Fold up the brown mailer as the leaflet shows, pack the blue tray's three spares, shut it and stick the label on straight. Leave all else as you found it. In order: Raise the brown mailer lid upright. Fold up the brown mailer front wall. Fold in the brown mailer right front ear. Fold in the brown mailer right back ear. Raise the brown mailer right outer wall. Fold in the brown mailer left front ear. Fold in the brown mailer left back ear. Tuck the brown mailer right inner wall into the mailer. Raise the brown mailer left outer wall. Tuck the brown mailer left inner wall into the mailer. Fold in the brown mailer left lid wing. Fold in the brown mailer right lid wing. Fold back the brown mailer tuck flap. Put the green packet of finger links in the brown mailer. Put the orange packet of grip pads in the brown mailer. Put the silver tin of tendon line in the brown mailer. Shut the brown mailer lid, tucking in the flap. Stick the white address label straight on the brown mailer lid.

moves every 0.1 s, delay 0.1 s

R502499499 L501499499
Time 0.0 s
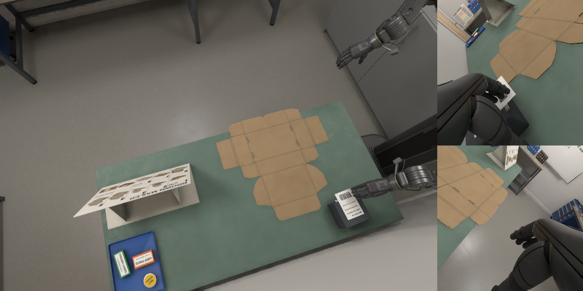C571 R645729424500600500402500479081t513490603i518589604m503589605r489590602l476588586e721686482 L651761291500600500598500521081t513510603i518411604m503411605r489410602l476412586e745743292

R502499490499496503500 L502491500500500502500e500498492
R504498476496489506500 L503478502499500505500e501492469
R505497459493480511500 L505463503498500509500e502481443
R507497444491473515500 L507451505498500512500e500469428
R507497434489469518500 L510445507497500516500e502466432
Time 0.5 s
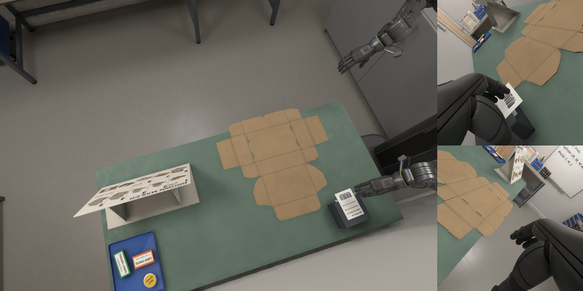C571 R645729415493600495406492466081t513490603i518589604m503590605r489590602l476588586e720689482 L651754293493600498598507521081t513510603i518411604m503410605r489410602l476412586e745741284

R500498506502505498500 L501501498501500500500
hold
hold
hold
hold
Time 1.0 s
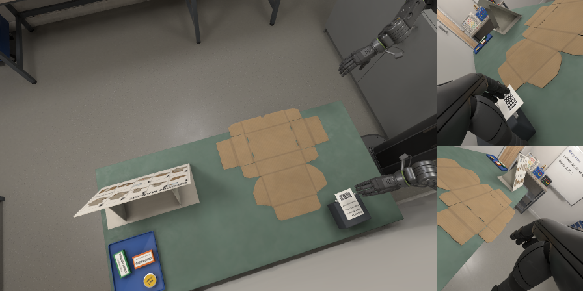C571 R645729415492600494407491465081t513490603i518589604m503590605r490590602l476588586e720690481 L651754293494600498598507521081t513510603i518411604m503410605r489410602l476412586e745740282

hold
B500496501
B501490502
L501499501 B501483503
B502476504
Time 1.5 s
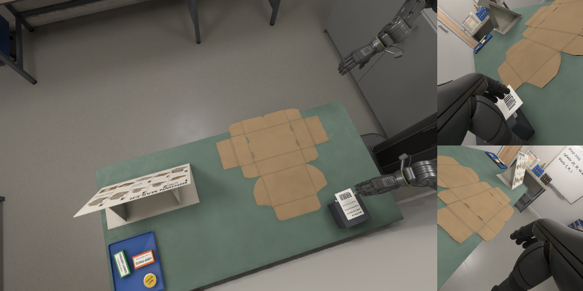C571 R644728416492600495407491466081t513490603i518589604m503590605r490590602l476588586e719690483 L651754293493600499597507522081t513510603i518411604m503410605r489410602l476412586e745740284

B502469505
B502463506
B503458507
B504454507
B504449508
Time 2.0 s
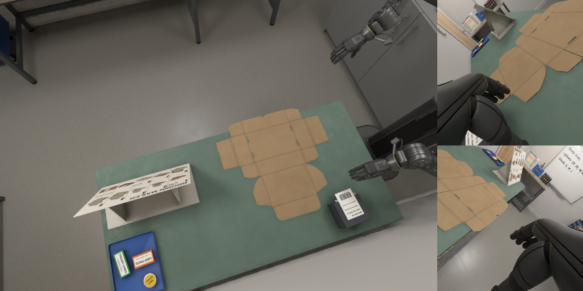C571 R637729433493600495407491463081t513490603i518589604m503590605r490590602l476588586e712690499 L647754310494600498597507524081t513510603i518411604m503410605r489410602l476412586e741740300

B504445509
B504442510
B505440510
B505438511
B505437511
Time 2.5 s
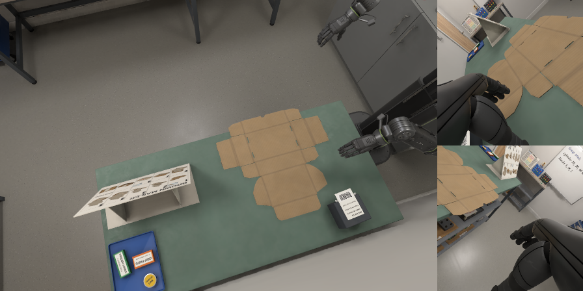C571 R626729458493600495409491460081t513490603i518589604m503590605r490590602l476588586e698690526 L640754336494600498596507527081t513510603i518411604m503410605r489410602l476412586e735740328

B505437511
B505437510
B504438510
B504440510
B504443510
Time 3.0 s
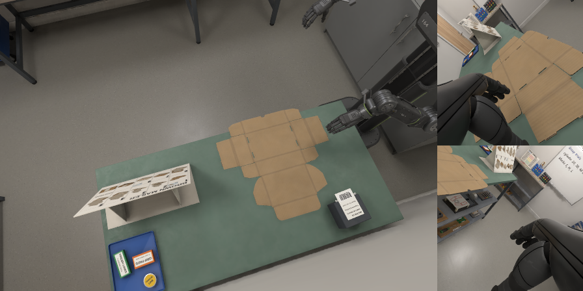C571 R610729488493600494411491456081t513490603i518589604m503590605r490590602l476588586e678690562 L630754367494600498595507531081t513510603i518411604m503410605r489410602l476412586e724740366

B504446509
B504450508
B504454508
B503460507
B503466506
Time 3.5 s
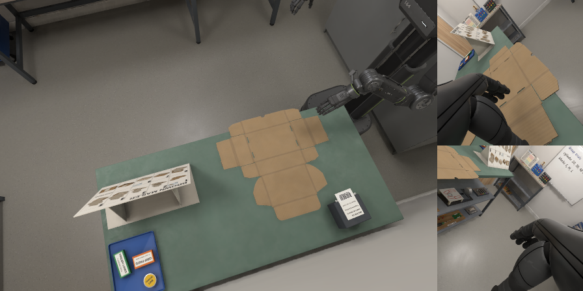C571 R600729507493600494412491453081t513490603i518589604m503590605r490590602l476588586e667690581 L623754386494600497594507534081t513510603i518411604m503410605r489410602l476412586e718740386

B502471505
B502477504
B501484502
B500491501
B500497501
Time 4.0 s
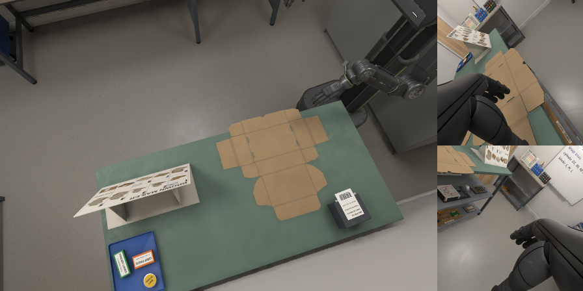C571 R594729517493600494413491452081t513490603i518589604m503590605r490590602l476588586e659690593 L619754396494600497593507536081t513510603i518411604m503410605r489410602l476412586e713740399

B502497504
B505493509
B508488515
B510483520
B513478524
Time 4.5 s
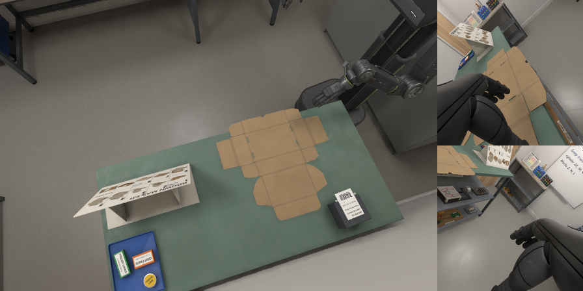C571 R588729514494600494415491448081t513490603i518589604m503590605r490590602l476588586e649690594 L618754395494600497592507540081t513510603i518411604m503410605r489410602l476412586e712740403

B516474529
B519470535
B521467539
B524463543
B526459548
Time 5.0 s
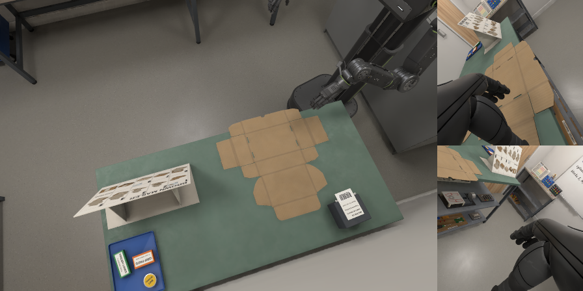C571 R569729506494600493423491437081t513490603i518589604m503590605r490590602l476588586e618690594 L615754392494600496585507552081t513510603i518411604m503410605r489410602l476412586e706740413

B528456552
B530453555
B533450558
B535448561
B536446564
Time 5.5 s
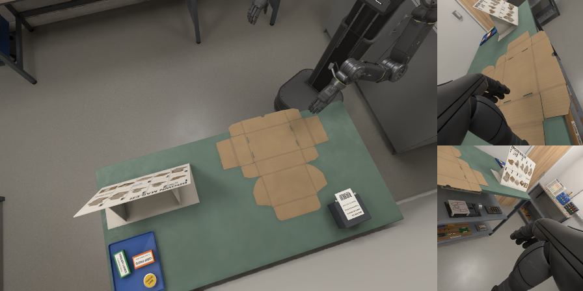C571 R544729491496600492436491424081t513490603i518589604m503590605r490590602l476588586e581690587 L611754388495600495574507567081t513510603i518411604m503410605r489410602l476412586e699740424

B537444566
B538442568
B540441570
B541440571
L501500499 B541440572
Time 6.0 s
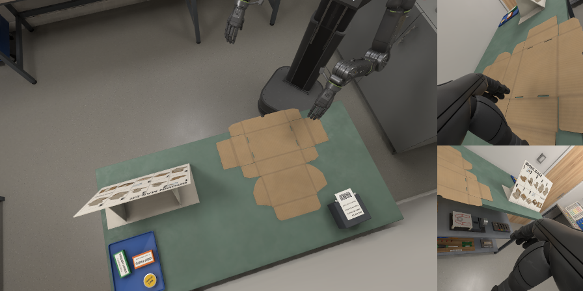C571 R517729463498600491458491410081t513490603i518589604m503590605r490590602l476588586e528690566 L608754381497600494554507584081t513510603i518411604m503410605r489410602l476412586e683740438

B541440572
B541439572
B540439572
B540440571
B540441570
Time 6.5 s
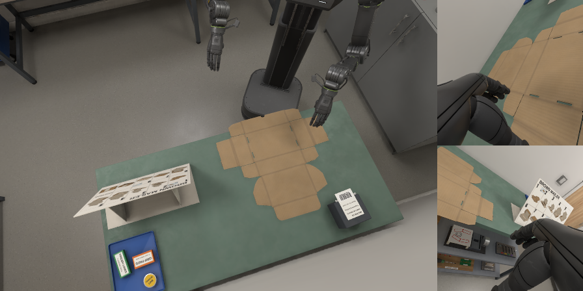C571 R496729427501600491484491402081t513490603i518589604m503590605r490590602l476588586e479690529 L606754372498600494529507595081t513510603i518411604m503410605r489410602l476412586e663740448

B539443569
B537444567
B536446564
B535448561
B533450558
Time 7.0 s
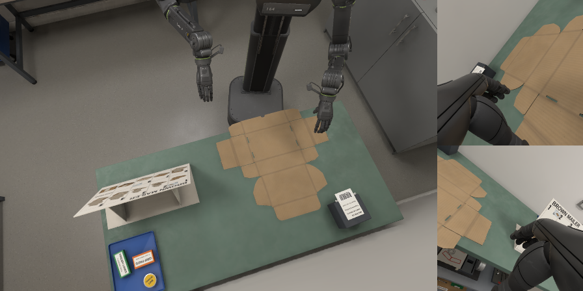C571 R487729389503600492510491401081t513490603i518589604m503590605r490590602l476588586e444690483 L607754365500600493504507600081t513510603i518411604m503410605r489410602l476412586e643740453

B530453555
B528456552
B527459548
B524462544
B521466539
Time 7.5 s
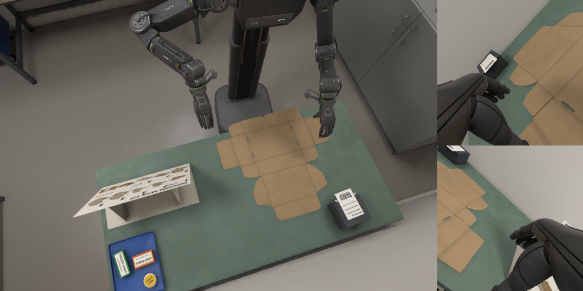C571 R486729358505600492529491405081t513490603i518589604m503590605r490590602l476588586e425690440 L609754359501600493484507598081t513510603i518411604m503410605r489410602l476412586e626740452

B519470535
B516474530
B513479525
B511483520
B508487515
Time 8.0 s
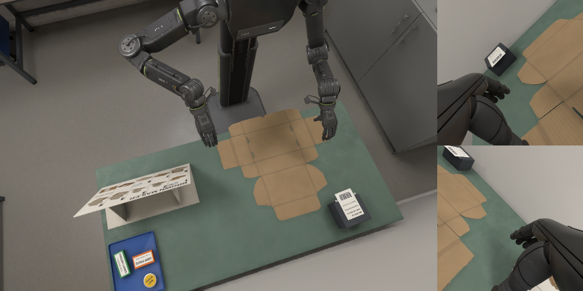C571 R489729340505600493540491409081t513490603i518589604m503590605r490590602l476588586e418690413 L611754355502600494472507596081t513510603i518411604m503410605r489410602l476412586e616740450

B505491510
hold
hold
hold
hold
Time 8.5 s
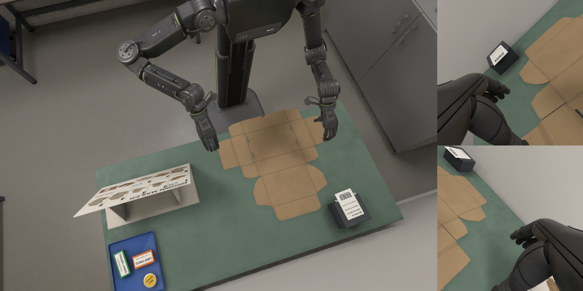C571 R490729337506600493543491410081t513490603i518589604m503590605r490590602l476588586e417690406 L611754355502600494470507595081t513510603i518411604m503410605r489410602l476412586e613740449

hold
hold
hold
hold
hold
R501500502 L501501501
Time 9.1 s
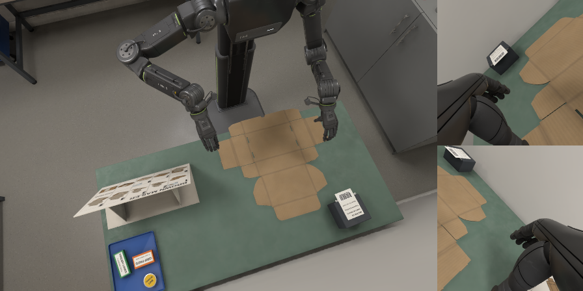C571 R490729337506600493543491410081t513490603i518589604m503590605r490590602l476588586e417690406 L611754355502600494470507595081t513510603i518411604m503410605r489410602l476412586e613740449

R500506501e501508499 L501506501e500506499
R500514501e501516499 L500514501e500515499
R500523501e501525500 L500523501e500523500
R500530502e501530500 L500530501e499527501
R501531502e501531500 L501531501e499528501
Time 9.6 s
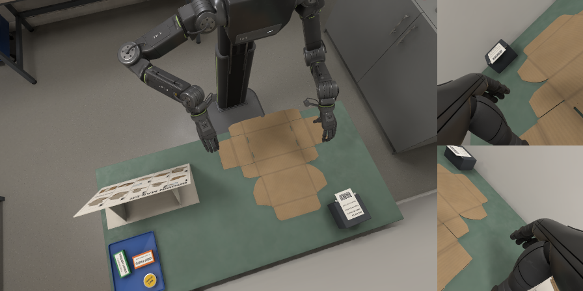C571 R490733337506600493543491410081t513490603i518589604m503590605r490590602l476588586e417694406 L611758355502600494470507595081t513510603i518411604m503410605r489410602l476412586e613744449

R501530502e501530500 L501530502e499528501
R501527501e501529499 L501527502e500527500
R500526501e501528499 L500526501e500527499
R500525501e500528499 L500526501e500527499
R500521502e500526499 L500522501e501526497
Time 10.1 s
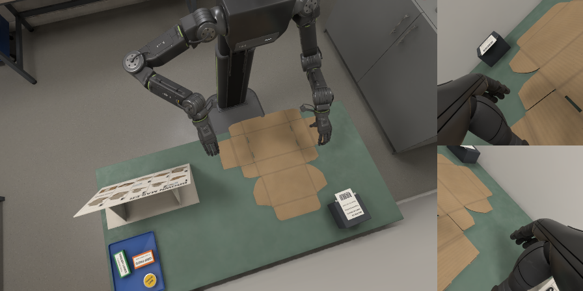C571 R490746337506600493543491410081t513490603i518589604m503590605r490590602l476588586e417708406 L611771355502600494470507595081t513510603i518411604m503410605r489410602l476412586e613758450

R500514502e500519499 L501514501e501520497
L501506501
hold
hold
hold
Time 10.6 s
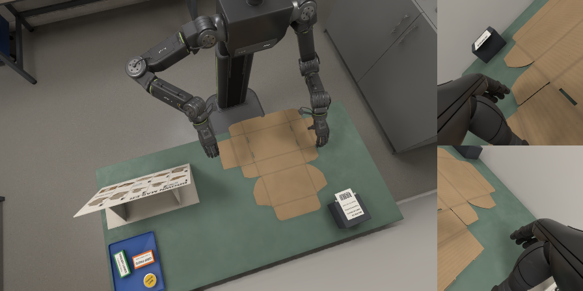C571 R490751337506600493543491410081t513490603i518589604m503590605r490590602l476588586e417712406 L611776355502600494470507595081t513510603i518411604m503410605r489410602l476412586e613763449

R507507496503498502500 L509497501505508501500e542477496
R515515491505496504500 L519493502510515501500e564461492
R525524484509494506500 L529491503516521502500e571450488
R536533477512491508500e547542459 L534491504520526503500e560446484
R542540474514489510500e553528452 L531496505519525504500e547450485
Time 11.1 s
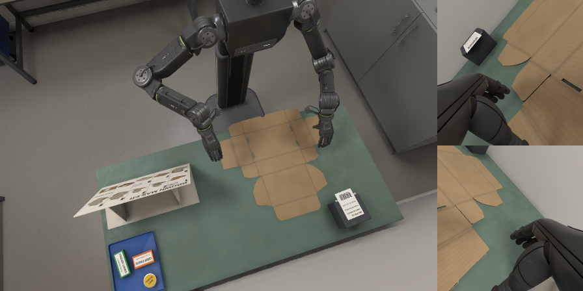C571 R494757334501600500546500411081t513490603i518589604m503590605r490590602l476588586e422721402 L617774355502600505487495599081t513510603i518411604m503410605r489410602l476412586e628754447

R542541475514488511500e553514451 L524506507514518503500e533462493
R534539481512490509500e544505460 L515515507508510502500e521476500
R523536490507494506500e528501475 L507521507e513487503
R513534498e515501488 L502519506501502501500e508492503
R506531503 L499513504
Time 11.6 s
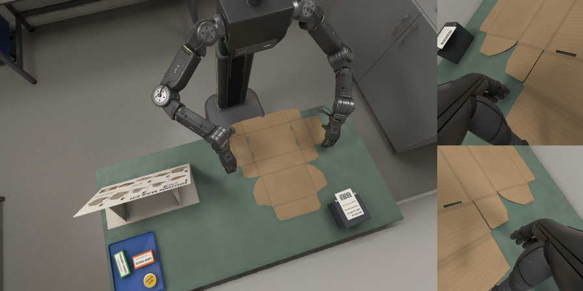C571 R508773325488598517557521420081t513490603i518589604m503590605r490590602l476588586e441729384 L624779358502598521507479598081t513510603i518411604m503410605r489410602l476412586e642739444

R501525507 L498506505
R498516511 L497504510e504497506
R496507515 L496503516e509494511
R494503522 L493503524e513490516
R492503528 L492503530m502505502e514489520
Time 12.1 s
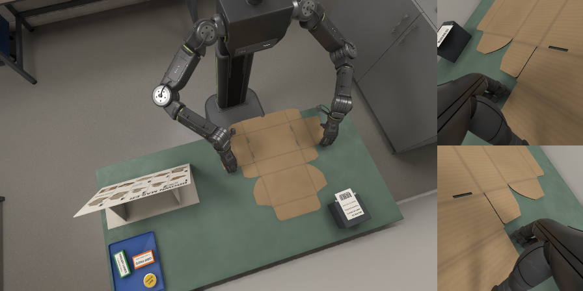C571 R508780330488598516557520420081t513490603i518589604m503593604r490590602l476588586e440730386 L623781362502598519508481598081t513510603i518411604m502406604r489410602l476412586e646736448

R490502532501499500500m501496501 L490503534502499500500m502506502e513490523
R490502534m501495502 L489503536m502507502
R490502534m501495502 L489503537m501508502
R490502533m501495502 L490503535
R491502530 L491503532m500507502
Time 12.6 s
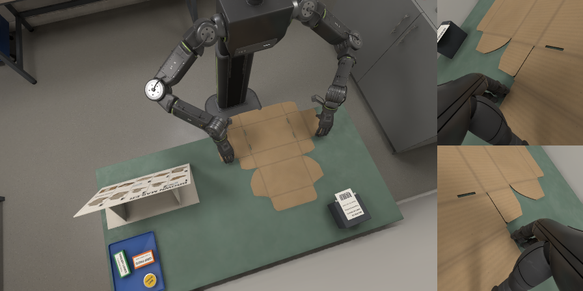C571 R505781341489598515557519420081t513490603i518590604m503592605r490590602l476588586e433727391 L619781374502598519507481598081t513510603i518410604m504409605r489410602l476412586e650733456

R492502525i500498501m501494501 L493503527i500502501
R494502519m500494501 L494503521
R496498512m500494501 L497499513
R498488504 L500491506
R507481504500497501500m500495501 L505484495500502501500
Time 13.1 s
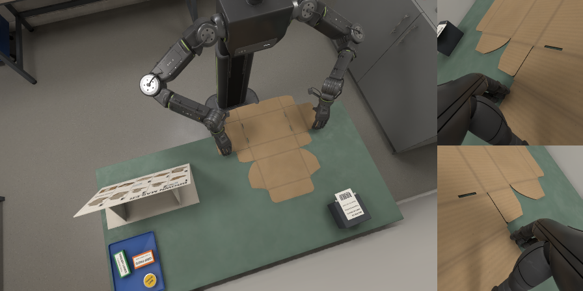C571 R503780349489598516557520421081t513490603i518588605m504587606r490590602l476588586e428724395 L617780382501598520507480598081t513511603i518411604m504413606r489410602l476412586e653730464

R524480513497490499500i500501500m500499500 L511480483495509502500m500502500
R542486527494483498500m500503500 L518484473490517504500i500499500m500497499
R556494539492478497500m500504499 L524492464486524506500m499495499
R565500546491475497500 L529498458483529507500
R569503549490474496500 L531502455480531507500
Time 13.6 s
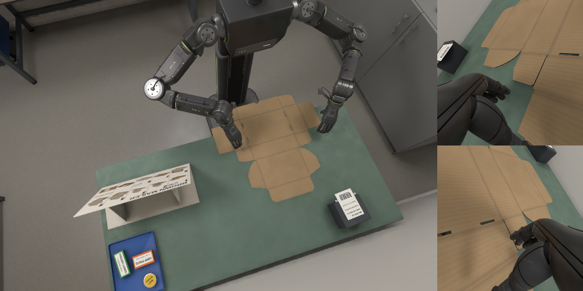C571 R517775357488599507572514432081t513489603i518588605m504588606r490590602l476588586e432728393 L623775373499600510527491596081t513511603i518412605m503412606r489410602l476412586e654728462

R567503548490474496500m500501500e541533489 L533503454479531507500
R561503545491476496500 L532504454479530507500
R551502539492479496500 L529503458480528506500
R540502531494484497500 L523502464483523505500
R528501522495489497500 L515501474487517504500
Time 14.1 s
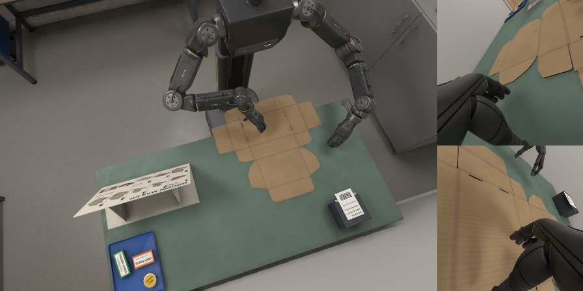C571 R544776375493599490592502461081t513489603i518588605m504590605r490590602l476588586e451743388 L637777352487598484567521572081t513511603i518412605m503410606r489410602l476412586e647733446

R515500513497493498500 L507500486492510502500
R506500506499497499500
hold
hold
hold
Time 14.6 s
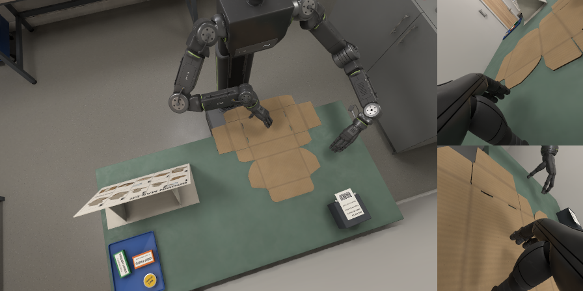C571 R548777378495599487594500466081t513489603i518588605m504590605r490590602l476588586e454745388 L638777348483596479572527564081t513511603i518412605m503410606r489410602l476412586e644734441

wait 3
R498499502 L498499502
hold
hold
L499499501
hold
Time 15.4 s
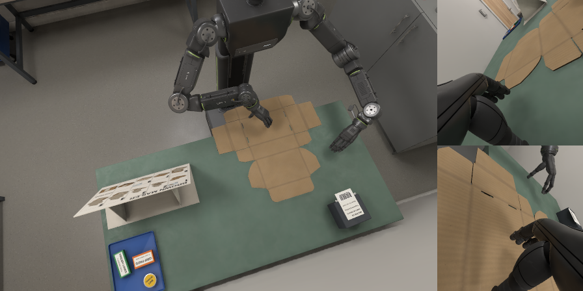C571 R548777378495599487594500466081t513489603i518588605m504590605r490590602l476588586e454745388 L638777348483596479572527564081t513511603i518412605m503410606r489410602l476412586e645734441

hold
Lt503498501i500497499
Lt525482502i501490496m500494499r500498499
Lt546457492i503482490m500481495r499490496l498497498
Lt547434476i504471479m501469487r498483493l495494496
Lt519425461i504479483m501473486r496473483l492488490
Lt490440465m501480486l492487488
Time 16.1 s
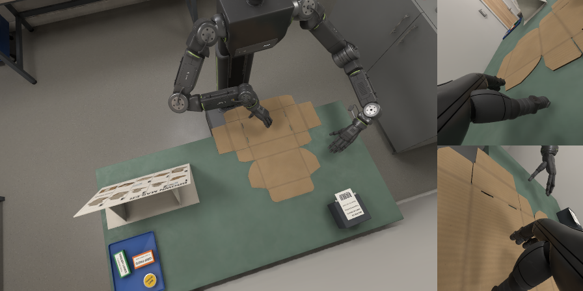C571 R548777378495599487594500466081t513489603i518588605m504590605r490590602l476588586e454745388 L638777348483596479572527564061t565461590i521389592m503385598r488396597l473409584e645734441

Lt480465480i501497497m500490491l495492492
Lt488487493i500496496r499495495
Lt493496499i500497497l499498498
R499504501 L499503501t496498499i500499498m500501500r500499498l499498498
R499512501 L497513500i500500499r500498498
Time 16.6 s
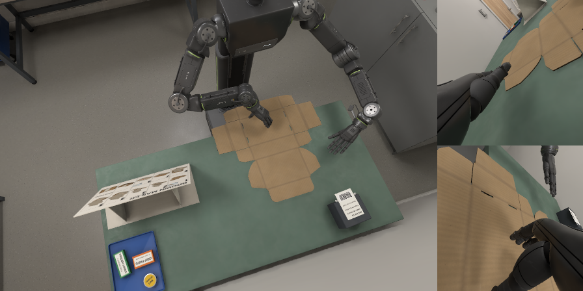C571 R548777378495599487594500466081t513489603i518588605m504590605r490590602l476588586e454745388 L638777348483596479572527564023t548413563i522381583m504374589r485378583l467398573e645734441

R499518501498500499500 L496523500i500499498m500501500l500498498
R499517502494500498500 L495530500i500501500m500496495r500499498
R498512503488500495500 L495530500i500497496r500499498l500499498
R498507504483500493500 L496526500
R497504506479499492500 L496519501r500498498
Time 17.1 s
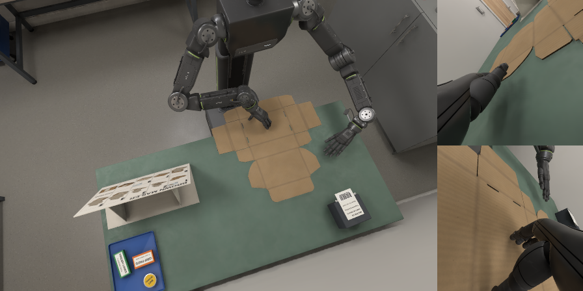C571 R548782378498598479594494466081t512489603i518588605m504590605r490590602l476588586e452747392 L637787348483596479572527564021t546413562i522383586m504374590r485380584l467397572e641737439

R497503506478499492500 L498511501l500499499
R498503505480499492500 Li500501500
L499501500r500498498
R499501502493500497500 Li501497497l499499498
hold
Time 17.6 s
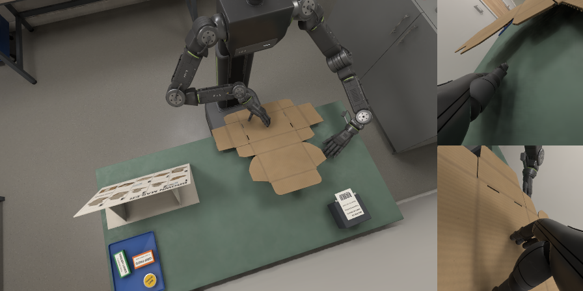C571 R548783380507589455593477471081t512489603i518588605m503590605r490590602l476588586e448751401 L636791348483596479572527564021t546413562i522384586m504374589r485377581l467396571e639739438

Rt502501501
Li500500499m500501500l500499499
L498499501i500500499m500497496l500499499
L488499498
L475499494i500497497l500499499
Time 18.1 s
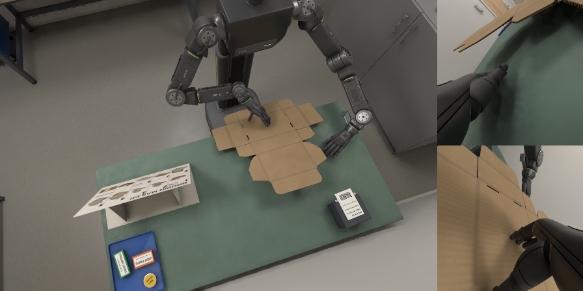C571 R548783380508588454593477471081t512489603i518588605m503590605r490590602l476588586e447751401 L636791348483596479572527564021t546413562i522382585m504375590r485377581l466396571e639739438

Rt503502501 L462499490m500497496l500499499
L454499487
L452497481i500500499m500501500e489504488
R499501499501500500500 L454495477i500500499m500497497
R500500497509500503500 L461493474
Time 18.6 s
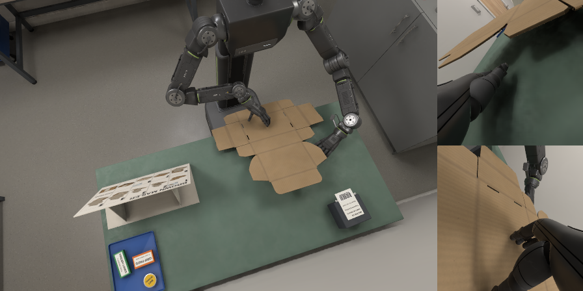C571 R548783380507588454593477471081t512489603i518588605m503590605r490590602l476588586e447751401 L621791342483596479572526564022t546413562i522381584m504375591r485377581l466396570e636741437

R501499495519501507500 L469493476i500501500
R501499494525500510500 L481494482i500498497m500500499
R502500494525498512500e516485468 Lm500500499
R501500494512493512500i500502499e514486473 L496498497
R501501495496487512500 Lm500501500
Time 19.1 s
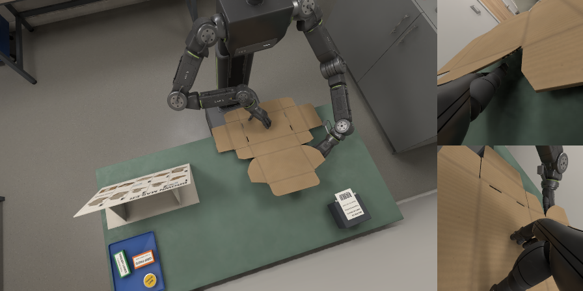C571 R548782378498597477595494468081t514490604i517588605m502590604r490590602l476588586e451748394 L611789334483596479572527564022t546413562i522383585m504374590r485377581l466396570e631741429

R500502495484482512500t499499499i501502499m502499501 Lm500497496
R499503495478479511500t498499499i501503499
R498505495476479508500
R498507495475480504500t499499500
R498509496474482499500i503503499m500501500
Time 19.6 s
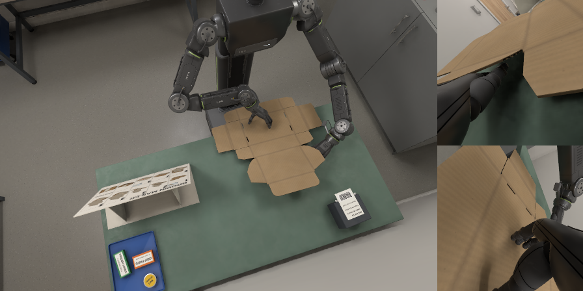C571 R548782375497587450600501496081t513490603i516589604m504589605r490590602l476588586e452744389 L610789334483596479572527564022t546413562i522382585m504374589r485377581l466396570e631741429

R498511496473483494500 L500498500500501500500
R497513497472483492500 L496488503501504501500
R496513498473484491500 L491476508502509502500
R497512499480488494500i505500500 L485467514502512503500m500501500
R497511499489492497500t506504502 L482465520501512504500m500497496
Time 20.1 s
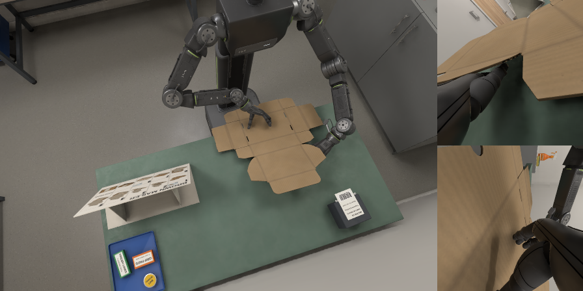C571 R548783374520562424598493519081t506485601i513591603m503590605r490590602l476588586e443744397 L608783337479596482576528558022t546413562i522382585m504374590r485377581l466396570e633739429

R498509498t509506503i508499501 L481467526500510504500
Rt511508504i510499501 L481471533500508503500t500499500
Rt514509504 L483478539500507502500t502500500m500497496e521498532
Rt515510505i512497502 L484484542500505501500t504501499e522498535
Rt517510505i512496502 L484492545500504501500t506502499i500501500m500501500e520499538
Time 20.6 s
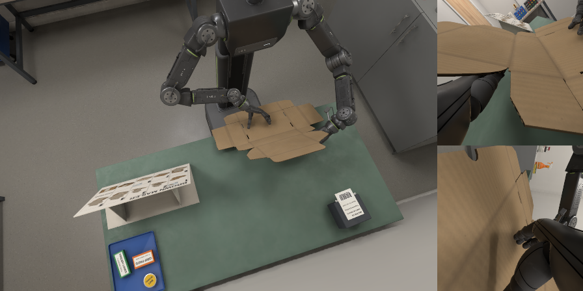C571 R547783375523558422597492522081t504486601i513593602m503591605r490590602l476588586e442744398 L601772351474595484581531550021t542411563i522382584m504374589r485377581l466396570e640738440

Rt519511504i512495502 L484499546i501498497m500497497
Rt520511504i510494502 L485505546
Rt520511504i510493503 L486511545t506502499
Rt519511503i507491503 L487517543t506502499i500497496m500500499
Ri507490504 L488523540t506502500m500500499
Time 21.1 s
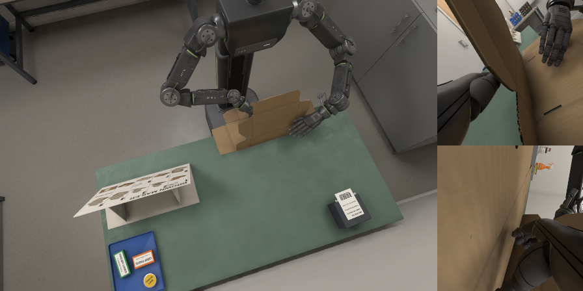C571 R548783374523558422597493523081t509487602i518593602m504590605r490590602l476588586e442744397 L595773368473595484582531548022t544412562i522382585m504372587r485377581l466396570e646739453

Rt520513503i507490504 L490525533t506502500
Ri506489504 L492523525t506502500m500501500
Rt521514503i506488504 L495516515t503501500m500497496
Lt504502501
Rt521516504i506488504
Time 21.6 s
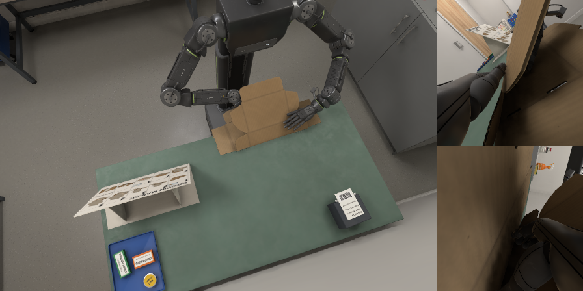C571 R548783374523558422597493523081t509486602i519592603m504590605r490590602l476588586e442744397 L592781379472595484582532548019t543410560i522382585m504375591r485377581l466396570e647739464

Ri505487504
Rt520517504
Rt521517504i505486504
Rt521518504 Lt509505503
Rt522518504i505484505 Lt510506503m500501500
Rt522519504 L501499496t510506504i500501500m500497496
Rt523519503i504483505 L503492487t512507504i500498497
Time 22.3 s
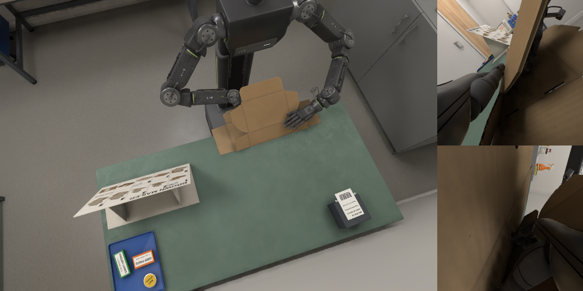C571 R548783374523558422597493524081t510487602i519592603m504590605r490590602l476588586e442744397 L592781379472595485581532548019t543411561i522382585m504376591r485377581l466396570e647739464

L507484476t511507504
Rt523518503i504484504 L510476465t509507504m500497496
Rt524518503 L513475456
L515478449t505503501m500501500
L516486445500499499500t503502500m500497497
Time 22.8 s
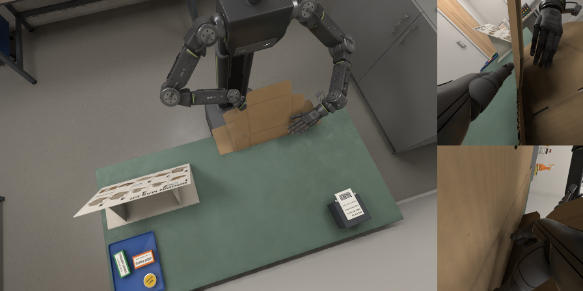C571 R548783374523558422597493524081t510488603i518589604m504590605r490590602l476588586e442744397 L596774368473595485582531548027t554418565i522382585m504374589r485377581l466396570e646739456

Rt524518503 L517495444t502501500
L517504445500497499500t497498499m500496495
Rt524518502 L516512449500496499500t494495498m500500499
R500503497503501500500t525518502i504486504 L520514462500495498500t492495498
R501490497505502501500 L530510482m500501500e497492485
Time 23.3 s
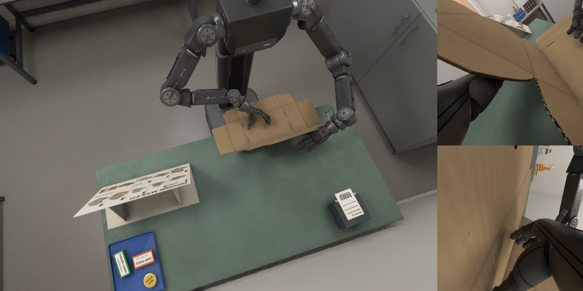C571 R548783374523558422597493524081t511488603i518589604m504590605r490590602l476588586e442744397 L602774346473595485581531550025t552416564i522382585m504374589r485377581l466396570e638739437

R502479496513503502500 L543505500t496498499m500496495
R505474496527504505500i502494501e510473465 L557501513m500496495
R506473497539505508500t515511499i498507498e515464456 L562498525500498499500
R506473497547506510500t500499500i496512497e519458453 L560496536500494499500m500497496
R506474496551506511500t485487500i496512497 L549494546501490499500i500501500
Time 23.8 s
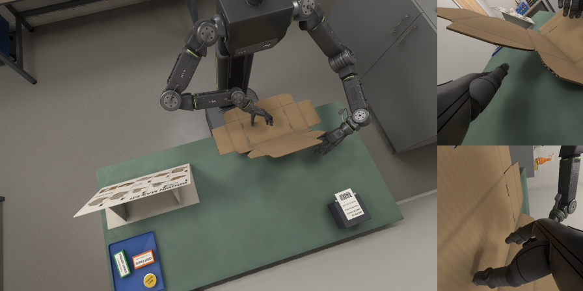C571 R549776372515580443598494517067t535505604i521580607m504590605r489590602l476588586e445737387 L622776347476596484580529553023t547413563i522382585m504374590r485377581l466396570e641736436

R506473496552506511500t481485499 L533492552501486498500i501498497
R505475496545505510500t484489498 L519491551502485498500
R504481498530504506500t491495499 L509492545502487498500
Rt495498499 L504493533502491499500i500497496
L501496519501495500500
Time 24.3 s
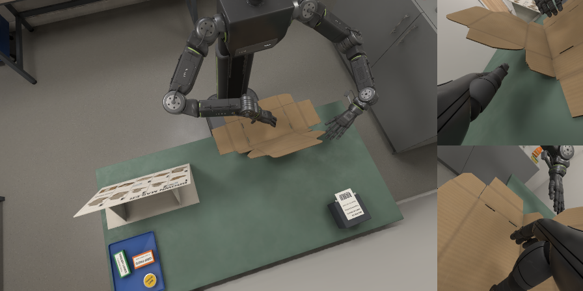C571 R550768372500600499600500507081t514489603i517589604m504590605r489590602l476588586e453723373 L635772367482597481568526568023t547413563i522382585m504374589r485377581l466396570e652730463

L499498509
hold
hold
hold
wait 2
B497500500
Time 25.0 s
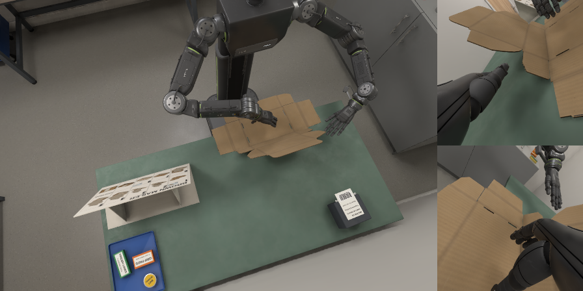C571 R550768372500600500600500507081t513489603i517589604m504590605r489590602l476588586e453723373 L635772370482597482567526570023t547413563i522382585m504374589r485377581l466396570e653729465

B486498501
Lm500501500 B470496501
Li500501500m500497496 B457494501
Li500498497 B450493502
B451493502
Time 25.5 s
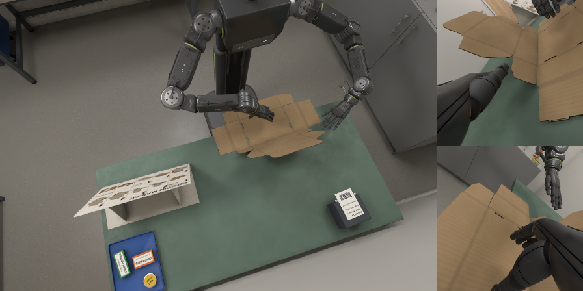C571 R545768385500600500600500507081t513489603i517589604m504590605r489590602l476588586e446723389 L629772383482597482567526570022t547413563i522383586m504375590r485377581l466396570e646729483

Lm500497496 B458495502
B471497501
Lm500501500 B487498501
Lm500497497
hold
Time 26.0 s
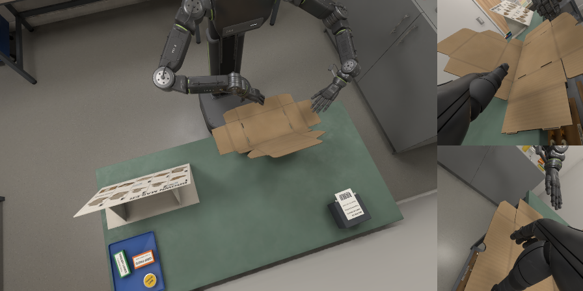C571 R538767401500600500600500508081t513489603i517589604m504590605r489590602l476588586e441723400 L622771399482596481566526570022t547413563i522382585m504374590r485377581l466396570e640730494

hold
Lm500500499
Lm500500499
hold
Lm500501500
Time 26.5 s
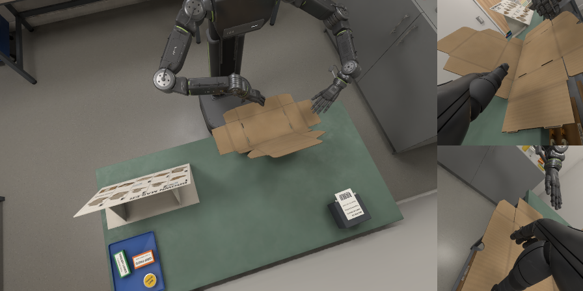C571 R538768400500600500600500508081t513489603i517589604m504590605r489590602l476588586e441723400 L623772399482597481566526570023t547413563i522382585m504374590r485377581l466396570e640729494

Lm500497496
hold
hold
R504502491500499500500 L491501509499498500500
R510506478500498500500 L481503517499497500500i500501500
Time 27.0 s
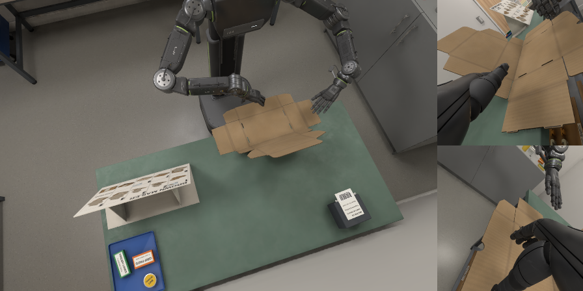C571 R538768400500600500600500508081t513489603i517589604m504590605r489590602l476588586e441723400 L623772398482597481566526570023t547413563i522382584m504374589r485377581l466396570e640729494

R518510464500498500500 L470506527499495501500i501498497
R522513455500497499500 L461508535499494501500
R525515449499497499500 L453510543498492501500m500501500
R525516447499496499500 L448511548498491501500i500497496m500497496
R522517453 L445511550498491502500
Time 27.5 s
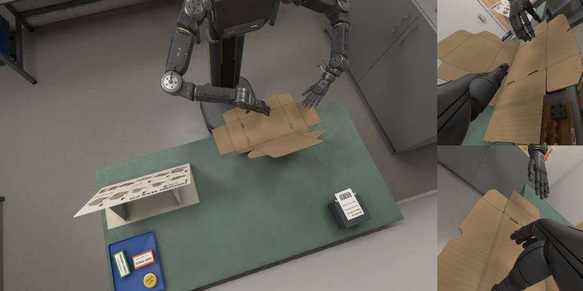C571 R545772386500600501599500512081t512490603i517589604m504590605r489590602l476588586e450724397 L611775409483596478561527575022t547413563i522382585m504374590r485377581l466396570e642724506

R516519461 L444511550498491503500
R510519472 L442510550497492503500m500497496
R506520482 L439510550497492504500e474527546
R502519490 L440513550497491503500m500501500e455547559
R500518496 L444519548497490502500m500497497e439552565
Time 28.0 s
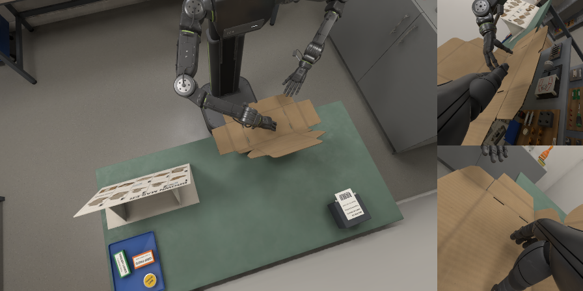C571 R552780370500600501599500514081t512490603i517589604m504590605r489590602l476588586e463727396 L589780429484595473550531581023t547413563i522382585m504374589r485377581l466396570e641720520

R499513499 L453533535498492500500
L461548517
Rm499499501 L470552494i500501500m500500499
L479545476501500500500i500498497m500500499
Rt501500500 L487529467
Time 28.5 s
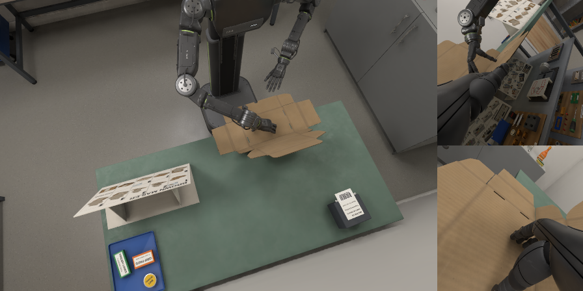C571 R553783369502600500599498514081t512489603i517589604m504590604r489590602l476588586e464729396 L569796440486594469541535584022t547413563i522383586m504373588r485377581l466396570e616744535

Rm499499502 L494513465m500501500
L498494474502501500500m500497496
Rt500501501 L501476485503502499500
L504464492504503498500
Rt500502500m498499502 L507458491505504497500l500501500
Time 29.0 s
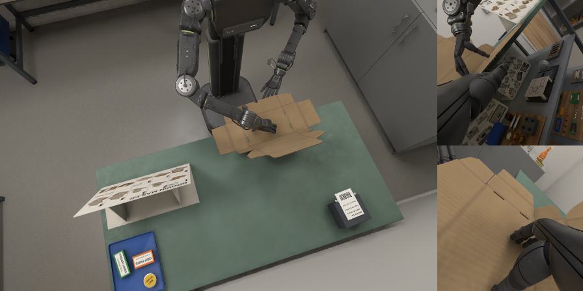C571 R553783369503600500599497514081t513489603i517589604m504590604r489590602l476588586e464729396 L566799430485595471542533585022t547413563i522382585m504375590r485377581l467396571e615750527

L509457485506505497500
Rm498498503 L511459479506506496500l500498497
Rt500503501 L513464473507506495500m500501500l500498498
L515469467508505495500m500497496r499500499
L516476462511503493500l499498497
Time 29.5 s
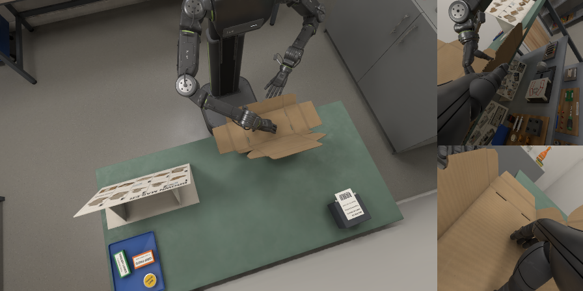C571 R553783369503600500599497514081t513490603i517589604m501592605r489590602l476588586e464729396 L570783424488597480549523584022t547413563i522382585m504374590r486379583l468399574e625747515

Rm502496502 L516483458514502491500l498497496
Rm502495502 L515492460513501491500m500497496
L512501466511500493500r497497495l498497497
Rm503494501 L508505477i500501500m500501500r495496494
Rm503494501 L505504487i501498497m500497497r495495493l500500501
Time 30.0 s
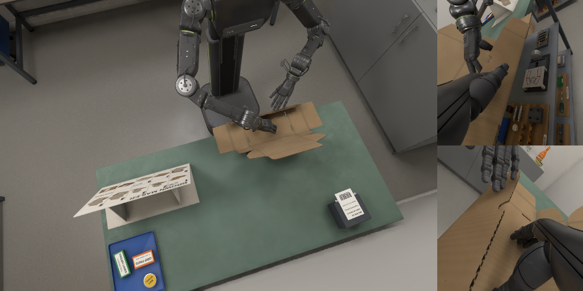C571 R553783369503600499599497514081t513490603i517589604m501592606r489590602l476588586e464729396 L576778409498600497553503585023t547413563i522382584m504374589r489382587l466397571e626748493

Rt500502501m504493501 Lr494496493
Lr494495493
Rt501503501m505493502 L498498507498499501500i500497496m500500499r493496493l500500499
Rm505492502 L494494518495499504500m500500499r493496492
L489497532490499507500r492496491
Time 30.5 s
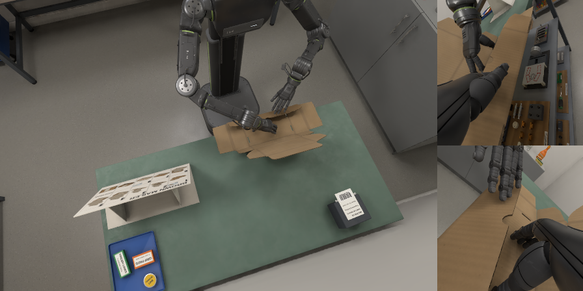C571 R553783369503600499599498513081t513490603i517589604m502592604r489590602l476588586e464729396 L577779407500600498553502585023t547413563i522382585m504372587r488379584l466396571e626749490

L485504542486499509500m500501500r494496492l500499499
Rt499503501m504491503 L483514546486498509500m500497496r496498494e496494567
Rt499504501m504490503 L483520544488497507500l500499499
L497512538494500504500r500501500l500499498
L514496531499505500500r504502505
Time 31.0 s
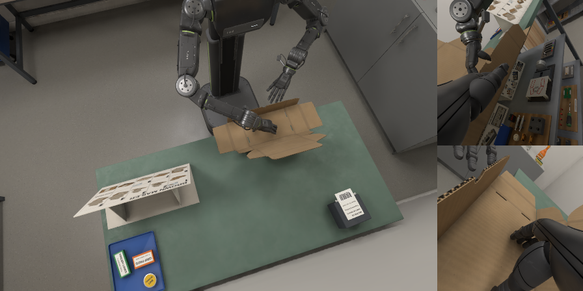C571 R553783368503600499599498513081t514490603i517589604m502592605r489590602l476588586e464729396 L571781421489598481550522584022t547413563i522382585m504375590r480375573l466396571e626746512

Rt499504501m505489502 L527477511504508498500r504502507
R498509503m505488502 L531462489506507497500r504502506l500499499
L528454468507503497500i500501500
Rm505488502 L522452456506500497500i500498497r501502503
L517454454505499497500m500501500l500499498
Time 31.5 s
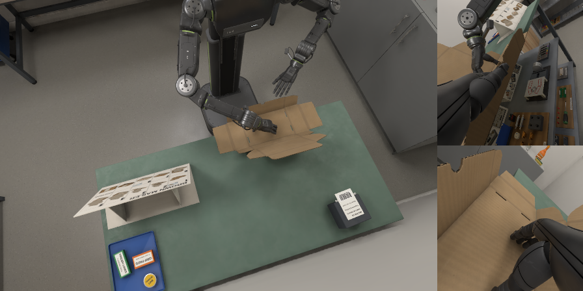C571 R553783368503600499599497513081t513490603i517589604m503591605r489590602l476588586e464729396 L580773424490598485556518581022t547413563i522382585m504374589r485377580l467397572e637733512

L513458457504499497500m500497496
Rt498505501m504487503 L510466464503499497500m500497496
L507473472l500499499
Rt498506501 L505483482l499499499
Rt498505500
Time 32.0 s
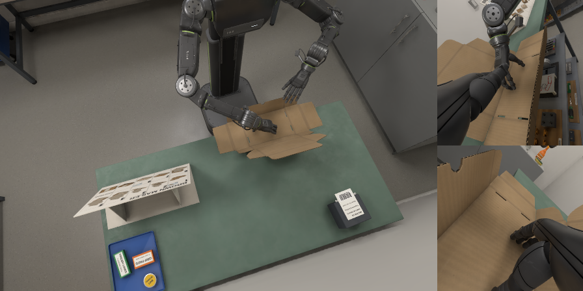C571 R553783368503600499599497513081t513490603i517589604m504591605r489590602l476588586e464729396 L586757408494599491556511582022t547413563i522382585m504374589r485378582l467397572e637735493

Rt498504500m504486502 L501496497l499499498
Ll500499499
hold
Rm503486502 L499500500
Rm503486502
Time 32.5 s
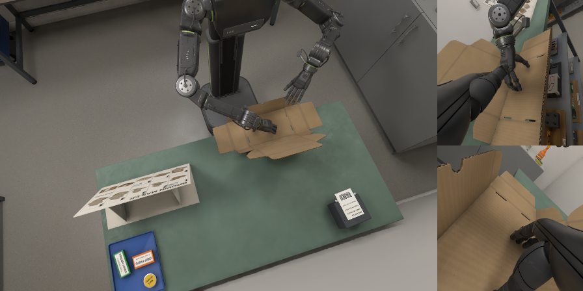C571 R553783368503600499599497513081t513491603i517589604m504591605r489590602l476588586e464729396 L587754405494599491556511582023t547413563i522382585m504374589r485378582l466396571e637734490

Rm503486502
L499501499
hold
Rm503485502 Li500501500
Li501498497
hold
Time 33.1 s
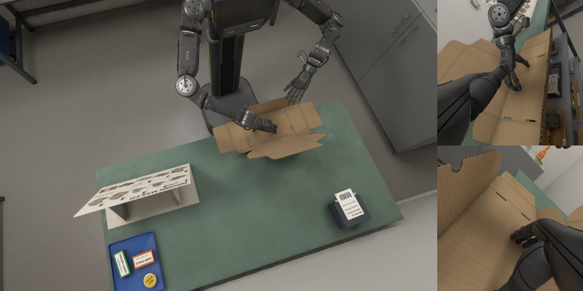C571 R553783368503600499599497513081t513490603i517589604m504590605r489590602l476588586e464729396 L587755405494599491556511582022t547413563i522383586m504374589r485378582l466396570e637735490

Lm500501500
Lm500497496
Rm502485503
Lt507505503i499500500m500496496
Lt519525516i498509509m500506505r501504504l500501501
Rm502485502 Lt514550531i496520515m500521513r502512511l503504505
Lt487571538i497521514m500529515r503519514l506510510
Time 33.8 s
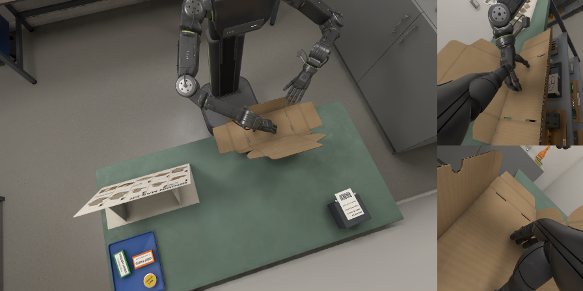C571 R553783369503600499599497513081t512491603i517589604m504590605r489590602l476588586e464729396 L586755405494599491556511582027t555419566i521385588m504374590r485379583l466396571e637735490

Lt454574528i497518510m500526510r503522514l508511511
Rt500503501 Lt453551512i499509504r502519510l507512510
Lt471528500m500509501r501513505
Rm502485502 Lt490512497r501507502l502504503
Lt494505498l501502501
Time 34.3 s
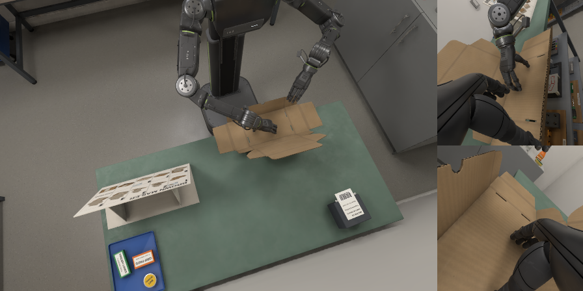C571 R553783369503600499599497513081t512490603i517589604m503590605r489590602l476588586e464729396 L587755405494599491556511582081t519505605i518411604m504408605r489407601l475410584e637735490

hold
hold
hold
Re505510505
Re507521511
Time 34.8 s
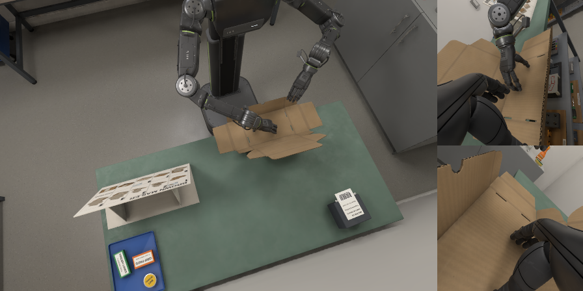C571 R553783369503600499599497513081t512490603i517589604m503589605r489590602l476588586e464729396 L587755405494599491556511582081t513510603i518411604m504410605r490410602l476412585e637735490

Rt501503501e509528516
Re511531518
Rm503486502e513531520
Rt501503500e512525517
hold
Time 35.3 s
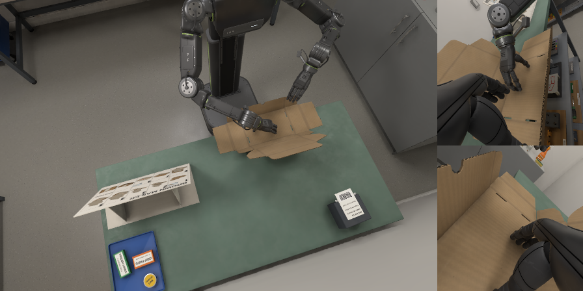C571 R554783369503600500599497514081t512490603i517589604m503589605r489590602l476588586e466738402 L587755405494599491556511582081t513510603i518411604m504410605r490410602l476412585e637735490

hold
hold
Rt502503501m503486502
hold
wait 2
L487504495503492499500
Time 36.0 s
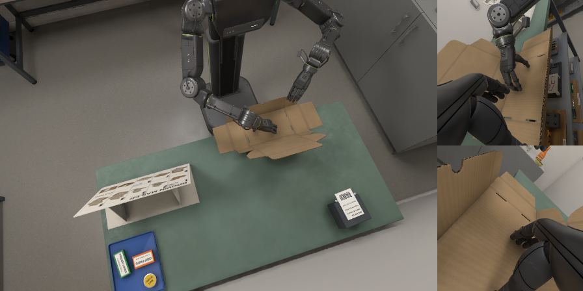C571 R553783369503600499599497513081t512490603i517589604m503589605r489590602l476588586e468742404 L587755405494599491556511582081t513510603i518411604m504410605r490410602l476412585e637735490

L473508489505483498500e488511472
L458513482507473497500e481513454
Rm503487502 L450516479507468497500e476510443
L455521481505471497500e477507449
L466528486503478498500e484502463
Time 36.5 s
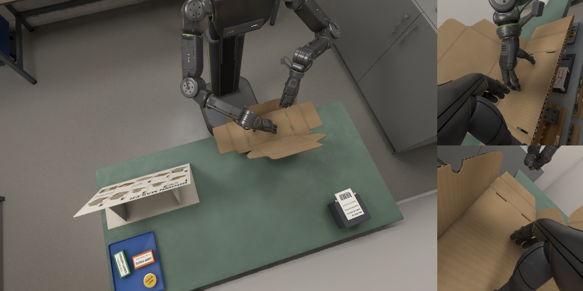C571 R553783369503600499599497513081t512491603i517589604m503589605r489590602l476588586e468742404 L574760400498600499529502596081t513510603i518411604m504410605r490410602l476412585e631739478

Rt502503501 L481536492e494497481
L491541497500494499500e502495493
L498538497e502497499
Rt503503500 L501532494
L503523489
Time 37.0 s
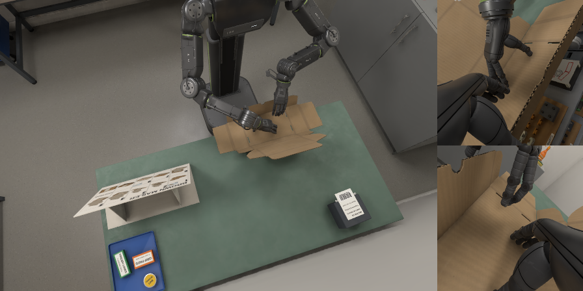C571 R553783369503600499599497513081t512491603i517589604m503589605r489590602l476588586e468742404 L568776396500600500514500599081t513510603i518411604m504410605r490410602l476412585e628738469

L504517486
L503515487
Rt503502501 L503516490
L501516496
R497507502 L500515501
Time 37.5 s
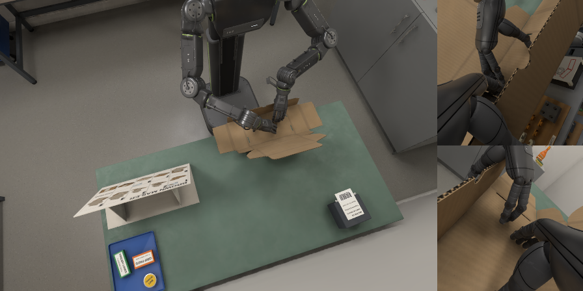C571 R553783369503600499599497514081t513491602i517589604m503590605r489590602l476588586e468742404 L569782392500600500514500599081t513511603i518411604m504410605r490410602l476412585e626740468

R497494502 L499512503
R495478502
R489457501500504500500t500500501m502490502e482485490 Lm500502502
R480442501499511496500t498497500m499506499e464480491 Lt500499500m500502503
R461442503499522491500m499511499e439485502 Lt500498500m500502503
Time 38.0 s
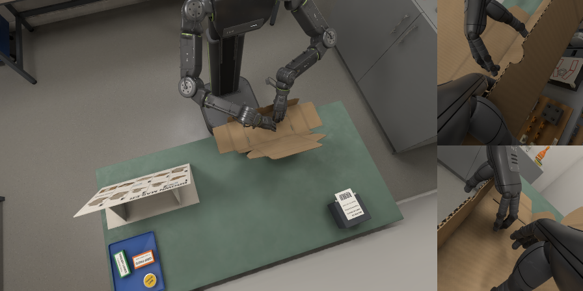C571 R551774369502600499599498511078t515492604i518589604m506577607r489590602l476588586e466740403 L569783392500600496514504599081t513510603i518410604m503409603r490410602l476412585e626741469

R444447506499531486500m498511498 Lt500498500
R434454511498538482500 Lt500497501m500503504
R434460517497540480500 Lt500497501
R448476529495537479500 Lt500497501
R467492538494531480500 Lm501503503
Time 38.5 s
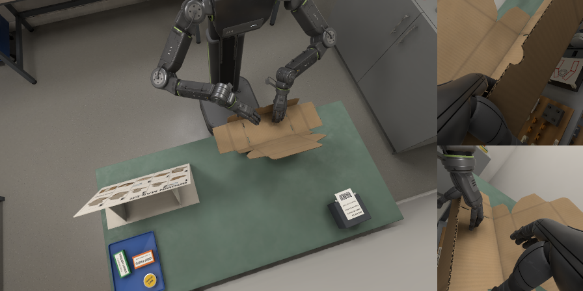C571 R527753374523596487588474461081t513490603i517589604m504589605r489590602l476588586e430736415 L568783392500600495514505599081t513506604i518410604m502409605r490410602l476412585e626741470

R484500533495520486500
R494501519497510492500
hold
R500501501 Lm502505502
hold
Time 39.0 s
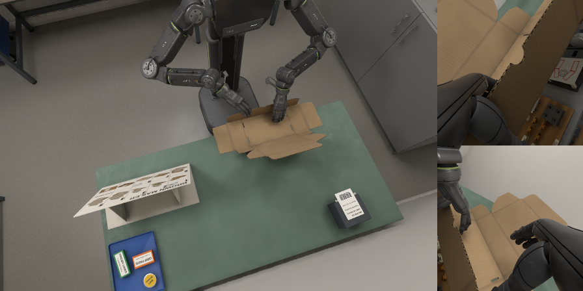C571 R523753382532592478576461448081t513490603i517589604m504589605r489590602l476588586e422739426 L568783392500600495514505599081t513505604i518410604m503409605r490410602l476412585e626741470

hold
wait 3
R500513499 Lm502505502
R500526499
R500537498
R501539495 Lt501501500
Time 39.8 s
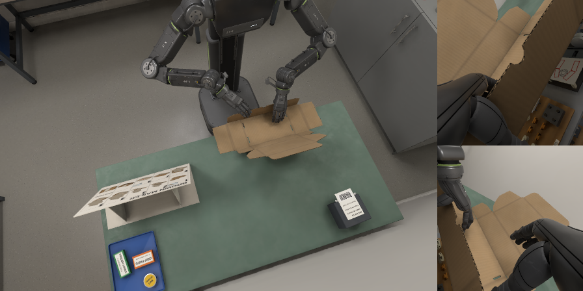C571 R523756382532592478576461448081t513490603i517589604m504589605r489590602l476588586e422740428 L568783392500600495514505599081t513505604i518410604m503410605r490410602l476412585e626741470

R501532486
R502522476 Lm502506503
R506511469
R513504467 Lt500500499
R522500471
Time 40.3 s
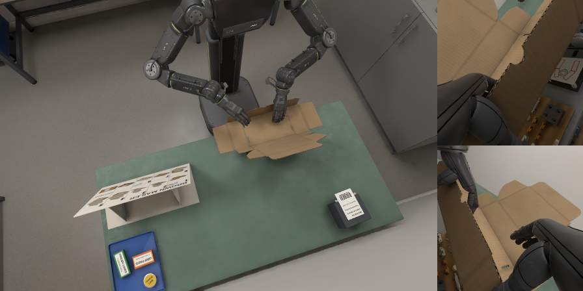C571 R524768376532592478576461448081t513490603i517589604m504589605r489590602l476588586e424743428 L568783392500600495514505599081t514506604i518410604m503410605r490410602l476412585e626741470

R529500476t499501500 Lt499502500
R535502487 Lt499503500m502506503
R537505496t499503501 Lt499503500
R535508507 Lt499502500
R532510516t501504501 Lt500502500
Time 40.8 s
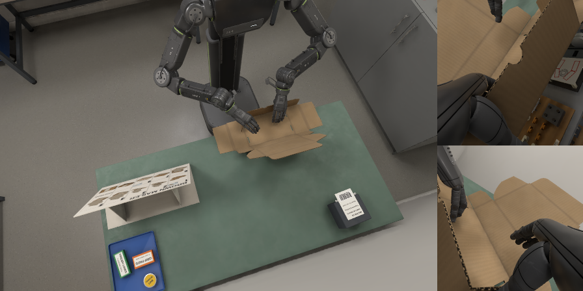C571 R535769368532592478576461448081t512487602i517589604m504589605r489590602l476588586e437747421 L568783392500600495514505599081t513509603i518410604m503410605r490410602l476412585e626741469

R525509523 Lt500501500
R519507525t502503501
R511504519
Rt502500500
hold
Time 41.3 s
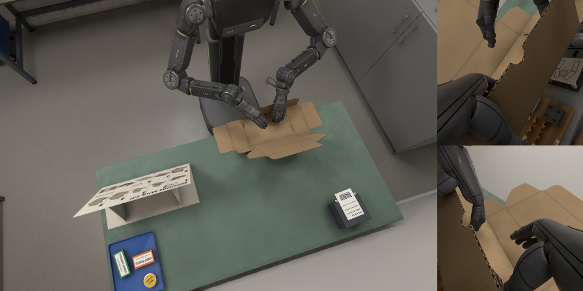C571 R545772376532592478576461448081t512492604i517589604m504589605r489590602l476588586e445754424 L569783392500600495514505599081t513511603i518410604m504410605r490410602l476412585e626741470

Lm501507502
hold
Rt503498499
hold
Rt503498499 Lm502508503
Rt503499500
Rt503500500
R497499494 Lt499499500
R493498484 Lm502509503
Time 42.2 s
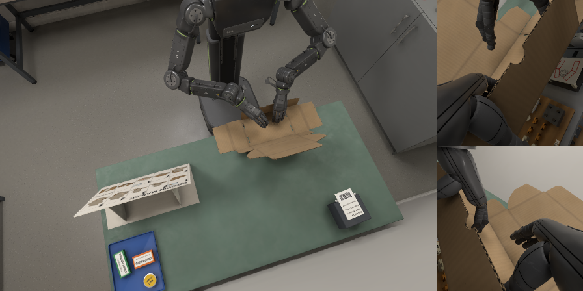C571 R545772376532592478576461448081t513494604i517589604m504589605r489590602l476588586e445754425 L568783392500600495514505599081t513511603i518410604m503409605r490410602l476412585e626741470

R488490477
R484479476
R480465480
R476453483t499498500
R465455479t498496500
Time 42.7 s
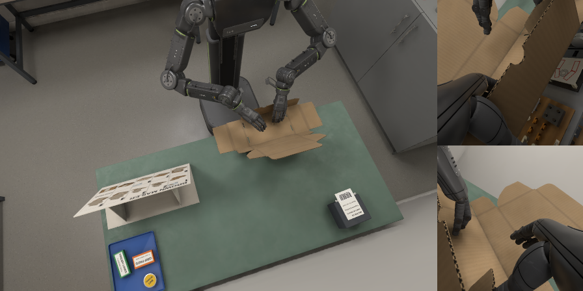C571 R541766369532592478576461448081t515494603i517589604m504589605r489590602l476588586e442749420 L569783392500600495514505599081t512510603i518410604m504410605r490410602l476412585e626741470

R450468471
R440482463t498498500
R436492457501501498500 Lt501500500
R444500454507507491500 Lm501508503
R457506453515515481500
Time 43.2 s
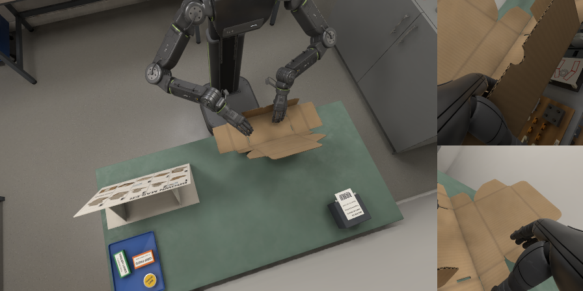C571 R521754357533592478576461448081t513489603i517589604m504589605r489590602l476588586e427735417 L569783392500600495514505599081t512510603i518410604m504410605r490410602l476412585e626741469

R471512452522521472500 Lt500499500
R479517451526524468500
R483520451527525466500 Lt500499500
R485521451527526466500 Lt500499500
R489524452526525467500
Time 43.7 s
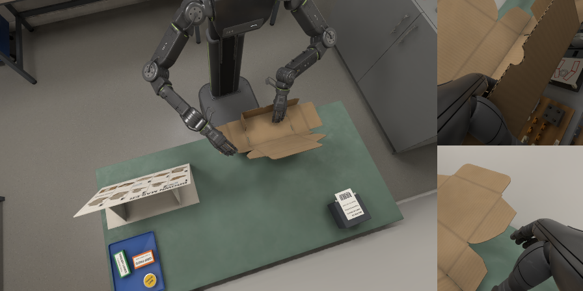C571 R508758336564577492539459417081t513489603i517589604m504589605r489590602l476588586e429738419 L568783392500600495514505599081t513509603i518410604m503410605r490410602l476412585e626741470

R495528454525524469500 Lt500498500
R507535457519518476500 Lt500498500
R522542460511511486500
R531541470505505494500 Lt500499500
R533532482
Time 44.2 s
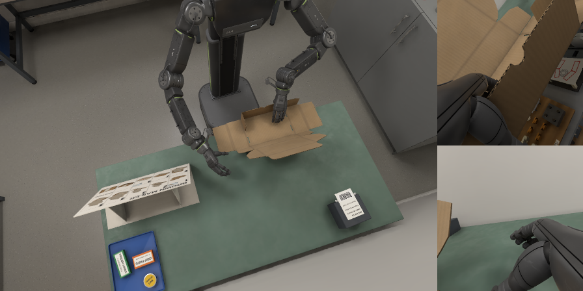C571 R508768319585553491504476403081t513489603i517589604m504589605r489590602l476588586e445746415 L568783392500600495514505599081t513507603i518410604m503410605r490410602l476412585e626741470

R528522494
R523513501
R518508504
R516504506
R513502507
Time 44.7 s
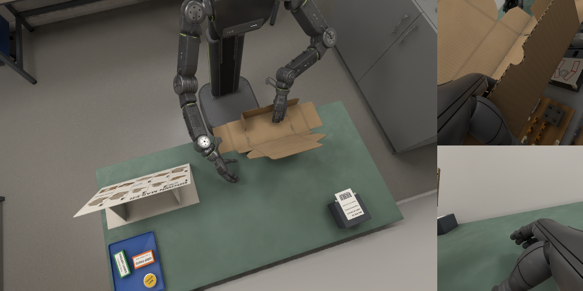C571 R518777315585551490502478402081t513489603i517589604m504589605r489590602l476588586e459748411 L568783392500600495514505599081t513506603i518410604m503410605r490410602l476412585e626741470

R511501507
R508499507
R505497507500500499500
R502494509
R499492511500500498500
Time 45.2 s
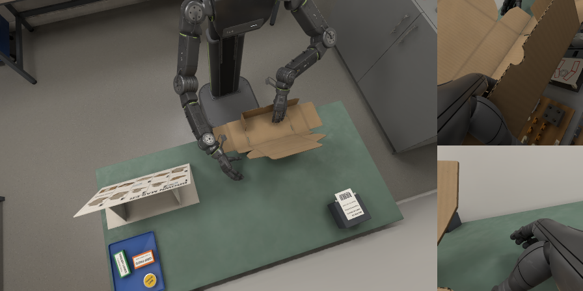C571 R523777318585551490502478403081t513489603i517589604m504589605r489590602l476588586e458749413 L568783392500600495514505599081t513506603i518410604m503410605r490410602l476412585e626741470

R499492513500499498500
R499494513501498499500
R501495514501497499500
R502497516502496499500 Lm501508502
R503498518502496499500
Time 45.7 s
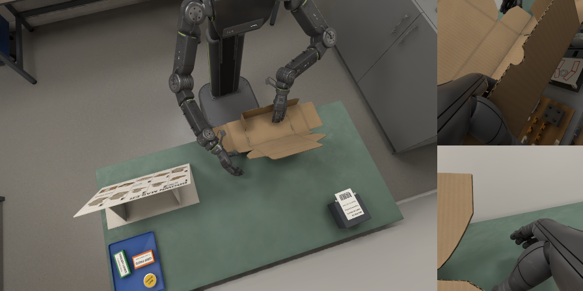C571 R522774323586550491503478402081t512490603i517589604m504589605r489590602l476588586e452750416 L568783392500600495514505599081t513506603i518410604m503410605r490410602l476412585e626741470

R504498518502496500500e485498505
R505498518502496500500t501499500
R506497517502496499500
R512496517503493499500 Lm502507503
R520496517505488500500
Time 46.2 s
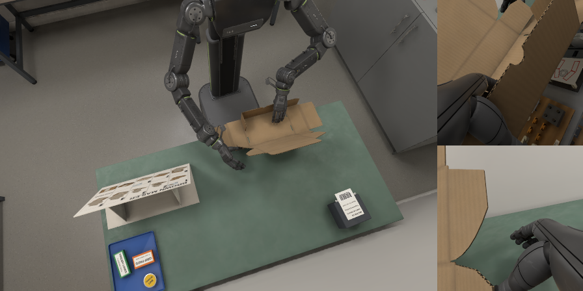C571 R524774331587550498509481402081t512491604i517589604m504589605r489590602l476588586e447750418 L568783392500600495514505599081t513506603i518410604m503410605r490410602l476412585e626741469

R527496517507484500500t501497499
R532497516508482499500t502498499
R531499516508482498500
R526501515507485498500t502499500
R519503514506489498500
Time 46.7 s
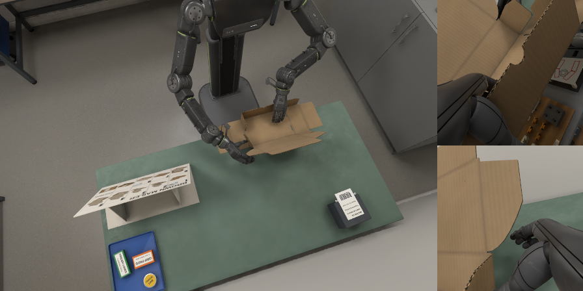C571 R534772338586548520528489405081t512489603i517589604m504589605r489590602l476588586e452749415 L568783392500600495514505599081t513506603i518410604m504410605r490410602l476412585e626741469

R513504514505493498500 Lm501507503
R508504513504496498500
R505504512504498497500t501502500
R504503511503499497500t500506502i500498501m500499500r500499500l500499501
R503503510503499497500t500515503i500492502m500494500r500496500l500497502
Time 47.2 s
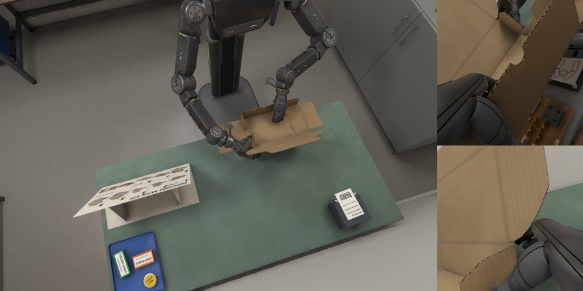C571 R540773344584543532538495408081t513488603i517589604m504589605r489590602l476588586e456750414 L568783392500600495514505599081t513506603i518410604m503410605r490410602l476412585e626741469

R502502509503500496500t500530504i500484504m500490501r500492500l500494503
R501501507503501496500t502546498i500475502m500485500r500492500l500494503
R500501506502503495500t503547492i500475500m500486499r500494500l500495502
R500500505502503495500t502527493i500485498m500491499r500496500
R502500505501504494500t502524486i500473491m500473496r500492500l500494503
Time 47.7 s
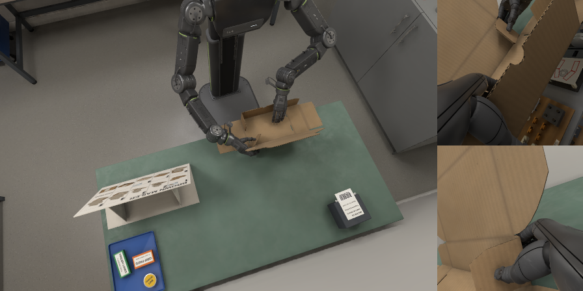C571 R540774348587537534537497407027t514530605i517565608m504574605r490581602l476581589e455752417 L568783392500600495514505599081t513506603i518410604m503410605r490410602l476412585e626741469

R504499504501506494500t499505496i500479494m500480498r500489500l500492502
R506499503501507494500t500499500i500493499m500495500r500497500l500496501
R508499502501508495500t500495503i499503501m500512502l500501499
R508499501500507496500t500494502i499497499m500501501r500496500l500495500
Rt500504498i500491497m500494499r500489500l500488501
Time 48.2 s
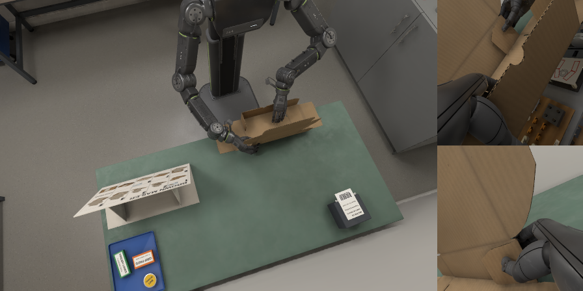C571 R542773349592529527529495405007t514538601i518556606m504560605r490574602l477575591e456755421 L568783392500600495514505599081t513506603i518410604m503410605r490410602l476412585e626741469

Ri500490497r500483500l500483501 Lm501507503
Rt501511495i500491498m500495499r500483500l500484500
Rt501507497i500495499m500499500r500488500
Rt501508497m500499500
Rt501509496i500493498
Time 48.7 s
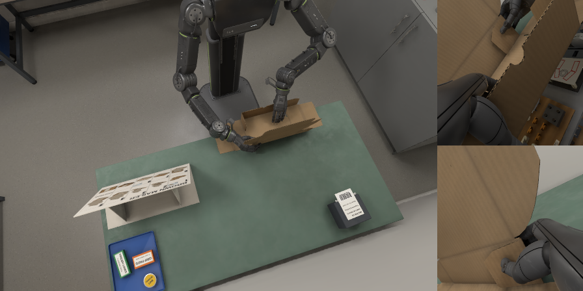C571 R543773349593528523525495403004t514537601i518554605m504554604r490553602l476555592e456757423 L568783392500600495514505599081t513506603i518410604m503410605r490410602l476412585e626741469

Rr500499500l500499500
Rt501511495i500491497m500498499r500498500l500498500
Rt501509496i500492498m500498500
Rt501507497
Rt501505498i499494499m499500500
R498500500500497502500t500502499i500497499m500500499
R494501499500493504500t500501500i500499500
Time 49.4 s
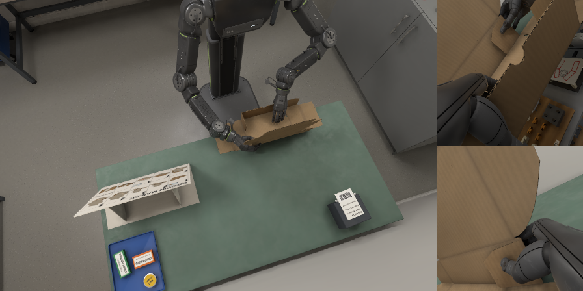C571 R543773349593528523525495403004t514538601i518554606m503553604r490550603l477551592e456756422 L568783392500600495514505599081t513506603i518410604m503410605r490410602l476412585e626741470

R492501497499491506500t500499500i501500500m501501500r500501500l500501500
R492501495499492507500t500501500m501500500 Lt499499500
R493501493498494508500t500500499i500500499m500501500r500501500l500502500
R495501492497495508500l500501500
R495501490496498507500t499493500i499505499m500506500r500507500l500507500
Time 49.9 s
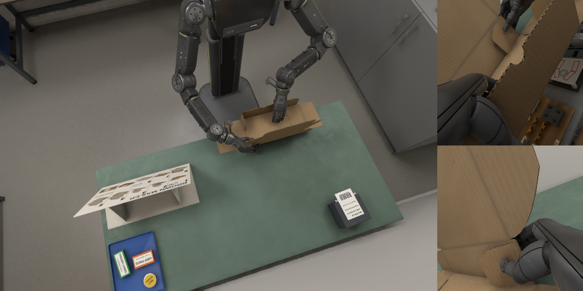C571 R541774347588536532536496407007t514536602i518557606m504554604r489551603l477553592e455752417 L568783392500600495514505599081t513505603i518410604m503410605r490410602l476412585e626741470

R493500489495500507500t499479502i499511499m500513501r500512500l500512500
R487497486494504506500t499469502i499518499m500518501r500516500l498518500
R480495485493507506500t499466500i500519499m499519501r500519500l499519499e482492498 Lt501500500
R471489485494507504500t500477500i500517500m499519500r500516500l500518497e476491499
R463484485t500484499i500512500m499517500r500520499l501515495 Lm501508503
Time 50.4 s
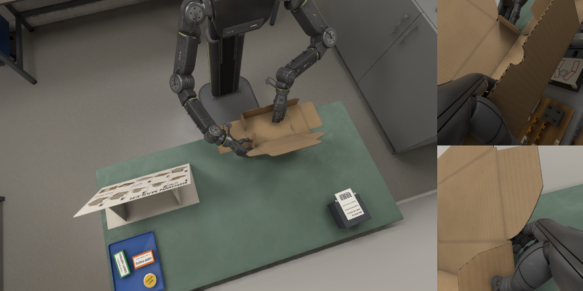C571 R536773343585546527534493406054t513507604i517575605m504572605r489568603l475572592e453750415 L568783392500600495514505599081t513505603i518410604m503410605r490410602l476412585e626741469

R459480490493499502500t500491500l501510495
R459480497487493503500i500505499m500506500r500510499
R462482505477485505500r500505500l500503498
R466484510468479508500t500499500i500502500
R468486514461476509500r500501500
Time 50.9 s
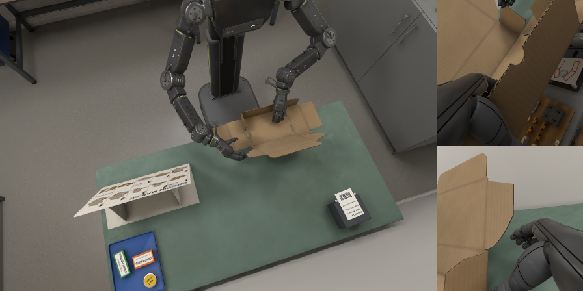C571 R520766340582553522538480409081t513490603i517589604m503590605r489589602l477585587e443747417 L568783392500600495514505599081t513506603i518410604m503410605r490410602l476412585e626741470

R469487517458474509500
R470488519457473510500
R471489521457473510500
R473491523458473510500
R476494527460475510500
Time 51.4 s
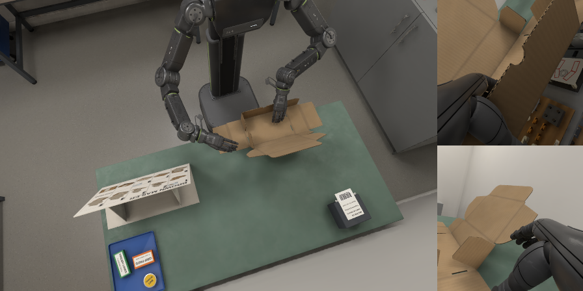C571 R507762346566574511569446451081t513489603i517589604m503590605r489590602l477585587e436745420 L568783392500600495514505599081t513506603i518410604m503410605r490410602l476412585e626741470

R481500540470486511500e465495530 Lt500500501
R487507557484502511500
R493517571495515510500
R496524578501521510500
R495532576503522510500 Lm502507503
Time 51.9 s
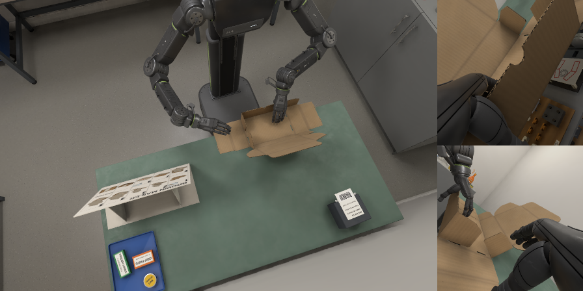C571 R498763363552585488583447480081t513489603i517589604m503590605r489590602l477585587e421743435 L568783392500600495514505599081t513506604i518410604m503410605r490410602l476412585e626741470

R491539571505521510500e466477558
R489541562506520509500e485496561 Lt500501499
R487541554506519509500e503513568
R487536543505516509500e513519565
R487530533505513508500 Lm502508502
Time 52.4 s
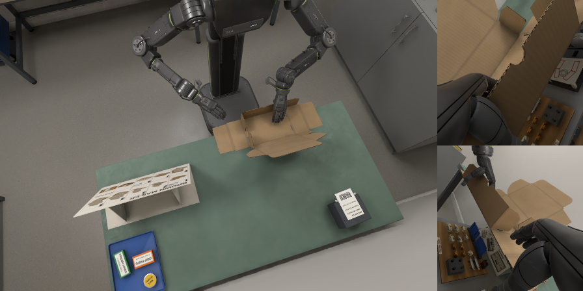C571 R494780394533592480578462450081t513489603i517589604m503590605r489590602l477585587e410739467 L568783392500600495514505599081t514506603i518410604m503410605r490410602l476412585e626741470

R491521521504509506500
Lm502509502
R498506503501502502500
hold
hold
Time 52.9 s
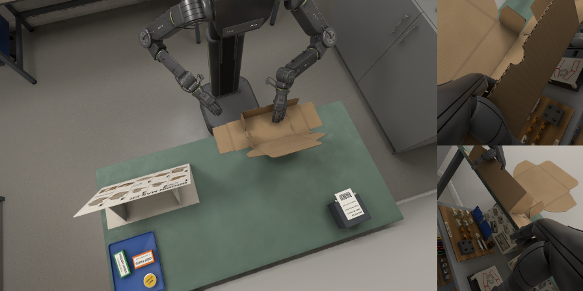C571 R490787401525595480575468441081t513489603i517589604m503590605r489590602l477585587e413742476 L568783392500600495514505599081t513507603i518410604m503410605r490410602l476412585e626741469

Lm502509503
hold
R501500499
R502501498 Lm502510503
hold
R502501498 Lt499500500
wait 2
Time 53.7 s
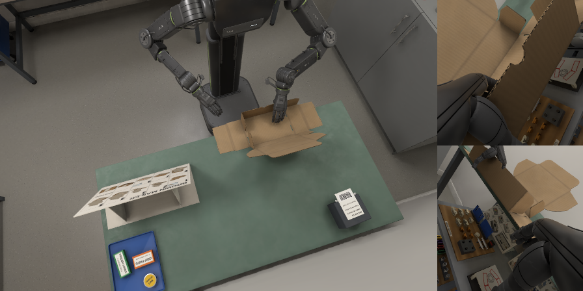C571 R491787401524595480575469441081t513489603i517589604m503590605r489590602l477585587e414743476 L568783392500600495514505599081t513507603i518410604m503410605r490410602l476412585e626741469

hold
Lm502511503
hold
hold
hold
Lt501500500
hold
hold
hold
hold
Lm501512503
hold
hold
hold
Lm502512503
hold
Lt499500500
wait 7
Rt508505502i501503499m500501500
Rt533525500i502513494m500509499r500504499l499503498 Lm502513503
Rt549551488i503521488m500518496r499513495l498504498
Rt541571470i504524483m500533485r497519490l494511492 Lt501500500
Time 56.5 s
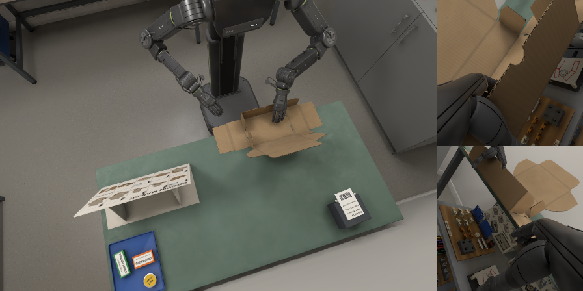C571 R491787400524595480575469441081t533502605i519597601m503595605r489593602l477586587e414743476 L568783392500600495514505599081t513507603i518410604m503410605r490410602l476412585e626741469

Rt506574460i503520483r497521487l491515487
Rt486551470i502513486m501518486r497518486l492514487
Ri501505494m501508492
Rt490509494i500500499r499506493
Rt495504497
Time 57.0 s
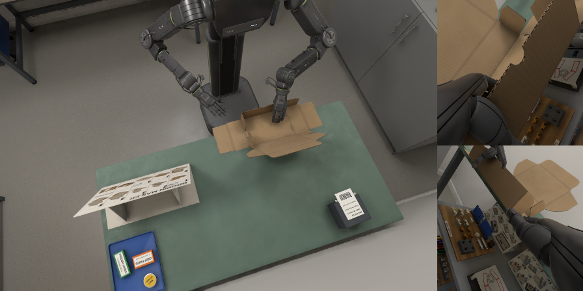C571 R491787400524595480575469441027t551584564i522619584m504628587r485619584l467602574e414743476 L568783392500600495514505599081t514507603i518410604m503410605r490410602l476412585e626741469

Rt496503499i500500499r500502498
R504508501500505500500i501503496 Lt499500500
R509519503499511499500
R513530504498516498500
R516535504498520498500t501500500i500503496 Lt500499500
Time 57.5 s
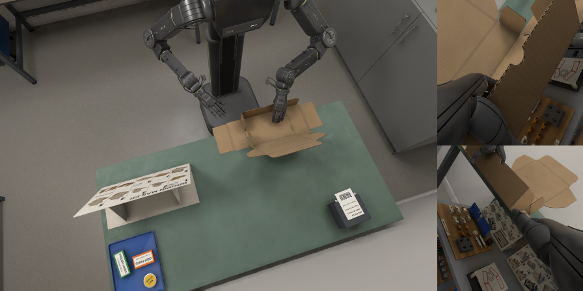C571 R492791401524595478570468436023t547587563i522618585m504629586r485622582l467603573e417746480 L568783392500600495514505599081t513507603i518410604m503410605r490410602l476412585e626741469

R518529495498517499500
R519518482
R517508473t498501500
R514502471t497501500
R508493477500499500500
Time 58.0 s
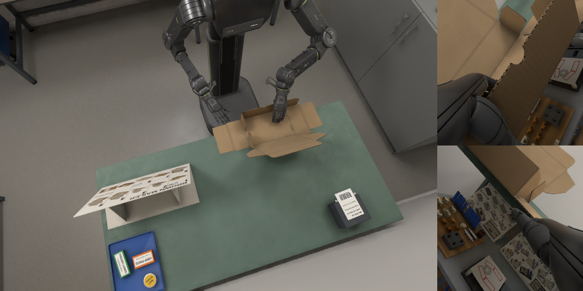C571 R499800396521594472558466426024t547587562i522618585m504629586r485622582l467603573e437758488 L569783392500600495514505599081t513506603i518410604m504410605r490410602l476412585e626741469

R502484485500495500500t499500500 Lm501513503
R496476488501488500500t501499500m499497503
R492471488502480501500e451479451
R493468485503473503500m499502497e443467433
R496467483503467504500t501500500m499505493e446458421
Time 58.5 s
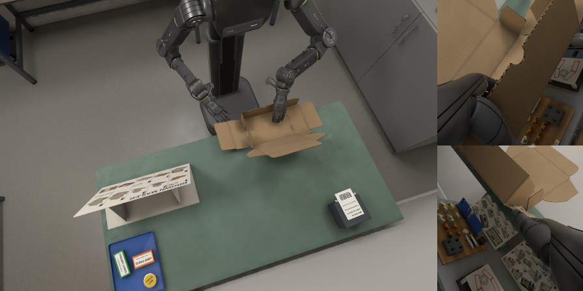C571 R499792390523594477568467435021t546587562i522618585m504624591r485622582l467603573e431758476 L568783392500600495514505599081t513506603i518410604m503410605r490410602l476412585e626741469

R501468481504464506500i500504495m500505494e460457416
R506470480504463507500i501505494e480465421
R512473481504465508500i501505493
R516477484503469508500i502505492m500501499
R514484489502477506500i502505493m501501499
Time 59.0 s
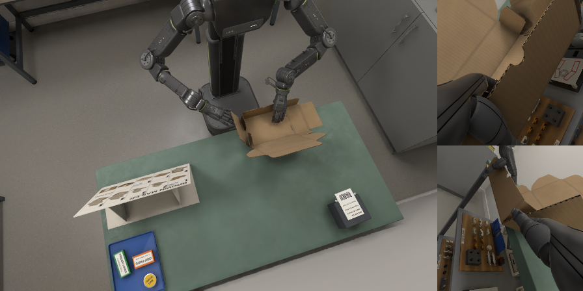C571 R501781383521598494594478474023t547587562i522618585m503629586r485622582l467603573e417744444 L568783392500600495514505599081t513506603i518410604m503411605r490410602l476412585e626741470

R509491494i501504493
Ri501503494m502502498
Ri500500499
hold
Rm502502497
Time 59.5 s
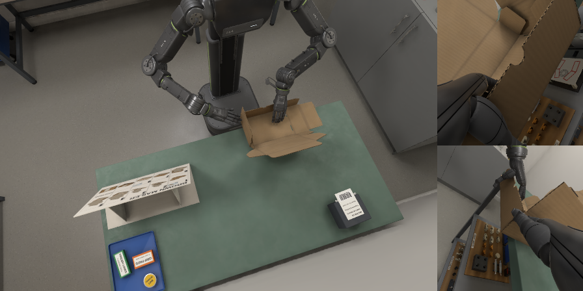C571 R503778381518598498598482489024t547587562i523619583m502628587r485622582l467603573e421743434 L568783392500600495514505599081t513506603i518410604m503411605r490410602l476412585e626741469

Ri499500500m503503497
R498500499 Lm502512503
R487501496i500500499
R474502491500499500500m502503496
R461500486500497499500i500500499m501502498 Lm501511503
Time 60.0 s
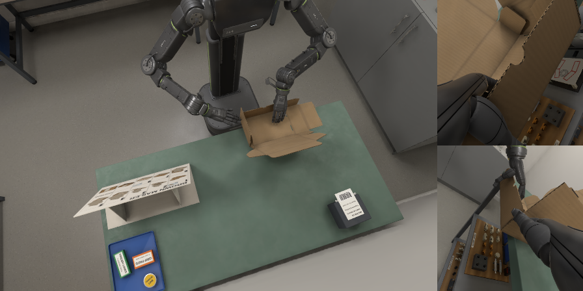C571 R501778380518598498598482489023t547587562i522617586m504630585r485622582l467603573e421743434 L568783392500600495514505599081t513506603i518410604m504411605r490410602l476412585e626741469

R455496482500494498500i501504495 Lt501500500
R453490479500489496500
R457486478500486494500m499500500e493483489
R463484480500486494500i500503496m499498502e495482485
R472487484500488495500e496482485
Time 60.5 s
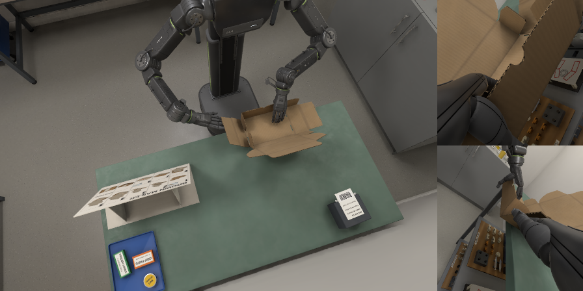C571 R483775373523597500597477501025t547587562i522618585m505631583r485622582l467603573e416737434 L568783392500600495514505599081t514506603i518410604m503410605r490410602l476412585e626741469

R483491490
Lt499500500
hold
hold
hold
Rl499502498
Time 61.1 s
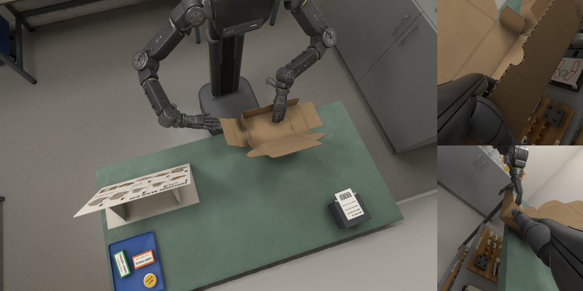C571 R477772370526596502596474509024t547587562i522618585m504629585r485622582l467603573e414732430 L568783392500600495514505599081t513506603i518410604m503411605r490410602l476412585e626741469

Rt506496502i499500500m499499501
Rt518477514i498492508m499491508r500497504l500501499
Rt515452530i497480515m499480515r502489510l502497504
Rt491431538i497476516m500468517r503481514l506491510 Lm502510502
Rt452423529i498480511m500470512r504475515l508489511
Rr502485509l508488510
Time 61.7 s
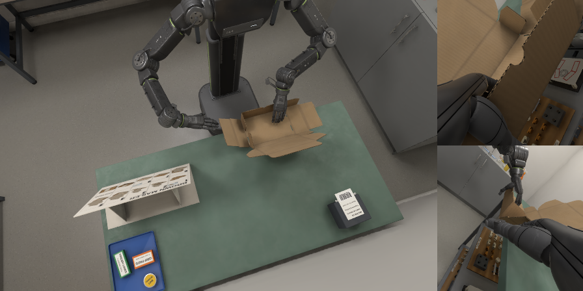C571 R477772370526596502596474509046t563546590i519599600m503609600r487611592l469601575e414732430 L568783392500600495514505599081t513506603i518410604m503411605r490410602l476412585e626741469

Rt467469500r501487506
Rt488488497l502495504
Rt495495498 Lm501510503
hold
hold
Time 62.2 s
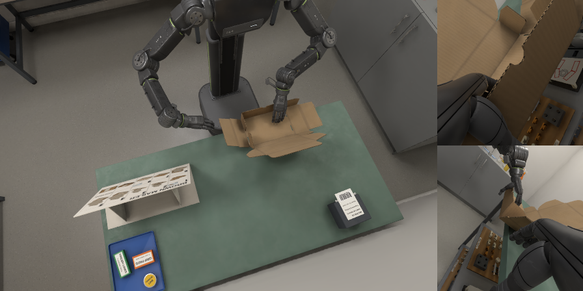C571 R477772370526596502596474509081t514490603i518586605m503590606r489591602l476588586e414732430 L568783392500600495514505599081t513506603i518410604m503410605r490410602l476412585e626741469

hold
R503487497500502502500e494487496
R506472495500504504500e491477492
R508454493500507507500
R513443492500510508500
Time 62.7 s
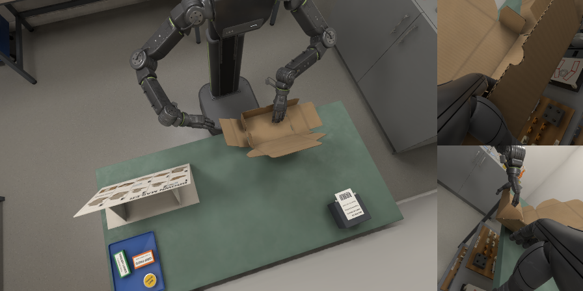C571 R478767368523597502597476507081t513489603i518587605m503590606r489590602l476588586e413729429 L568783392500600495514505599081t513506603i518410604m503410605r490410602l476412585e626741469

R525445497500513509500 Lm502510503
R540454503500517508500 Lm502510504
R556472512501520507500
R568486519501522505500
R575495524501523504500
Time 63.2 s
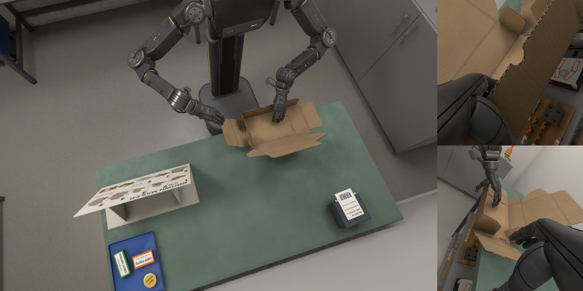C571 R492749369511599499598489485081t513489603i518587605m503590606r489590602l476588586e413721423 L568783392500600495514505599081t513506603i518410604m503410606r490410602l476412585e626741469

R578499525501524504500e541522470
R578501526501525504500e547514464
R577506527501526504500e552506460
R570519529501531503500e554502463
R560532530501534502500e554503469 Lm501510502
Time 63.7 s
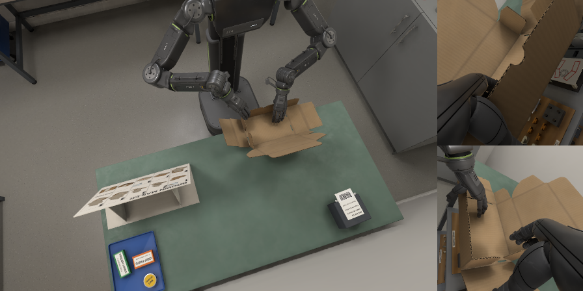C571 R525751381502600499585498447081t513489603i518587605m503590606r489590602l476588586e434728407 L568783392500600495514505599081t513506603i518410604m504410606r490410602l476412585e626741470

R546541526501531501500e547504478
R533544520500524501500e537504485
R519546512500514500500e522501492
R509546505500507500500e510503498
R503542500e503506502
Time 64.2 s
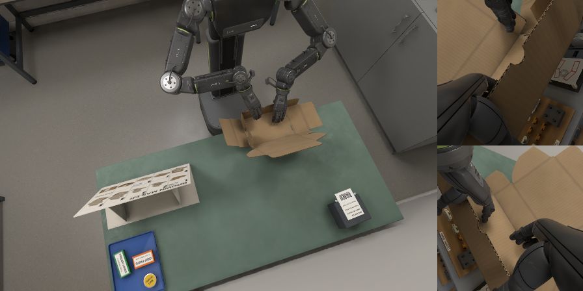C571 R539766388500600500565500424081t513489603i518588605m503590606r489590602l476588586e447729401 L568783392500600495514505599081t513506603i518410604m504411605r490410602l476412585e626741469

R501535496
R502527491 Lm501509502
R503520486
R504517487 Lt501500500
R503516490 Lm501509503
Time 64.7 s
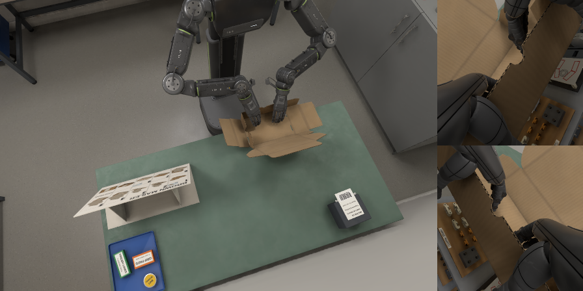C571 R540779385500600500564500423081t513489603i518588605m503590606r489590602l476588586e449732402 L568783392500600495514505599081t513506603i518410604m504410605r490410602l476412585e626741469

R501516496
R500515501 L500507503
L500494504t499503500
L499476505t499504500
R499509500 L498453507e511477487
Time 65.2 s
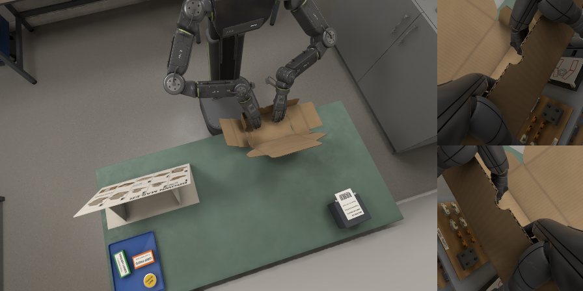C571 R540783384502600498564497423081t513489603i518588605m503591604r489590602l476588586e449734403 L568782393500600497514503599081t514508603i518410604m504413606r490410602l476412585e626741469

L500435509501502501500m500498499e521460485
Rt500501500m501498502 L514436512491508503500m499493498e534455511
Ri499502499 L529446515481515506500m499493498e543456545
R499508501 L542460515473520508500m499495499e544457573
Ri499503499m501498503 L546471515470522509500
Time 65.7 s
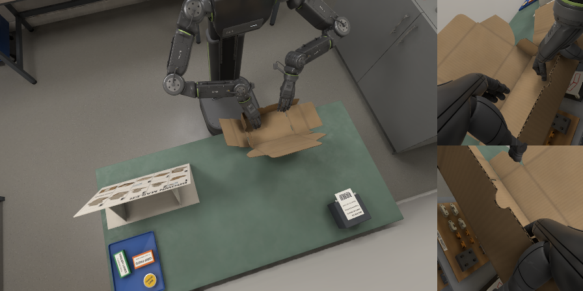C571 R540783383502600497564496423081t513490603i518588605m503591604r489590602l476588586e449734403 L573760396496599486524514596081t513510603i518410604m504412606r490410602l476412585e636728471

Rm501497503 L535482511477517507500
Rt500501500 L520490506
Rt500502500i501500500
Rt500502500 L502499499498501501500
Rt500502500
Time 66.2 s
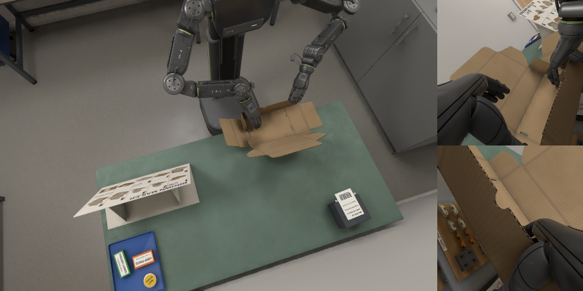C571 R540783383502600496564496423081t513492603i518590604m503591605r489590602l476588586e448734403 L584753399484592465538538584081t513510603i518411604m503410606r490410602l476412585e645716492

Rt500502500
Rm501496503
hold
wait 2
Rm501496502 L500513499
L500526499
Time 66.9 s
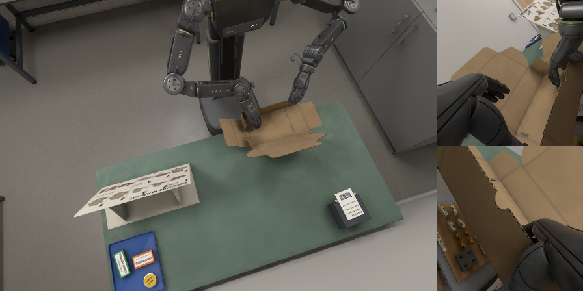C571 R540783383502600496564495423081t513494603i518589604m503590605r489590602l476588586e448734403 L584753399484592464538539584081t513510603i518411604m503410606r490410602l476412585e645716493

L501536498
Rm501495502 L502539496
L507532488
L511522479
R499509501 L510511470
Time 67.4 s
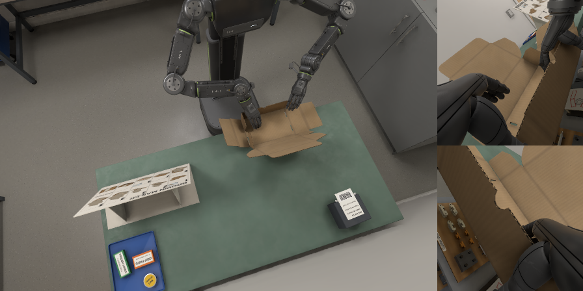C571 R540783383502600496564495423081t513494603i518589604m503590605r489590602l476588586e448734403 L585767396484592464538539584081t513510603i518411604m503410606r490410602l476412585e643723491

L506504465
L497500464
Rt500498501 L488499465
Rt500496500 L478502470
Rm501495502 L471505477t498498500
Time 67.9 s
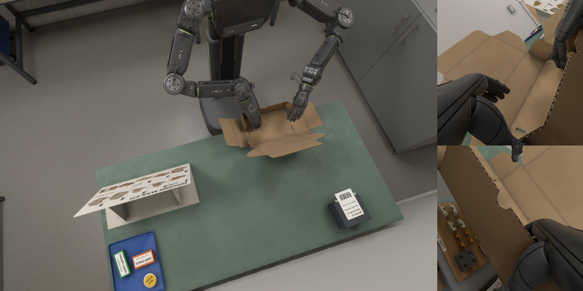C571 R540783383502600496564495423081t513492603i518589604m503590605r489590602l476588586e449734403 L585768383484592465538539584081t514512603i518411604m503410606r490410602l476412585e641725481

Rt500498500 L466508487
L464510497
L466509506t501498501
L470506512
L480503511t502497501
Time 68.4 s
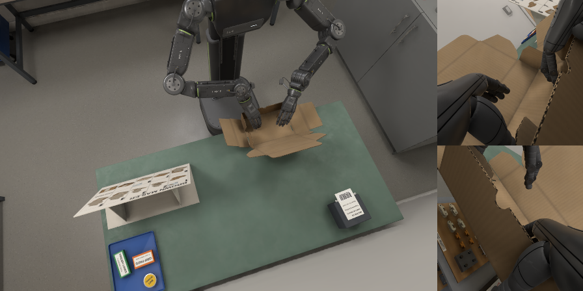C571 R540783383503600496564495423081t513489603i518589604m503590605r489590602l476588586e449734403 L571772380484592465538539584081t511509603i518411604m503410606r490410602l476412585e634734474

hold
Rt499500500 Lt502499500
Lt503500500
Rm501494503
Lt504501500
Rt500501500 Lt504501500
Lt505501500
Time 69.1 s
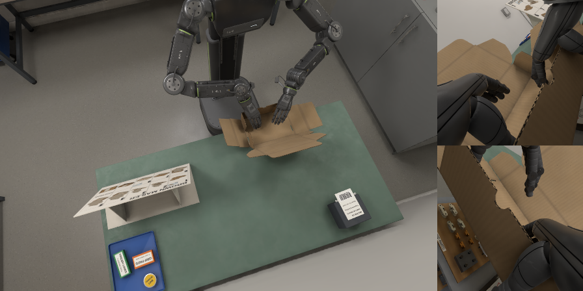C571 R540783383503600496564495423081t512489603i518589604m503591605r489590602l476588586e448734403 L568772382484592465538539584081t512506604i518411604m503410606r490410602l476412585e632737474

Rm502493502
hold
L504500497
L513498491
L521491488
L525479489
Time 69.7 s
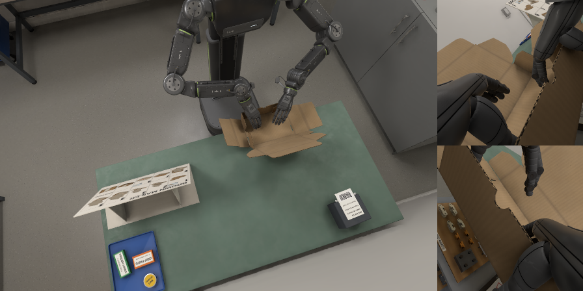C571 R540783383502600496564495423081t513490603i518589604m504590605r489590602l476588586e449734403 L569772381484592465538539584081t516506604i518411604m503410606r490410602l476412585e632736474

Rm501493503 L528466493e518468499
Rt500501500 L531454497t499501500
L541454500t497503500
Rt500501500 L557466502t497504499
Rt500501500 L571481501500499501500
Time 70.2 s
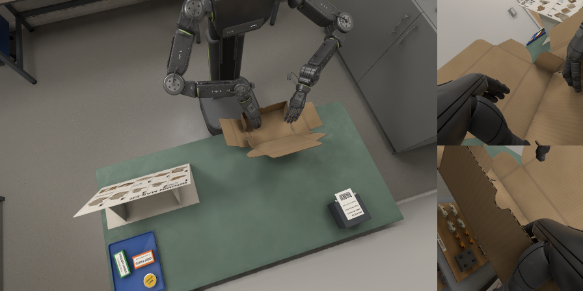C571 R540783383502600496564495423081t513490603i518589604m504590605r489590602l476588586e449734403 L581758378484592464538539584081t515508604i518411604m503410606r490410602l476412585e640723475

Rt500502500 L577491497500498504500
Rt500502500 L574499490501493512500
Rt500502500 L562506481503485525500
L552512474504479536500
L544517469505475542500
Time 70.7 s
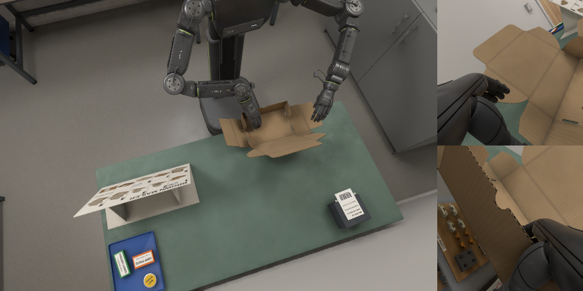C571 R540783383502600496564495423081t513493603i518589604m503590605r489590602l476588586e448734403 L609755376475590465528541587081t513511603i518411604m503410606r490410602l476412585e645713482

L541520467505474544500
Rm501493502 L539522467505473545500
L533526465504475543500
L523531462503478537500
L509537460503483528500
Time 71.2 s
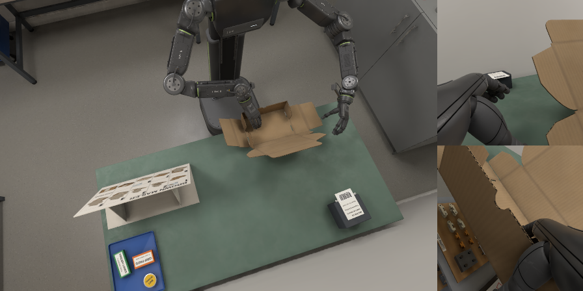C571 R540783383502600496564495423081t513493603i518589604m503590605r489590602l476588586e448734403 L626761362440567456472534590081t513511603i518411604m503410606r490410602l476412585e638727474

L492539460502490517500
L482536466
L478527476
Rm501493503 L480518485
L483511490
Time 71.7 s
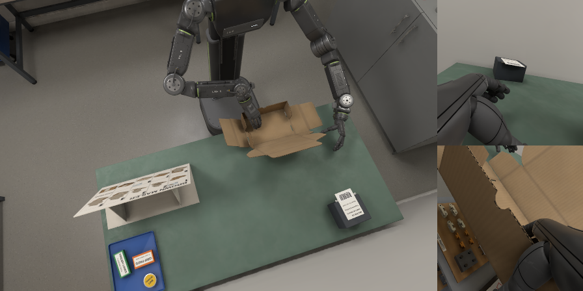C571 R540783383503600496564495423081t513493603i518589604m504590605r489590602l476588586e449734403 L625774347432551448452522585081t513511603i518411604m503410606r490410602l476412585e622737457

Rt501500500 L485508493
L487505495
L488503497
L489501499
L492498501500500501500
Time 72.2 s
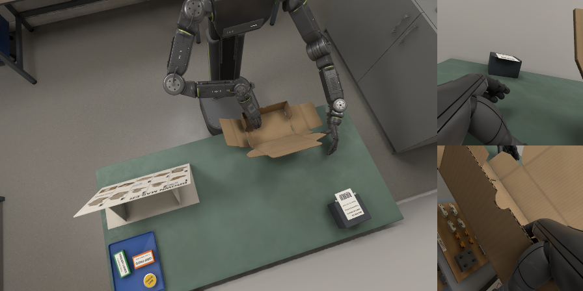C571 R540783383502600496564495423081t514493603i518589604m503590605r489590602l476588586e448734403 L619778345432552448452522585081t513511603i518411604m503410606r490410602l476412585e618739454

Rt499500500 L495495505
L496493508e513499513
L495493511499501501500e515498516
L493494513500502502500e514498516
L491496513500503502500
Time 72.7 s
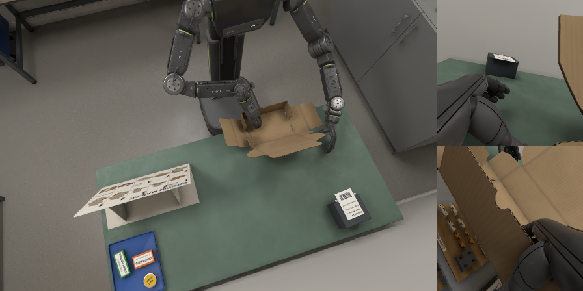C571 R540783383503600496564495423081t513493603i518589604m503590605r489590602l476588586e448734403 L616776347432551448451522585081t513511603i518411604m503410606r490410602l476412585e621739459

L489496514501503502500
Rm501492502 L488497514501504501500
L487498514501504501500
L487499512501504501500
L484498511502506502500
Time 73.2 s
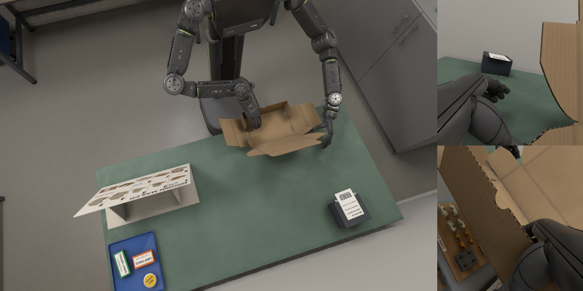C571 R540783383502600496564495423081t513493603i518589604m503590605r489590602l476588586e448734403 L612774352429550451455520587081t513510603i518411604m503410606r490410602l476412585e626739465

L478497508503509502500
L472496505505513503500
Rm501492503 L467496500506516504500
L465497497507518505500
L466500497506518506500t503500500
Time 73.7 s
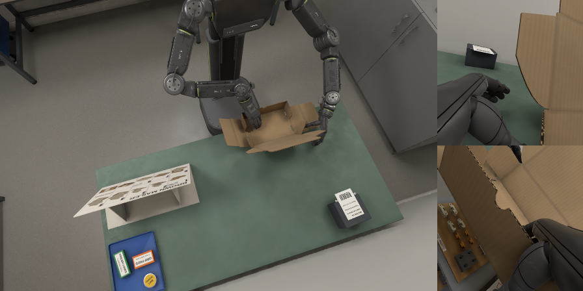C571 R541783383502600496564496423081t513493603i518589604m503590605r489590602l476588586e449734403 L603773356421549464466514593081t511510603i518411604m503410606r490410602l476412585e627737465

L470502499505515506500t503499500
L476503502504510505500t503499500
L482503505503506505500t503498500
L487503506502503504500t502497501e499501500
L489503507501502504500m500501500l500500501
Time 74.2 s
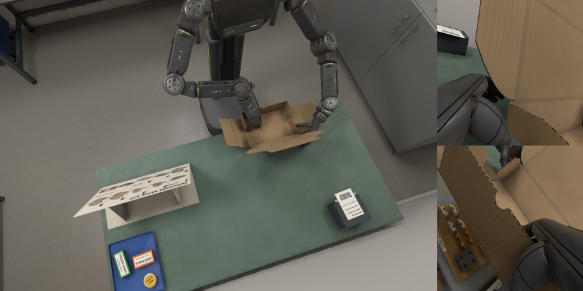C571 R540783383502600496564495423081t513493603i518589604m503590605r489590602l476588586e449734403 L591773357412545483484506599081t513509603i518411604m503410606r490410602l476412585e623737458

L491503507501501504500t501498501
L493503507501500505500t499495502i500508501m500505500r500506500l500503502
L495502506500499505500t499496501
Rm500492503 L496500506499498506500i500511501m500509500r500510500l500506503
L496500505499497506500t499500500m500511500l500507503
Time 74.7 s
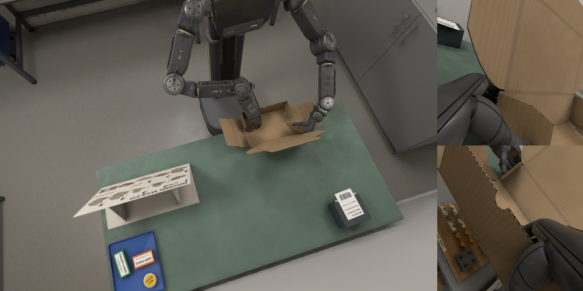C571 R540783383502600496564495423081t513493603i518589604m503590605r489590602l476588586e448734403 L587774360409539485485504599076t514504605i518417605m503414606r490415602l476414587e623738460

L496500504499496506500i500509500m500511500r500509500l501507503
L494500502498494506500i500511500m500511500r500512500l501507503
Rm501492503 L493499500497493506500i500512500m500512500r500513500l500510502e493515511
L492499497497492505500i500512500m500512500r500512500l500514501e492515510
L493499496498492503500i500498500m500512500r500512500l500512500e493512507
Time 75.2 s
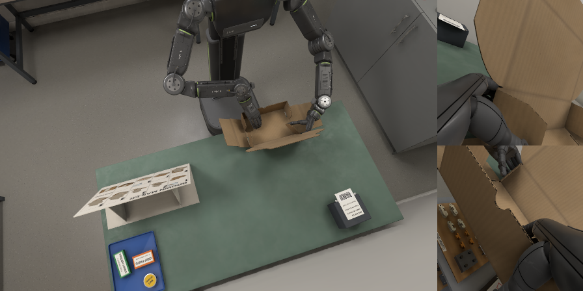C571 R541783383503600496564495423081t513493603i518589604m503590605r489590602l476588586e448734403 L585774361407530477478505597060t512505604i517433605m503433606r490432602l477429592e621743465

L495499497i500496500m500513500r500512500l500510499e496506504
Lt501485502i500507499m500501499r500504500l500504500
Lt501490501i500508499m500496499
Lt501489501i500509499m500498498r500499500l500501500
Rm501492502 Lt500494500i500506500l500502500
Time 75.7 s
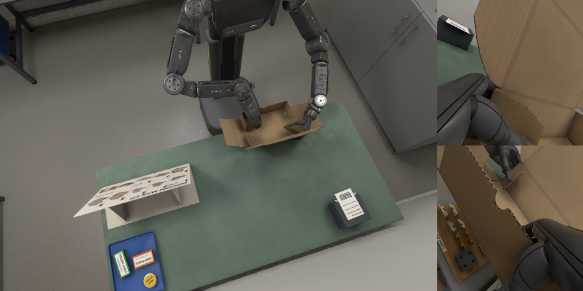C571 R540783383503600496564495423081t513493603i518589604m503590606r489590602l476588586e448734403 L584773360408528472472505596046t513497606i517437605m503440605r490442602l477440592e620745466

Lt499494500m500502500r500501500
Lt499493500i500507499m500503500r500502500l500502500
Lt500492499i500508498m500504500r500503500l500502500
Rt501500500 Lt501492499i500508498m500504499l500503500
L501500501500502499500t501487498i500512498m500507500r500505500l500505500
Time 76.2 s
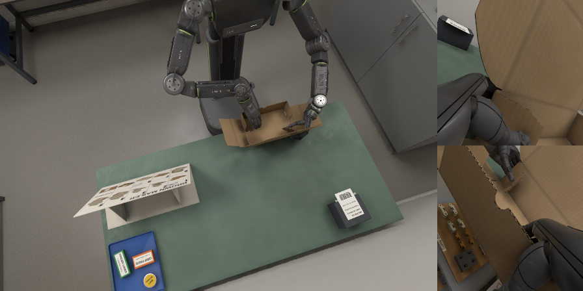C571 R540783383503600496564495423081t513493603i518589604m503590605r489590602l476588586e448734403 L584773360408528472472505596035t512490606i518442605m503442604r490444602l477442592e620745466

L505501502502506498500t501486497i500514498m500510499r500509500l500509500
L508501502503508496500t500494499i500506499m500504500r500504500l500504500
L509501501503508494500t500506501i500496500m500496500r500497500l500496500
Rt499500500 L509501499502507492500t499506502i500496500m500496500r500497500l500497500
L508501497501505492500t499504501i500497500m500497500r500497500l500497500
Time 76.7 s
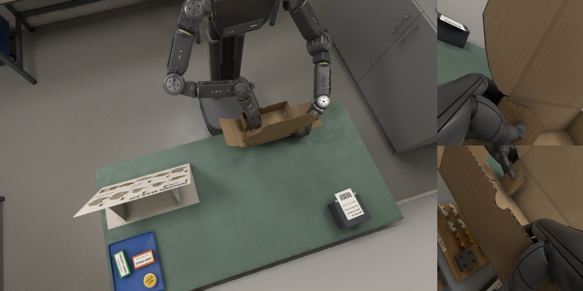C571 R540783383503600496564495423081t514493603i518589604m504590605r489590602l476588586e449734403 L586774360408532479479504598019t513480604i518449604m503449604r490450602l477448592e621742464

L508500495501503492500i500501500r500500499l500501500
L510500494500501492500t499500500i499500500m500499500r500499500l500499500
L514499495499498492500t500506500i499495500m500494500r500494500l500494500
L521497497498494491500t500512499i499485500m500485501r500488501l499487500
Rm500492503 L528492500497493492500t500518498i500480500m500481501r500483501l499481500
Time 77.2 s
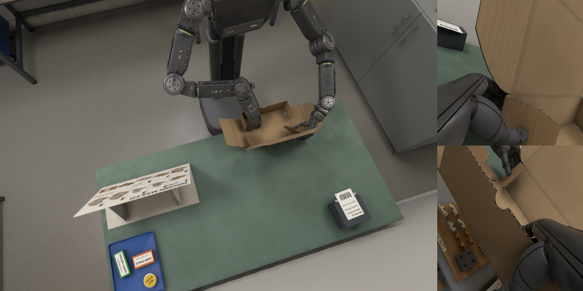C571 R540783383503600496564495423081t513493603i518589604m503590605r489590602l476588586e449734403 L590774359411542483483505598030t512487605i517444605m503445604r490446602l476444592e623739460

L536486503498494495500t500519498i500480500m500479501r500479501l500482498
L536479511t500498500i501500500m500498500r500495500l501496499
L527472521t500496500i500501500m500499500r500496499l502499500e526482525
L511466533t500499500i500496500m500496500r500493499l501495499e532477537
L491462545t500503500m500492500e535472547
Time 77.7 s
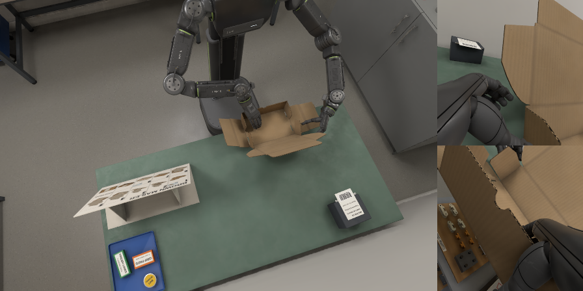C571 R541783383503600496564495423081t513493603i518589604m503590605r489590602l476588586e448734403 L603768361416548475477509597059t512499605i518428605m503428605r490428603l476427592e630734466

L477463548499503498500t500498500i500498500m500499500r500498500l500498499e531470546
Rm501492502 L470469543497507494500m500502500
L472477530494515488500t500495500i500504500m500504500r500505500l500502501
L478486515491524480500t500490501i500506501m500503500
L485492503489531474500t500498500i500501500m500501500r500501500l499500500
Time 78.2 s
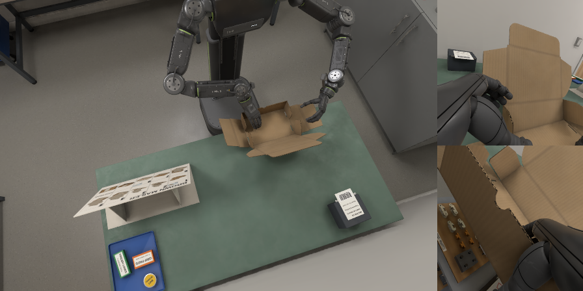C571 R541783383503600496564495423081t513493603i518589604m503590605r489590602l476588586e448734403 L596755378418553478483514598061t513497604i517424605m503424605r490423602l477425592e641723482

L488497497487534470500t500493500i500503500m500502500r500502500
L489499495486535468500t501483498i500509499m500505499r500503500l500502500
L489500494486536467500t500501500i500502500m500503500e491492465
Rm501492503 L489501494486536467500t500504500i500501500m500503500r500503500l500502500e491488464
L489502494486536467500e490486464
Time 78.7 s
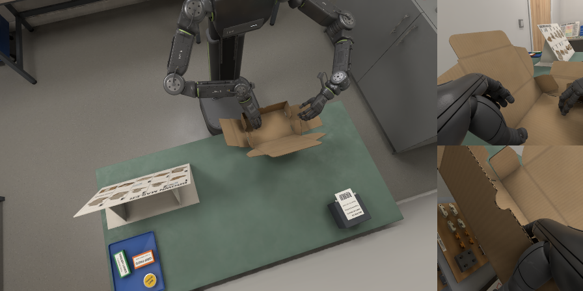C571 R541783383502600496564495423081t513493603i518589604m503590605r489590602l476588586e449734403 L592754379441581499537527589040t513484604i517432605m503429605r490427602l477426592e639722472

L489502494486535467500t500501500i500501500m500502500r500503500l500502500
L489502494486535467500
L488503494486535468500t500498500r500503500l500503500
L489504494486535468500t501487499i500506500m500503500l500502500
L490503495488530472500t500497500i500502500m500501500
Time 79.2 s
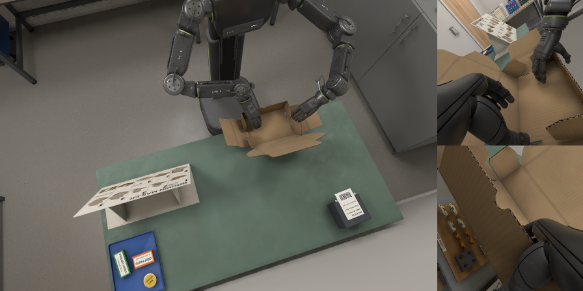C571 R540783383502600496564495423081t513493603i518589604m503590605r489590602l476588586e448734403 L589756377485599499584513552047t513490605i517431606m503431605r490431602l477429592e635717458

L494501497492520482500t500501500m500501500
Li500498500
hold
hold
Lt500501500
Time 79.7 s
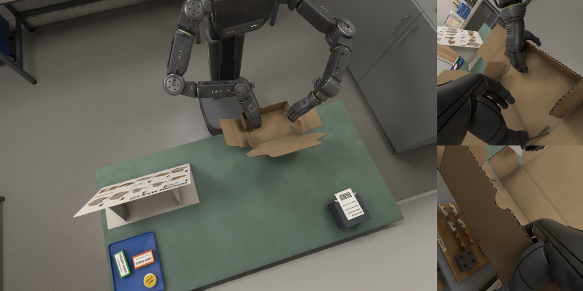C571 R540783383502600496564495423081t513493603i518589604m503590605r489590602l476588586e449734403 L587756375508599489596495527043t513488605i517433606m503432605r490432602l477430592e632714453

hold
hold
Rm501491503
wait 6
Le497508500
Le493518500
Le489526500
Le487529500
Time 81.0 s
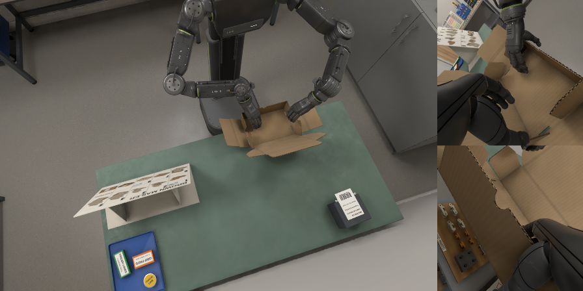C571 R540783383503600496564495423081t513493603i518589604m504590605r489590602l476588586e448734403 L587756375508599489596495527044t513489605i517433606m503432605r490432602l477430592e631716453

L501501500
hold
hold
hold
hold
Rm500491502
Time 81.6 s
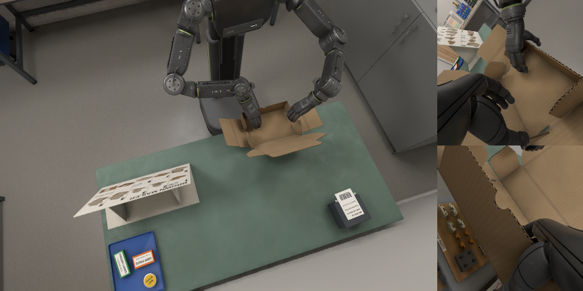C571 R540783383503600496564495423081t513493603i518589604m504590605r489590602l476588586e449734403 L587756375508599489596495527044t513489605i517433606m503432605r490432602l477430592e628723453

L500506499
L501519498e500500500
L502531497e501498500
L504539496
L504539496
L503536497
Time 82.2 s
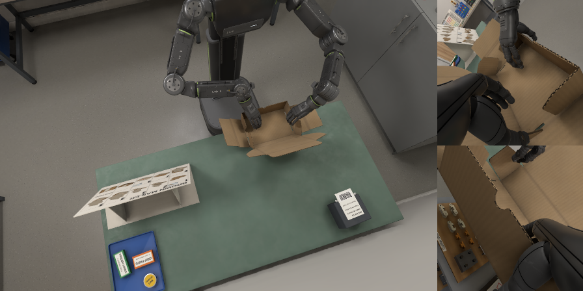C571 R541783383503600496564495423081t513493603i518589604m503590605r489590602l476588586e449734403 L588764374508599489596495527044t513489605i517433606m503432605r490432602l477430592e628724453

Rm501491503 L502527498
L501516498
hold
hold
L500501500t500495500i500505500m500505500r500505500l500505500
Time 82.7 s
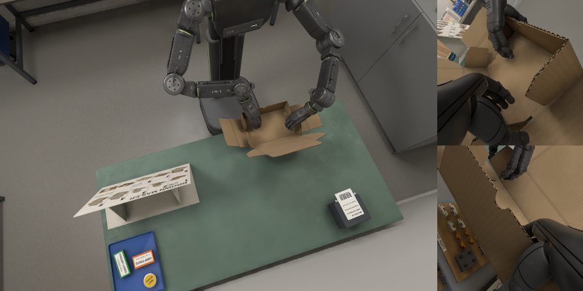C571 R540783383503600496564495423081t513493603i518589604m503590605r489590602l476588586e448734403 L589775373508599489596495527044t513489605i517433606m503432605r490432602l477430592e626727453

hold
Lt500495500i500505500m500505500r500505500l500505500
Lt500495500i500506500m500505500r500505500l500505500
Lt500496500i500506500m500505500r500505500l500505500
Lt500496500i500506500m500505500r500505500l500505500
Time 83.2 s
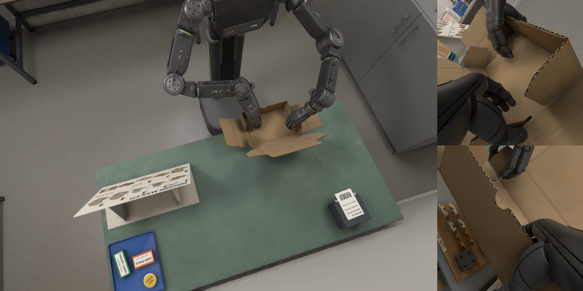C571 R540783383502600496564495423081t513493603i518589604m503590605r489590602l476588586e448734403 L589775373508599489596495527032t513483605i517439606m503438605r490438602l477437592e626727453

Lt500495500i500506500m500505500r500505500l500505500
Lt500495500i500506500m500505500r500505500l500505500
Lt500495500i500506500m500505500r500505500l500505500
Lt500495500i500506500m500505500r500505500l500505500
Lt500494500i500506500m500505500r500505500l500505500
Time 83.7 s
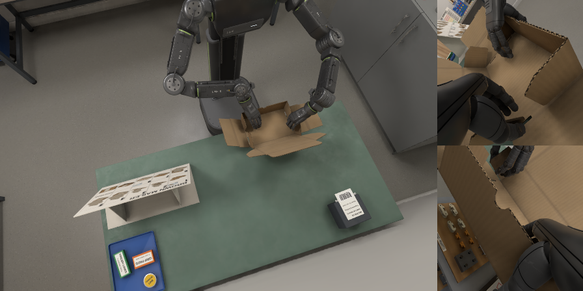C571 R540783383502600496564495423081t513493603i518589604m503590605r489590602l476588586e449734403 L589775373508599489596495527017t513477605i517448606m503446605r490446602l477445592e626727453

Lt500494500i500507500m500505500r500505500l500505500
Lt500494500i500507500m500505500r500505500l500505500
Lt500494500m500505500r500505500l500505500
Lt499494500m500505500r500505500l501505500
Lt500492497i500506498m500501499r500507500l501506500
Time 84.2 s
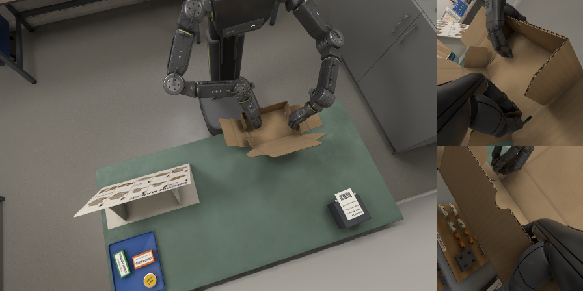C571 R540783383502600496564495423081t513493603i518589604m503590605r489590602l476588586e449734403 L589775373508599489596495527002t513470605i518457606m503454605r490454603l476453592e626727453

Lt503474488i499515494m500505497r500507500l500506500
Lt506461474i497523487m501509494r501507497
Lt508457468i497526484m501510494r501509495
Rm500490503 Lt508457469i498527484m501510495l502503499
hold
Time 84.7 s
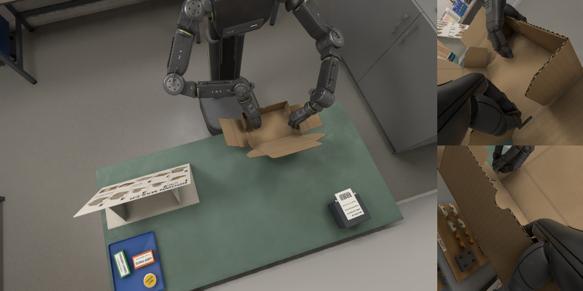C571 R540783383503600496564495423081t513493603i518589604m504590605r489590602l476588586e448734403 L589775373508599489596495526000t513467604i517458605m504457604r489458603l476458592e626727453

Li496528483r503509496l502503499
Lt507458469i496527483m501509495
hold
hold
hold
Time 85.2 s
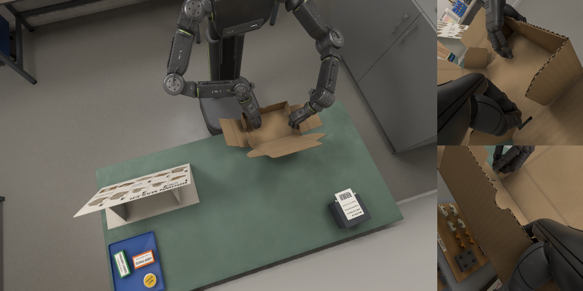C571 R540783383503600496564495423081t513493603i518589604m503590605r489590602l476588586e449734403 L588775373508599489596495526000t513468604i518459605m502458604r490459603l477459592e625727453

R499508500 L500505505489499496500e511502516
R499508498 L499510509477500493500e519507532
R499508498 L498515512468501490500
L498517512465501490500
L498518510468501492500
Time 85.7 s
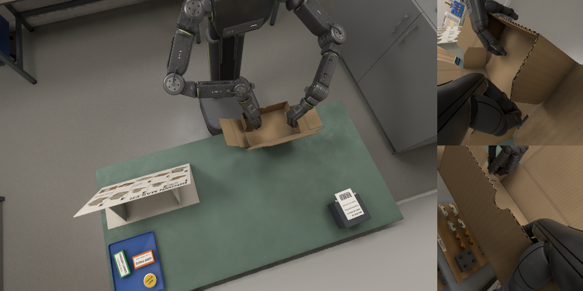C571 R541783383503600496564496423081t513493603i518589604m504589606r489590602l476588586e449734403 L588779375517590461596493527000t513468604i518459605m502458604r490458603l477459592e631730464

R498506500 L498517508474501494500
R497493502m499492502 L499512505484501496500
R497477504m499493502 L500507503
R497455506e499478488 L500506502497500499500i496526484r502509495l501503499
R495437508t500497501m500504499e497459480
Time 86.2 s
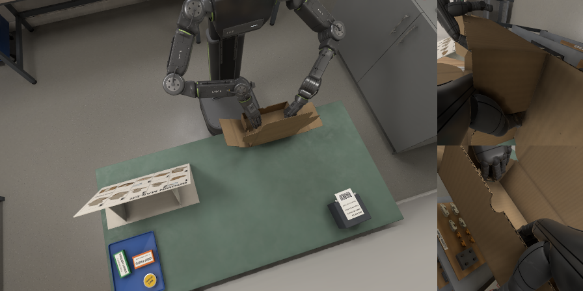C571 R540779383501600499564498423080t513493603i518589604m503582607r489590602l476588586e449733402 L588781376521578441596494527000t513468605i518459605m502459604r490459603l477460592e633733472

R487428503m500507498e489439477
R477427495t500497500m500507498e479422480
R465431484e466425493 Lr500507496
R456438476501499500500t500501501i500498501m500500499r500498500l500499501e454440508
R449455471500490496500
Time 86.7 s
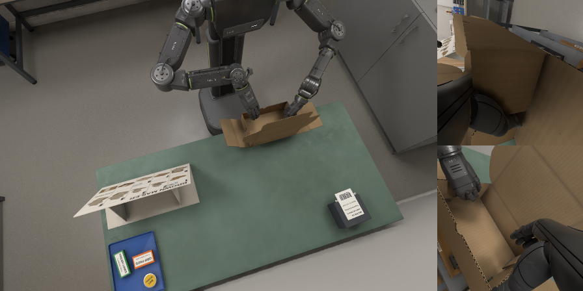C571 R530749380500600499564499423081t513489603i518589604m503589605r489590602l476588586e438705396 L588781376521578441596494527000t513468605i518460605m502459604r490459603l476460592e633733472

R446473470498479492500t500505501i500495501m500498500r500498500
R446491471497470488500t500505501m500498500r500496500l500498501
R448503472496466486500t500518503i499490502m500494500r500497500l500498501
R451510472495465484500t500503500i500497500r500497500l500497502
R453513471494465483500t499500499r500497500
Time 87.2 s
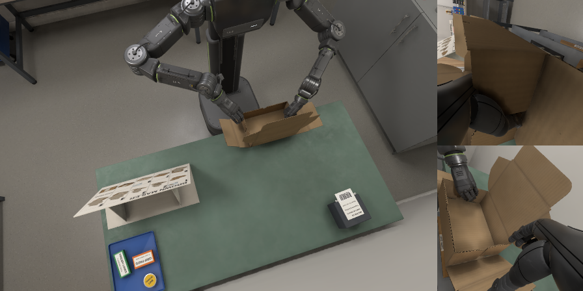C571 R511744370513599500586489450068t513501606i518581606m503584605r489585602l477583588e419700409 L588781376521578441596494527000t513468605i518460605m502459604r489459603l476460592e633733472

R453515471493465483500t500505500i500496500m500497500r500494500l500497501 Li497525485r502508496
R452516470493464482500t500499499i500499499m500497500r500497500
R452516471494462482500t500509500i500496500m500497500r500496500l500497501
R458513475494465482500t500496499i500501499r500499500
R467510481495471485500t500503500i500497500m500497500r500498500
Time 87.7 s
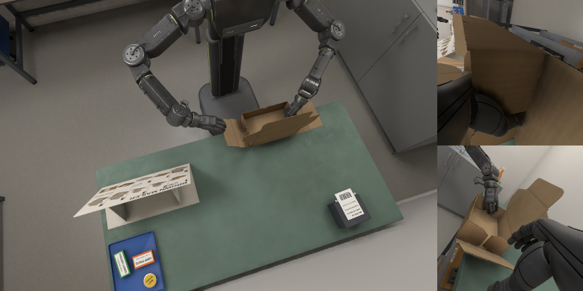C571 R491751358534594505594466500061t513504605i518577605m503579605r489580602l476579590e414705415 L588781376521578441596494527000t513468605i517460605m502459604r490459603l476460592e633733472

R480507489497481490500t500497499i500501500m500499500
hold
R497502500499495499500i500501500r500499500
R500500501
hold
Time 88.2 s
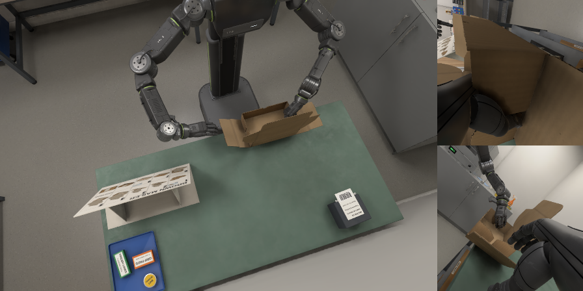C571 R485753354543590510587455521063t513502604i518577605m503578605r489578602l476579590e420711410 L588781376521578441596494527000t513468605i517460605m502459604r490459603l476460592e633733472

hold
R502513501
R503527501
R504542501
R506547501
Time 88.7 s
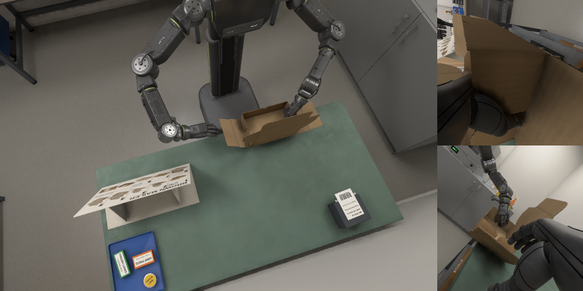C571 R485758354543590510587456522064t513501604i518577605m503578605r489578602l476579590e421712409 L588781376521578441596494527000t513468605i517460605m502459604r490459603l476460592e633733472

R515538504500500500500
R525524507500500499500
R535507511501500498500
R540495512
R542488513501500498500e505500496
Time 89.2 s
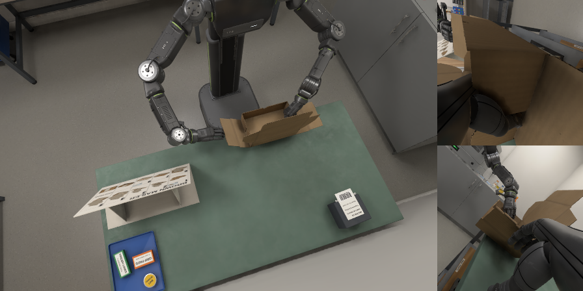C571 R494770356544589511586454521064t513501604i518577605m503578605r489578602l476579590e426719408 L588781376521578441596494527000t513468605i517460605m502459604r490459603l476460592e633733472

R543486513500500497500e506499495
R544485514500500497500e507499494
R544485513500500497500m501500500
R544489514501500496500
R544493514501500496500
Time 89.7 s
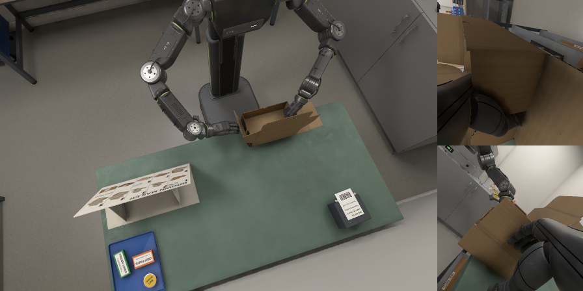C571 R512764361547587512585451521063t513501604i518577605m503578605r489578602l476579590e429719406 L588781376521578441596494527000t513468605i517460605m502459604r490459603l476460592e633734472

R544499514501500495500 Lt506457470i497524486r501508495l502502499
R543503513501500495500
R539505512501500495500e519511494
R534505511i500505500
R524506508498500506500i500506499
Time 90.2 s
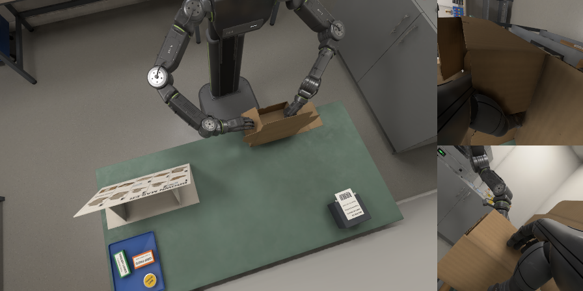C571 R528764366553584513581445520062t513501604i518574606m504577605r489578602l476579590e435724404 L588781376521578441596494527000t513469605i517460605m502459604r489460602l477461592e633734472

R514507505496501515500t500503500i500499499m499497500r500498500l500497501
R507508503494501522500t500507500i500497500m499499500r500496500
R505509501494500525500t500518500i500491501m500495501r500495500l500496502
R504509501493500526500t501530496i500484500m500491500 Lm502508495l500502499
R503511500493500527500t502531493i500482498m500488499r500495500l501495501e521472482
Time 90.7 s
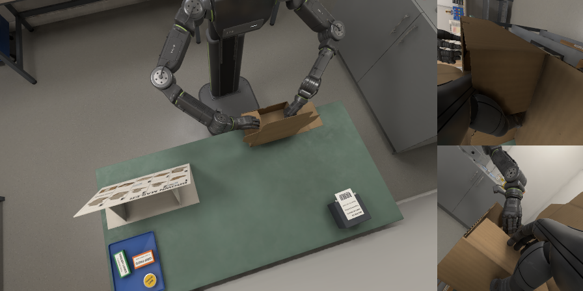C571 R533768368532594508592467523049t513513604i518573606m503575605r489574602l476576591e440719399 L588781376521578441596494527000t513468605i517460605m502459604r489460602l477461592e633734472

R502513500493500525500t502526493i500484498m500490499r500494500l501493500e521472484 Lm501507496
R502516500494500523500t501513497i500494499m500497500e525478485 Li497523486m498503499
R502519499495500519500t500501500i500501500m500503500e523487489
R502521498496500515500t500497501i500503501 Lm501506496
R501522496497500511500t500499500i500502500m500501500r500501500l500501500
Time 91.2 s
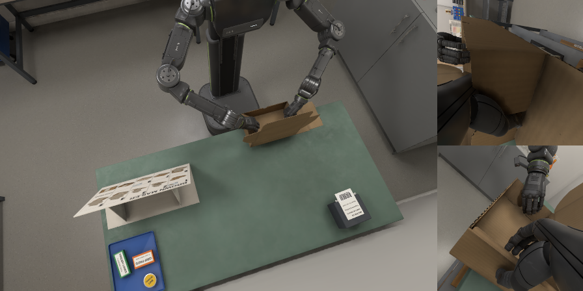C571 R533774367498600500597502524033t513521603i518565605m503568604r489567602l477568592e449709392 L588781376521578441596494527000t513468605i518459605m503459604r489460602l477460592e633733472

R499520496498500509500t500496501i500500501m500497501r500497500l500497500
R498513497i499500500m500496501r500495500l500495500
R498507499t500498501m500501500r500494500 Lm500505498
R498504498500500500500t500507499i500496499m500500499r500499500
R497503497500500497500r500498500
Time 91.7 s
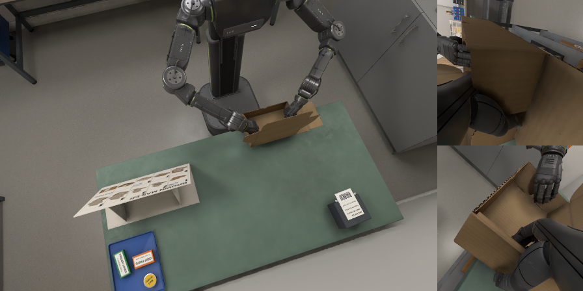C571 R532779366491600498597509524036t513518604i517566605m503567605r489564602l477564592e453709392 L588781376521578441596494527000t513468605i518459605m504458604r489460602l477460592e633733472

R497503495501500495500i500496500m500499500l500499500
R496503495501500495500t500503500m500499501r500498500
R497503495t500502500i500496500m500498501l500498500
R497503497t500502500i500495500m500498500r500498499
R497502498500501499500t500503499i500494499m500497499
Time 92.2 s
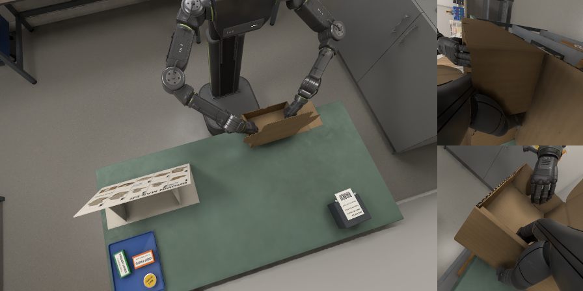C571 R532780364497600499597504524028t513525603i518565605m503566605r490565602l477563592e451712392 L588781376521578441596494527000t513468605i518459605m504458604r489460602l477460592e633734472

Rt500504499i499493499r500498500 L501505501
R498502498t500505499m500497500 Lt506457469m500506496l501503499
Rt500506499i499492499m500496500r500498500
Rt501507498i500491499
Rt501508498i500490499m500495500r500497499
R498502500t500504499i500495500m500498500r500499500
R497502501t500499500i499500500m500501500r500501500
R497503502t500499500i499501500l500501500
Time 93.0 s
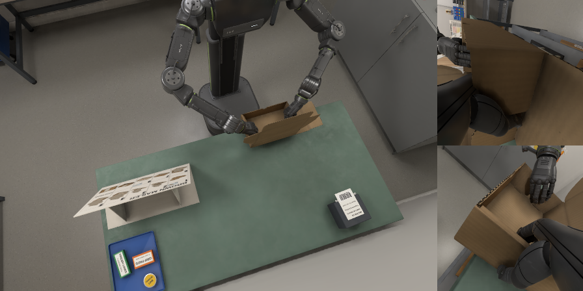C571 R532780364498600499597503524025t513527603i518564605m503565605r490565602l477562592e451712393 L588781376521578441596494527000t513468604i518459605m505458604r489460602l477460592e633734472

R496503503t500499500i500501500m500501500r500501500l500502500
Rl500501500
hold
hold
Ri500498499
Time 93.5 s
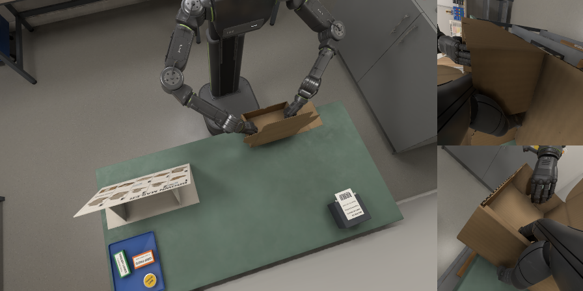C571 R531781365498600499597503524029t513526603i518567606m503568605r489568602l477564592e450712393 L588781376521578441596494527000t513468604i518459605m505458604r489460602l477461592e633733472

Rt500499502i500499500m500499500r500499500 Lm499505497l502503499
Rt500499501r500499500
Rt500500501i500500501r500499500
Rt500503500i500499500m500499500r500499500
Ri500500499r500499500 Lm500506497
Rt500503500m500499500r500499500
Rt500503500
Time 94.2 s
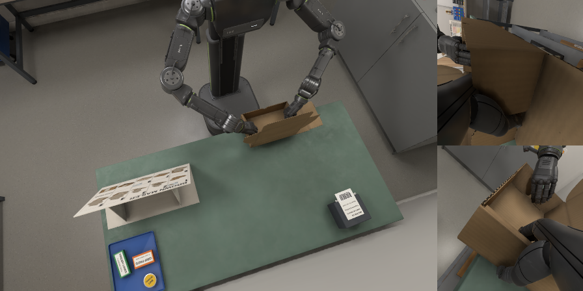C571 R531781365497600499597503524028t513528604i518568605m503569605r489568602l477565592e450712393 L588781376521578441596494527000t513468604i518459605m503458604r489460602l477461592e633733472

Rt500503500
Rt500503500m500499500 Lt507457470m502507496r502509495
Rt501514494i500491500m500495499r500498500
Rt504530484i499481498m501489498r500495500l500498500
Rt506539472i499474494m501485496r501493499l500497500 Lm499505497
Rt506538473r501492499
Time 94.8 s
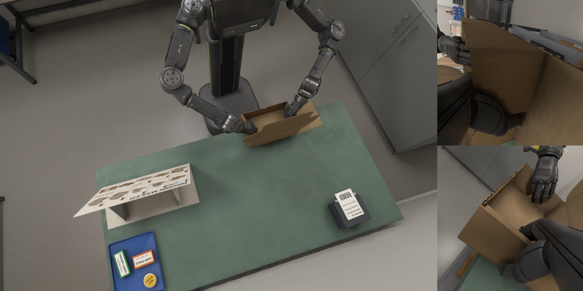C571 R531781365497600499597503524024t513531604i518567605m503568605r489568602l477565592e450712393 L588781376521578441596494527000t513468605i518459605m505459604r489460602l477461592e633733472

Rt506537474i500476493m500486496r501493499l500496500
Rt506535476m500490498r500493499l500497500
Rt504523485i500488496m500496499r500497500
R504499500t501508496i499496499m500499500r500501500l500501500
R504499498t500499500i499501500m500502500r500503500l500502500
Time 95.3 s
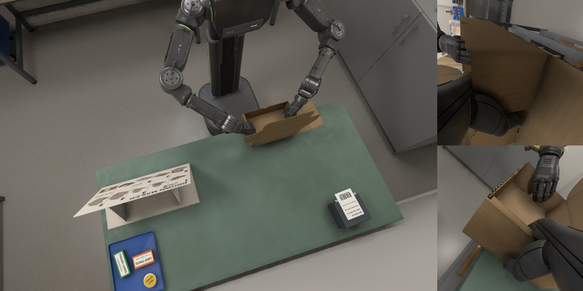C571 R530781365497600499597503524004t513541600i518556604m503558603r490559601l477560592e450712393 L588781376522578441596494527000t514468605i518459605m503459604r489461602l477462592e633733472

R504500496t500498500i500502500m500503500r500504500l500503500
R504500495i500502500m500503500l500503500
Rr500501500l500501500 Li497523486m501505497l500501499
Rm500499500r500498500l500499500
Ri500498500m500497500r500496500l500498500
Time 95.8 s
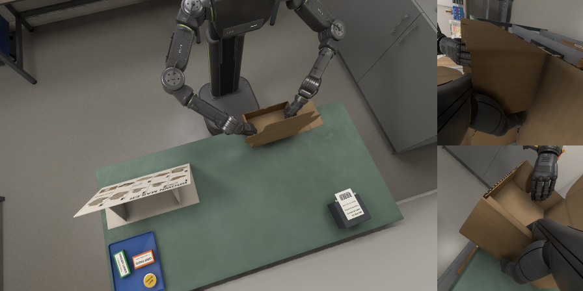C571 R531781363497600499597503524011t514536601i517559604m503561603r490563601l477564592e451713393 L588781376522578441596494527000t514468605i518459605m504459604r489461602l477462591e633733473

Rt499490503i501501502m500500502r500499501l500497500
Ri501499502m500499502r500497501l500495500
Ri500498501m500498502r500497501l500495500
Ri500495500m500496500r500495500l500495500
Ri500494500m500495500r500495500l500495500
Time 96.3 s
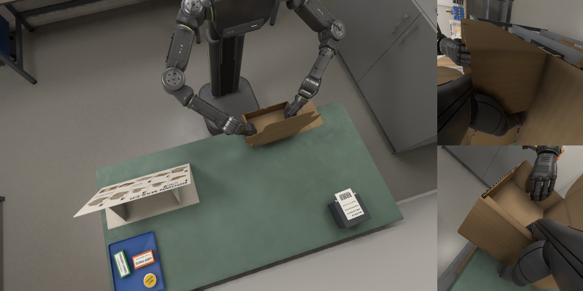C571 R531781363497600499597503524019t513527604i518558606m503559605r490559602l477558592e451713393 L588781376521578441596494527000t514468605i518459605m504459604r489461602l477461591e633733473

Rt500499500i500494500m500495500r500495500l501500500
Ri500499500m500495500r499500500l500501500
Rt500499500m500497500
Rt501510497i500492497m500497498r500498499l500499500
Rt503526489i499483494m500493496r501496499
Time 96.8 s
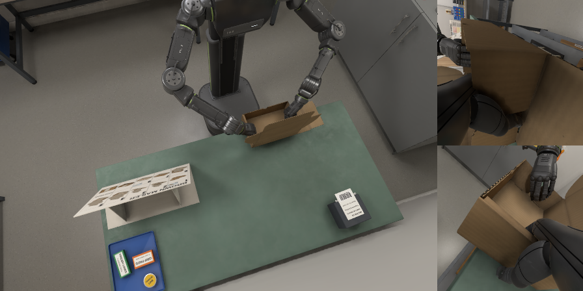C571 R531781363497600499597503524016t513526604i518554606m503554606r489556602l477557592e451713393 L588781376521578441596494527000t514468605i518459605m504459604r489461602l477461591e633733473

Rt505537478i499476489m500488494r501494498l500498500 Lt506457469i497524486r503509495l499502499
Rt505533478i499475488m501488495r500494498l500498500
Ri499475488m501488495l500498500
Rl500497500 Lr504511494l499501500
Rt506532478m500488495
hold
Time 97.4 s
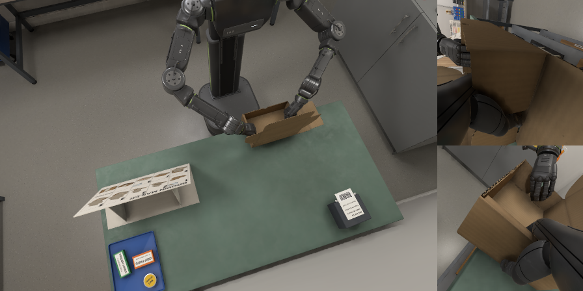C571 R531781363497600499597503524003t513536602i518551605m504553605r489554602l477554592e451713393 L588781376521578441596494527000t514468604i518459605m504459604r489461602l477461591e633733473

Lr502508495l499502499
Rt506532477i498475487l500497499
Lt505457469r500506496
R498499500497500498500t505527483i498479490m501490495 Lr497503497
R498498502491499492500t503521489i498483493m501492497r501497499l500499500
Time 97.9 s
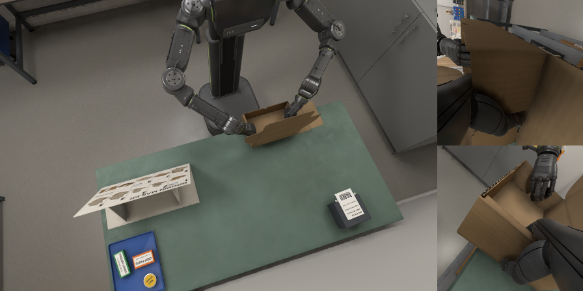C571 R531781363497600499597503524003t513536602i518551605m503552605r489554602l477554592e451713393 L588781376521578441596494527000t514468604i518459605m504459604r492460602l477461591e633733473

R498497503486499487500t502517492i498485495m500493498 Lr500506496l500502500
R498496504482498484500t501514493i498487495m500495498r500498500
R498496504481498483500t502512495i500488496e472504512
R499495504481498483500t502511496m500496498e474506513
R499499503484499486500t501510496i499490497m500497499
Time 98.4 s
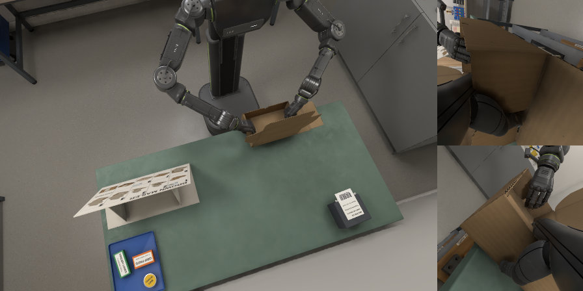C571 R532780364518596476595489528005t514533603i518550605m504551605r489553602l477554592e441714397 L588781376521578441596494527000t513468604i518459605m504458604r490460601l477461591e633734473

R499505502i500492497m500498499
R499509501495500495500t499513495i500491497m500497499
R500509501
R500511501i499492497l501500500
R500512501m500498500
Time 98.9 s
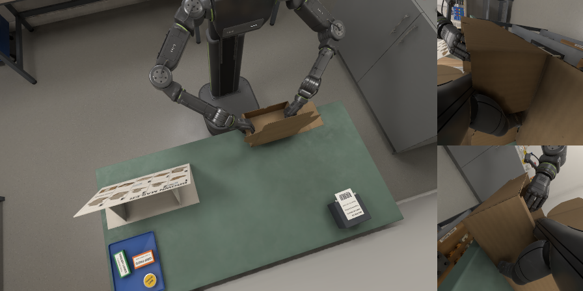C571 R532781364525592469594483529005t515532603i518549605m504551605r489552602l477554592e438717400 L588781376521578441596494527000t513468604i518459605m504458604r490460601l477461592e633734472

R500514500t500512496i499491497m500497499l500499500
R500515500498499500500t500511496
R500516500
Ri499492497
Rl500499500
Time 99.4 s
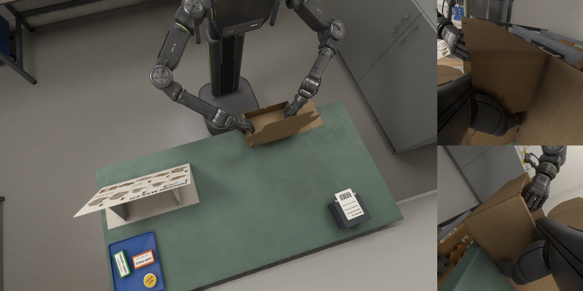C571 R532781364525592470594483529005t514532603i518548605m504550605r489552602l477554592e438718400 L588781377521577441596494527000t513468604i518459605m504458604r490460601l477461592e633734472

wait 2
R500510500t500506498i500496499m500499500
R500504501498500501500t501500500i501500500m500500501l500501500 Lt506457469r501505497
R501495502502501507500t500499500i500501500m500501500r500501500
R501485503507503513500
R500466504513503515500l500501500e511467486
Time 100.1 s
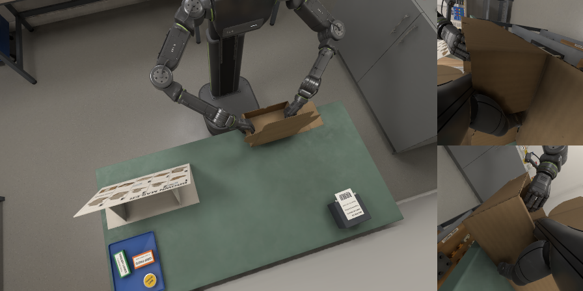C571 R532781364523593471595486528008t514530604i518550606m503551605r489552602l477554592e439716399 L588781377521578441596494527000t513468604i518459605m504458604r490460601l477461592e633734472

R498449503517502514500e510463487 Lr500504498l500503499
R497440503520501512500t500495500i500506500m500505500r500506500l500506500
R496442503520501511500t499487500i500514499m500512500r500511500l500510500
R497457503515500508500t499482501i500520499m500517500r500516500l500514500 Lr501505497
Rt499482501i500517500m500516501r500513501l500514500
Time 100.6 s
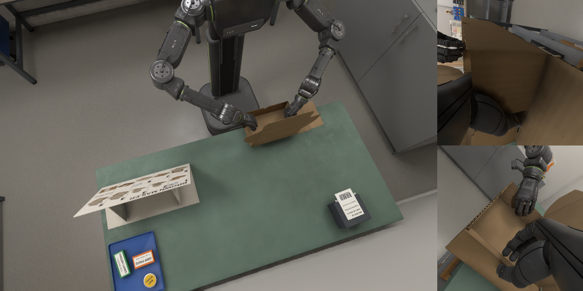C571 R530763366504600493597498524019t514525604i518556605m503556605r489558602l477560592e442704394 L588781377521578441596494527000t513468604i518459605m504458604r489460601l477461592e633734473

Ri500509500m500510500r500509500
Rm500504500
Rt500497500
Rl500501499
hold
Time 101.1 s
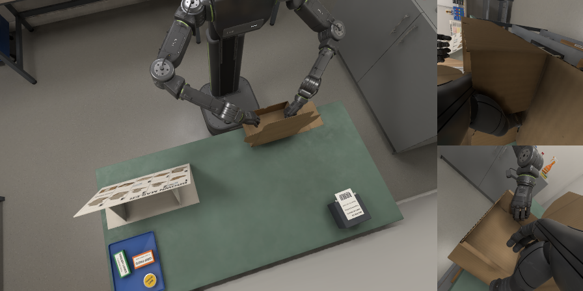C571 R530757367500600500597500524052t513507605i518572605m503572605r489572602l477574592e444701393 L588781377521578441596494527000t513468604i518459605m504458604r489460601l477461592e633734473

Rl500501500
R500500501
Rl500499500
R499500501
hold
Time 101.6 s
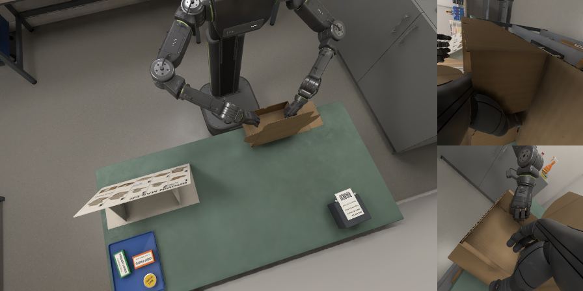C571 R530757367500600500597500524053t513507605i518572605m503572605r489572602l477575592e444701393 L588781377521578441596494527000t513468604i518459605m504458604r489460601l477461592e633734473

hold
hold
R514500502500503500500t500497500i500503500m500503500r500503500l500503500
R529500503500506500500 Lm499506497r501504498
R543501504500509500500t500492500i500508500m500508500r500508500l500506498
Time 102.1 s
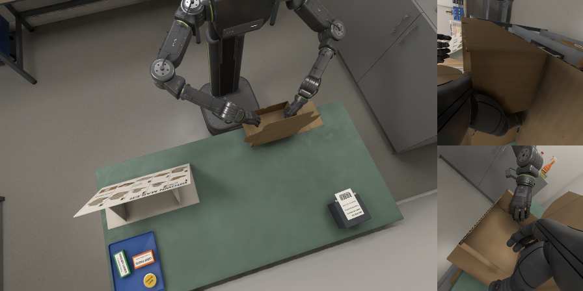C571 R532757367500600500597500523055t513505605i518573605m503573605r489574602l477576591e444701393 L588781377521578441596494527000t513468604i518459605m504458604r490460601l477461592e633734473

R550503504500510500500t500497500i500503500m500503500r500503500l500502499e538495489
R550509504500510500500t500493500i500506500m500507500r500507500l500505498e539498491 Lm501505498
R544517504499509500500t500490499i500507500m500510500r500508500l500508496
R530530503499507499500t500489498i500508500m500511500r500511500l500508496
R516541502i500507499
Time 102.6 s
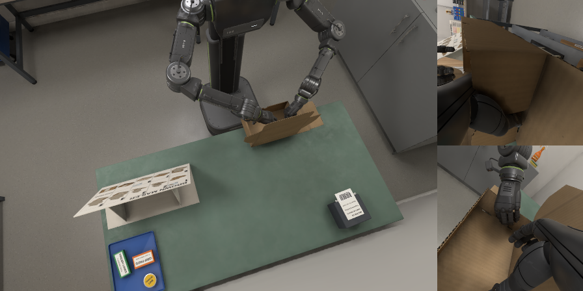C571 R552762368500600500600500509081t513492604i518585605m503587606r489586602l477585587e461702389 L588781377521578441596494527000t513468604i518459605m503458604r490460601l477461592e633733473

R506545501t500497499
R501541501
R500535501500500500500e507518503
R500529501e508514502 Lt504465480i498519490m501504498r501503499l500502499
R500525501 Lt501487495i499507497m500501499r500501500l500501500
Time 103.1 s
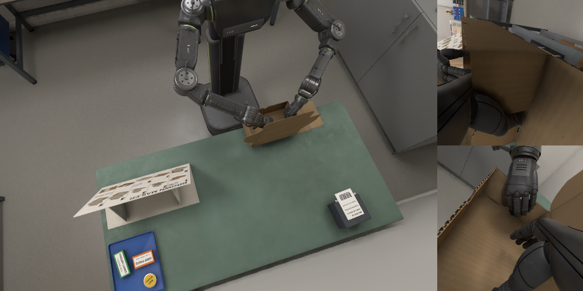C571 R553778368500600500600500507081t513489603i518589604m503589605r489590602l477587586e465710390 L588781377521578441596494527000t513468604i518459605m503458604r490459601l477461592e633733473

R499522500 Lt500501500i500499500m500499500r500499500l500499500
R499515500 Lt500501500
Lt500501499i500498500m500498500r500498500l500498500
Lt500500499i500497500m500497500r500497500l500497500
L500503501t500503499i500491500m500494500r500493500l499492501
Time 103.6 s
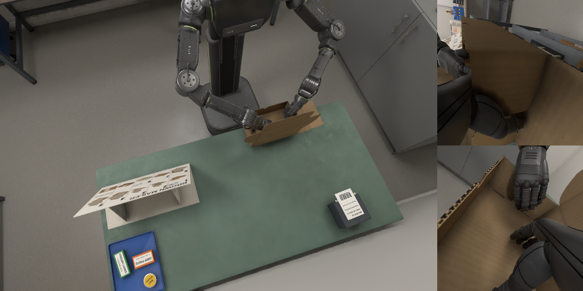C571 R553783368502600500600498507081t513489603i518589604m504590604r489590602l477587586e465713390 L588781377521578441596494527002t513472605i517458605m503457604r490458601l477460592e633734473

L499492506502500501500t500508500i500483500m500488501r500487501l499485501
Rt500501500 L498479512505500502500t500515500i501475500m500485501r500484501l499484500
L497461519508499503500t500520499i501477499m500482501r500482501l500482500
Rm499500502 L499450525511498504500t500501500i500499500m500497500r500497500l501495499
L506451526514492510500t499500500i500502501m500497500r500497500l501494499
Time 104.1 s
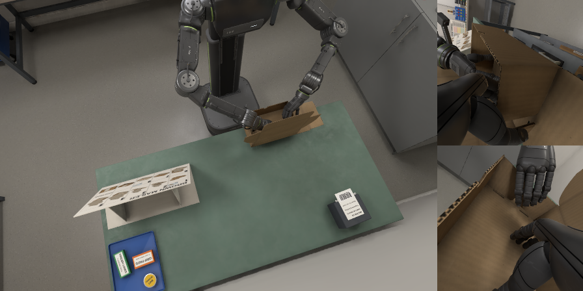C571 R553783368502600500600498507081t513489603i518589604m504590604r489590602l477587586e465714390 L587774381520582446596495527040t513488604i518432604m503438605r490438602l476439592e635731474

Rt500502501 L514459524516485516500t500502500i500498501m500494500r500493500l500491499
Rm499500502 L522468522518480522500t500512500i500488500m500486500r500487500l500487500
L527474520519477524500t500502500i500498500m500497500r500496500l500494500
Rt500502500m498500501 L529479520519475526500t500504500i500497500m500496500r500496500l500497500
L530486520518475525500t500502500i500499500m500498500r500497500l500498500
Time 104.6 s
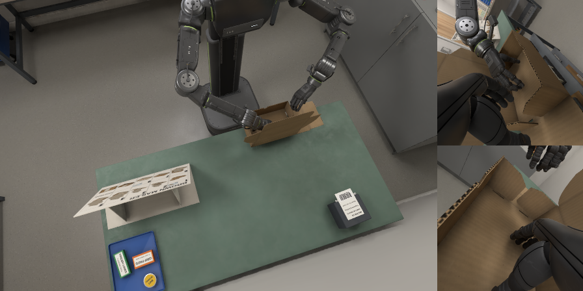C571 R553782368503600500600497507081t513489603i518589604m504589606r489590602l477587586e465714390 L594759391507595470587509549048t513492605i518430605m503431605r490431602l477428592e642722480

L532499526515477521500t500509500i500491500m500491500r500491500l500493498
L532513533511479515500t500513500i500487500m500487500r500487500l500490496
Rt500502500 L526529542505481510500t500516499i500487500m500484500r500485500l500489495
L517542549500481506500i500489499m500488500r500490500
Rt501502500m498501501 L506549554497481504500r500493499
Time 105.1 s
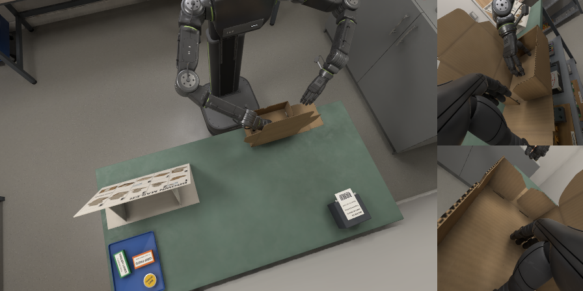C571 R553783368503600500600497507081t513491603i518589604m503589605r489590602l477587586e465714390 L605763404489598485563518576080t513507604i518415605m503414606r489414603l477416588e646716495

Rt501503501 L498549555495481503500i500497499l500498499
L493541549494483503500
L490533541494487503500
Rt501502500m499501501 L488527534495490504500l500499500
L489523529496492504500
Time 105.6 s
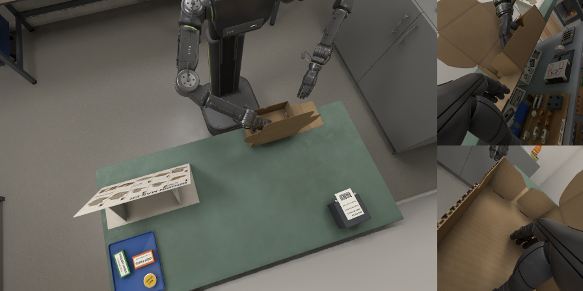C571 R553782368502600500600498508081t513492603i518589604m503589605r489590602l477587586e465714390 L605782425490596474540527587081t513510603i518411604m503411606r489410602l477413586e646708514

L492521526497492503500
L496514519498494501500
hold
Rm499501501 L501503505
hold
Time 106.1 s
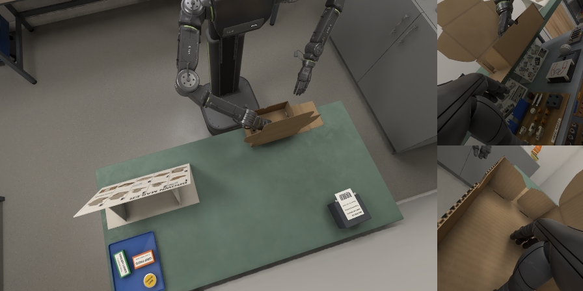C571 R553782368502600500600498507081t513493603i518589604m503590605r489590602l477587586e465714390 L603787432490595471533531589081t513510603i518411604m503411606r489410602l477413586e642713522

L500501501
hold
hold
hold
Rm498502501
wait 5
Rt500501501
hold
Rt500501500
hold
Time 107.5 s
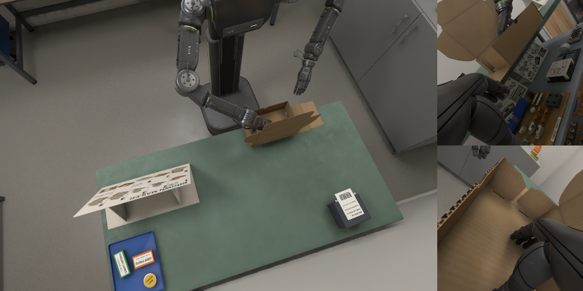C571 R553782368502600500600498507081t513493603i518589604m503589606r489590602l477587586e465714390 L603787432490595471533531589081t513510603i518411604m503411606r489410602l477413586e642714523

Rm499502500
Rt500502501
Rm499502500
hold
Rt500501500
hold
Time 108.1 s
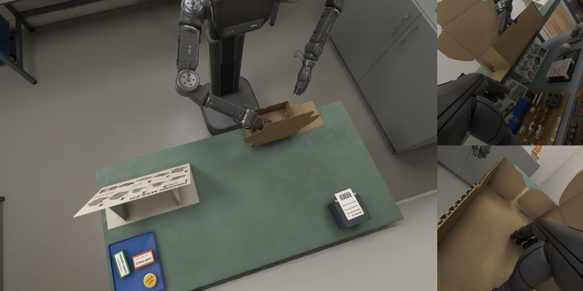C571 R553783368502600500600498507081t513493603i518589604m503590605r489590602l477587586e465713390 L603787432490595471533531589081t513510603i518411604m503411606r489410602l477413586e642714523

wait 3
Rm499503501
hold
Lt501499500i500499500
Lt518490502i501493497m500496499r500499500
Lt543464496i502484491m500488497r499492497l498497498
Lt549439480i504471480m501476493r498484493l495492495
Lt528424464i504475480m501471486r497479489l492486488
Lt496434463i503482483m501474484r497479485l491485486
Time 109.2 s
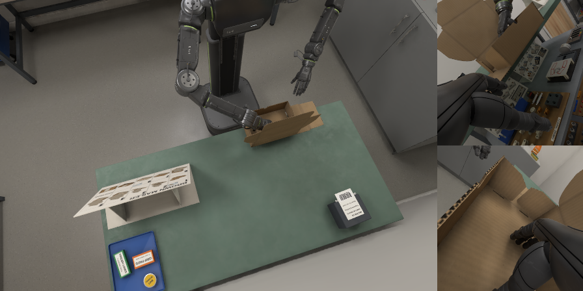C571 R553782368502600500600498507081t513493603i518589604m503590605r489590602l477587586e465714390 L603787432490595471533531589071t554480600i520396597m503398603r489402599l475412585e642714523

Li501494493m500488490r498486488l494491491
Lt484483491i501496496m500493494r499491491
Lt490494498m500497497l499498497
Ll499498498
Rt499501500m498503500 L499503499500498500500i500498498l499497497
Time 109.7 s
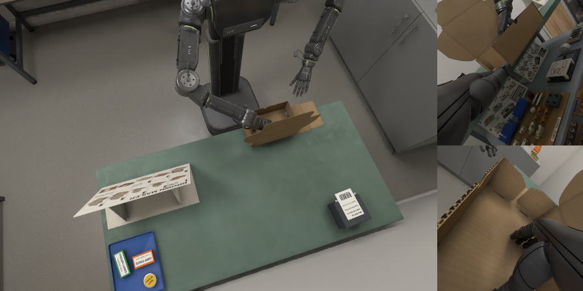C571 R553782368502600500600498507081t513493603i518589604m503590605r489590602l477587586e465714390 L603787432490595471533531589026t550415563i523380582m504372587r486379583l467398573e642714523

L494512499499493500500i500499499
L488523499498487501500t500499499i500501500
L484532497498482501500i500501501e453568529
Rt499502501 L483533493498480501500e444571525
L489525482498485500500e458556506
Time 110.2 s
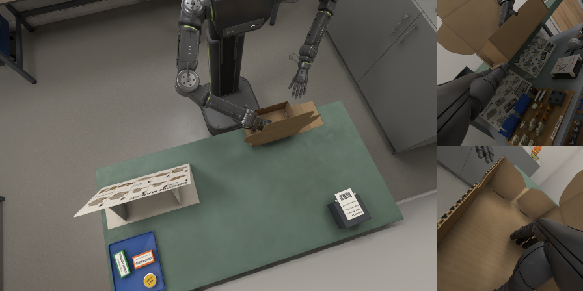C571 R553783368502600500600498507081t513493603i518589604m503590605r489590602l477587586e465714390 L600793431493595468522533592025t547413562i523380582m504371586r486379582l466396571e634726528

L496514472
Rt500501500 L502505468
L505499471
Rm499502501 L506489481500502500500
L507480490500507500500
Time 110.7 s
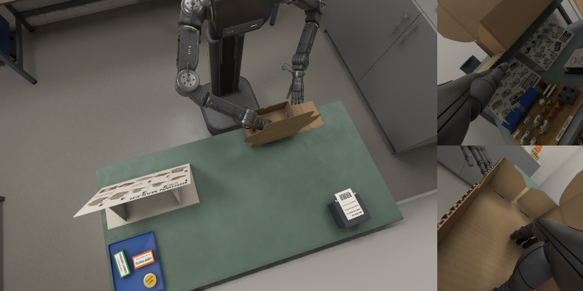C571 R553782368502600500600498507081t513493603i518589604m503590605r489590602l477587586e465713390 L598800422497594466509534594025t547413562i523379581m504371586r486379582l466396571e625742525

L510473493501515500500m500499499
L511471494503522500500
L512474494503522499500i500499499m500498497
Rm500501501 L511479495503519499500i500499498m500501501
Rm501501501 L508482496503516499500i500496495m500501500e521457474
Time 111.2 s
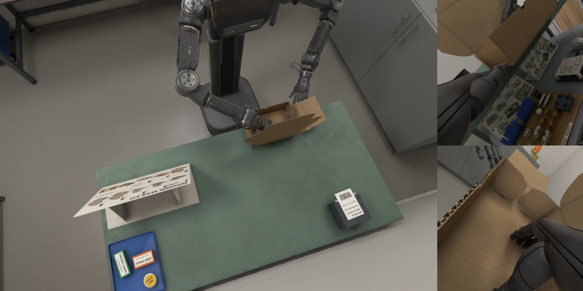C571 R553782368502600500600498507081t513493603i518589604m502590605r489590602l477587586e465713390 L601791418491595470529532590023t547413562i522383585m504372587r486379582l466396571e640726514

L507484496503514500500i501495494m500498497e516462476
L506485495502514500500e512468478
L505484491502516499500i501494494m500498498
L503482487503520498500i500494493m500500501
L498480484504523498500m500500501
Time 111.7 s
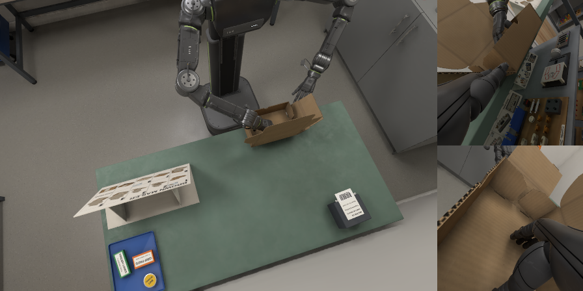C571 R553782368502600500600498507081t513494603i518589604m503591605r489590602l477587586e465713390 L604785416487596477549526583023t547413562i523383585m504371585r486379582l466396571e647711504

Rm502500500 L493480481505525497500i499494492m500501501
L491482480505525496500
L492487484504519497500i500494492
Li501495493
R498506502 Li501496494
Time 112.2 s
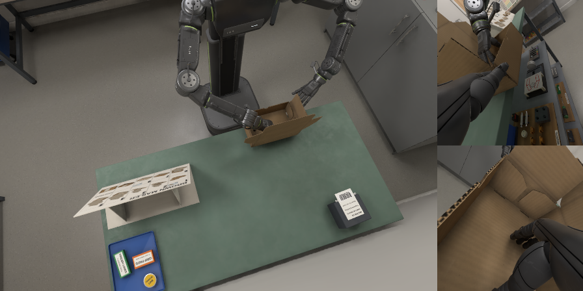C571 R554783368502600500600498507081t514493603i518589604m503590605r489590602l477587586e465713390 L603778410486598488574518564024t547413562i522379582m503372586r486379582l466396571e647713494

Rt498501500m501500501 Li501499497
Li501499497
Li502497494m501498498
Rm502499502 Li502499497
L505501502i502499497m501497497
L517502506i502497493
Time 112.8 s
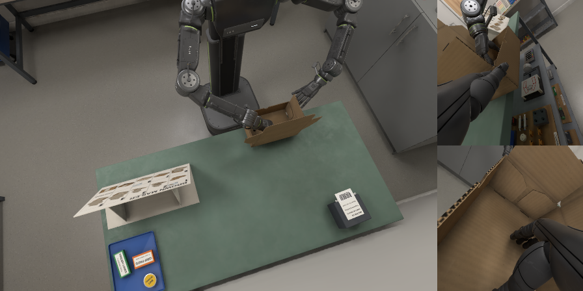C571 R554783368502600500600498507081t514493603i518589604m503590605r489590602l477587586e465713390 L603778409486598489577518562024t547413562i522379581m503373587r486379582l466396571e646713493

L532501509500502500500i501498496m501497497
L544499511499504501500i500501500
Rt498500500 L550493510498508502500i500501500
Rm502498501 L550488507497512504500i499501502
L545484505497514505500i499501502
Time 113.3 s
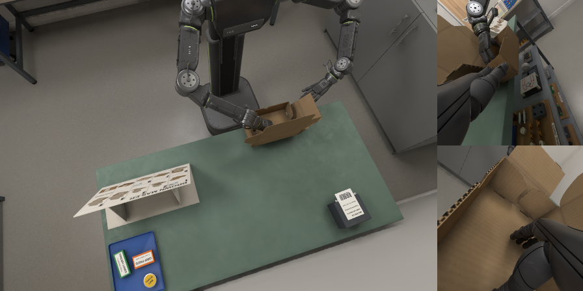C571 R553782368502600500600498507081t513493603i518589604m503591605r489590602l477587586e465713390 L618777412484598489580519557025t547413562i523379579m504370585r486379582l466396571e647712497

L538485503497514505500i500502503
Rm502498501 L526488502497510504500i500501501
hold
L505497500
Rt497501500m502498501 L501499500
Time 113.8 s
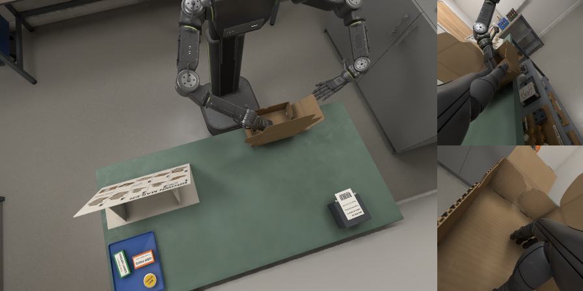C571 R554782368502600500600498507081t513493603i518589604m503590605r489590602l477587586e465713390 L630772413477596487586527544025t547413562i522380581m504370585r486379582l466396571e646713495

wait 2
Rm502497501
Lt504503502i500502503m499500500
Lt517521513i498510511m499507507r500502503
Lt516545528i496521518m499520515r501511510l502503503
Lt494568538i496527519m500533518r503517514l505507508
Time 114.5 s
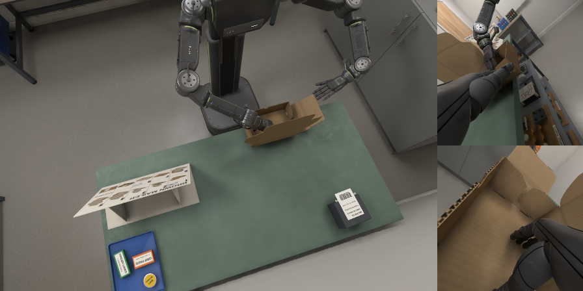C571 R554783368502600500600498506081t513493603i518589604m503590605r489590602l477587586e465713390 L630772413477596488586526544030t557423569i521385588m503375590r486379583l466396571e646713494

Rm502497502 Lt456577530i497520512m500532512r503525515l508513512
Lt454554517i499512506r502515509l507509508
Lt468534501r501514506
Ll503504503
Rm502496502 Lt492507498
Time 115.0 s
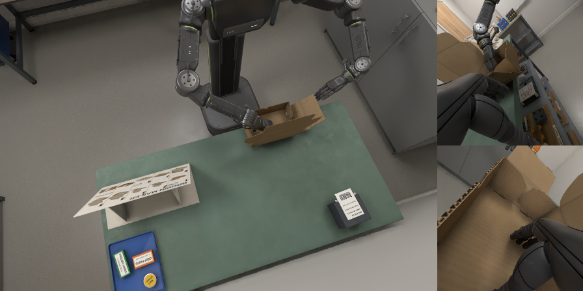C571 R554782368502600500600498507081t513493603i518589604m503590605r489590602l477587586e465713390 L630772413477596488586526544081t519506605i518410604m503410605r489407601l475409584e646713494

Rt498501500
hold
hold
L500500487499504503500t500498501i500502501m500502500r500502500l500502501
Rt499501500 L501500474497507507500t500493501i500507501m500508499r500508500l500506503e493514464
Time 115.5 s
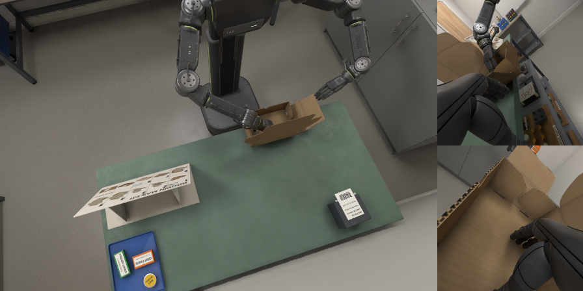C571 R554782368502600500600498507081t512493603i518589604m503590605r489590602l477587586e465713390 L630772413477596488586526543081t513511603i518411604m503410606r489410602l477412585e646713494

Rm502496501 L501500465496509509500t500494502m500501500r500506500l500504502
L501500464496509509500t500486503i500506502m500504500r500505500l500504502
L498500466497508510500t500501500i500497499m500503500l500497499e484504444
L492496469497507508500t500499499i500500498r500505500l500501501e486493449
L482491471496505506500m500505500r500505500l500505502e490491461
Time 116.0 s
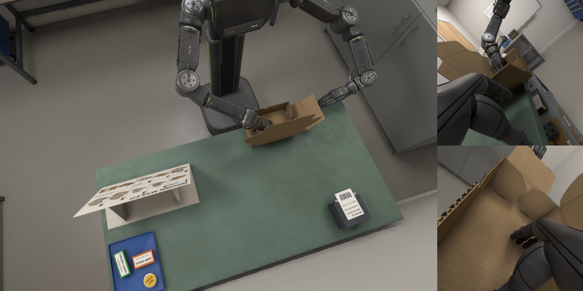C571 R554783368502600500600498507081t513493603i518589604m504590605r489590602l477587586e465713390 L630773400462592487586540532072t513502606i518418606m503417605r489417602l477415587e642719477

L472487476497503504500i500502499m500505500l500504502e494494479
Rm501496502 L464487482498502503500t500497499i500503500l500502501e498497492
L459486486499501503500t500490501i500507501m500503500l500501501e500498499
Rm501495502 L457486488499500503500t501478500i500513501m500506500e501498500
Rt500501501 L457485488499500503500t499500500i500499500m500501500
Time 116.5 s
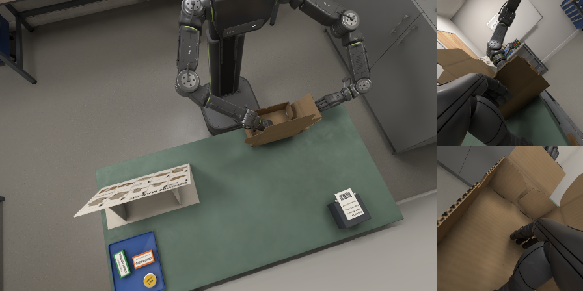C571 R554783368502600500600498507081t512493603i518589604m503590605r489590602l477587586e465713390 L617768391456589486585546527060t513496605i518425606m503423605r489422602l477420590e640716468

L457485488499500503500t500506499m500499500
Rt500501500 L456488488499500504500i500493499m500496500
Rt500501500 L456493488499500504500e493513495
L456499488498500505500t500502500m500497500e490519493
Rt500502501 L456504488498500505500e487523492
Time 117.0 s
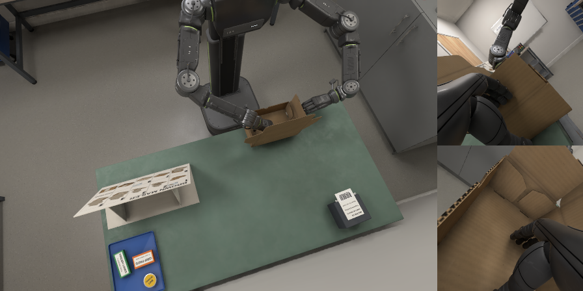C571 R554782368502600500600498507081t513493603i518589604m503590605r489590602l477587586e465713390 L598763385451586485582551526063t513498604i518423605m503423605r489422602l477421590e638718466

L460505489498500505500e486523492
Rt501501500 L464504490498500504500
Rm502496501 L473505493501499497500i500497500
L483507496504499487500t500499500i500501500m500500501r500501500
L490508498506500480500t500497500i500502500m500501500r500504500l500503501
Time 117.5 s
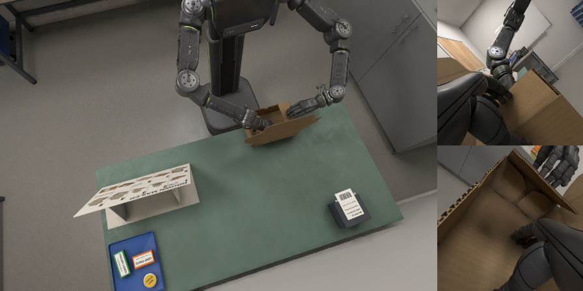C571 R554783368502600500600498507081t513493603i518589604m503590605r489590602l477587586e465713390 L585765382452586485582550526064t513499604i518422605m503422605r489422602l477421590e635723464

Rt501502501 L494508498507500476500t501484500i500509500m500505500r500506500l500505502
L496509498508500475500t501471497i500515500m500509499
L497510499508500474500t503460490i499523498m500514499r500505500l500505501
Rt501501500m501495502 L498512499508500475500t503461486i499523496m500514498r500505500l500506500
L497515499508500476500t502471490i500514497m500507499
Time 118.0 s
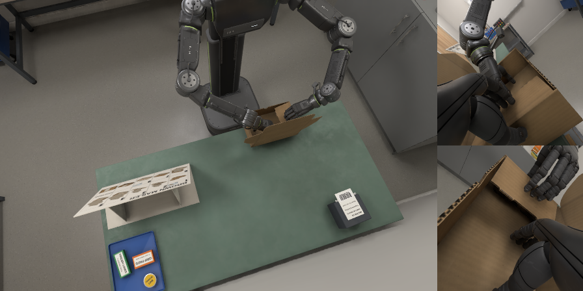C571 R554783368502600499600498507081t513493603i518589604m503588605r489590602l477587586e465713390 L585769382481598494593520530032t514480604i517437605m503433604r489429602l477428592e635717459

L497518498507500480500t501478492i500514496m500509499r500506500l500505499e490487479
Rt500498500m502501501 L498520496505500484500t500491498i500508499m500504500r500508500l500507500e490492482
Rt499497500m502502501 L500523496504500488500t500497500i500502500m500501500r500502500l500502500e490498485
Rt499496500 L501523496503500491500t500500501i500496501m500497500r500497500l500498500
Rt499496499m502503501 L502518497502500493500t501500500i500497501m500496500r500495500l500495500
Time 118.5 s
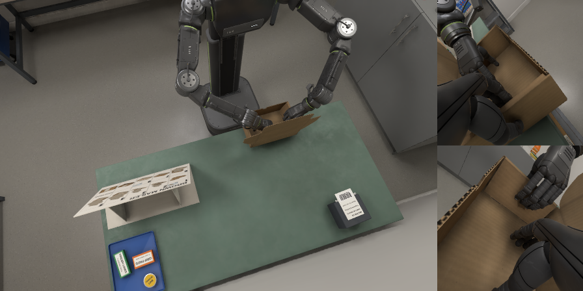C571 R553782368503600499600498507081t513492603i518589604m503586605r489590602l477587586e465713390 L586776381506600502595494531020t514474603i517443604m503441603r489436602l477435592e632712452

Rt500498499 Lt499502501i500498501m500497502r500501500l500501500
Rm502502501 L503506500500500499500t500485496i500510499m500504501r500509500l500509500
Rm502502501 L505505499499500503500t502469486i499520494m500510498r500510500
Rt500501500m502503501 L507505499499500505500t505462478i499526491m500514496
L508506498499500505500t505463478r501507498
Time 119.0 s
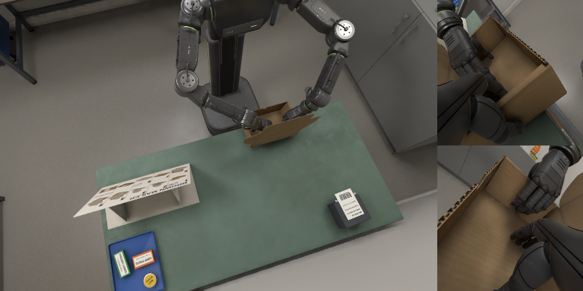C571 R553783368503600499600497507081t513490603i518589604m503588605r489590602l477587586e465714390 L586779380507600502595492530018t514472603i517441605m503440604r489440603l476441592e630713451

Rt500502501m502503501 L506505497499500504500i500524491m501513496r501508498l500502500
Rt500502501m502504501 L503504497t504468481i500521492m501510497l500504500
Rt500499501 Li500520492r500504499l500504500
Rm502506500 Lt502471482
Rt500498500m503507500
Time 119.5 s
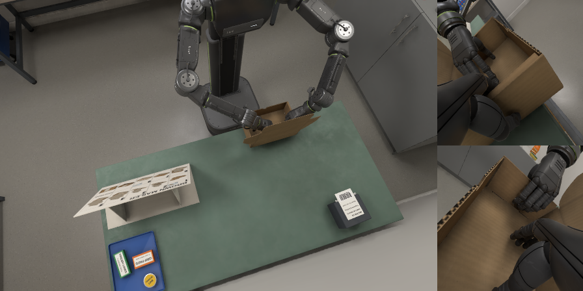C571 R553782368503600499600497507081t513491603i518589604m503587606r489590602l477587586e465714390 L588780380504600501595496530004t516464601i514449603m504447603r490447601l476445592e631714451

L500503497i504520491
Rm503507500
hold
L500503497497500501500t501474485i503516493m500506498
Rt500499499m502506499 L500502498490500502500t499481490i503512495m500504499r500501500
L500501500483501503500t498486494i503510497m500502500
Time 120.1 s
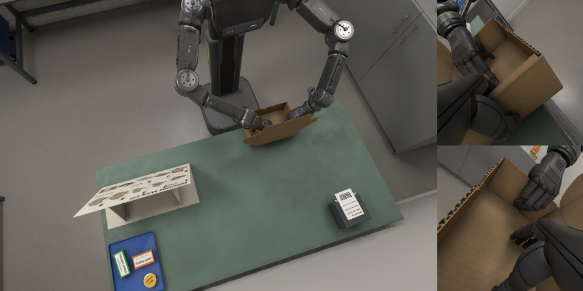C571 R553782368503600499600497507081t513490603i518589604m504590606r489590602l477587586e465714390 L588780380504600501595496530004t515465601i514449603m504448603r490447601l476445592e631715451

L500501501478501504500t497489496i502507498m500501500
L500500501476502505500t497492497
Rm501503500 L500500502475502505500t497493497i500505498m500500499r500500501
Rt501501501 L500501502477502504500t497493498i500504499
Rt501502501m501502501 L500506501484501503500t497494498i500502499m500499500r500501500e504510517
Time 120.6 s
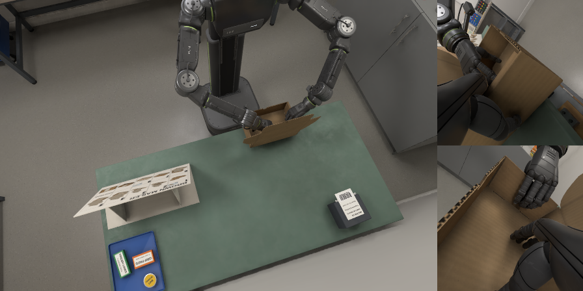C571 R553783368503600500600497507081t513489602i518589604m504592605r489590602l477587586e465714390 L588779380498596473596509527006t514467602i518449604m504448603r490447601l476445592e636718462

Rt501504501 L499510500t497492498i500504499m500501501l501503500
Rm500501501 L499511499
Rt501504501 L499511499t500493498
L500512499i500503500l500501500
Rt501504501m501500501 L500514499t503490497l500502500
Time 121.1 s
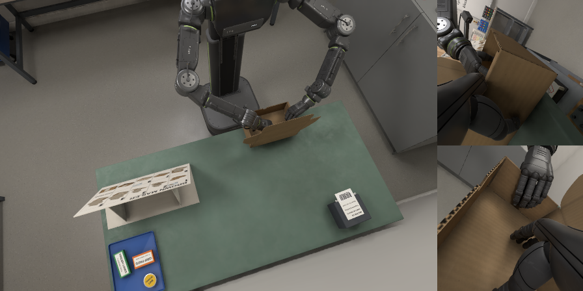C571 R553783368502600499600498507081t513491603i518589604m503592605r489590602l477587586e465713390 L588780380495591460596516524006t511468603i518450604m504448604r490448602l477447592e637721466

Rm501499501 L500515499i499503499
L500516500
Rt501502500m501498501
Rm502497501 Lt503491497
hold
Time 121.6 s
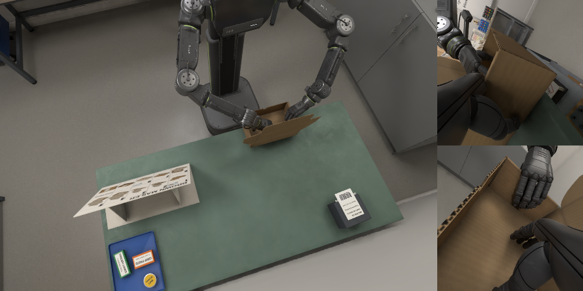C571 R553783368502600499600498507081t513492603i518589604m503592605r489590602l477587586e465714390 L588781380495592460596516525006t511468603i517450604m504448604r490448602l476447592e637721466

Rm502496501
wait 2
Rm502495501
L500513499t502494498i500502500l500501500
Rm502494502 L500508499t500499500i500501500l500501500
L499501500501500498500t500501500i500499500m500499500r500499500l500499500
L498493500508498495500t500501500i500498500m500498500r500498500l500498500
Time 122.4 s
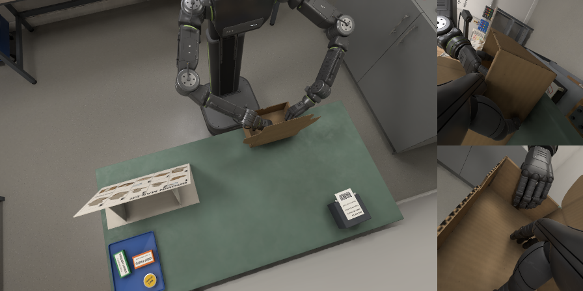C571 R553783368502600499600498507081t513491603i518589604m503592604r489590602l477587586e466714390 L588781380495592461596516525007t511468603i517450604m504448604r490448602l476447592e637721466

Rm502494502 L498479501516497493500t500499500i500500499m500499500r500499500l500499500
Rm501494502 L499461503521497495500t500499500i500499500m500499500r500499500l500499500
Rm501494502 L500446505523498498500t500502499i500496500m500496500r500496500l500496500e500463480
Rt498502500 L500439505524499500500t501514500i500489501m500490501r500490500l501490500
Rm500493502 L500445504521500501500t501521501i500483501m500484501r500488501l500486500
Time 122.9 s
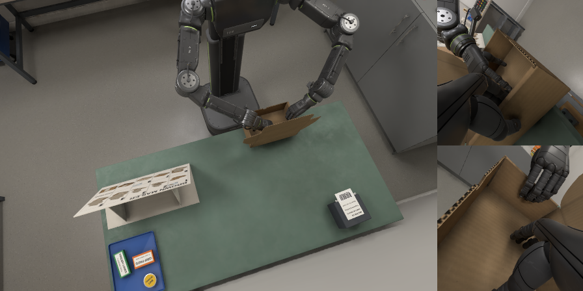C571 R553783368502600500600498507081t514491603i518589604m504591605r489590602l477587586e465713390 L587771381501598481595505529011t511470603i517448604m504446604r490445602l476445592e637712460

Rt498503501 L500463503514500501500t501520501i500484501m500485501r500487501l500486500
L500481502r500490500l501491499
L500493501503500501500l500494499
Rt498502500 Lt501502500
Rm500493503
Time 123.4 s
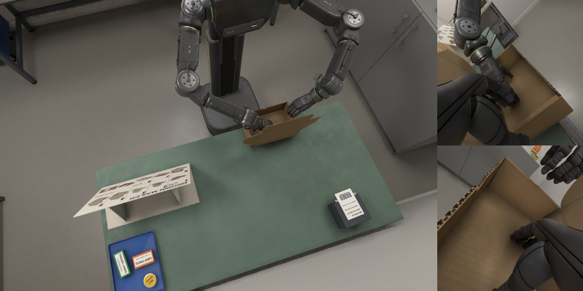C571 R553783368502600500600498507081t514491603i518589604m504590605r489590602l477587586e465713390 L588757383501600499595500530051t512493604i517429605m504428605r489429602l477427592e636704456

hold
Ll500501500
Rm500493502
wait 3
Rt500501500
Rm500493501
hold
hold
Rt501501501
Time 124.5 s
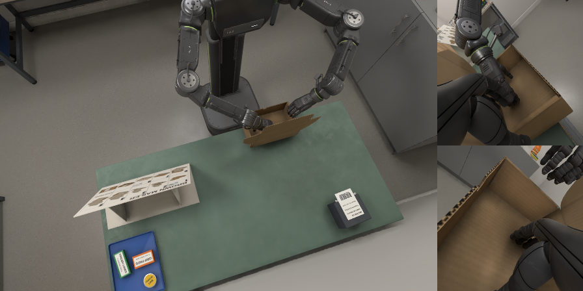C571 R554783368502600500600498507081t512492603i518589604m503590605r489590602l477587586e465713390 L588757383500600500595500530053t513493604i517429605m504428605r489428602l477426592e636704456

hold
hold
Rm500493502
hold
Rt501501500
hold
hold
Rt502501500
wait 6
L510495503t500505500i500494500m500495500r500495500l500495499
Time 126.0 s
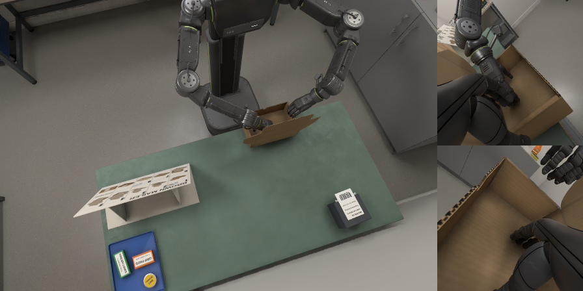C571 R554783368502600500600498507081t513492603i518589604m503590605r489590602l477587586e465713390 L588757383500600500595500530053t513493604i517429605m504428605r489428602l477426592e636704456

L521491505t500502500i500497500m500498500r500497500l501499500
L530488506t500507500i500493500m500493500r500493500l500495498
Rt502501500 L532487506500499501500t500502500i500498500m500498500r500498500l500499499
Rm500492502 L531489501503494505500t500507500i500493500m500493500r500493500l499494497
L529491496506487510500t500510500i500491500m500490500r500490500l500491496
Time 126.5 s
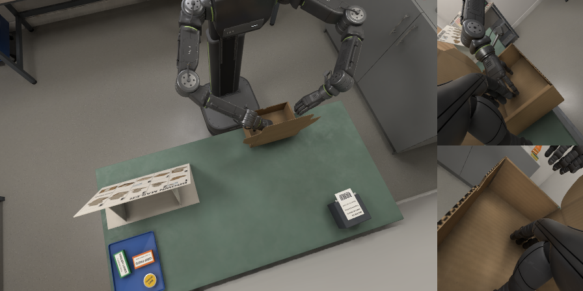C571 R554783368502600500600498507081t513492603i518589604m503590605r489590602l477587586e465713390 L598753384498600500595501532066t513500604i517421605m504422605r489421602l477421590e639703461

L526495488510478517500t500511499m500489500r500491500l500491496e499504499
L523498483513470523500i500494499r500494500
L522500480515465526500r500497500
L521501479516462528500r500498500
Rm500492503 L521502478516462529500
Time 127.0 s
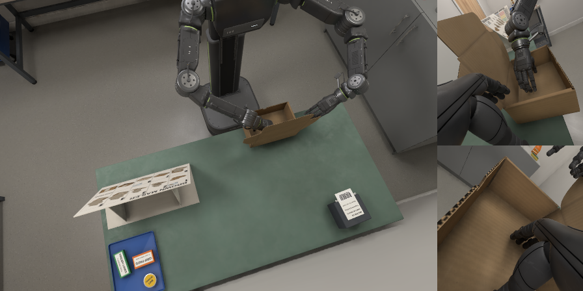C571 R554783368502600500600498507081t513492603i518589604m504590605r489590602l477587586e465713390 L607751379470595511575517564081t513510603i517411604m504411605r489411602l477412586e639706461

L521503478516462529500
L520504478516462529500
Rm500492502 L520504479516462529500e497522506
L519504479516461529500e498523510
L519504480516461529500e499522511
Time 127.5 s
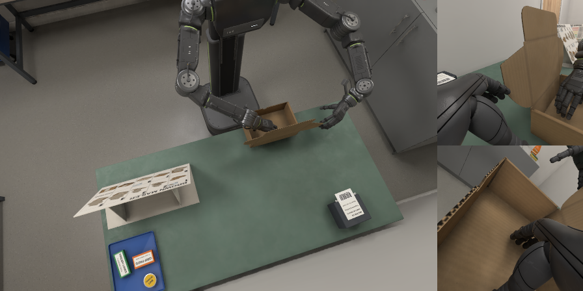C571 R554782368503600500600497507081t514493603i518589604m503589606r489590602l477587586e465713390 L614752370430571503522518596081t513510603i518412605m504411606r489410602l477412586e637713461

L517504480516462529500e500517510
L514504477515464527500e497516507
Rt500501500m500493501 L508506465510474519500
L501508454505485511500
L487508455502494504500
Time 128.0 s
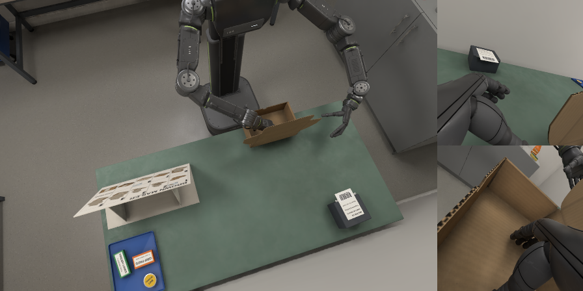C571 R554782368503600500600497507081t514493603i518589604m503589605r489590602l477587586e465714390 L620753358413544476472497596081t513510603i517411604m504411605r489410602l477412586e636720464

L473506465
L463503481
Rt499501501 L461501494498500498500
Rt498501500 L469498510494500498500
Rm500493502 L478496523491500497500
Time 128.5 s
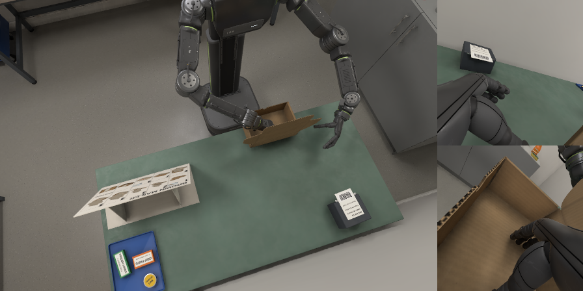C571 R554783368502600500600498507081t514493603i518589604m503589605r489590602l477587586e465713390 L609755347413543474469496595081t513510603i517411604m504411605r489410602l477412586e628723453

L484495532488500496500e520510540
L484496535487500496500e517511540
Rt498501500 L479498533490501497500t500503499e513508534
L474498527495501499500
Rm500494502 L468496514504501502500t502507498
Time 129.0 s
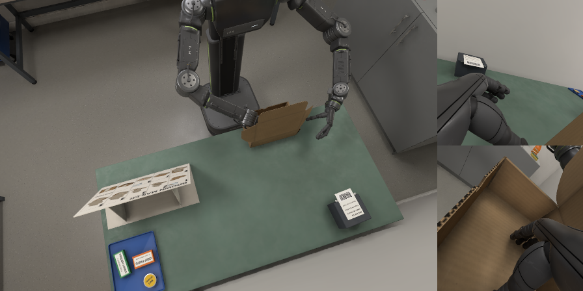C571 R554783368502600500600498507081t514493603i518589604m504589605r489590602l477587586e465713390 L602754359416542467469512594081t511505605i517411604m504411605r489410602l477412586e635726468

L467493500511501504500t503508498
L469490487515501505500t504508498
L474489480516500505500t504506498
Rm499494502 L479491481514500504500t505503499
L482494486512499503500t504497502i500503501m500502500r500503500l500502501
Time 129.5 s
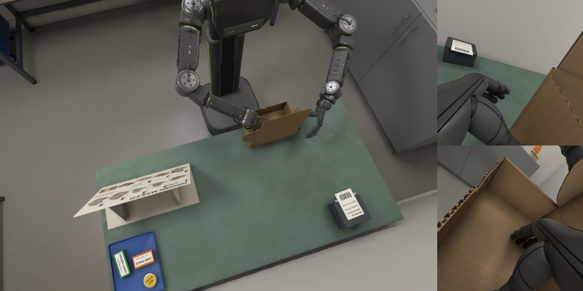C571 R554783368502600500600498507081t513493603i518589604m504589605r489590602l477587586e465713390 L590751358413542475470495595081t510515601i517411604m504411605r489410602l477412586e637718464

L483497491510499502500t502488503i500505501m500505500r500505500l500503502
L485499492509499502500t501487504i500507501m500507500r500507500l500505503
L488500491512500503500t502497501i500510500m500511500r500510500l500507503
L492502489516500504500i500511500m500512500r500512500l500509504e489483478
L496503487520500505500i500511500m500512500r500512500l500509503
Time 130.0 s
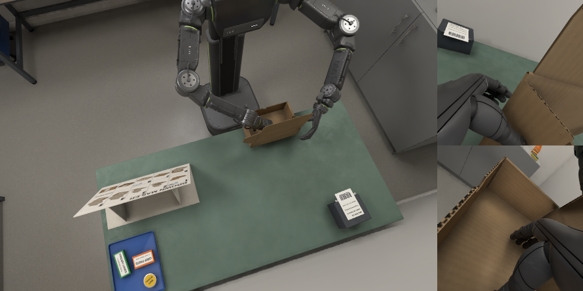C571 R554783368502600500600498507081t513493603i518589604m503589605r489590602l477587586e465713390 L584750354411541481470479593075t511509603i517422606m504420605r489420602l477419589e635711455

L500504486523499506500i500511500m500512500r500512500l500509502
Rm499495502 L503506483527499507500i500511500m500512500r500512500l500512501
L505508481530499508500i500504500m500505500r500505500l500505500
L504506486523500506500i500505500m500505500r500505500l500503500
L502503492i500506500m500505500r500505500l500503500
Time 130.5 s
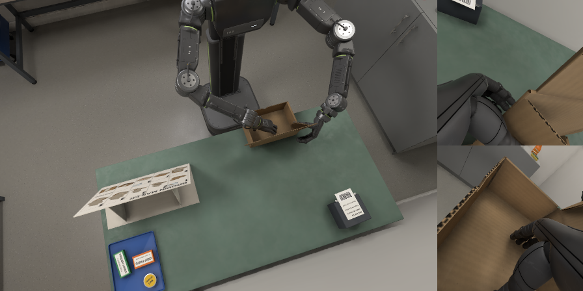C571 R554782368502600500600498507081t513494603i518589604m503590605r489590602l477587586e465714390 L584752348407537495474445579064t511513602i517436606m504436605r489436602l477433592e626706444

L500501497505500501500l500504500
Rm500494502 Li500506500m500506500r500505500
Li500506500m500505500r500505500l500503500
Rm501494502 Li500506500m500505500r500505500l500504500
Li500506500m500506500r500505500l500504500
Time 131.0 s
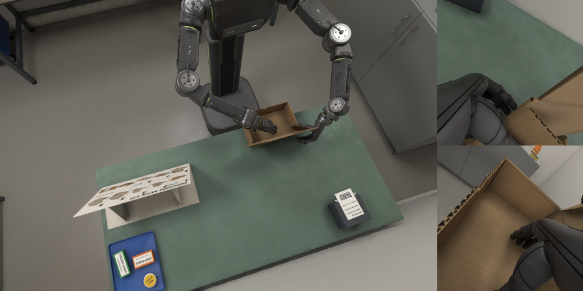C571 R554782368502600500600498507081t513494603i518589604m502590605r489590602l477587586e465714390 L585753347406535498475438575055t510513602i517446606m504445606r489445602l477438592e622706439

Li500506500m500506500r500505500l500504500
Li500506500m500506500r500505500l500505500
Li500507499m500506499r500506500l500505500
Rm501494501 Li500507499m500506499r500506500l500505500
Rt500500501 Lm500505500r500506500l500506500
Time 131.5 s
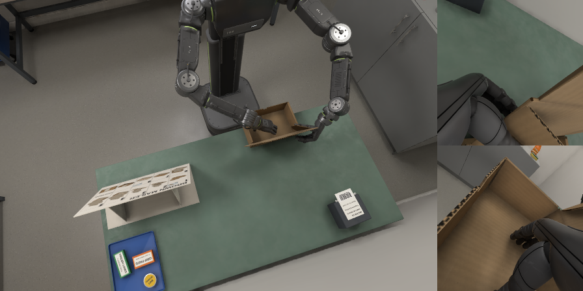C571 R554782368502600500600498507081t513494603i518589604m503590605r489590602l477587586e465713390 L585753347406535498475438575046t510513602i517454605m504453605r489452602l477445592e622706439

Lm500504500r500505500l500506500
Rm502494502 Lt502480504i500504498m500501499r500505500l500509500
Lt503463503i499511494m500504496l500509500
Lt504447496i499518489m500507494
Lt504451490i499516489m500508495
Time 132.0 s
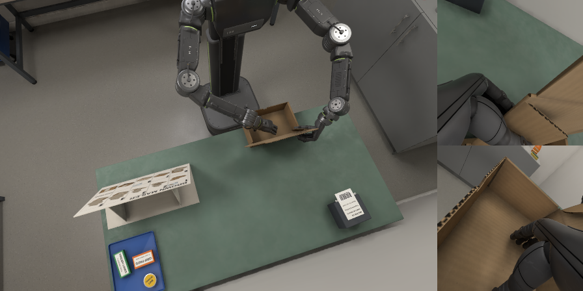C571 R554782368502600500600498507081t513494604i518589604m503590605r489590602l477587586e465713390 L585753347406535498475438575018t512492606i516465601m504459603r489459603l477456592e622706439

Lt503461486i499512493m501509497r500502500l500502499
Rt500499499 Lt505459478i497517490m502511498r500503500l500503499
Rm501494501 Lt505459478r500503499l501503499
Lt506458477i497518487m502511494r502508496
Rt500501500
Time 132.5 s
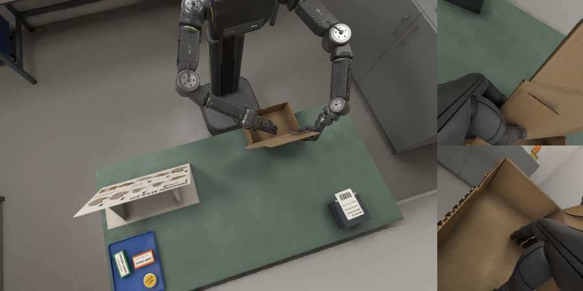C571 R554782368502600500600498507081t513493603i518589604m504590605r489590602l477587586e465713390 L585752347406535498475438575004t512483605i517469601m504465603r489461603l477459592e621706439

Lm502510493r502505497
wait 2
Li497516488r500503498l500501500
L501500502497500499500t503475494i499508495m501505497r500501499
Rm501493502 L505499505492500497500t500500501i500501500m500501500r500500501l501500500
L508498507487500496500t500501500i500499500m500499500r501499500l500498500
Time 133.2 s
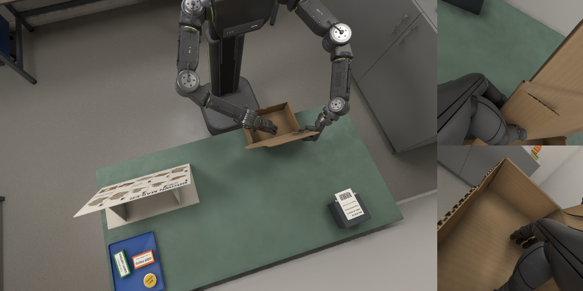C571 R554783368502600500600498507081t513494603i518589604m503590605r489590602l477587586e465713390 L585752347407536497475440576004t512485604i516469601m504466603r490462602l477460592e622706440

L511497508484500495500t500500499i500498501m500498500r500498500
L512496508483500495500t500497499i500499500m500499500r500499500l500499500
L511496508483500495500t500497499i500498501m500498500r500498500l500499500
L510496508483500495500t500500499i501485502m499487501r500491500l500488500e514507518
Rt499501501 L511496507483500495500t500503499i502473503m499478502r500482501l499482501e512507518
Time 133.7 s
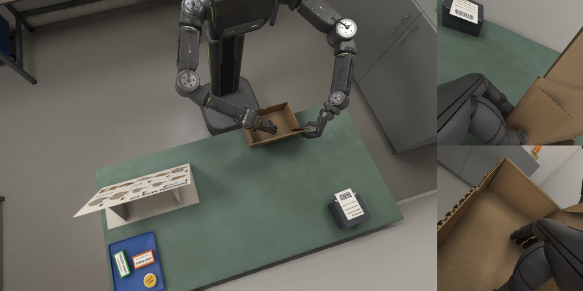C571 R554783368502600500600498507081t513494603i518589604m503590605r489590602l477587586e465713390 L589751349409540489471460587010t512488604i516467602m504464602r490460602l477458592e629708447

L517495509485500496500t501496501i501481503m500486502r500486500l500487500
L528493512489500497500t501499501i501483502m500485502r500489500l500490500
Rm501493502 L540493521493500499500t501504501i500487501m500486501r500488500l500489500
Rt499500500 L549493532t501512500i500483500m500482500r499483500l499483500
Rt499500499 L550495541t500516500i500482500m500482500r500484501l500482498
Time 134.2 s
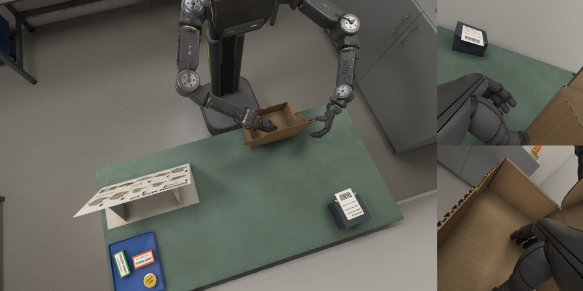C571 R554782368502600500600498507081t513494604i518589604m504590605r489590602l477587586e465713390 L600749355411542482470477593042t513492605i518437605m503437605r490438602l476436593e635710456

L545496543t500517498i500482500m500482500r500482500l500484495e520497541
L534498536i500486500m500482500r500482500l501488495
L519499522i500491500r500487499l500491496
Li500494499r500492499
Ll500496498
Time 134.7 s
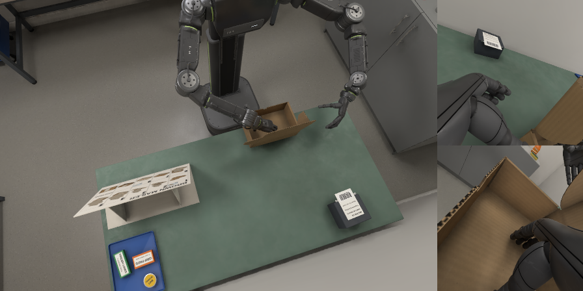C571 R554783368502600500600498507081t513493603i518589604m503590605r489590602l477587586e465713390 L615748368411542481470478593081t513511603i518413605m503412605r490413603l477415587e643710471

Ll500498499
hold
L499500500500500499500
hold
hold
Re502506502
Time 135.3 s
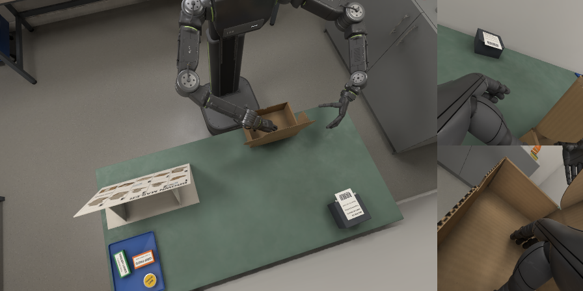C571 R554783368502600500600498507081t513493603i518589604m503590605r489590602l477587586e465713390 L615748369411542481470478593081t513511603i518411604m503411605r490410602l477412586e643710472

R498506502e500517505
Re499528509
Rm501493502e499535512
Re500537515
Rm501494502e503538517
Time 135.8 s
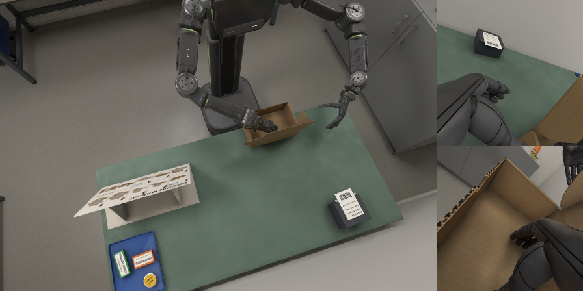C571 R554782368502600500600498507081t513493603i518589604m503589605r489590602l477587586e464720393 L615748368411542481470478593081t513511603i518411604m503411605r490410602l477412586e643710472

Re506538518 L500499501
Re507533517
Rm502495502
Rt501500500
hold
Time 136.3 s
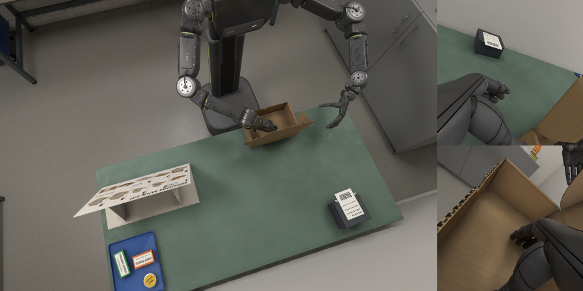C571 R554782368503600500600497507081t512494603i518589604m503589606r489590602l477587586e464733399 L616748369411542481470478593081t513511603i518411604m503411605r490410602l477412586e643710472

hold
hold
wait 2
R495492501m502495501 L495500508492511491500
R493477501 L491500516484522481500
R492460500t500498501 L487499523478530473500
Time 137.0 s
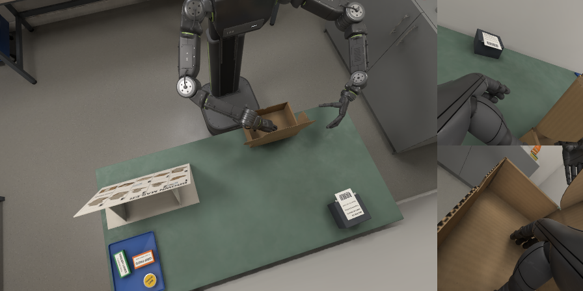C571 R553782368502600500600498507081t513494603i518589604m504589606r489590602l477587586e464734399 L615748369412544483472480594081t513511603i518411604m503411605r490410602l477412586e643710472

R491448500t500496501m499503499 L485498527475533471500
R488446500m498505499 L485498529475534470500
R484450498500500499500t500498500 L485499528475534470500e503496508
R477463495501499495500 L485500528475534470500e503496508
R471475492501499490500 L484500527475534470500e503496509
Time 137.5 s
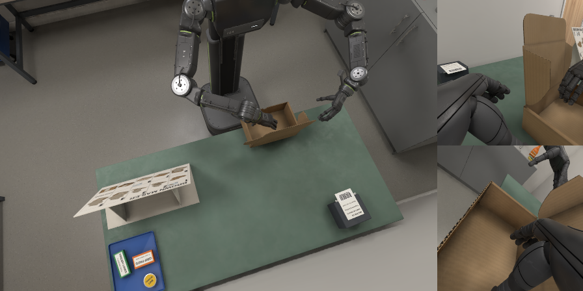C571 R549764368501600500600499507081t513489603i518589604m503589606r489590602l477587586e459727396 L611749380432573499516516597081t513511603i518411604m503411605r490410602l477412586e644711476

R466485491501499487500 L482500526475534469500e503496508
R463490490501500486500 L480501524476534469500e503494507
R462492489501500486500 L474503520479531471500
R462493489502499487500 L465505515485525473500
R463494489502499487500 L449509501494514477500
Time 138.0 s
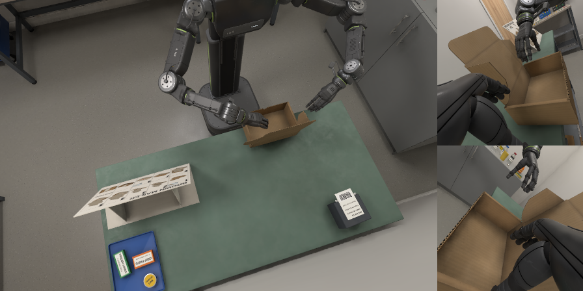C571 R537756364517598501598483508081t513489603i518589604m503590606r489590602l477587586e445727400 L605750390468594492567528569081t513511603i518411604m503411605r490410602l477412586e646708480

R463494489502499487500 L435512487502503482500
R463495489501500486500 L427514476508496485500
R462495489501500486500 L426517472509493487500
R463494489501500486500 L437524472507493490500e467502438
R464494488503500486500 L450532475504495493500
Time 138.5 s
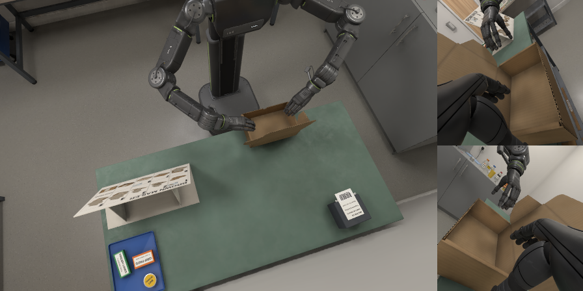C571 R522754359536593503593464508081t513489603i518589604m503590606r489590602l477587586e435729407 L581756385494600496578507562081t513511603i518411604m503411605r490410602l477412586e640708464

R471496485510506488500 L466538479502497496500
R479498480518514489500 L479542483
R488500476527521491500e502502499 L488539487
R495501473534526493500 L494534492
R498502472538529494500 L497529495
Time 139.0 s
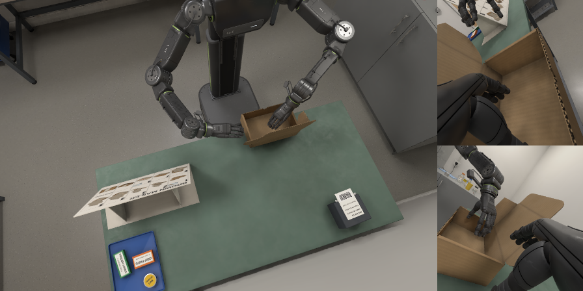C571 R512752352553584512585448489081t513489603i518589604m503590606r489590602l477587586e431731410 L567771376501600501575499566081t513511603i518411604m503411605r490410602l477412586e629713449

R500503472540531495500 L500527498
R501504472540531495500 L500524498
R501504472540532494500 L501522499
R501504471540532494500 L501515500
R501504472540532494500
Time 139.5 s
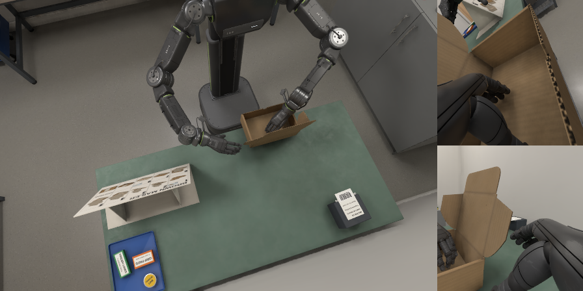C571 R511753341569566530563465431081t513489603i518589604m503590606r489590602l477587586e433730409 L566782374500600500575499566081t513511603i518411604m503411605r490410602l477412586e625719447

R503504472539531495500e504488490
R507505470537529495500e508486487
R515507463526521496500e527491480
R526508459514512498500 Lm500500502
R536507469 Lt500499501
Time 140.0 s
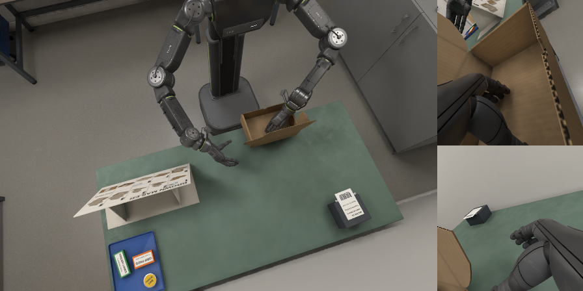C571 R514754328586544527527507404081t513489603i518589604m503590606r489590602l477587586e436727405 L566783374499600498575502566081t513511603i518411604m503410604r490410602l477412586e625720448

R541505486
R540503504499501501500
R535500516497500500500 Lt499499500
R520496525494500499500
R505494531491500498500
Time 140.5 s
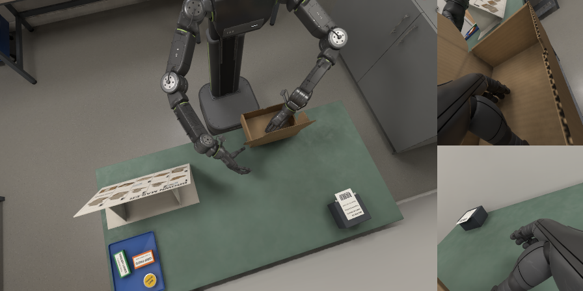C571 R529756323587542525523510403081t513489603i518589604m503590606r489590602l477587586e448728400 L566782374499600498575502566081t513511603i518411604m504410605r490410602l477412586e625720448

R496493536488500497500
R494493538488500496500e464504520
R499494538491499497500e470499516 Lm499499501
R507495536496499498500t500496499e478492508
R519494528504499500500t501493498
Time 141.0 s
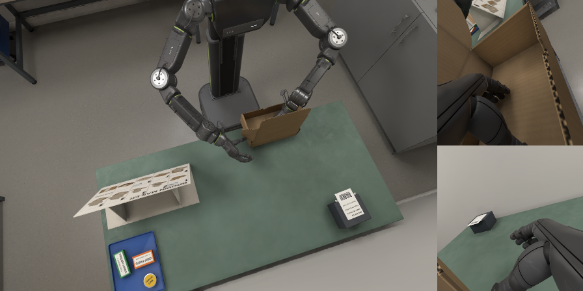C571 R529754335588543518522496403081t512494605i518589604m503590606r489590602l477587586e436729406 L566782374499600498575502566081t512511603i518411604m504411605r490410602l477412586e625720448

R527492517511499502500t501492498
R532490505515500504500t503492498
R532490496516500505500t503494498
R528493495515500505500t504497499
R523496498513500504500t504503502i500497501m500497500r500497500l500498501 Lt501500500m499498501
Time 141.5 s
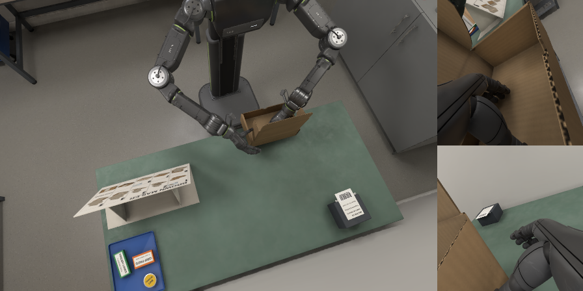C571 R540751342587542526524511403081t510485601i518589604m503590606r489590602l477587586e440719399 L566782374499600498575502566081t512510603i518411604m504411605r490410602l477412586e625720448

R519498501511501504500t503511503i500495501m500495500r500495500l500496502
R516499501511501504500t503517504i500493501m500493500r500493500l500495503
R513500499512501504500t503503501i500490500m500489499r500490500l499492503 Lm498498501
R512502497514500504500i500489500m500489500r500488500l499489503
R509504494516500505500i500489500m500488500r500488500l500491502e520493492
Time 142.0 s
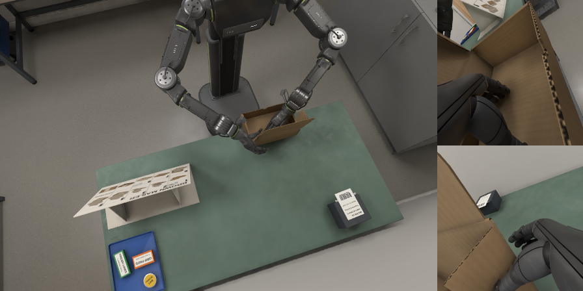C571 R546750342585542532522527406074t511494604i518580606m503582605r489582602l477580590e445716396 L566782374499600498575502566081t513510603i518411604m504410605r490410602l477412586e625720448

R507504491518500505500i500489500m500488500r500488500l500490501
R505506487522501507500i500489500m500488500r500488500l500488500
R505507486524501507500i500496500m500495500r500495500l500495500 Lm498499501
R504505489519500506500i500495500m500495500r500495500l500496500
R502503494i500494500m500495500r500495500l500495500
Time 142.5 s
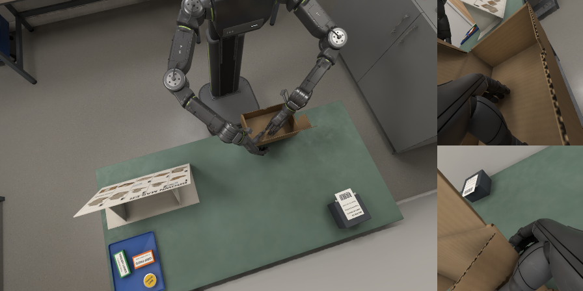C571 R549752338582537543519553418064t511488602i518564606m503564605r489564602l477563592e456715392 L566782374499600498575502566081t513510603i518411604m503409605r490410602l477412586e625720448

Rm500495500l500496500
Ri500494500m500495500r500495500l500495500 Lm500501501
Ri500494500m500495500r500495500l500495500 Lm500502501
Ri500494500m500495500r500495500l500495500
Ri500494500m500495500r500494500l500494500
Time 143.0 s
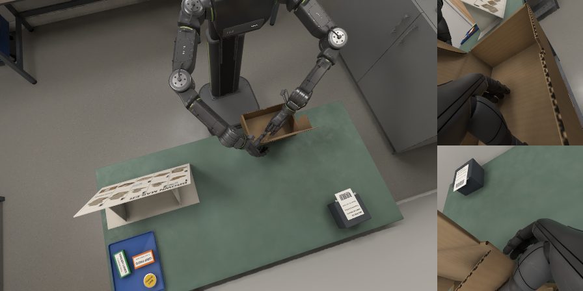C571 R550753337581536547518561423056t511488602i518556606m503557605r489557602l477557592e460714391 L566782374499600498575502566081t513510603i518411604m503409605r490410602l477412586e625720448

Ri500494500m500495500r500494500l500494500
Ri500494500m500495500r500494500l500494500 Lm500503502
Ri500493500m500495500r500494500l500494500
Ri500493500m500494500r500494500l500494500 Lt500499500
Rm500494500r500494500 Lm501504501
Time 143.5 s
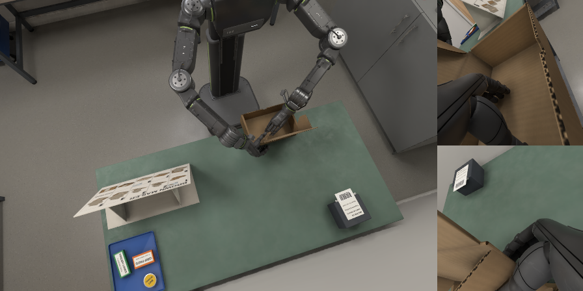C571 R550753337581536547518561423047t511488602i518546606m503549606r489547603l477547592e460714391 L566782374499600498575502566081t513510603i518411604m503409605r490410602l477412586e625720448

Rm500494500 Lt500498500
Rt501513503i500496498m500499499r500494500l500495500 Lt500497500
Rt502529504i499490496m500497497
Rt503546500i498483491m501494495 Lt500498500m500505502
Rt504553491i498482488m501491494 Lt500498501
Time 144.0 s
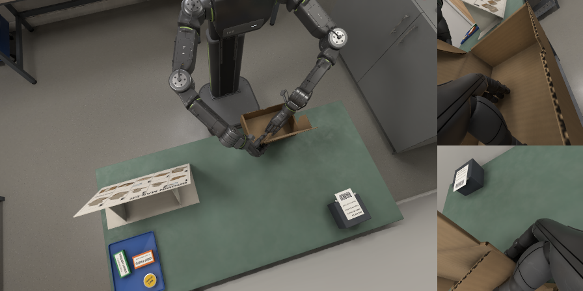C571 R550753337581536547518561423030t512497605i517536603m503543604r489540603l476541592e460714391 L566783374499600498575502566081t513508603i518411604m503409605r490410602l477412586e625720448

Lm501506502
Rt505545477i497485489m501488497r502492496l502497498 Lt500499500
Ri497483488r503491495l502496498
Ri497482487 Lm501507502
Ri497483487m501490494 Lt500498501
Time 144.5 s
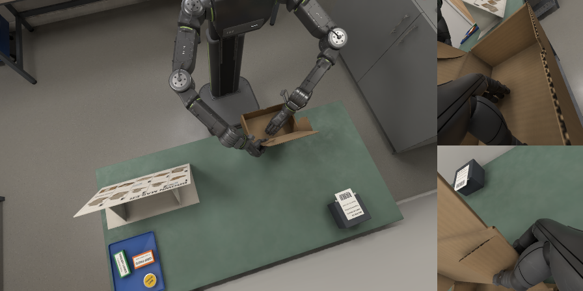C571 R550752337581536547518561423004t512516605i516531601m504535602r489538603l477540592e460714391 L566782374499600498575502566081t513507603i518411604m503409605r490410602l477412586e625720448

Rr500496497
Ri497484488r499497497
Lt500499500m501507502
Rt506543479m501490493r500497498
Lm500508502
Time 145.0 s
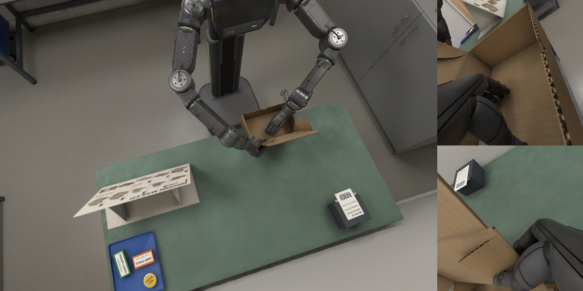C571 R550753337581536547518561423004t512516605i516530600m504534603r490538601l477540592e460714391 L566782374499600498575502566081t513507603i518411604m503409605r490410602l477412586e625720448

R497500501498501500500t503525494i499492495m501494497r500499499l501499500
R493499501494501498500t500500501i500500501m500500501r501500500l500501500
R490498501489500497500t500499500i500501500m500501500r500501500 Lm500509502
R487497500486500496500t500500499i500502501m500503500r500502500
R486496499485500496500t500503499i500501500m500501499r500501500 Lm501509502
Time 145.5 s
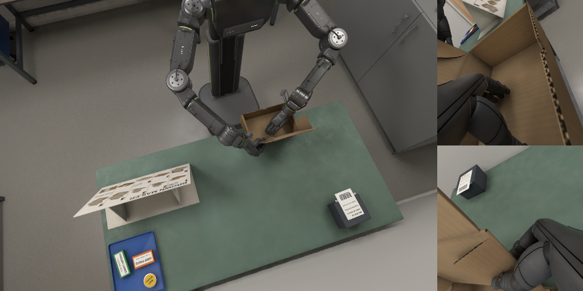C571 R548752337582538544519554418008t512512605i516530600m504534603r490538601l477541592e457715392 L566782374499600498575502566081t513507603i518411604m503409605r490410602l477412586e625720448

R487496499485500495500i500503501m500502500r500502500l500502500 Lm501509502
R488495499485500495500t500500499i501515504m500511501r500510501l500509500
R488496499484500495500t500498500i501525504m500518503r499519502l499517500 Lm501509502
R482495498486500496500t500504500i501518503m500514502r500510500l500514500
R473494495489500497500t501502500i501517501m500515501r500509500l500513500
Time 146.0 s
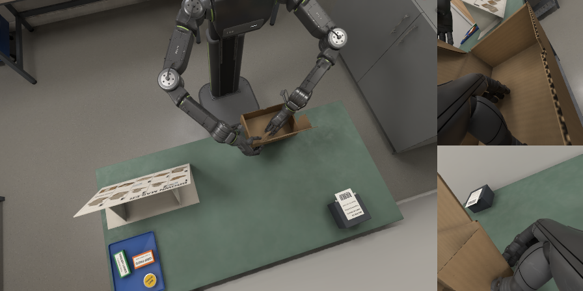C571 R543751336584541535522533408027t512509604i517548605m504548604r490552602l476552592e448717395 L566782374499600498575502566081t513507603i518411604m503410605r490410602l477412586e625720448

R462487492493500498500t501497500i500515500m500516500r500513500l499513500
R453476488t501488500i500518500m500519500r499519500l499517500e473491509
R451466487t500483500i500519500m500519500r500517501l500517498 Lm501510502
R455461488t500483499i500519500m500519500r500518500l501516496
R467467492i500514500m500518500r500518500l501513494
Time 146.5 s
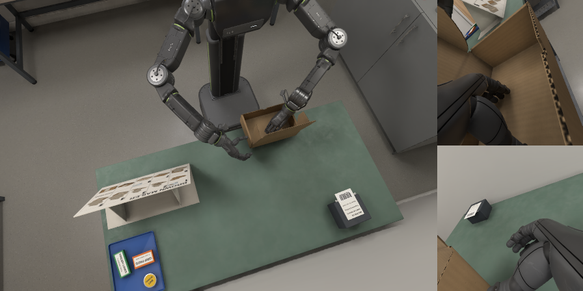C571 R526743332585542531522525406064t513497605i518574605m504574605r490573603l476576591e438716399 L566782374499600498575502566081t513508603i518411604m503410605r490410602l477412586e625720448

R481479496i500509500m500513500r500512499l500509496
Ri500506499r500508499l500505497
hold
hold
Lm501510503
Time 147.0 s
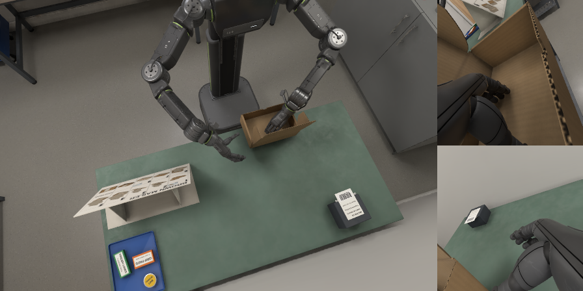C571 R519736330585542531522525406081t513489603i518589604m504590605r490590602l477585587e433712400 L566782374499600498575502566081t513508603i518411604m503410605r490410602l477412586e625720448

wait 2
Lt500501500
R502499501 Lt500503500
hold
Lt500502500
Lt500501500
Lm501509502
Lm502509501
R501497501499500501500t500502500i500498500m500498500r500498500l499502499
R506485502493499507500t500507502i500497501
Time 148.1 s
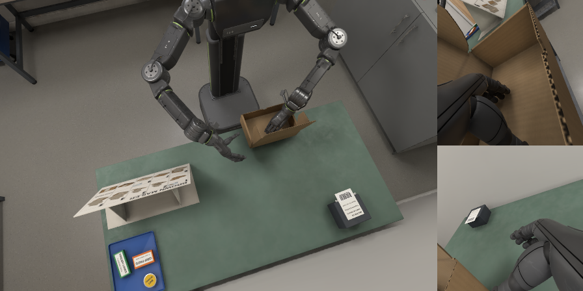C571 R519736330585542531522525406081t513490603i518589604m504590605r490590602l477585587e434712400 L565782373499600498575502566081t513510603i518411604m503411605r490410602l477412586e625720448

R513470503485497515500t500504501i500499500m500498500r500497500l500499501
R521453505477495523500i500497501m500496500r500497500
R527442506471493530500t500503500i500496500r500497500l500498501 Lm501508502
R532437508467493534500t500503500i500495500m500495500r500495500l500497501e523448484 Le497500497
R538439509466493535500t500506501i500497501m500498500r500494500l500496502e533447484
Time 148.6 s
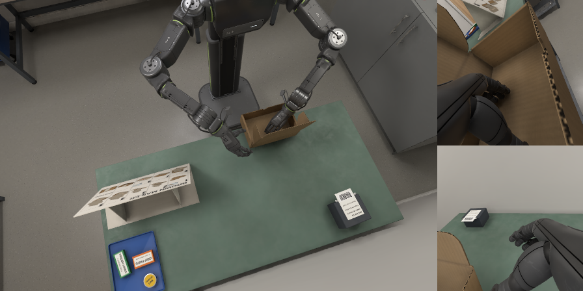C571 R526722331568570522524506403076t513496605i518583605m504585605r490585602l477584588e435702397 L565782373499600498575502566081t513511603i518411604m504411605r490410602l477412586e625720448

R551451514471494536500t500522501i500489502m500494501
R564465518478496536500t500504500i500495500m500495500r500496500l500501500
R570480521484498534500i500499499m500495500l500498501
R569491521488499530500t500495499i500502499m500496500r500495500l500496502 Lt499500499
R558502519491500524500t500500499i500498499m500495500r500495500l500496502e573478499
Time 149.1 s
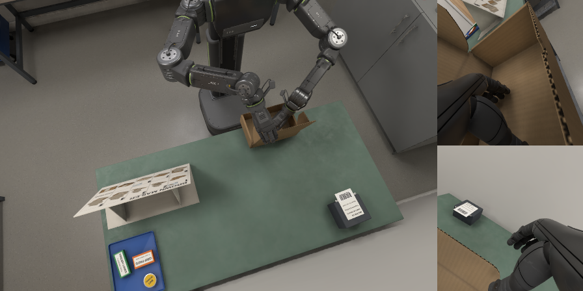C571 R547706336524597496534488407061t513504605i518577606m504578605r490578602l477581589e457682390 L566782373499600498575502566081t513510603i518411604m504410605r490410602l477412586e625720448

R543512515494500518500t500505500i500494500m500493500r500493500l500494502e557488502
R527520510t500508500i500490500m500493500l500490501e537499501 Lt500499500
R514526505498500505500t500511499i500495500m500497499r500495500l500494501e518507500
R505528503t500499500i500499500m500498500r500498500l500501499 Lt500500501
R501527501t500502500i500496500m500495500r500495500l500499499 Lt500500501
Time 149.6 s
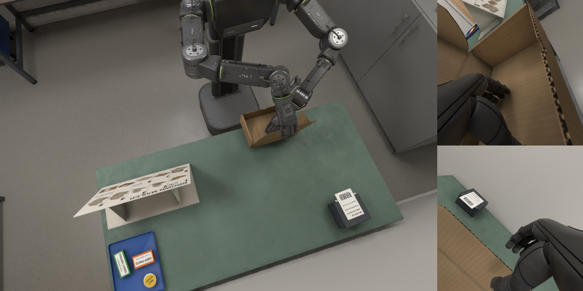C571 R561713340504599489536488407044t513513604i518569605m504570605r490570602l477570592e478677390 L566783374499600498575502566081t512510603i518411604m504409605r490410602l477412586e625720448

R500519501t500503500i500495500r500495500l500496500 Lm500510503
Rt500504500m500495500r500495500
Rt500504500i500495500m500495500r500495500l500495500
Rt500504500i500495500m500495500r500495500 Lt501501499m501510502
Rt500504500i500494500m499495500r500495500l500496500
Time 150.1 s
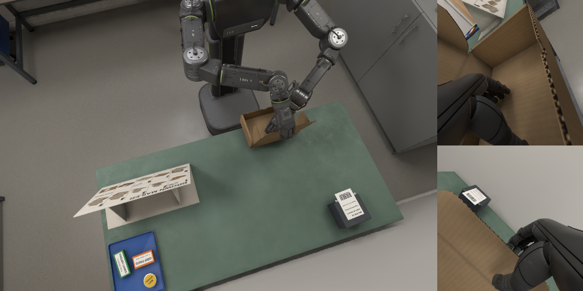C571 R561719340504599489536488408035t513515605i518563606m504563605r490563602l477565592e478681389 L566782374499600498575502566081t512510603i518411604m503410606r490410602l477412586e625720448

Rt500504500i500494500m499495500r500495500l500495500
Rt500504500i500494500m500495500r500495500
Rt500505500i500494500m500495500r500496500l500496500 Lt500500501
Rt500505500i500494500m500495500r500496500l500495500
Rt500505500i500494500m500495500r500496500
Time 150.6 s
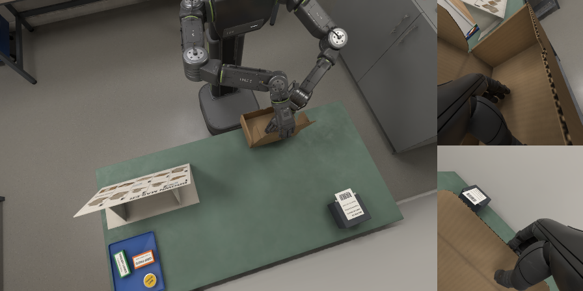C571 R561719340504599489536488407020t513522605i517554606m503555605r490555602l477559592e478681389 L566782374499600498575503566081t513511603i518411604m503410606r490410602l477412586e625720448

Rt500505500i500494500m500495500r500496500l500495500 Lm501510501
Rt500505500i500494500m500495500r500495500l500495500
Rt499505500i500494500m500495500r500495500l500495500
Rt499505500i500494500m500495500r500495500l500495500
Rt500505500m500495500r500495500l500495500 Lt499500500
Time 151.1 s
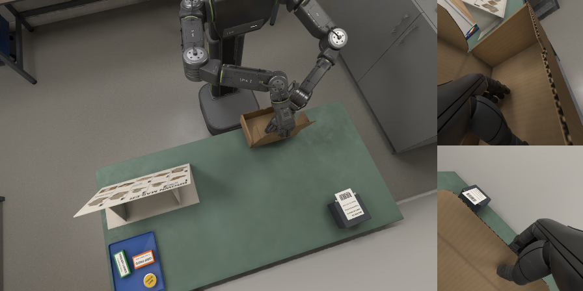C571 R561719340504599489536488407005t513529605i518545606m503548605r490549602l477551592e478681389 L566783374499600498575502566081t513511603i518411604m503410605r490410602l477412586e625720448

Rt500503499i500496499r500495500l500494500
Rt502522491i499488495m500496497r500492500l500491500
Rt505537479i498480490m501493495
Rt508543469i497475485m501491493 Lm501510502
R500499500500500500500t507541470m501492495r501493496l501497499
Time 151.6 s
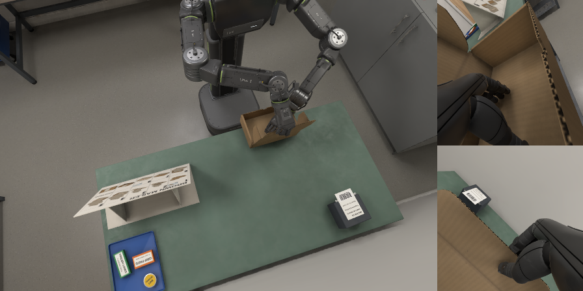C571 R561719340504599489536489407000t513532604i518542605m504542603r489541603l476542593e478681389 L566783374499600498575502566081t513511603i518411604m503410605r490410602l477412586e625720448

Rt507541471i497474485m500491495r502492495l502496498 Lm501510503
hold
R500499501494500498500
R499500502484501494500i497475485r501494497
R499502503475501490500
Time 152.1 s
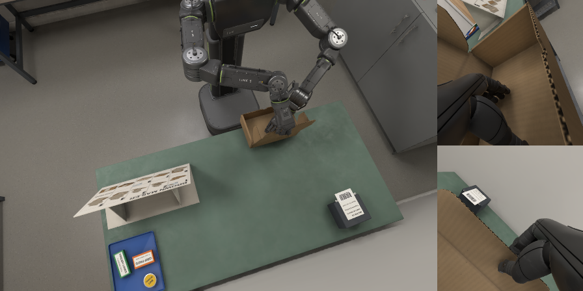C571 R561719340505599487536486408000t513532604i518541605m507541603r490540602l477541592e478681389 L566782374499600498575502566081t513511603i518411604m503410605r490410602l477412586e625720448

R498503504469501488500
R498506504467500487500
R499508504467500486500e488525497 Lm501511502
R499513503466500486500t506542470i497476486r502493497l503497499e492529498 Lt501500500
R499518502466500485500e498536499 Le497500497
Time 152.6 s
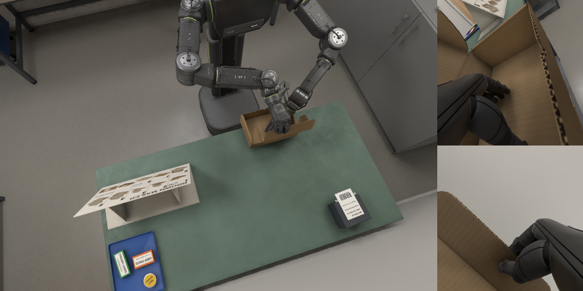C571 R561720340519583447530444423000t513531604i518541605m507541603r489540602l477542592e470686388 L566782374499600498575502566081t512511603i518411604m503410606r490410602l477412586e625720448

R500525501469499487500e502541500
R501531499475499489500e507540501 Lm502511501
R501532500483499492500r502492495 Lm502512501
R500526504490500495500 Lt501499500
R499519508t502523489i498487494m498495497r501495498l500499499e500524503
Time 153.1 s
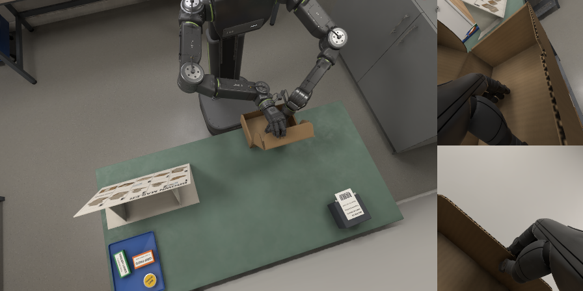C571 R561728340530555422521416449000t513533604i518542605m507542603r489541602l479541592e471700388 L566783373499600498575502566081t512511603i518411604m503410605r490410602l477412586e625720447

R498515511t500501500i500499500m500499500r500500501l499501501e497521503
R497516512501500500500t500499500i500501500m500501500r500501501l499503501e497520503 Lt501498500
R497518512t500499499i498501500m501501500r500502500l500504501e495523504
R498520511503500501500t500502499i499498499m500498499r500499499l500501500e493527506 Lt501498501
R498523509505500502500t500503499i499499499m500498499r501499499l500502500e494528507 Lt500498501m502511503
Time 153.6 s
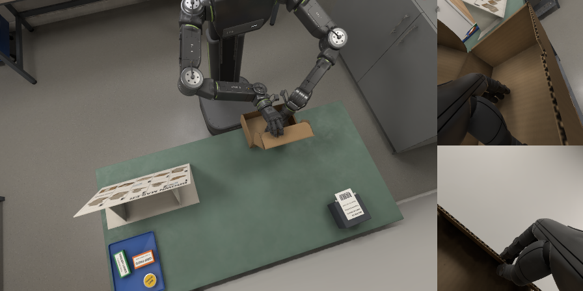C571 R560734344531553421519415451006t513527604i518545606m508546605r489544604l478543592e470708389 L566783373499600498575502566081t513509603i518411604m503411605r490410602l477412586e625720447

R498525507507500502500t500499499i500510499m500505499r500506499l499511500e495526507 Lt500497501
R499527505509500503500t500495499i499515497m497511499r501514497l498516500e496526508
R500524502508500503500t500490498i499519495m496515498r502515496l499516500e498522507 Lt500497500m502511502
R500515500t499485500i499522496m494518498r503522496l500516499 Lm502511502
Rt500490500i500511500m495515497r501512500l500511499
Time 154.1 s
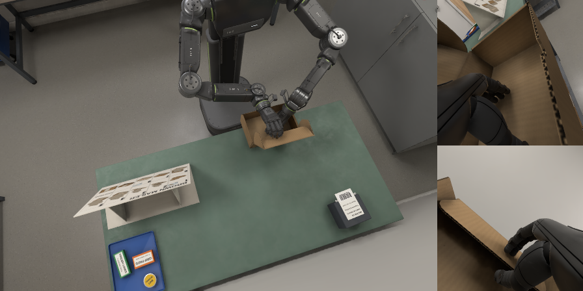C571 R560742346529560425522420444034t513518604i518563603m506565605r490561601l477559593e467718392 L566782374499600498575502566081t513507603i518411604m503410605r490410602l477412586e625719448

Rt500496500i500501502m494510498r500504501l500508499 Lt500499500
Rm496504500
Ri500495502m500495502r499497501
Ri500495501m503491502r499497501
Rt500500501i500495501m503491502
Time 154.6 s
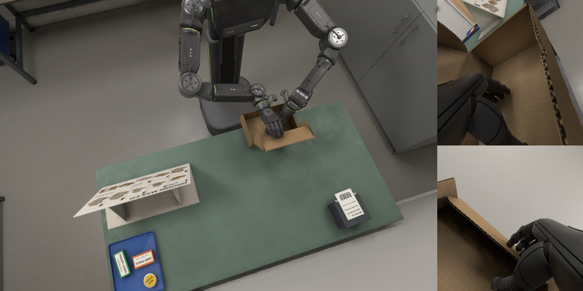C571 R560743346529560426522420444049t513511604i518570605m501575604r490569602l477569592e467720392 L566782374499600498575502566081t513507603i518411604m503410605r490410602l477412586e625719448

Ri500495500m502495501r499498500
R499500500i500495500m501496501
R497489506499500500500m501496500r500500499e495506502 Lt499499500
R494475515496500499500t500496500i500501500m501500500r501505500l501502500e490514506
R486463528e481521510
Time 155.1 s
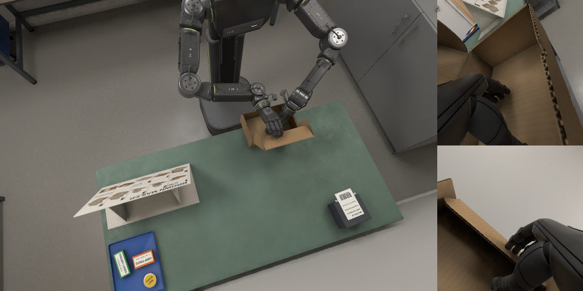C571 R559741347529560425522420444044t513511605i518566606m503568605r489567602l477569592e467720392 L566782374499600498575502566081t513507603i518411604m503410605r490410602l477412586e625719448

R475457536499500500500t500498500r500503500l500502500e474526515
R456461531509500504500t500494500i500507500m500506500r500506500l500506500e460519516
R439469520520498509500t500498500i500505500m500503500r500502500l500503500 Lm502511501
R426478508529497513500t500493500i500509500m500508500r500507500l500507498
R421485501534495516500t500497500i500504500m500504500r500503500l500502500
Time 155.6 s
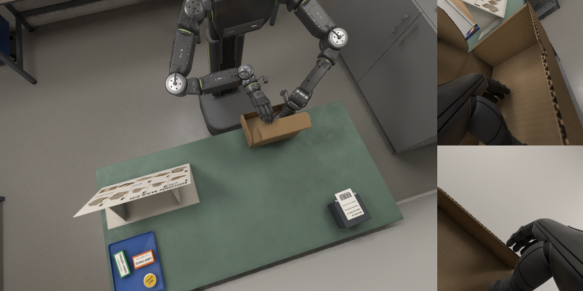C571 R541726358526572436528431433058t512504605i518575606m504574605r490575602l477576591e448724398 L566782373499600498575502566081t513507603i518411604m503410605r490410602l477412586e625719447

R423488499534495516500t500492500i500508500m500508500r500508500l500506498
R431490499531495514500t500496500i500504500m500504500r500504500l500503499e444450517 Lm502511502
R444491500526496512500t500492499i500508499m500508500r500508500l499507497e457458516
R457492500520498509500t500491498i500508498m500509500r500508500l499507496e468467514
R473495500513499505500r500507500e483478509
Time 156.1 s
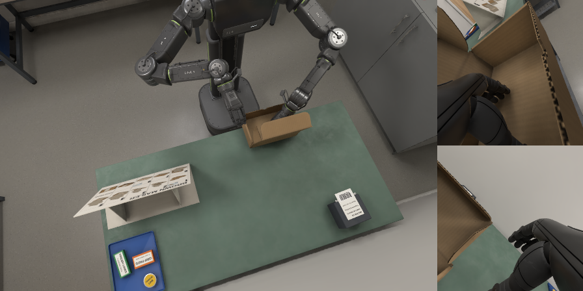C571 R515723358514594469541467415076t512496605i518584606m504584606r489584603l477583588e428709403 L566782373499600498575502566081t513507603i518411604m503411605r490410602l477412586e625720447

R486497500e491488505
R495499501503500501500 Lm502510503
Lt500499500
hold
Lt500502501
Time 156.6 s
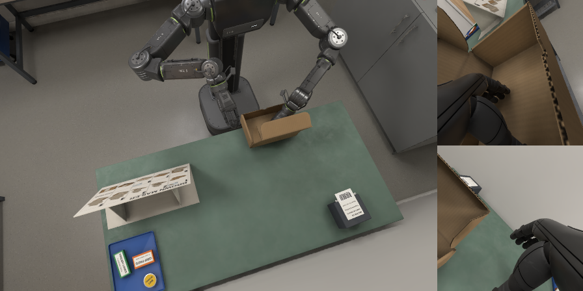C571 R510723359511597478543475413081t512489603i518589604m504589605r489590603l477585587e423703406 L566782373499600498575502566081t513507603i518411604m503411605r490410602l477412586e625719448

Lt500503501
Lt500503500
Lt500502499
hold
Lt500501500m502509502
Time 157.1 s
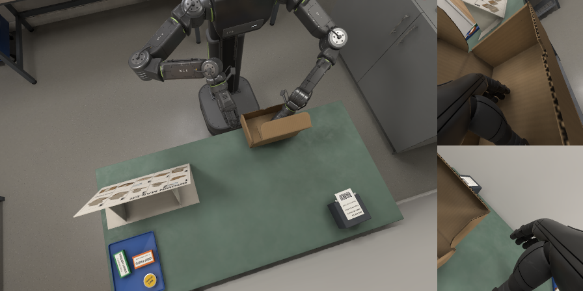C571 R510723359511597478543475413081t512489603i518589604m504589605r489590603l477586587e423703406 L566782373499600498575502566081t513510603i518411604m503411606r490410602l477412586e625719448

hold
hold
Lm502509501
hold
hold
Rl500502499 Lt500499500
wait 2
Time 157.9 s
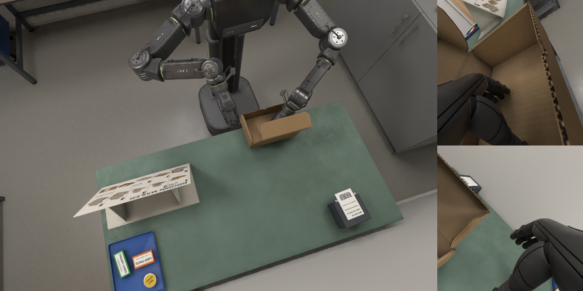C571 R510723359511597478543475413081t512489603i518589604m504589605r489590603l476586587e423703406 L566782373499600498575502566081t513511603i518411604m504411605r490410602l477412586e625720448

hold
hold
Lm501509503
hold
hold
Lm502508502
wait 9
Lm501508501
hold
hold
hold
Lm502507502
hold
hold
hold
hold
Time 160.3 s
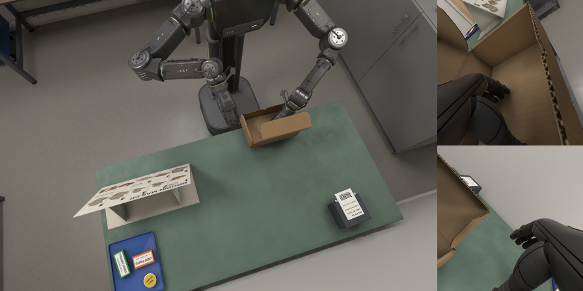C571 R510723359511597478543475413081t512489603i518589604m504589605r489590603l476588586e423703406 L566782374499600498575502566081t513509603i518411604m503410605r490410602l477412586e625720448

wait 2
Lt501499500
hold
Lt501498500
Lm502508503
Lt500497501
hold
Lt500500501
Lt500502500
hold
Lt499502499
Lt499502499m501507501
Lt499502499
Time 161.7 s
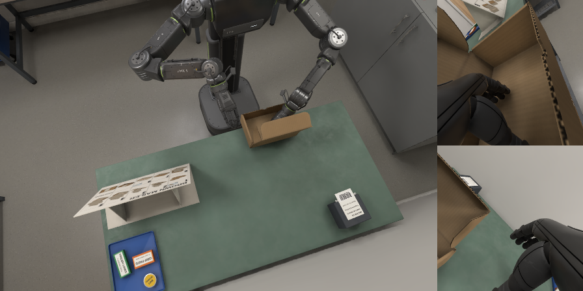C571 R510723359511597478543475413081t512489603i518589604m504589605r489590603l476588586e423703406 L566782373499600498575502566081t513509604i518411604m503411606r490410602l477412586e625719448

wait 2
Lt500500499
Lt500499500
hold
Lt500500501
hold
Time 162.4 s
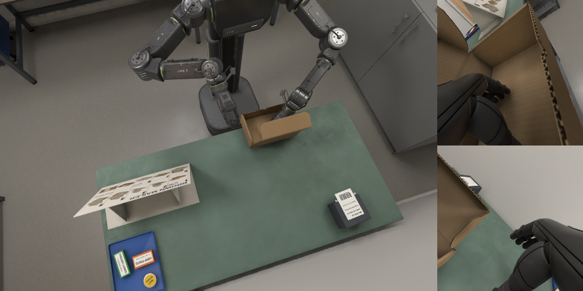C571 R510723359511597478543475413081t512489603i518589604m504589605r489590603l476588586e423703406 L566782374499600498575502566081t512510602i518411604m503410605r490410602l477412586e625720448

Lm502507502
hold
hold
hold
hold
Lt501501500
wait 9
Lt499500500
hold
hold
hold
hold
hold
hold
Lm501507503
Lt500499500
hold
hold
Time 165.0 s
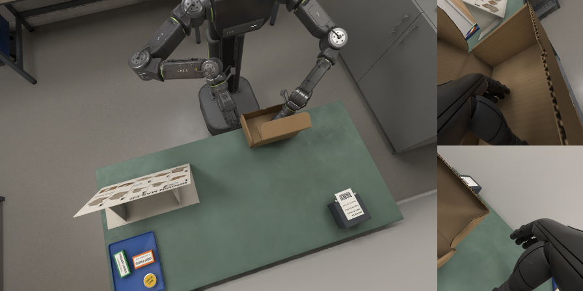C571 R510723359511597478543475413081t512489603i518589604m504589605r489590603l476588586e423703406 L566782374499600498575502566081t512510603i518411604m503410606r490410602l477412586e625719448

hold
R506506508499492502500 L500492505t500501500m502507501
R513513517499484504500 L499476509
R521521529498474507500 L498453513
R527527539497467509500 L498435518500499499500m499497499e517466506
R532532546496461510500 L501424525498494501500m498494499
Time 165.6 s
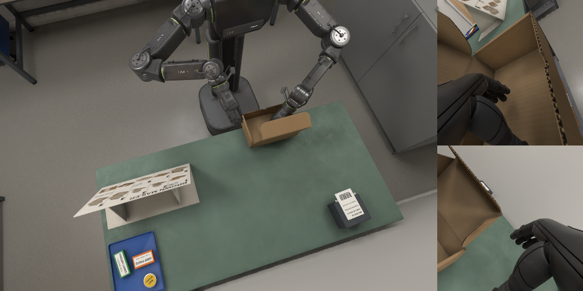C571 R514727363510597478556477420081t512489603i518589604m504589605r489590603l476588586e423704406 L565776375500600499575500566081t512511603i518411604m505417607r490410602l477412586e627716448

R535536550495457511500 L507420533495488503500
R537538551495455511500 L515421541490480505500m499497499
R538538552496454511500 L523424545486472506500
R538539551496453512500 L533427538483468507500
R537541549495454512500 L543430524482467508500
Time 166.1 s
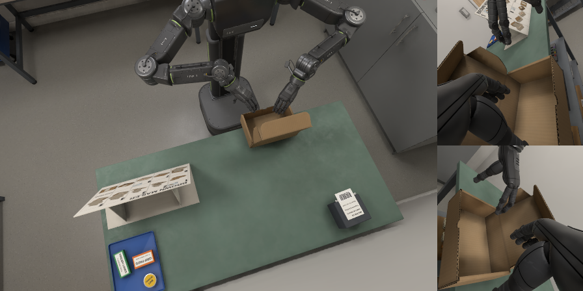C571 R528741382508597477593485468081t512489603i518589604m504589605r489590603l476588586e428710403 L569745388497599489560510579081t512511603i518411604m503411605r490410602l477412586e640703462

R536547542491458511500e540516483 L552436500484469507500
R535554533486462509500 L559444480486473506500
R533559522481468507500 L562451465488476506500
R530561514478473505500 L562455460488478505500
R525556509479479503500 L556460461489481504500
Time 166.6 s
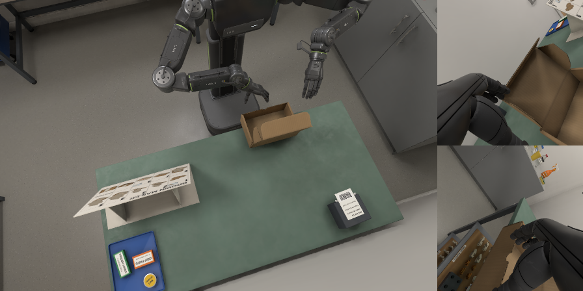C571 R544764397508593465596503529081t512489603i518589604m504589605r489590603l476588586e447720397 L593718385497594465518535592081t512511603i518411604m503411605r490410602l477412586e647696479

R520546505482483502500 L549465466490483503500e499493494
R515530494488489501500 L539472473492486502500
R511515482 L529478480494489502500
R509505474 L517486488
R507501470499499499500 L508493494
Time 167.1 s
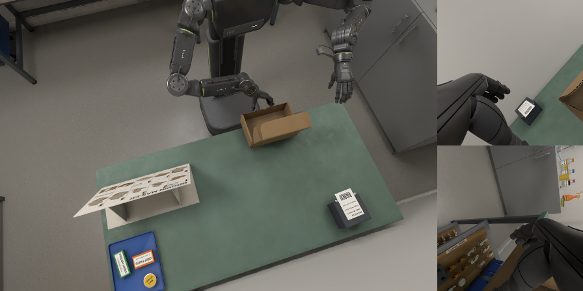C571 R552778396514585450588513546081t512489603i518589604m504589605r489590603l476588586e453725397 L610706372501589455498545589081t512511603i518411604m503411605r490410602l477412586e646694477

R507500469
R507499469
R507499473500499500500
R505498479e509489494
R498490494
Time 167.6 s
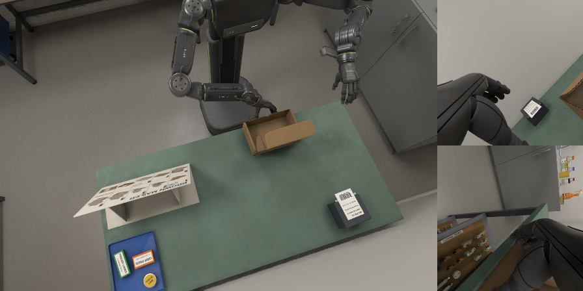C571 R555779384515585449588512547081t513489603i518589604m504589605r489590603l477588586e457722394 L612705370502589454496546588081t512511603i518411604m503411605r490410602l477412586e646694476

R489478508
R478460513
R469445509500501500500
R462435498501504499500
R457432488503509497500
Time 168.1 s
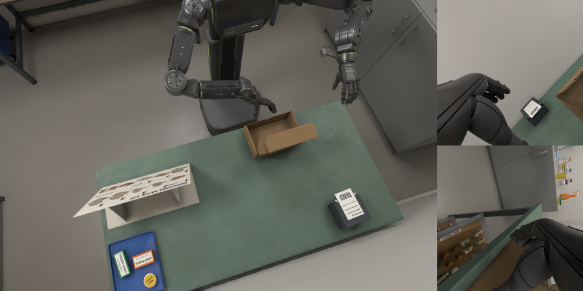C571 R550768384515585449588512547081t513489603i518589604m504589605r489590603l477588586e451715393 L612705370502589454496546588081t512511603i518411604m503411605r490410602l477412586e646694476

R455437477507521492500
R454445470511533487500
R453452463513542484500e454484523
R451456459514545482500e460485524
R451457456515547482500
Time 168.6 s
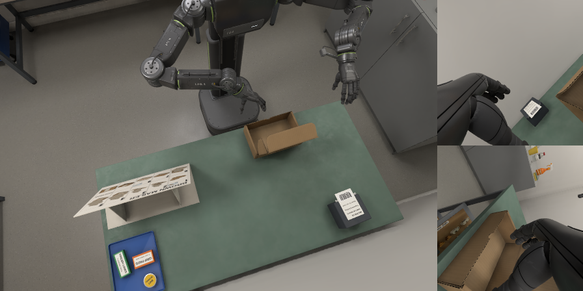C571 R533743375510588454598497517081t513489603i518589604m504589605r489590603l477588586e432704400 L612705370502589454496546588081t512511603i518411604m503411605r490410602l477412586e646694476

R450458455515547482500
R451458454515547482500
R451459455514546482500
R454462458513543483500
R458466463512539485500
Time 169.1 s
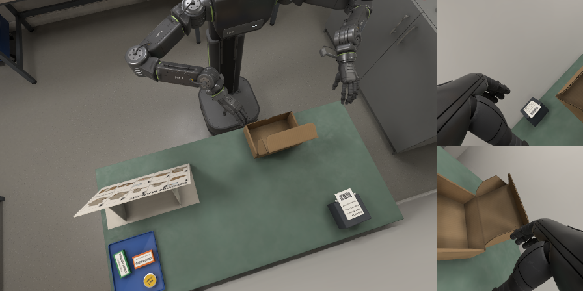C571 R512726357508595469584476451081t513489603i518589604m504589605r489590603l477588586e419699408 L612705370502589454496546588081t512511603i518411604m503411605r490410602l477412586e646694476

R466472470509532488500
R474479478507525491500
R484487487504515495500
R492493494
hold
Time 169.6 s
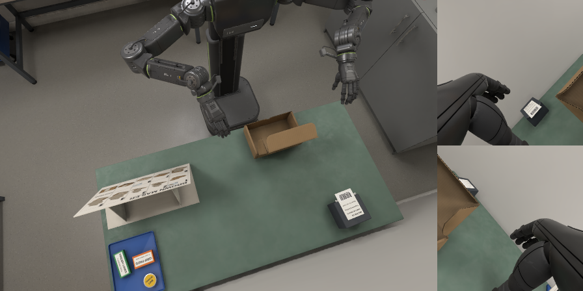C571 R499716345513597477550474417081t513489603i518589604m504589605r489590603l477588586e417697410 L612705370502589454496546588081t512511603i518411604m503411605r490410602l477412586e646694476

hold
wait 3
L500499502
L500499503
hold
hold
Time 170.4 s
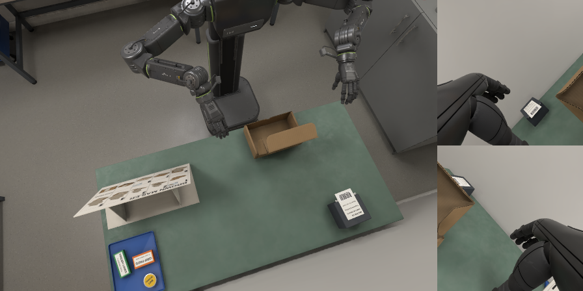C571 R498715344513597477548474416081t513489603i518589604m504589605r489590603l477588586e417697410 L612705371502589454496546588081t512511603i518411604m503411605r490410602l477412586e646694476

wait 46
R499498501 L500498501
R499493501e500492500 L500493501e500493499
R499485501e500483500 L499484501e500485499
R500475502e500474500 L499475501e500476499
R500469502e501470499 L499468502e500471498
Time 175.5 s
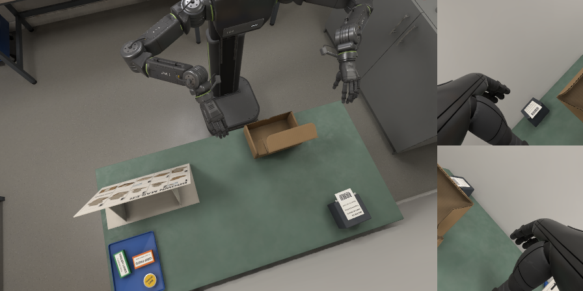C571 R498713344513597477548474416081t513489603i518589604m504589605r489590603l477588586e417694410 L612703371502589454496546588081t512511603i518411604m503411605r490410602l477412586e646692476

R500465502e502469498 L500465502e500469498
R500466501e502470498 L500466501e500469498
R500470501e501471499 L500471501e500471499
R500479501e500476500 L500479501e500476500
hold
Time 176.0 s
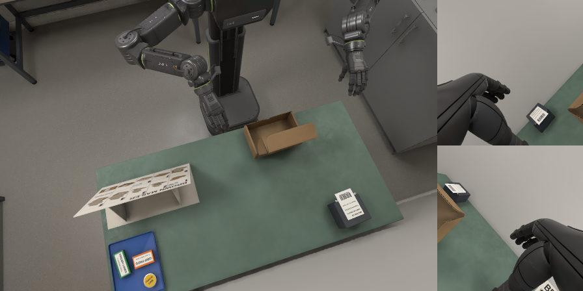C571 R498700344513597477548474416081t513489603i518589604m504589605r489590603l477588586e417682410 L612689371502589454496546588081t512511603i518411604m503411605r490410602l477412586e646680476

hold
hold
hold
hold
B500499500
B499495501
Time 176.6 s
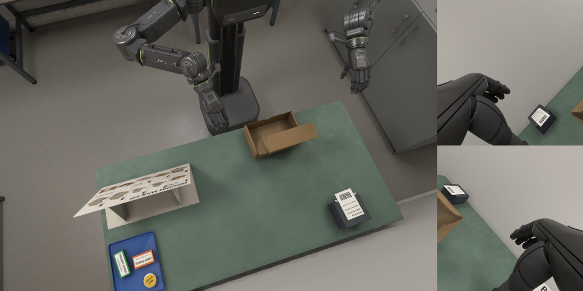C571 R498698344513597477548474416081t513489603i518589604m504589605r489590603l477588586e417678410 L612687371502589454496546589081t512511603i518411604m503411605r490410602l477412586e646676476

B497489504
R497499501 B496482506
B494476507
B493470508
B492465510
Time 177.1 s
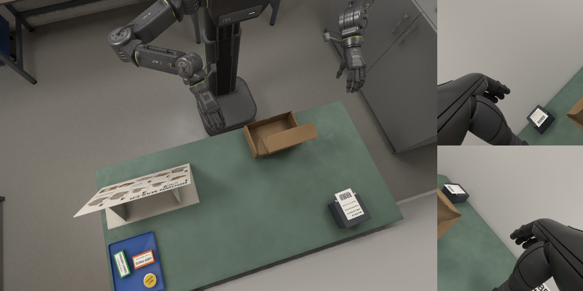C571 R492697343513597478550474417081t513489603i518589604m504589605r489590603l477588586e408678408 L606687372503589454494546588081t512511603i518411604m503411605r490410602l477412586e635676478

B491460512
B490455513
B489450515
B488446516
B487442517
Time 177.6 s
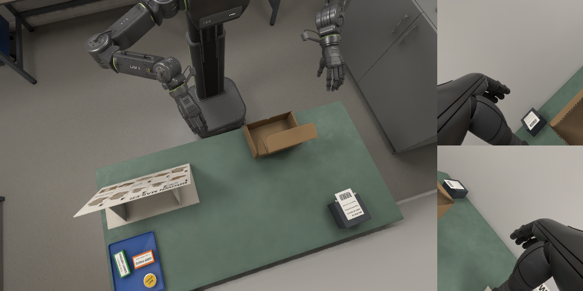C571 R475697340514597478554474420081t513489603i518589604m504589605r489590603l477588586e387678399 L587687374505589454490546588081t512511603i518411604m503411605r490410602l477412586e610676482

B486439518
B486437518
B486435519
B485433520
B485432520
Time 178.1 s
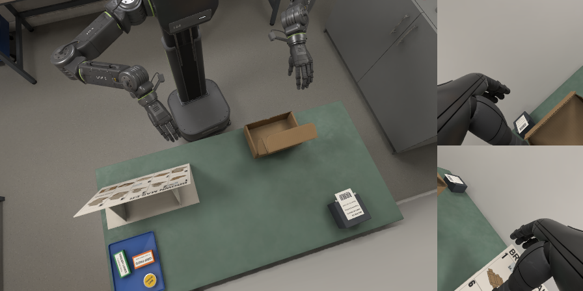C571 R453697334515597479559474423081t513489603i518589604m504589605r489590603l477588586e364678389 L563687375508589454484546587081t512511603i518411604m503411605r490410602l477412586e583676484

B485433519
B485433519
B485434520
B486436519
B487438518
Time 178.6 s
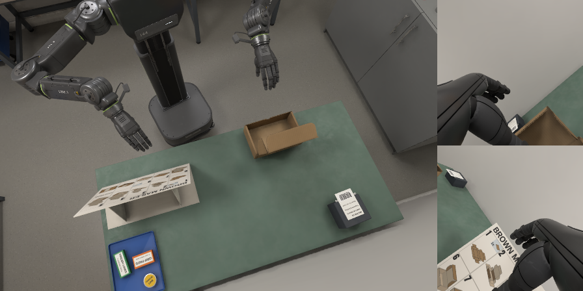C571 R428697325517597480565474428081t513489603i518589604m504589605r489590603l477588586e335678373 L534687375512589455478546586081t512511603i518411604m503411605r490410602l477412586e546676485

B487440518
B487444517
B488448515
B489452514
B490456513
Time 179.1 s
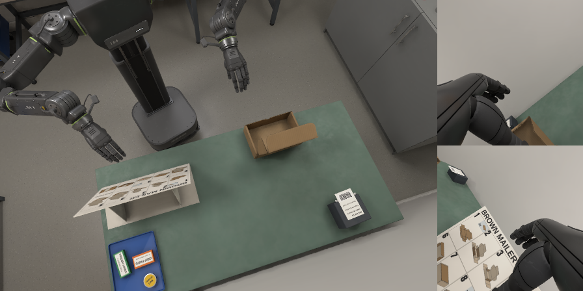C571 R405698315519597482569474433081t513489603i518589604m504589605r489590603l477588586e307678355 L507687372515589456472546584081t512511603i518411604m503411605r490410602l477412586e509676483

B491462511
B493467509
B494473508
B495479507
B496485505
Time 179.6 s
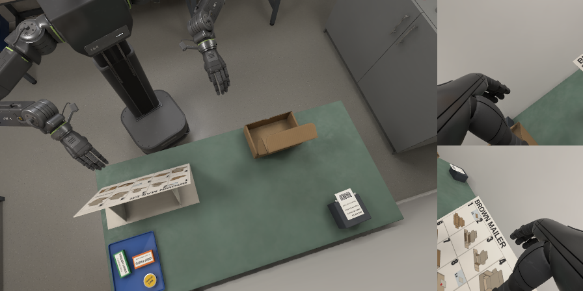C571 R394698309519597483572474435081t513489603i518589604m504589605r489590603l477588586e297678347 L494687370517589457469546583081t512511603i518411604m503411605r490410602l477412586e494676481

B498491502
B499496501
B500496503
B500491507
B499485511
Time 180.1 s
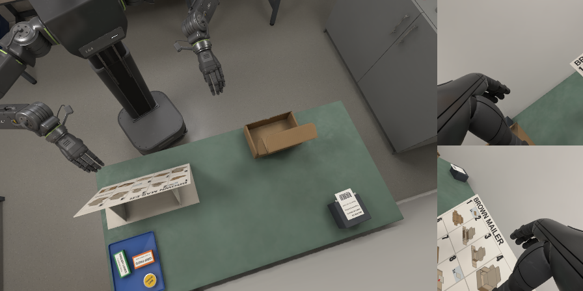C571 R391697308519597483573474436081t513489603i518589604m504589605r489590603l477588586e293678345 L491687370517589457468546582081t512511603i518411604m503411605r490410602l477412586e489676481

B499479515
L494498499500500499500 B498473520
B498467524
B498462527
B498457530
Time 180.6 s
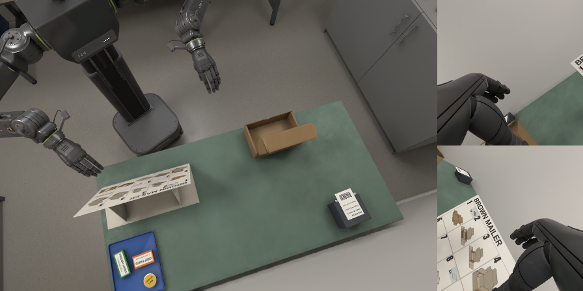C571 R390697303520597484577474441081t513489603i518589604m504589605r489590603l477588586e290678333 L486687371520588458462547580081t512511603i518411604m503411605r490410602l477412586e477676482

B498453534
B498449537
B498445540
B498441542
B498439544
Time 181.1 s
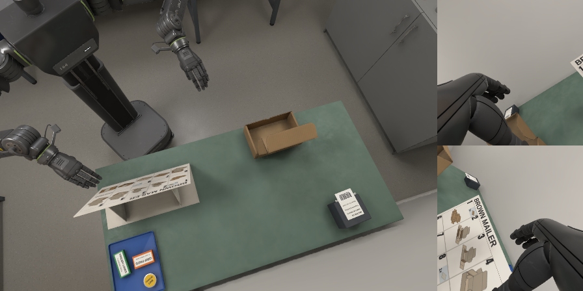C571 R390697293522597487584474452081t513489603i518589604m504589605r489590603l477588586e286678309 L475687373525588461452547574081t512511603i518411604m503411605r490410602l477412586e451676482

B498437546
B498435547
B498433548
B498433548
L499499500 B498433548
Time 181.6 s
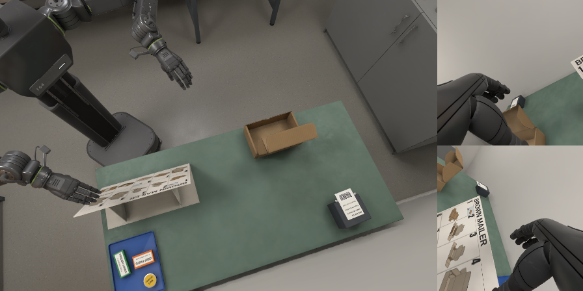C571 R390697279524597491591474468081t513489603i518589604m504589605r489590603l477588586e286678277 L460687373532588466440547565081t512511603i518411604m503411605r490410602l477412586e418676476

B498433548
B498434548
B498435547
B498437545
B498440543
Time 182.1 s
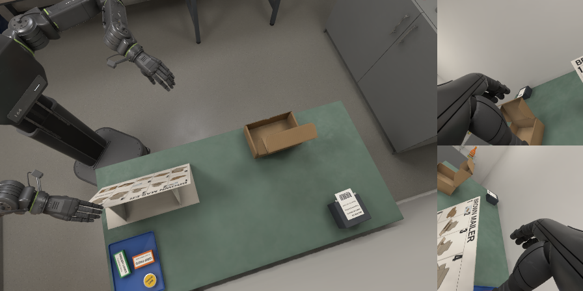C571 R394697265526597496595474485081t513489603i518589604m504589605r489590603l477588586e291678245 L445687371538588473429547553081t512511603i518411604m503411605r490410602l477412586e384676464

B498443541
B498447539
B499451536
B499455532
B498459529
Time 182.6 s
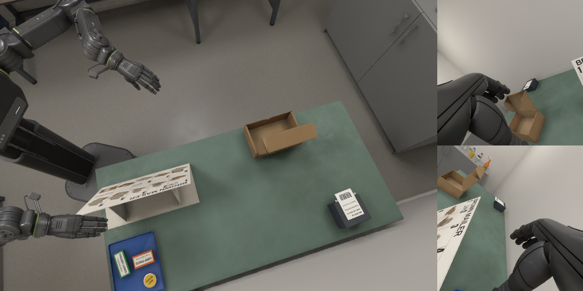C571 R399698254526597500597474501081t513489603i518589604m504589605r489590603l477588586e302678214 L432687366542588479421547540081t512511603i518411604m503411605r490410602l477412586e355676447

B498464526
B498469522
B498475518
B499481514
B499487509
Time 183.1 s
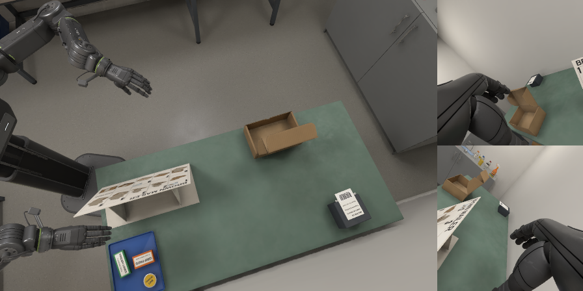C571 R402698248526597502596474509081t513489603i518589604m504589605r489590603l477588586e308678203 L426687362543588483418547534081t512511603i518411604m503411605r490410602l477412586e344676438

B500493505
hold
hold
hold
hold
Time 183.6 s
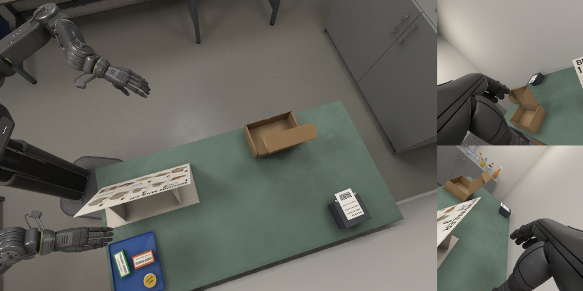C571 R403698247526597502596474510081t513489603i518589604m504589605r489590603l477588586e310678200 L425687362544588483417547532081t512511603i518411604m503411605r490410602l477412586e342676436

hold
hold
hold
hold
hold
hold
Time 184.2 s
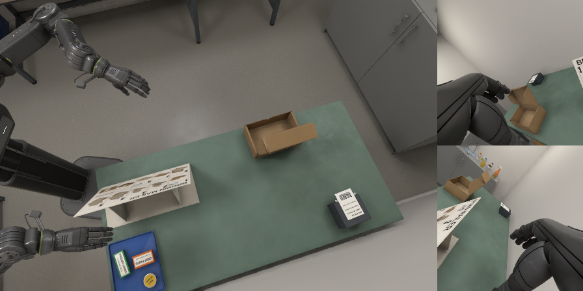C571 R403698247526597502596474510081t513489603i518589604m504589605r489590603l477588586e310678200 L425687362544588483418547532081t512511603i518411604m503411605r490410602l477412586e342676436

hold
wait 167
R498509494500498501500t500501501i500499501m500499500l500499500
R497520487499497502500t500503501i500498501m500498500r500498500l500498501
R496534479499495504500
R495544472499493505500t500503501m500498500
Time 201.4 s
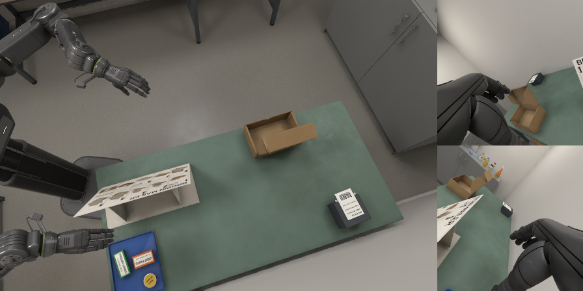C571 R403701245524597502596476513081t512490604i518588605m504588605r489588603l477587586e308679199 L425687362544588483418547532081t512511603i518411604m503411605r490410602l477412586e342676436

R495554466498491506500t500504501i500498501m500499500r500497500l500498501
R494562461498490507500t500516503i499491502m500495500r500495500l500497502
R494567459498489508500t500503500i500496500r500497500l500499501
R494569457498489508500t500511501i500496501r500496500l500497502
R493570457497489508500t500495498i500502499r500499500l500499500
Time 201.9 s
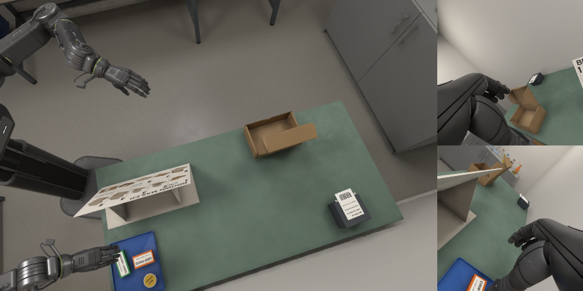C571 R401726230514599503595486527069t513501606i518581606m504583605r490584603l477584588e302683198 L425687362544588483418547532081t512511603i518411604m503411605r490410602l477412586e342676436

R494568458497490507500t500499499i500498500r500496500l500496502
R494563461497490507500t500509500i500494500m500496500
R494557465497491506500t500500499i500500499m500498500r500499500l500497502e514516507
R495547471498492505500t500499500i500502500m500499500r500498500
R496537477498494504500t500510499i500495500m500496500
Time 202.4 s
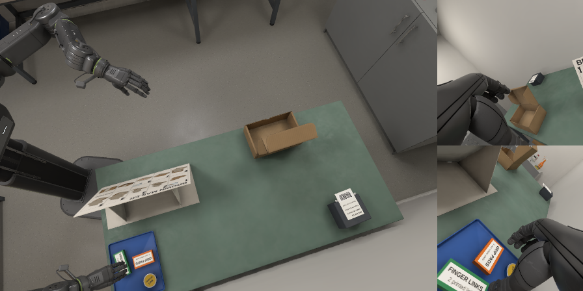C571 R398752214503600502591497540063t513504605i518579606m504580605r490580603l477580590e304690199 L425687362544588484418547532081t512511603i518411604m503411605r490410602l477412586e342676436

R497523486t500498500i500498500m500498500
hold
hold
hold
hold
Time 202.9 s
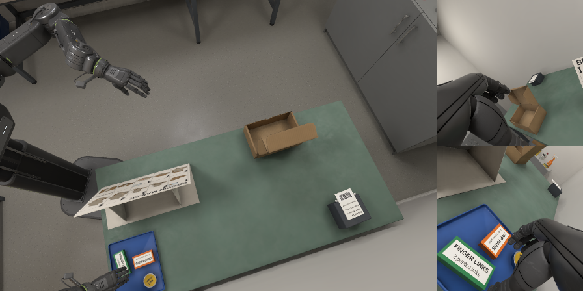C571 R398760209500600500590500544064t512502605i518578606m504578605r490578602l477579590e307693201 L425687362544588484418547532081t512511603i518411604m503411605r490410602l477412586e342676436

R495507508t500501500i500498500m500498500r500498500l500499501
R492516516t500504500m500499500r500496500l500497501
R489524522t500501500i500499500m500498500r500499500l500499500
R488527524t500503500i500496500m500496500r500496500l500498501
R489528521t500504500i500498500m500498500
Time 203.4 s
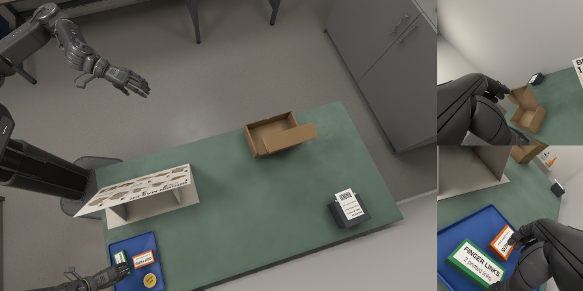C571 R395766214500600500590500544060t512503605i518576606m504577605r490576603l477575592e307694201 L425687362544588484418547532081t512511603i518411604m503411605r490410602l477412586e342676436

R491527517t501512500i500494500m500497500
R494525512t500499500i500501500m499500500
R496524507t500506500i500495500m500496500
R497522503t500496500i500501500m500499500
R498520502
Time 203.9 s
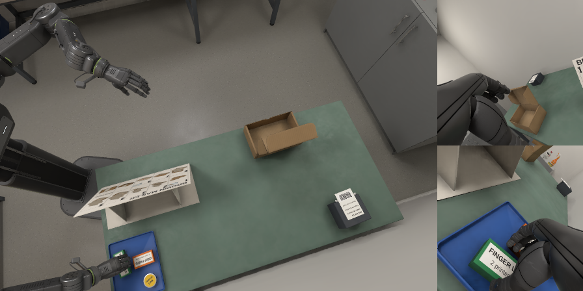C571 R393777219500600500590500544049t513510605i518571606m503572605r490573602l477575592e307698202 L425687362544588484418547532081t512511603i518411604m503411605r490410602l477412586e342676436

R499513501
hold
R499502500
hold
hold
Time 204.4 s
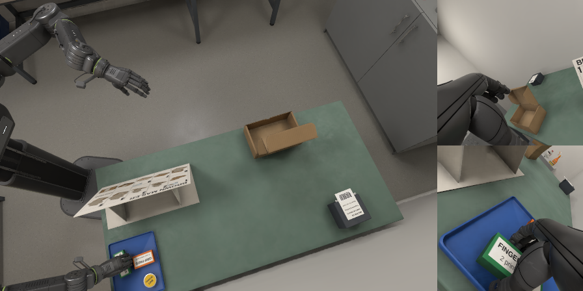C571 R393782219500600500590500544053t513507605i518573606m504573605r490573602l477575592e308701204 L425687362544588484418547532081t512511603i518411604m503411605r490410602l477412586e342676436

R499499501t500501500i500498500m500497500r500498500l500498500
Rt500503500i500496500m500495500r500495500l500496500
Rm500495500l500496500
Rt500503500i500496500m500495500r500495500l500496500
Rt500503500i500496500m500495500r500495500l500496500
Rt500503500i500495500m500495500r500495500l500496500
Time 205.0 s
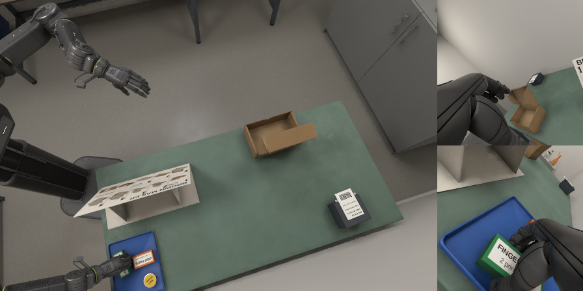C571 R393782219500600500590500544046t513509605i518569606m504567605r490568602l477570592e308701204 L425687362544588484418547532081t512511603i518411604m503411605r490410602l477412586e342676436

Rt500499500i500495500m500499500r500494500l500496500
Ri500494500r500499500l500496500
Rt500501500i500499500m500499500r500499499l500494500
Rt500511499i500497499m500496499r500498499
Rt501521497i500493498m500494498
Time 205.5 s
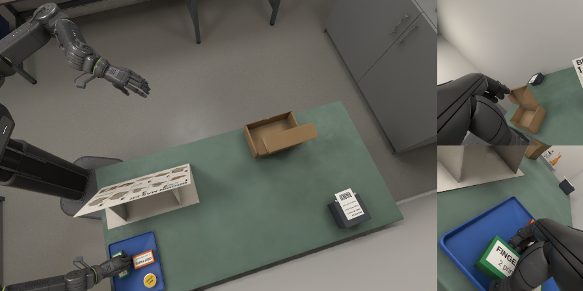C571 R393781219500600500590500544044t513508605i518563606m504565606r490563602l477563592e308701204 L425687362544588484418547532081t512511603i518411604m503411605r490410602l477412586e342676436

Rt501525495i500489498m500494498r500497500l499500500
Rt500523496l500499500
Rt500524495i500487497m500492498
Rr500496499
R499495500
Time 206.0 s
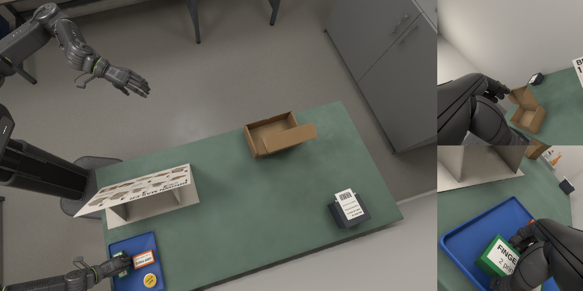C571 R393781219500600500590500544039t514511605i518563605m503563605r489563602l477562592e308701204 L425687362544588484418547532081t512511603i518411604m503411605r490410602l477412586e342676436

R499487500
R499476500
R499466501
R499460501e493478491
R499456501
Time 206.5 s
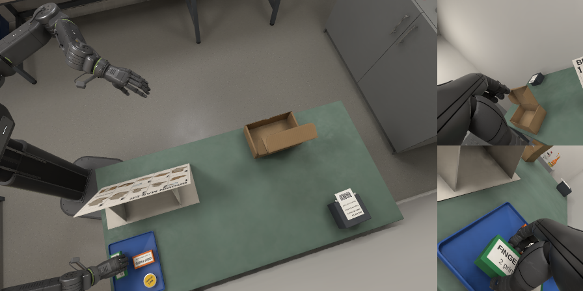C571 R393774219500600500590500544039t514511605i518563605m503562605r489562602l477561592e306698202 L425687362544588484418547532081t512511603i518411604m503411605r490410602l477412586e342676436

R499463501
Rt499524495i499488498m500493499l501499500
R499490500
R499496500
hold
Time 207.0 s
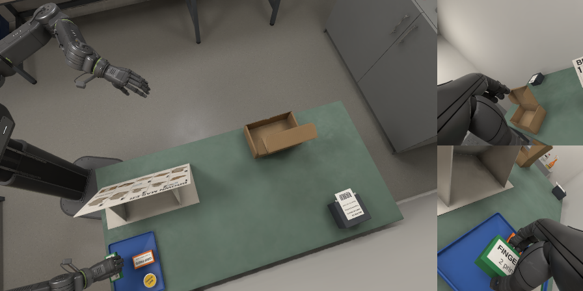C571 R393763219500600500590500544039t514511605i517563605m503562605r489562602l477561592e304692200 L425687362544588484418547532081t512511603i518411604m503411605r490410602l477412586e342676436

hold
R499483502500502499500
R500467505501503498500
R503448514501506495500t498524495i500487497
R506437525502509493500
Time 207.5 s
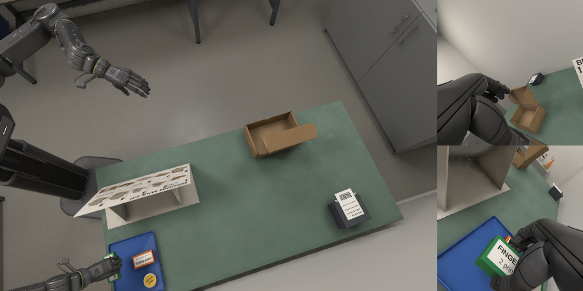C571 R393757220501600501591498542039t514511605i517563605m503562606r489562602l478561592e303690199 L425687362544588484418547532081t512511603i518411604m503411605r490410602l477412586e342676436

R510429536502511492500
R512425543503513491500
R513421544503513490500
R512419543503513490500
R510421540503512491500e520487505
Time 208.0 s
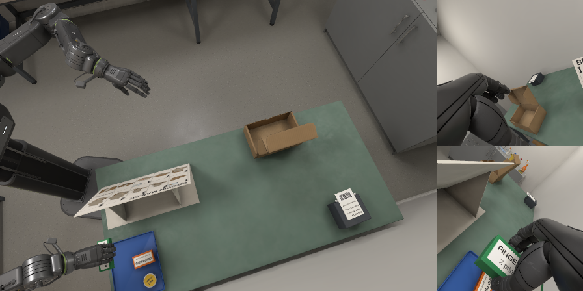C571 R399724237515599502596485525039t513511605i517563605m503562606r489562602l478561592e302683198 L425687362544588484418547532081t512511603i518411604m503411605r490410602l477412586e342676436

R509426536503511491500e524487507
R507437530503510493500e523488507
R506449524502508494500m501492498l499500500e520490506
R503467515
hold
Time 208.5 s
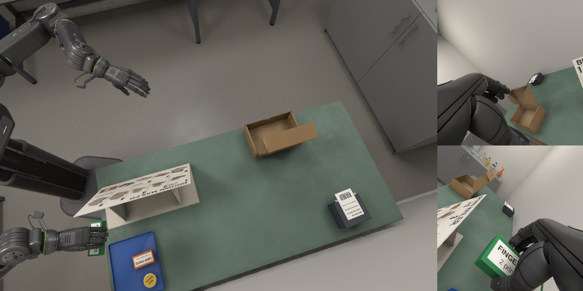C571 R403699249525597503596475511039t513511605i517563605m503562606r489562602l477562592e310678200 L425687362544588483418547532081t512511603i518411604m503411605r490410602l477412586e342676436

hold
hold
hold
hold
B500503497
B499510490
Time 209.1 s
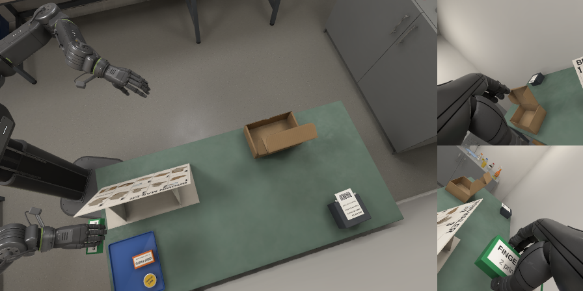C571 R403697249525597503596474511039t513511605i517563605m503562606r489562602l477562592e311678200 L425687362544588483418547532081t512511603i518411604m503411605r490410602l477412586e342676436

B498521479
R499498504500500499500 B497533468
B496543458
B496550450
B496556445
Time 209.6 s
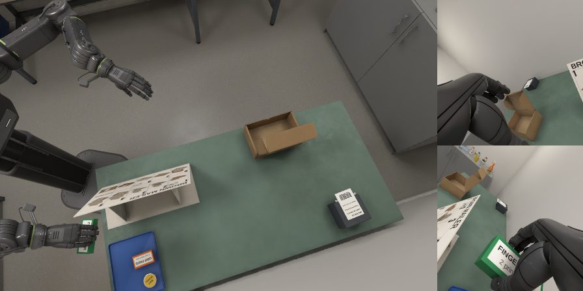C571 R395698250526597500597474502039t513511605i517563605m503562606r489562602l477562592e299678211 L428687361542589480421547540081t512511603i518411604m503411605r490410602l477412586e352676443

B496560441
B496561439
B496560440
B496557444
B496552449
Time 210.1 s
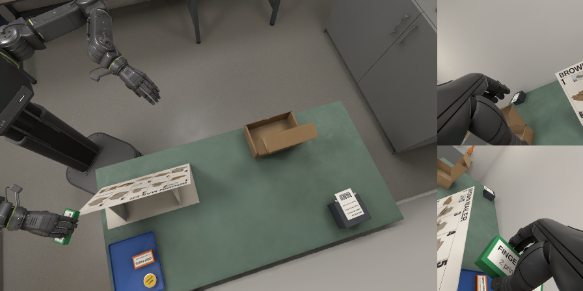C571 R377697258526596494594474478039t513511605i517563605m503562606r489562602l477562592e272678246 L436687357536588470433547558081t512511603i518411604m503411605r490410602l477412586e385676455

Ri500488498l501499500 B496544456
B497535465
B498525475
B499514486
B500505495
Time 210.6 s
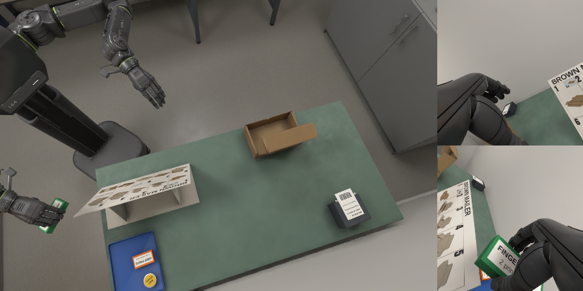C571 R369697264524596490590474466039t513511605i517563605m503562606r489562602l477562592e264678262 L440687355531588465441547566081t512511603i518411604m503411605r490410602l477412586e399676457

B502504498
B504508497
B506514495
B508519494
B510524492
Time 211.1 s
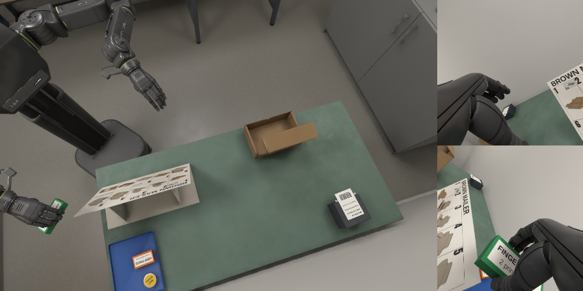C571 R369698264525596491590474464039t513511605i517563605m503562606r489562602l477562592e265678266 L441686353531588465443547567081t512511603i518411604m503411605r490410602l477412586e404676459

B513529490
B515533488
B517537487
B518541485
B520545484
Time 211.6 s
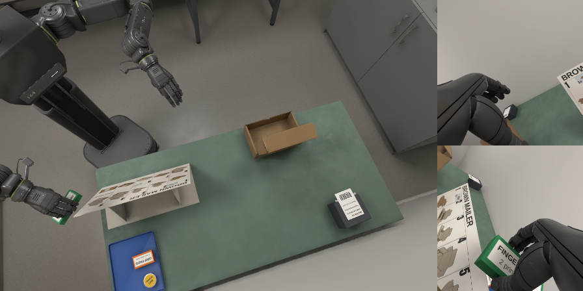C571 R380698271524596489588474461039t513511605i517563605m503562606r489562602l478562592e275678276 L456687357529588464445547569081t512511603i518411604m503411605r490410602l477412586e422676463

Rr501497500l499500500 B522549482
B524553481
B525555480
B527557480
B528560479
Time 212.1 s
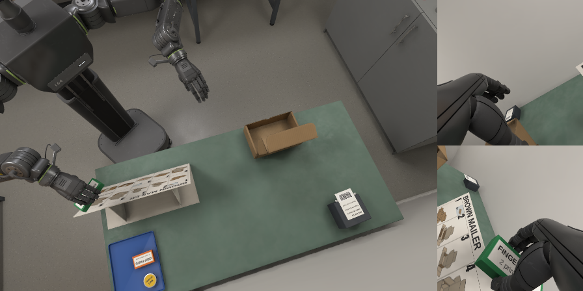C571 R399697282523596487585474454039t512511605i517563605m504563606r490563602l477562592e298678296 L482687362526588462451547573081t512511603i518411604m503411605r490410602l477412586e460676471

B528562478
B529564477
B530565476
B530566476
B531566476
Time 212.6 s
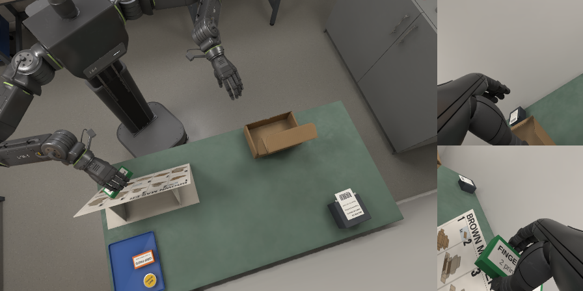C571 R422697292522596485580474447039t512511605i517563605m504563606r490563602l477562592e322678315 L511687365523588459457547577081t512511603i518411604m503411605r490410602l477412586e499676475

B531567476
Rt501523495r500496499l501499500 B531567476
B530566476
B530565477
B529564478
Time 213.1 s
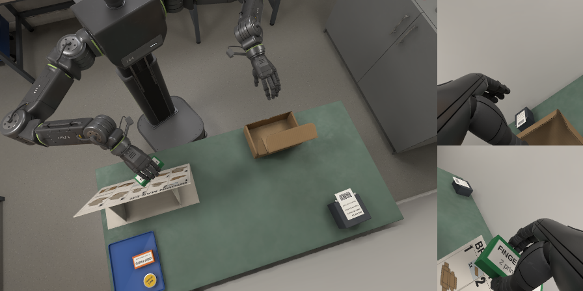C571 R445698299521597484576474440039t513511605i517563605m504563606r490562602l477562592e344678330 L540687364519589458464547581081t512511603i518411604m503411605r490410602l477412586e532676475

B528562478
B527559478
B527557479
B525555480
B524552481
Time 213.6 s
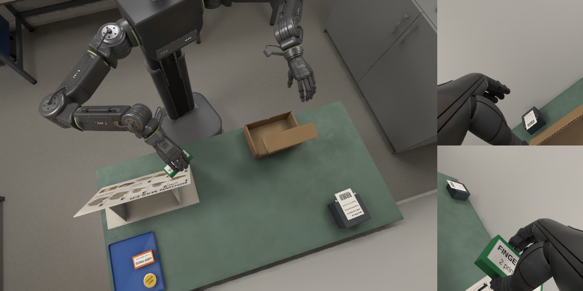C571 R470697306519596482570474434039t513511605i517563605m504562606r490562602l477562592e375678346 L571687362515588456471547584081t512511603i518411604m503411605r490410602l477412586e577676472

B522549483
B520545484
B519541485
B517537487
B514533488
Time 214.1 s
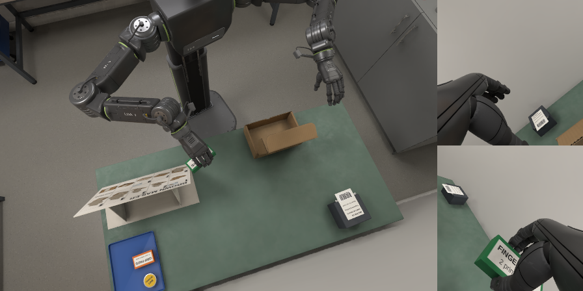C571 R487697309518596481566474430039t513511605i517563605m504562606r490562602l477562592e392678353 L591687359513588455476547585081t512511603i518411604m503411605r490410602l477412586e600676469

B512528490
B511524492
B509519493
B506514495
B504509497
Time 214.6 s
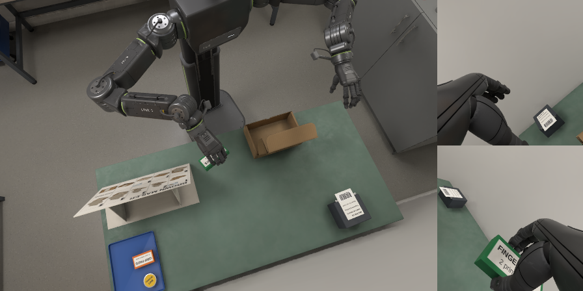C571 R497697310517596480563474427039t513511605i517563605m504562606r490562602l477562592e404678358 L603687356511588455479547586081t512511603i518411604m503411605r490410602l477412586e616676466

hold
hold
hold
hold
hold
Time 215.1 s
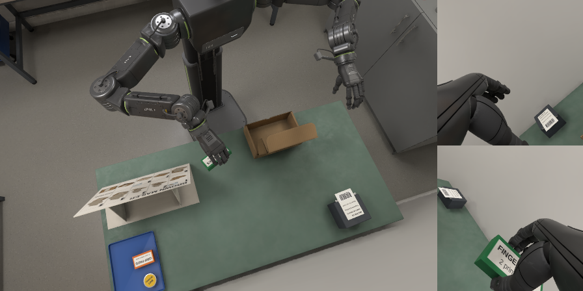C571 R498697310517596480563474427039t513511605i517563605m504562606r490562602l477562592e406678358 L604687355511588455480547586081t512511603i518411604m503411605r490410602l477412586e619676466

hold
R504505512500497501500
R507511524500493502500
R511518538501488503500
R514524548501485503500
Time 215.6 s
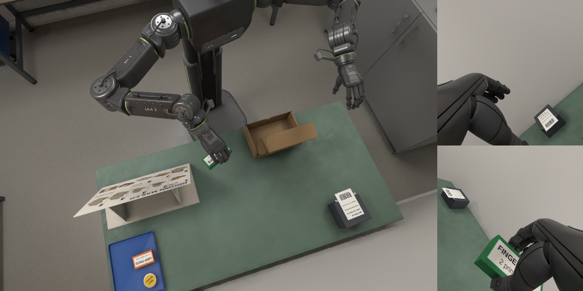C571 R500699312517597481565474429039t513511605i517563605m504562606r490562602l477562592e406678359 L604687355511589455480547586081t512511603i518411604m503411605r490410602l477412586e618676465

R518530558502481504500
R522534566502479505500
R523537571502477505500
R525538573502476505500
R528541570502475506500e524517487
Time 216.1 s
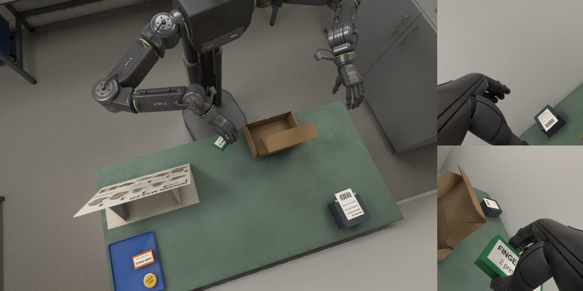C571 R507711335515598486583480447039t513511605i517563605m504562606r490562602l477562592e406682358 L604687355511588455480547586081t512511603i518411604m503411605r490410602l477412586e618676465

R533544564502474506500e534518483
R542548550502471507500e547521480
R551552535503468507500
R559554520503466508500
R562555509503465507500
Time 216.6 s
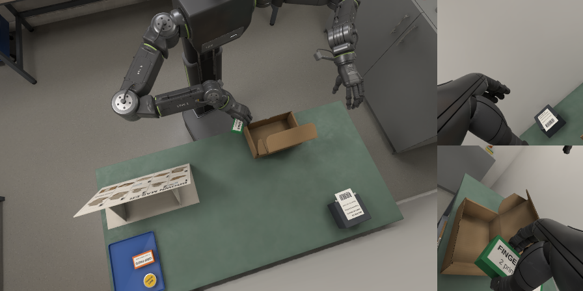C571 R522730359510599494598490483039t513511605i517563605m504562606r490562602l477562592e421690352 L604687355511588455480547586081t512511603i518411604m503411605r490410602l477412586e618677465

R559554502502466507500t500524495m500492497l499500500
R551552500502469506500
R534551498501479503500
R518550498500489501500
R505545497
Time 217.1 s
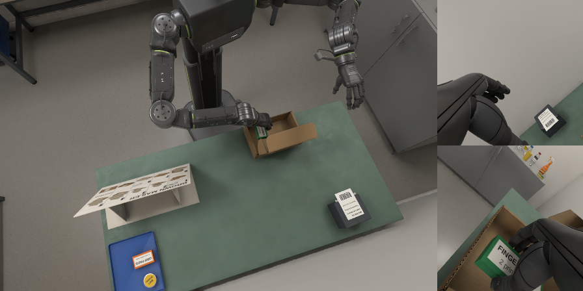C571 R545753361500600501596500527039t513511605i517563605m503562605r490562602l477562592e449699348 L605687355511588455480547586081t512511603i518411604m503411605r490410602l477412586e618677465

R498540498
R496536498
R497533499
R498531500e506513506
R499530501
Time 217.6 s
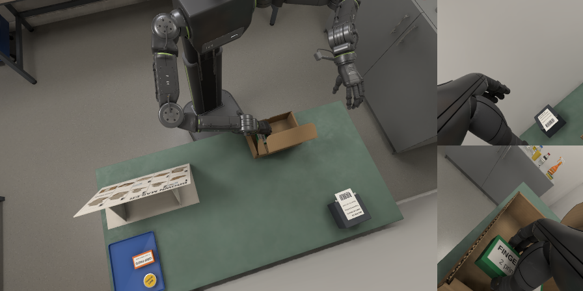C571 R546770360500600500595500530039t513511605i517563605m503562605r490562602l476562592e452707351 L604687355511588455480547586081t512511603i518411604m503411605r490410602l477412586e618677465

R499528501
R498524500
R498515500
hold
hold
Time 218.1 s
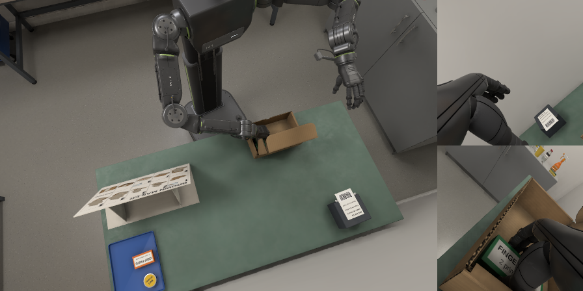C571 R546781360500600500595500530039t513511605i517563605m503562605r490562602l476562592e454712354 L605687355511588455480547586081t512511603i518411604m503411605r490410602l477412586e618677465

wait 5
R498499500
hold
hold
hold
Rt499518497i501491498m500494498r500497499l500499500
Rt500506500i500497500m500498500r500499500
Rt500499500i500501500m500501500r500501500l500501500
Rt500499500i499502500r500502500l500502500
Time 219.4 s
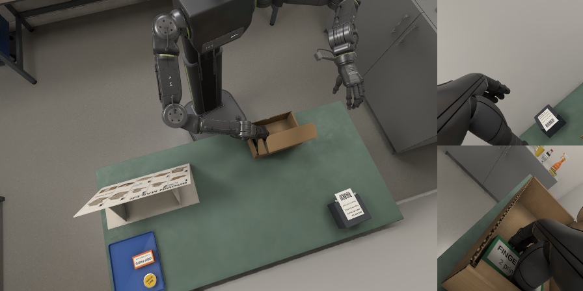C571 R545782360500600500595500530041t513509605i518563606m503563605r489562602l476561592e454712354 L604687355511588455480547586081t512511603i518411604m503411605r490410602l477412586e618677465

Rt500499500i500502500m500502500r500502500l500503500
Rt500499500i500502500m500503500r500503500l500503500
Rt500496500i500506500m500507500r500507500l500508500
Rt500495500i500508500m500508500r500509500l500510500
Rt500498500i500506500
hold
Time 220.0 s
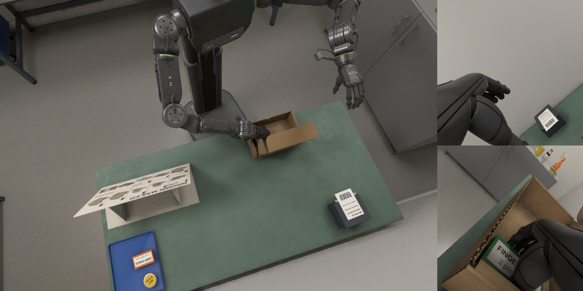C571 R545782360500600500595500530055t513504605i517572606m503572605r489572602l476574592e454712354 L604687355511588455480547586081t512511603i518411604m503411605r490410602l477412586e618677465

Rt500502500r500501500
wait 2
R499484501
R500467501
R502448501
R501435502500501500500t499496500i500504500m500504500r500504500l500504499e494468486
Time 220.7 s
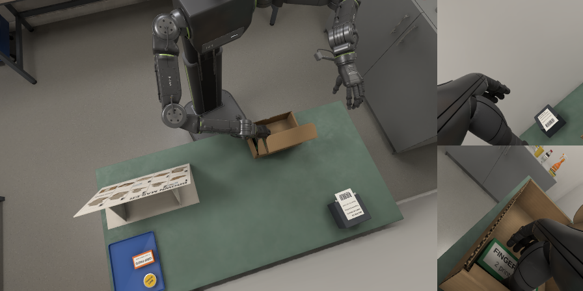C571 R545777360500600500595500530054t513506605i517573606m503573605r489573602l476574592e453710353 L605687355511588455480547586081t512511603i518411604m503411605r490410602l477412586e618677465

R491428503500506499500
R478427504499514497500
R459430504499523495500t500493500i500507500m500507500r500507500l500506497
R444434503499530493500t500496500i500504500m500504500r500504500l500504498
R435437499498534492500t500492500i500508500m500508500r500508500l500507497
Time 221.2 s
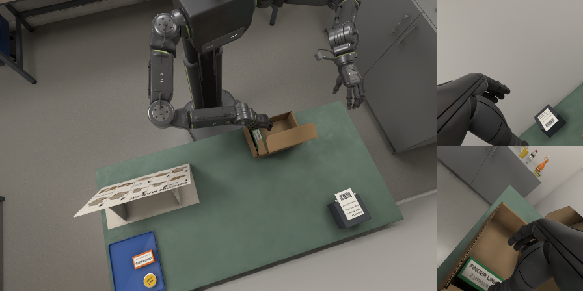C571 R541750360503600498598498518064t512501605i517578606m503578605r489578602l477577591e443697348 L605687355511588455480547586081t512511603i518411604m503411605r490410602l477412586e618677466

R433439492498536492500t500496500i500503500m500504500r500504500
R439442477498534492500t500492499i500507499m500508500r500507500l500506497
R448445461499532493500r500505500l499506497
R458450445499529494500r500504500
R466454434499527494500
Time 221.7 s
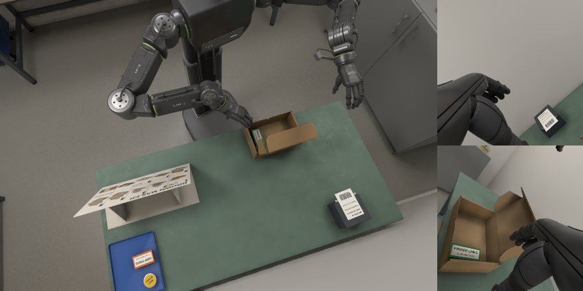C571 R516725354512599492594486471081t512491604i517587605m503588606r489588602l477585588e414688355 L604687355511588455480547586081t512511603i518411604m503411605r490410602l477412586e618677465

R470457428498525495500
R472458426498525495500e489483506
R474460430498523495500
R476463436498521495500
R480469446498518496500
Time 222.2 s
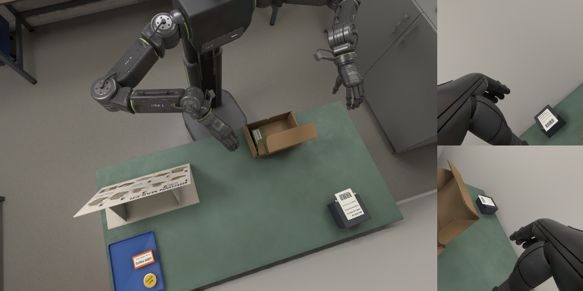C571 R504707325516598485577478439081t512490603i517587605m503589606r489590602l476588586e405680359 L604687355511588455480547586081t512511603i518411604m503411605r490410602l477412586e618677465

R484476457499515497500
R490484473499510498500
hold
hold
hold
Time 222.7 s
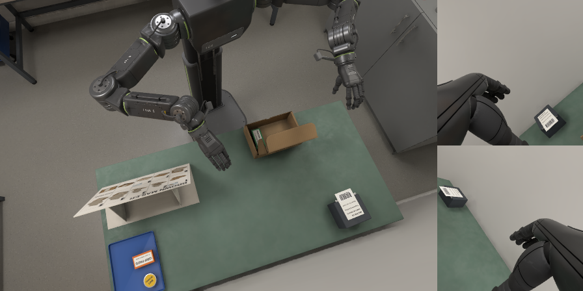C571 R498698309517597481563475426081t512490603i517587605m503589606r489590602l476588586e406678359 L604687355511588455480547586081t512511603i518411604m503411605r490410602l477412586e618677465

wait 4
R500500501
hold
hold
B499499500
B498496502
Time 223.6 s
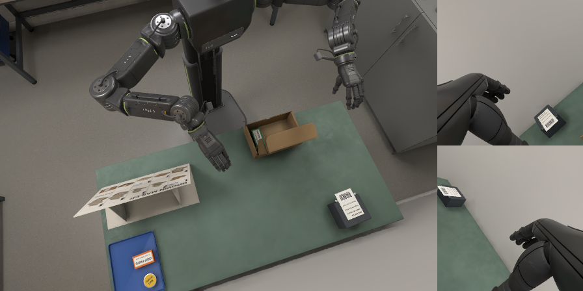C571 R498698308516597480562474426081t512490603i517587605m503589606r489590602l476588586e406678358 L604687355511588455480547586081t512511603i518411604m503411605r490410602l477412586e618677465

B496492504
B493487506
B491483508
B489479510
B486474512
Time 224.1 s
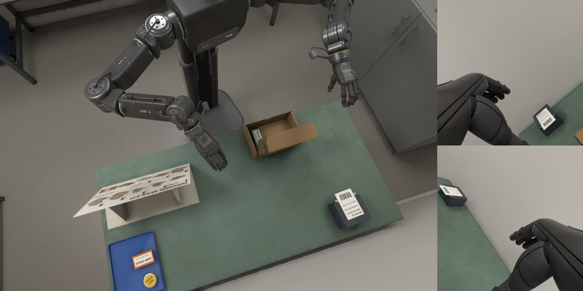C571 R494698309517597481564474428081t512490603i517587605m503589606r489590602l476588586e401678357 L600687358512588455478547586081t512511603i518411604m503411605r490410602l477412586e612677468

B484470514
B483467516
B481463518
B479459520
B477456521
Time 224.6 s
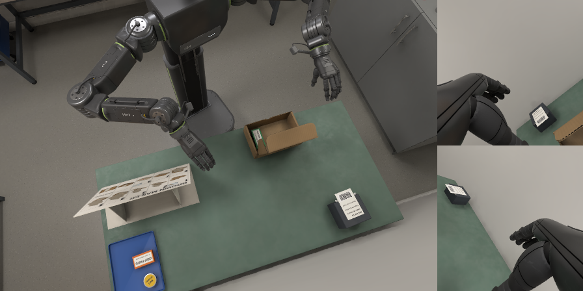C571 R483698309518597482568475432081t512490603i517587605m503589606r489590602l476588586e388678352 L585687364514588456473547584081t512511603i518411604m503411605r490410602l477412586e593677474

B475453523
B474450524
B473447525
B471444527
B470442528
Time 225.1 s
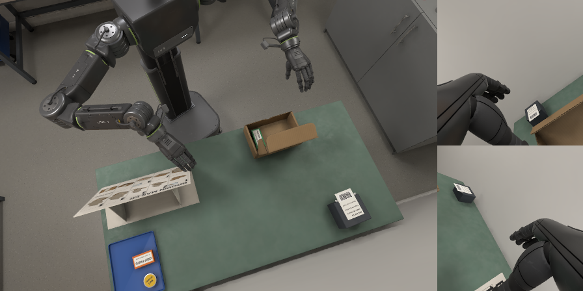C571 R466698308520597484574474438081t512490603i517587605m503589606r489590602l476588586e369678342 L563687372519588457465547581081t512511603i518411604m503411605r490410602l477412586e561677482

B470440529
B469438529
B468437530
B467436531
B467435531
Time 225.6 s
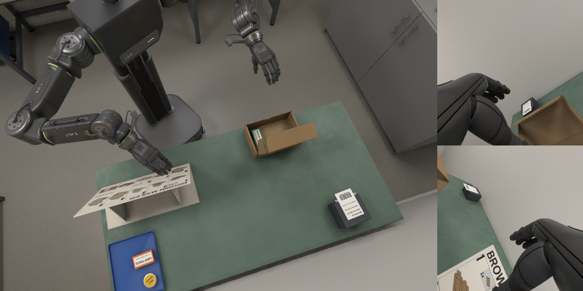C571 R446698304521597486581474447081t512490603i517587605m503589606r489590602l476588586e345678328 L534687379523588460456547577081t512511603i518411604m503411605r490410602l477412586e521677488

B467434531
B467434531
B466434531
B467435531
B467435531
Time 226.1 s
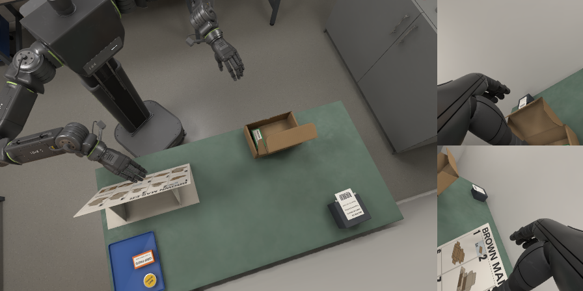C571 R424698298523597489587474457081t512490603i517587605m503589606r489590602l476588586e322678309 L503687383528588463447547571081t512511603i518411604m503411605r490410602l477412586e477677490

B468436531
B468438530
B469439529
B470441528
B471443527
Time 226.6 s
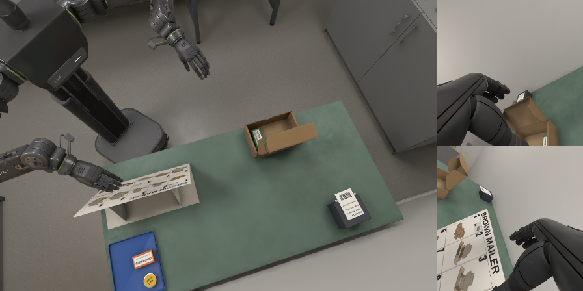C571 R403698289524597492591474468081t512490603i517587605m503589606r489590602l476588586e299678285 L471687383533588467439547564081t512511603i518411604m503411605r490410602l477412586e427677485

B472445526
B473448525
B475451524
B476454522
B478457520
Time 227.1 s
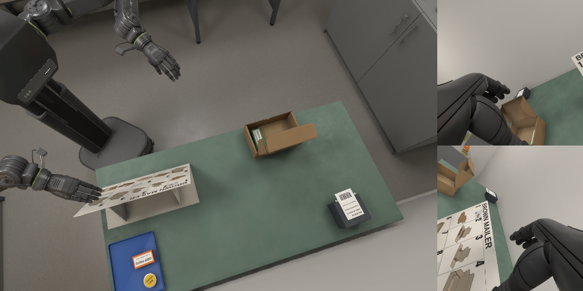C571 R389698281525597494594474476081t512490603i517587605m503589606r489590602l476588586e287678270 L449687381535588470434547558081t512511603i518411604m503411605r490410602l477412586e400677480

B480461519
B481465517
B483468515
B485472513
B488476512
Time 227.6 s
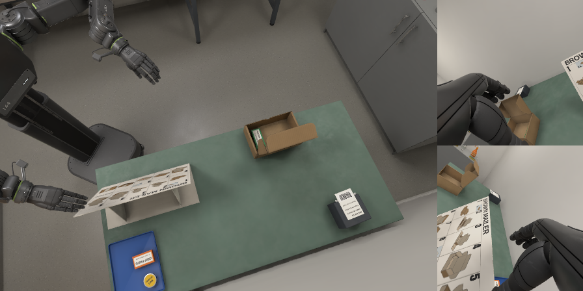C571 R379698274525597495595474483081t512490603i517587605m503589606r489590602l476588586e277678256 L432687378537588472430547554081t512511603i518411604m503411605r490410602l477412586e375677472

B490481510
B492485507
B494489505
B496493503
B499497502
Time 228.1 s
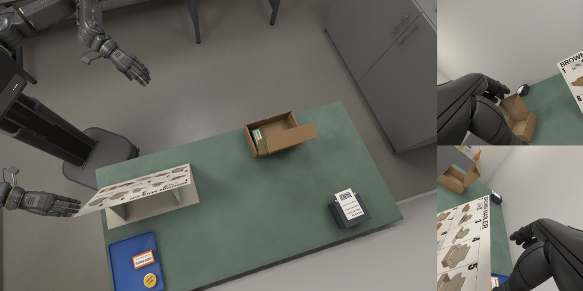C571 R375698271525597496596474485081t512490603i517587605m503589606r489590602l476588586e273678248 L424687376538588473428547552081t512511603i518411604m503411605r490410602l477412586e363677469

B501494505
B503484511
B504473518
B506464525
B508455531
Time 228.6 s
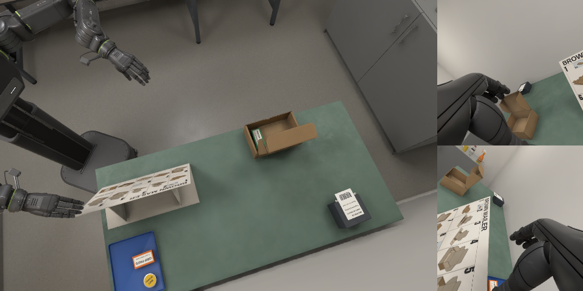C571 R378698268525597497596475490081t512490603i517587605m503589606r489590602l476588586e275678242 L423687376539588474426547548081t512511603i518411604m503411605r490410602l477412586e358677465

B510448536
B511444540
B511441542
B511440543
B511441542
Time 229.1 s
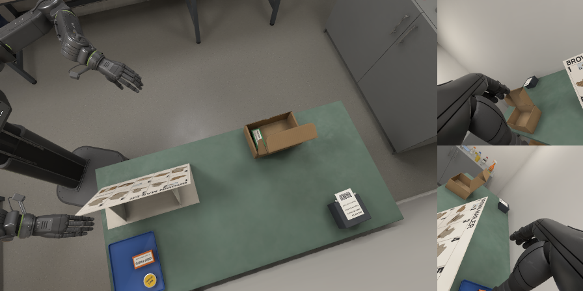C571 R389698255525597501597475504081t512490603i517587605m503589606r489590602l476588586e291678216 L418687367542589481420547537081t512511603i518411604m503411605r490410602l477412586e342677448

B511444539
B509448536
B508455531
B506464525
B505473519
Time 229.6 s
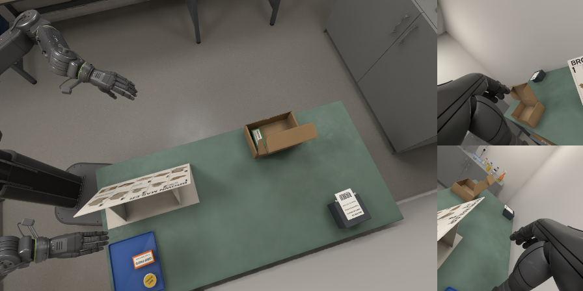C571 R401698243525597505595474517081t512490603i517587605m503589606r489590602l476588586e310678191 L414687359545589487415547526081t512511603i518411604m503411605r490410602l477412586e327677429

B503484512
B501494505
hold
hold
hold
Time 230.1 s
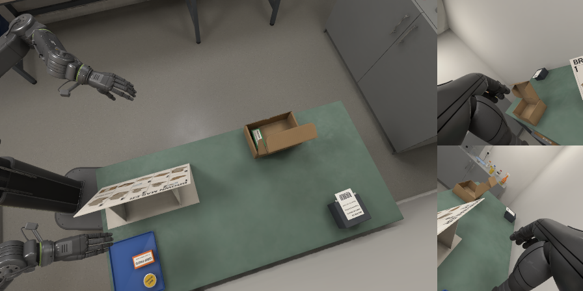C571 R403698243525597505595474520081t512490603i517587605m503589606r489590602l476588586e316678185 L413687359545588488415547523081t512511603i518411604m503411605r490410602l477412586e323677424

hold
hold
hold
hold
hold
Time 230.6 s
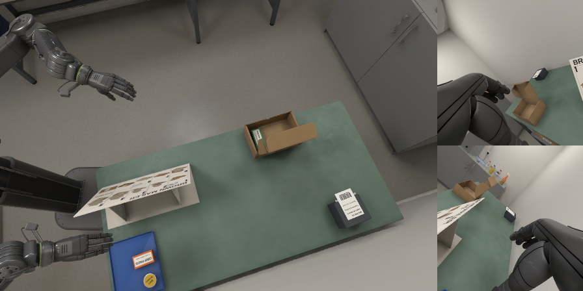C571 R404698242525597505595474520081t512490603i517587605m503589606r489590602l476588586e316678185 L413687358545589488415547524081t512511603i518411604m503411605r490410602l477412586e323677423

hold
hold
R499501498500501500500t500502501i501500500m500498500r500498500l500498501
R497510491500505501500t500501501i500501500m500499500r500499500l500499501
R494520482500511503500t500502501i500499500m500497500r500498500l500498501
R491533472500518505500m500498500
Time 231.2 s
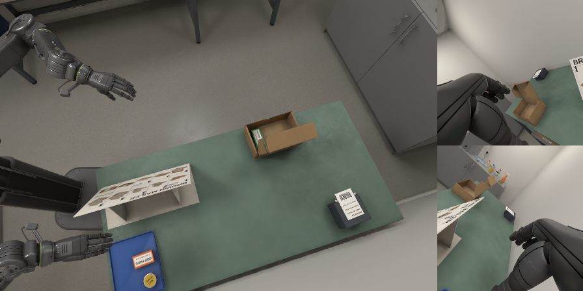C571 R403699242525597505595475518081t512491604i518587605m503588605r489588602l476587586e315678185 L413687358545588488415547523081t512511603i518411604m503411605r490410602l477412586e323677423

R489543463501524507500t500503501i500498501r500498500
R488553456501528508500t500507502i500497501r500497500l500499500
R489559454501531509500t501516503i500492502m500497500r500496500
R493562460501535508500t500502500i500498500m501500500
R499563469501538508500t500511501i500495501m500496500
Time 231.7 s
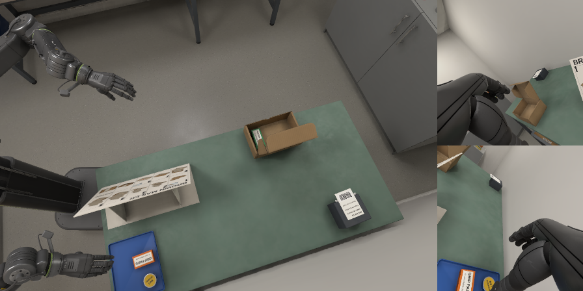C571 R399717227516599500598484486073t512498606i518583606m503586605r489585602l477582589e310682183 L413687358545588488415547524081t512511603i518411604m503411605r490410602l477412586e323677423

R506563481502540507500t500493498i500503499m500498500e529522517
R512562491502542506500t500506500i500497500m500496500e541520525
R516562500503543505500t500492499i500503499m500500499e552508533
R518559504502543504500m500501500e559497541
R517551504501539503500t500493499m500501500e555494543
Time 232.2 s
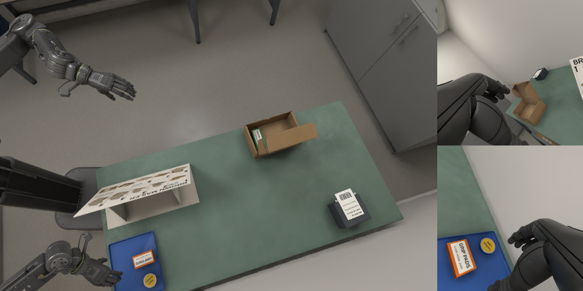C571 R402744218504600499576496435066t513502606i517580606m503582605r489583602l477581589e321689189 L413687358545588488415547523081t512511603i518411604m503411605r490410602l477412586e323677423

R515541503501533502500e546496541
R510526502500522501500e530499530
hold
hold
hold
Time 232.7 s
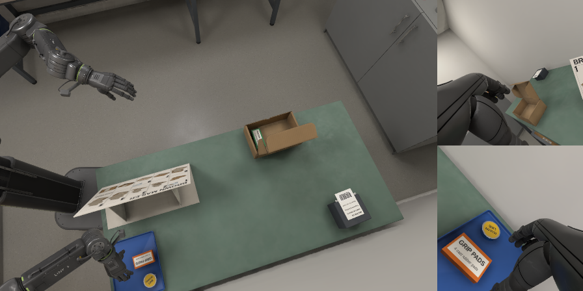C571 R407760219500600500542500409075t512495605i518583606m503583605r489583602l477582589e337688203 L413687359545588488415547523081t512511603i518411604m503411605r490410602l477412586e323676423

hold
hold
R509511501t500501500r500498500l499500500e511501513
R518522502500499500500t500505501i500498500m500498500r500496500l500498501e519503524
R524530503t500501500i500499500r500499500e523510532
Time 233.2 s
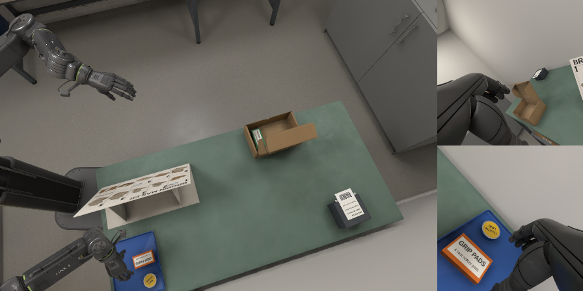C571 R408761220500600500542500409075t512496605i518583606m503583605r489583602l477582589e338688204 L413687358545588488415547523081t512511603i518411604m503411605r490410602l477412586e323676423

R525533503t500503500i500496500m500496500r500498500
R519532502500499499500
R511531501t500500499i500501500m500499500r500498500
R505528500t500508501i500497501m500497500
R501526500t500500499i500499500m500499500
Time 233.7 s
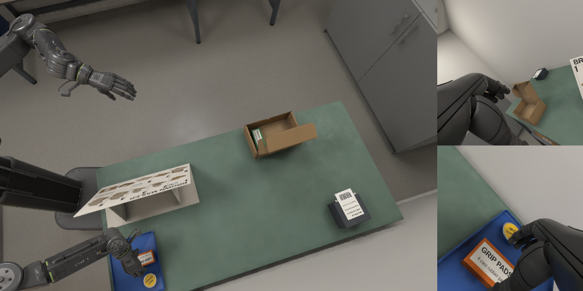C571 R417774220499600500543500410067t513499605i517579606m503579605r489580602l477580590e345694215 L413687359545588488415547523081t512511603i518411604m503411605r490410602l477412586e323677423

R499518501t500504500m500498500
R499509500t500511500i500495500m500497500
Rt500499500i500502500m500501500
Rt500495499i500502499
Rt500492499i500503499
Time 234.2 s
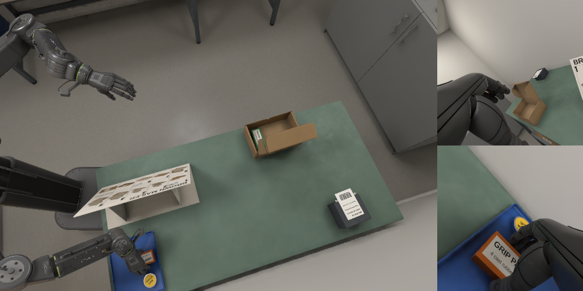C571 R418782221500600500543500410055t513508605i517576606m503576605r489579602l477580590e345699219 L413687359545588488415547523081t512511603i518411604m503411605r490410602l477412586e323677423

Rt500502500i500498500m500495500r500496500l500496502
Rt500505500i500495500m500495500
Ri500495500m500495500r500496500l500496501
Rt500504500i500496500m500495500r500495500l500495501
Rt500504500i500495500m500495500r500495500l500494500
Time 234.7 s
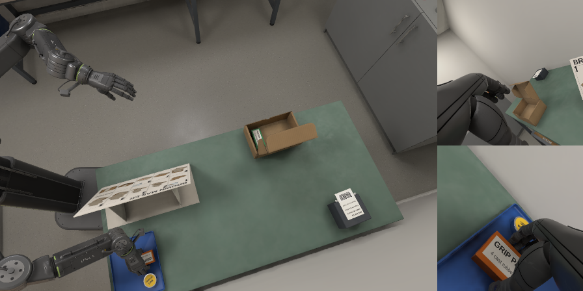C571 R418782221500600500543500410056t513506605i517574605m503574605r489575602l477576591e345699219 L413687358545588488415547523081t512511603i518411604m503411605r490410602l477412586e323677423

Rt500504500i500495500m500495500r500495500l500495500
Rt500504500i500496500m500495500r500495500l500496500
Rt500499500i501500500m500495500r500495500l499495500
Rt500504500i500498500m500499500r500495500l500497500
Rt501514498i500494499m500498499l500498500
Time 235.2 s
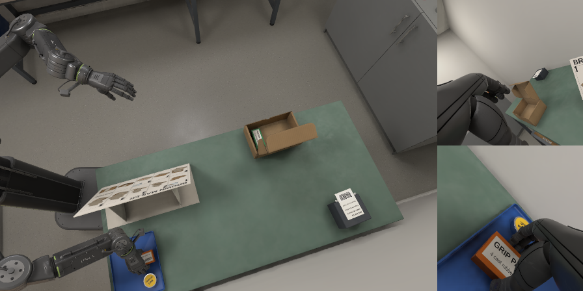C571 R418782221500600500543500410048t513508605i518570605m503568606r489568602l477568592e345699219 L413687358545588488415547523081t512511603i518411604m503411605r490410602l477412586e323677423

Rt501523497i499489499m500496499
Rt501524496i500489499m500495499r500497499
Rt501524496i500486499m500492499r500496499l500498500
Ri500486498
R498498500t500523495
R499491500
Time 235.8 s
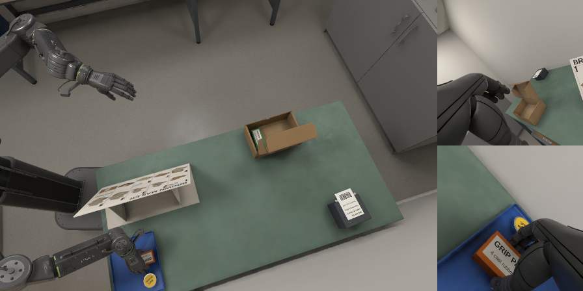C571 R418782221500600500543500410044t513511605i518569605m503567605r489566602l477564592e345699219 L413687358545588488415547523081t512511603i518411604m503411605r490410602l477412586e323677423

R499482500
R499471500e500482491
R498463500e498477487
R498457499e499475487
R498458500
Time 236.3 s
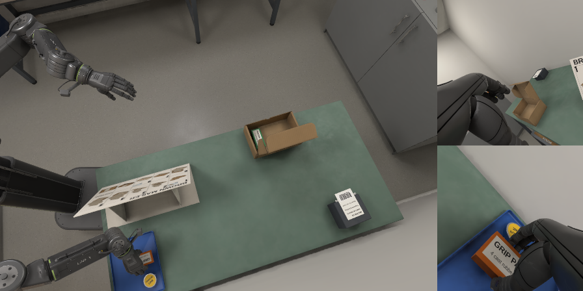C571 R418772221501600500543499410044t513511604i518568605m503567605r489566602l477564592e345691214 L413687358545588488415547523081t512511603i518411604m503411605r490410602l477412586e323676424

R499470500
R499483500
hold
hold
hold
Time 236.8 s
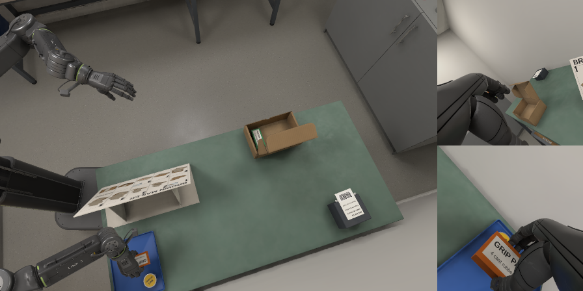C571 R418763221500600500543500410044t513511604i518568605m503567605r489566602l477564592e344687212 L413687358545588488415547523081t512511603i518411604m503411605r490410602l477412586e323676423

hold
R492487498499492500500
R484474497499484499500
R474458494498474497500
R466447494498467496500t499523495
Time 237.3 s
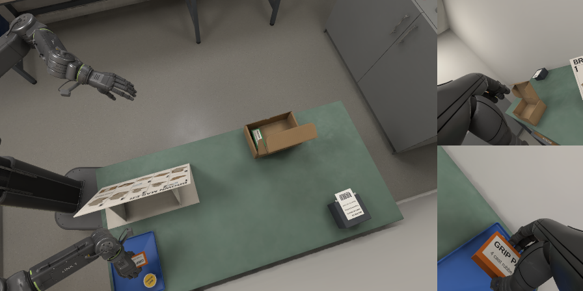C571 R415758220501600499552498415044t513511604i518568605m503567605r489566602l477564592e342685208 L414687359545589488415547523081t512511603i518411604m503411605r490410602l477412586e323676424

R461439494497461496500e443469447 Le502500500
R460434496496458496500e438472452
R465431504496457495500
R473430515497457494500
R485431529498459493500
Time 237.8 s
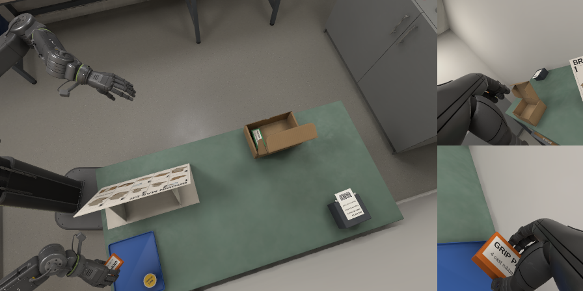C571 R401732219509600496589490456044t512510604i518568605m503567605r489566602l477564592e319673187 L413687358545588488415547524081t512511603i518411604m503411605r490410602l477412586e323676424

R495432539498462492500
R503436546499465491500
R506440547500469491500e506483505
R507449543500473492500
R505458535500478493500
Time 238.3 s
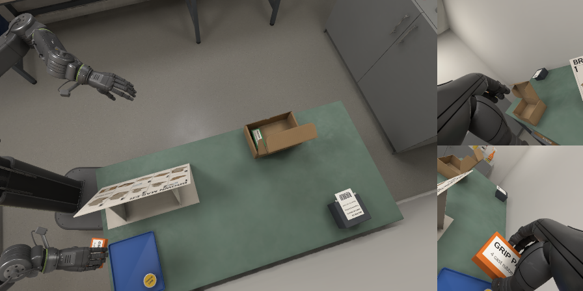C571 R401706235521598501598479505044t512510604i518568605m503567605r489566602l477564592e311668184 L413687358545589488415547523081t512511603i518411604m503411605r490410602l477412586e323676423

R503473522
R501485511501493498500
R500494504501497499500
hold
Rt501524495
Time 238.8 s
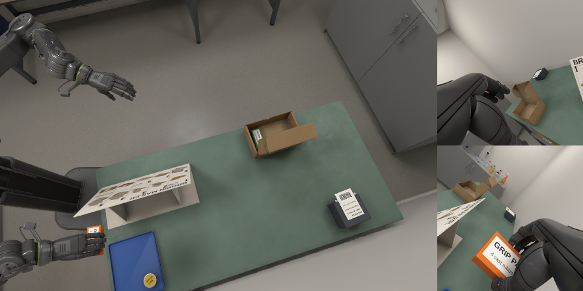C571 R402698243525597505595474520044t512510604i518568605m503567605r489566602l477564592e313665185 L413687358545588488415547524081t512511603i518411604m503411605r490410602l477412586e323676423

hold
B499503498
B498510493
B496521485
B494532477
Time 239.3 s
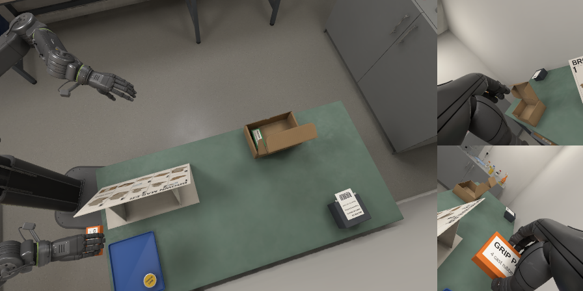C571 R401698242525597506595474519044t512510604i518568605m503567605r489566602l477564592e311665186 L414687358545589488415546525081t512511603i518411604m503411605r490410602l477412586e324676425

B493542471
B492550465
B490556461
B490560458
B490561457
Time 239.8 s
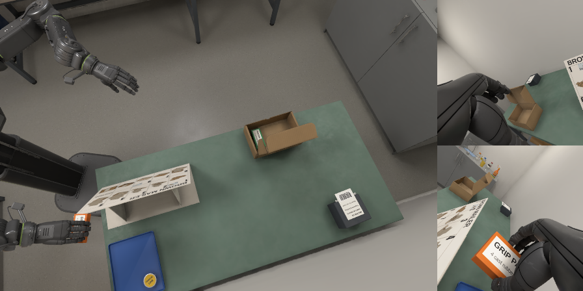C571 R388698253526597502596474507044t512510604i518568605m503567605r489566602l477564592e294665206 L415687366543588482419547535081t512511603i518411604m503411605r490410602l477412586e334676441

Rt502524496m500493498 B490561457
B490559459
B491554462
B492547466
B493539472
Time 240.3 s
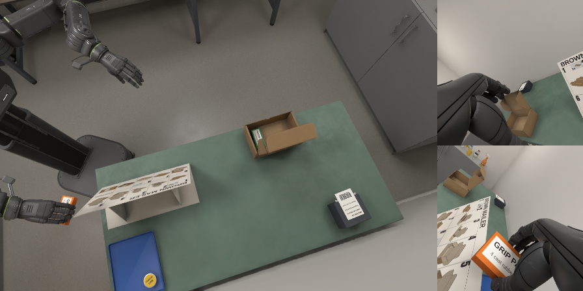C571 R374697267526597498596474492044t513510605i518568605m503567605r489566602l477564592e273665235 L419687374539588475425547547081t512511603i518411604m503411605r490410602l477412586e350676460

B495529479
B497518487
B498508495
B500503499
B503504498
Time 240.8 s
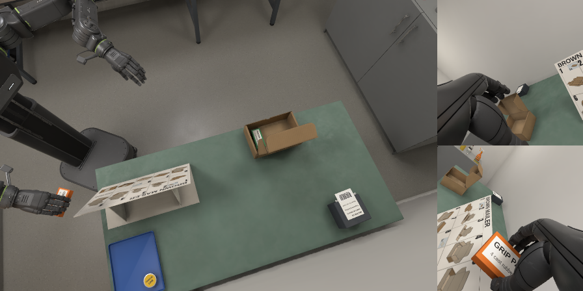C571 R370698272526597496596474486044t513510605i518568605m503567605r489566602l477564592e266665248 L420687376538588473428547552081t512511603i518411604m503411605r490410602l477412586e359676468

B505509496
B507514494
B509518492
B510521490
B512525489
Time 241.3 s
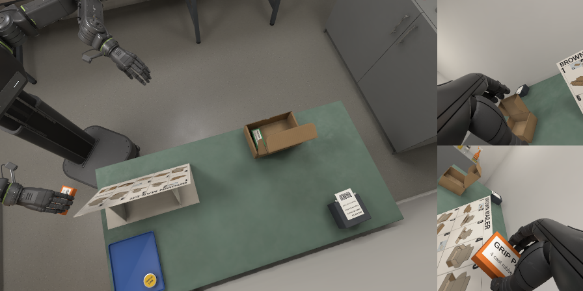C571 R374698274526597496595474484044t513510605i518568605m503567605r489566602l477564592e268665252 L426687378537588472429547553081t512511603i518411604m503411605r490410602l477412586e365676471

B514529487
B516532485
B518535484
B520539483
B521542481
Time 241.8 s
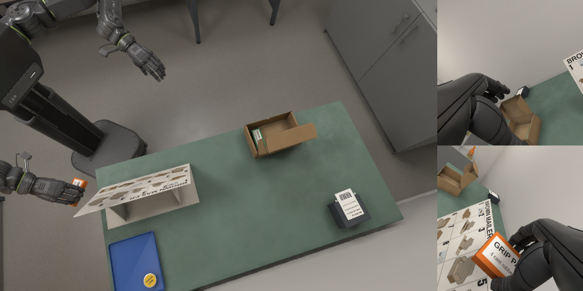C571 R382698281526597494594474479044t513510605i518568605m503567605r489566602l477564592e275665265 L440687381536588470432547557081t512511603i518411604m503411605r490410602l477412586e383676477

B522545479
B524547478
B526550477
B527553476
B528555475
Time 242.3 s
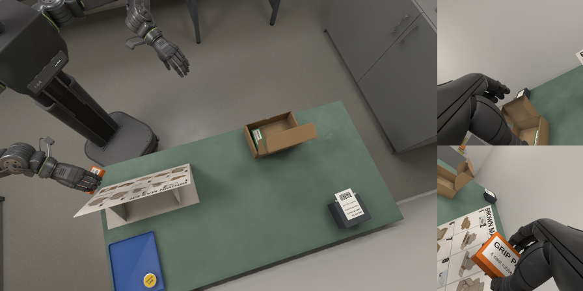C571 R395698291525597492592474471044t513510605i518568605m503567605r489566602l477564592e287665283 L461687386533588467437547562081t512511603i518411604m503411605r490410602l477412586e412676486

R500499502 B529557474
B530559473
B531561472
B532562472
B533564471
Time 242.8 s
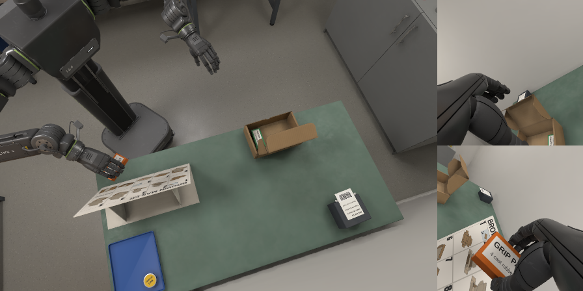C571 R412698301524597490589474462044t513510605i518568605m503567605r489566602l477564592e304665304 L488687389530588464444547569081t512511603i518411604m503411605r490410602l477412586e449676494

B534565471
B534565470
Rt500524495r501497500 B534565470
B534566470
B534566470
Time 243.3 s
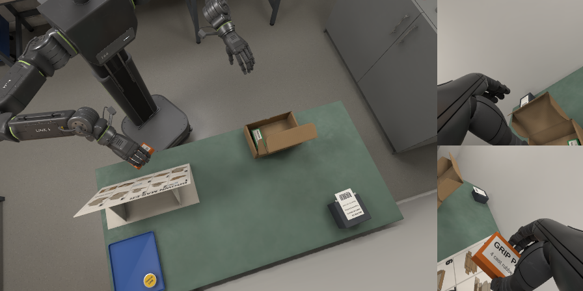C571 R434698311523597487584474452044t512510605i518568605m503567605r489566602l477564592e326665326 L519687390525588461452547575081t512511603i518411604m503411605r490410602l477412586e491676498

B534566470
B534566470
B534565470
B533564470
B533564471
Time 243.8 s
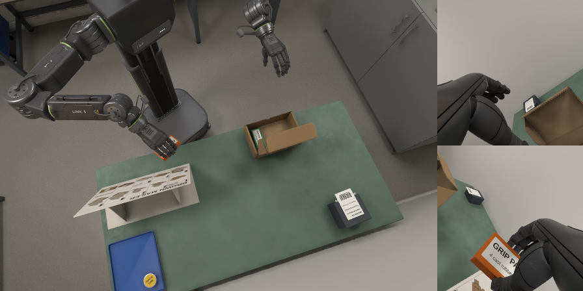C571 R456698318521597484578474442044t512510605i518568605m503567605r490566602l477564592e350665345 L550687386521588458461547580081t512511603i518411604m503411605r490410602l477412586e535676497

B532562472
B531560473
B530559473
B529557474
B528555475
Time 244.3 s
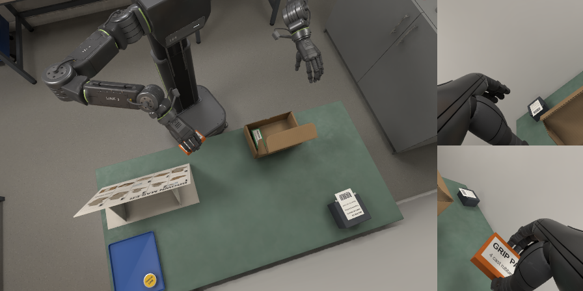C571 R477698322519597482571474434044t512510605i518568605m503567605r490566602l477564592e375665361 L577687380516588456470547583081t512511603i518411604m503411605r490410602l477412586e575676492

B527552476
B526550477
B524547479
B522545480
B521542481
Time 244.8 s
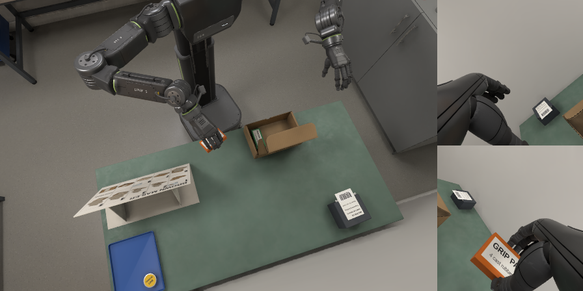C571 R495698324517597481565474429044t512510605i518568605m503567605r490566602l477564592e397665372 L600687373512589455477547586081t512511603i518411604m503411605r490410602l477412586e608676484

B519538482
B517535484
B516532486
B514528487
B512524489
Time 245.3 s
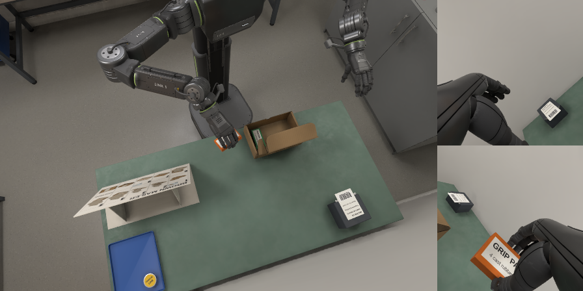C571 R507698324516597480560474425044t512510605i518568605m503567605r490566602l477564592e413665378 L615687367509588454483547587081t512511603i518411604m503411605r490410602l477412586e631676477

B510521491
B509517492
B507513494
B504509496
Rt502524495m501493499r499496499 B502505498
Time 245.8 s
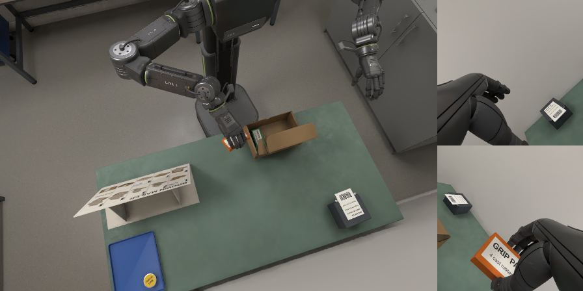C571 R513698324516597479558474423044t512510605i518568605m503567605r490566602l477564592e422665381 L623687363508588454485547587081t512511603i518411604m503411605r490410602l477412586e643676472

hold
hold
hold
hold
hold
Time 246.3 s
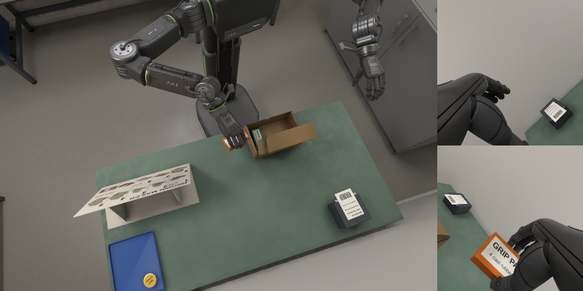C571 R513698324516597479558474423044t513511605i518568605m503567605r489566602l477564592e423665382 L623687363508588454486547587081t512511603i518411604m503411605r490410602l477412586e644676472

hold
hold
hold
R504505511500496501500
R510512522500492502500t499524495
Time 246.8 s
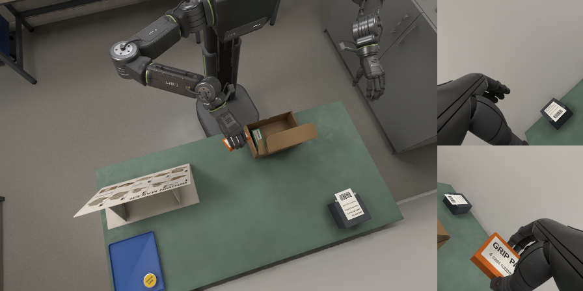C571 R513698324516597479558474423044t513511605i518568605m503567605r489566602l477564592e423665381 L623687363508588454486547587081t512511603i518411604m503411605r490410602l477412586e644676472

R517520536501487503500
R522526547501483504500
R526531557502479504500
R530536564502477505500
R532538568502475505500e516502487
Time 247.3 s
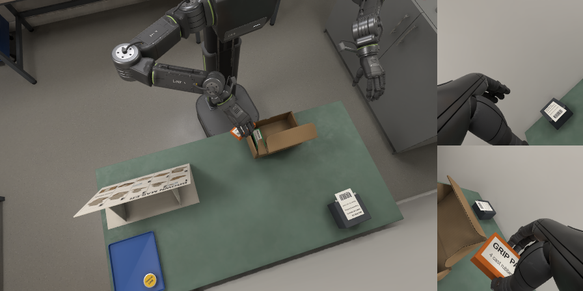C571 R522707341515598484574478437044t512511605i518568605m503567605r489566602l477564592e424667381 L623687363508588454486547587081t512511603i518411604m503411605r490410602l477412586e644676472

R534540569502474505500
R539543564503472506500
R545547555503470506500
R553550537503467507500
R560553520503465507500
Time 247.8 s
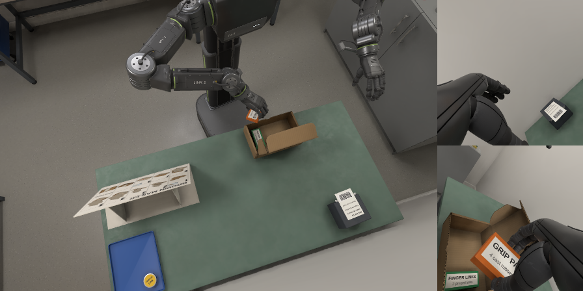C571 R540727367510599493596488474044t512511605i518568605m504567605r489566602l477564592e440669370 L623687363508588454486547587081t512511603i518411604m503411605r490410602l477412586e644676472

R565554505503465508500
R566554495502466507500
R563550490501468506500
R557547488501471504500
R546545489501480502500
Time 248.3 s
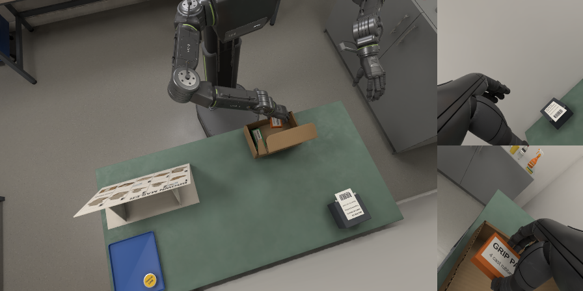C571 R563748366500600499599500517044t512511605i518568605m504567605r489566602l477564592e468673363 L623687363508589454485547587081t512511603i518411604m503411605r490410602l477412586e644676472

R534545490501489500500
R521543492
R512539494e522531509
R505536496
R502533497
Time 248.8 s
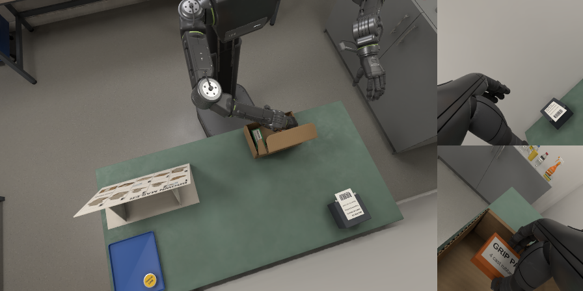C571 R575765363499600501595501530044t512511605i518568605m504567605r489566602l477564592e486691365 L623687363508588454486547587081t512511603i518411604m503411605r490410602l477412586e644676472

R500532499
R499531500
R499528500
R499523501
R499515501
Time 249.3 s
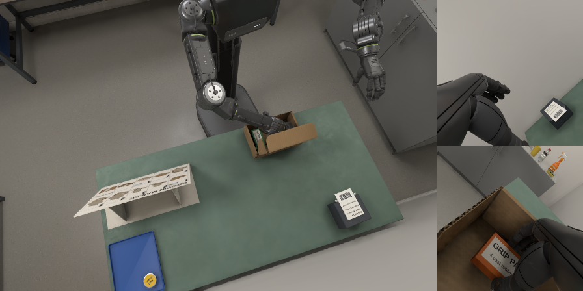C571 R576779362500600500595500530044t512511605i518568605m504567605r489566602l477564592e489701369 L623687363508588454486547587081t512511603i518411604m503411605r490410602l477412586e644676472

hold
hold
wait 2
Rt501518497i500491499m500494498r501498500
Rt500506500i500497500m500498500r500499500
Rt500499500i500501500m500501500r500501500l500501500
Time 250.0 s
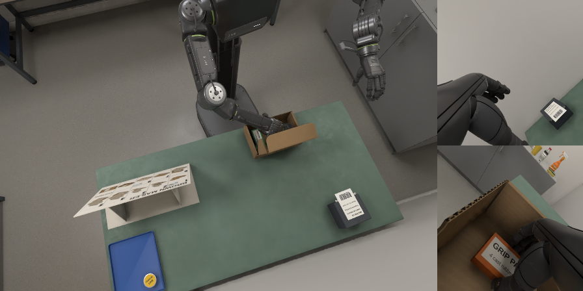C571 R576781362500600500595500530047t512509605i518568605m503568605r489567602l477564592e490703370 L623687363508588454486547587081t512511603i518411604m503411605r490410602l477412586e644676472

Rt500499500i500501500m500502500r500501500l500502500
Rt500499500i500502500m500502500r500502500l500503500
Rt500499500i500502500m500502500r500503500l500503500
Rt500495500i500506500m500505500r500506500l500507500
Rt500495500i500506500m500506500r500507500l500510499
Ri500504500
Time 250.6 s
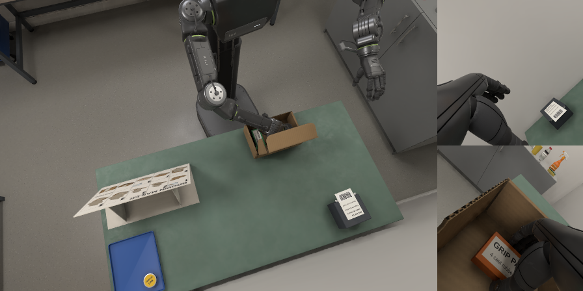C571 R576782362500600500595500530055t512505605i518573605m503572605r489572602l477571592e490704370 L623687363508588454486547587081t512511603i518411604m503411605r490410602l477412586e644676472

Rt500499500i500501500m500502500
hold
hold
Rr501500500
hold
R498499500
hold
hold
R498499501
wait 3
R498485501
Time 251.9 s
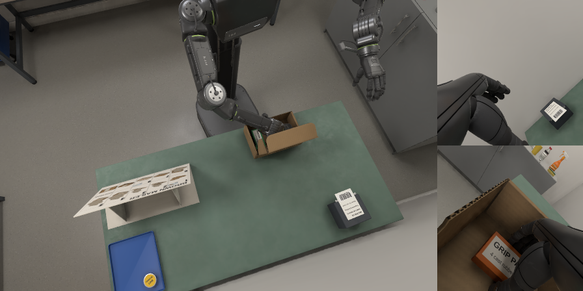C571 R575781362500600500595500530059t512503605i518576605m503575605r490575602l477577591e490704370 L623687363508588454486547587081t512511603i518411604m503411605r490410602l477412586e644676472

R498470501e495478491
R496452502e489466487
R493441505t500499500i500501500m500502500r500502500l500501500e483456486
R481434511500503499500e470448485
R467433518500508498500t500497500i500503500m500503500r500503500l500503499e460439486
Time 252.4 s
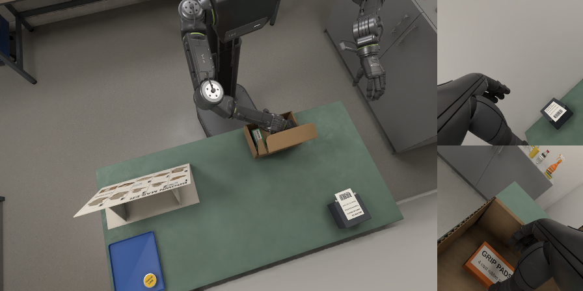C571 R575769362500600499595500530060t512503605i518576605m503575605r490576602l477577591e487694366 L623687363508588454486547587081t512511603i518411604m503411605r490410602l477412586e644676472

R451437521499517497500t500495500i500505500m500505500r500505500l500504498e447429492 Le501500498
R440442523499525495500t500497500i500503500m500502500r500503500l500502499e436436500
R435444525500529494500t500493500i500506500m500507500r500507500l499505498e421459507
R434446524500531492500t500497500i500503500m500503500r500503500l499502499e414484515
R435446514500533492500t501493499i500506500m500508500r500507500l499506497
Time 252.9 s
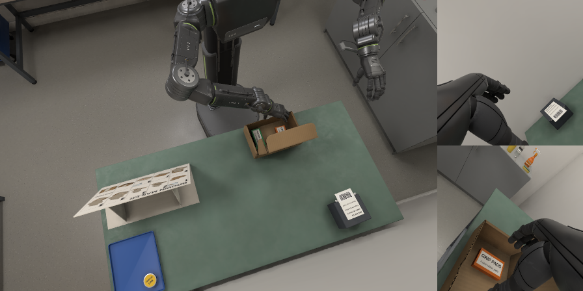C571 R556744369504600496600496506071t512498605i518581605m503581605r490581602l477581589e464669363 L623687363508588454486547587081t512511603i518411604m503411605r490410602l477412586e644676472

R438446500499534492500t501495499i500506499m500506500r500506500l500505497
R445448479498532493500
R453452460498529494500t500497499
R461456445498527495500m500501500
R466459436498525495500
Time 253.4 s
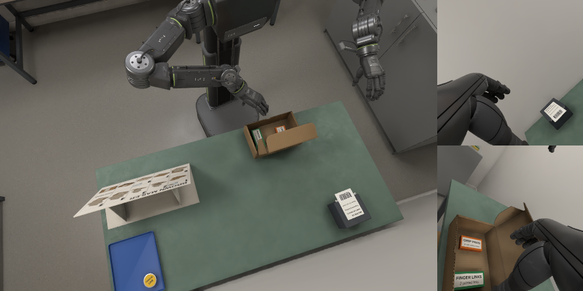C571 R532722367513599490591485462081t513490603i518589604m503589605r490590602l477588586e432667375 L623687363508588454486547587081t512511603i518411604m503411605r490410602l477412586e644676472

R468460432498524495500l500499501e481492516
R470461432498524495500
R471463436498522495500l500500501
R474466442498521496500
R478471452499517497500
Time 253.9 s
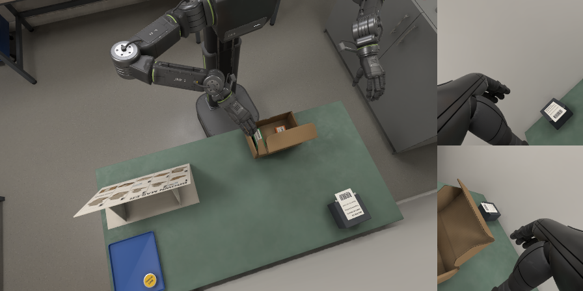C571 R520706340515597484572478434081t513489603i518589604m503589605r490590602l477587586e423665382 L623687363508588454486547587081t512511603i518411604m503411605r490410602l477412586e644676472

R483477462499514498500
R489485476499509498500
hold
hold
hold
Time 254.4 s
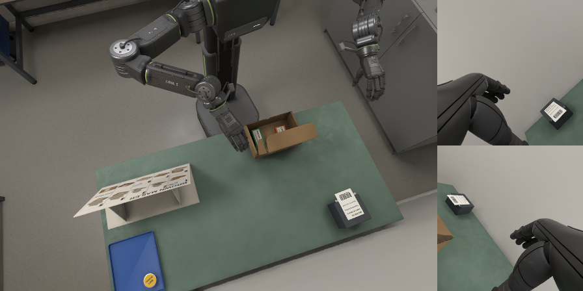C571 R513698325516597480558475423081t513489603i518589604m503589605r490590602l477586587e423663382 L623687363508588454486547587081t512511603i518411604m503411605r490410602l477412586e644676472

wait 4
R500500501
hold
hold
B500499500
B498496502
B496492504
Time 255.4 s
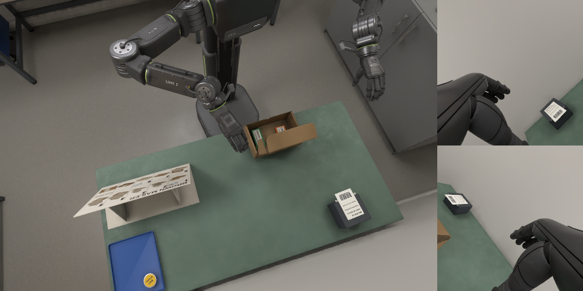C571 R513698324516597479558474423081t513489603i518589604m503589605r490590602l477586587e423664382 L623687363508588454486547587081t512511603i518411604m503411605r490410602l477412586e644676472

R498499502 B494488506
B493485507
B491480509
B489476511
B487472513
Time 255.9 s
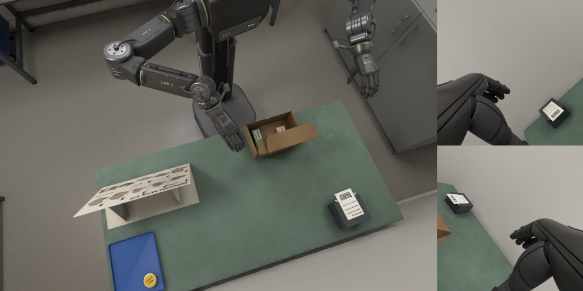C571 R509697325516597480560474424081t513489603i518589604m503589605r490590602l477586587e417663380 L618687366509588454483547587081t512511603i518411604m503411605r490410602l477412586e636676475

B485469514
B484465516
B483462518
B481458519
B479455520
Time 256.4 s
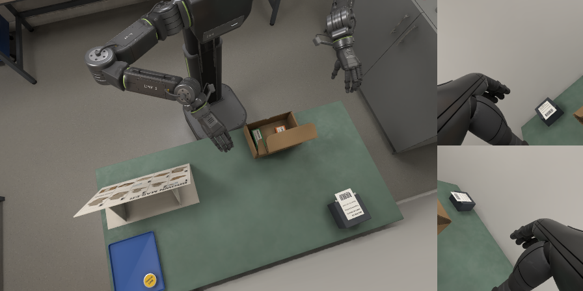C571 R498697325517597481564474428081t513489603i518589604m503589605r490590602l477586587e403663374 L604687372512588455478547586081t512511603i518411604m503411605r490410602l477412586e616676482

B478452522
B477450524
B476447525
B475444526
B474441527
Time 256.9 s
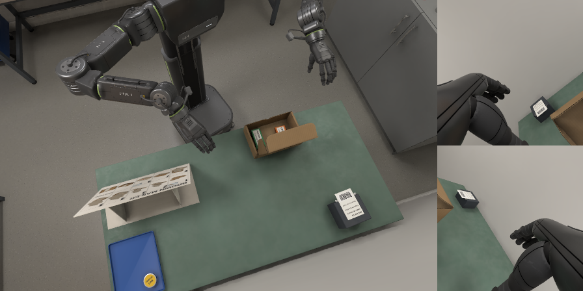C571 R482697323519597482570474433081t513489603i518589604m503589605r490590602l477586587e383663364 L583687379515588456471547584081t512511603i518411604m503411605r490410602l477412586e586676490

B473440527
B472438528
B471436529
B471435530
B471434531
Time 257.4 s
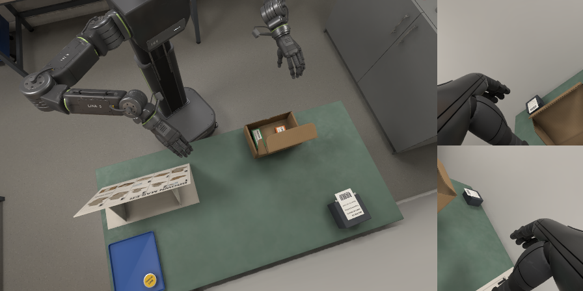C571 R462697319521597485577474441081t513489603i518589604m503589605r490590602l477586587e359663349 L557687386520588458462547580081t512511603i518411604m503411605r490410602l477412586e547676497

B470433531
B470432531
B470432531
B470432531
B470432531
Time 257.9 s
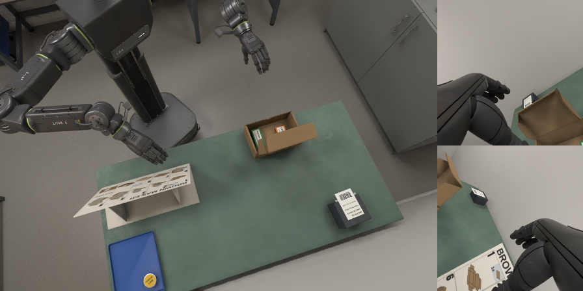C571 R438698312523597487584474452081t513489603i518589604m503589605r490590602l477586587e330663326 L523687390526588461452547574081t512511603i518411604m503411605r490410602l477412586e496676499

B470433531
B470433531
B470434530
B471435530
B472437529
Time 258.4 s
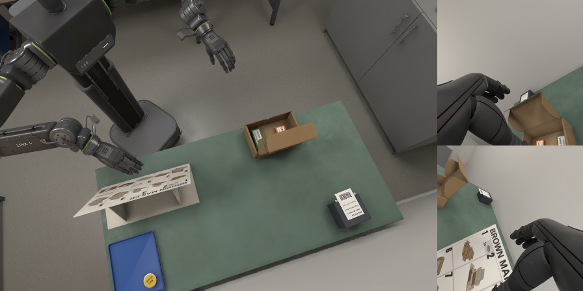C571 R420698303524597490588474461081t513489603i518589604m503589605r490590602l477586587e313663309 L496687390530588464445547569081t512511603i518411604m503411605r490410602l477412586e461676496

B473438529
B473440528
B474442527
B475445525
B476447524
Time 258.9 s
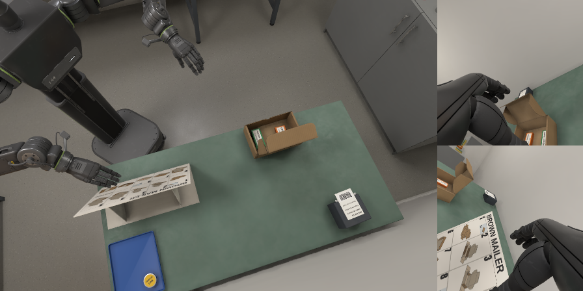C571 R402698293525597493592474471081t513489603i518589604m503589605r490590602l477586587e296663286 L469687388533588467437547562081t512511603i518411604m503411605r490410602l477412586e422676489

B477449523
B478452522
B479456521
B481459519
B483462517
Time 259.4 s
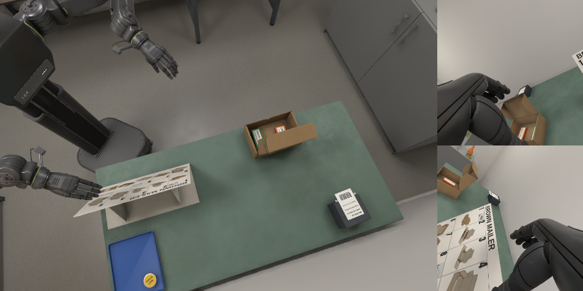C571 R389698283525597495594474479081t513489603i518589604m503589605r490590602l477586587e283663267 L447687383536588471432547557081t512511603i518411604m503411605r490410602l477412586e392676480

B484465516
B486469515
B488473513
B489477510
B491481509
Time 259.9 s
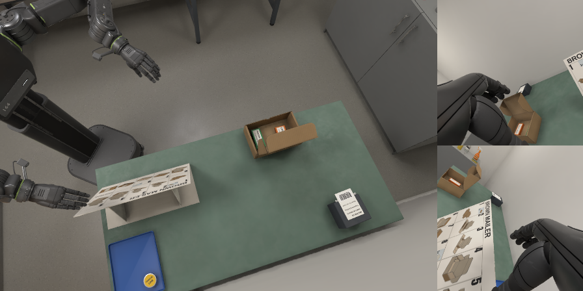C571 R380698275526597496595474485081t513489603i518589604m503589605r490590602l477586587e276663254 L432687379538588473429547553081t512511603i518411604m503411605r490410602l477412586e372676472

B493485507
B495489505
B496493503
B498496502
B500495504
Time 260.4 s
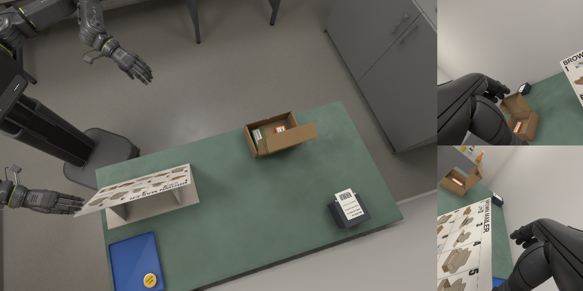C571 R377698272526597497596474487081t513489603i518589604m503589605r490590602l477586587e273663248 L426687377538588474428547551081t512511603i518411604m503411605r490410602l477412586e363676469

B501488509
B502478517
B503467525
B503459531
B504452537
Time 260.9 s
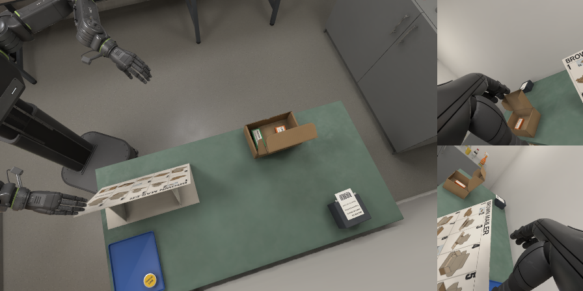C571 R380697270526597498596474492081t513489603i518589604m503589605r490590602l477586587e277664239 L424687378539588475425547547081t512511603i518411604m503411605r490410602l477412586e356676464

B505446541
B506441545
B506439547
B506439547
B506441545
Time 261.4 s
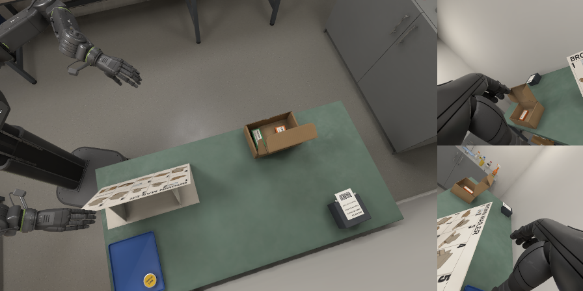C571 R390697259526597502596474507081t513489603i518589604m503589605r490590602l477586587e293663213 L416687372543588482419547535081t512511603i518411604m503411605r490410602l477412586e335676448

B505444543
B504448540
B504454535
B504462529
B502472522
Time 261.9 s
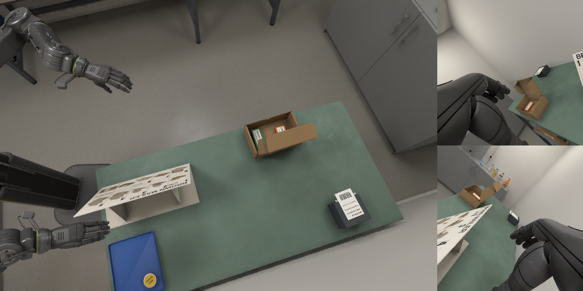C571 R401698250525597507594474522081t513489603i518589604m503589605r490590602l477586587e313663190 L409687365545588489414547521081t512511603i518411604m503411605r490410602l477412586e317676429

B501482514
B501491506
hold
hold
hold
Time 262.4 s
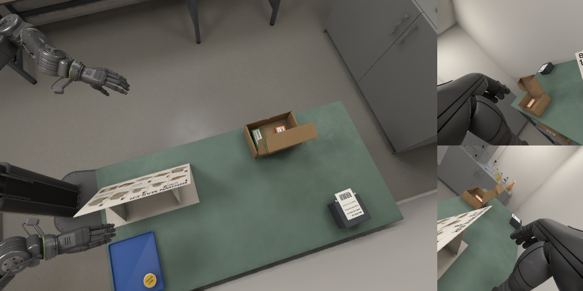C571 R404697248525597508593474527081t513489603i518589604m503589605r490590602l477586587e319663184 L407687364546588491413547517081t512511603i518411604m503411605r490410602l477412586e312676423

hold
hold
R501507490500502501500t500501500i500499500
R503515482500504502500t500502501i500498501m500498500r500498500l500501500
R506526471499506504500
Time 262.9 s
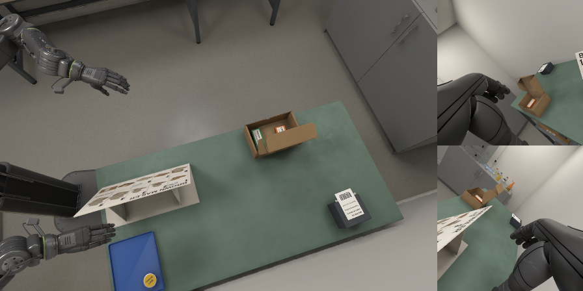C571 R405698247524597507593474526081t513489603i518589604m503589605r490590602l477586587e319664184 L407687364546588491413547517081t512511603i518411604m503411605r490410602l477412586e313676422

R508533462499508505500t500502501i500498501m500497500r500497500l500499500
R511540454499510507500
R512544448499511507500t500503501i500497501m500498500r500498500l499500500
R512547446498512508500t500507502m500499500l500499501
R512549446498512508500t500516503i500493502m500497501r500498500e503507501
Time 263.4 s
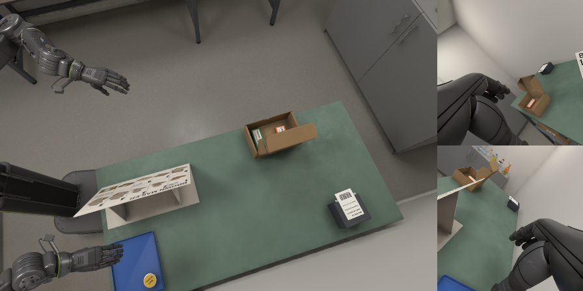C571 R408712232517598504597482516081t513492604i518586605m503586605r490586602l477585587e317668182 L407687364546588491413547517081t512511603i518411604m503411605r490410602l477412586e312676422

R513552448498512507500t500502500i500499500m500500499
R514555452498512507500t500511501i500495501m500496500
R515559458499511506500t500493498i500504499m500499500
R515562464499511505500t500502500i500503499m500498500
R514561471499510504500t500514500i500497500m500495500
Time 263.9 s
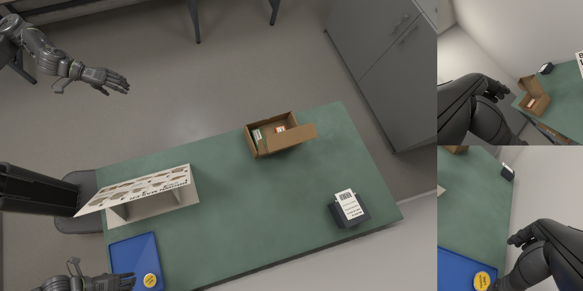C571 R414734211506600501600494499065t513504606i518579607m503583605r490584602l477584588e320673183 L407687364546588491413547517081t512511603i518411604m503411605r490410602l477412586e312676422

R513558476499509504500t500494499i500502499m500501500
R511549482500507503500i500503499m500502500e526517519
R509539487500506502500
R505524492
R502512497
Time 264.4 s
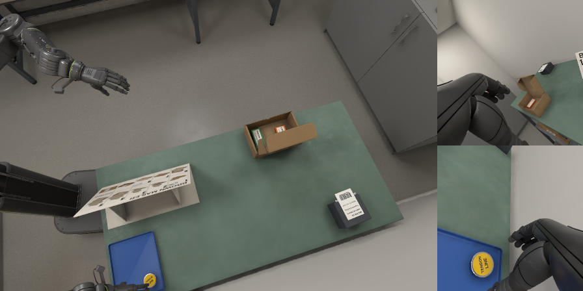C571 R419757200500600501599500488074t513497605i518583606m503583605r490584602l477584588e330680190 L407687364546588491413547517081t512511603i518411604m503411605r490410602l477412586e312676423

hold
hold
hold
hold
hold
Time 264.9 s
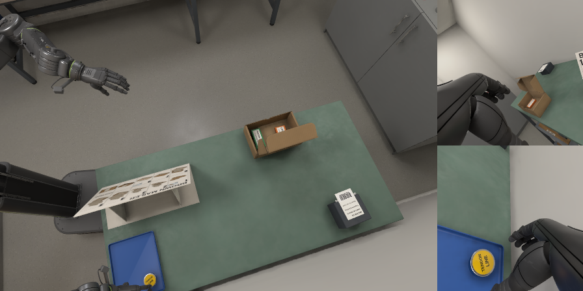C571 R420760200500600500599500486076t513495605i518584606m503583605r490584602l477584588e331681191 L407687364546588491413547517081t512511603i518411604m503411605r490410602l477412586e312676423

R504512502t500502500i500498500m500498500r500497500l500498501
R509524503t500504501i500499500m500499500r500495500l500496502
R511533504t500511502i500495501m500497500
R511535504t500503500i500497500m500497500
R508533503t500504500m500498500
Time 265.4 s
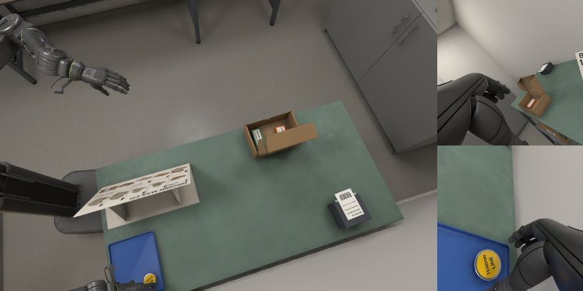C571 R423768200500600500599500486067t513501606i518580606m503581605r490580602l477581589e335685195 L407687364546588491413547517081t512511603i518411604m503411605r490410602l477412586e312676423

R504530502t500495498i500502499m500498500
R501527501t500498500i500501500
R499523501t500509501i500495501m500496500
R499515500t500503500i500498500m500499500
Rt500510500i500495500m500498500
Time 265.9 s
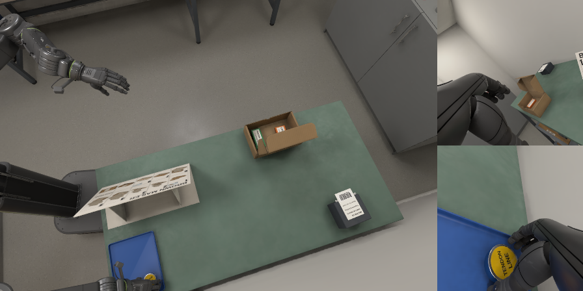C571 R425780201500600501599500486061t513504606i518577606m503578605r490580602l477580590e339694202 L407687364546588491413547517081t512511603i518411604m503411605r490410602l477412586e312676423

Rt500515499i500492500m500496500
R499500501t500494499i500503499m500502500
Rt500489499
Rt500494499i500503499m500497500r500497500l500498501
Rt500496499m500495500r500495500l500496502
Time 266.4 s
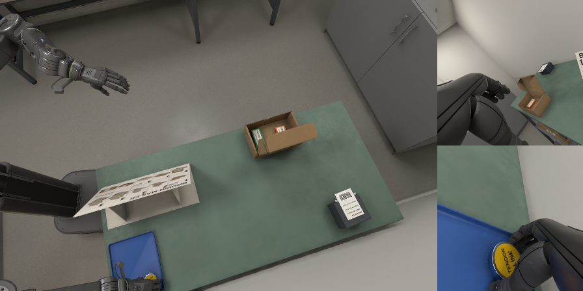C571 R425782201500600500599500486063t513503605i518578605m503578605r490579602l477580590e340696203 L407687364546588491413547517081t512511603i518411604m503411605r490410602l477412586e312676423

Rr500495500l500496502
Rm500495500r500495500l500496501
Rm500495500r500495500l500495501
Rm500495500r500495500l500496500
Rm500495500r500495500l499498499
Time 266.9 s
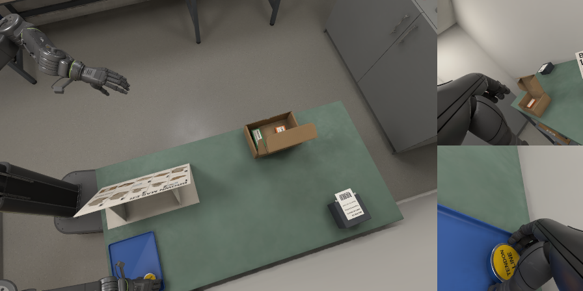C571 R425782201500600500599500486060t513501604i518577605m503570605r490572602l478571593e340696203 L407687364546588491413547517081t512511603i518411604m503411605r490410602l477412586e312676423

Rm500495500r500495500
Rm500495499r500495500
Rm500495499r500495500l500498499
Rm500495500r500495500l500495500
Rr500495500l500494500
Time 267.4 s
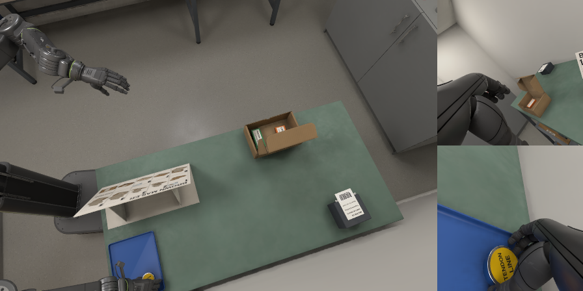C571 R425782201500600500599500486057t513501604i518577605m504563605r490564602l477568591e340696203 L407687364546588491413547517081t512511603i518411604m503411605r490410602l477412586e312676423

Rt500507501i500496501m500501500r500501500l500498500
Rt500517500i500491500m500499499
Rt501525498i500487500m500496498
Rt501522498i500489500m500492498l500501500
Rt500521497i500489499m500483496r500499500l500499500
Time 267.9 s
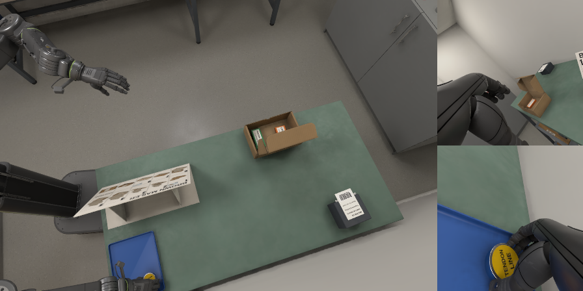C571 R425782201500600500599500486046t514509605i518569605m503566605r490564602l477565592e340696203 L407687364546588491413547517081t512511603i518411604m503411605r490410602l477412586e312676423

Rt500521497i499489499m501482496r500495500l500496500
hold
Rm501484496
hold
hold
Rt499523497i500491499
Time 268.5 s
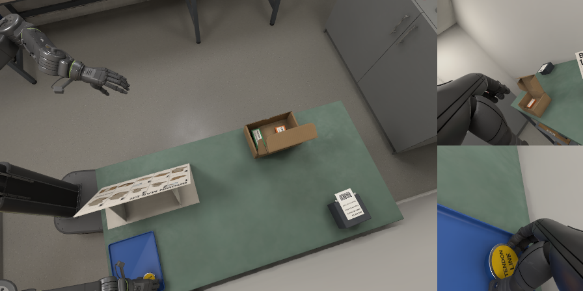C571 R425782201500600500599500486046t514507605i517567605m503564606r490559602l477562592e340696203 L407687364546588491413547517081t512511603i518411604m503411605r490410602l477412586e312676423

hold
R497498501
hold
hold
hold
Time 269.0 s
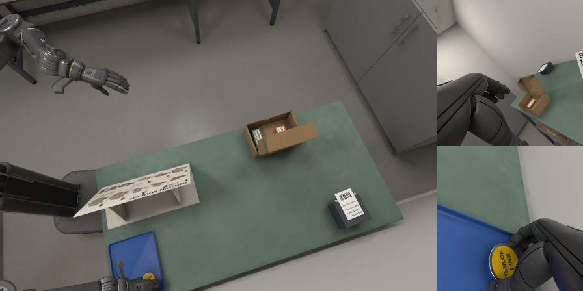C571 R425782201500600500599500486046t513507605i517567605m503564606r490559602l477562592e340696203 L407687364546588491413547517081t512511603i518411604m503411605r490410602l477412586e312676423

hold
R498491501t498523496e502492499
R498481501
R498470501
R498462500
R498457501
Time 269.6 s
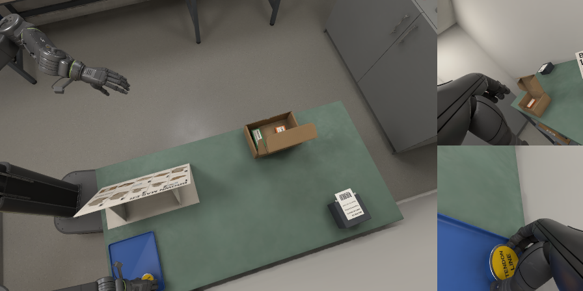C571 R425775201500600500599500486046t512507604i518567605m503564606r490559602l477561592e339691200 L407687364546588491413547517081t512511603i518411604m503411605r490410602l477412586e312676423

R498458501
R498470501
R498483501
R499493501
hold
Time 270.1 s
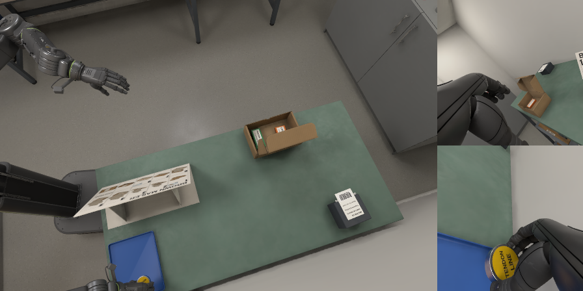C571 R425763201500600500599500486046t512507604i518567605m503564606r490559602l477561592e336684195 L407687364546588491413547517081t512511603i518411604m503411605r490410602l477412586e312676423

hold
Rt501524497i500492499m501484495
R496493502500499500500
R492482505500498499500
R487467509500496498500
R481455512500494497500e478476479
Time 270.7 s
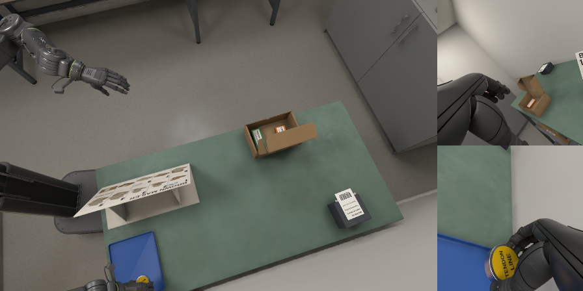C571 R424761201500600500599500487046t512507605i518567605m503564606r490559602l477561592e334682194 L407687364546588491413547517081t512511603i518411604m503411605r490410602l477412586e312676423

R477444516500493496500
R475438520500492496500
R475435527500491496500
R476435533500490495500
R478438541501489494500
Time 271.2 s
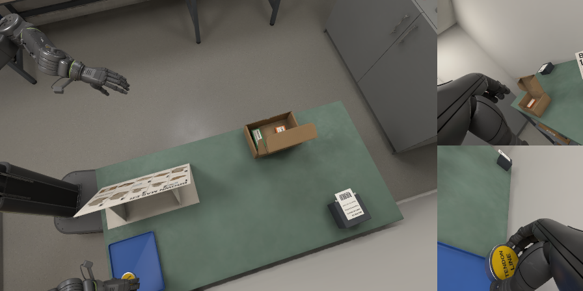C571 R416739208506600500600494496046t512507605i518566605m503564606r490559602l477561592e323673185 L407687364546588491413547517081t512511603i518411604m503411605r490410602l477412586e312676423

R480442547501488493500
R482445552501487493500
R484447554501487492500e499486501
R485449554502488493500t502524497i499492499
R485453551502489493500
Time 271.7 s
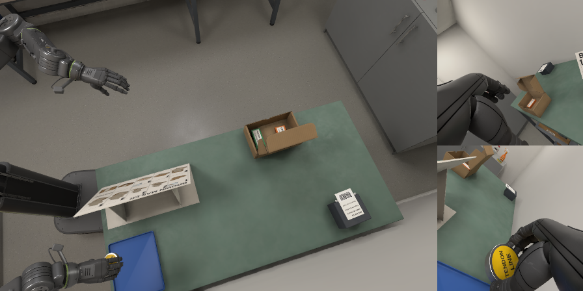C571 R409715227516599502598484513046t512507605i518566605m503564606r490559602l477561592e316669181 L407687364546588491413547517081t512511603i518411604m503411605r490410602l477412586e312676423

R487458546502490494500
R489465538501492495500
R492474527501494496500
R494485516
hold
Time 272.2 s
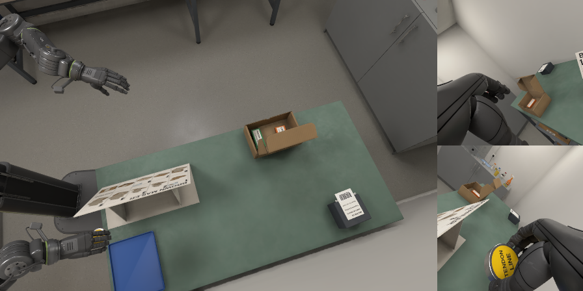C571 R405699245524597506594475525046t513507605i517567605m503564606r490559602l477561592e318664183 L407687364546588491413547517081t512511603i518411604m503411605r490410602l477412586e312676422

hold
R499499500
Rt499524496
hold
hold
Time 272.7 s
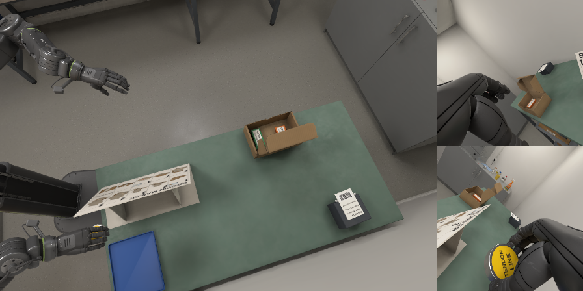C571 R405697247525597507593474526045t513507605i517567605m503564606r490559602l477561592e319664183 L407687364546588491413547517081t512511603i518411604m503411605r490410602l477412586e312676422

hold
R499500499
hold
hold
R499499500
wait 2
B499503497
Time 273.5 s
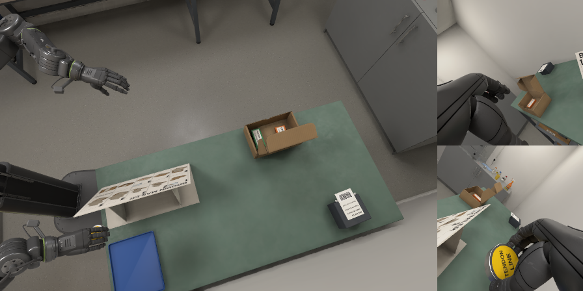C571 R405698246525597507593474526045t513507605i517567605m503564606r490559602l477561592e319664183 L407687364546588491413547517081t512511603i518411604m503411605r490410602l477412586e312676423

B498512490
B495524479
B493535468
B492545459
B491553453
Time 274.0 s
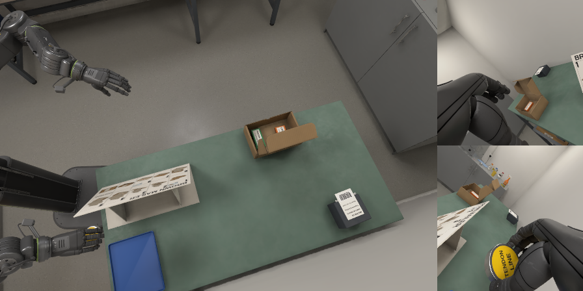C571 R399698246525597506595474520045t513507605i517567605m503564606r490559602l477561592e309664190 L408687363545589489414546523081t512511603i518411604m503411605r490410602l477412586e317676429

B490558448
B489560446
B490559447
B491555451
B492548457
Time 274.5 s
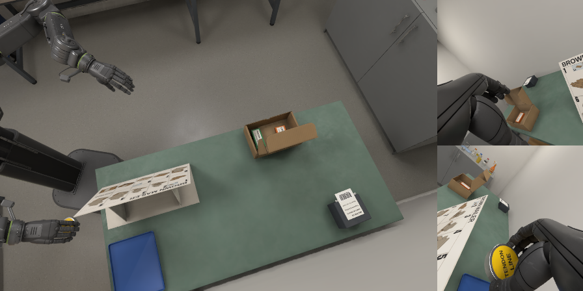C571 R378697254526597500597474500045t513507605i517567605m503564606r490559602l477561592e276664219 L412687366542588479421547540081t512511603i518411604m503411605r490410602l477412586e339676449

B493538465
B494527475
Rt499524496m501484494 B496516486
hold
B501503499
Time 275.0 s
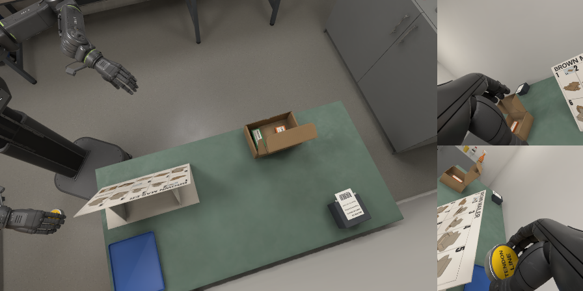C571 R369697259526597497596474490045t513507605i517567605m503564606r490559602l477561592e265664230 L414687367539588475425547548081t512511603i518411604m503411605r490410602l477412586e347676455

B503505498
B505510495
B506514493
B507518492
B508521491
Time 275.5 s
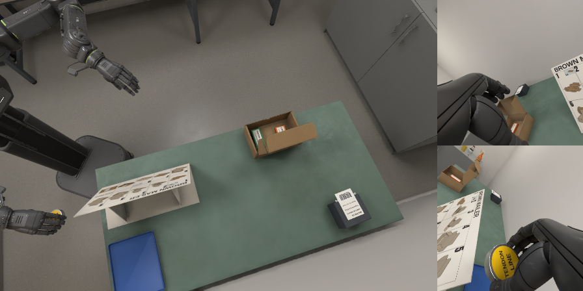C571 R371698260526597497596474488046t512507605i517566605m503564606r490559602l477561592e267664236 L417687367539589475426547549081t512511603i518411604m503411605r490410602l477412586e353676459

B509524489
B511528487
B513531485
B514534484
B515537483
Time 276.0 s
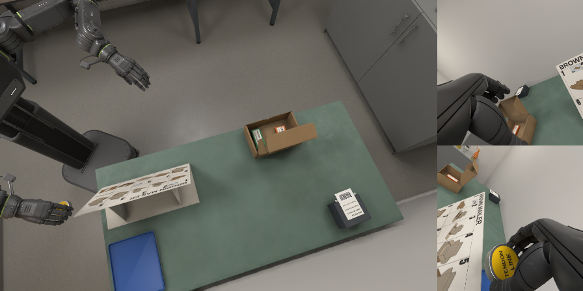C571 R375698266526597496595474484046t512507605i517566605m503564606r490559602l477561592e271664245 L426686371538588473429547552081t512511603i518411604m503411605r490410602l477412586e365676465

B516540482
B518543480
B519546478
B520549477
B521551477
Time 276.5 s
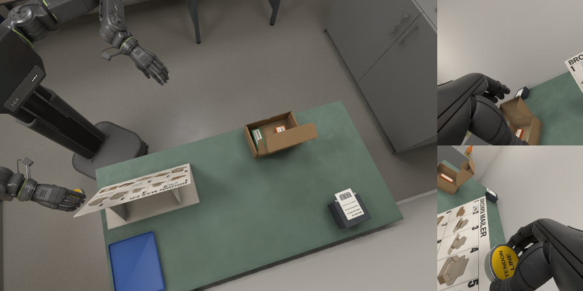C571 R384698276525597494594474477046t512507605i517566605m503564606r490559602l477561592e278664263 L443687378536588470433547557081t512511603i518411604m503411605r490410602l477412586e388676475

B522554475
B523556474
B524558473
B525559472
B526561471
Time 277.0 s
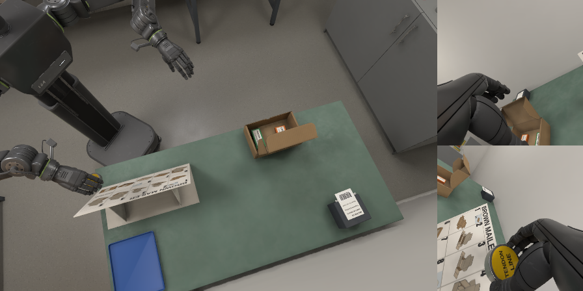C571 R398698290524597492591474467045t512507605i517566605m503564606r490559602l477561592e293664290 L467687385532588467439547564081t512511603i518411604m503411605r490410602l477412586e428676488

B527563471
B527565470
B527566470
B528567469
Rt501524496i500493499m501484494 B529567468
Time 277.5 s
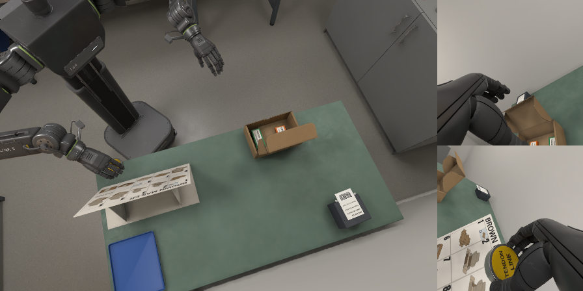C571 R413698301523597489587474458045t512507605i517566605m503564606r490559602l477561592e306664310 L492687388529589463446547570081t512511603i518411604m503411605r490410602l477412586e459676495

B529568468
B529569468
B529569468
B529569468
B529569468
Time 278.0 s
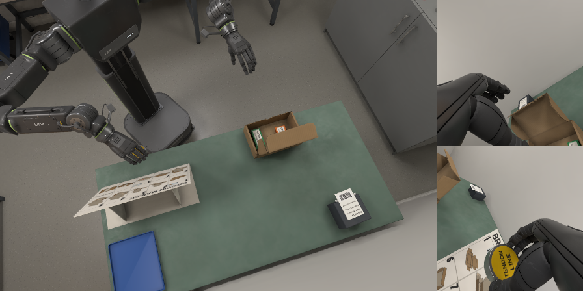C571 R432698313522597486581474448045t513507604i518566605m503563605r490559602l477561592e327664335 L521687389524589460455547576081t512511603i518411604m503411605r490410602l477412586e501676499

B529569468
B529569468
B529568468
B529567468
B528566469
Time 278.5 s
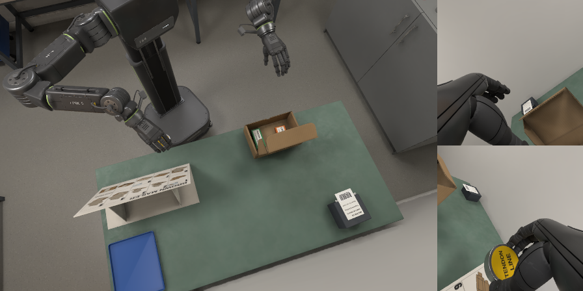C571 R452697322520597484574474438045t513507604i518566605m503563605r490559602l477561592e351664357 L550687387519588457465547581081t512511603i518411604m503411605r490410602l477412586e544676498

B527565470
B526563471
B526562471
B526561472
B525559472
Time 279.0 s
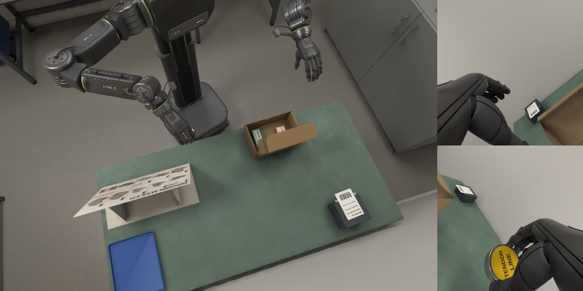C571 R472697328518597481567474430045t513507604i518566605m503563605r490559602l477561592e375664375 L577687382514588455474547585081t512511603i518411604m503411605r490410602l477412586e583676493

B523556473
B522554475
B522553476
B521550477
B519547478
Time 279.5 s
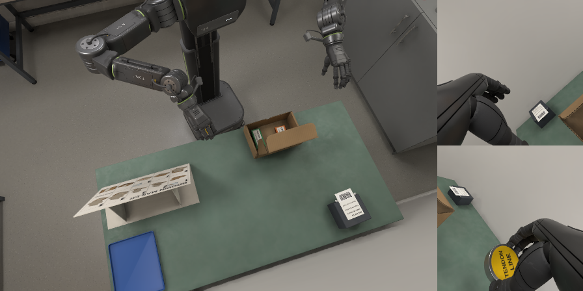C571 R490697332516597480559474424045t513507604i518566605m503563605r490559602l477561592e398664388 L599687374509588454483547587081t512511603i518411604m503411605r490410602l477412586e617676484

B518544479
B517542481
B516539482
B515536483
B513532485
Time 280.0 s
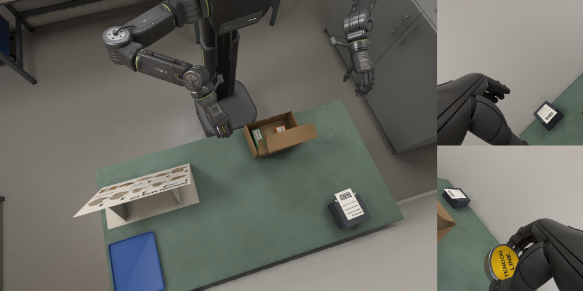C571 R504698333514597479553474419045t513507604i518566605m503563605r490559602l477561592e417664396 L616687367506588454490547588081t512511603i518411604m503411605r490410602l477412586e643676475

B512529487
B510526488
B509523489
B508519491
B506515493
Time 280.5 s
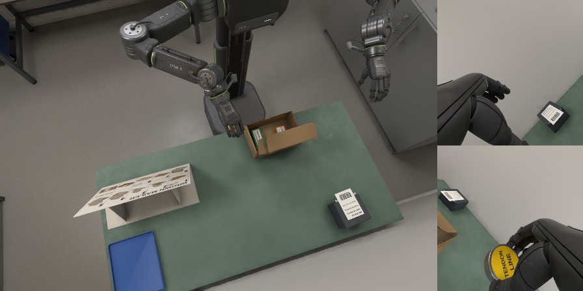C571 R513698334513597478549474417045t513507604i518566605m503563605r490559602l477561592e429664401 L627687362503588454494547588081t512511603i518411604m503411605r490410602l477412586e659676468

B504512495
B503509496
B502505498
hold
hold
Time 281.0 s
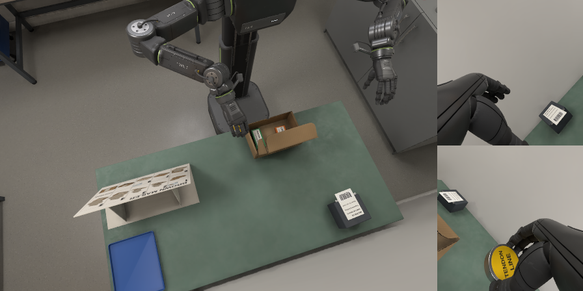C571 R516697334513597478547474416045t513507604i518566605m503563605r490559602l477561592e434664402 L631687360502588453496547588081t512511603i518411604m503411605r490410602l477412586e665676466

hold
hold
hold
hold
R512502509502499501500
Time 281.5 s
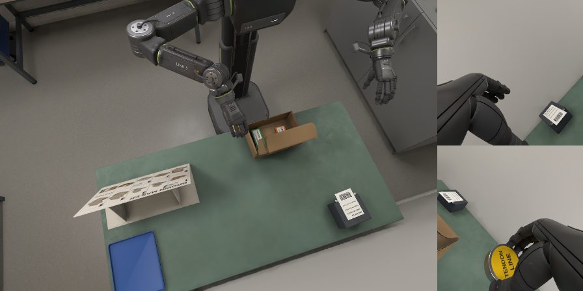C571 R516698334513597478547474416045t513507604i518566605m503563605r490559602l477561592e434664402 L631687360503588453496547588081t512511603i518411604m503411605r490410602l477412586e665676466

R526505518504498503500
R542509528506496504500
R555510535507495505500e537485472
R566510542508494506500e547481468
R572510547509493506500e557479467
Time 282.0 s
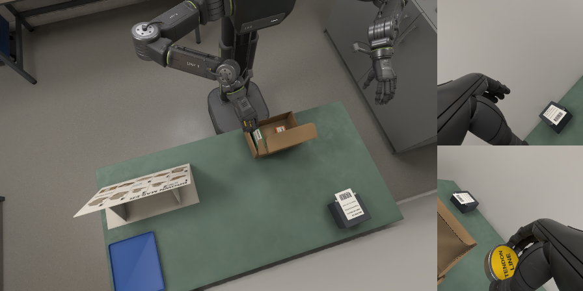C571 R527700341510598484551481416045t513507604i518566605m503563605r490559602l477561592e441661396 L631687360503588453496547588081t512511603i518411604m503411605r490410602l477412586e665676466

R573514548510493506500e564482468
R568523546509494506500t502525496e567489471
R552543535507495505500e556506475
R533564523e541523480
R515580512503498501500e526538484
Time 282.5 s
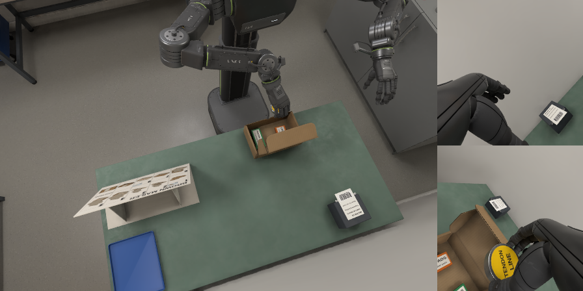C571 R557711360501600497560497420045t514507604i518566605m504563605r490559602l477561592e468657382 L631687360503588453496547588081t512511603i518411604m503411605r490410602l477412586e665676466

R505587506t499525496e518546487
R499587502501499500500e514549491
R498584499501499500500e512549494 Le501501499
R499575495e513545496
R500566491
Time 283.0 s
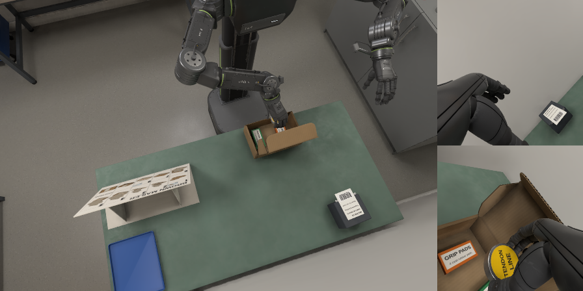C571 R560743361500600500561500421045t514507604i518566605m504563605r490559602l477561592e474672378 L631687360503589454496547588081t512511603i518411604m503411605r490410602l477412586e665676466

R499556490
R499547491
R498540494
R498537496t498524496
R498534498e508523504
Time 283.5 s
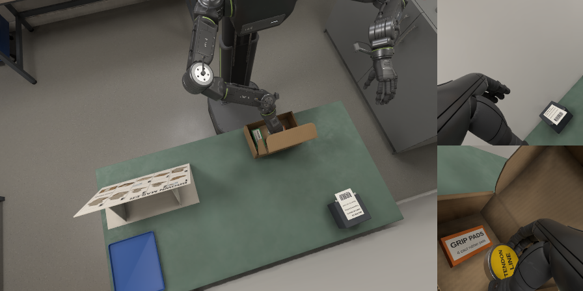C571 R561766358500600501561501421045t514507604i518566605m504563605r490559602l477561592e479687378 L631687360503588453496547588081t512511603i518411604m503411605r490410602l477412586e665677465

R498533499e509520504
R498529500
R498526500
R499516501
R499508501
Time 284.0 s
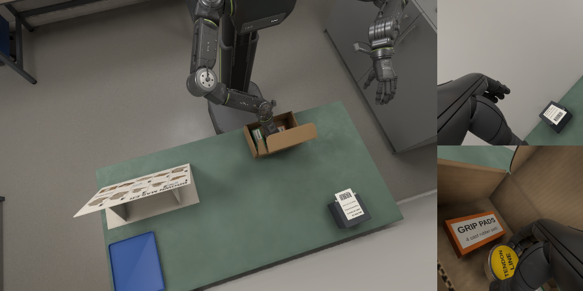C571 R561779357500600500561500421045t513507604i518566605m504563605r490559602l477561592e482695379 L631687360502588453496547588081t512511603i518411604m503411605r490410602l477412586e665676466

hold
hold
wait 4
R498499500
hold
hold
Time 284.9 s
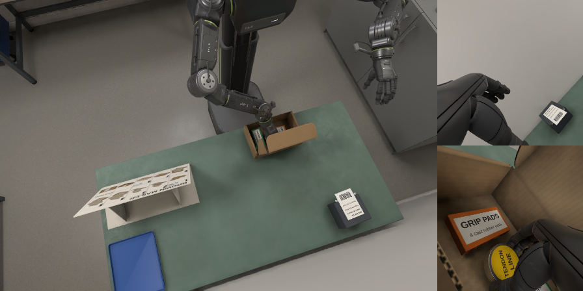C571 R561781357500600500561500421045t513507604i518566605m504563605r490559602l477561592e482697380 L631687360502588453496547588081t512511603i518411604m503411605r490410602l477412586e665676466

hold
Rt500519498i500495500m500488496
Rt500506500i500498500m500496499
Rt500499500i500501500m500501500l500501500
Rt500499500i500501500r500502500l500502500
Rt500499500i500502500m500502500r500503500l500503500
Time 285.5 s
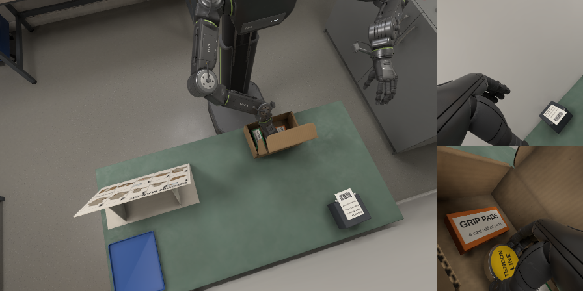C571 R560781357500600500561500421048t513505604i518567605m503564605r490559602l477562592e482697380 L631687360502588453496547588081t512511603i518411604m503411605r490410602l477412586e665676466

Rt500498500i500503500m500502500r500504500l500503500
Rt500495500i500506500m500507500r500507500l500507500
Rt500494500i500508500m500511500r500514500l500513499
R499500501t500498500m500509500r500513500l500510500
Rt500501500
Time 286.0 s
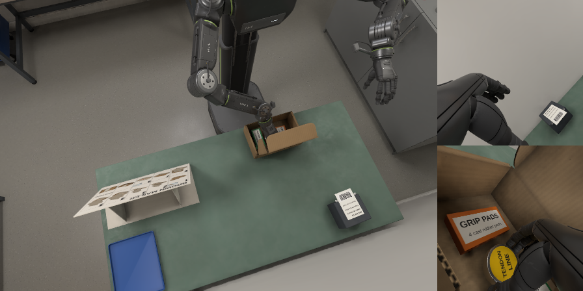C571 R560781357500600500561500421062t513499604i518575606m503574606r490571602l477574591e482697380 L631687360502588453496547588081t512511603i518411604m503411605r490410602l477412586e665676466

Rl500501500
Rt500502500l500502499
hold
R499499501
hold
hold
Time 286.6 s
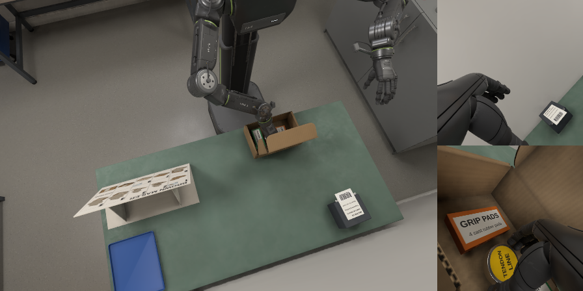C571 R560782357500600500561500421062t513502604i518577605m503577605r490576602l478576591e482697380 L631687360502588453496547588081t512511603i518411604m503411605r490410602l477412586e665676466

R499485501
R499470501
R499452503e491468494
R498439506t500501500l499502499e490459494
R497429513500501500500i500499500m500499500
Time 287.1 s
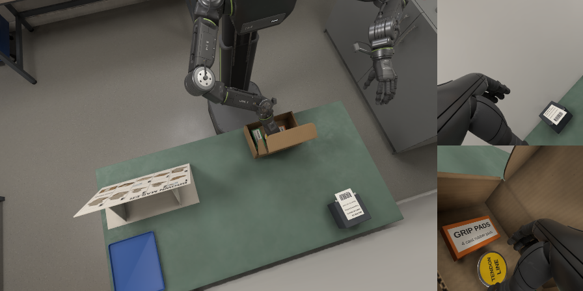C571 R560771357500600500561500421062t513502604i518577605m503577605r490576602l478576591e480692379 L631687360502588453496547588081t512511603i518411604m503411605r490410602l477412586e665676466

R495423520501502501500t500503500i500498500m500497500r500497500l499500500
R495419523501503501500t500506500m500499500e486452501 Le501500498
R495417523502505501500t500518499i499492500m500496499r500495500l500498500e490450503
R497415521502506501500t500503500i500496500m500496500l500499500e493449505
R498417515502506502500t500509500i500495500m500496500r500497500l499499499e496451507
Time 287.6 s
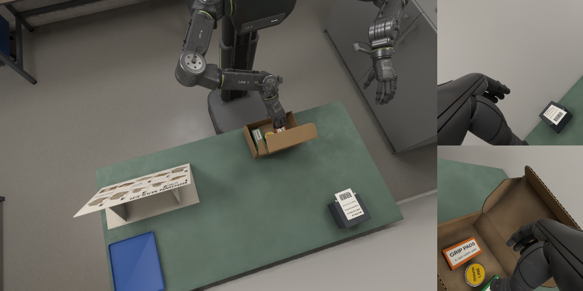C571 R559739365500600500557500418047t513513604i517571606m503573605r490572602l478572593e474673378 L631687360502588453496547588081t512511603i518411604m503411605r490410602l477412586e665676466

R504425496502505502500t500495500i500499500m500497500l499501499e502457507
R511437473502505502500l499502499
R519457449m500499500l499503499
R523476433501503500500
R523490428500502500500
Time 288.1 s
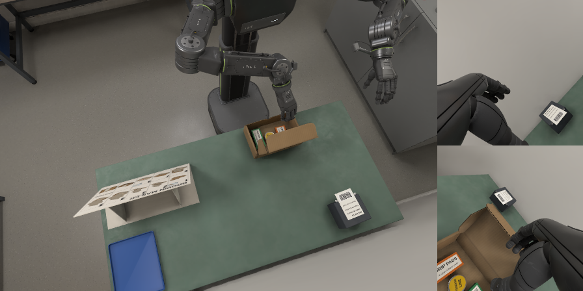C571 R564713353498600503551504414048t513509604i517569605m503570605r490570602l478569593e477657380 L631687360503588453496547588081t512511603i518411604m503411605r490410602l477412586e665676466

R521497431e536509494
R517499442
R513499454498501499500
R508499471
hold
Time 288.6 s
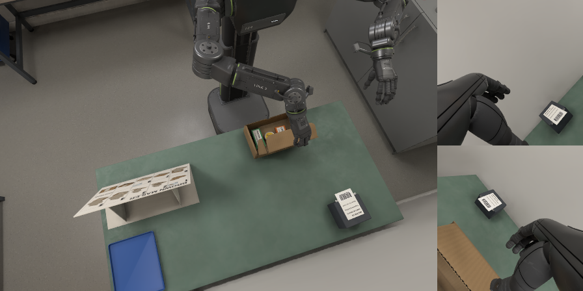C571 R571712331498600504550505414048t513509604i517569605m503570605r490570602l478569593e488660378 L631687360503588453496547588081t512511603i518411604m503411605r490410602l477412586e665676466

hold
hold
hold
hold
R499500501e503507498
Re500517497
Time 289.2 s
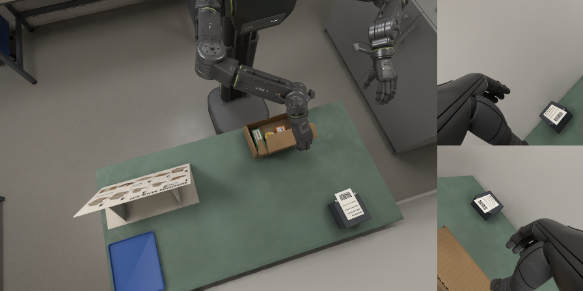C571 R572712329498600503550503413048t513509604i517569605m503570605r490570602l478569593e491661378 L631687360502588453496547588081t512511603i518411604m503411605r490410602l477412586e665676466

Re499529496
Re500537496
Re503539497 Le500499498
Re506539499 Le499499498
Re506533500
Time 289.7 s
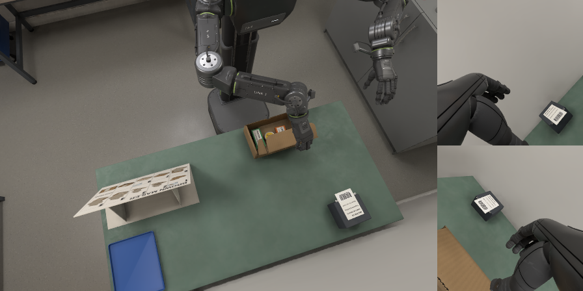C571 R572712329498600503550503413048t513509604i517569605m503570605r490570602l478569593e490675376 L631687360502588453496547588081t512511603i518411604m503411605r490410602l477412586e665675466

hold
hold
hold
hold
hold
R498511501e500502500
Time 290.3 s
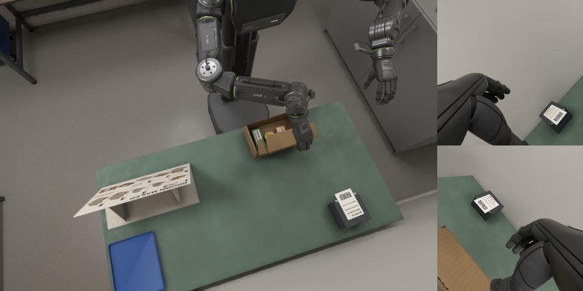C571 R572712329498600503550503413048t513509604i517569605m503570605r490570602l478569593e491680377 L631687360502588453496547588081t512511603i518411604m503411605r490410602l477412586e665675466

R498523502501500500500e499503500
R497531505504501502500e502504500
R497533508507501504500e506502500
R497533510511500506500e512501500
R496532511512500507500e511498501
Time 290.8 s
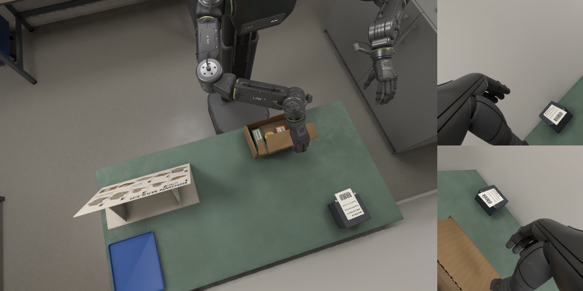C571 R571722330496600508549509413048t513509604i517569605m503570605r490570602l478569593e492681377 L631687360503588453496547588081t512511603i518411604m503411605r490410602l477412586e665675466

R494528515e501497501 Le500503496
R491523519501500501500t500504500i500497500m500497500r500497500l499504498e489501500
R488516526494500497500t500506500i500495500m500495500r500495500l499502498e475502500
R486511532490500494500i500495500m500495500l499499498
R486509536487500492500t500504500i500495500m500495500r500495500l500494499
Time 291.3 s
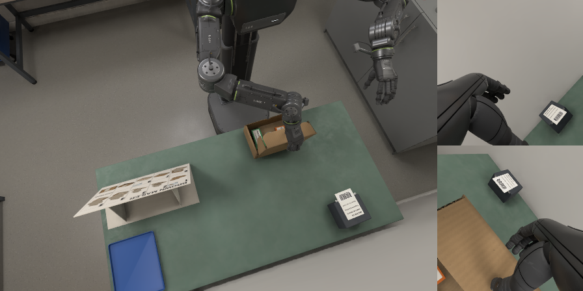C571 R569731336492599514548516414043t513512604i517567606m503567605r490568602l477570593e489680377 L631687360502588453496547588081t512511603i518411604m503411605r490410602l477412586e665675466

R486509537485500491500t500505500m500499500r500494500l500492499
R487511537484500490500t500512499i500494499m500498500l500494500
R487513536483500490500t500507499i500496499m500500499
R487516536482499489500t500506499i500494499m500498499r500497500l500497500
R488518534482499489500t500503500i500495500m500499500l500499500
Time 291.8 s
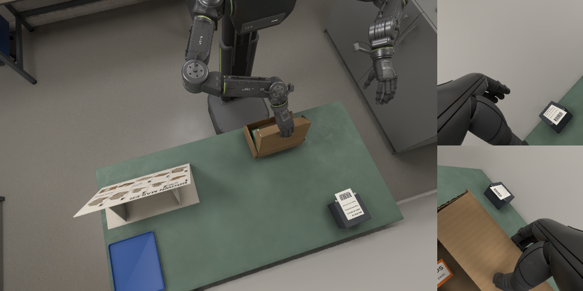C571 R564735350504600492548491413034t513517604i517564605m503563605r490561602l477562592e475685378 L631687360502588453496547588081t512511603i518411604m503411605r490410602l477412586e665676466

R489521533482499489500t500501500i500498500r499500500e483528510
R489524531481500489500t500499500i500501500m500501501r500502500l500502500e486532511
R490527529479500487500e489537514
R490529526477500486500e490544518
R491531524475500485500e489552525
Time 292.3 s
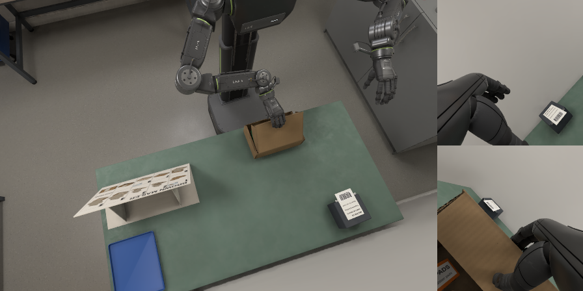C571 R560744362518592466545461420036t513516604i517566605m503564605r490561602l477562592e468697383 L631687360502588453496547588081t512511603i518411604m503411605r490410602l477412586e665676466

R491533522474500484500e489558532
R492534519474499484500i500498500e490559538
R493533516475499485500e493554539
R495524511482499490500t500502500m500499499e496538529
R497514507
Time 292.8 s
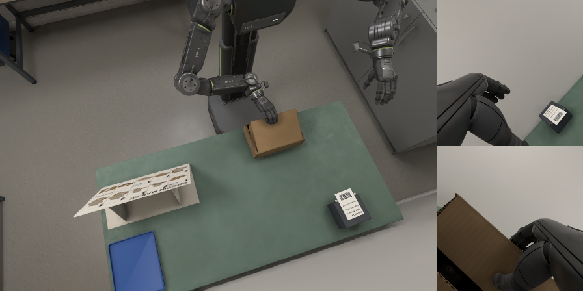C571 R558757370537567435533425442037t513515604i518566605m503564606r490562602l477562592e464722397 L631687360502588453496547588081t512511603i518411604m503411605r490410602l477412586e665676466

Ri500498500
hold
Rt500503500m500498500r500498500
hold
Rt500504500
Ri500497500m500498500r500498499
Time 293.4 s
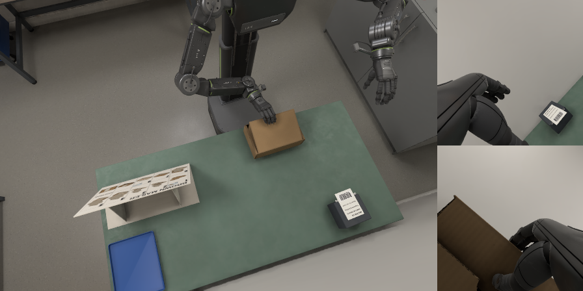C571 R558759370539562431531421447037t513515604i518566605m503564605r490562603l477562592e463724399 L631687360502588453496547588081t512511603i518411604m503411605r490410602l477412586e665676465

R499498501505501503500t500503500i500498500m500499500r500499499l500501500
R499496501514501508500e493498503
R500493501523501513500t500502500i499500500m500500499r500500499l500502500e492494500
R500492502528500515500e496489493
R499493504527499515500t500499500i500504500m500504500r500504500l500505500
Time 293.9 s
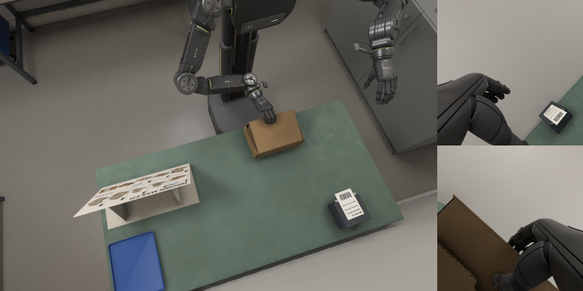C571 R557758371531576443537435434038t513515605i517566606m503565605r490562602l477564592e462723400 L631687360502588453496547588081t512511603i518411604m503411605r490410602l477412586e665676466

R498497507522499512500t500495500i500506500m500507500r500509501l500509500
R496501510517499510500m500505500r500508501l500507500
R495506512513500507500t500490500i501508499m500509500r500510500l500509499
R495511512509500505500t500490500i501509499m501509500r500508500l500507499
R496516511m501508500
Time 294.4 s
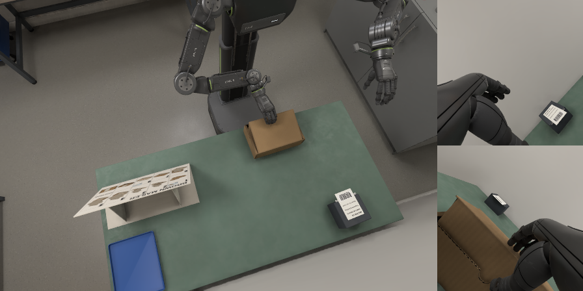C571 R556759374519592466545461419056t513507605i517577605m503576605r490573602l477575591e462719396 L631687360502588453496547588081t512511603i518411604m503411605r490410602l477412586e665676466

R497520509503500502500i501504500
R498523506
R498523504i501499500m500499500e502505504
R498523503i500497501m500498501
R499518502i499496501m500496501
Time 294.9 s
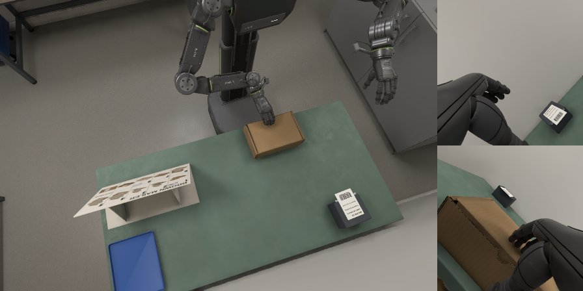C571 R555768377517594470546465418068t513501605i518582605m504583605r490577602l477578591e462721398 L631687360503588453496547588081t512511603i518411604m503411605r490410602l477412586e665676466

hold
Rm500493501
Ri500495500m501491501
Ri500494500m501489501
Ri500494500m501488501
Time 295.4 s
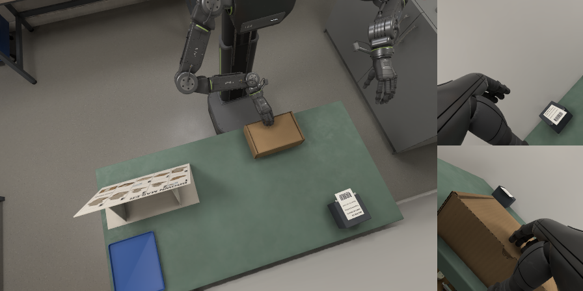C571 R555769377518593468545463419069t513501605i518581605m503584604r490578602l477578591e463722399 L631687360503588453496547588081t512511603i518411604m503411605r490410602l477412586e665676465

Ri500494501m501487502
Ri500493501m501486502
Rm501485502
Ri500493501m501483501
Rm501482501
Ri500493501m501481501
Rm501481501
R498503501i499493501m501480500
R498497501m501479500
R499491501
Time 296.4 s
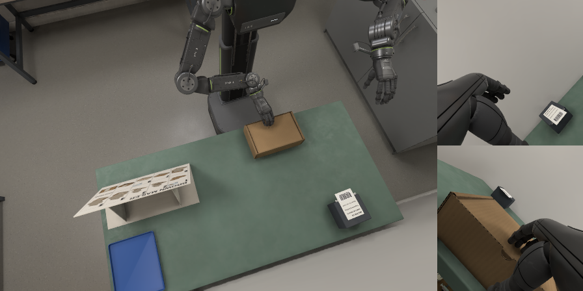C571 R555769377518593467545462419066t513501605i518578605m503582605r490578602l477578591e463722399 L631687360502588453496547588081t512511603i518411604m503411605r490410602l477412586e665676465

R499486502m500480499
R499480500497500498500i500501500
R500473497490500494500i501504500m499500500
R501468495483500490500m499513501
R501468493480500488500m500515501e492506509
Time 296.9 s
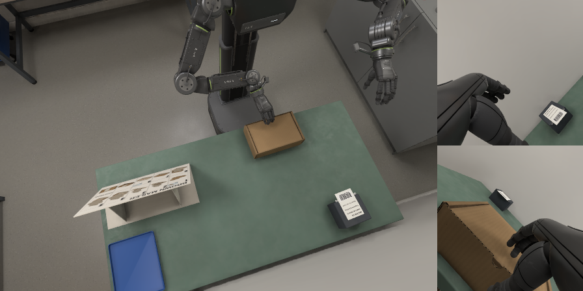C571 R555763377519592465545460420054t513501605i517574606m504562605r490578602l477578591e462721398 L631687360502588453496547588081t512511603i518411604m503411605r490410602l477412586e665676466

R501476495484500491500m500511500e493508510
Ri500501499e496506507
hold
R499498500
hold
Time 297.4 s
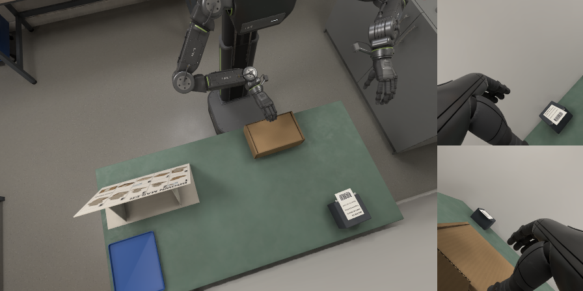C571 R556754374528581449540442429063t513501605i518577605m503577606r490578602l477578591e459723401 L631687360503588453496547588081t512511603i518411604m503411605r490410602l477412586e665676466

hold
R496490494t500499500i500501501m500501500r500501500l500502499
R492479487501499500500t500498500i500503501m500503500r500503500l500503499
R488466478i500502500
R484457471502499501500t500497500i500503500m500504500r500504500l499504498e481466486
R480446463502499502500t500497500e478456484
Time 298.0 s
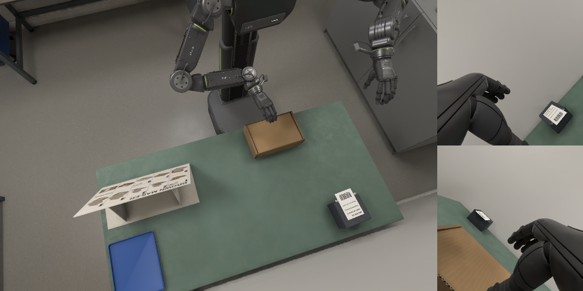C571 R554749370528582450540442429067t513500605i518580606m503579606r490580602l477580590e457719400 L631687360502588453496547588081t512511603i518411604m503411605r490410602l477412586e665676466

R477438458503498502500t500496500i500503500m500503500r500503500l500503499e476449486
R476433456503498502500i500502500m500503500r500502500e475447490
R476431455503498502500t500497500i500503500m500504500r500503500l499505498e477447493
R475430454503498502500t500498500i500503500r500503500
R475430454504498502500t500497499i500503499m500503499r500504500l500503498
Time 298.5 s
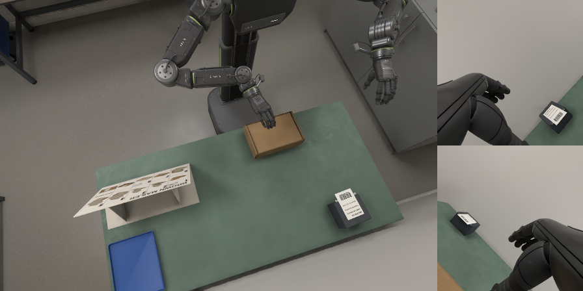C571 R545725353527584454544447428077t513495605i518584606m503584606r490584602l477584588e447699394 L631687360503588453496547588081t512511603i518411604m503411605r490410602l477412586e665676466

R476431455m500503499
R477434458503499501500t500497499i500503499m500503500r500503500l500503498
R480441463503499501500
R483450469
R487461476502499500500t500499500i500503499m500501500r500501500l499504498
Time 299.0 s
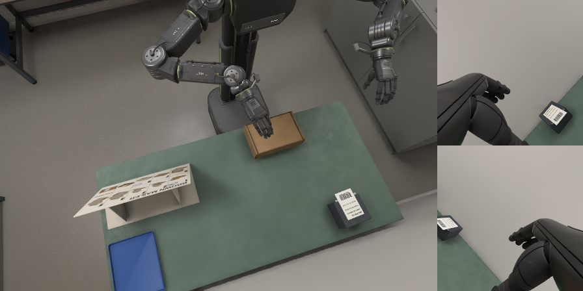C571 R536698335525587459547452426081t513491604i518586605m503589605r490589602l477584588e442683394 L631687360503588453496547588081t512511603i518411604m503411605r490410602l477412586e665676466

R490471483501499500500t500499500
R494482491
hold
hold
hold
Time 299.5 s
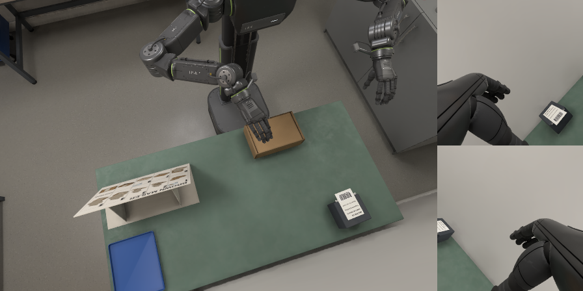C571 R532686327526588461548453426081t513490603i518589604m503589605r490590602l476588586e443678393 L631687360503588453496547588081t512511603i518411604m503411605r490410602l477412586e665676466

hold
R499500501
B501500499
B507497494
B518492484
B530488473
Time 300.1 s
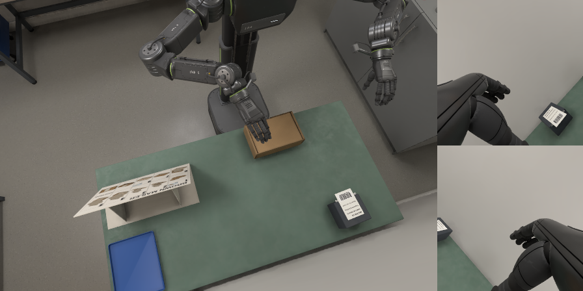C571 R530686326525588460547453425081t513490603i518589604m503589605r490590602l476588586e442678392 L629686358502588453497547588081t512511603i518411604m503411605r490410602l477412586e664676463

B538484466
B542482462
R498501498 B541482463
B535485468
B525489477
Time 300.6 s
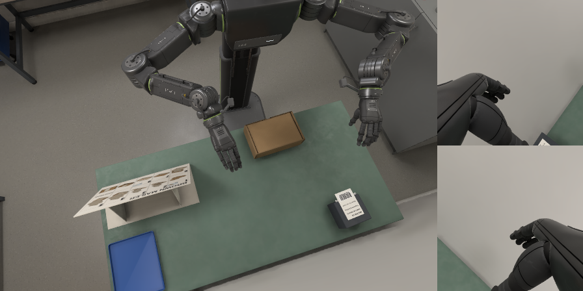C571 R505687303520589458537454419081t513490603i518589604m503589605r490590602l476588586e429678383 L608688321496589454509546588081t512511603i518411604m503411605r490410602l477412586e658676426

B513494487
hold
hold
hold
hold
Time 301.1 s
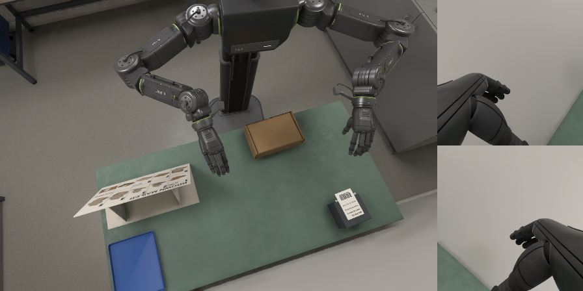C571 R499686301518588456534453419081t513490603i518589604m503589605r490590602l476588586e423678381 L602686316494588453512547588081t512511603i518411604m503411605r490410602l477412586e655676413

hold
hold
hold
hold
hold
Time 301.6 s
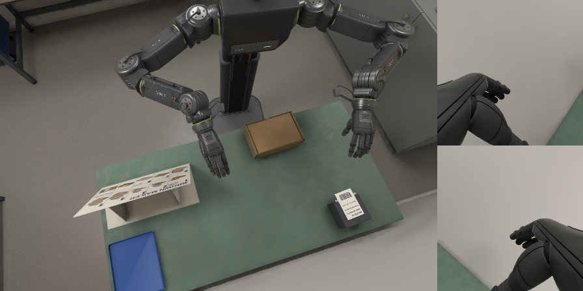C571 R499687300518588457534453418081t513490603i518589604m503589605r490590602l476588586e423678381 L602687315494589454512547588081t512511603i518411604m503411605r490410602l477412586e654676413

hold
hold
hold
hold
R500502502 L500502502
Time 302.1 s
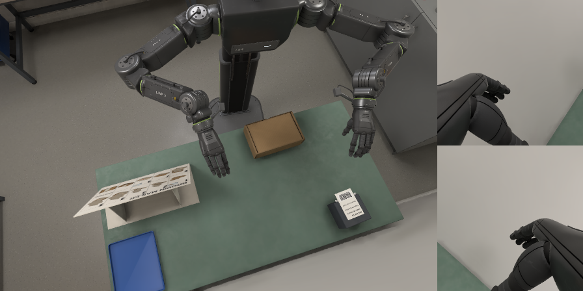C571 R499687300518588457534453418081t513490603i518589604m503589605r490590602l476588586e423678381 L602687315494589454512547588081t512511603i518411604m503411605r490410602l477412586e654676413

R500508502e501509499 L500508502e499509499
R500518502e501517499 L500518502e499517499
R500527501e501525499 L500527501e500525499
R500530501e501529499 L500530501e500529499
R500529501e501530499 L500530501e499530499
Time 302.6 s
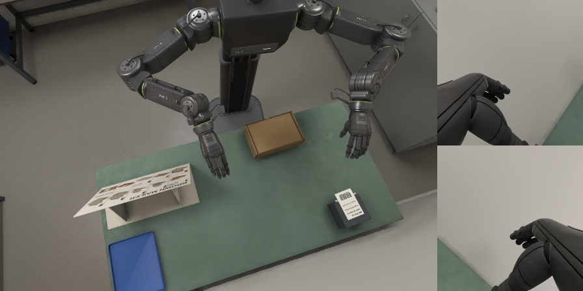C571 R499693300518588457534453418081t513490603i518589604m503589605r490590602l476588586e423683381 L602693315494588454512547588081t512511603i518411604m503411605r490410602l477412586e654680413

R500526501e501527499 L500526501e500528498
R500524502e501526499 L499524502e499526498
R499519502e501523498 L499519502e499523498
R499512501e502517498 L499512501e500516497
L500505501
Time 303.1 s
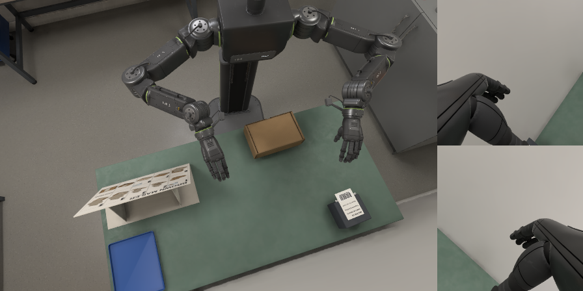C571 R499703300518588457534453419081t513490603i518589604m503589605r490590602l476588586e423694381 L602704315494588454512547588081t512511603i518411604m503411605r490410602l477412586e654691413

R500501501
hold
hold
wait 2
L505510498500497500500t500496501i500502500m500501500r500502500l500502501
L510520495499493500500t500487503i500507502m500504500r500506500l500504503
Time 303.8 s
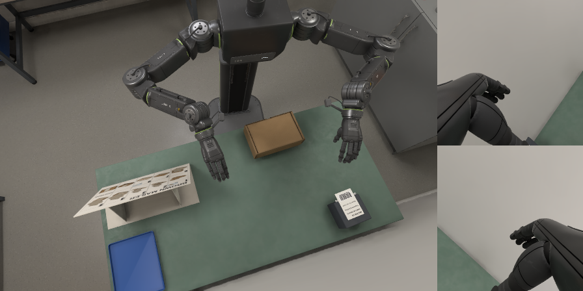C571 R499704300518588457534453418081t513490603i518589604m503589605r490590602l476588586e423696381 L602705315494588454511547588081t512511603i518411604m503411605r490410602l477412586e654694413

L517533491499488500500t500496501i500504501m500505500r500505500l500503502
L522542488498484500500t500495500i500505500m500505500r500505500l500504502
L527551485498481500500t500498499i500504499m500505500r500505500l500504502
L529556483498479500500t500497500i500504500m500507500r500505500
L529556483498479499500t500496500i500505500m500505500r500505500
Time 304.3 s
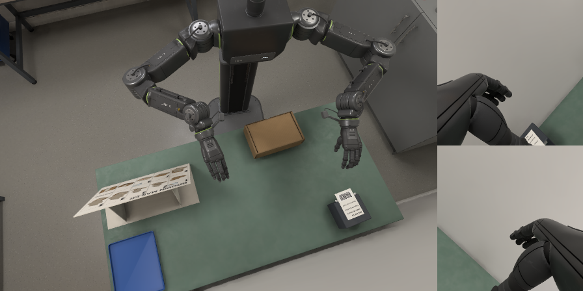C571 R499704300518588457534453418081t513490603i518589604m503589605r490590602l476588586e423696381 L610718310502588452497548588071t513502605i518419605m503417605r490418602l477418589e654699412

L527553484498481499500t500495500i500506500m500505500r500505500l500504502e490524488
L523545487498483499500m500505500r500505500e490520488
L518536490499487500500t500496500i500504500m500505500r500505500l500504502
L512522494499491500500t500496500i500503500m500501500l500504501
Lt501484499i500509500m500504500
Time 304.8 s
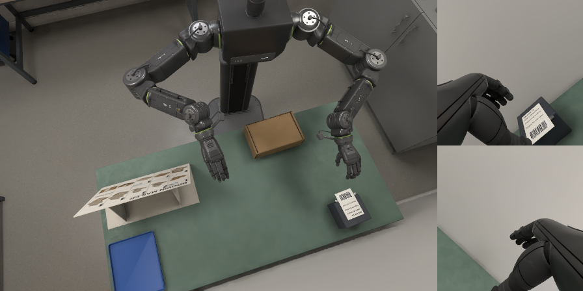C571 R499704300518588457534453418081t513490603i518589604m503589605r490590602l476588586e423697381 L621738304514587453475549583058t513496605i518426605m503425605r490426602l477423591e650709408

Lt500499500i500501500m500502500
Lt500502500
Li500496500l500499499
L500500501
L502508500495500498500t500499500i500501500r500503500l499500499
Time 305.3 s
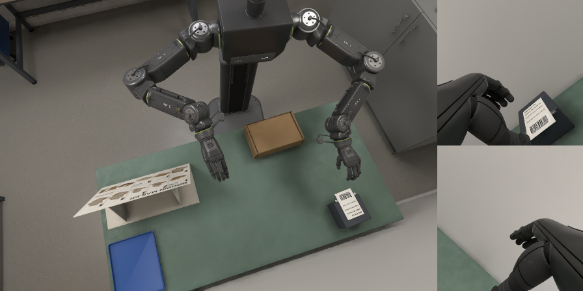C571 R499704300518588457534453418081t513490603i518589604m503589605r490590602l476588586e423697381 L622741303516587453471550582052t513493605i518429605m503428605r490427602l478429593e649710407

L504521499485499494500t500493500i500504500m500502500l499499499
L507535498475499491500t500498500i500502500l499496499
L509545498468499488500t500496500i500505500m500505500r500505500l499498498e486546507
L508549495467500488500t500496500i500505500m500505500l499504498e478548500
L507547491470501489500i500505500m500505500r499505500l499507499
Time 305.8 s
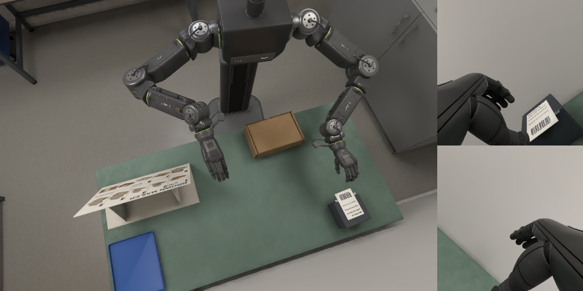C571 R499704300518588457534453418081t513490603i518589604m503589605r490590602l476588586e423697381 L625750301524573435475569568046t513489605i518432605m503430605r490431602l478429593e648719409

L506541486476502491500t500496500i500505500m500505500r499505500l500503500
L506532482482501493500t500496500m500505500r500504500l500503500
L507522480488501495500t500495499m500501499l500502500
L507513479t500499500m500502500l500501500
L508506479t500496500i500503500
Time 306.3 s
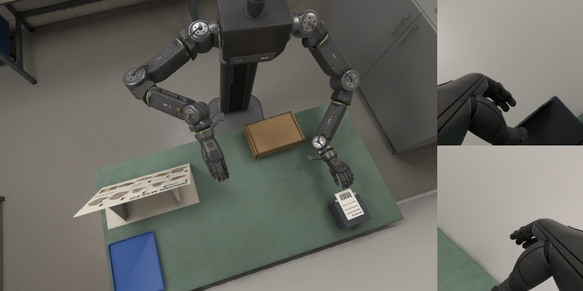C571 R499704300518588457534453418081t513490603i518589604m503589605r490590602l476588586e423696381 L629765294530545416485590542032t513483605i518439605m503438605r490438602l477437592e636734405

L508502480t501490498i500506499m500504500
L506500484t500501500i500499500m500501500l500501500
Li500498500
Lt499499501i500503500m500505500r500505500l500504500
Lt500497500i500504500m500505500l500504500
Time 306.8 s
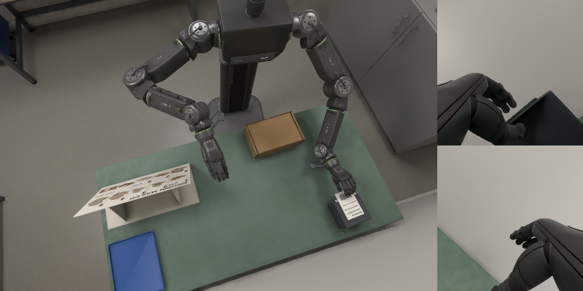C571 R499704300518588457534453418081t513490603i518589604m503589605r490590602l476588586e423696381 L631767286531542415486591540027t513480604i518440605m503440605r490438602l477437592e629735398

Lt500495500i500504500m500505500r500505500l500504500
Lt500496500i500504500m500505500r500505500l500505500
Li500504500m500505500r500505500l500505500
Lt500497500i500504500m500505500r500505500l500505500
Lt500496500i500504500m500505500r500505500l500505500
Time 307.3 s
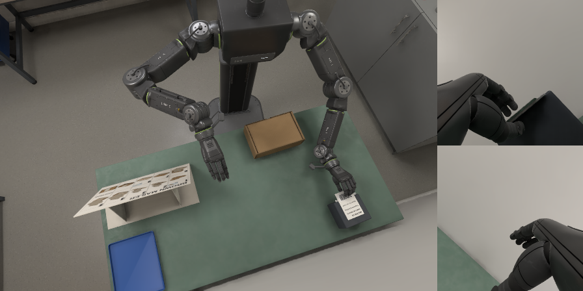C571 R499704300518588457534453418081t513490603i518589604m503589605r490590602l476588586e423696381 L631767286531542415486591540015t513475604i518447605m503447605r490446602l477444592e629735398

Lt500496500i500504500m500505500r500505500l500506500
Lt500496500i500505500m500505500r500505500l500506500
Lt500496500i500505500m500505500r500505500l500506500
Lt500496500i500505500m500500499r500505500l500506500
Lt500495500i500505500m500500499r500504500
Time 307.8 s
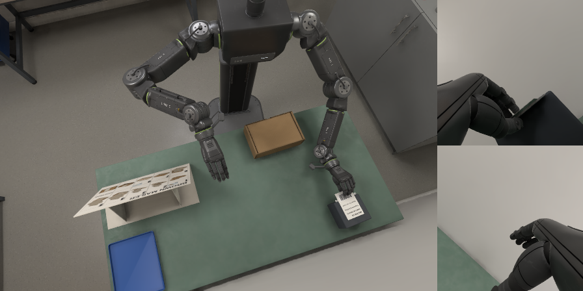C571 R499704300518588457534453418081t513490603i518589604m503589605r490590602l476588586e423696381 L631767286531542415486591540004t513469605i518453605m503453606r490454602l477452592e629735398

Lt499495500i500500499
Lt500496499i500503499m500502500l500503500
Lt501489495i499507497m500504499r500503499
Lt502482491i499512495m501506497r500504498
Lt502481491i499513495m501506497r501505498
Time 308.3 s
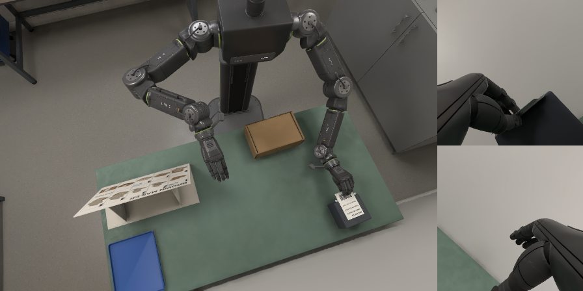C571 R499704300518588457534453418081t513490603i518589604m503589605r490590602l476588586e423696381 L631767286531542415486591540000t513466604i518454606m503454605r489456603l477458592e629735398

Lm501507497
L500499501t502483492r501505498
L500493500
L500486500m500506497
L500480501
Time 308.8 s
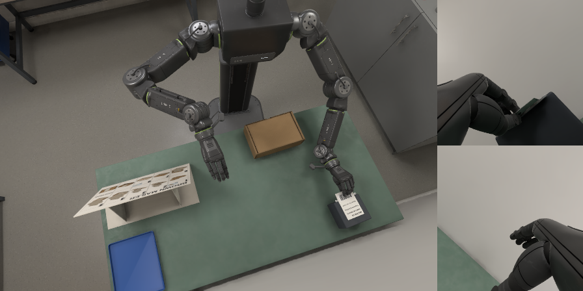C571 R499704300518588457534453419081t513490603i518589604m503589605r490590602l476588586e423696381 L631766286531542415486591540000t513465604i519456606m504455605r489457603l477458592e629735398

L500475502t502482492m500504498l500501499
L499470505
L498465507e517485506
L497460510t502484493m500506497
L496458513
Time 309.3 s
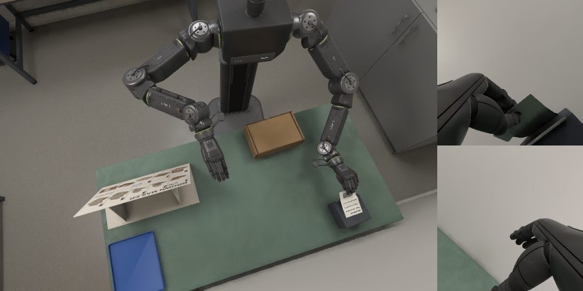C571 R499704300518588457534453419081t513490603i518589604m503589605r490590602l476588586e423696381 L631756286531542415486591540000t513463603i519456605m504455605r490461601l477459591e635731401

L494458519502500501500
L491461525504500502500
L489466530506500502500
L489472531506500502500
L492481523505501501500e514486512
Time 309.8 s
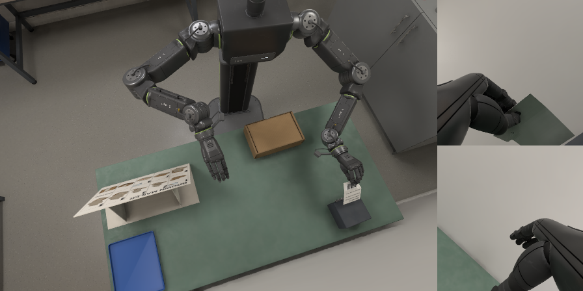C571 R499704300518588457534453418081t513490603i518589604m503589605r490590602l476588586e423696381 L628740294530546417484589543000t513463603i519456605m504455605r490461601l477459591e644724408

hold
L498496505
hold
hold
hold
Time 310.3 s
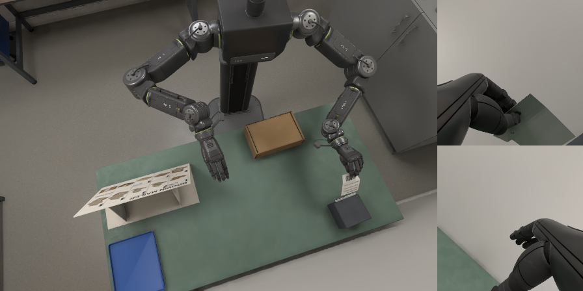C571 R499704300518588457534453418081t513490603i518589604m503589605r490590602l476588586e423697381 L626736300529550419484587547000t513463603i519456605m504455605r490461601l477459591e648720411

L492487504504505501500
L482473507508511502500
L470456511513518502500t503485493m500507496
L462446514517523502500
L458440516518525502500e513453505
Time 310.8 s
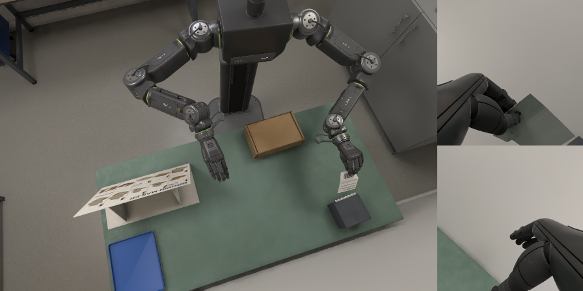C571 R499704300518588457534453418081t513490603i518589604m503589605r490590602l476588586e423697381 L622729301521557420487582555000t513463603i519456605m504455605r490461601l477459591e651715413

L458441516518525502500e509450501
L463448514515522502500
L471459512512518502500
L482473508508512502500i498512495
L491486505
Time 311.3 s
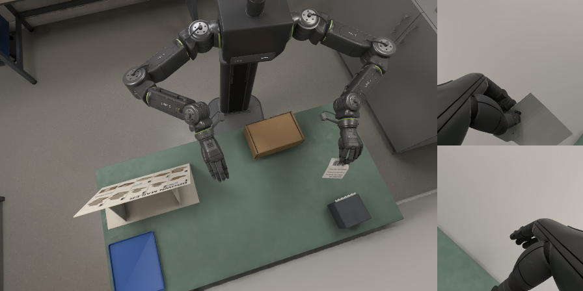C571 R499704300518588457534453418081t513490603i518589604m503589605r490590602l476588586e423696381 L605708307496574433506567574000t514463603i519456606m504455605r490461601l477459591e655698414

hold
hold
hold
hold
Li496512494 B496500502
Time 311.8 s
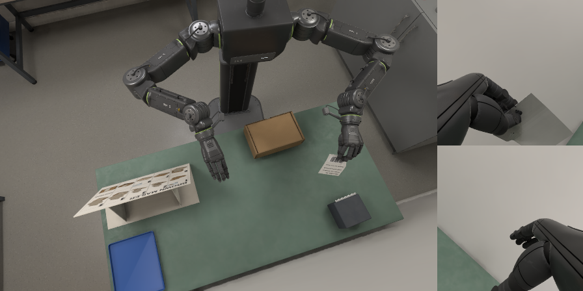C571 R499704300518588457534453418081t513490603i518589604m503589605r490590602l476588586e423696381 L603705308492576436510564576000t514464603i521457606m504455605r490461601l477459591e655695414

B486499508
B472498516
B458497523
B449497527
B444496530
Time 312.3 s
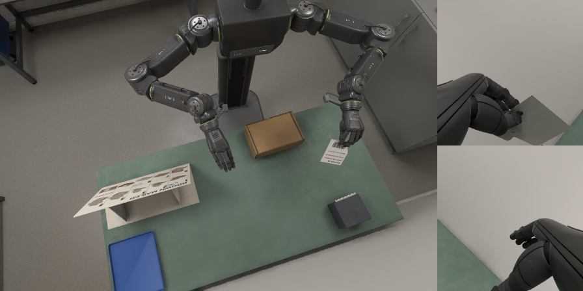C571 R505705312521588458538453420081t513490603i518589604m503589605r490590602l476588586e424696388 L608705326495577436505564576000t515465604i523458605m504455605r490461601l477459591e654695431

B444496530
Lt503484493i494512494m500508496 B449496528
B458497523
B471498516
Li500510495m501506496 B486499508
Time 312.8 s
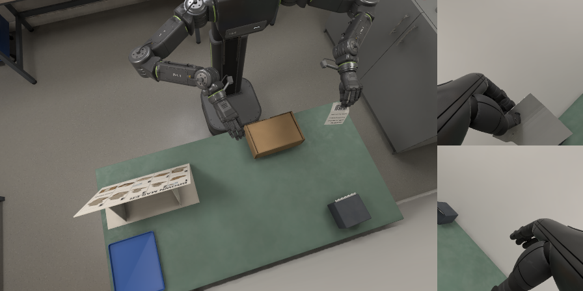C571 R513704338525588460546453425081t513490603i518589604m503589605r490590602l476588586e426696404 L614705362502576435498565576000t513464603i516457605m503457604r490461601l477459591e650695471

hold
Lt503484493m500504498
Li499512495
hold
hold
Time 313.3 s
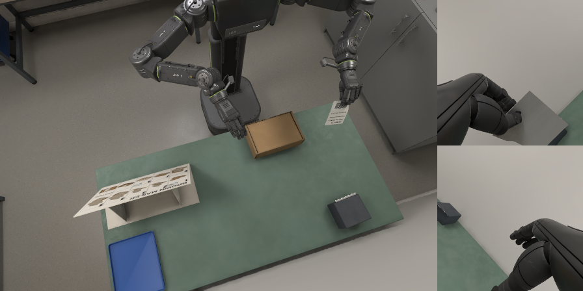C571 R514705338525589461547453425081t513490603i518589604m503589605r490590602l476588586e426697406 L615706362502577436497564577000t515464603i520456605m503457604r490461601l477459591e649695476

Lt500485494i496513494m501506497
hold
hold
R500500500 L490507499498499499500t501485493i503511495m500503498
L478513500495497499500
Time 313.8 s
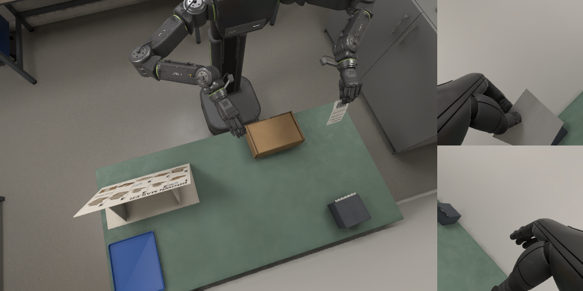C571 R514704339525588460547453425081t513490603i518589604m503589605r490590602l476588586e426696406 L615705363502576436497564576000t515464604i514456605m504459603r490461601l477459591e649695476

L463521500492495498500
R500500502t500502501i500498501m500498500r500497500l500498501 L452528499490494498500t498486494i500513494
R507508502501496502500t500508502i500496501 L442535497487492498500e479541462
R515517503503492504500t500502501i500498501r500498500 L434540496485491498500e470548455
R525528504505486506500t500504500i500496500m500495500r500496500l500498501 L429543496484491498500e459554451
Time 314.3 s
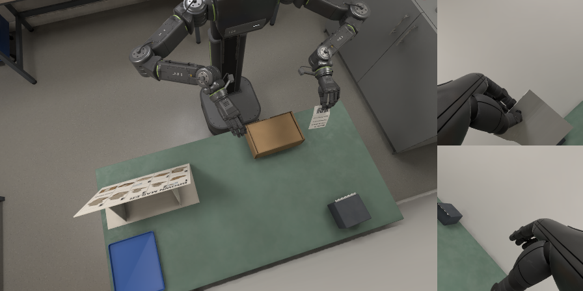C571 R515706339525589461549454426081t513493604i518586605m503588605r490587602l476586587e426697406 L598716362510568427493573568000t516464604i520456605m503457604r490461601l477459591e645705468

R534536506507482508500t500505500i500495500m500492500r500493500l500496502 L426544496483491497500e448563454
R542544507508478510500t500509500m500490500r500490500l500493503 L427543497484491497500e436575464
R549551508510475511500i500494500m500494500r500495500 L430542498485491497500e426582478
R553555509510472512500t500506499i500490500m500491500r500492500l500493503 L439538499487491498500t497485493i496513494m501506497e426575491
R555557510511471512500t500505499i500488500r500494500l500490502 L450534499489493498500e432562501
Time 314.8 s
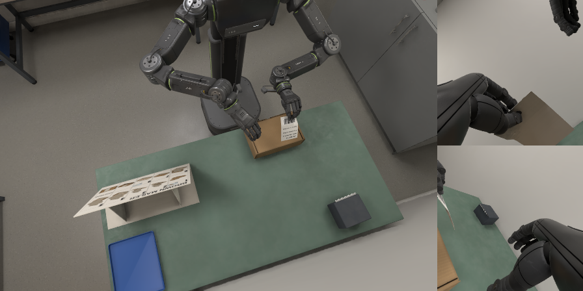C571 R530723341521595479574470439062t513503605i518578605m503578605r490578602l477579590e436699399 L569733360522550416489587549000t516464604i520456605m503457604r490461601l477459591e624732451

R554556510510472512500t500509500i500489500m500489500r500489500l500490502 L467532502492495499500e450546509
R552554510510474512500t500506500i500498500m500498500r500494500l500494501 L483533504i501512495m500505497e467534516
R547547509508477510500t501521497i499491499m500494499r500494500l500496500 L493532507e479526520
R540541508507480509500t500501500i500496500m500496500l500495500 L497530508e484522521
R531532507505484507500t500502500i500495500m500495500r500495500 L497527509e485520521
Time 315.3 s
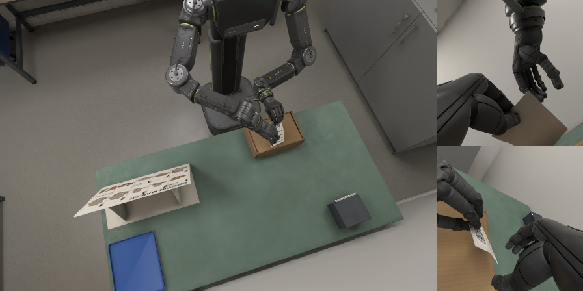C571 R551746345509600499595491469035t513518604i517564605m503567605r490567602l477568592e459705391 L558746360527542414487591540000t513464604i514456605m503458604r490461601l477459591e604751455

R523523506504488505500t499500500i500496500m500496500r500495500l500495500 L497524510e486518520
R514514504t500504500m500495500r500495500l500496500 L497522510e490514517
R507506503501496501500m500495500r500496500 L497520511
Rt501510498i500495499m500497499 L497518511
Rt502521494i500488498m500495499 L497516510
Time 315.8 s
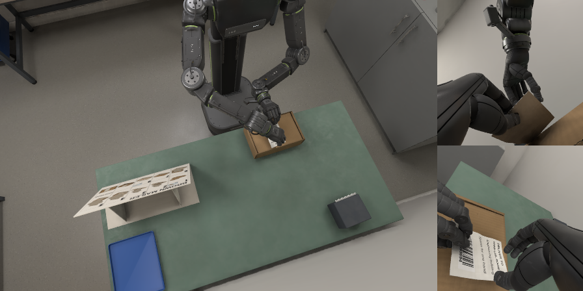C571 R558754347503600505598498482025t513521604i517558605m503560605r490560602l477562592e474709390 L557757364527542414487591540000t513464604i515456605m503458604r490461601l477459591e599759464

Rt500503499i500498500m500499500 L497515510
Rt499492502i500504501 L497514509
L498509507
Lt499485494m501504498
L500501502
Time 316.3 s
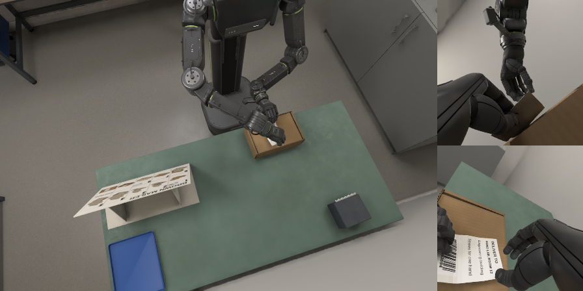C571 R558754347503600505598498482024t513521604i517558605m503558605r490560602l477561592e474709390 L556762367527542414487591540000t513464604i515456605m503458603r490461601l477459591e598760466

Ri500501500
hold
hold
hold
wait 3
L500500501501502498500
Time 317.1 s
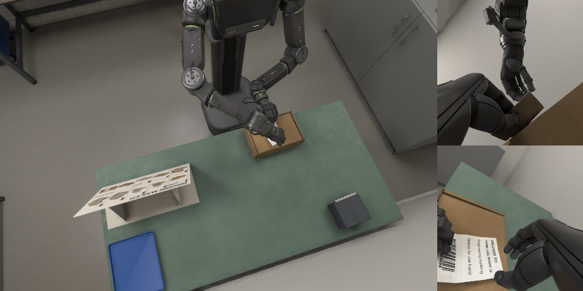C571 R558754346503600505598498482026t513520605i517559605m503558605r490560602l477561592e474709390 L556762367527542414487591540000t512464604i515456605m503457604r490460601l477459591e598760466

L500500500501505497500
L501500500501506497500
L501500500501507497500t498485493i502513494m501503498
L501500500501507497500
L500500500501507496500
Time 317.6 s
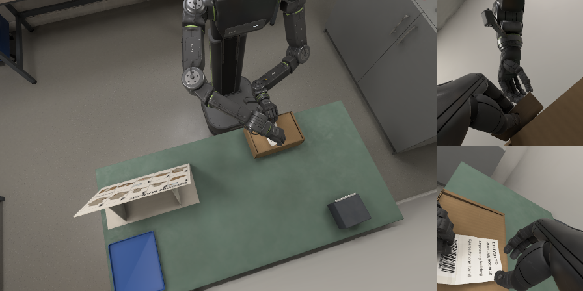C571 R558754346503600505598498482026t513520605i517559605m503558605r490560602l477561592e474709390 L556762367524543413492590542000t512464604i515456605m503457604r490460601l477459591e601759466

L500500500501505497500i500511495
hold
hold
hold
L501499500500502500500
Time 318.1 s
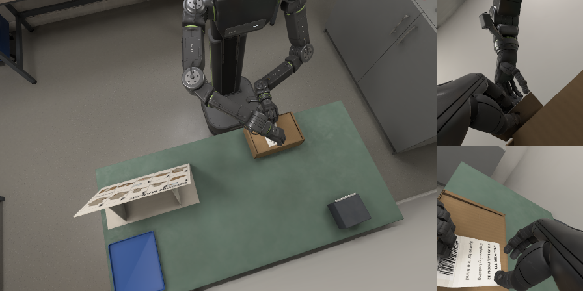C571 R558754347503600505598498482026t513520605i517559605m503558605r490560602l477561592e474709390 L556762367520543412498590543000t513464604i517456605m504457604r490461601l477459591e604758466

L501499500500504500500
hold
hold
hold
hold
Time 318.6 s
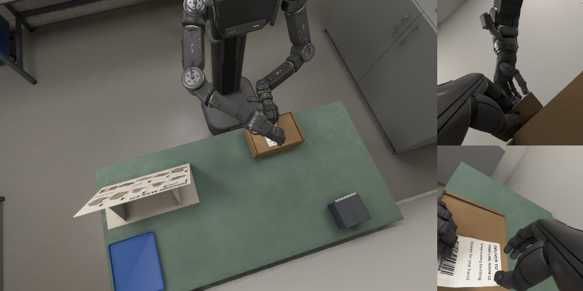C571 R558754347503600505598498482026t513520605i517559605m503558605r490560602l477561592e474709390 L556762366517543411499590544000t513464604i517455605m504457604r490461601l477459591e605757467

L501499501
L502499501
L503499502
L503499502
hold
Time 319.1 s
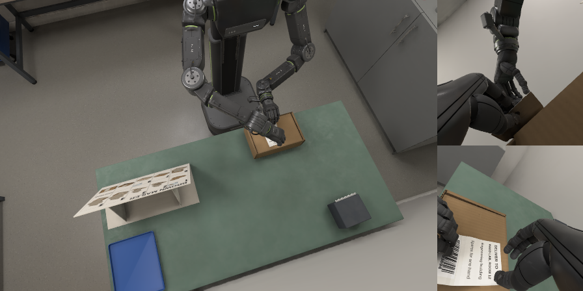C571 R558754346503600505598498482026t513520605i517559605m503558605r490560602l477561592e474709390 L557762367517543411500590544000t513464604i517455605m504457604r490461601l477459591e606757467

hold
hold
hold
R504505504500498501500t500506500i500495500m500496500r500494500l500495500 Lt498486493i500512495m499503499
R507511506500495501500
R510516508500492501500i500495500m500496500r500494500l500495500
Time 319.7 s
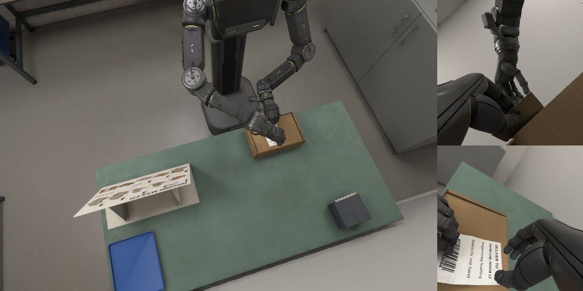C571 R559754347502600505599498483022t513522605i517557605m503557605r490557603l477559592e474709390 L557762367517543411500590544000t513464604i518455605m504457604r490461601l477459591e606757467

R510518508500491501500t500505500i500495500m500496500r500494500l500495500 Li498511495m500502499
R507517507t500504500i500495500m500496500r500494500l500495500
R505516506500496501500t500505500i500495500m500496500r500494500l500494500
R502515504t500505500i500494500m500496500r500494499l500494500
R500515504t500505500i500494500m500496500r500494499l500494500
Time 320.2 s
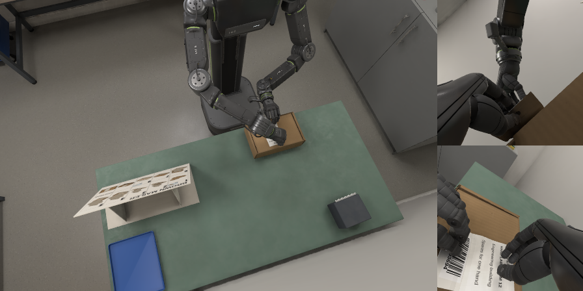C571 R562762349501600506600500492008t513529605i517549606m503550605r490548603l477551592e480713391 L557762367517543411500590544000t513464603i518455605m503457604r490461601l477459591e606757467

R499514503t500505500i500494500m500496500l500494500
R499513503t500505500i500495500m500496501
Rm500496500
R500512502m500496500 Lt499489496i499509497
Rt502519492i499490496m500497498 L501497499t500496499i500503499m500501500
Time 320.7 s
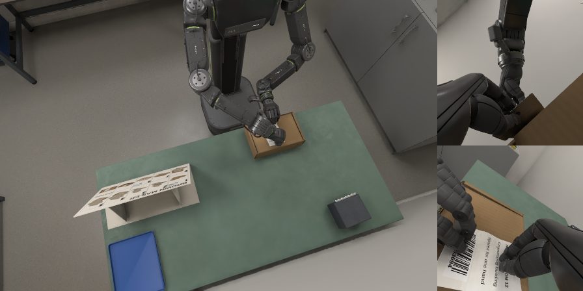C571 R562764350501600505600500493000t512534605i518543606m503544605r490543602l476544592e480714392 L557762367517543411500590543000t512464603i518455605m503456604r490461601l477459591e606757467

R500512501t505532482i498482491m500494496 L501494498t500501500i500499500m500499500r500499500
Rt507541471i498476486m501491494 L502491497t500501500r500498500l500498500
Rt508542468i497475485m501491495 L502491497t500502500i500498500m500498500r500497500l500497500
Rt509536471i497478486 L502493498t500502500i500497500m500497500r500497500l500496500
Rt508535472i497479487 Lt499506500i500493500m500494500r500492501l499495500
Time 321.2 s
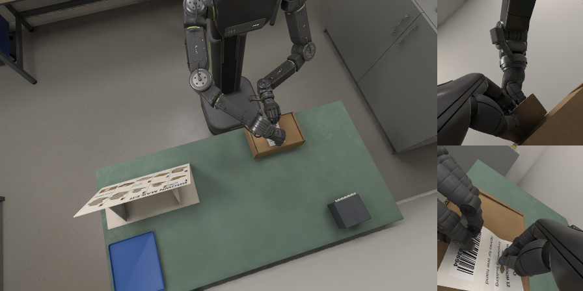C571 R562765350501600505600500493000t511543602i518538604m504542603r490542602l477544592e481715392 L558759366517543411500590544000t513467604i518453606m503455604r490459601l477457591e606757466

Lt499512500i500490500m500490501r500487501l499486500
Lt499513500i500492500m500491501
Lt499512500r500491501l500492500
Lt499508500l501495500
hold
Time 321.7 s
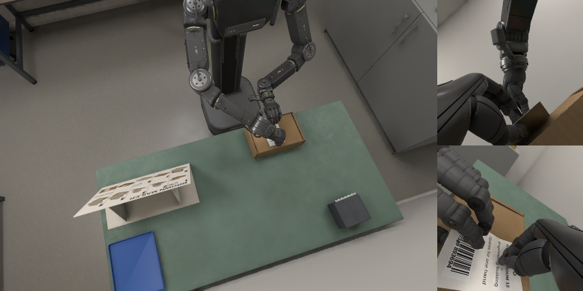C571 R562765350501600505600499493000t511543602i518538604m504542603r490542602l477544592e481715392 L557759366517543411500590543025t514481604i518443605m503444605r490444602l476444591e607757466

L500500503
L499500508t498500500
L497500513t498499500e504500505
L495499518t498497499
L495497521t497497499
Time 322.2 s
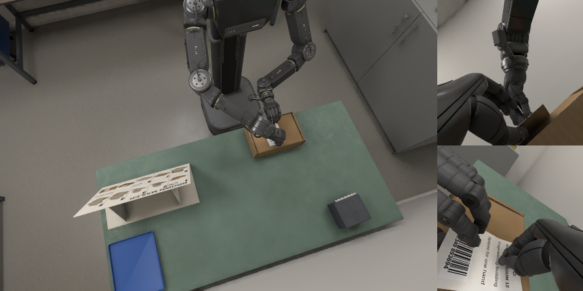C571 R562765350501600505600499493000t511543602i518538604m504542603r490542602l477544592e481715392 L557759367517543411500590543027t513483605i518443605m503444605r490443602l477441591e607757467

L496497521501500501500t499496500
L500493517503498502500t501497501
L504488516505496505500
L508483516507495506500
L510481515507494507500
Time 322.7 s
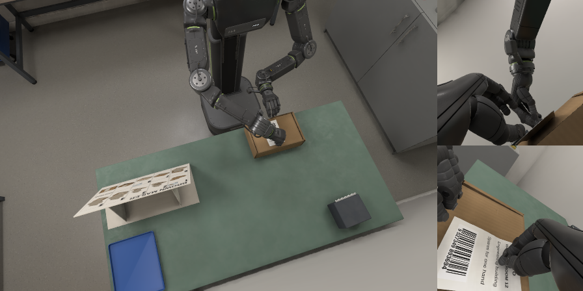C571 R562765350501600505600499493000t511543602i518538604m504542603r490542602l477544592e481715392 L557756376517546413496588546023t512479605i518443605m503444605r490443602l477441591e609758471

L509484512506495505500e499504508
hold
hold
hold
hold
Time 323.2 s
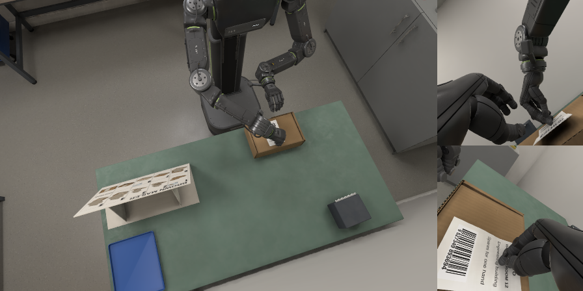C571 R562765350501600505600499493000t511543602i518538604m504542603r490542602l477544592e481715392 L559751380519553417488585552022t513478605i518443605m503444605r490443602l477441591e609759474

hold
hold
hold
L501500498
hold
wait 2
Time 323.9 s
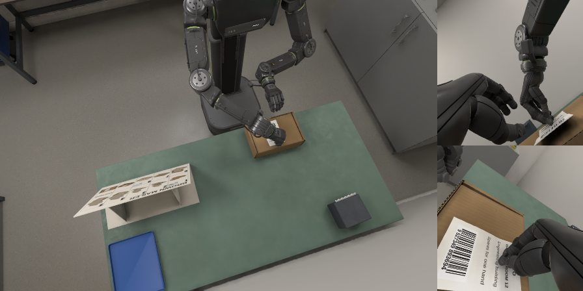C571 R562765350501600505600499493000t511543602i518538604m504542603r490542602l477544592e481715392 L560751380519553417488585552022t513478605i518443605m503444605r490443602l477441591e609759474

L502499500
L510492504502501501500t500503500i500497500m501496500r499496500l500497500
R499509501 L522482509503502501500t500502500i500498500m501497500r499498500l500498500
R499501498 L536470510506503501500t500507500i500493500m500492500r500493500l500493500
R499493495 L547461507509504501500t500501500i500498500m500499500r500499500l500499500e548467506
R499488497 L554453497513505502500t500506500i500494500m500494500r500494500l500494500e554454498
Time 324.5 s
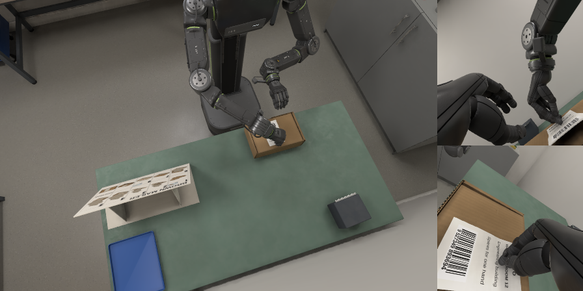C571 R562764350501600505600500493000t511543602i518538604m504542603r490542602l477544592e481715392 L566746382517556419488583555029t512481605i518440606m504440605r489440602l477438591e615756476

R498485505 L557449489516506502500t500501500i500499500m500499500r500499500l500499500e554443492
R492488525 L557446485517506502500t500507500i500494500m500494500r500493500l500494500e550437491
R487494541 L557445484518506502500t500501500i500499500m500499500r500499500l500499500e544434493
R486501541 L557445483518506502500t500506500i500494500m500494500r500494500l500494500e537434495
R490506530 L557446482518505503500t500501500i500499500m500499500r500499500l500498500
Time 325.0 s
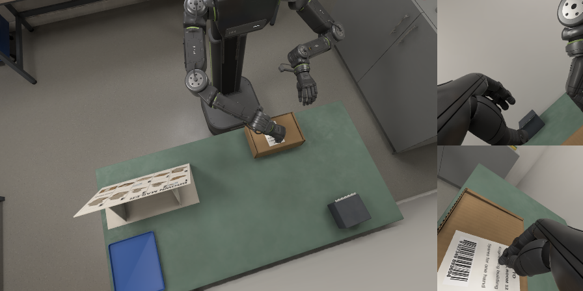C571 R560761356500600505600500493000t511543602i518538604m504543604r490542602l477544592e471713391 L591725376509574434492567574041t512487605i518434606m503434605r489433603l477432592e639728473

R495514516 L553450483516505503500t500507500i500494500m500494500r500494500l500494500
R498519507 L547456485514505503500t500502500i500498500m500498500r500498500l500499500
R499516503 L536465489511504503500t500507500i500493500m500493500r500493500l500497500
R499508502 L526473492508503502500t500511500i500489500m500489500r500490500l500494498
R498499502 L515484496t500515499i500487500m500485500r500485500l500489496
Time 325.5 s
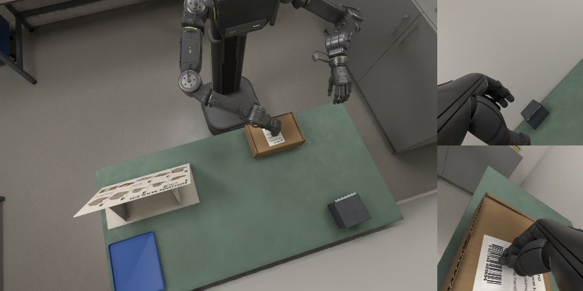C571 R559765362501600505600500493000t511543602i518538604m504543603r490542602l477544592e469716392 L611708370503587451496550587055t512494605i518427606m503427605r489426603l477426592e645711471

R498491502500500500500t508534473i497480487 Lt500514498i500487498m500486500r500486499l500489495
R498487502500500499500t505522485i498489493m499498498r499506501l499505501 Li500492498
R498484503500500497500t502493500i500510501m499510501r499515502l499514501 L499498501500500500500l499496498
R496489508t501471503i500526502m499521501r500517501l500521500e492495499 Ll499497499
R495494512500500498500t501469504m500519502r501517500
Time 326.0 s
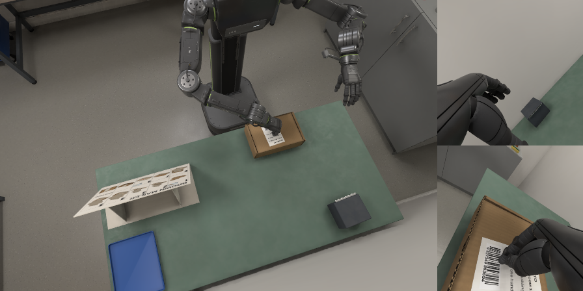C571 R559762362502600505600499493000t511544601i518541604m503546603r489548603l476549593e468715392 L614705369502588453497547588081t512510603i518412604m503411605r489411602l477414586e645710470

R496501511i499518500m500513501r501511499
R497505508l501505499
R499506505m500502500
R499506503
R499511502
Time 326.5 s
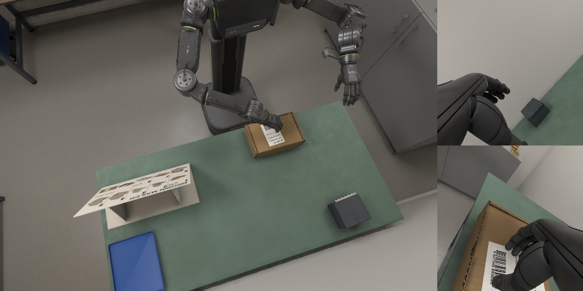C571 R558762365503600505600497492040t512513605i517566605m503565605r490566602l477568592e465715392 L614705369502588453497547588081t512510603i518411604m503411605r489410602l476413586e645710470

R499516501
R499514501
R498508501
R498501501t501501500
R499493500
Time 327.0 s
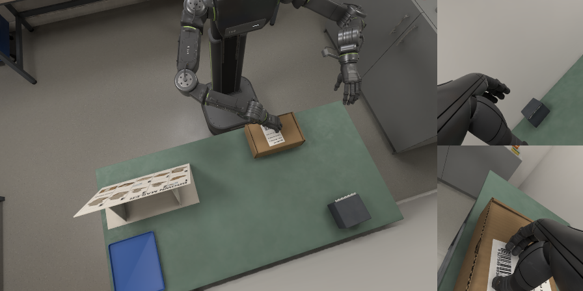C571 R558765366503600505600497492040t512513605i517566605m503565605r490566602l477568592e465716392 L614705370502588453497547588081t512510603i518411604m503411605r489410602l476413586e645710470

R499488498
R501485495
R503488486
R506493477
R506500476
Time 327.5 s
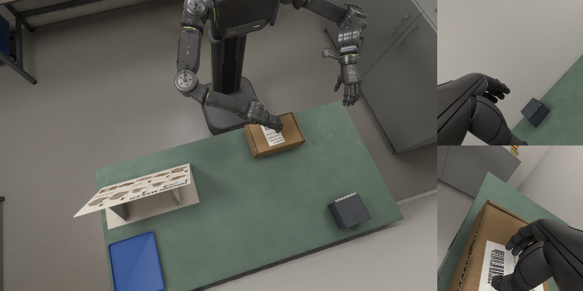C571 R558761363503600505600497493040t513513605i517566605m503565605r490566602l477568592e468714392 L614705369502588453497547588081t512510603i518411604m503411605r489410602l476413586e645710470

R505507483
R502514491
R500518497
R499514500
R499508501 L499499501
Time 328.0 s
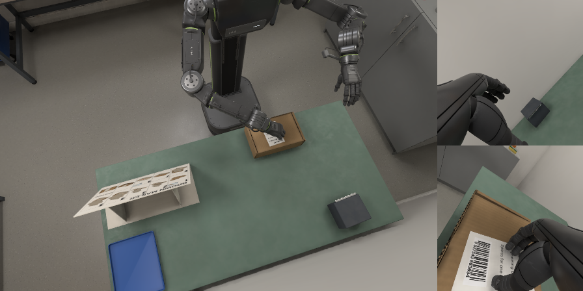C571 R560764357503600506600497493040t513513605i517566605m503565605r490566602l477568592e472716392 L614705369502588453497547588081t512510603i518411604m503411605r489410602l476413586e645710470

R499501501e501497499
R499494500
R499489498
R500486496
R503488487
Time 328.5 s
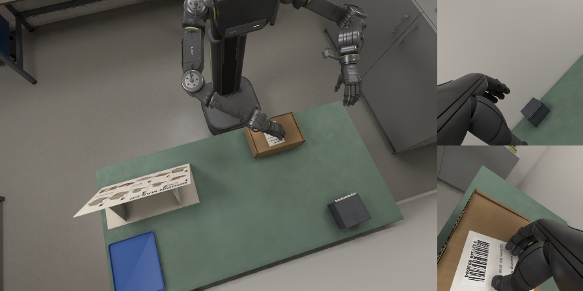C571 R560763356503600505600498493040t513513605i517566605m503565605r490566602l477568592e472715392 L614705369501588453497547588081t512510603i518411604m503411605r489410602l476413586e645710470

R506493478
R506500477
R505507483
R502513491
R500517497
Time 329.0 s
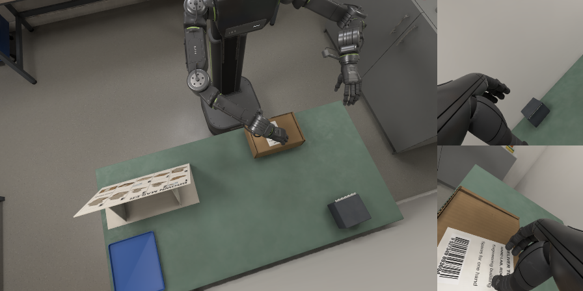C571 R562762349503600506600497493040t513513605i517566605m503565605r490566602l477568592e479714391 L614705369502588453497547588081t512510603i518411604m503411605r489410602l476413586e645710470

R499513500
R498508501
R498501501t499500500
R497492500500501500500t500498500i500501500m501501500r500501500l500501500
R492479501500505500500m501501501
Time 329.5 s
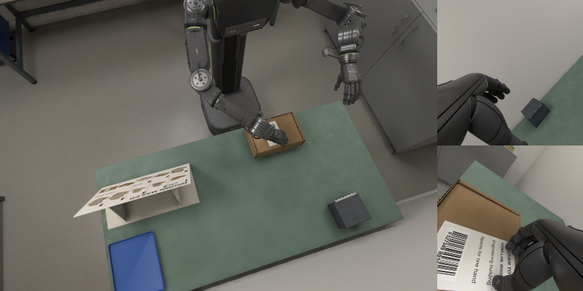C571 R563764348503600505600497493039t512514604i517566605m503566605r490566602l477568592e481715392 L614705370502588453497547588081t512510603i518411604m503411605r489410602l476413586e645710470

R486467502500510499500t500497500i500502500m500502501r500502500l500502500
R482463504500513499500e469480495
R482466504500514499500t500499500m500501500
R487477503
R493488501
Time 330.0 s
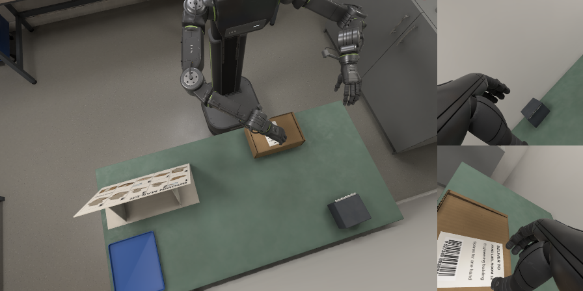C571 R558753348504600504598497480044t512511604i517568605m503568606r490568602l477570592e471709390 L614705369502588453497547588081t512510603i518411604m503411605r489410602l476413586e645710470

hold
hold
hold
hold
hold
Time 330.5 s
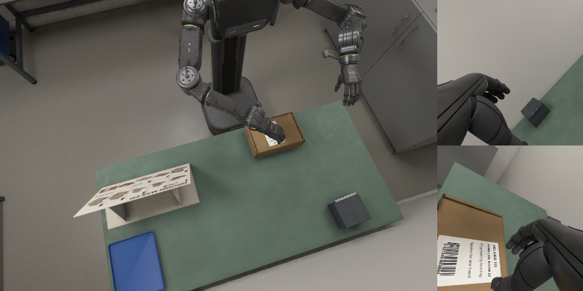C571 R557750348504600504597497476044t512511604i517568605m504568606r490568602l477570592e469707390 L614705369501588453497547588081t512510603i518411604m503411605r489410602l476413586e645710470

hold
R498500501 L498499502
hold
R498499501
hold
hold
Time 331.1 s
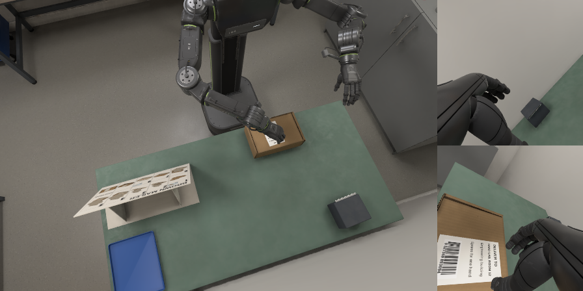C571 R556750348504600504597497476044t512511604i517568605m504568606r490568602l477570592e468707390 L614705369502588453497547588081t512510603i518411604m503411605r489410602l476413586e645710470

hold
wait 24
R489492502498505498500t500497500i500503500m500502499r500503500l500502500
R478483503496510496500
R464472504494515493500t500492500i500508500m500508500r500508500l500506499
R454465505493519490500t500498500i500502500m500502500r500502500l500502500
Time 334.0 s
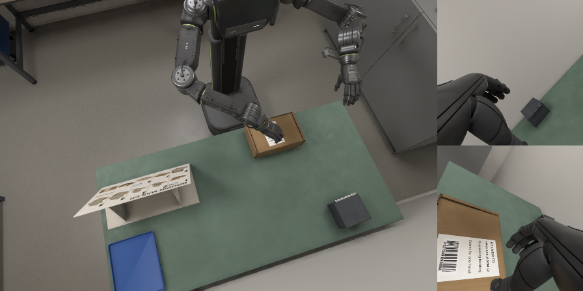C571 R553747348507600501595494469049t512509604i517570605m504570605r490570602l477572592e464707390 L614705369501588453497547588081t512510603i518411604m503411605r489410602l476413586e645710470

R446459506492522489500t500494500i500506500m500506500r500506500l500506499
R442456507491524488500t500498500i500502500m500502500r500502500l500502500
R445457507492523488500t500492500i500507500m500508500r500508500l500506498
R451461506493521489500t500498500i500501500m500502500r500502500l500501500
R461468505494517491500t500494500i500506500m500506500r500506500l500505498
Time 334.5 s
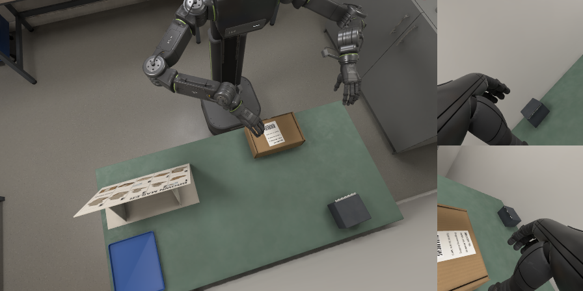C571 R531731350520597485579474444065t512501605i517578605m504578605r490579602l477579590e438702398 L614705369501588453497547588081t512510603i518411604m503411605r489410602l476413586e645710471

R470476504495513494500t500491499i500510499m500510500r500508500l500507496
R481485502497508496500t501490499i500510499m500511500r500508500l500508496
Ri500506499r500507500
Rl499504498
Rt500499500
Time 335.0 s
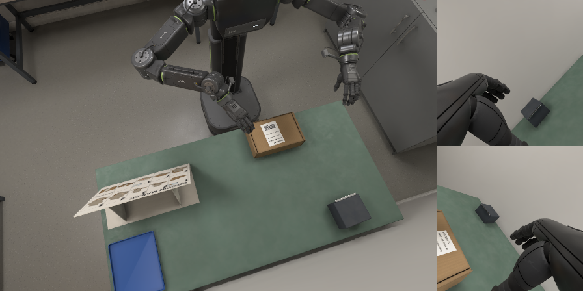C571 R522723350525594476567465434081t513490603i518589604m504589605r490589603l477587586e426700405 L614705369502588453497547588081t512510603i518411604m503411605r489410602l476413586e645710470

hold
hold
hold
hold
hold
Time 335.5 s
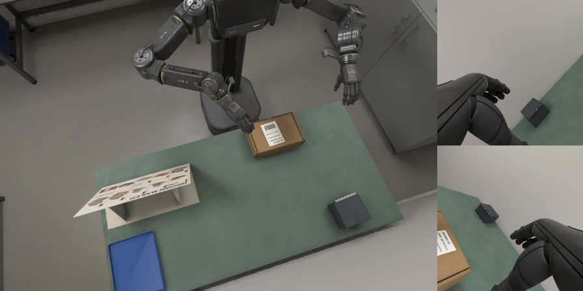C571 R522723350525594476567466434081t513489603i518589604m504590605r490590603l476588586e426700406 L614705369502588453497547588081t512510603i518411604m503411605r489410602l476413586e645710470

hold
hold
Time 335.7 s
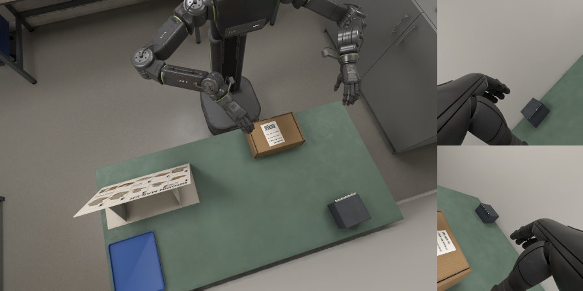C571 R522723350525594476567466434081t513489603i518589604m504590605r490590603l476588586e426700406 L614705369502588453497547588081t512510603i518411604m503411605r489410602l476413586e645710470

hold
hold
hold
hold
hold
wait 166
done
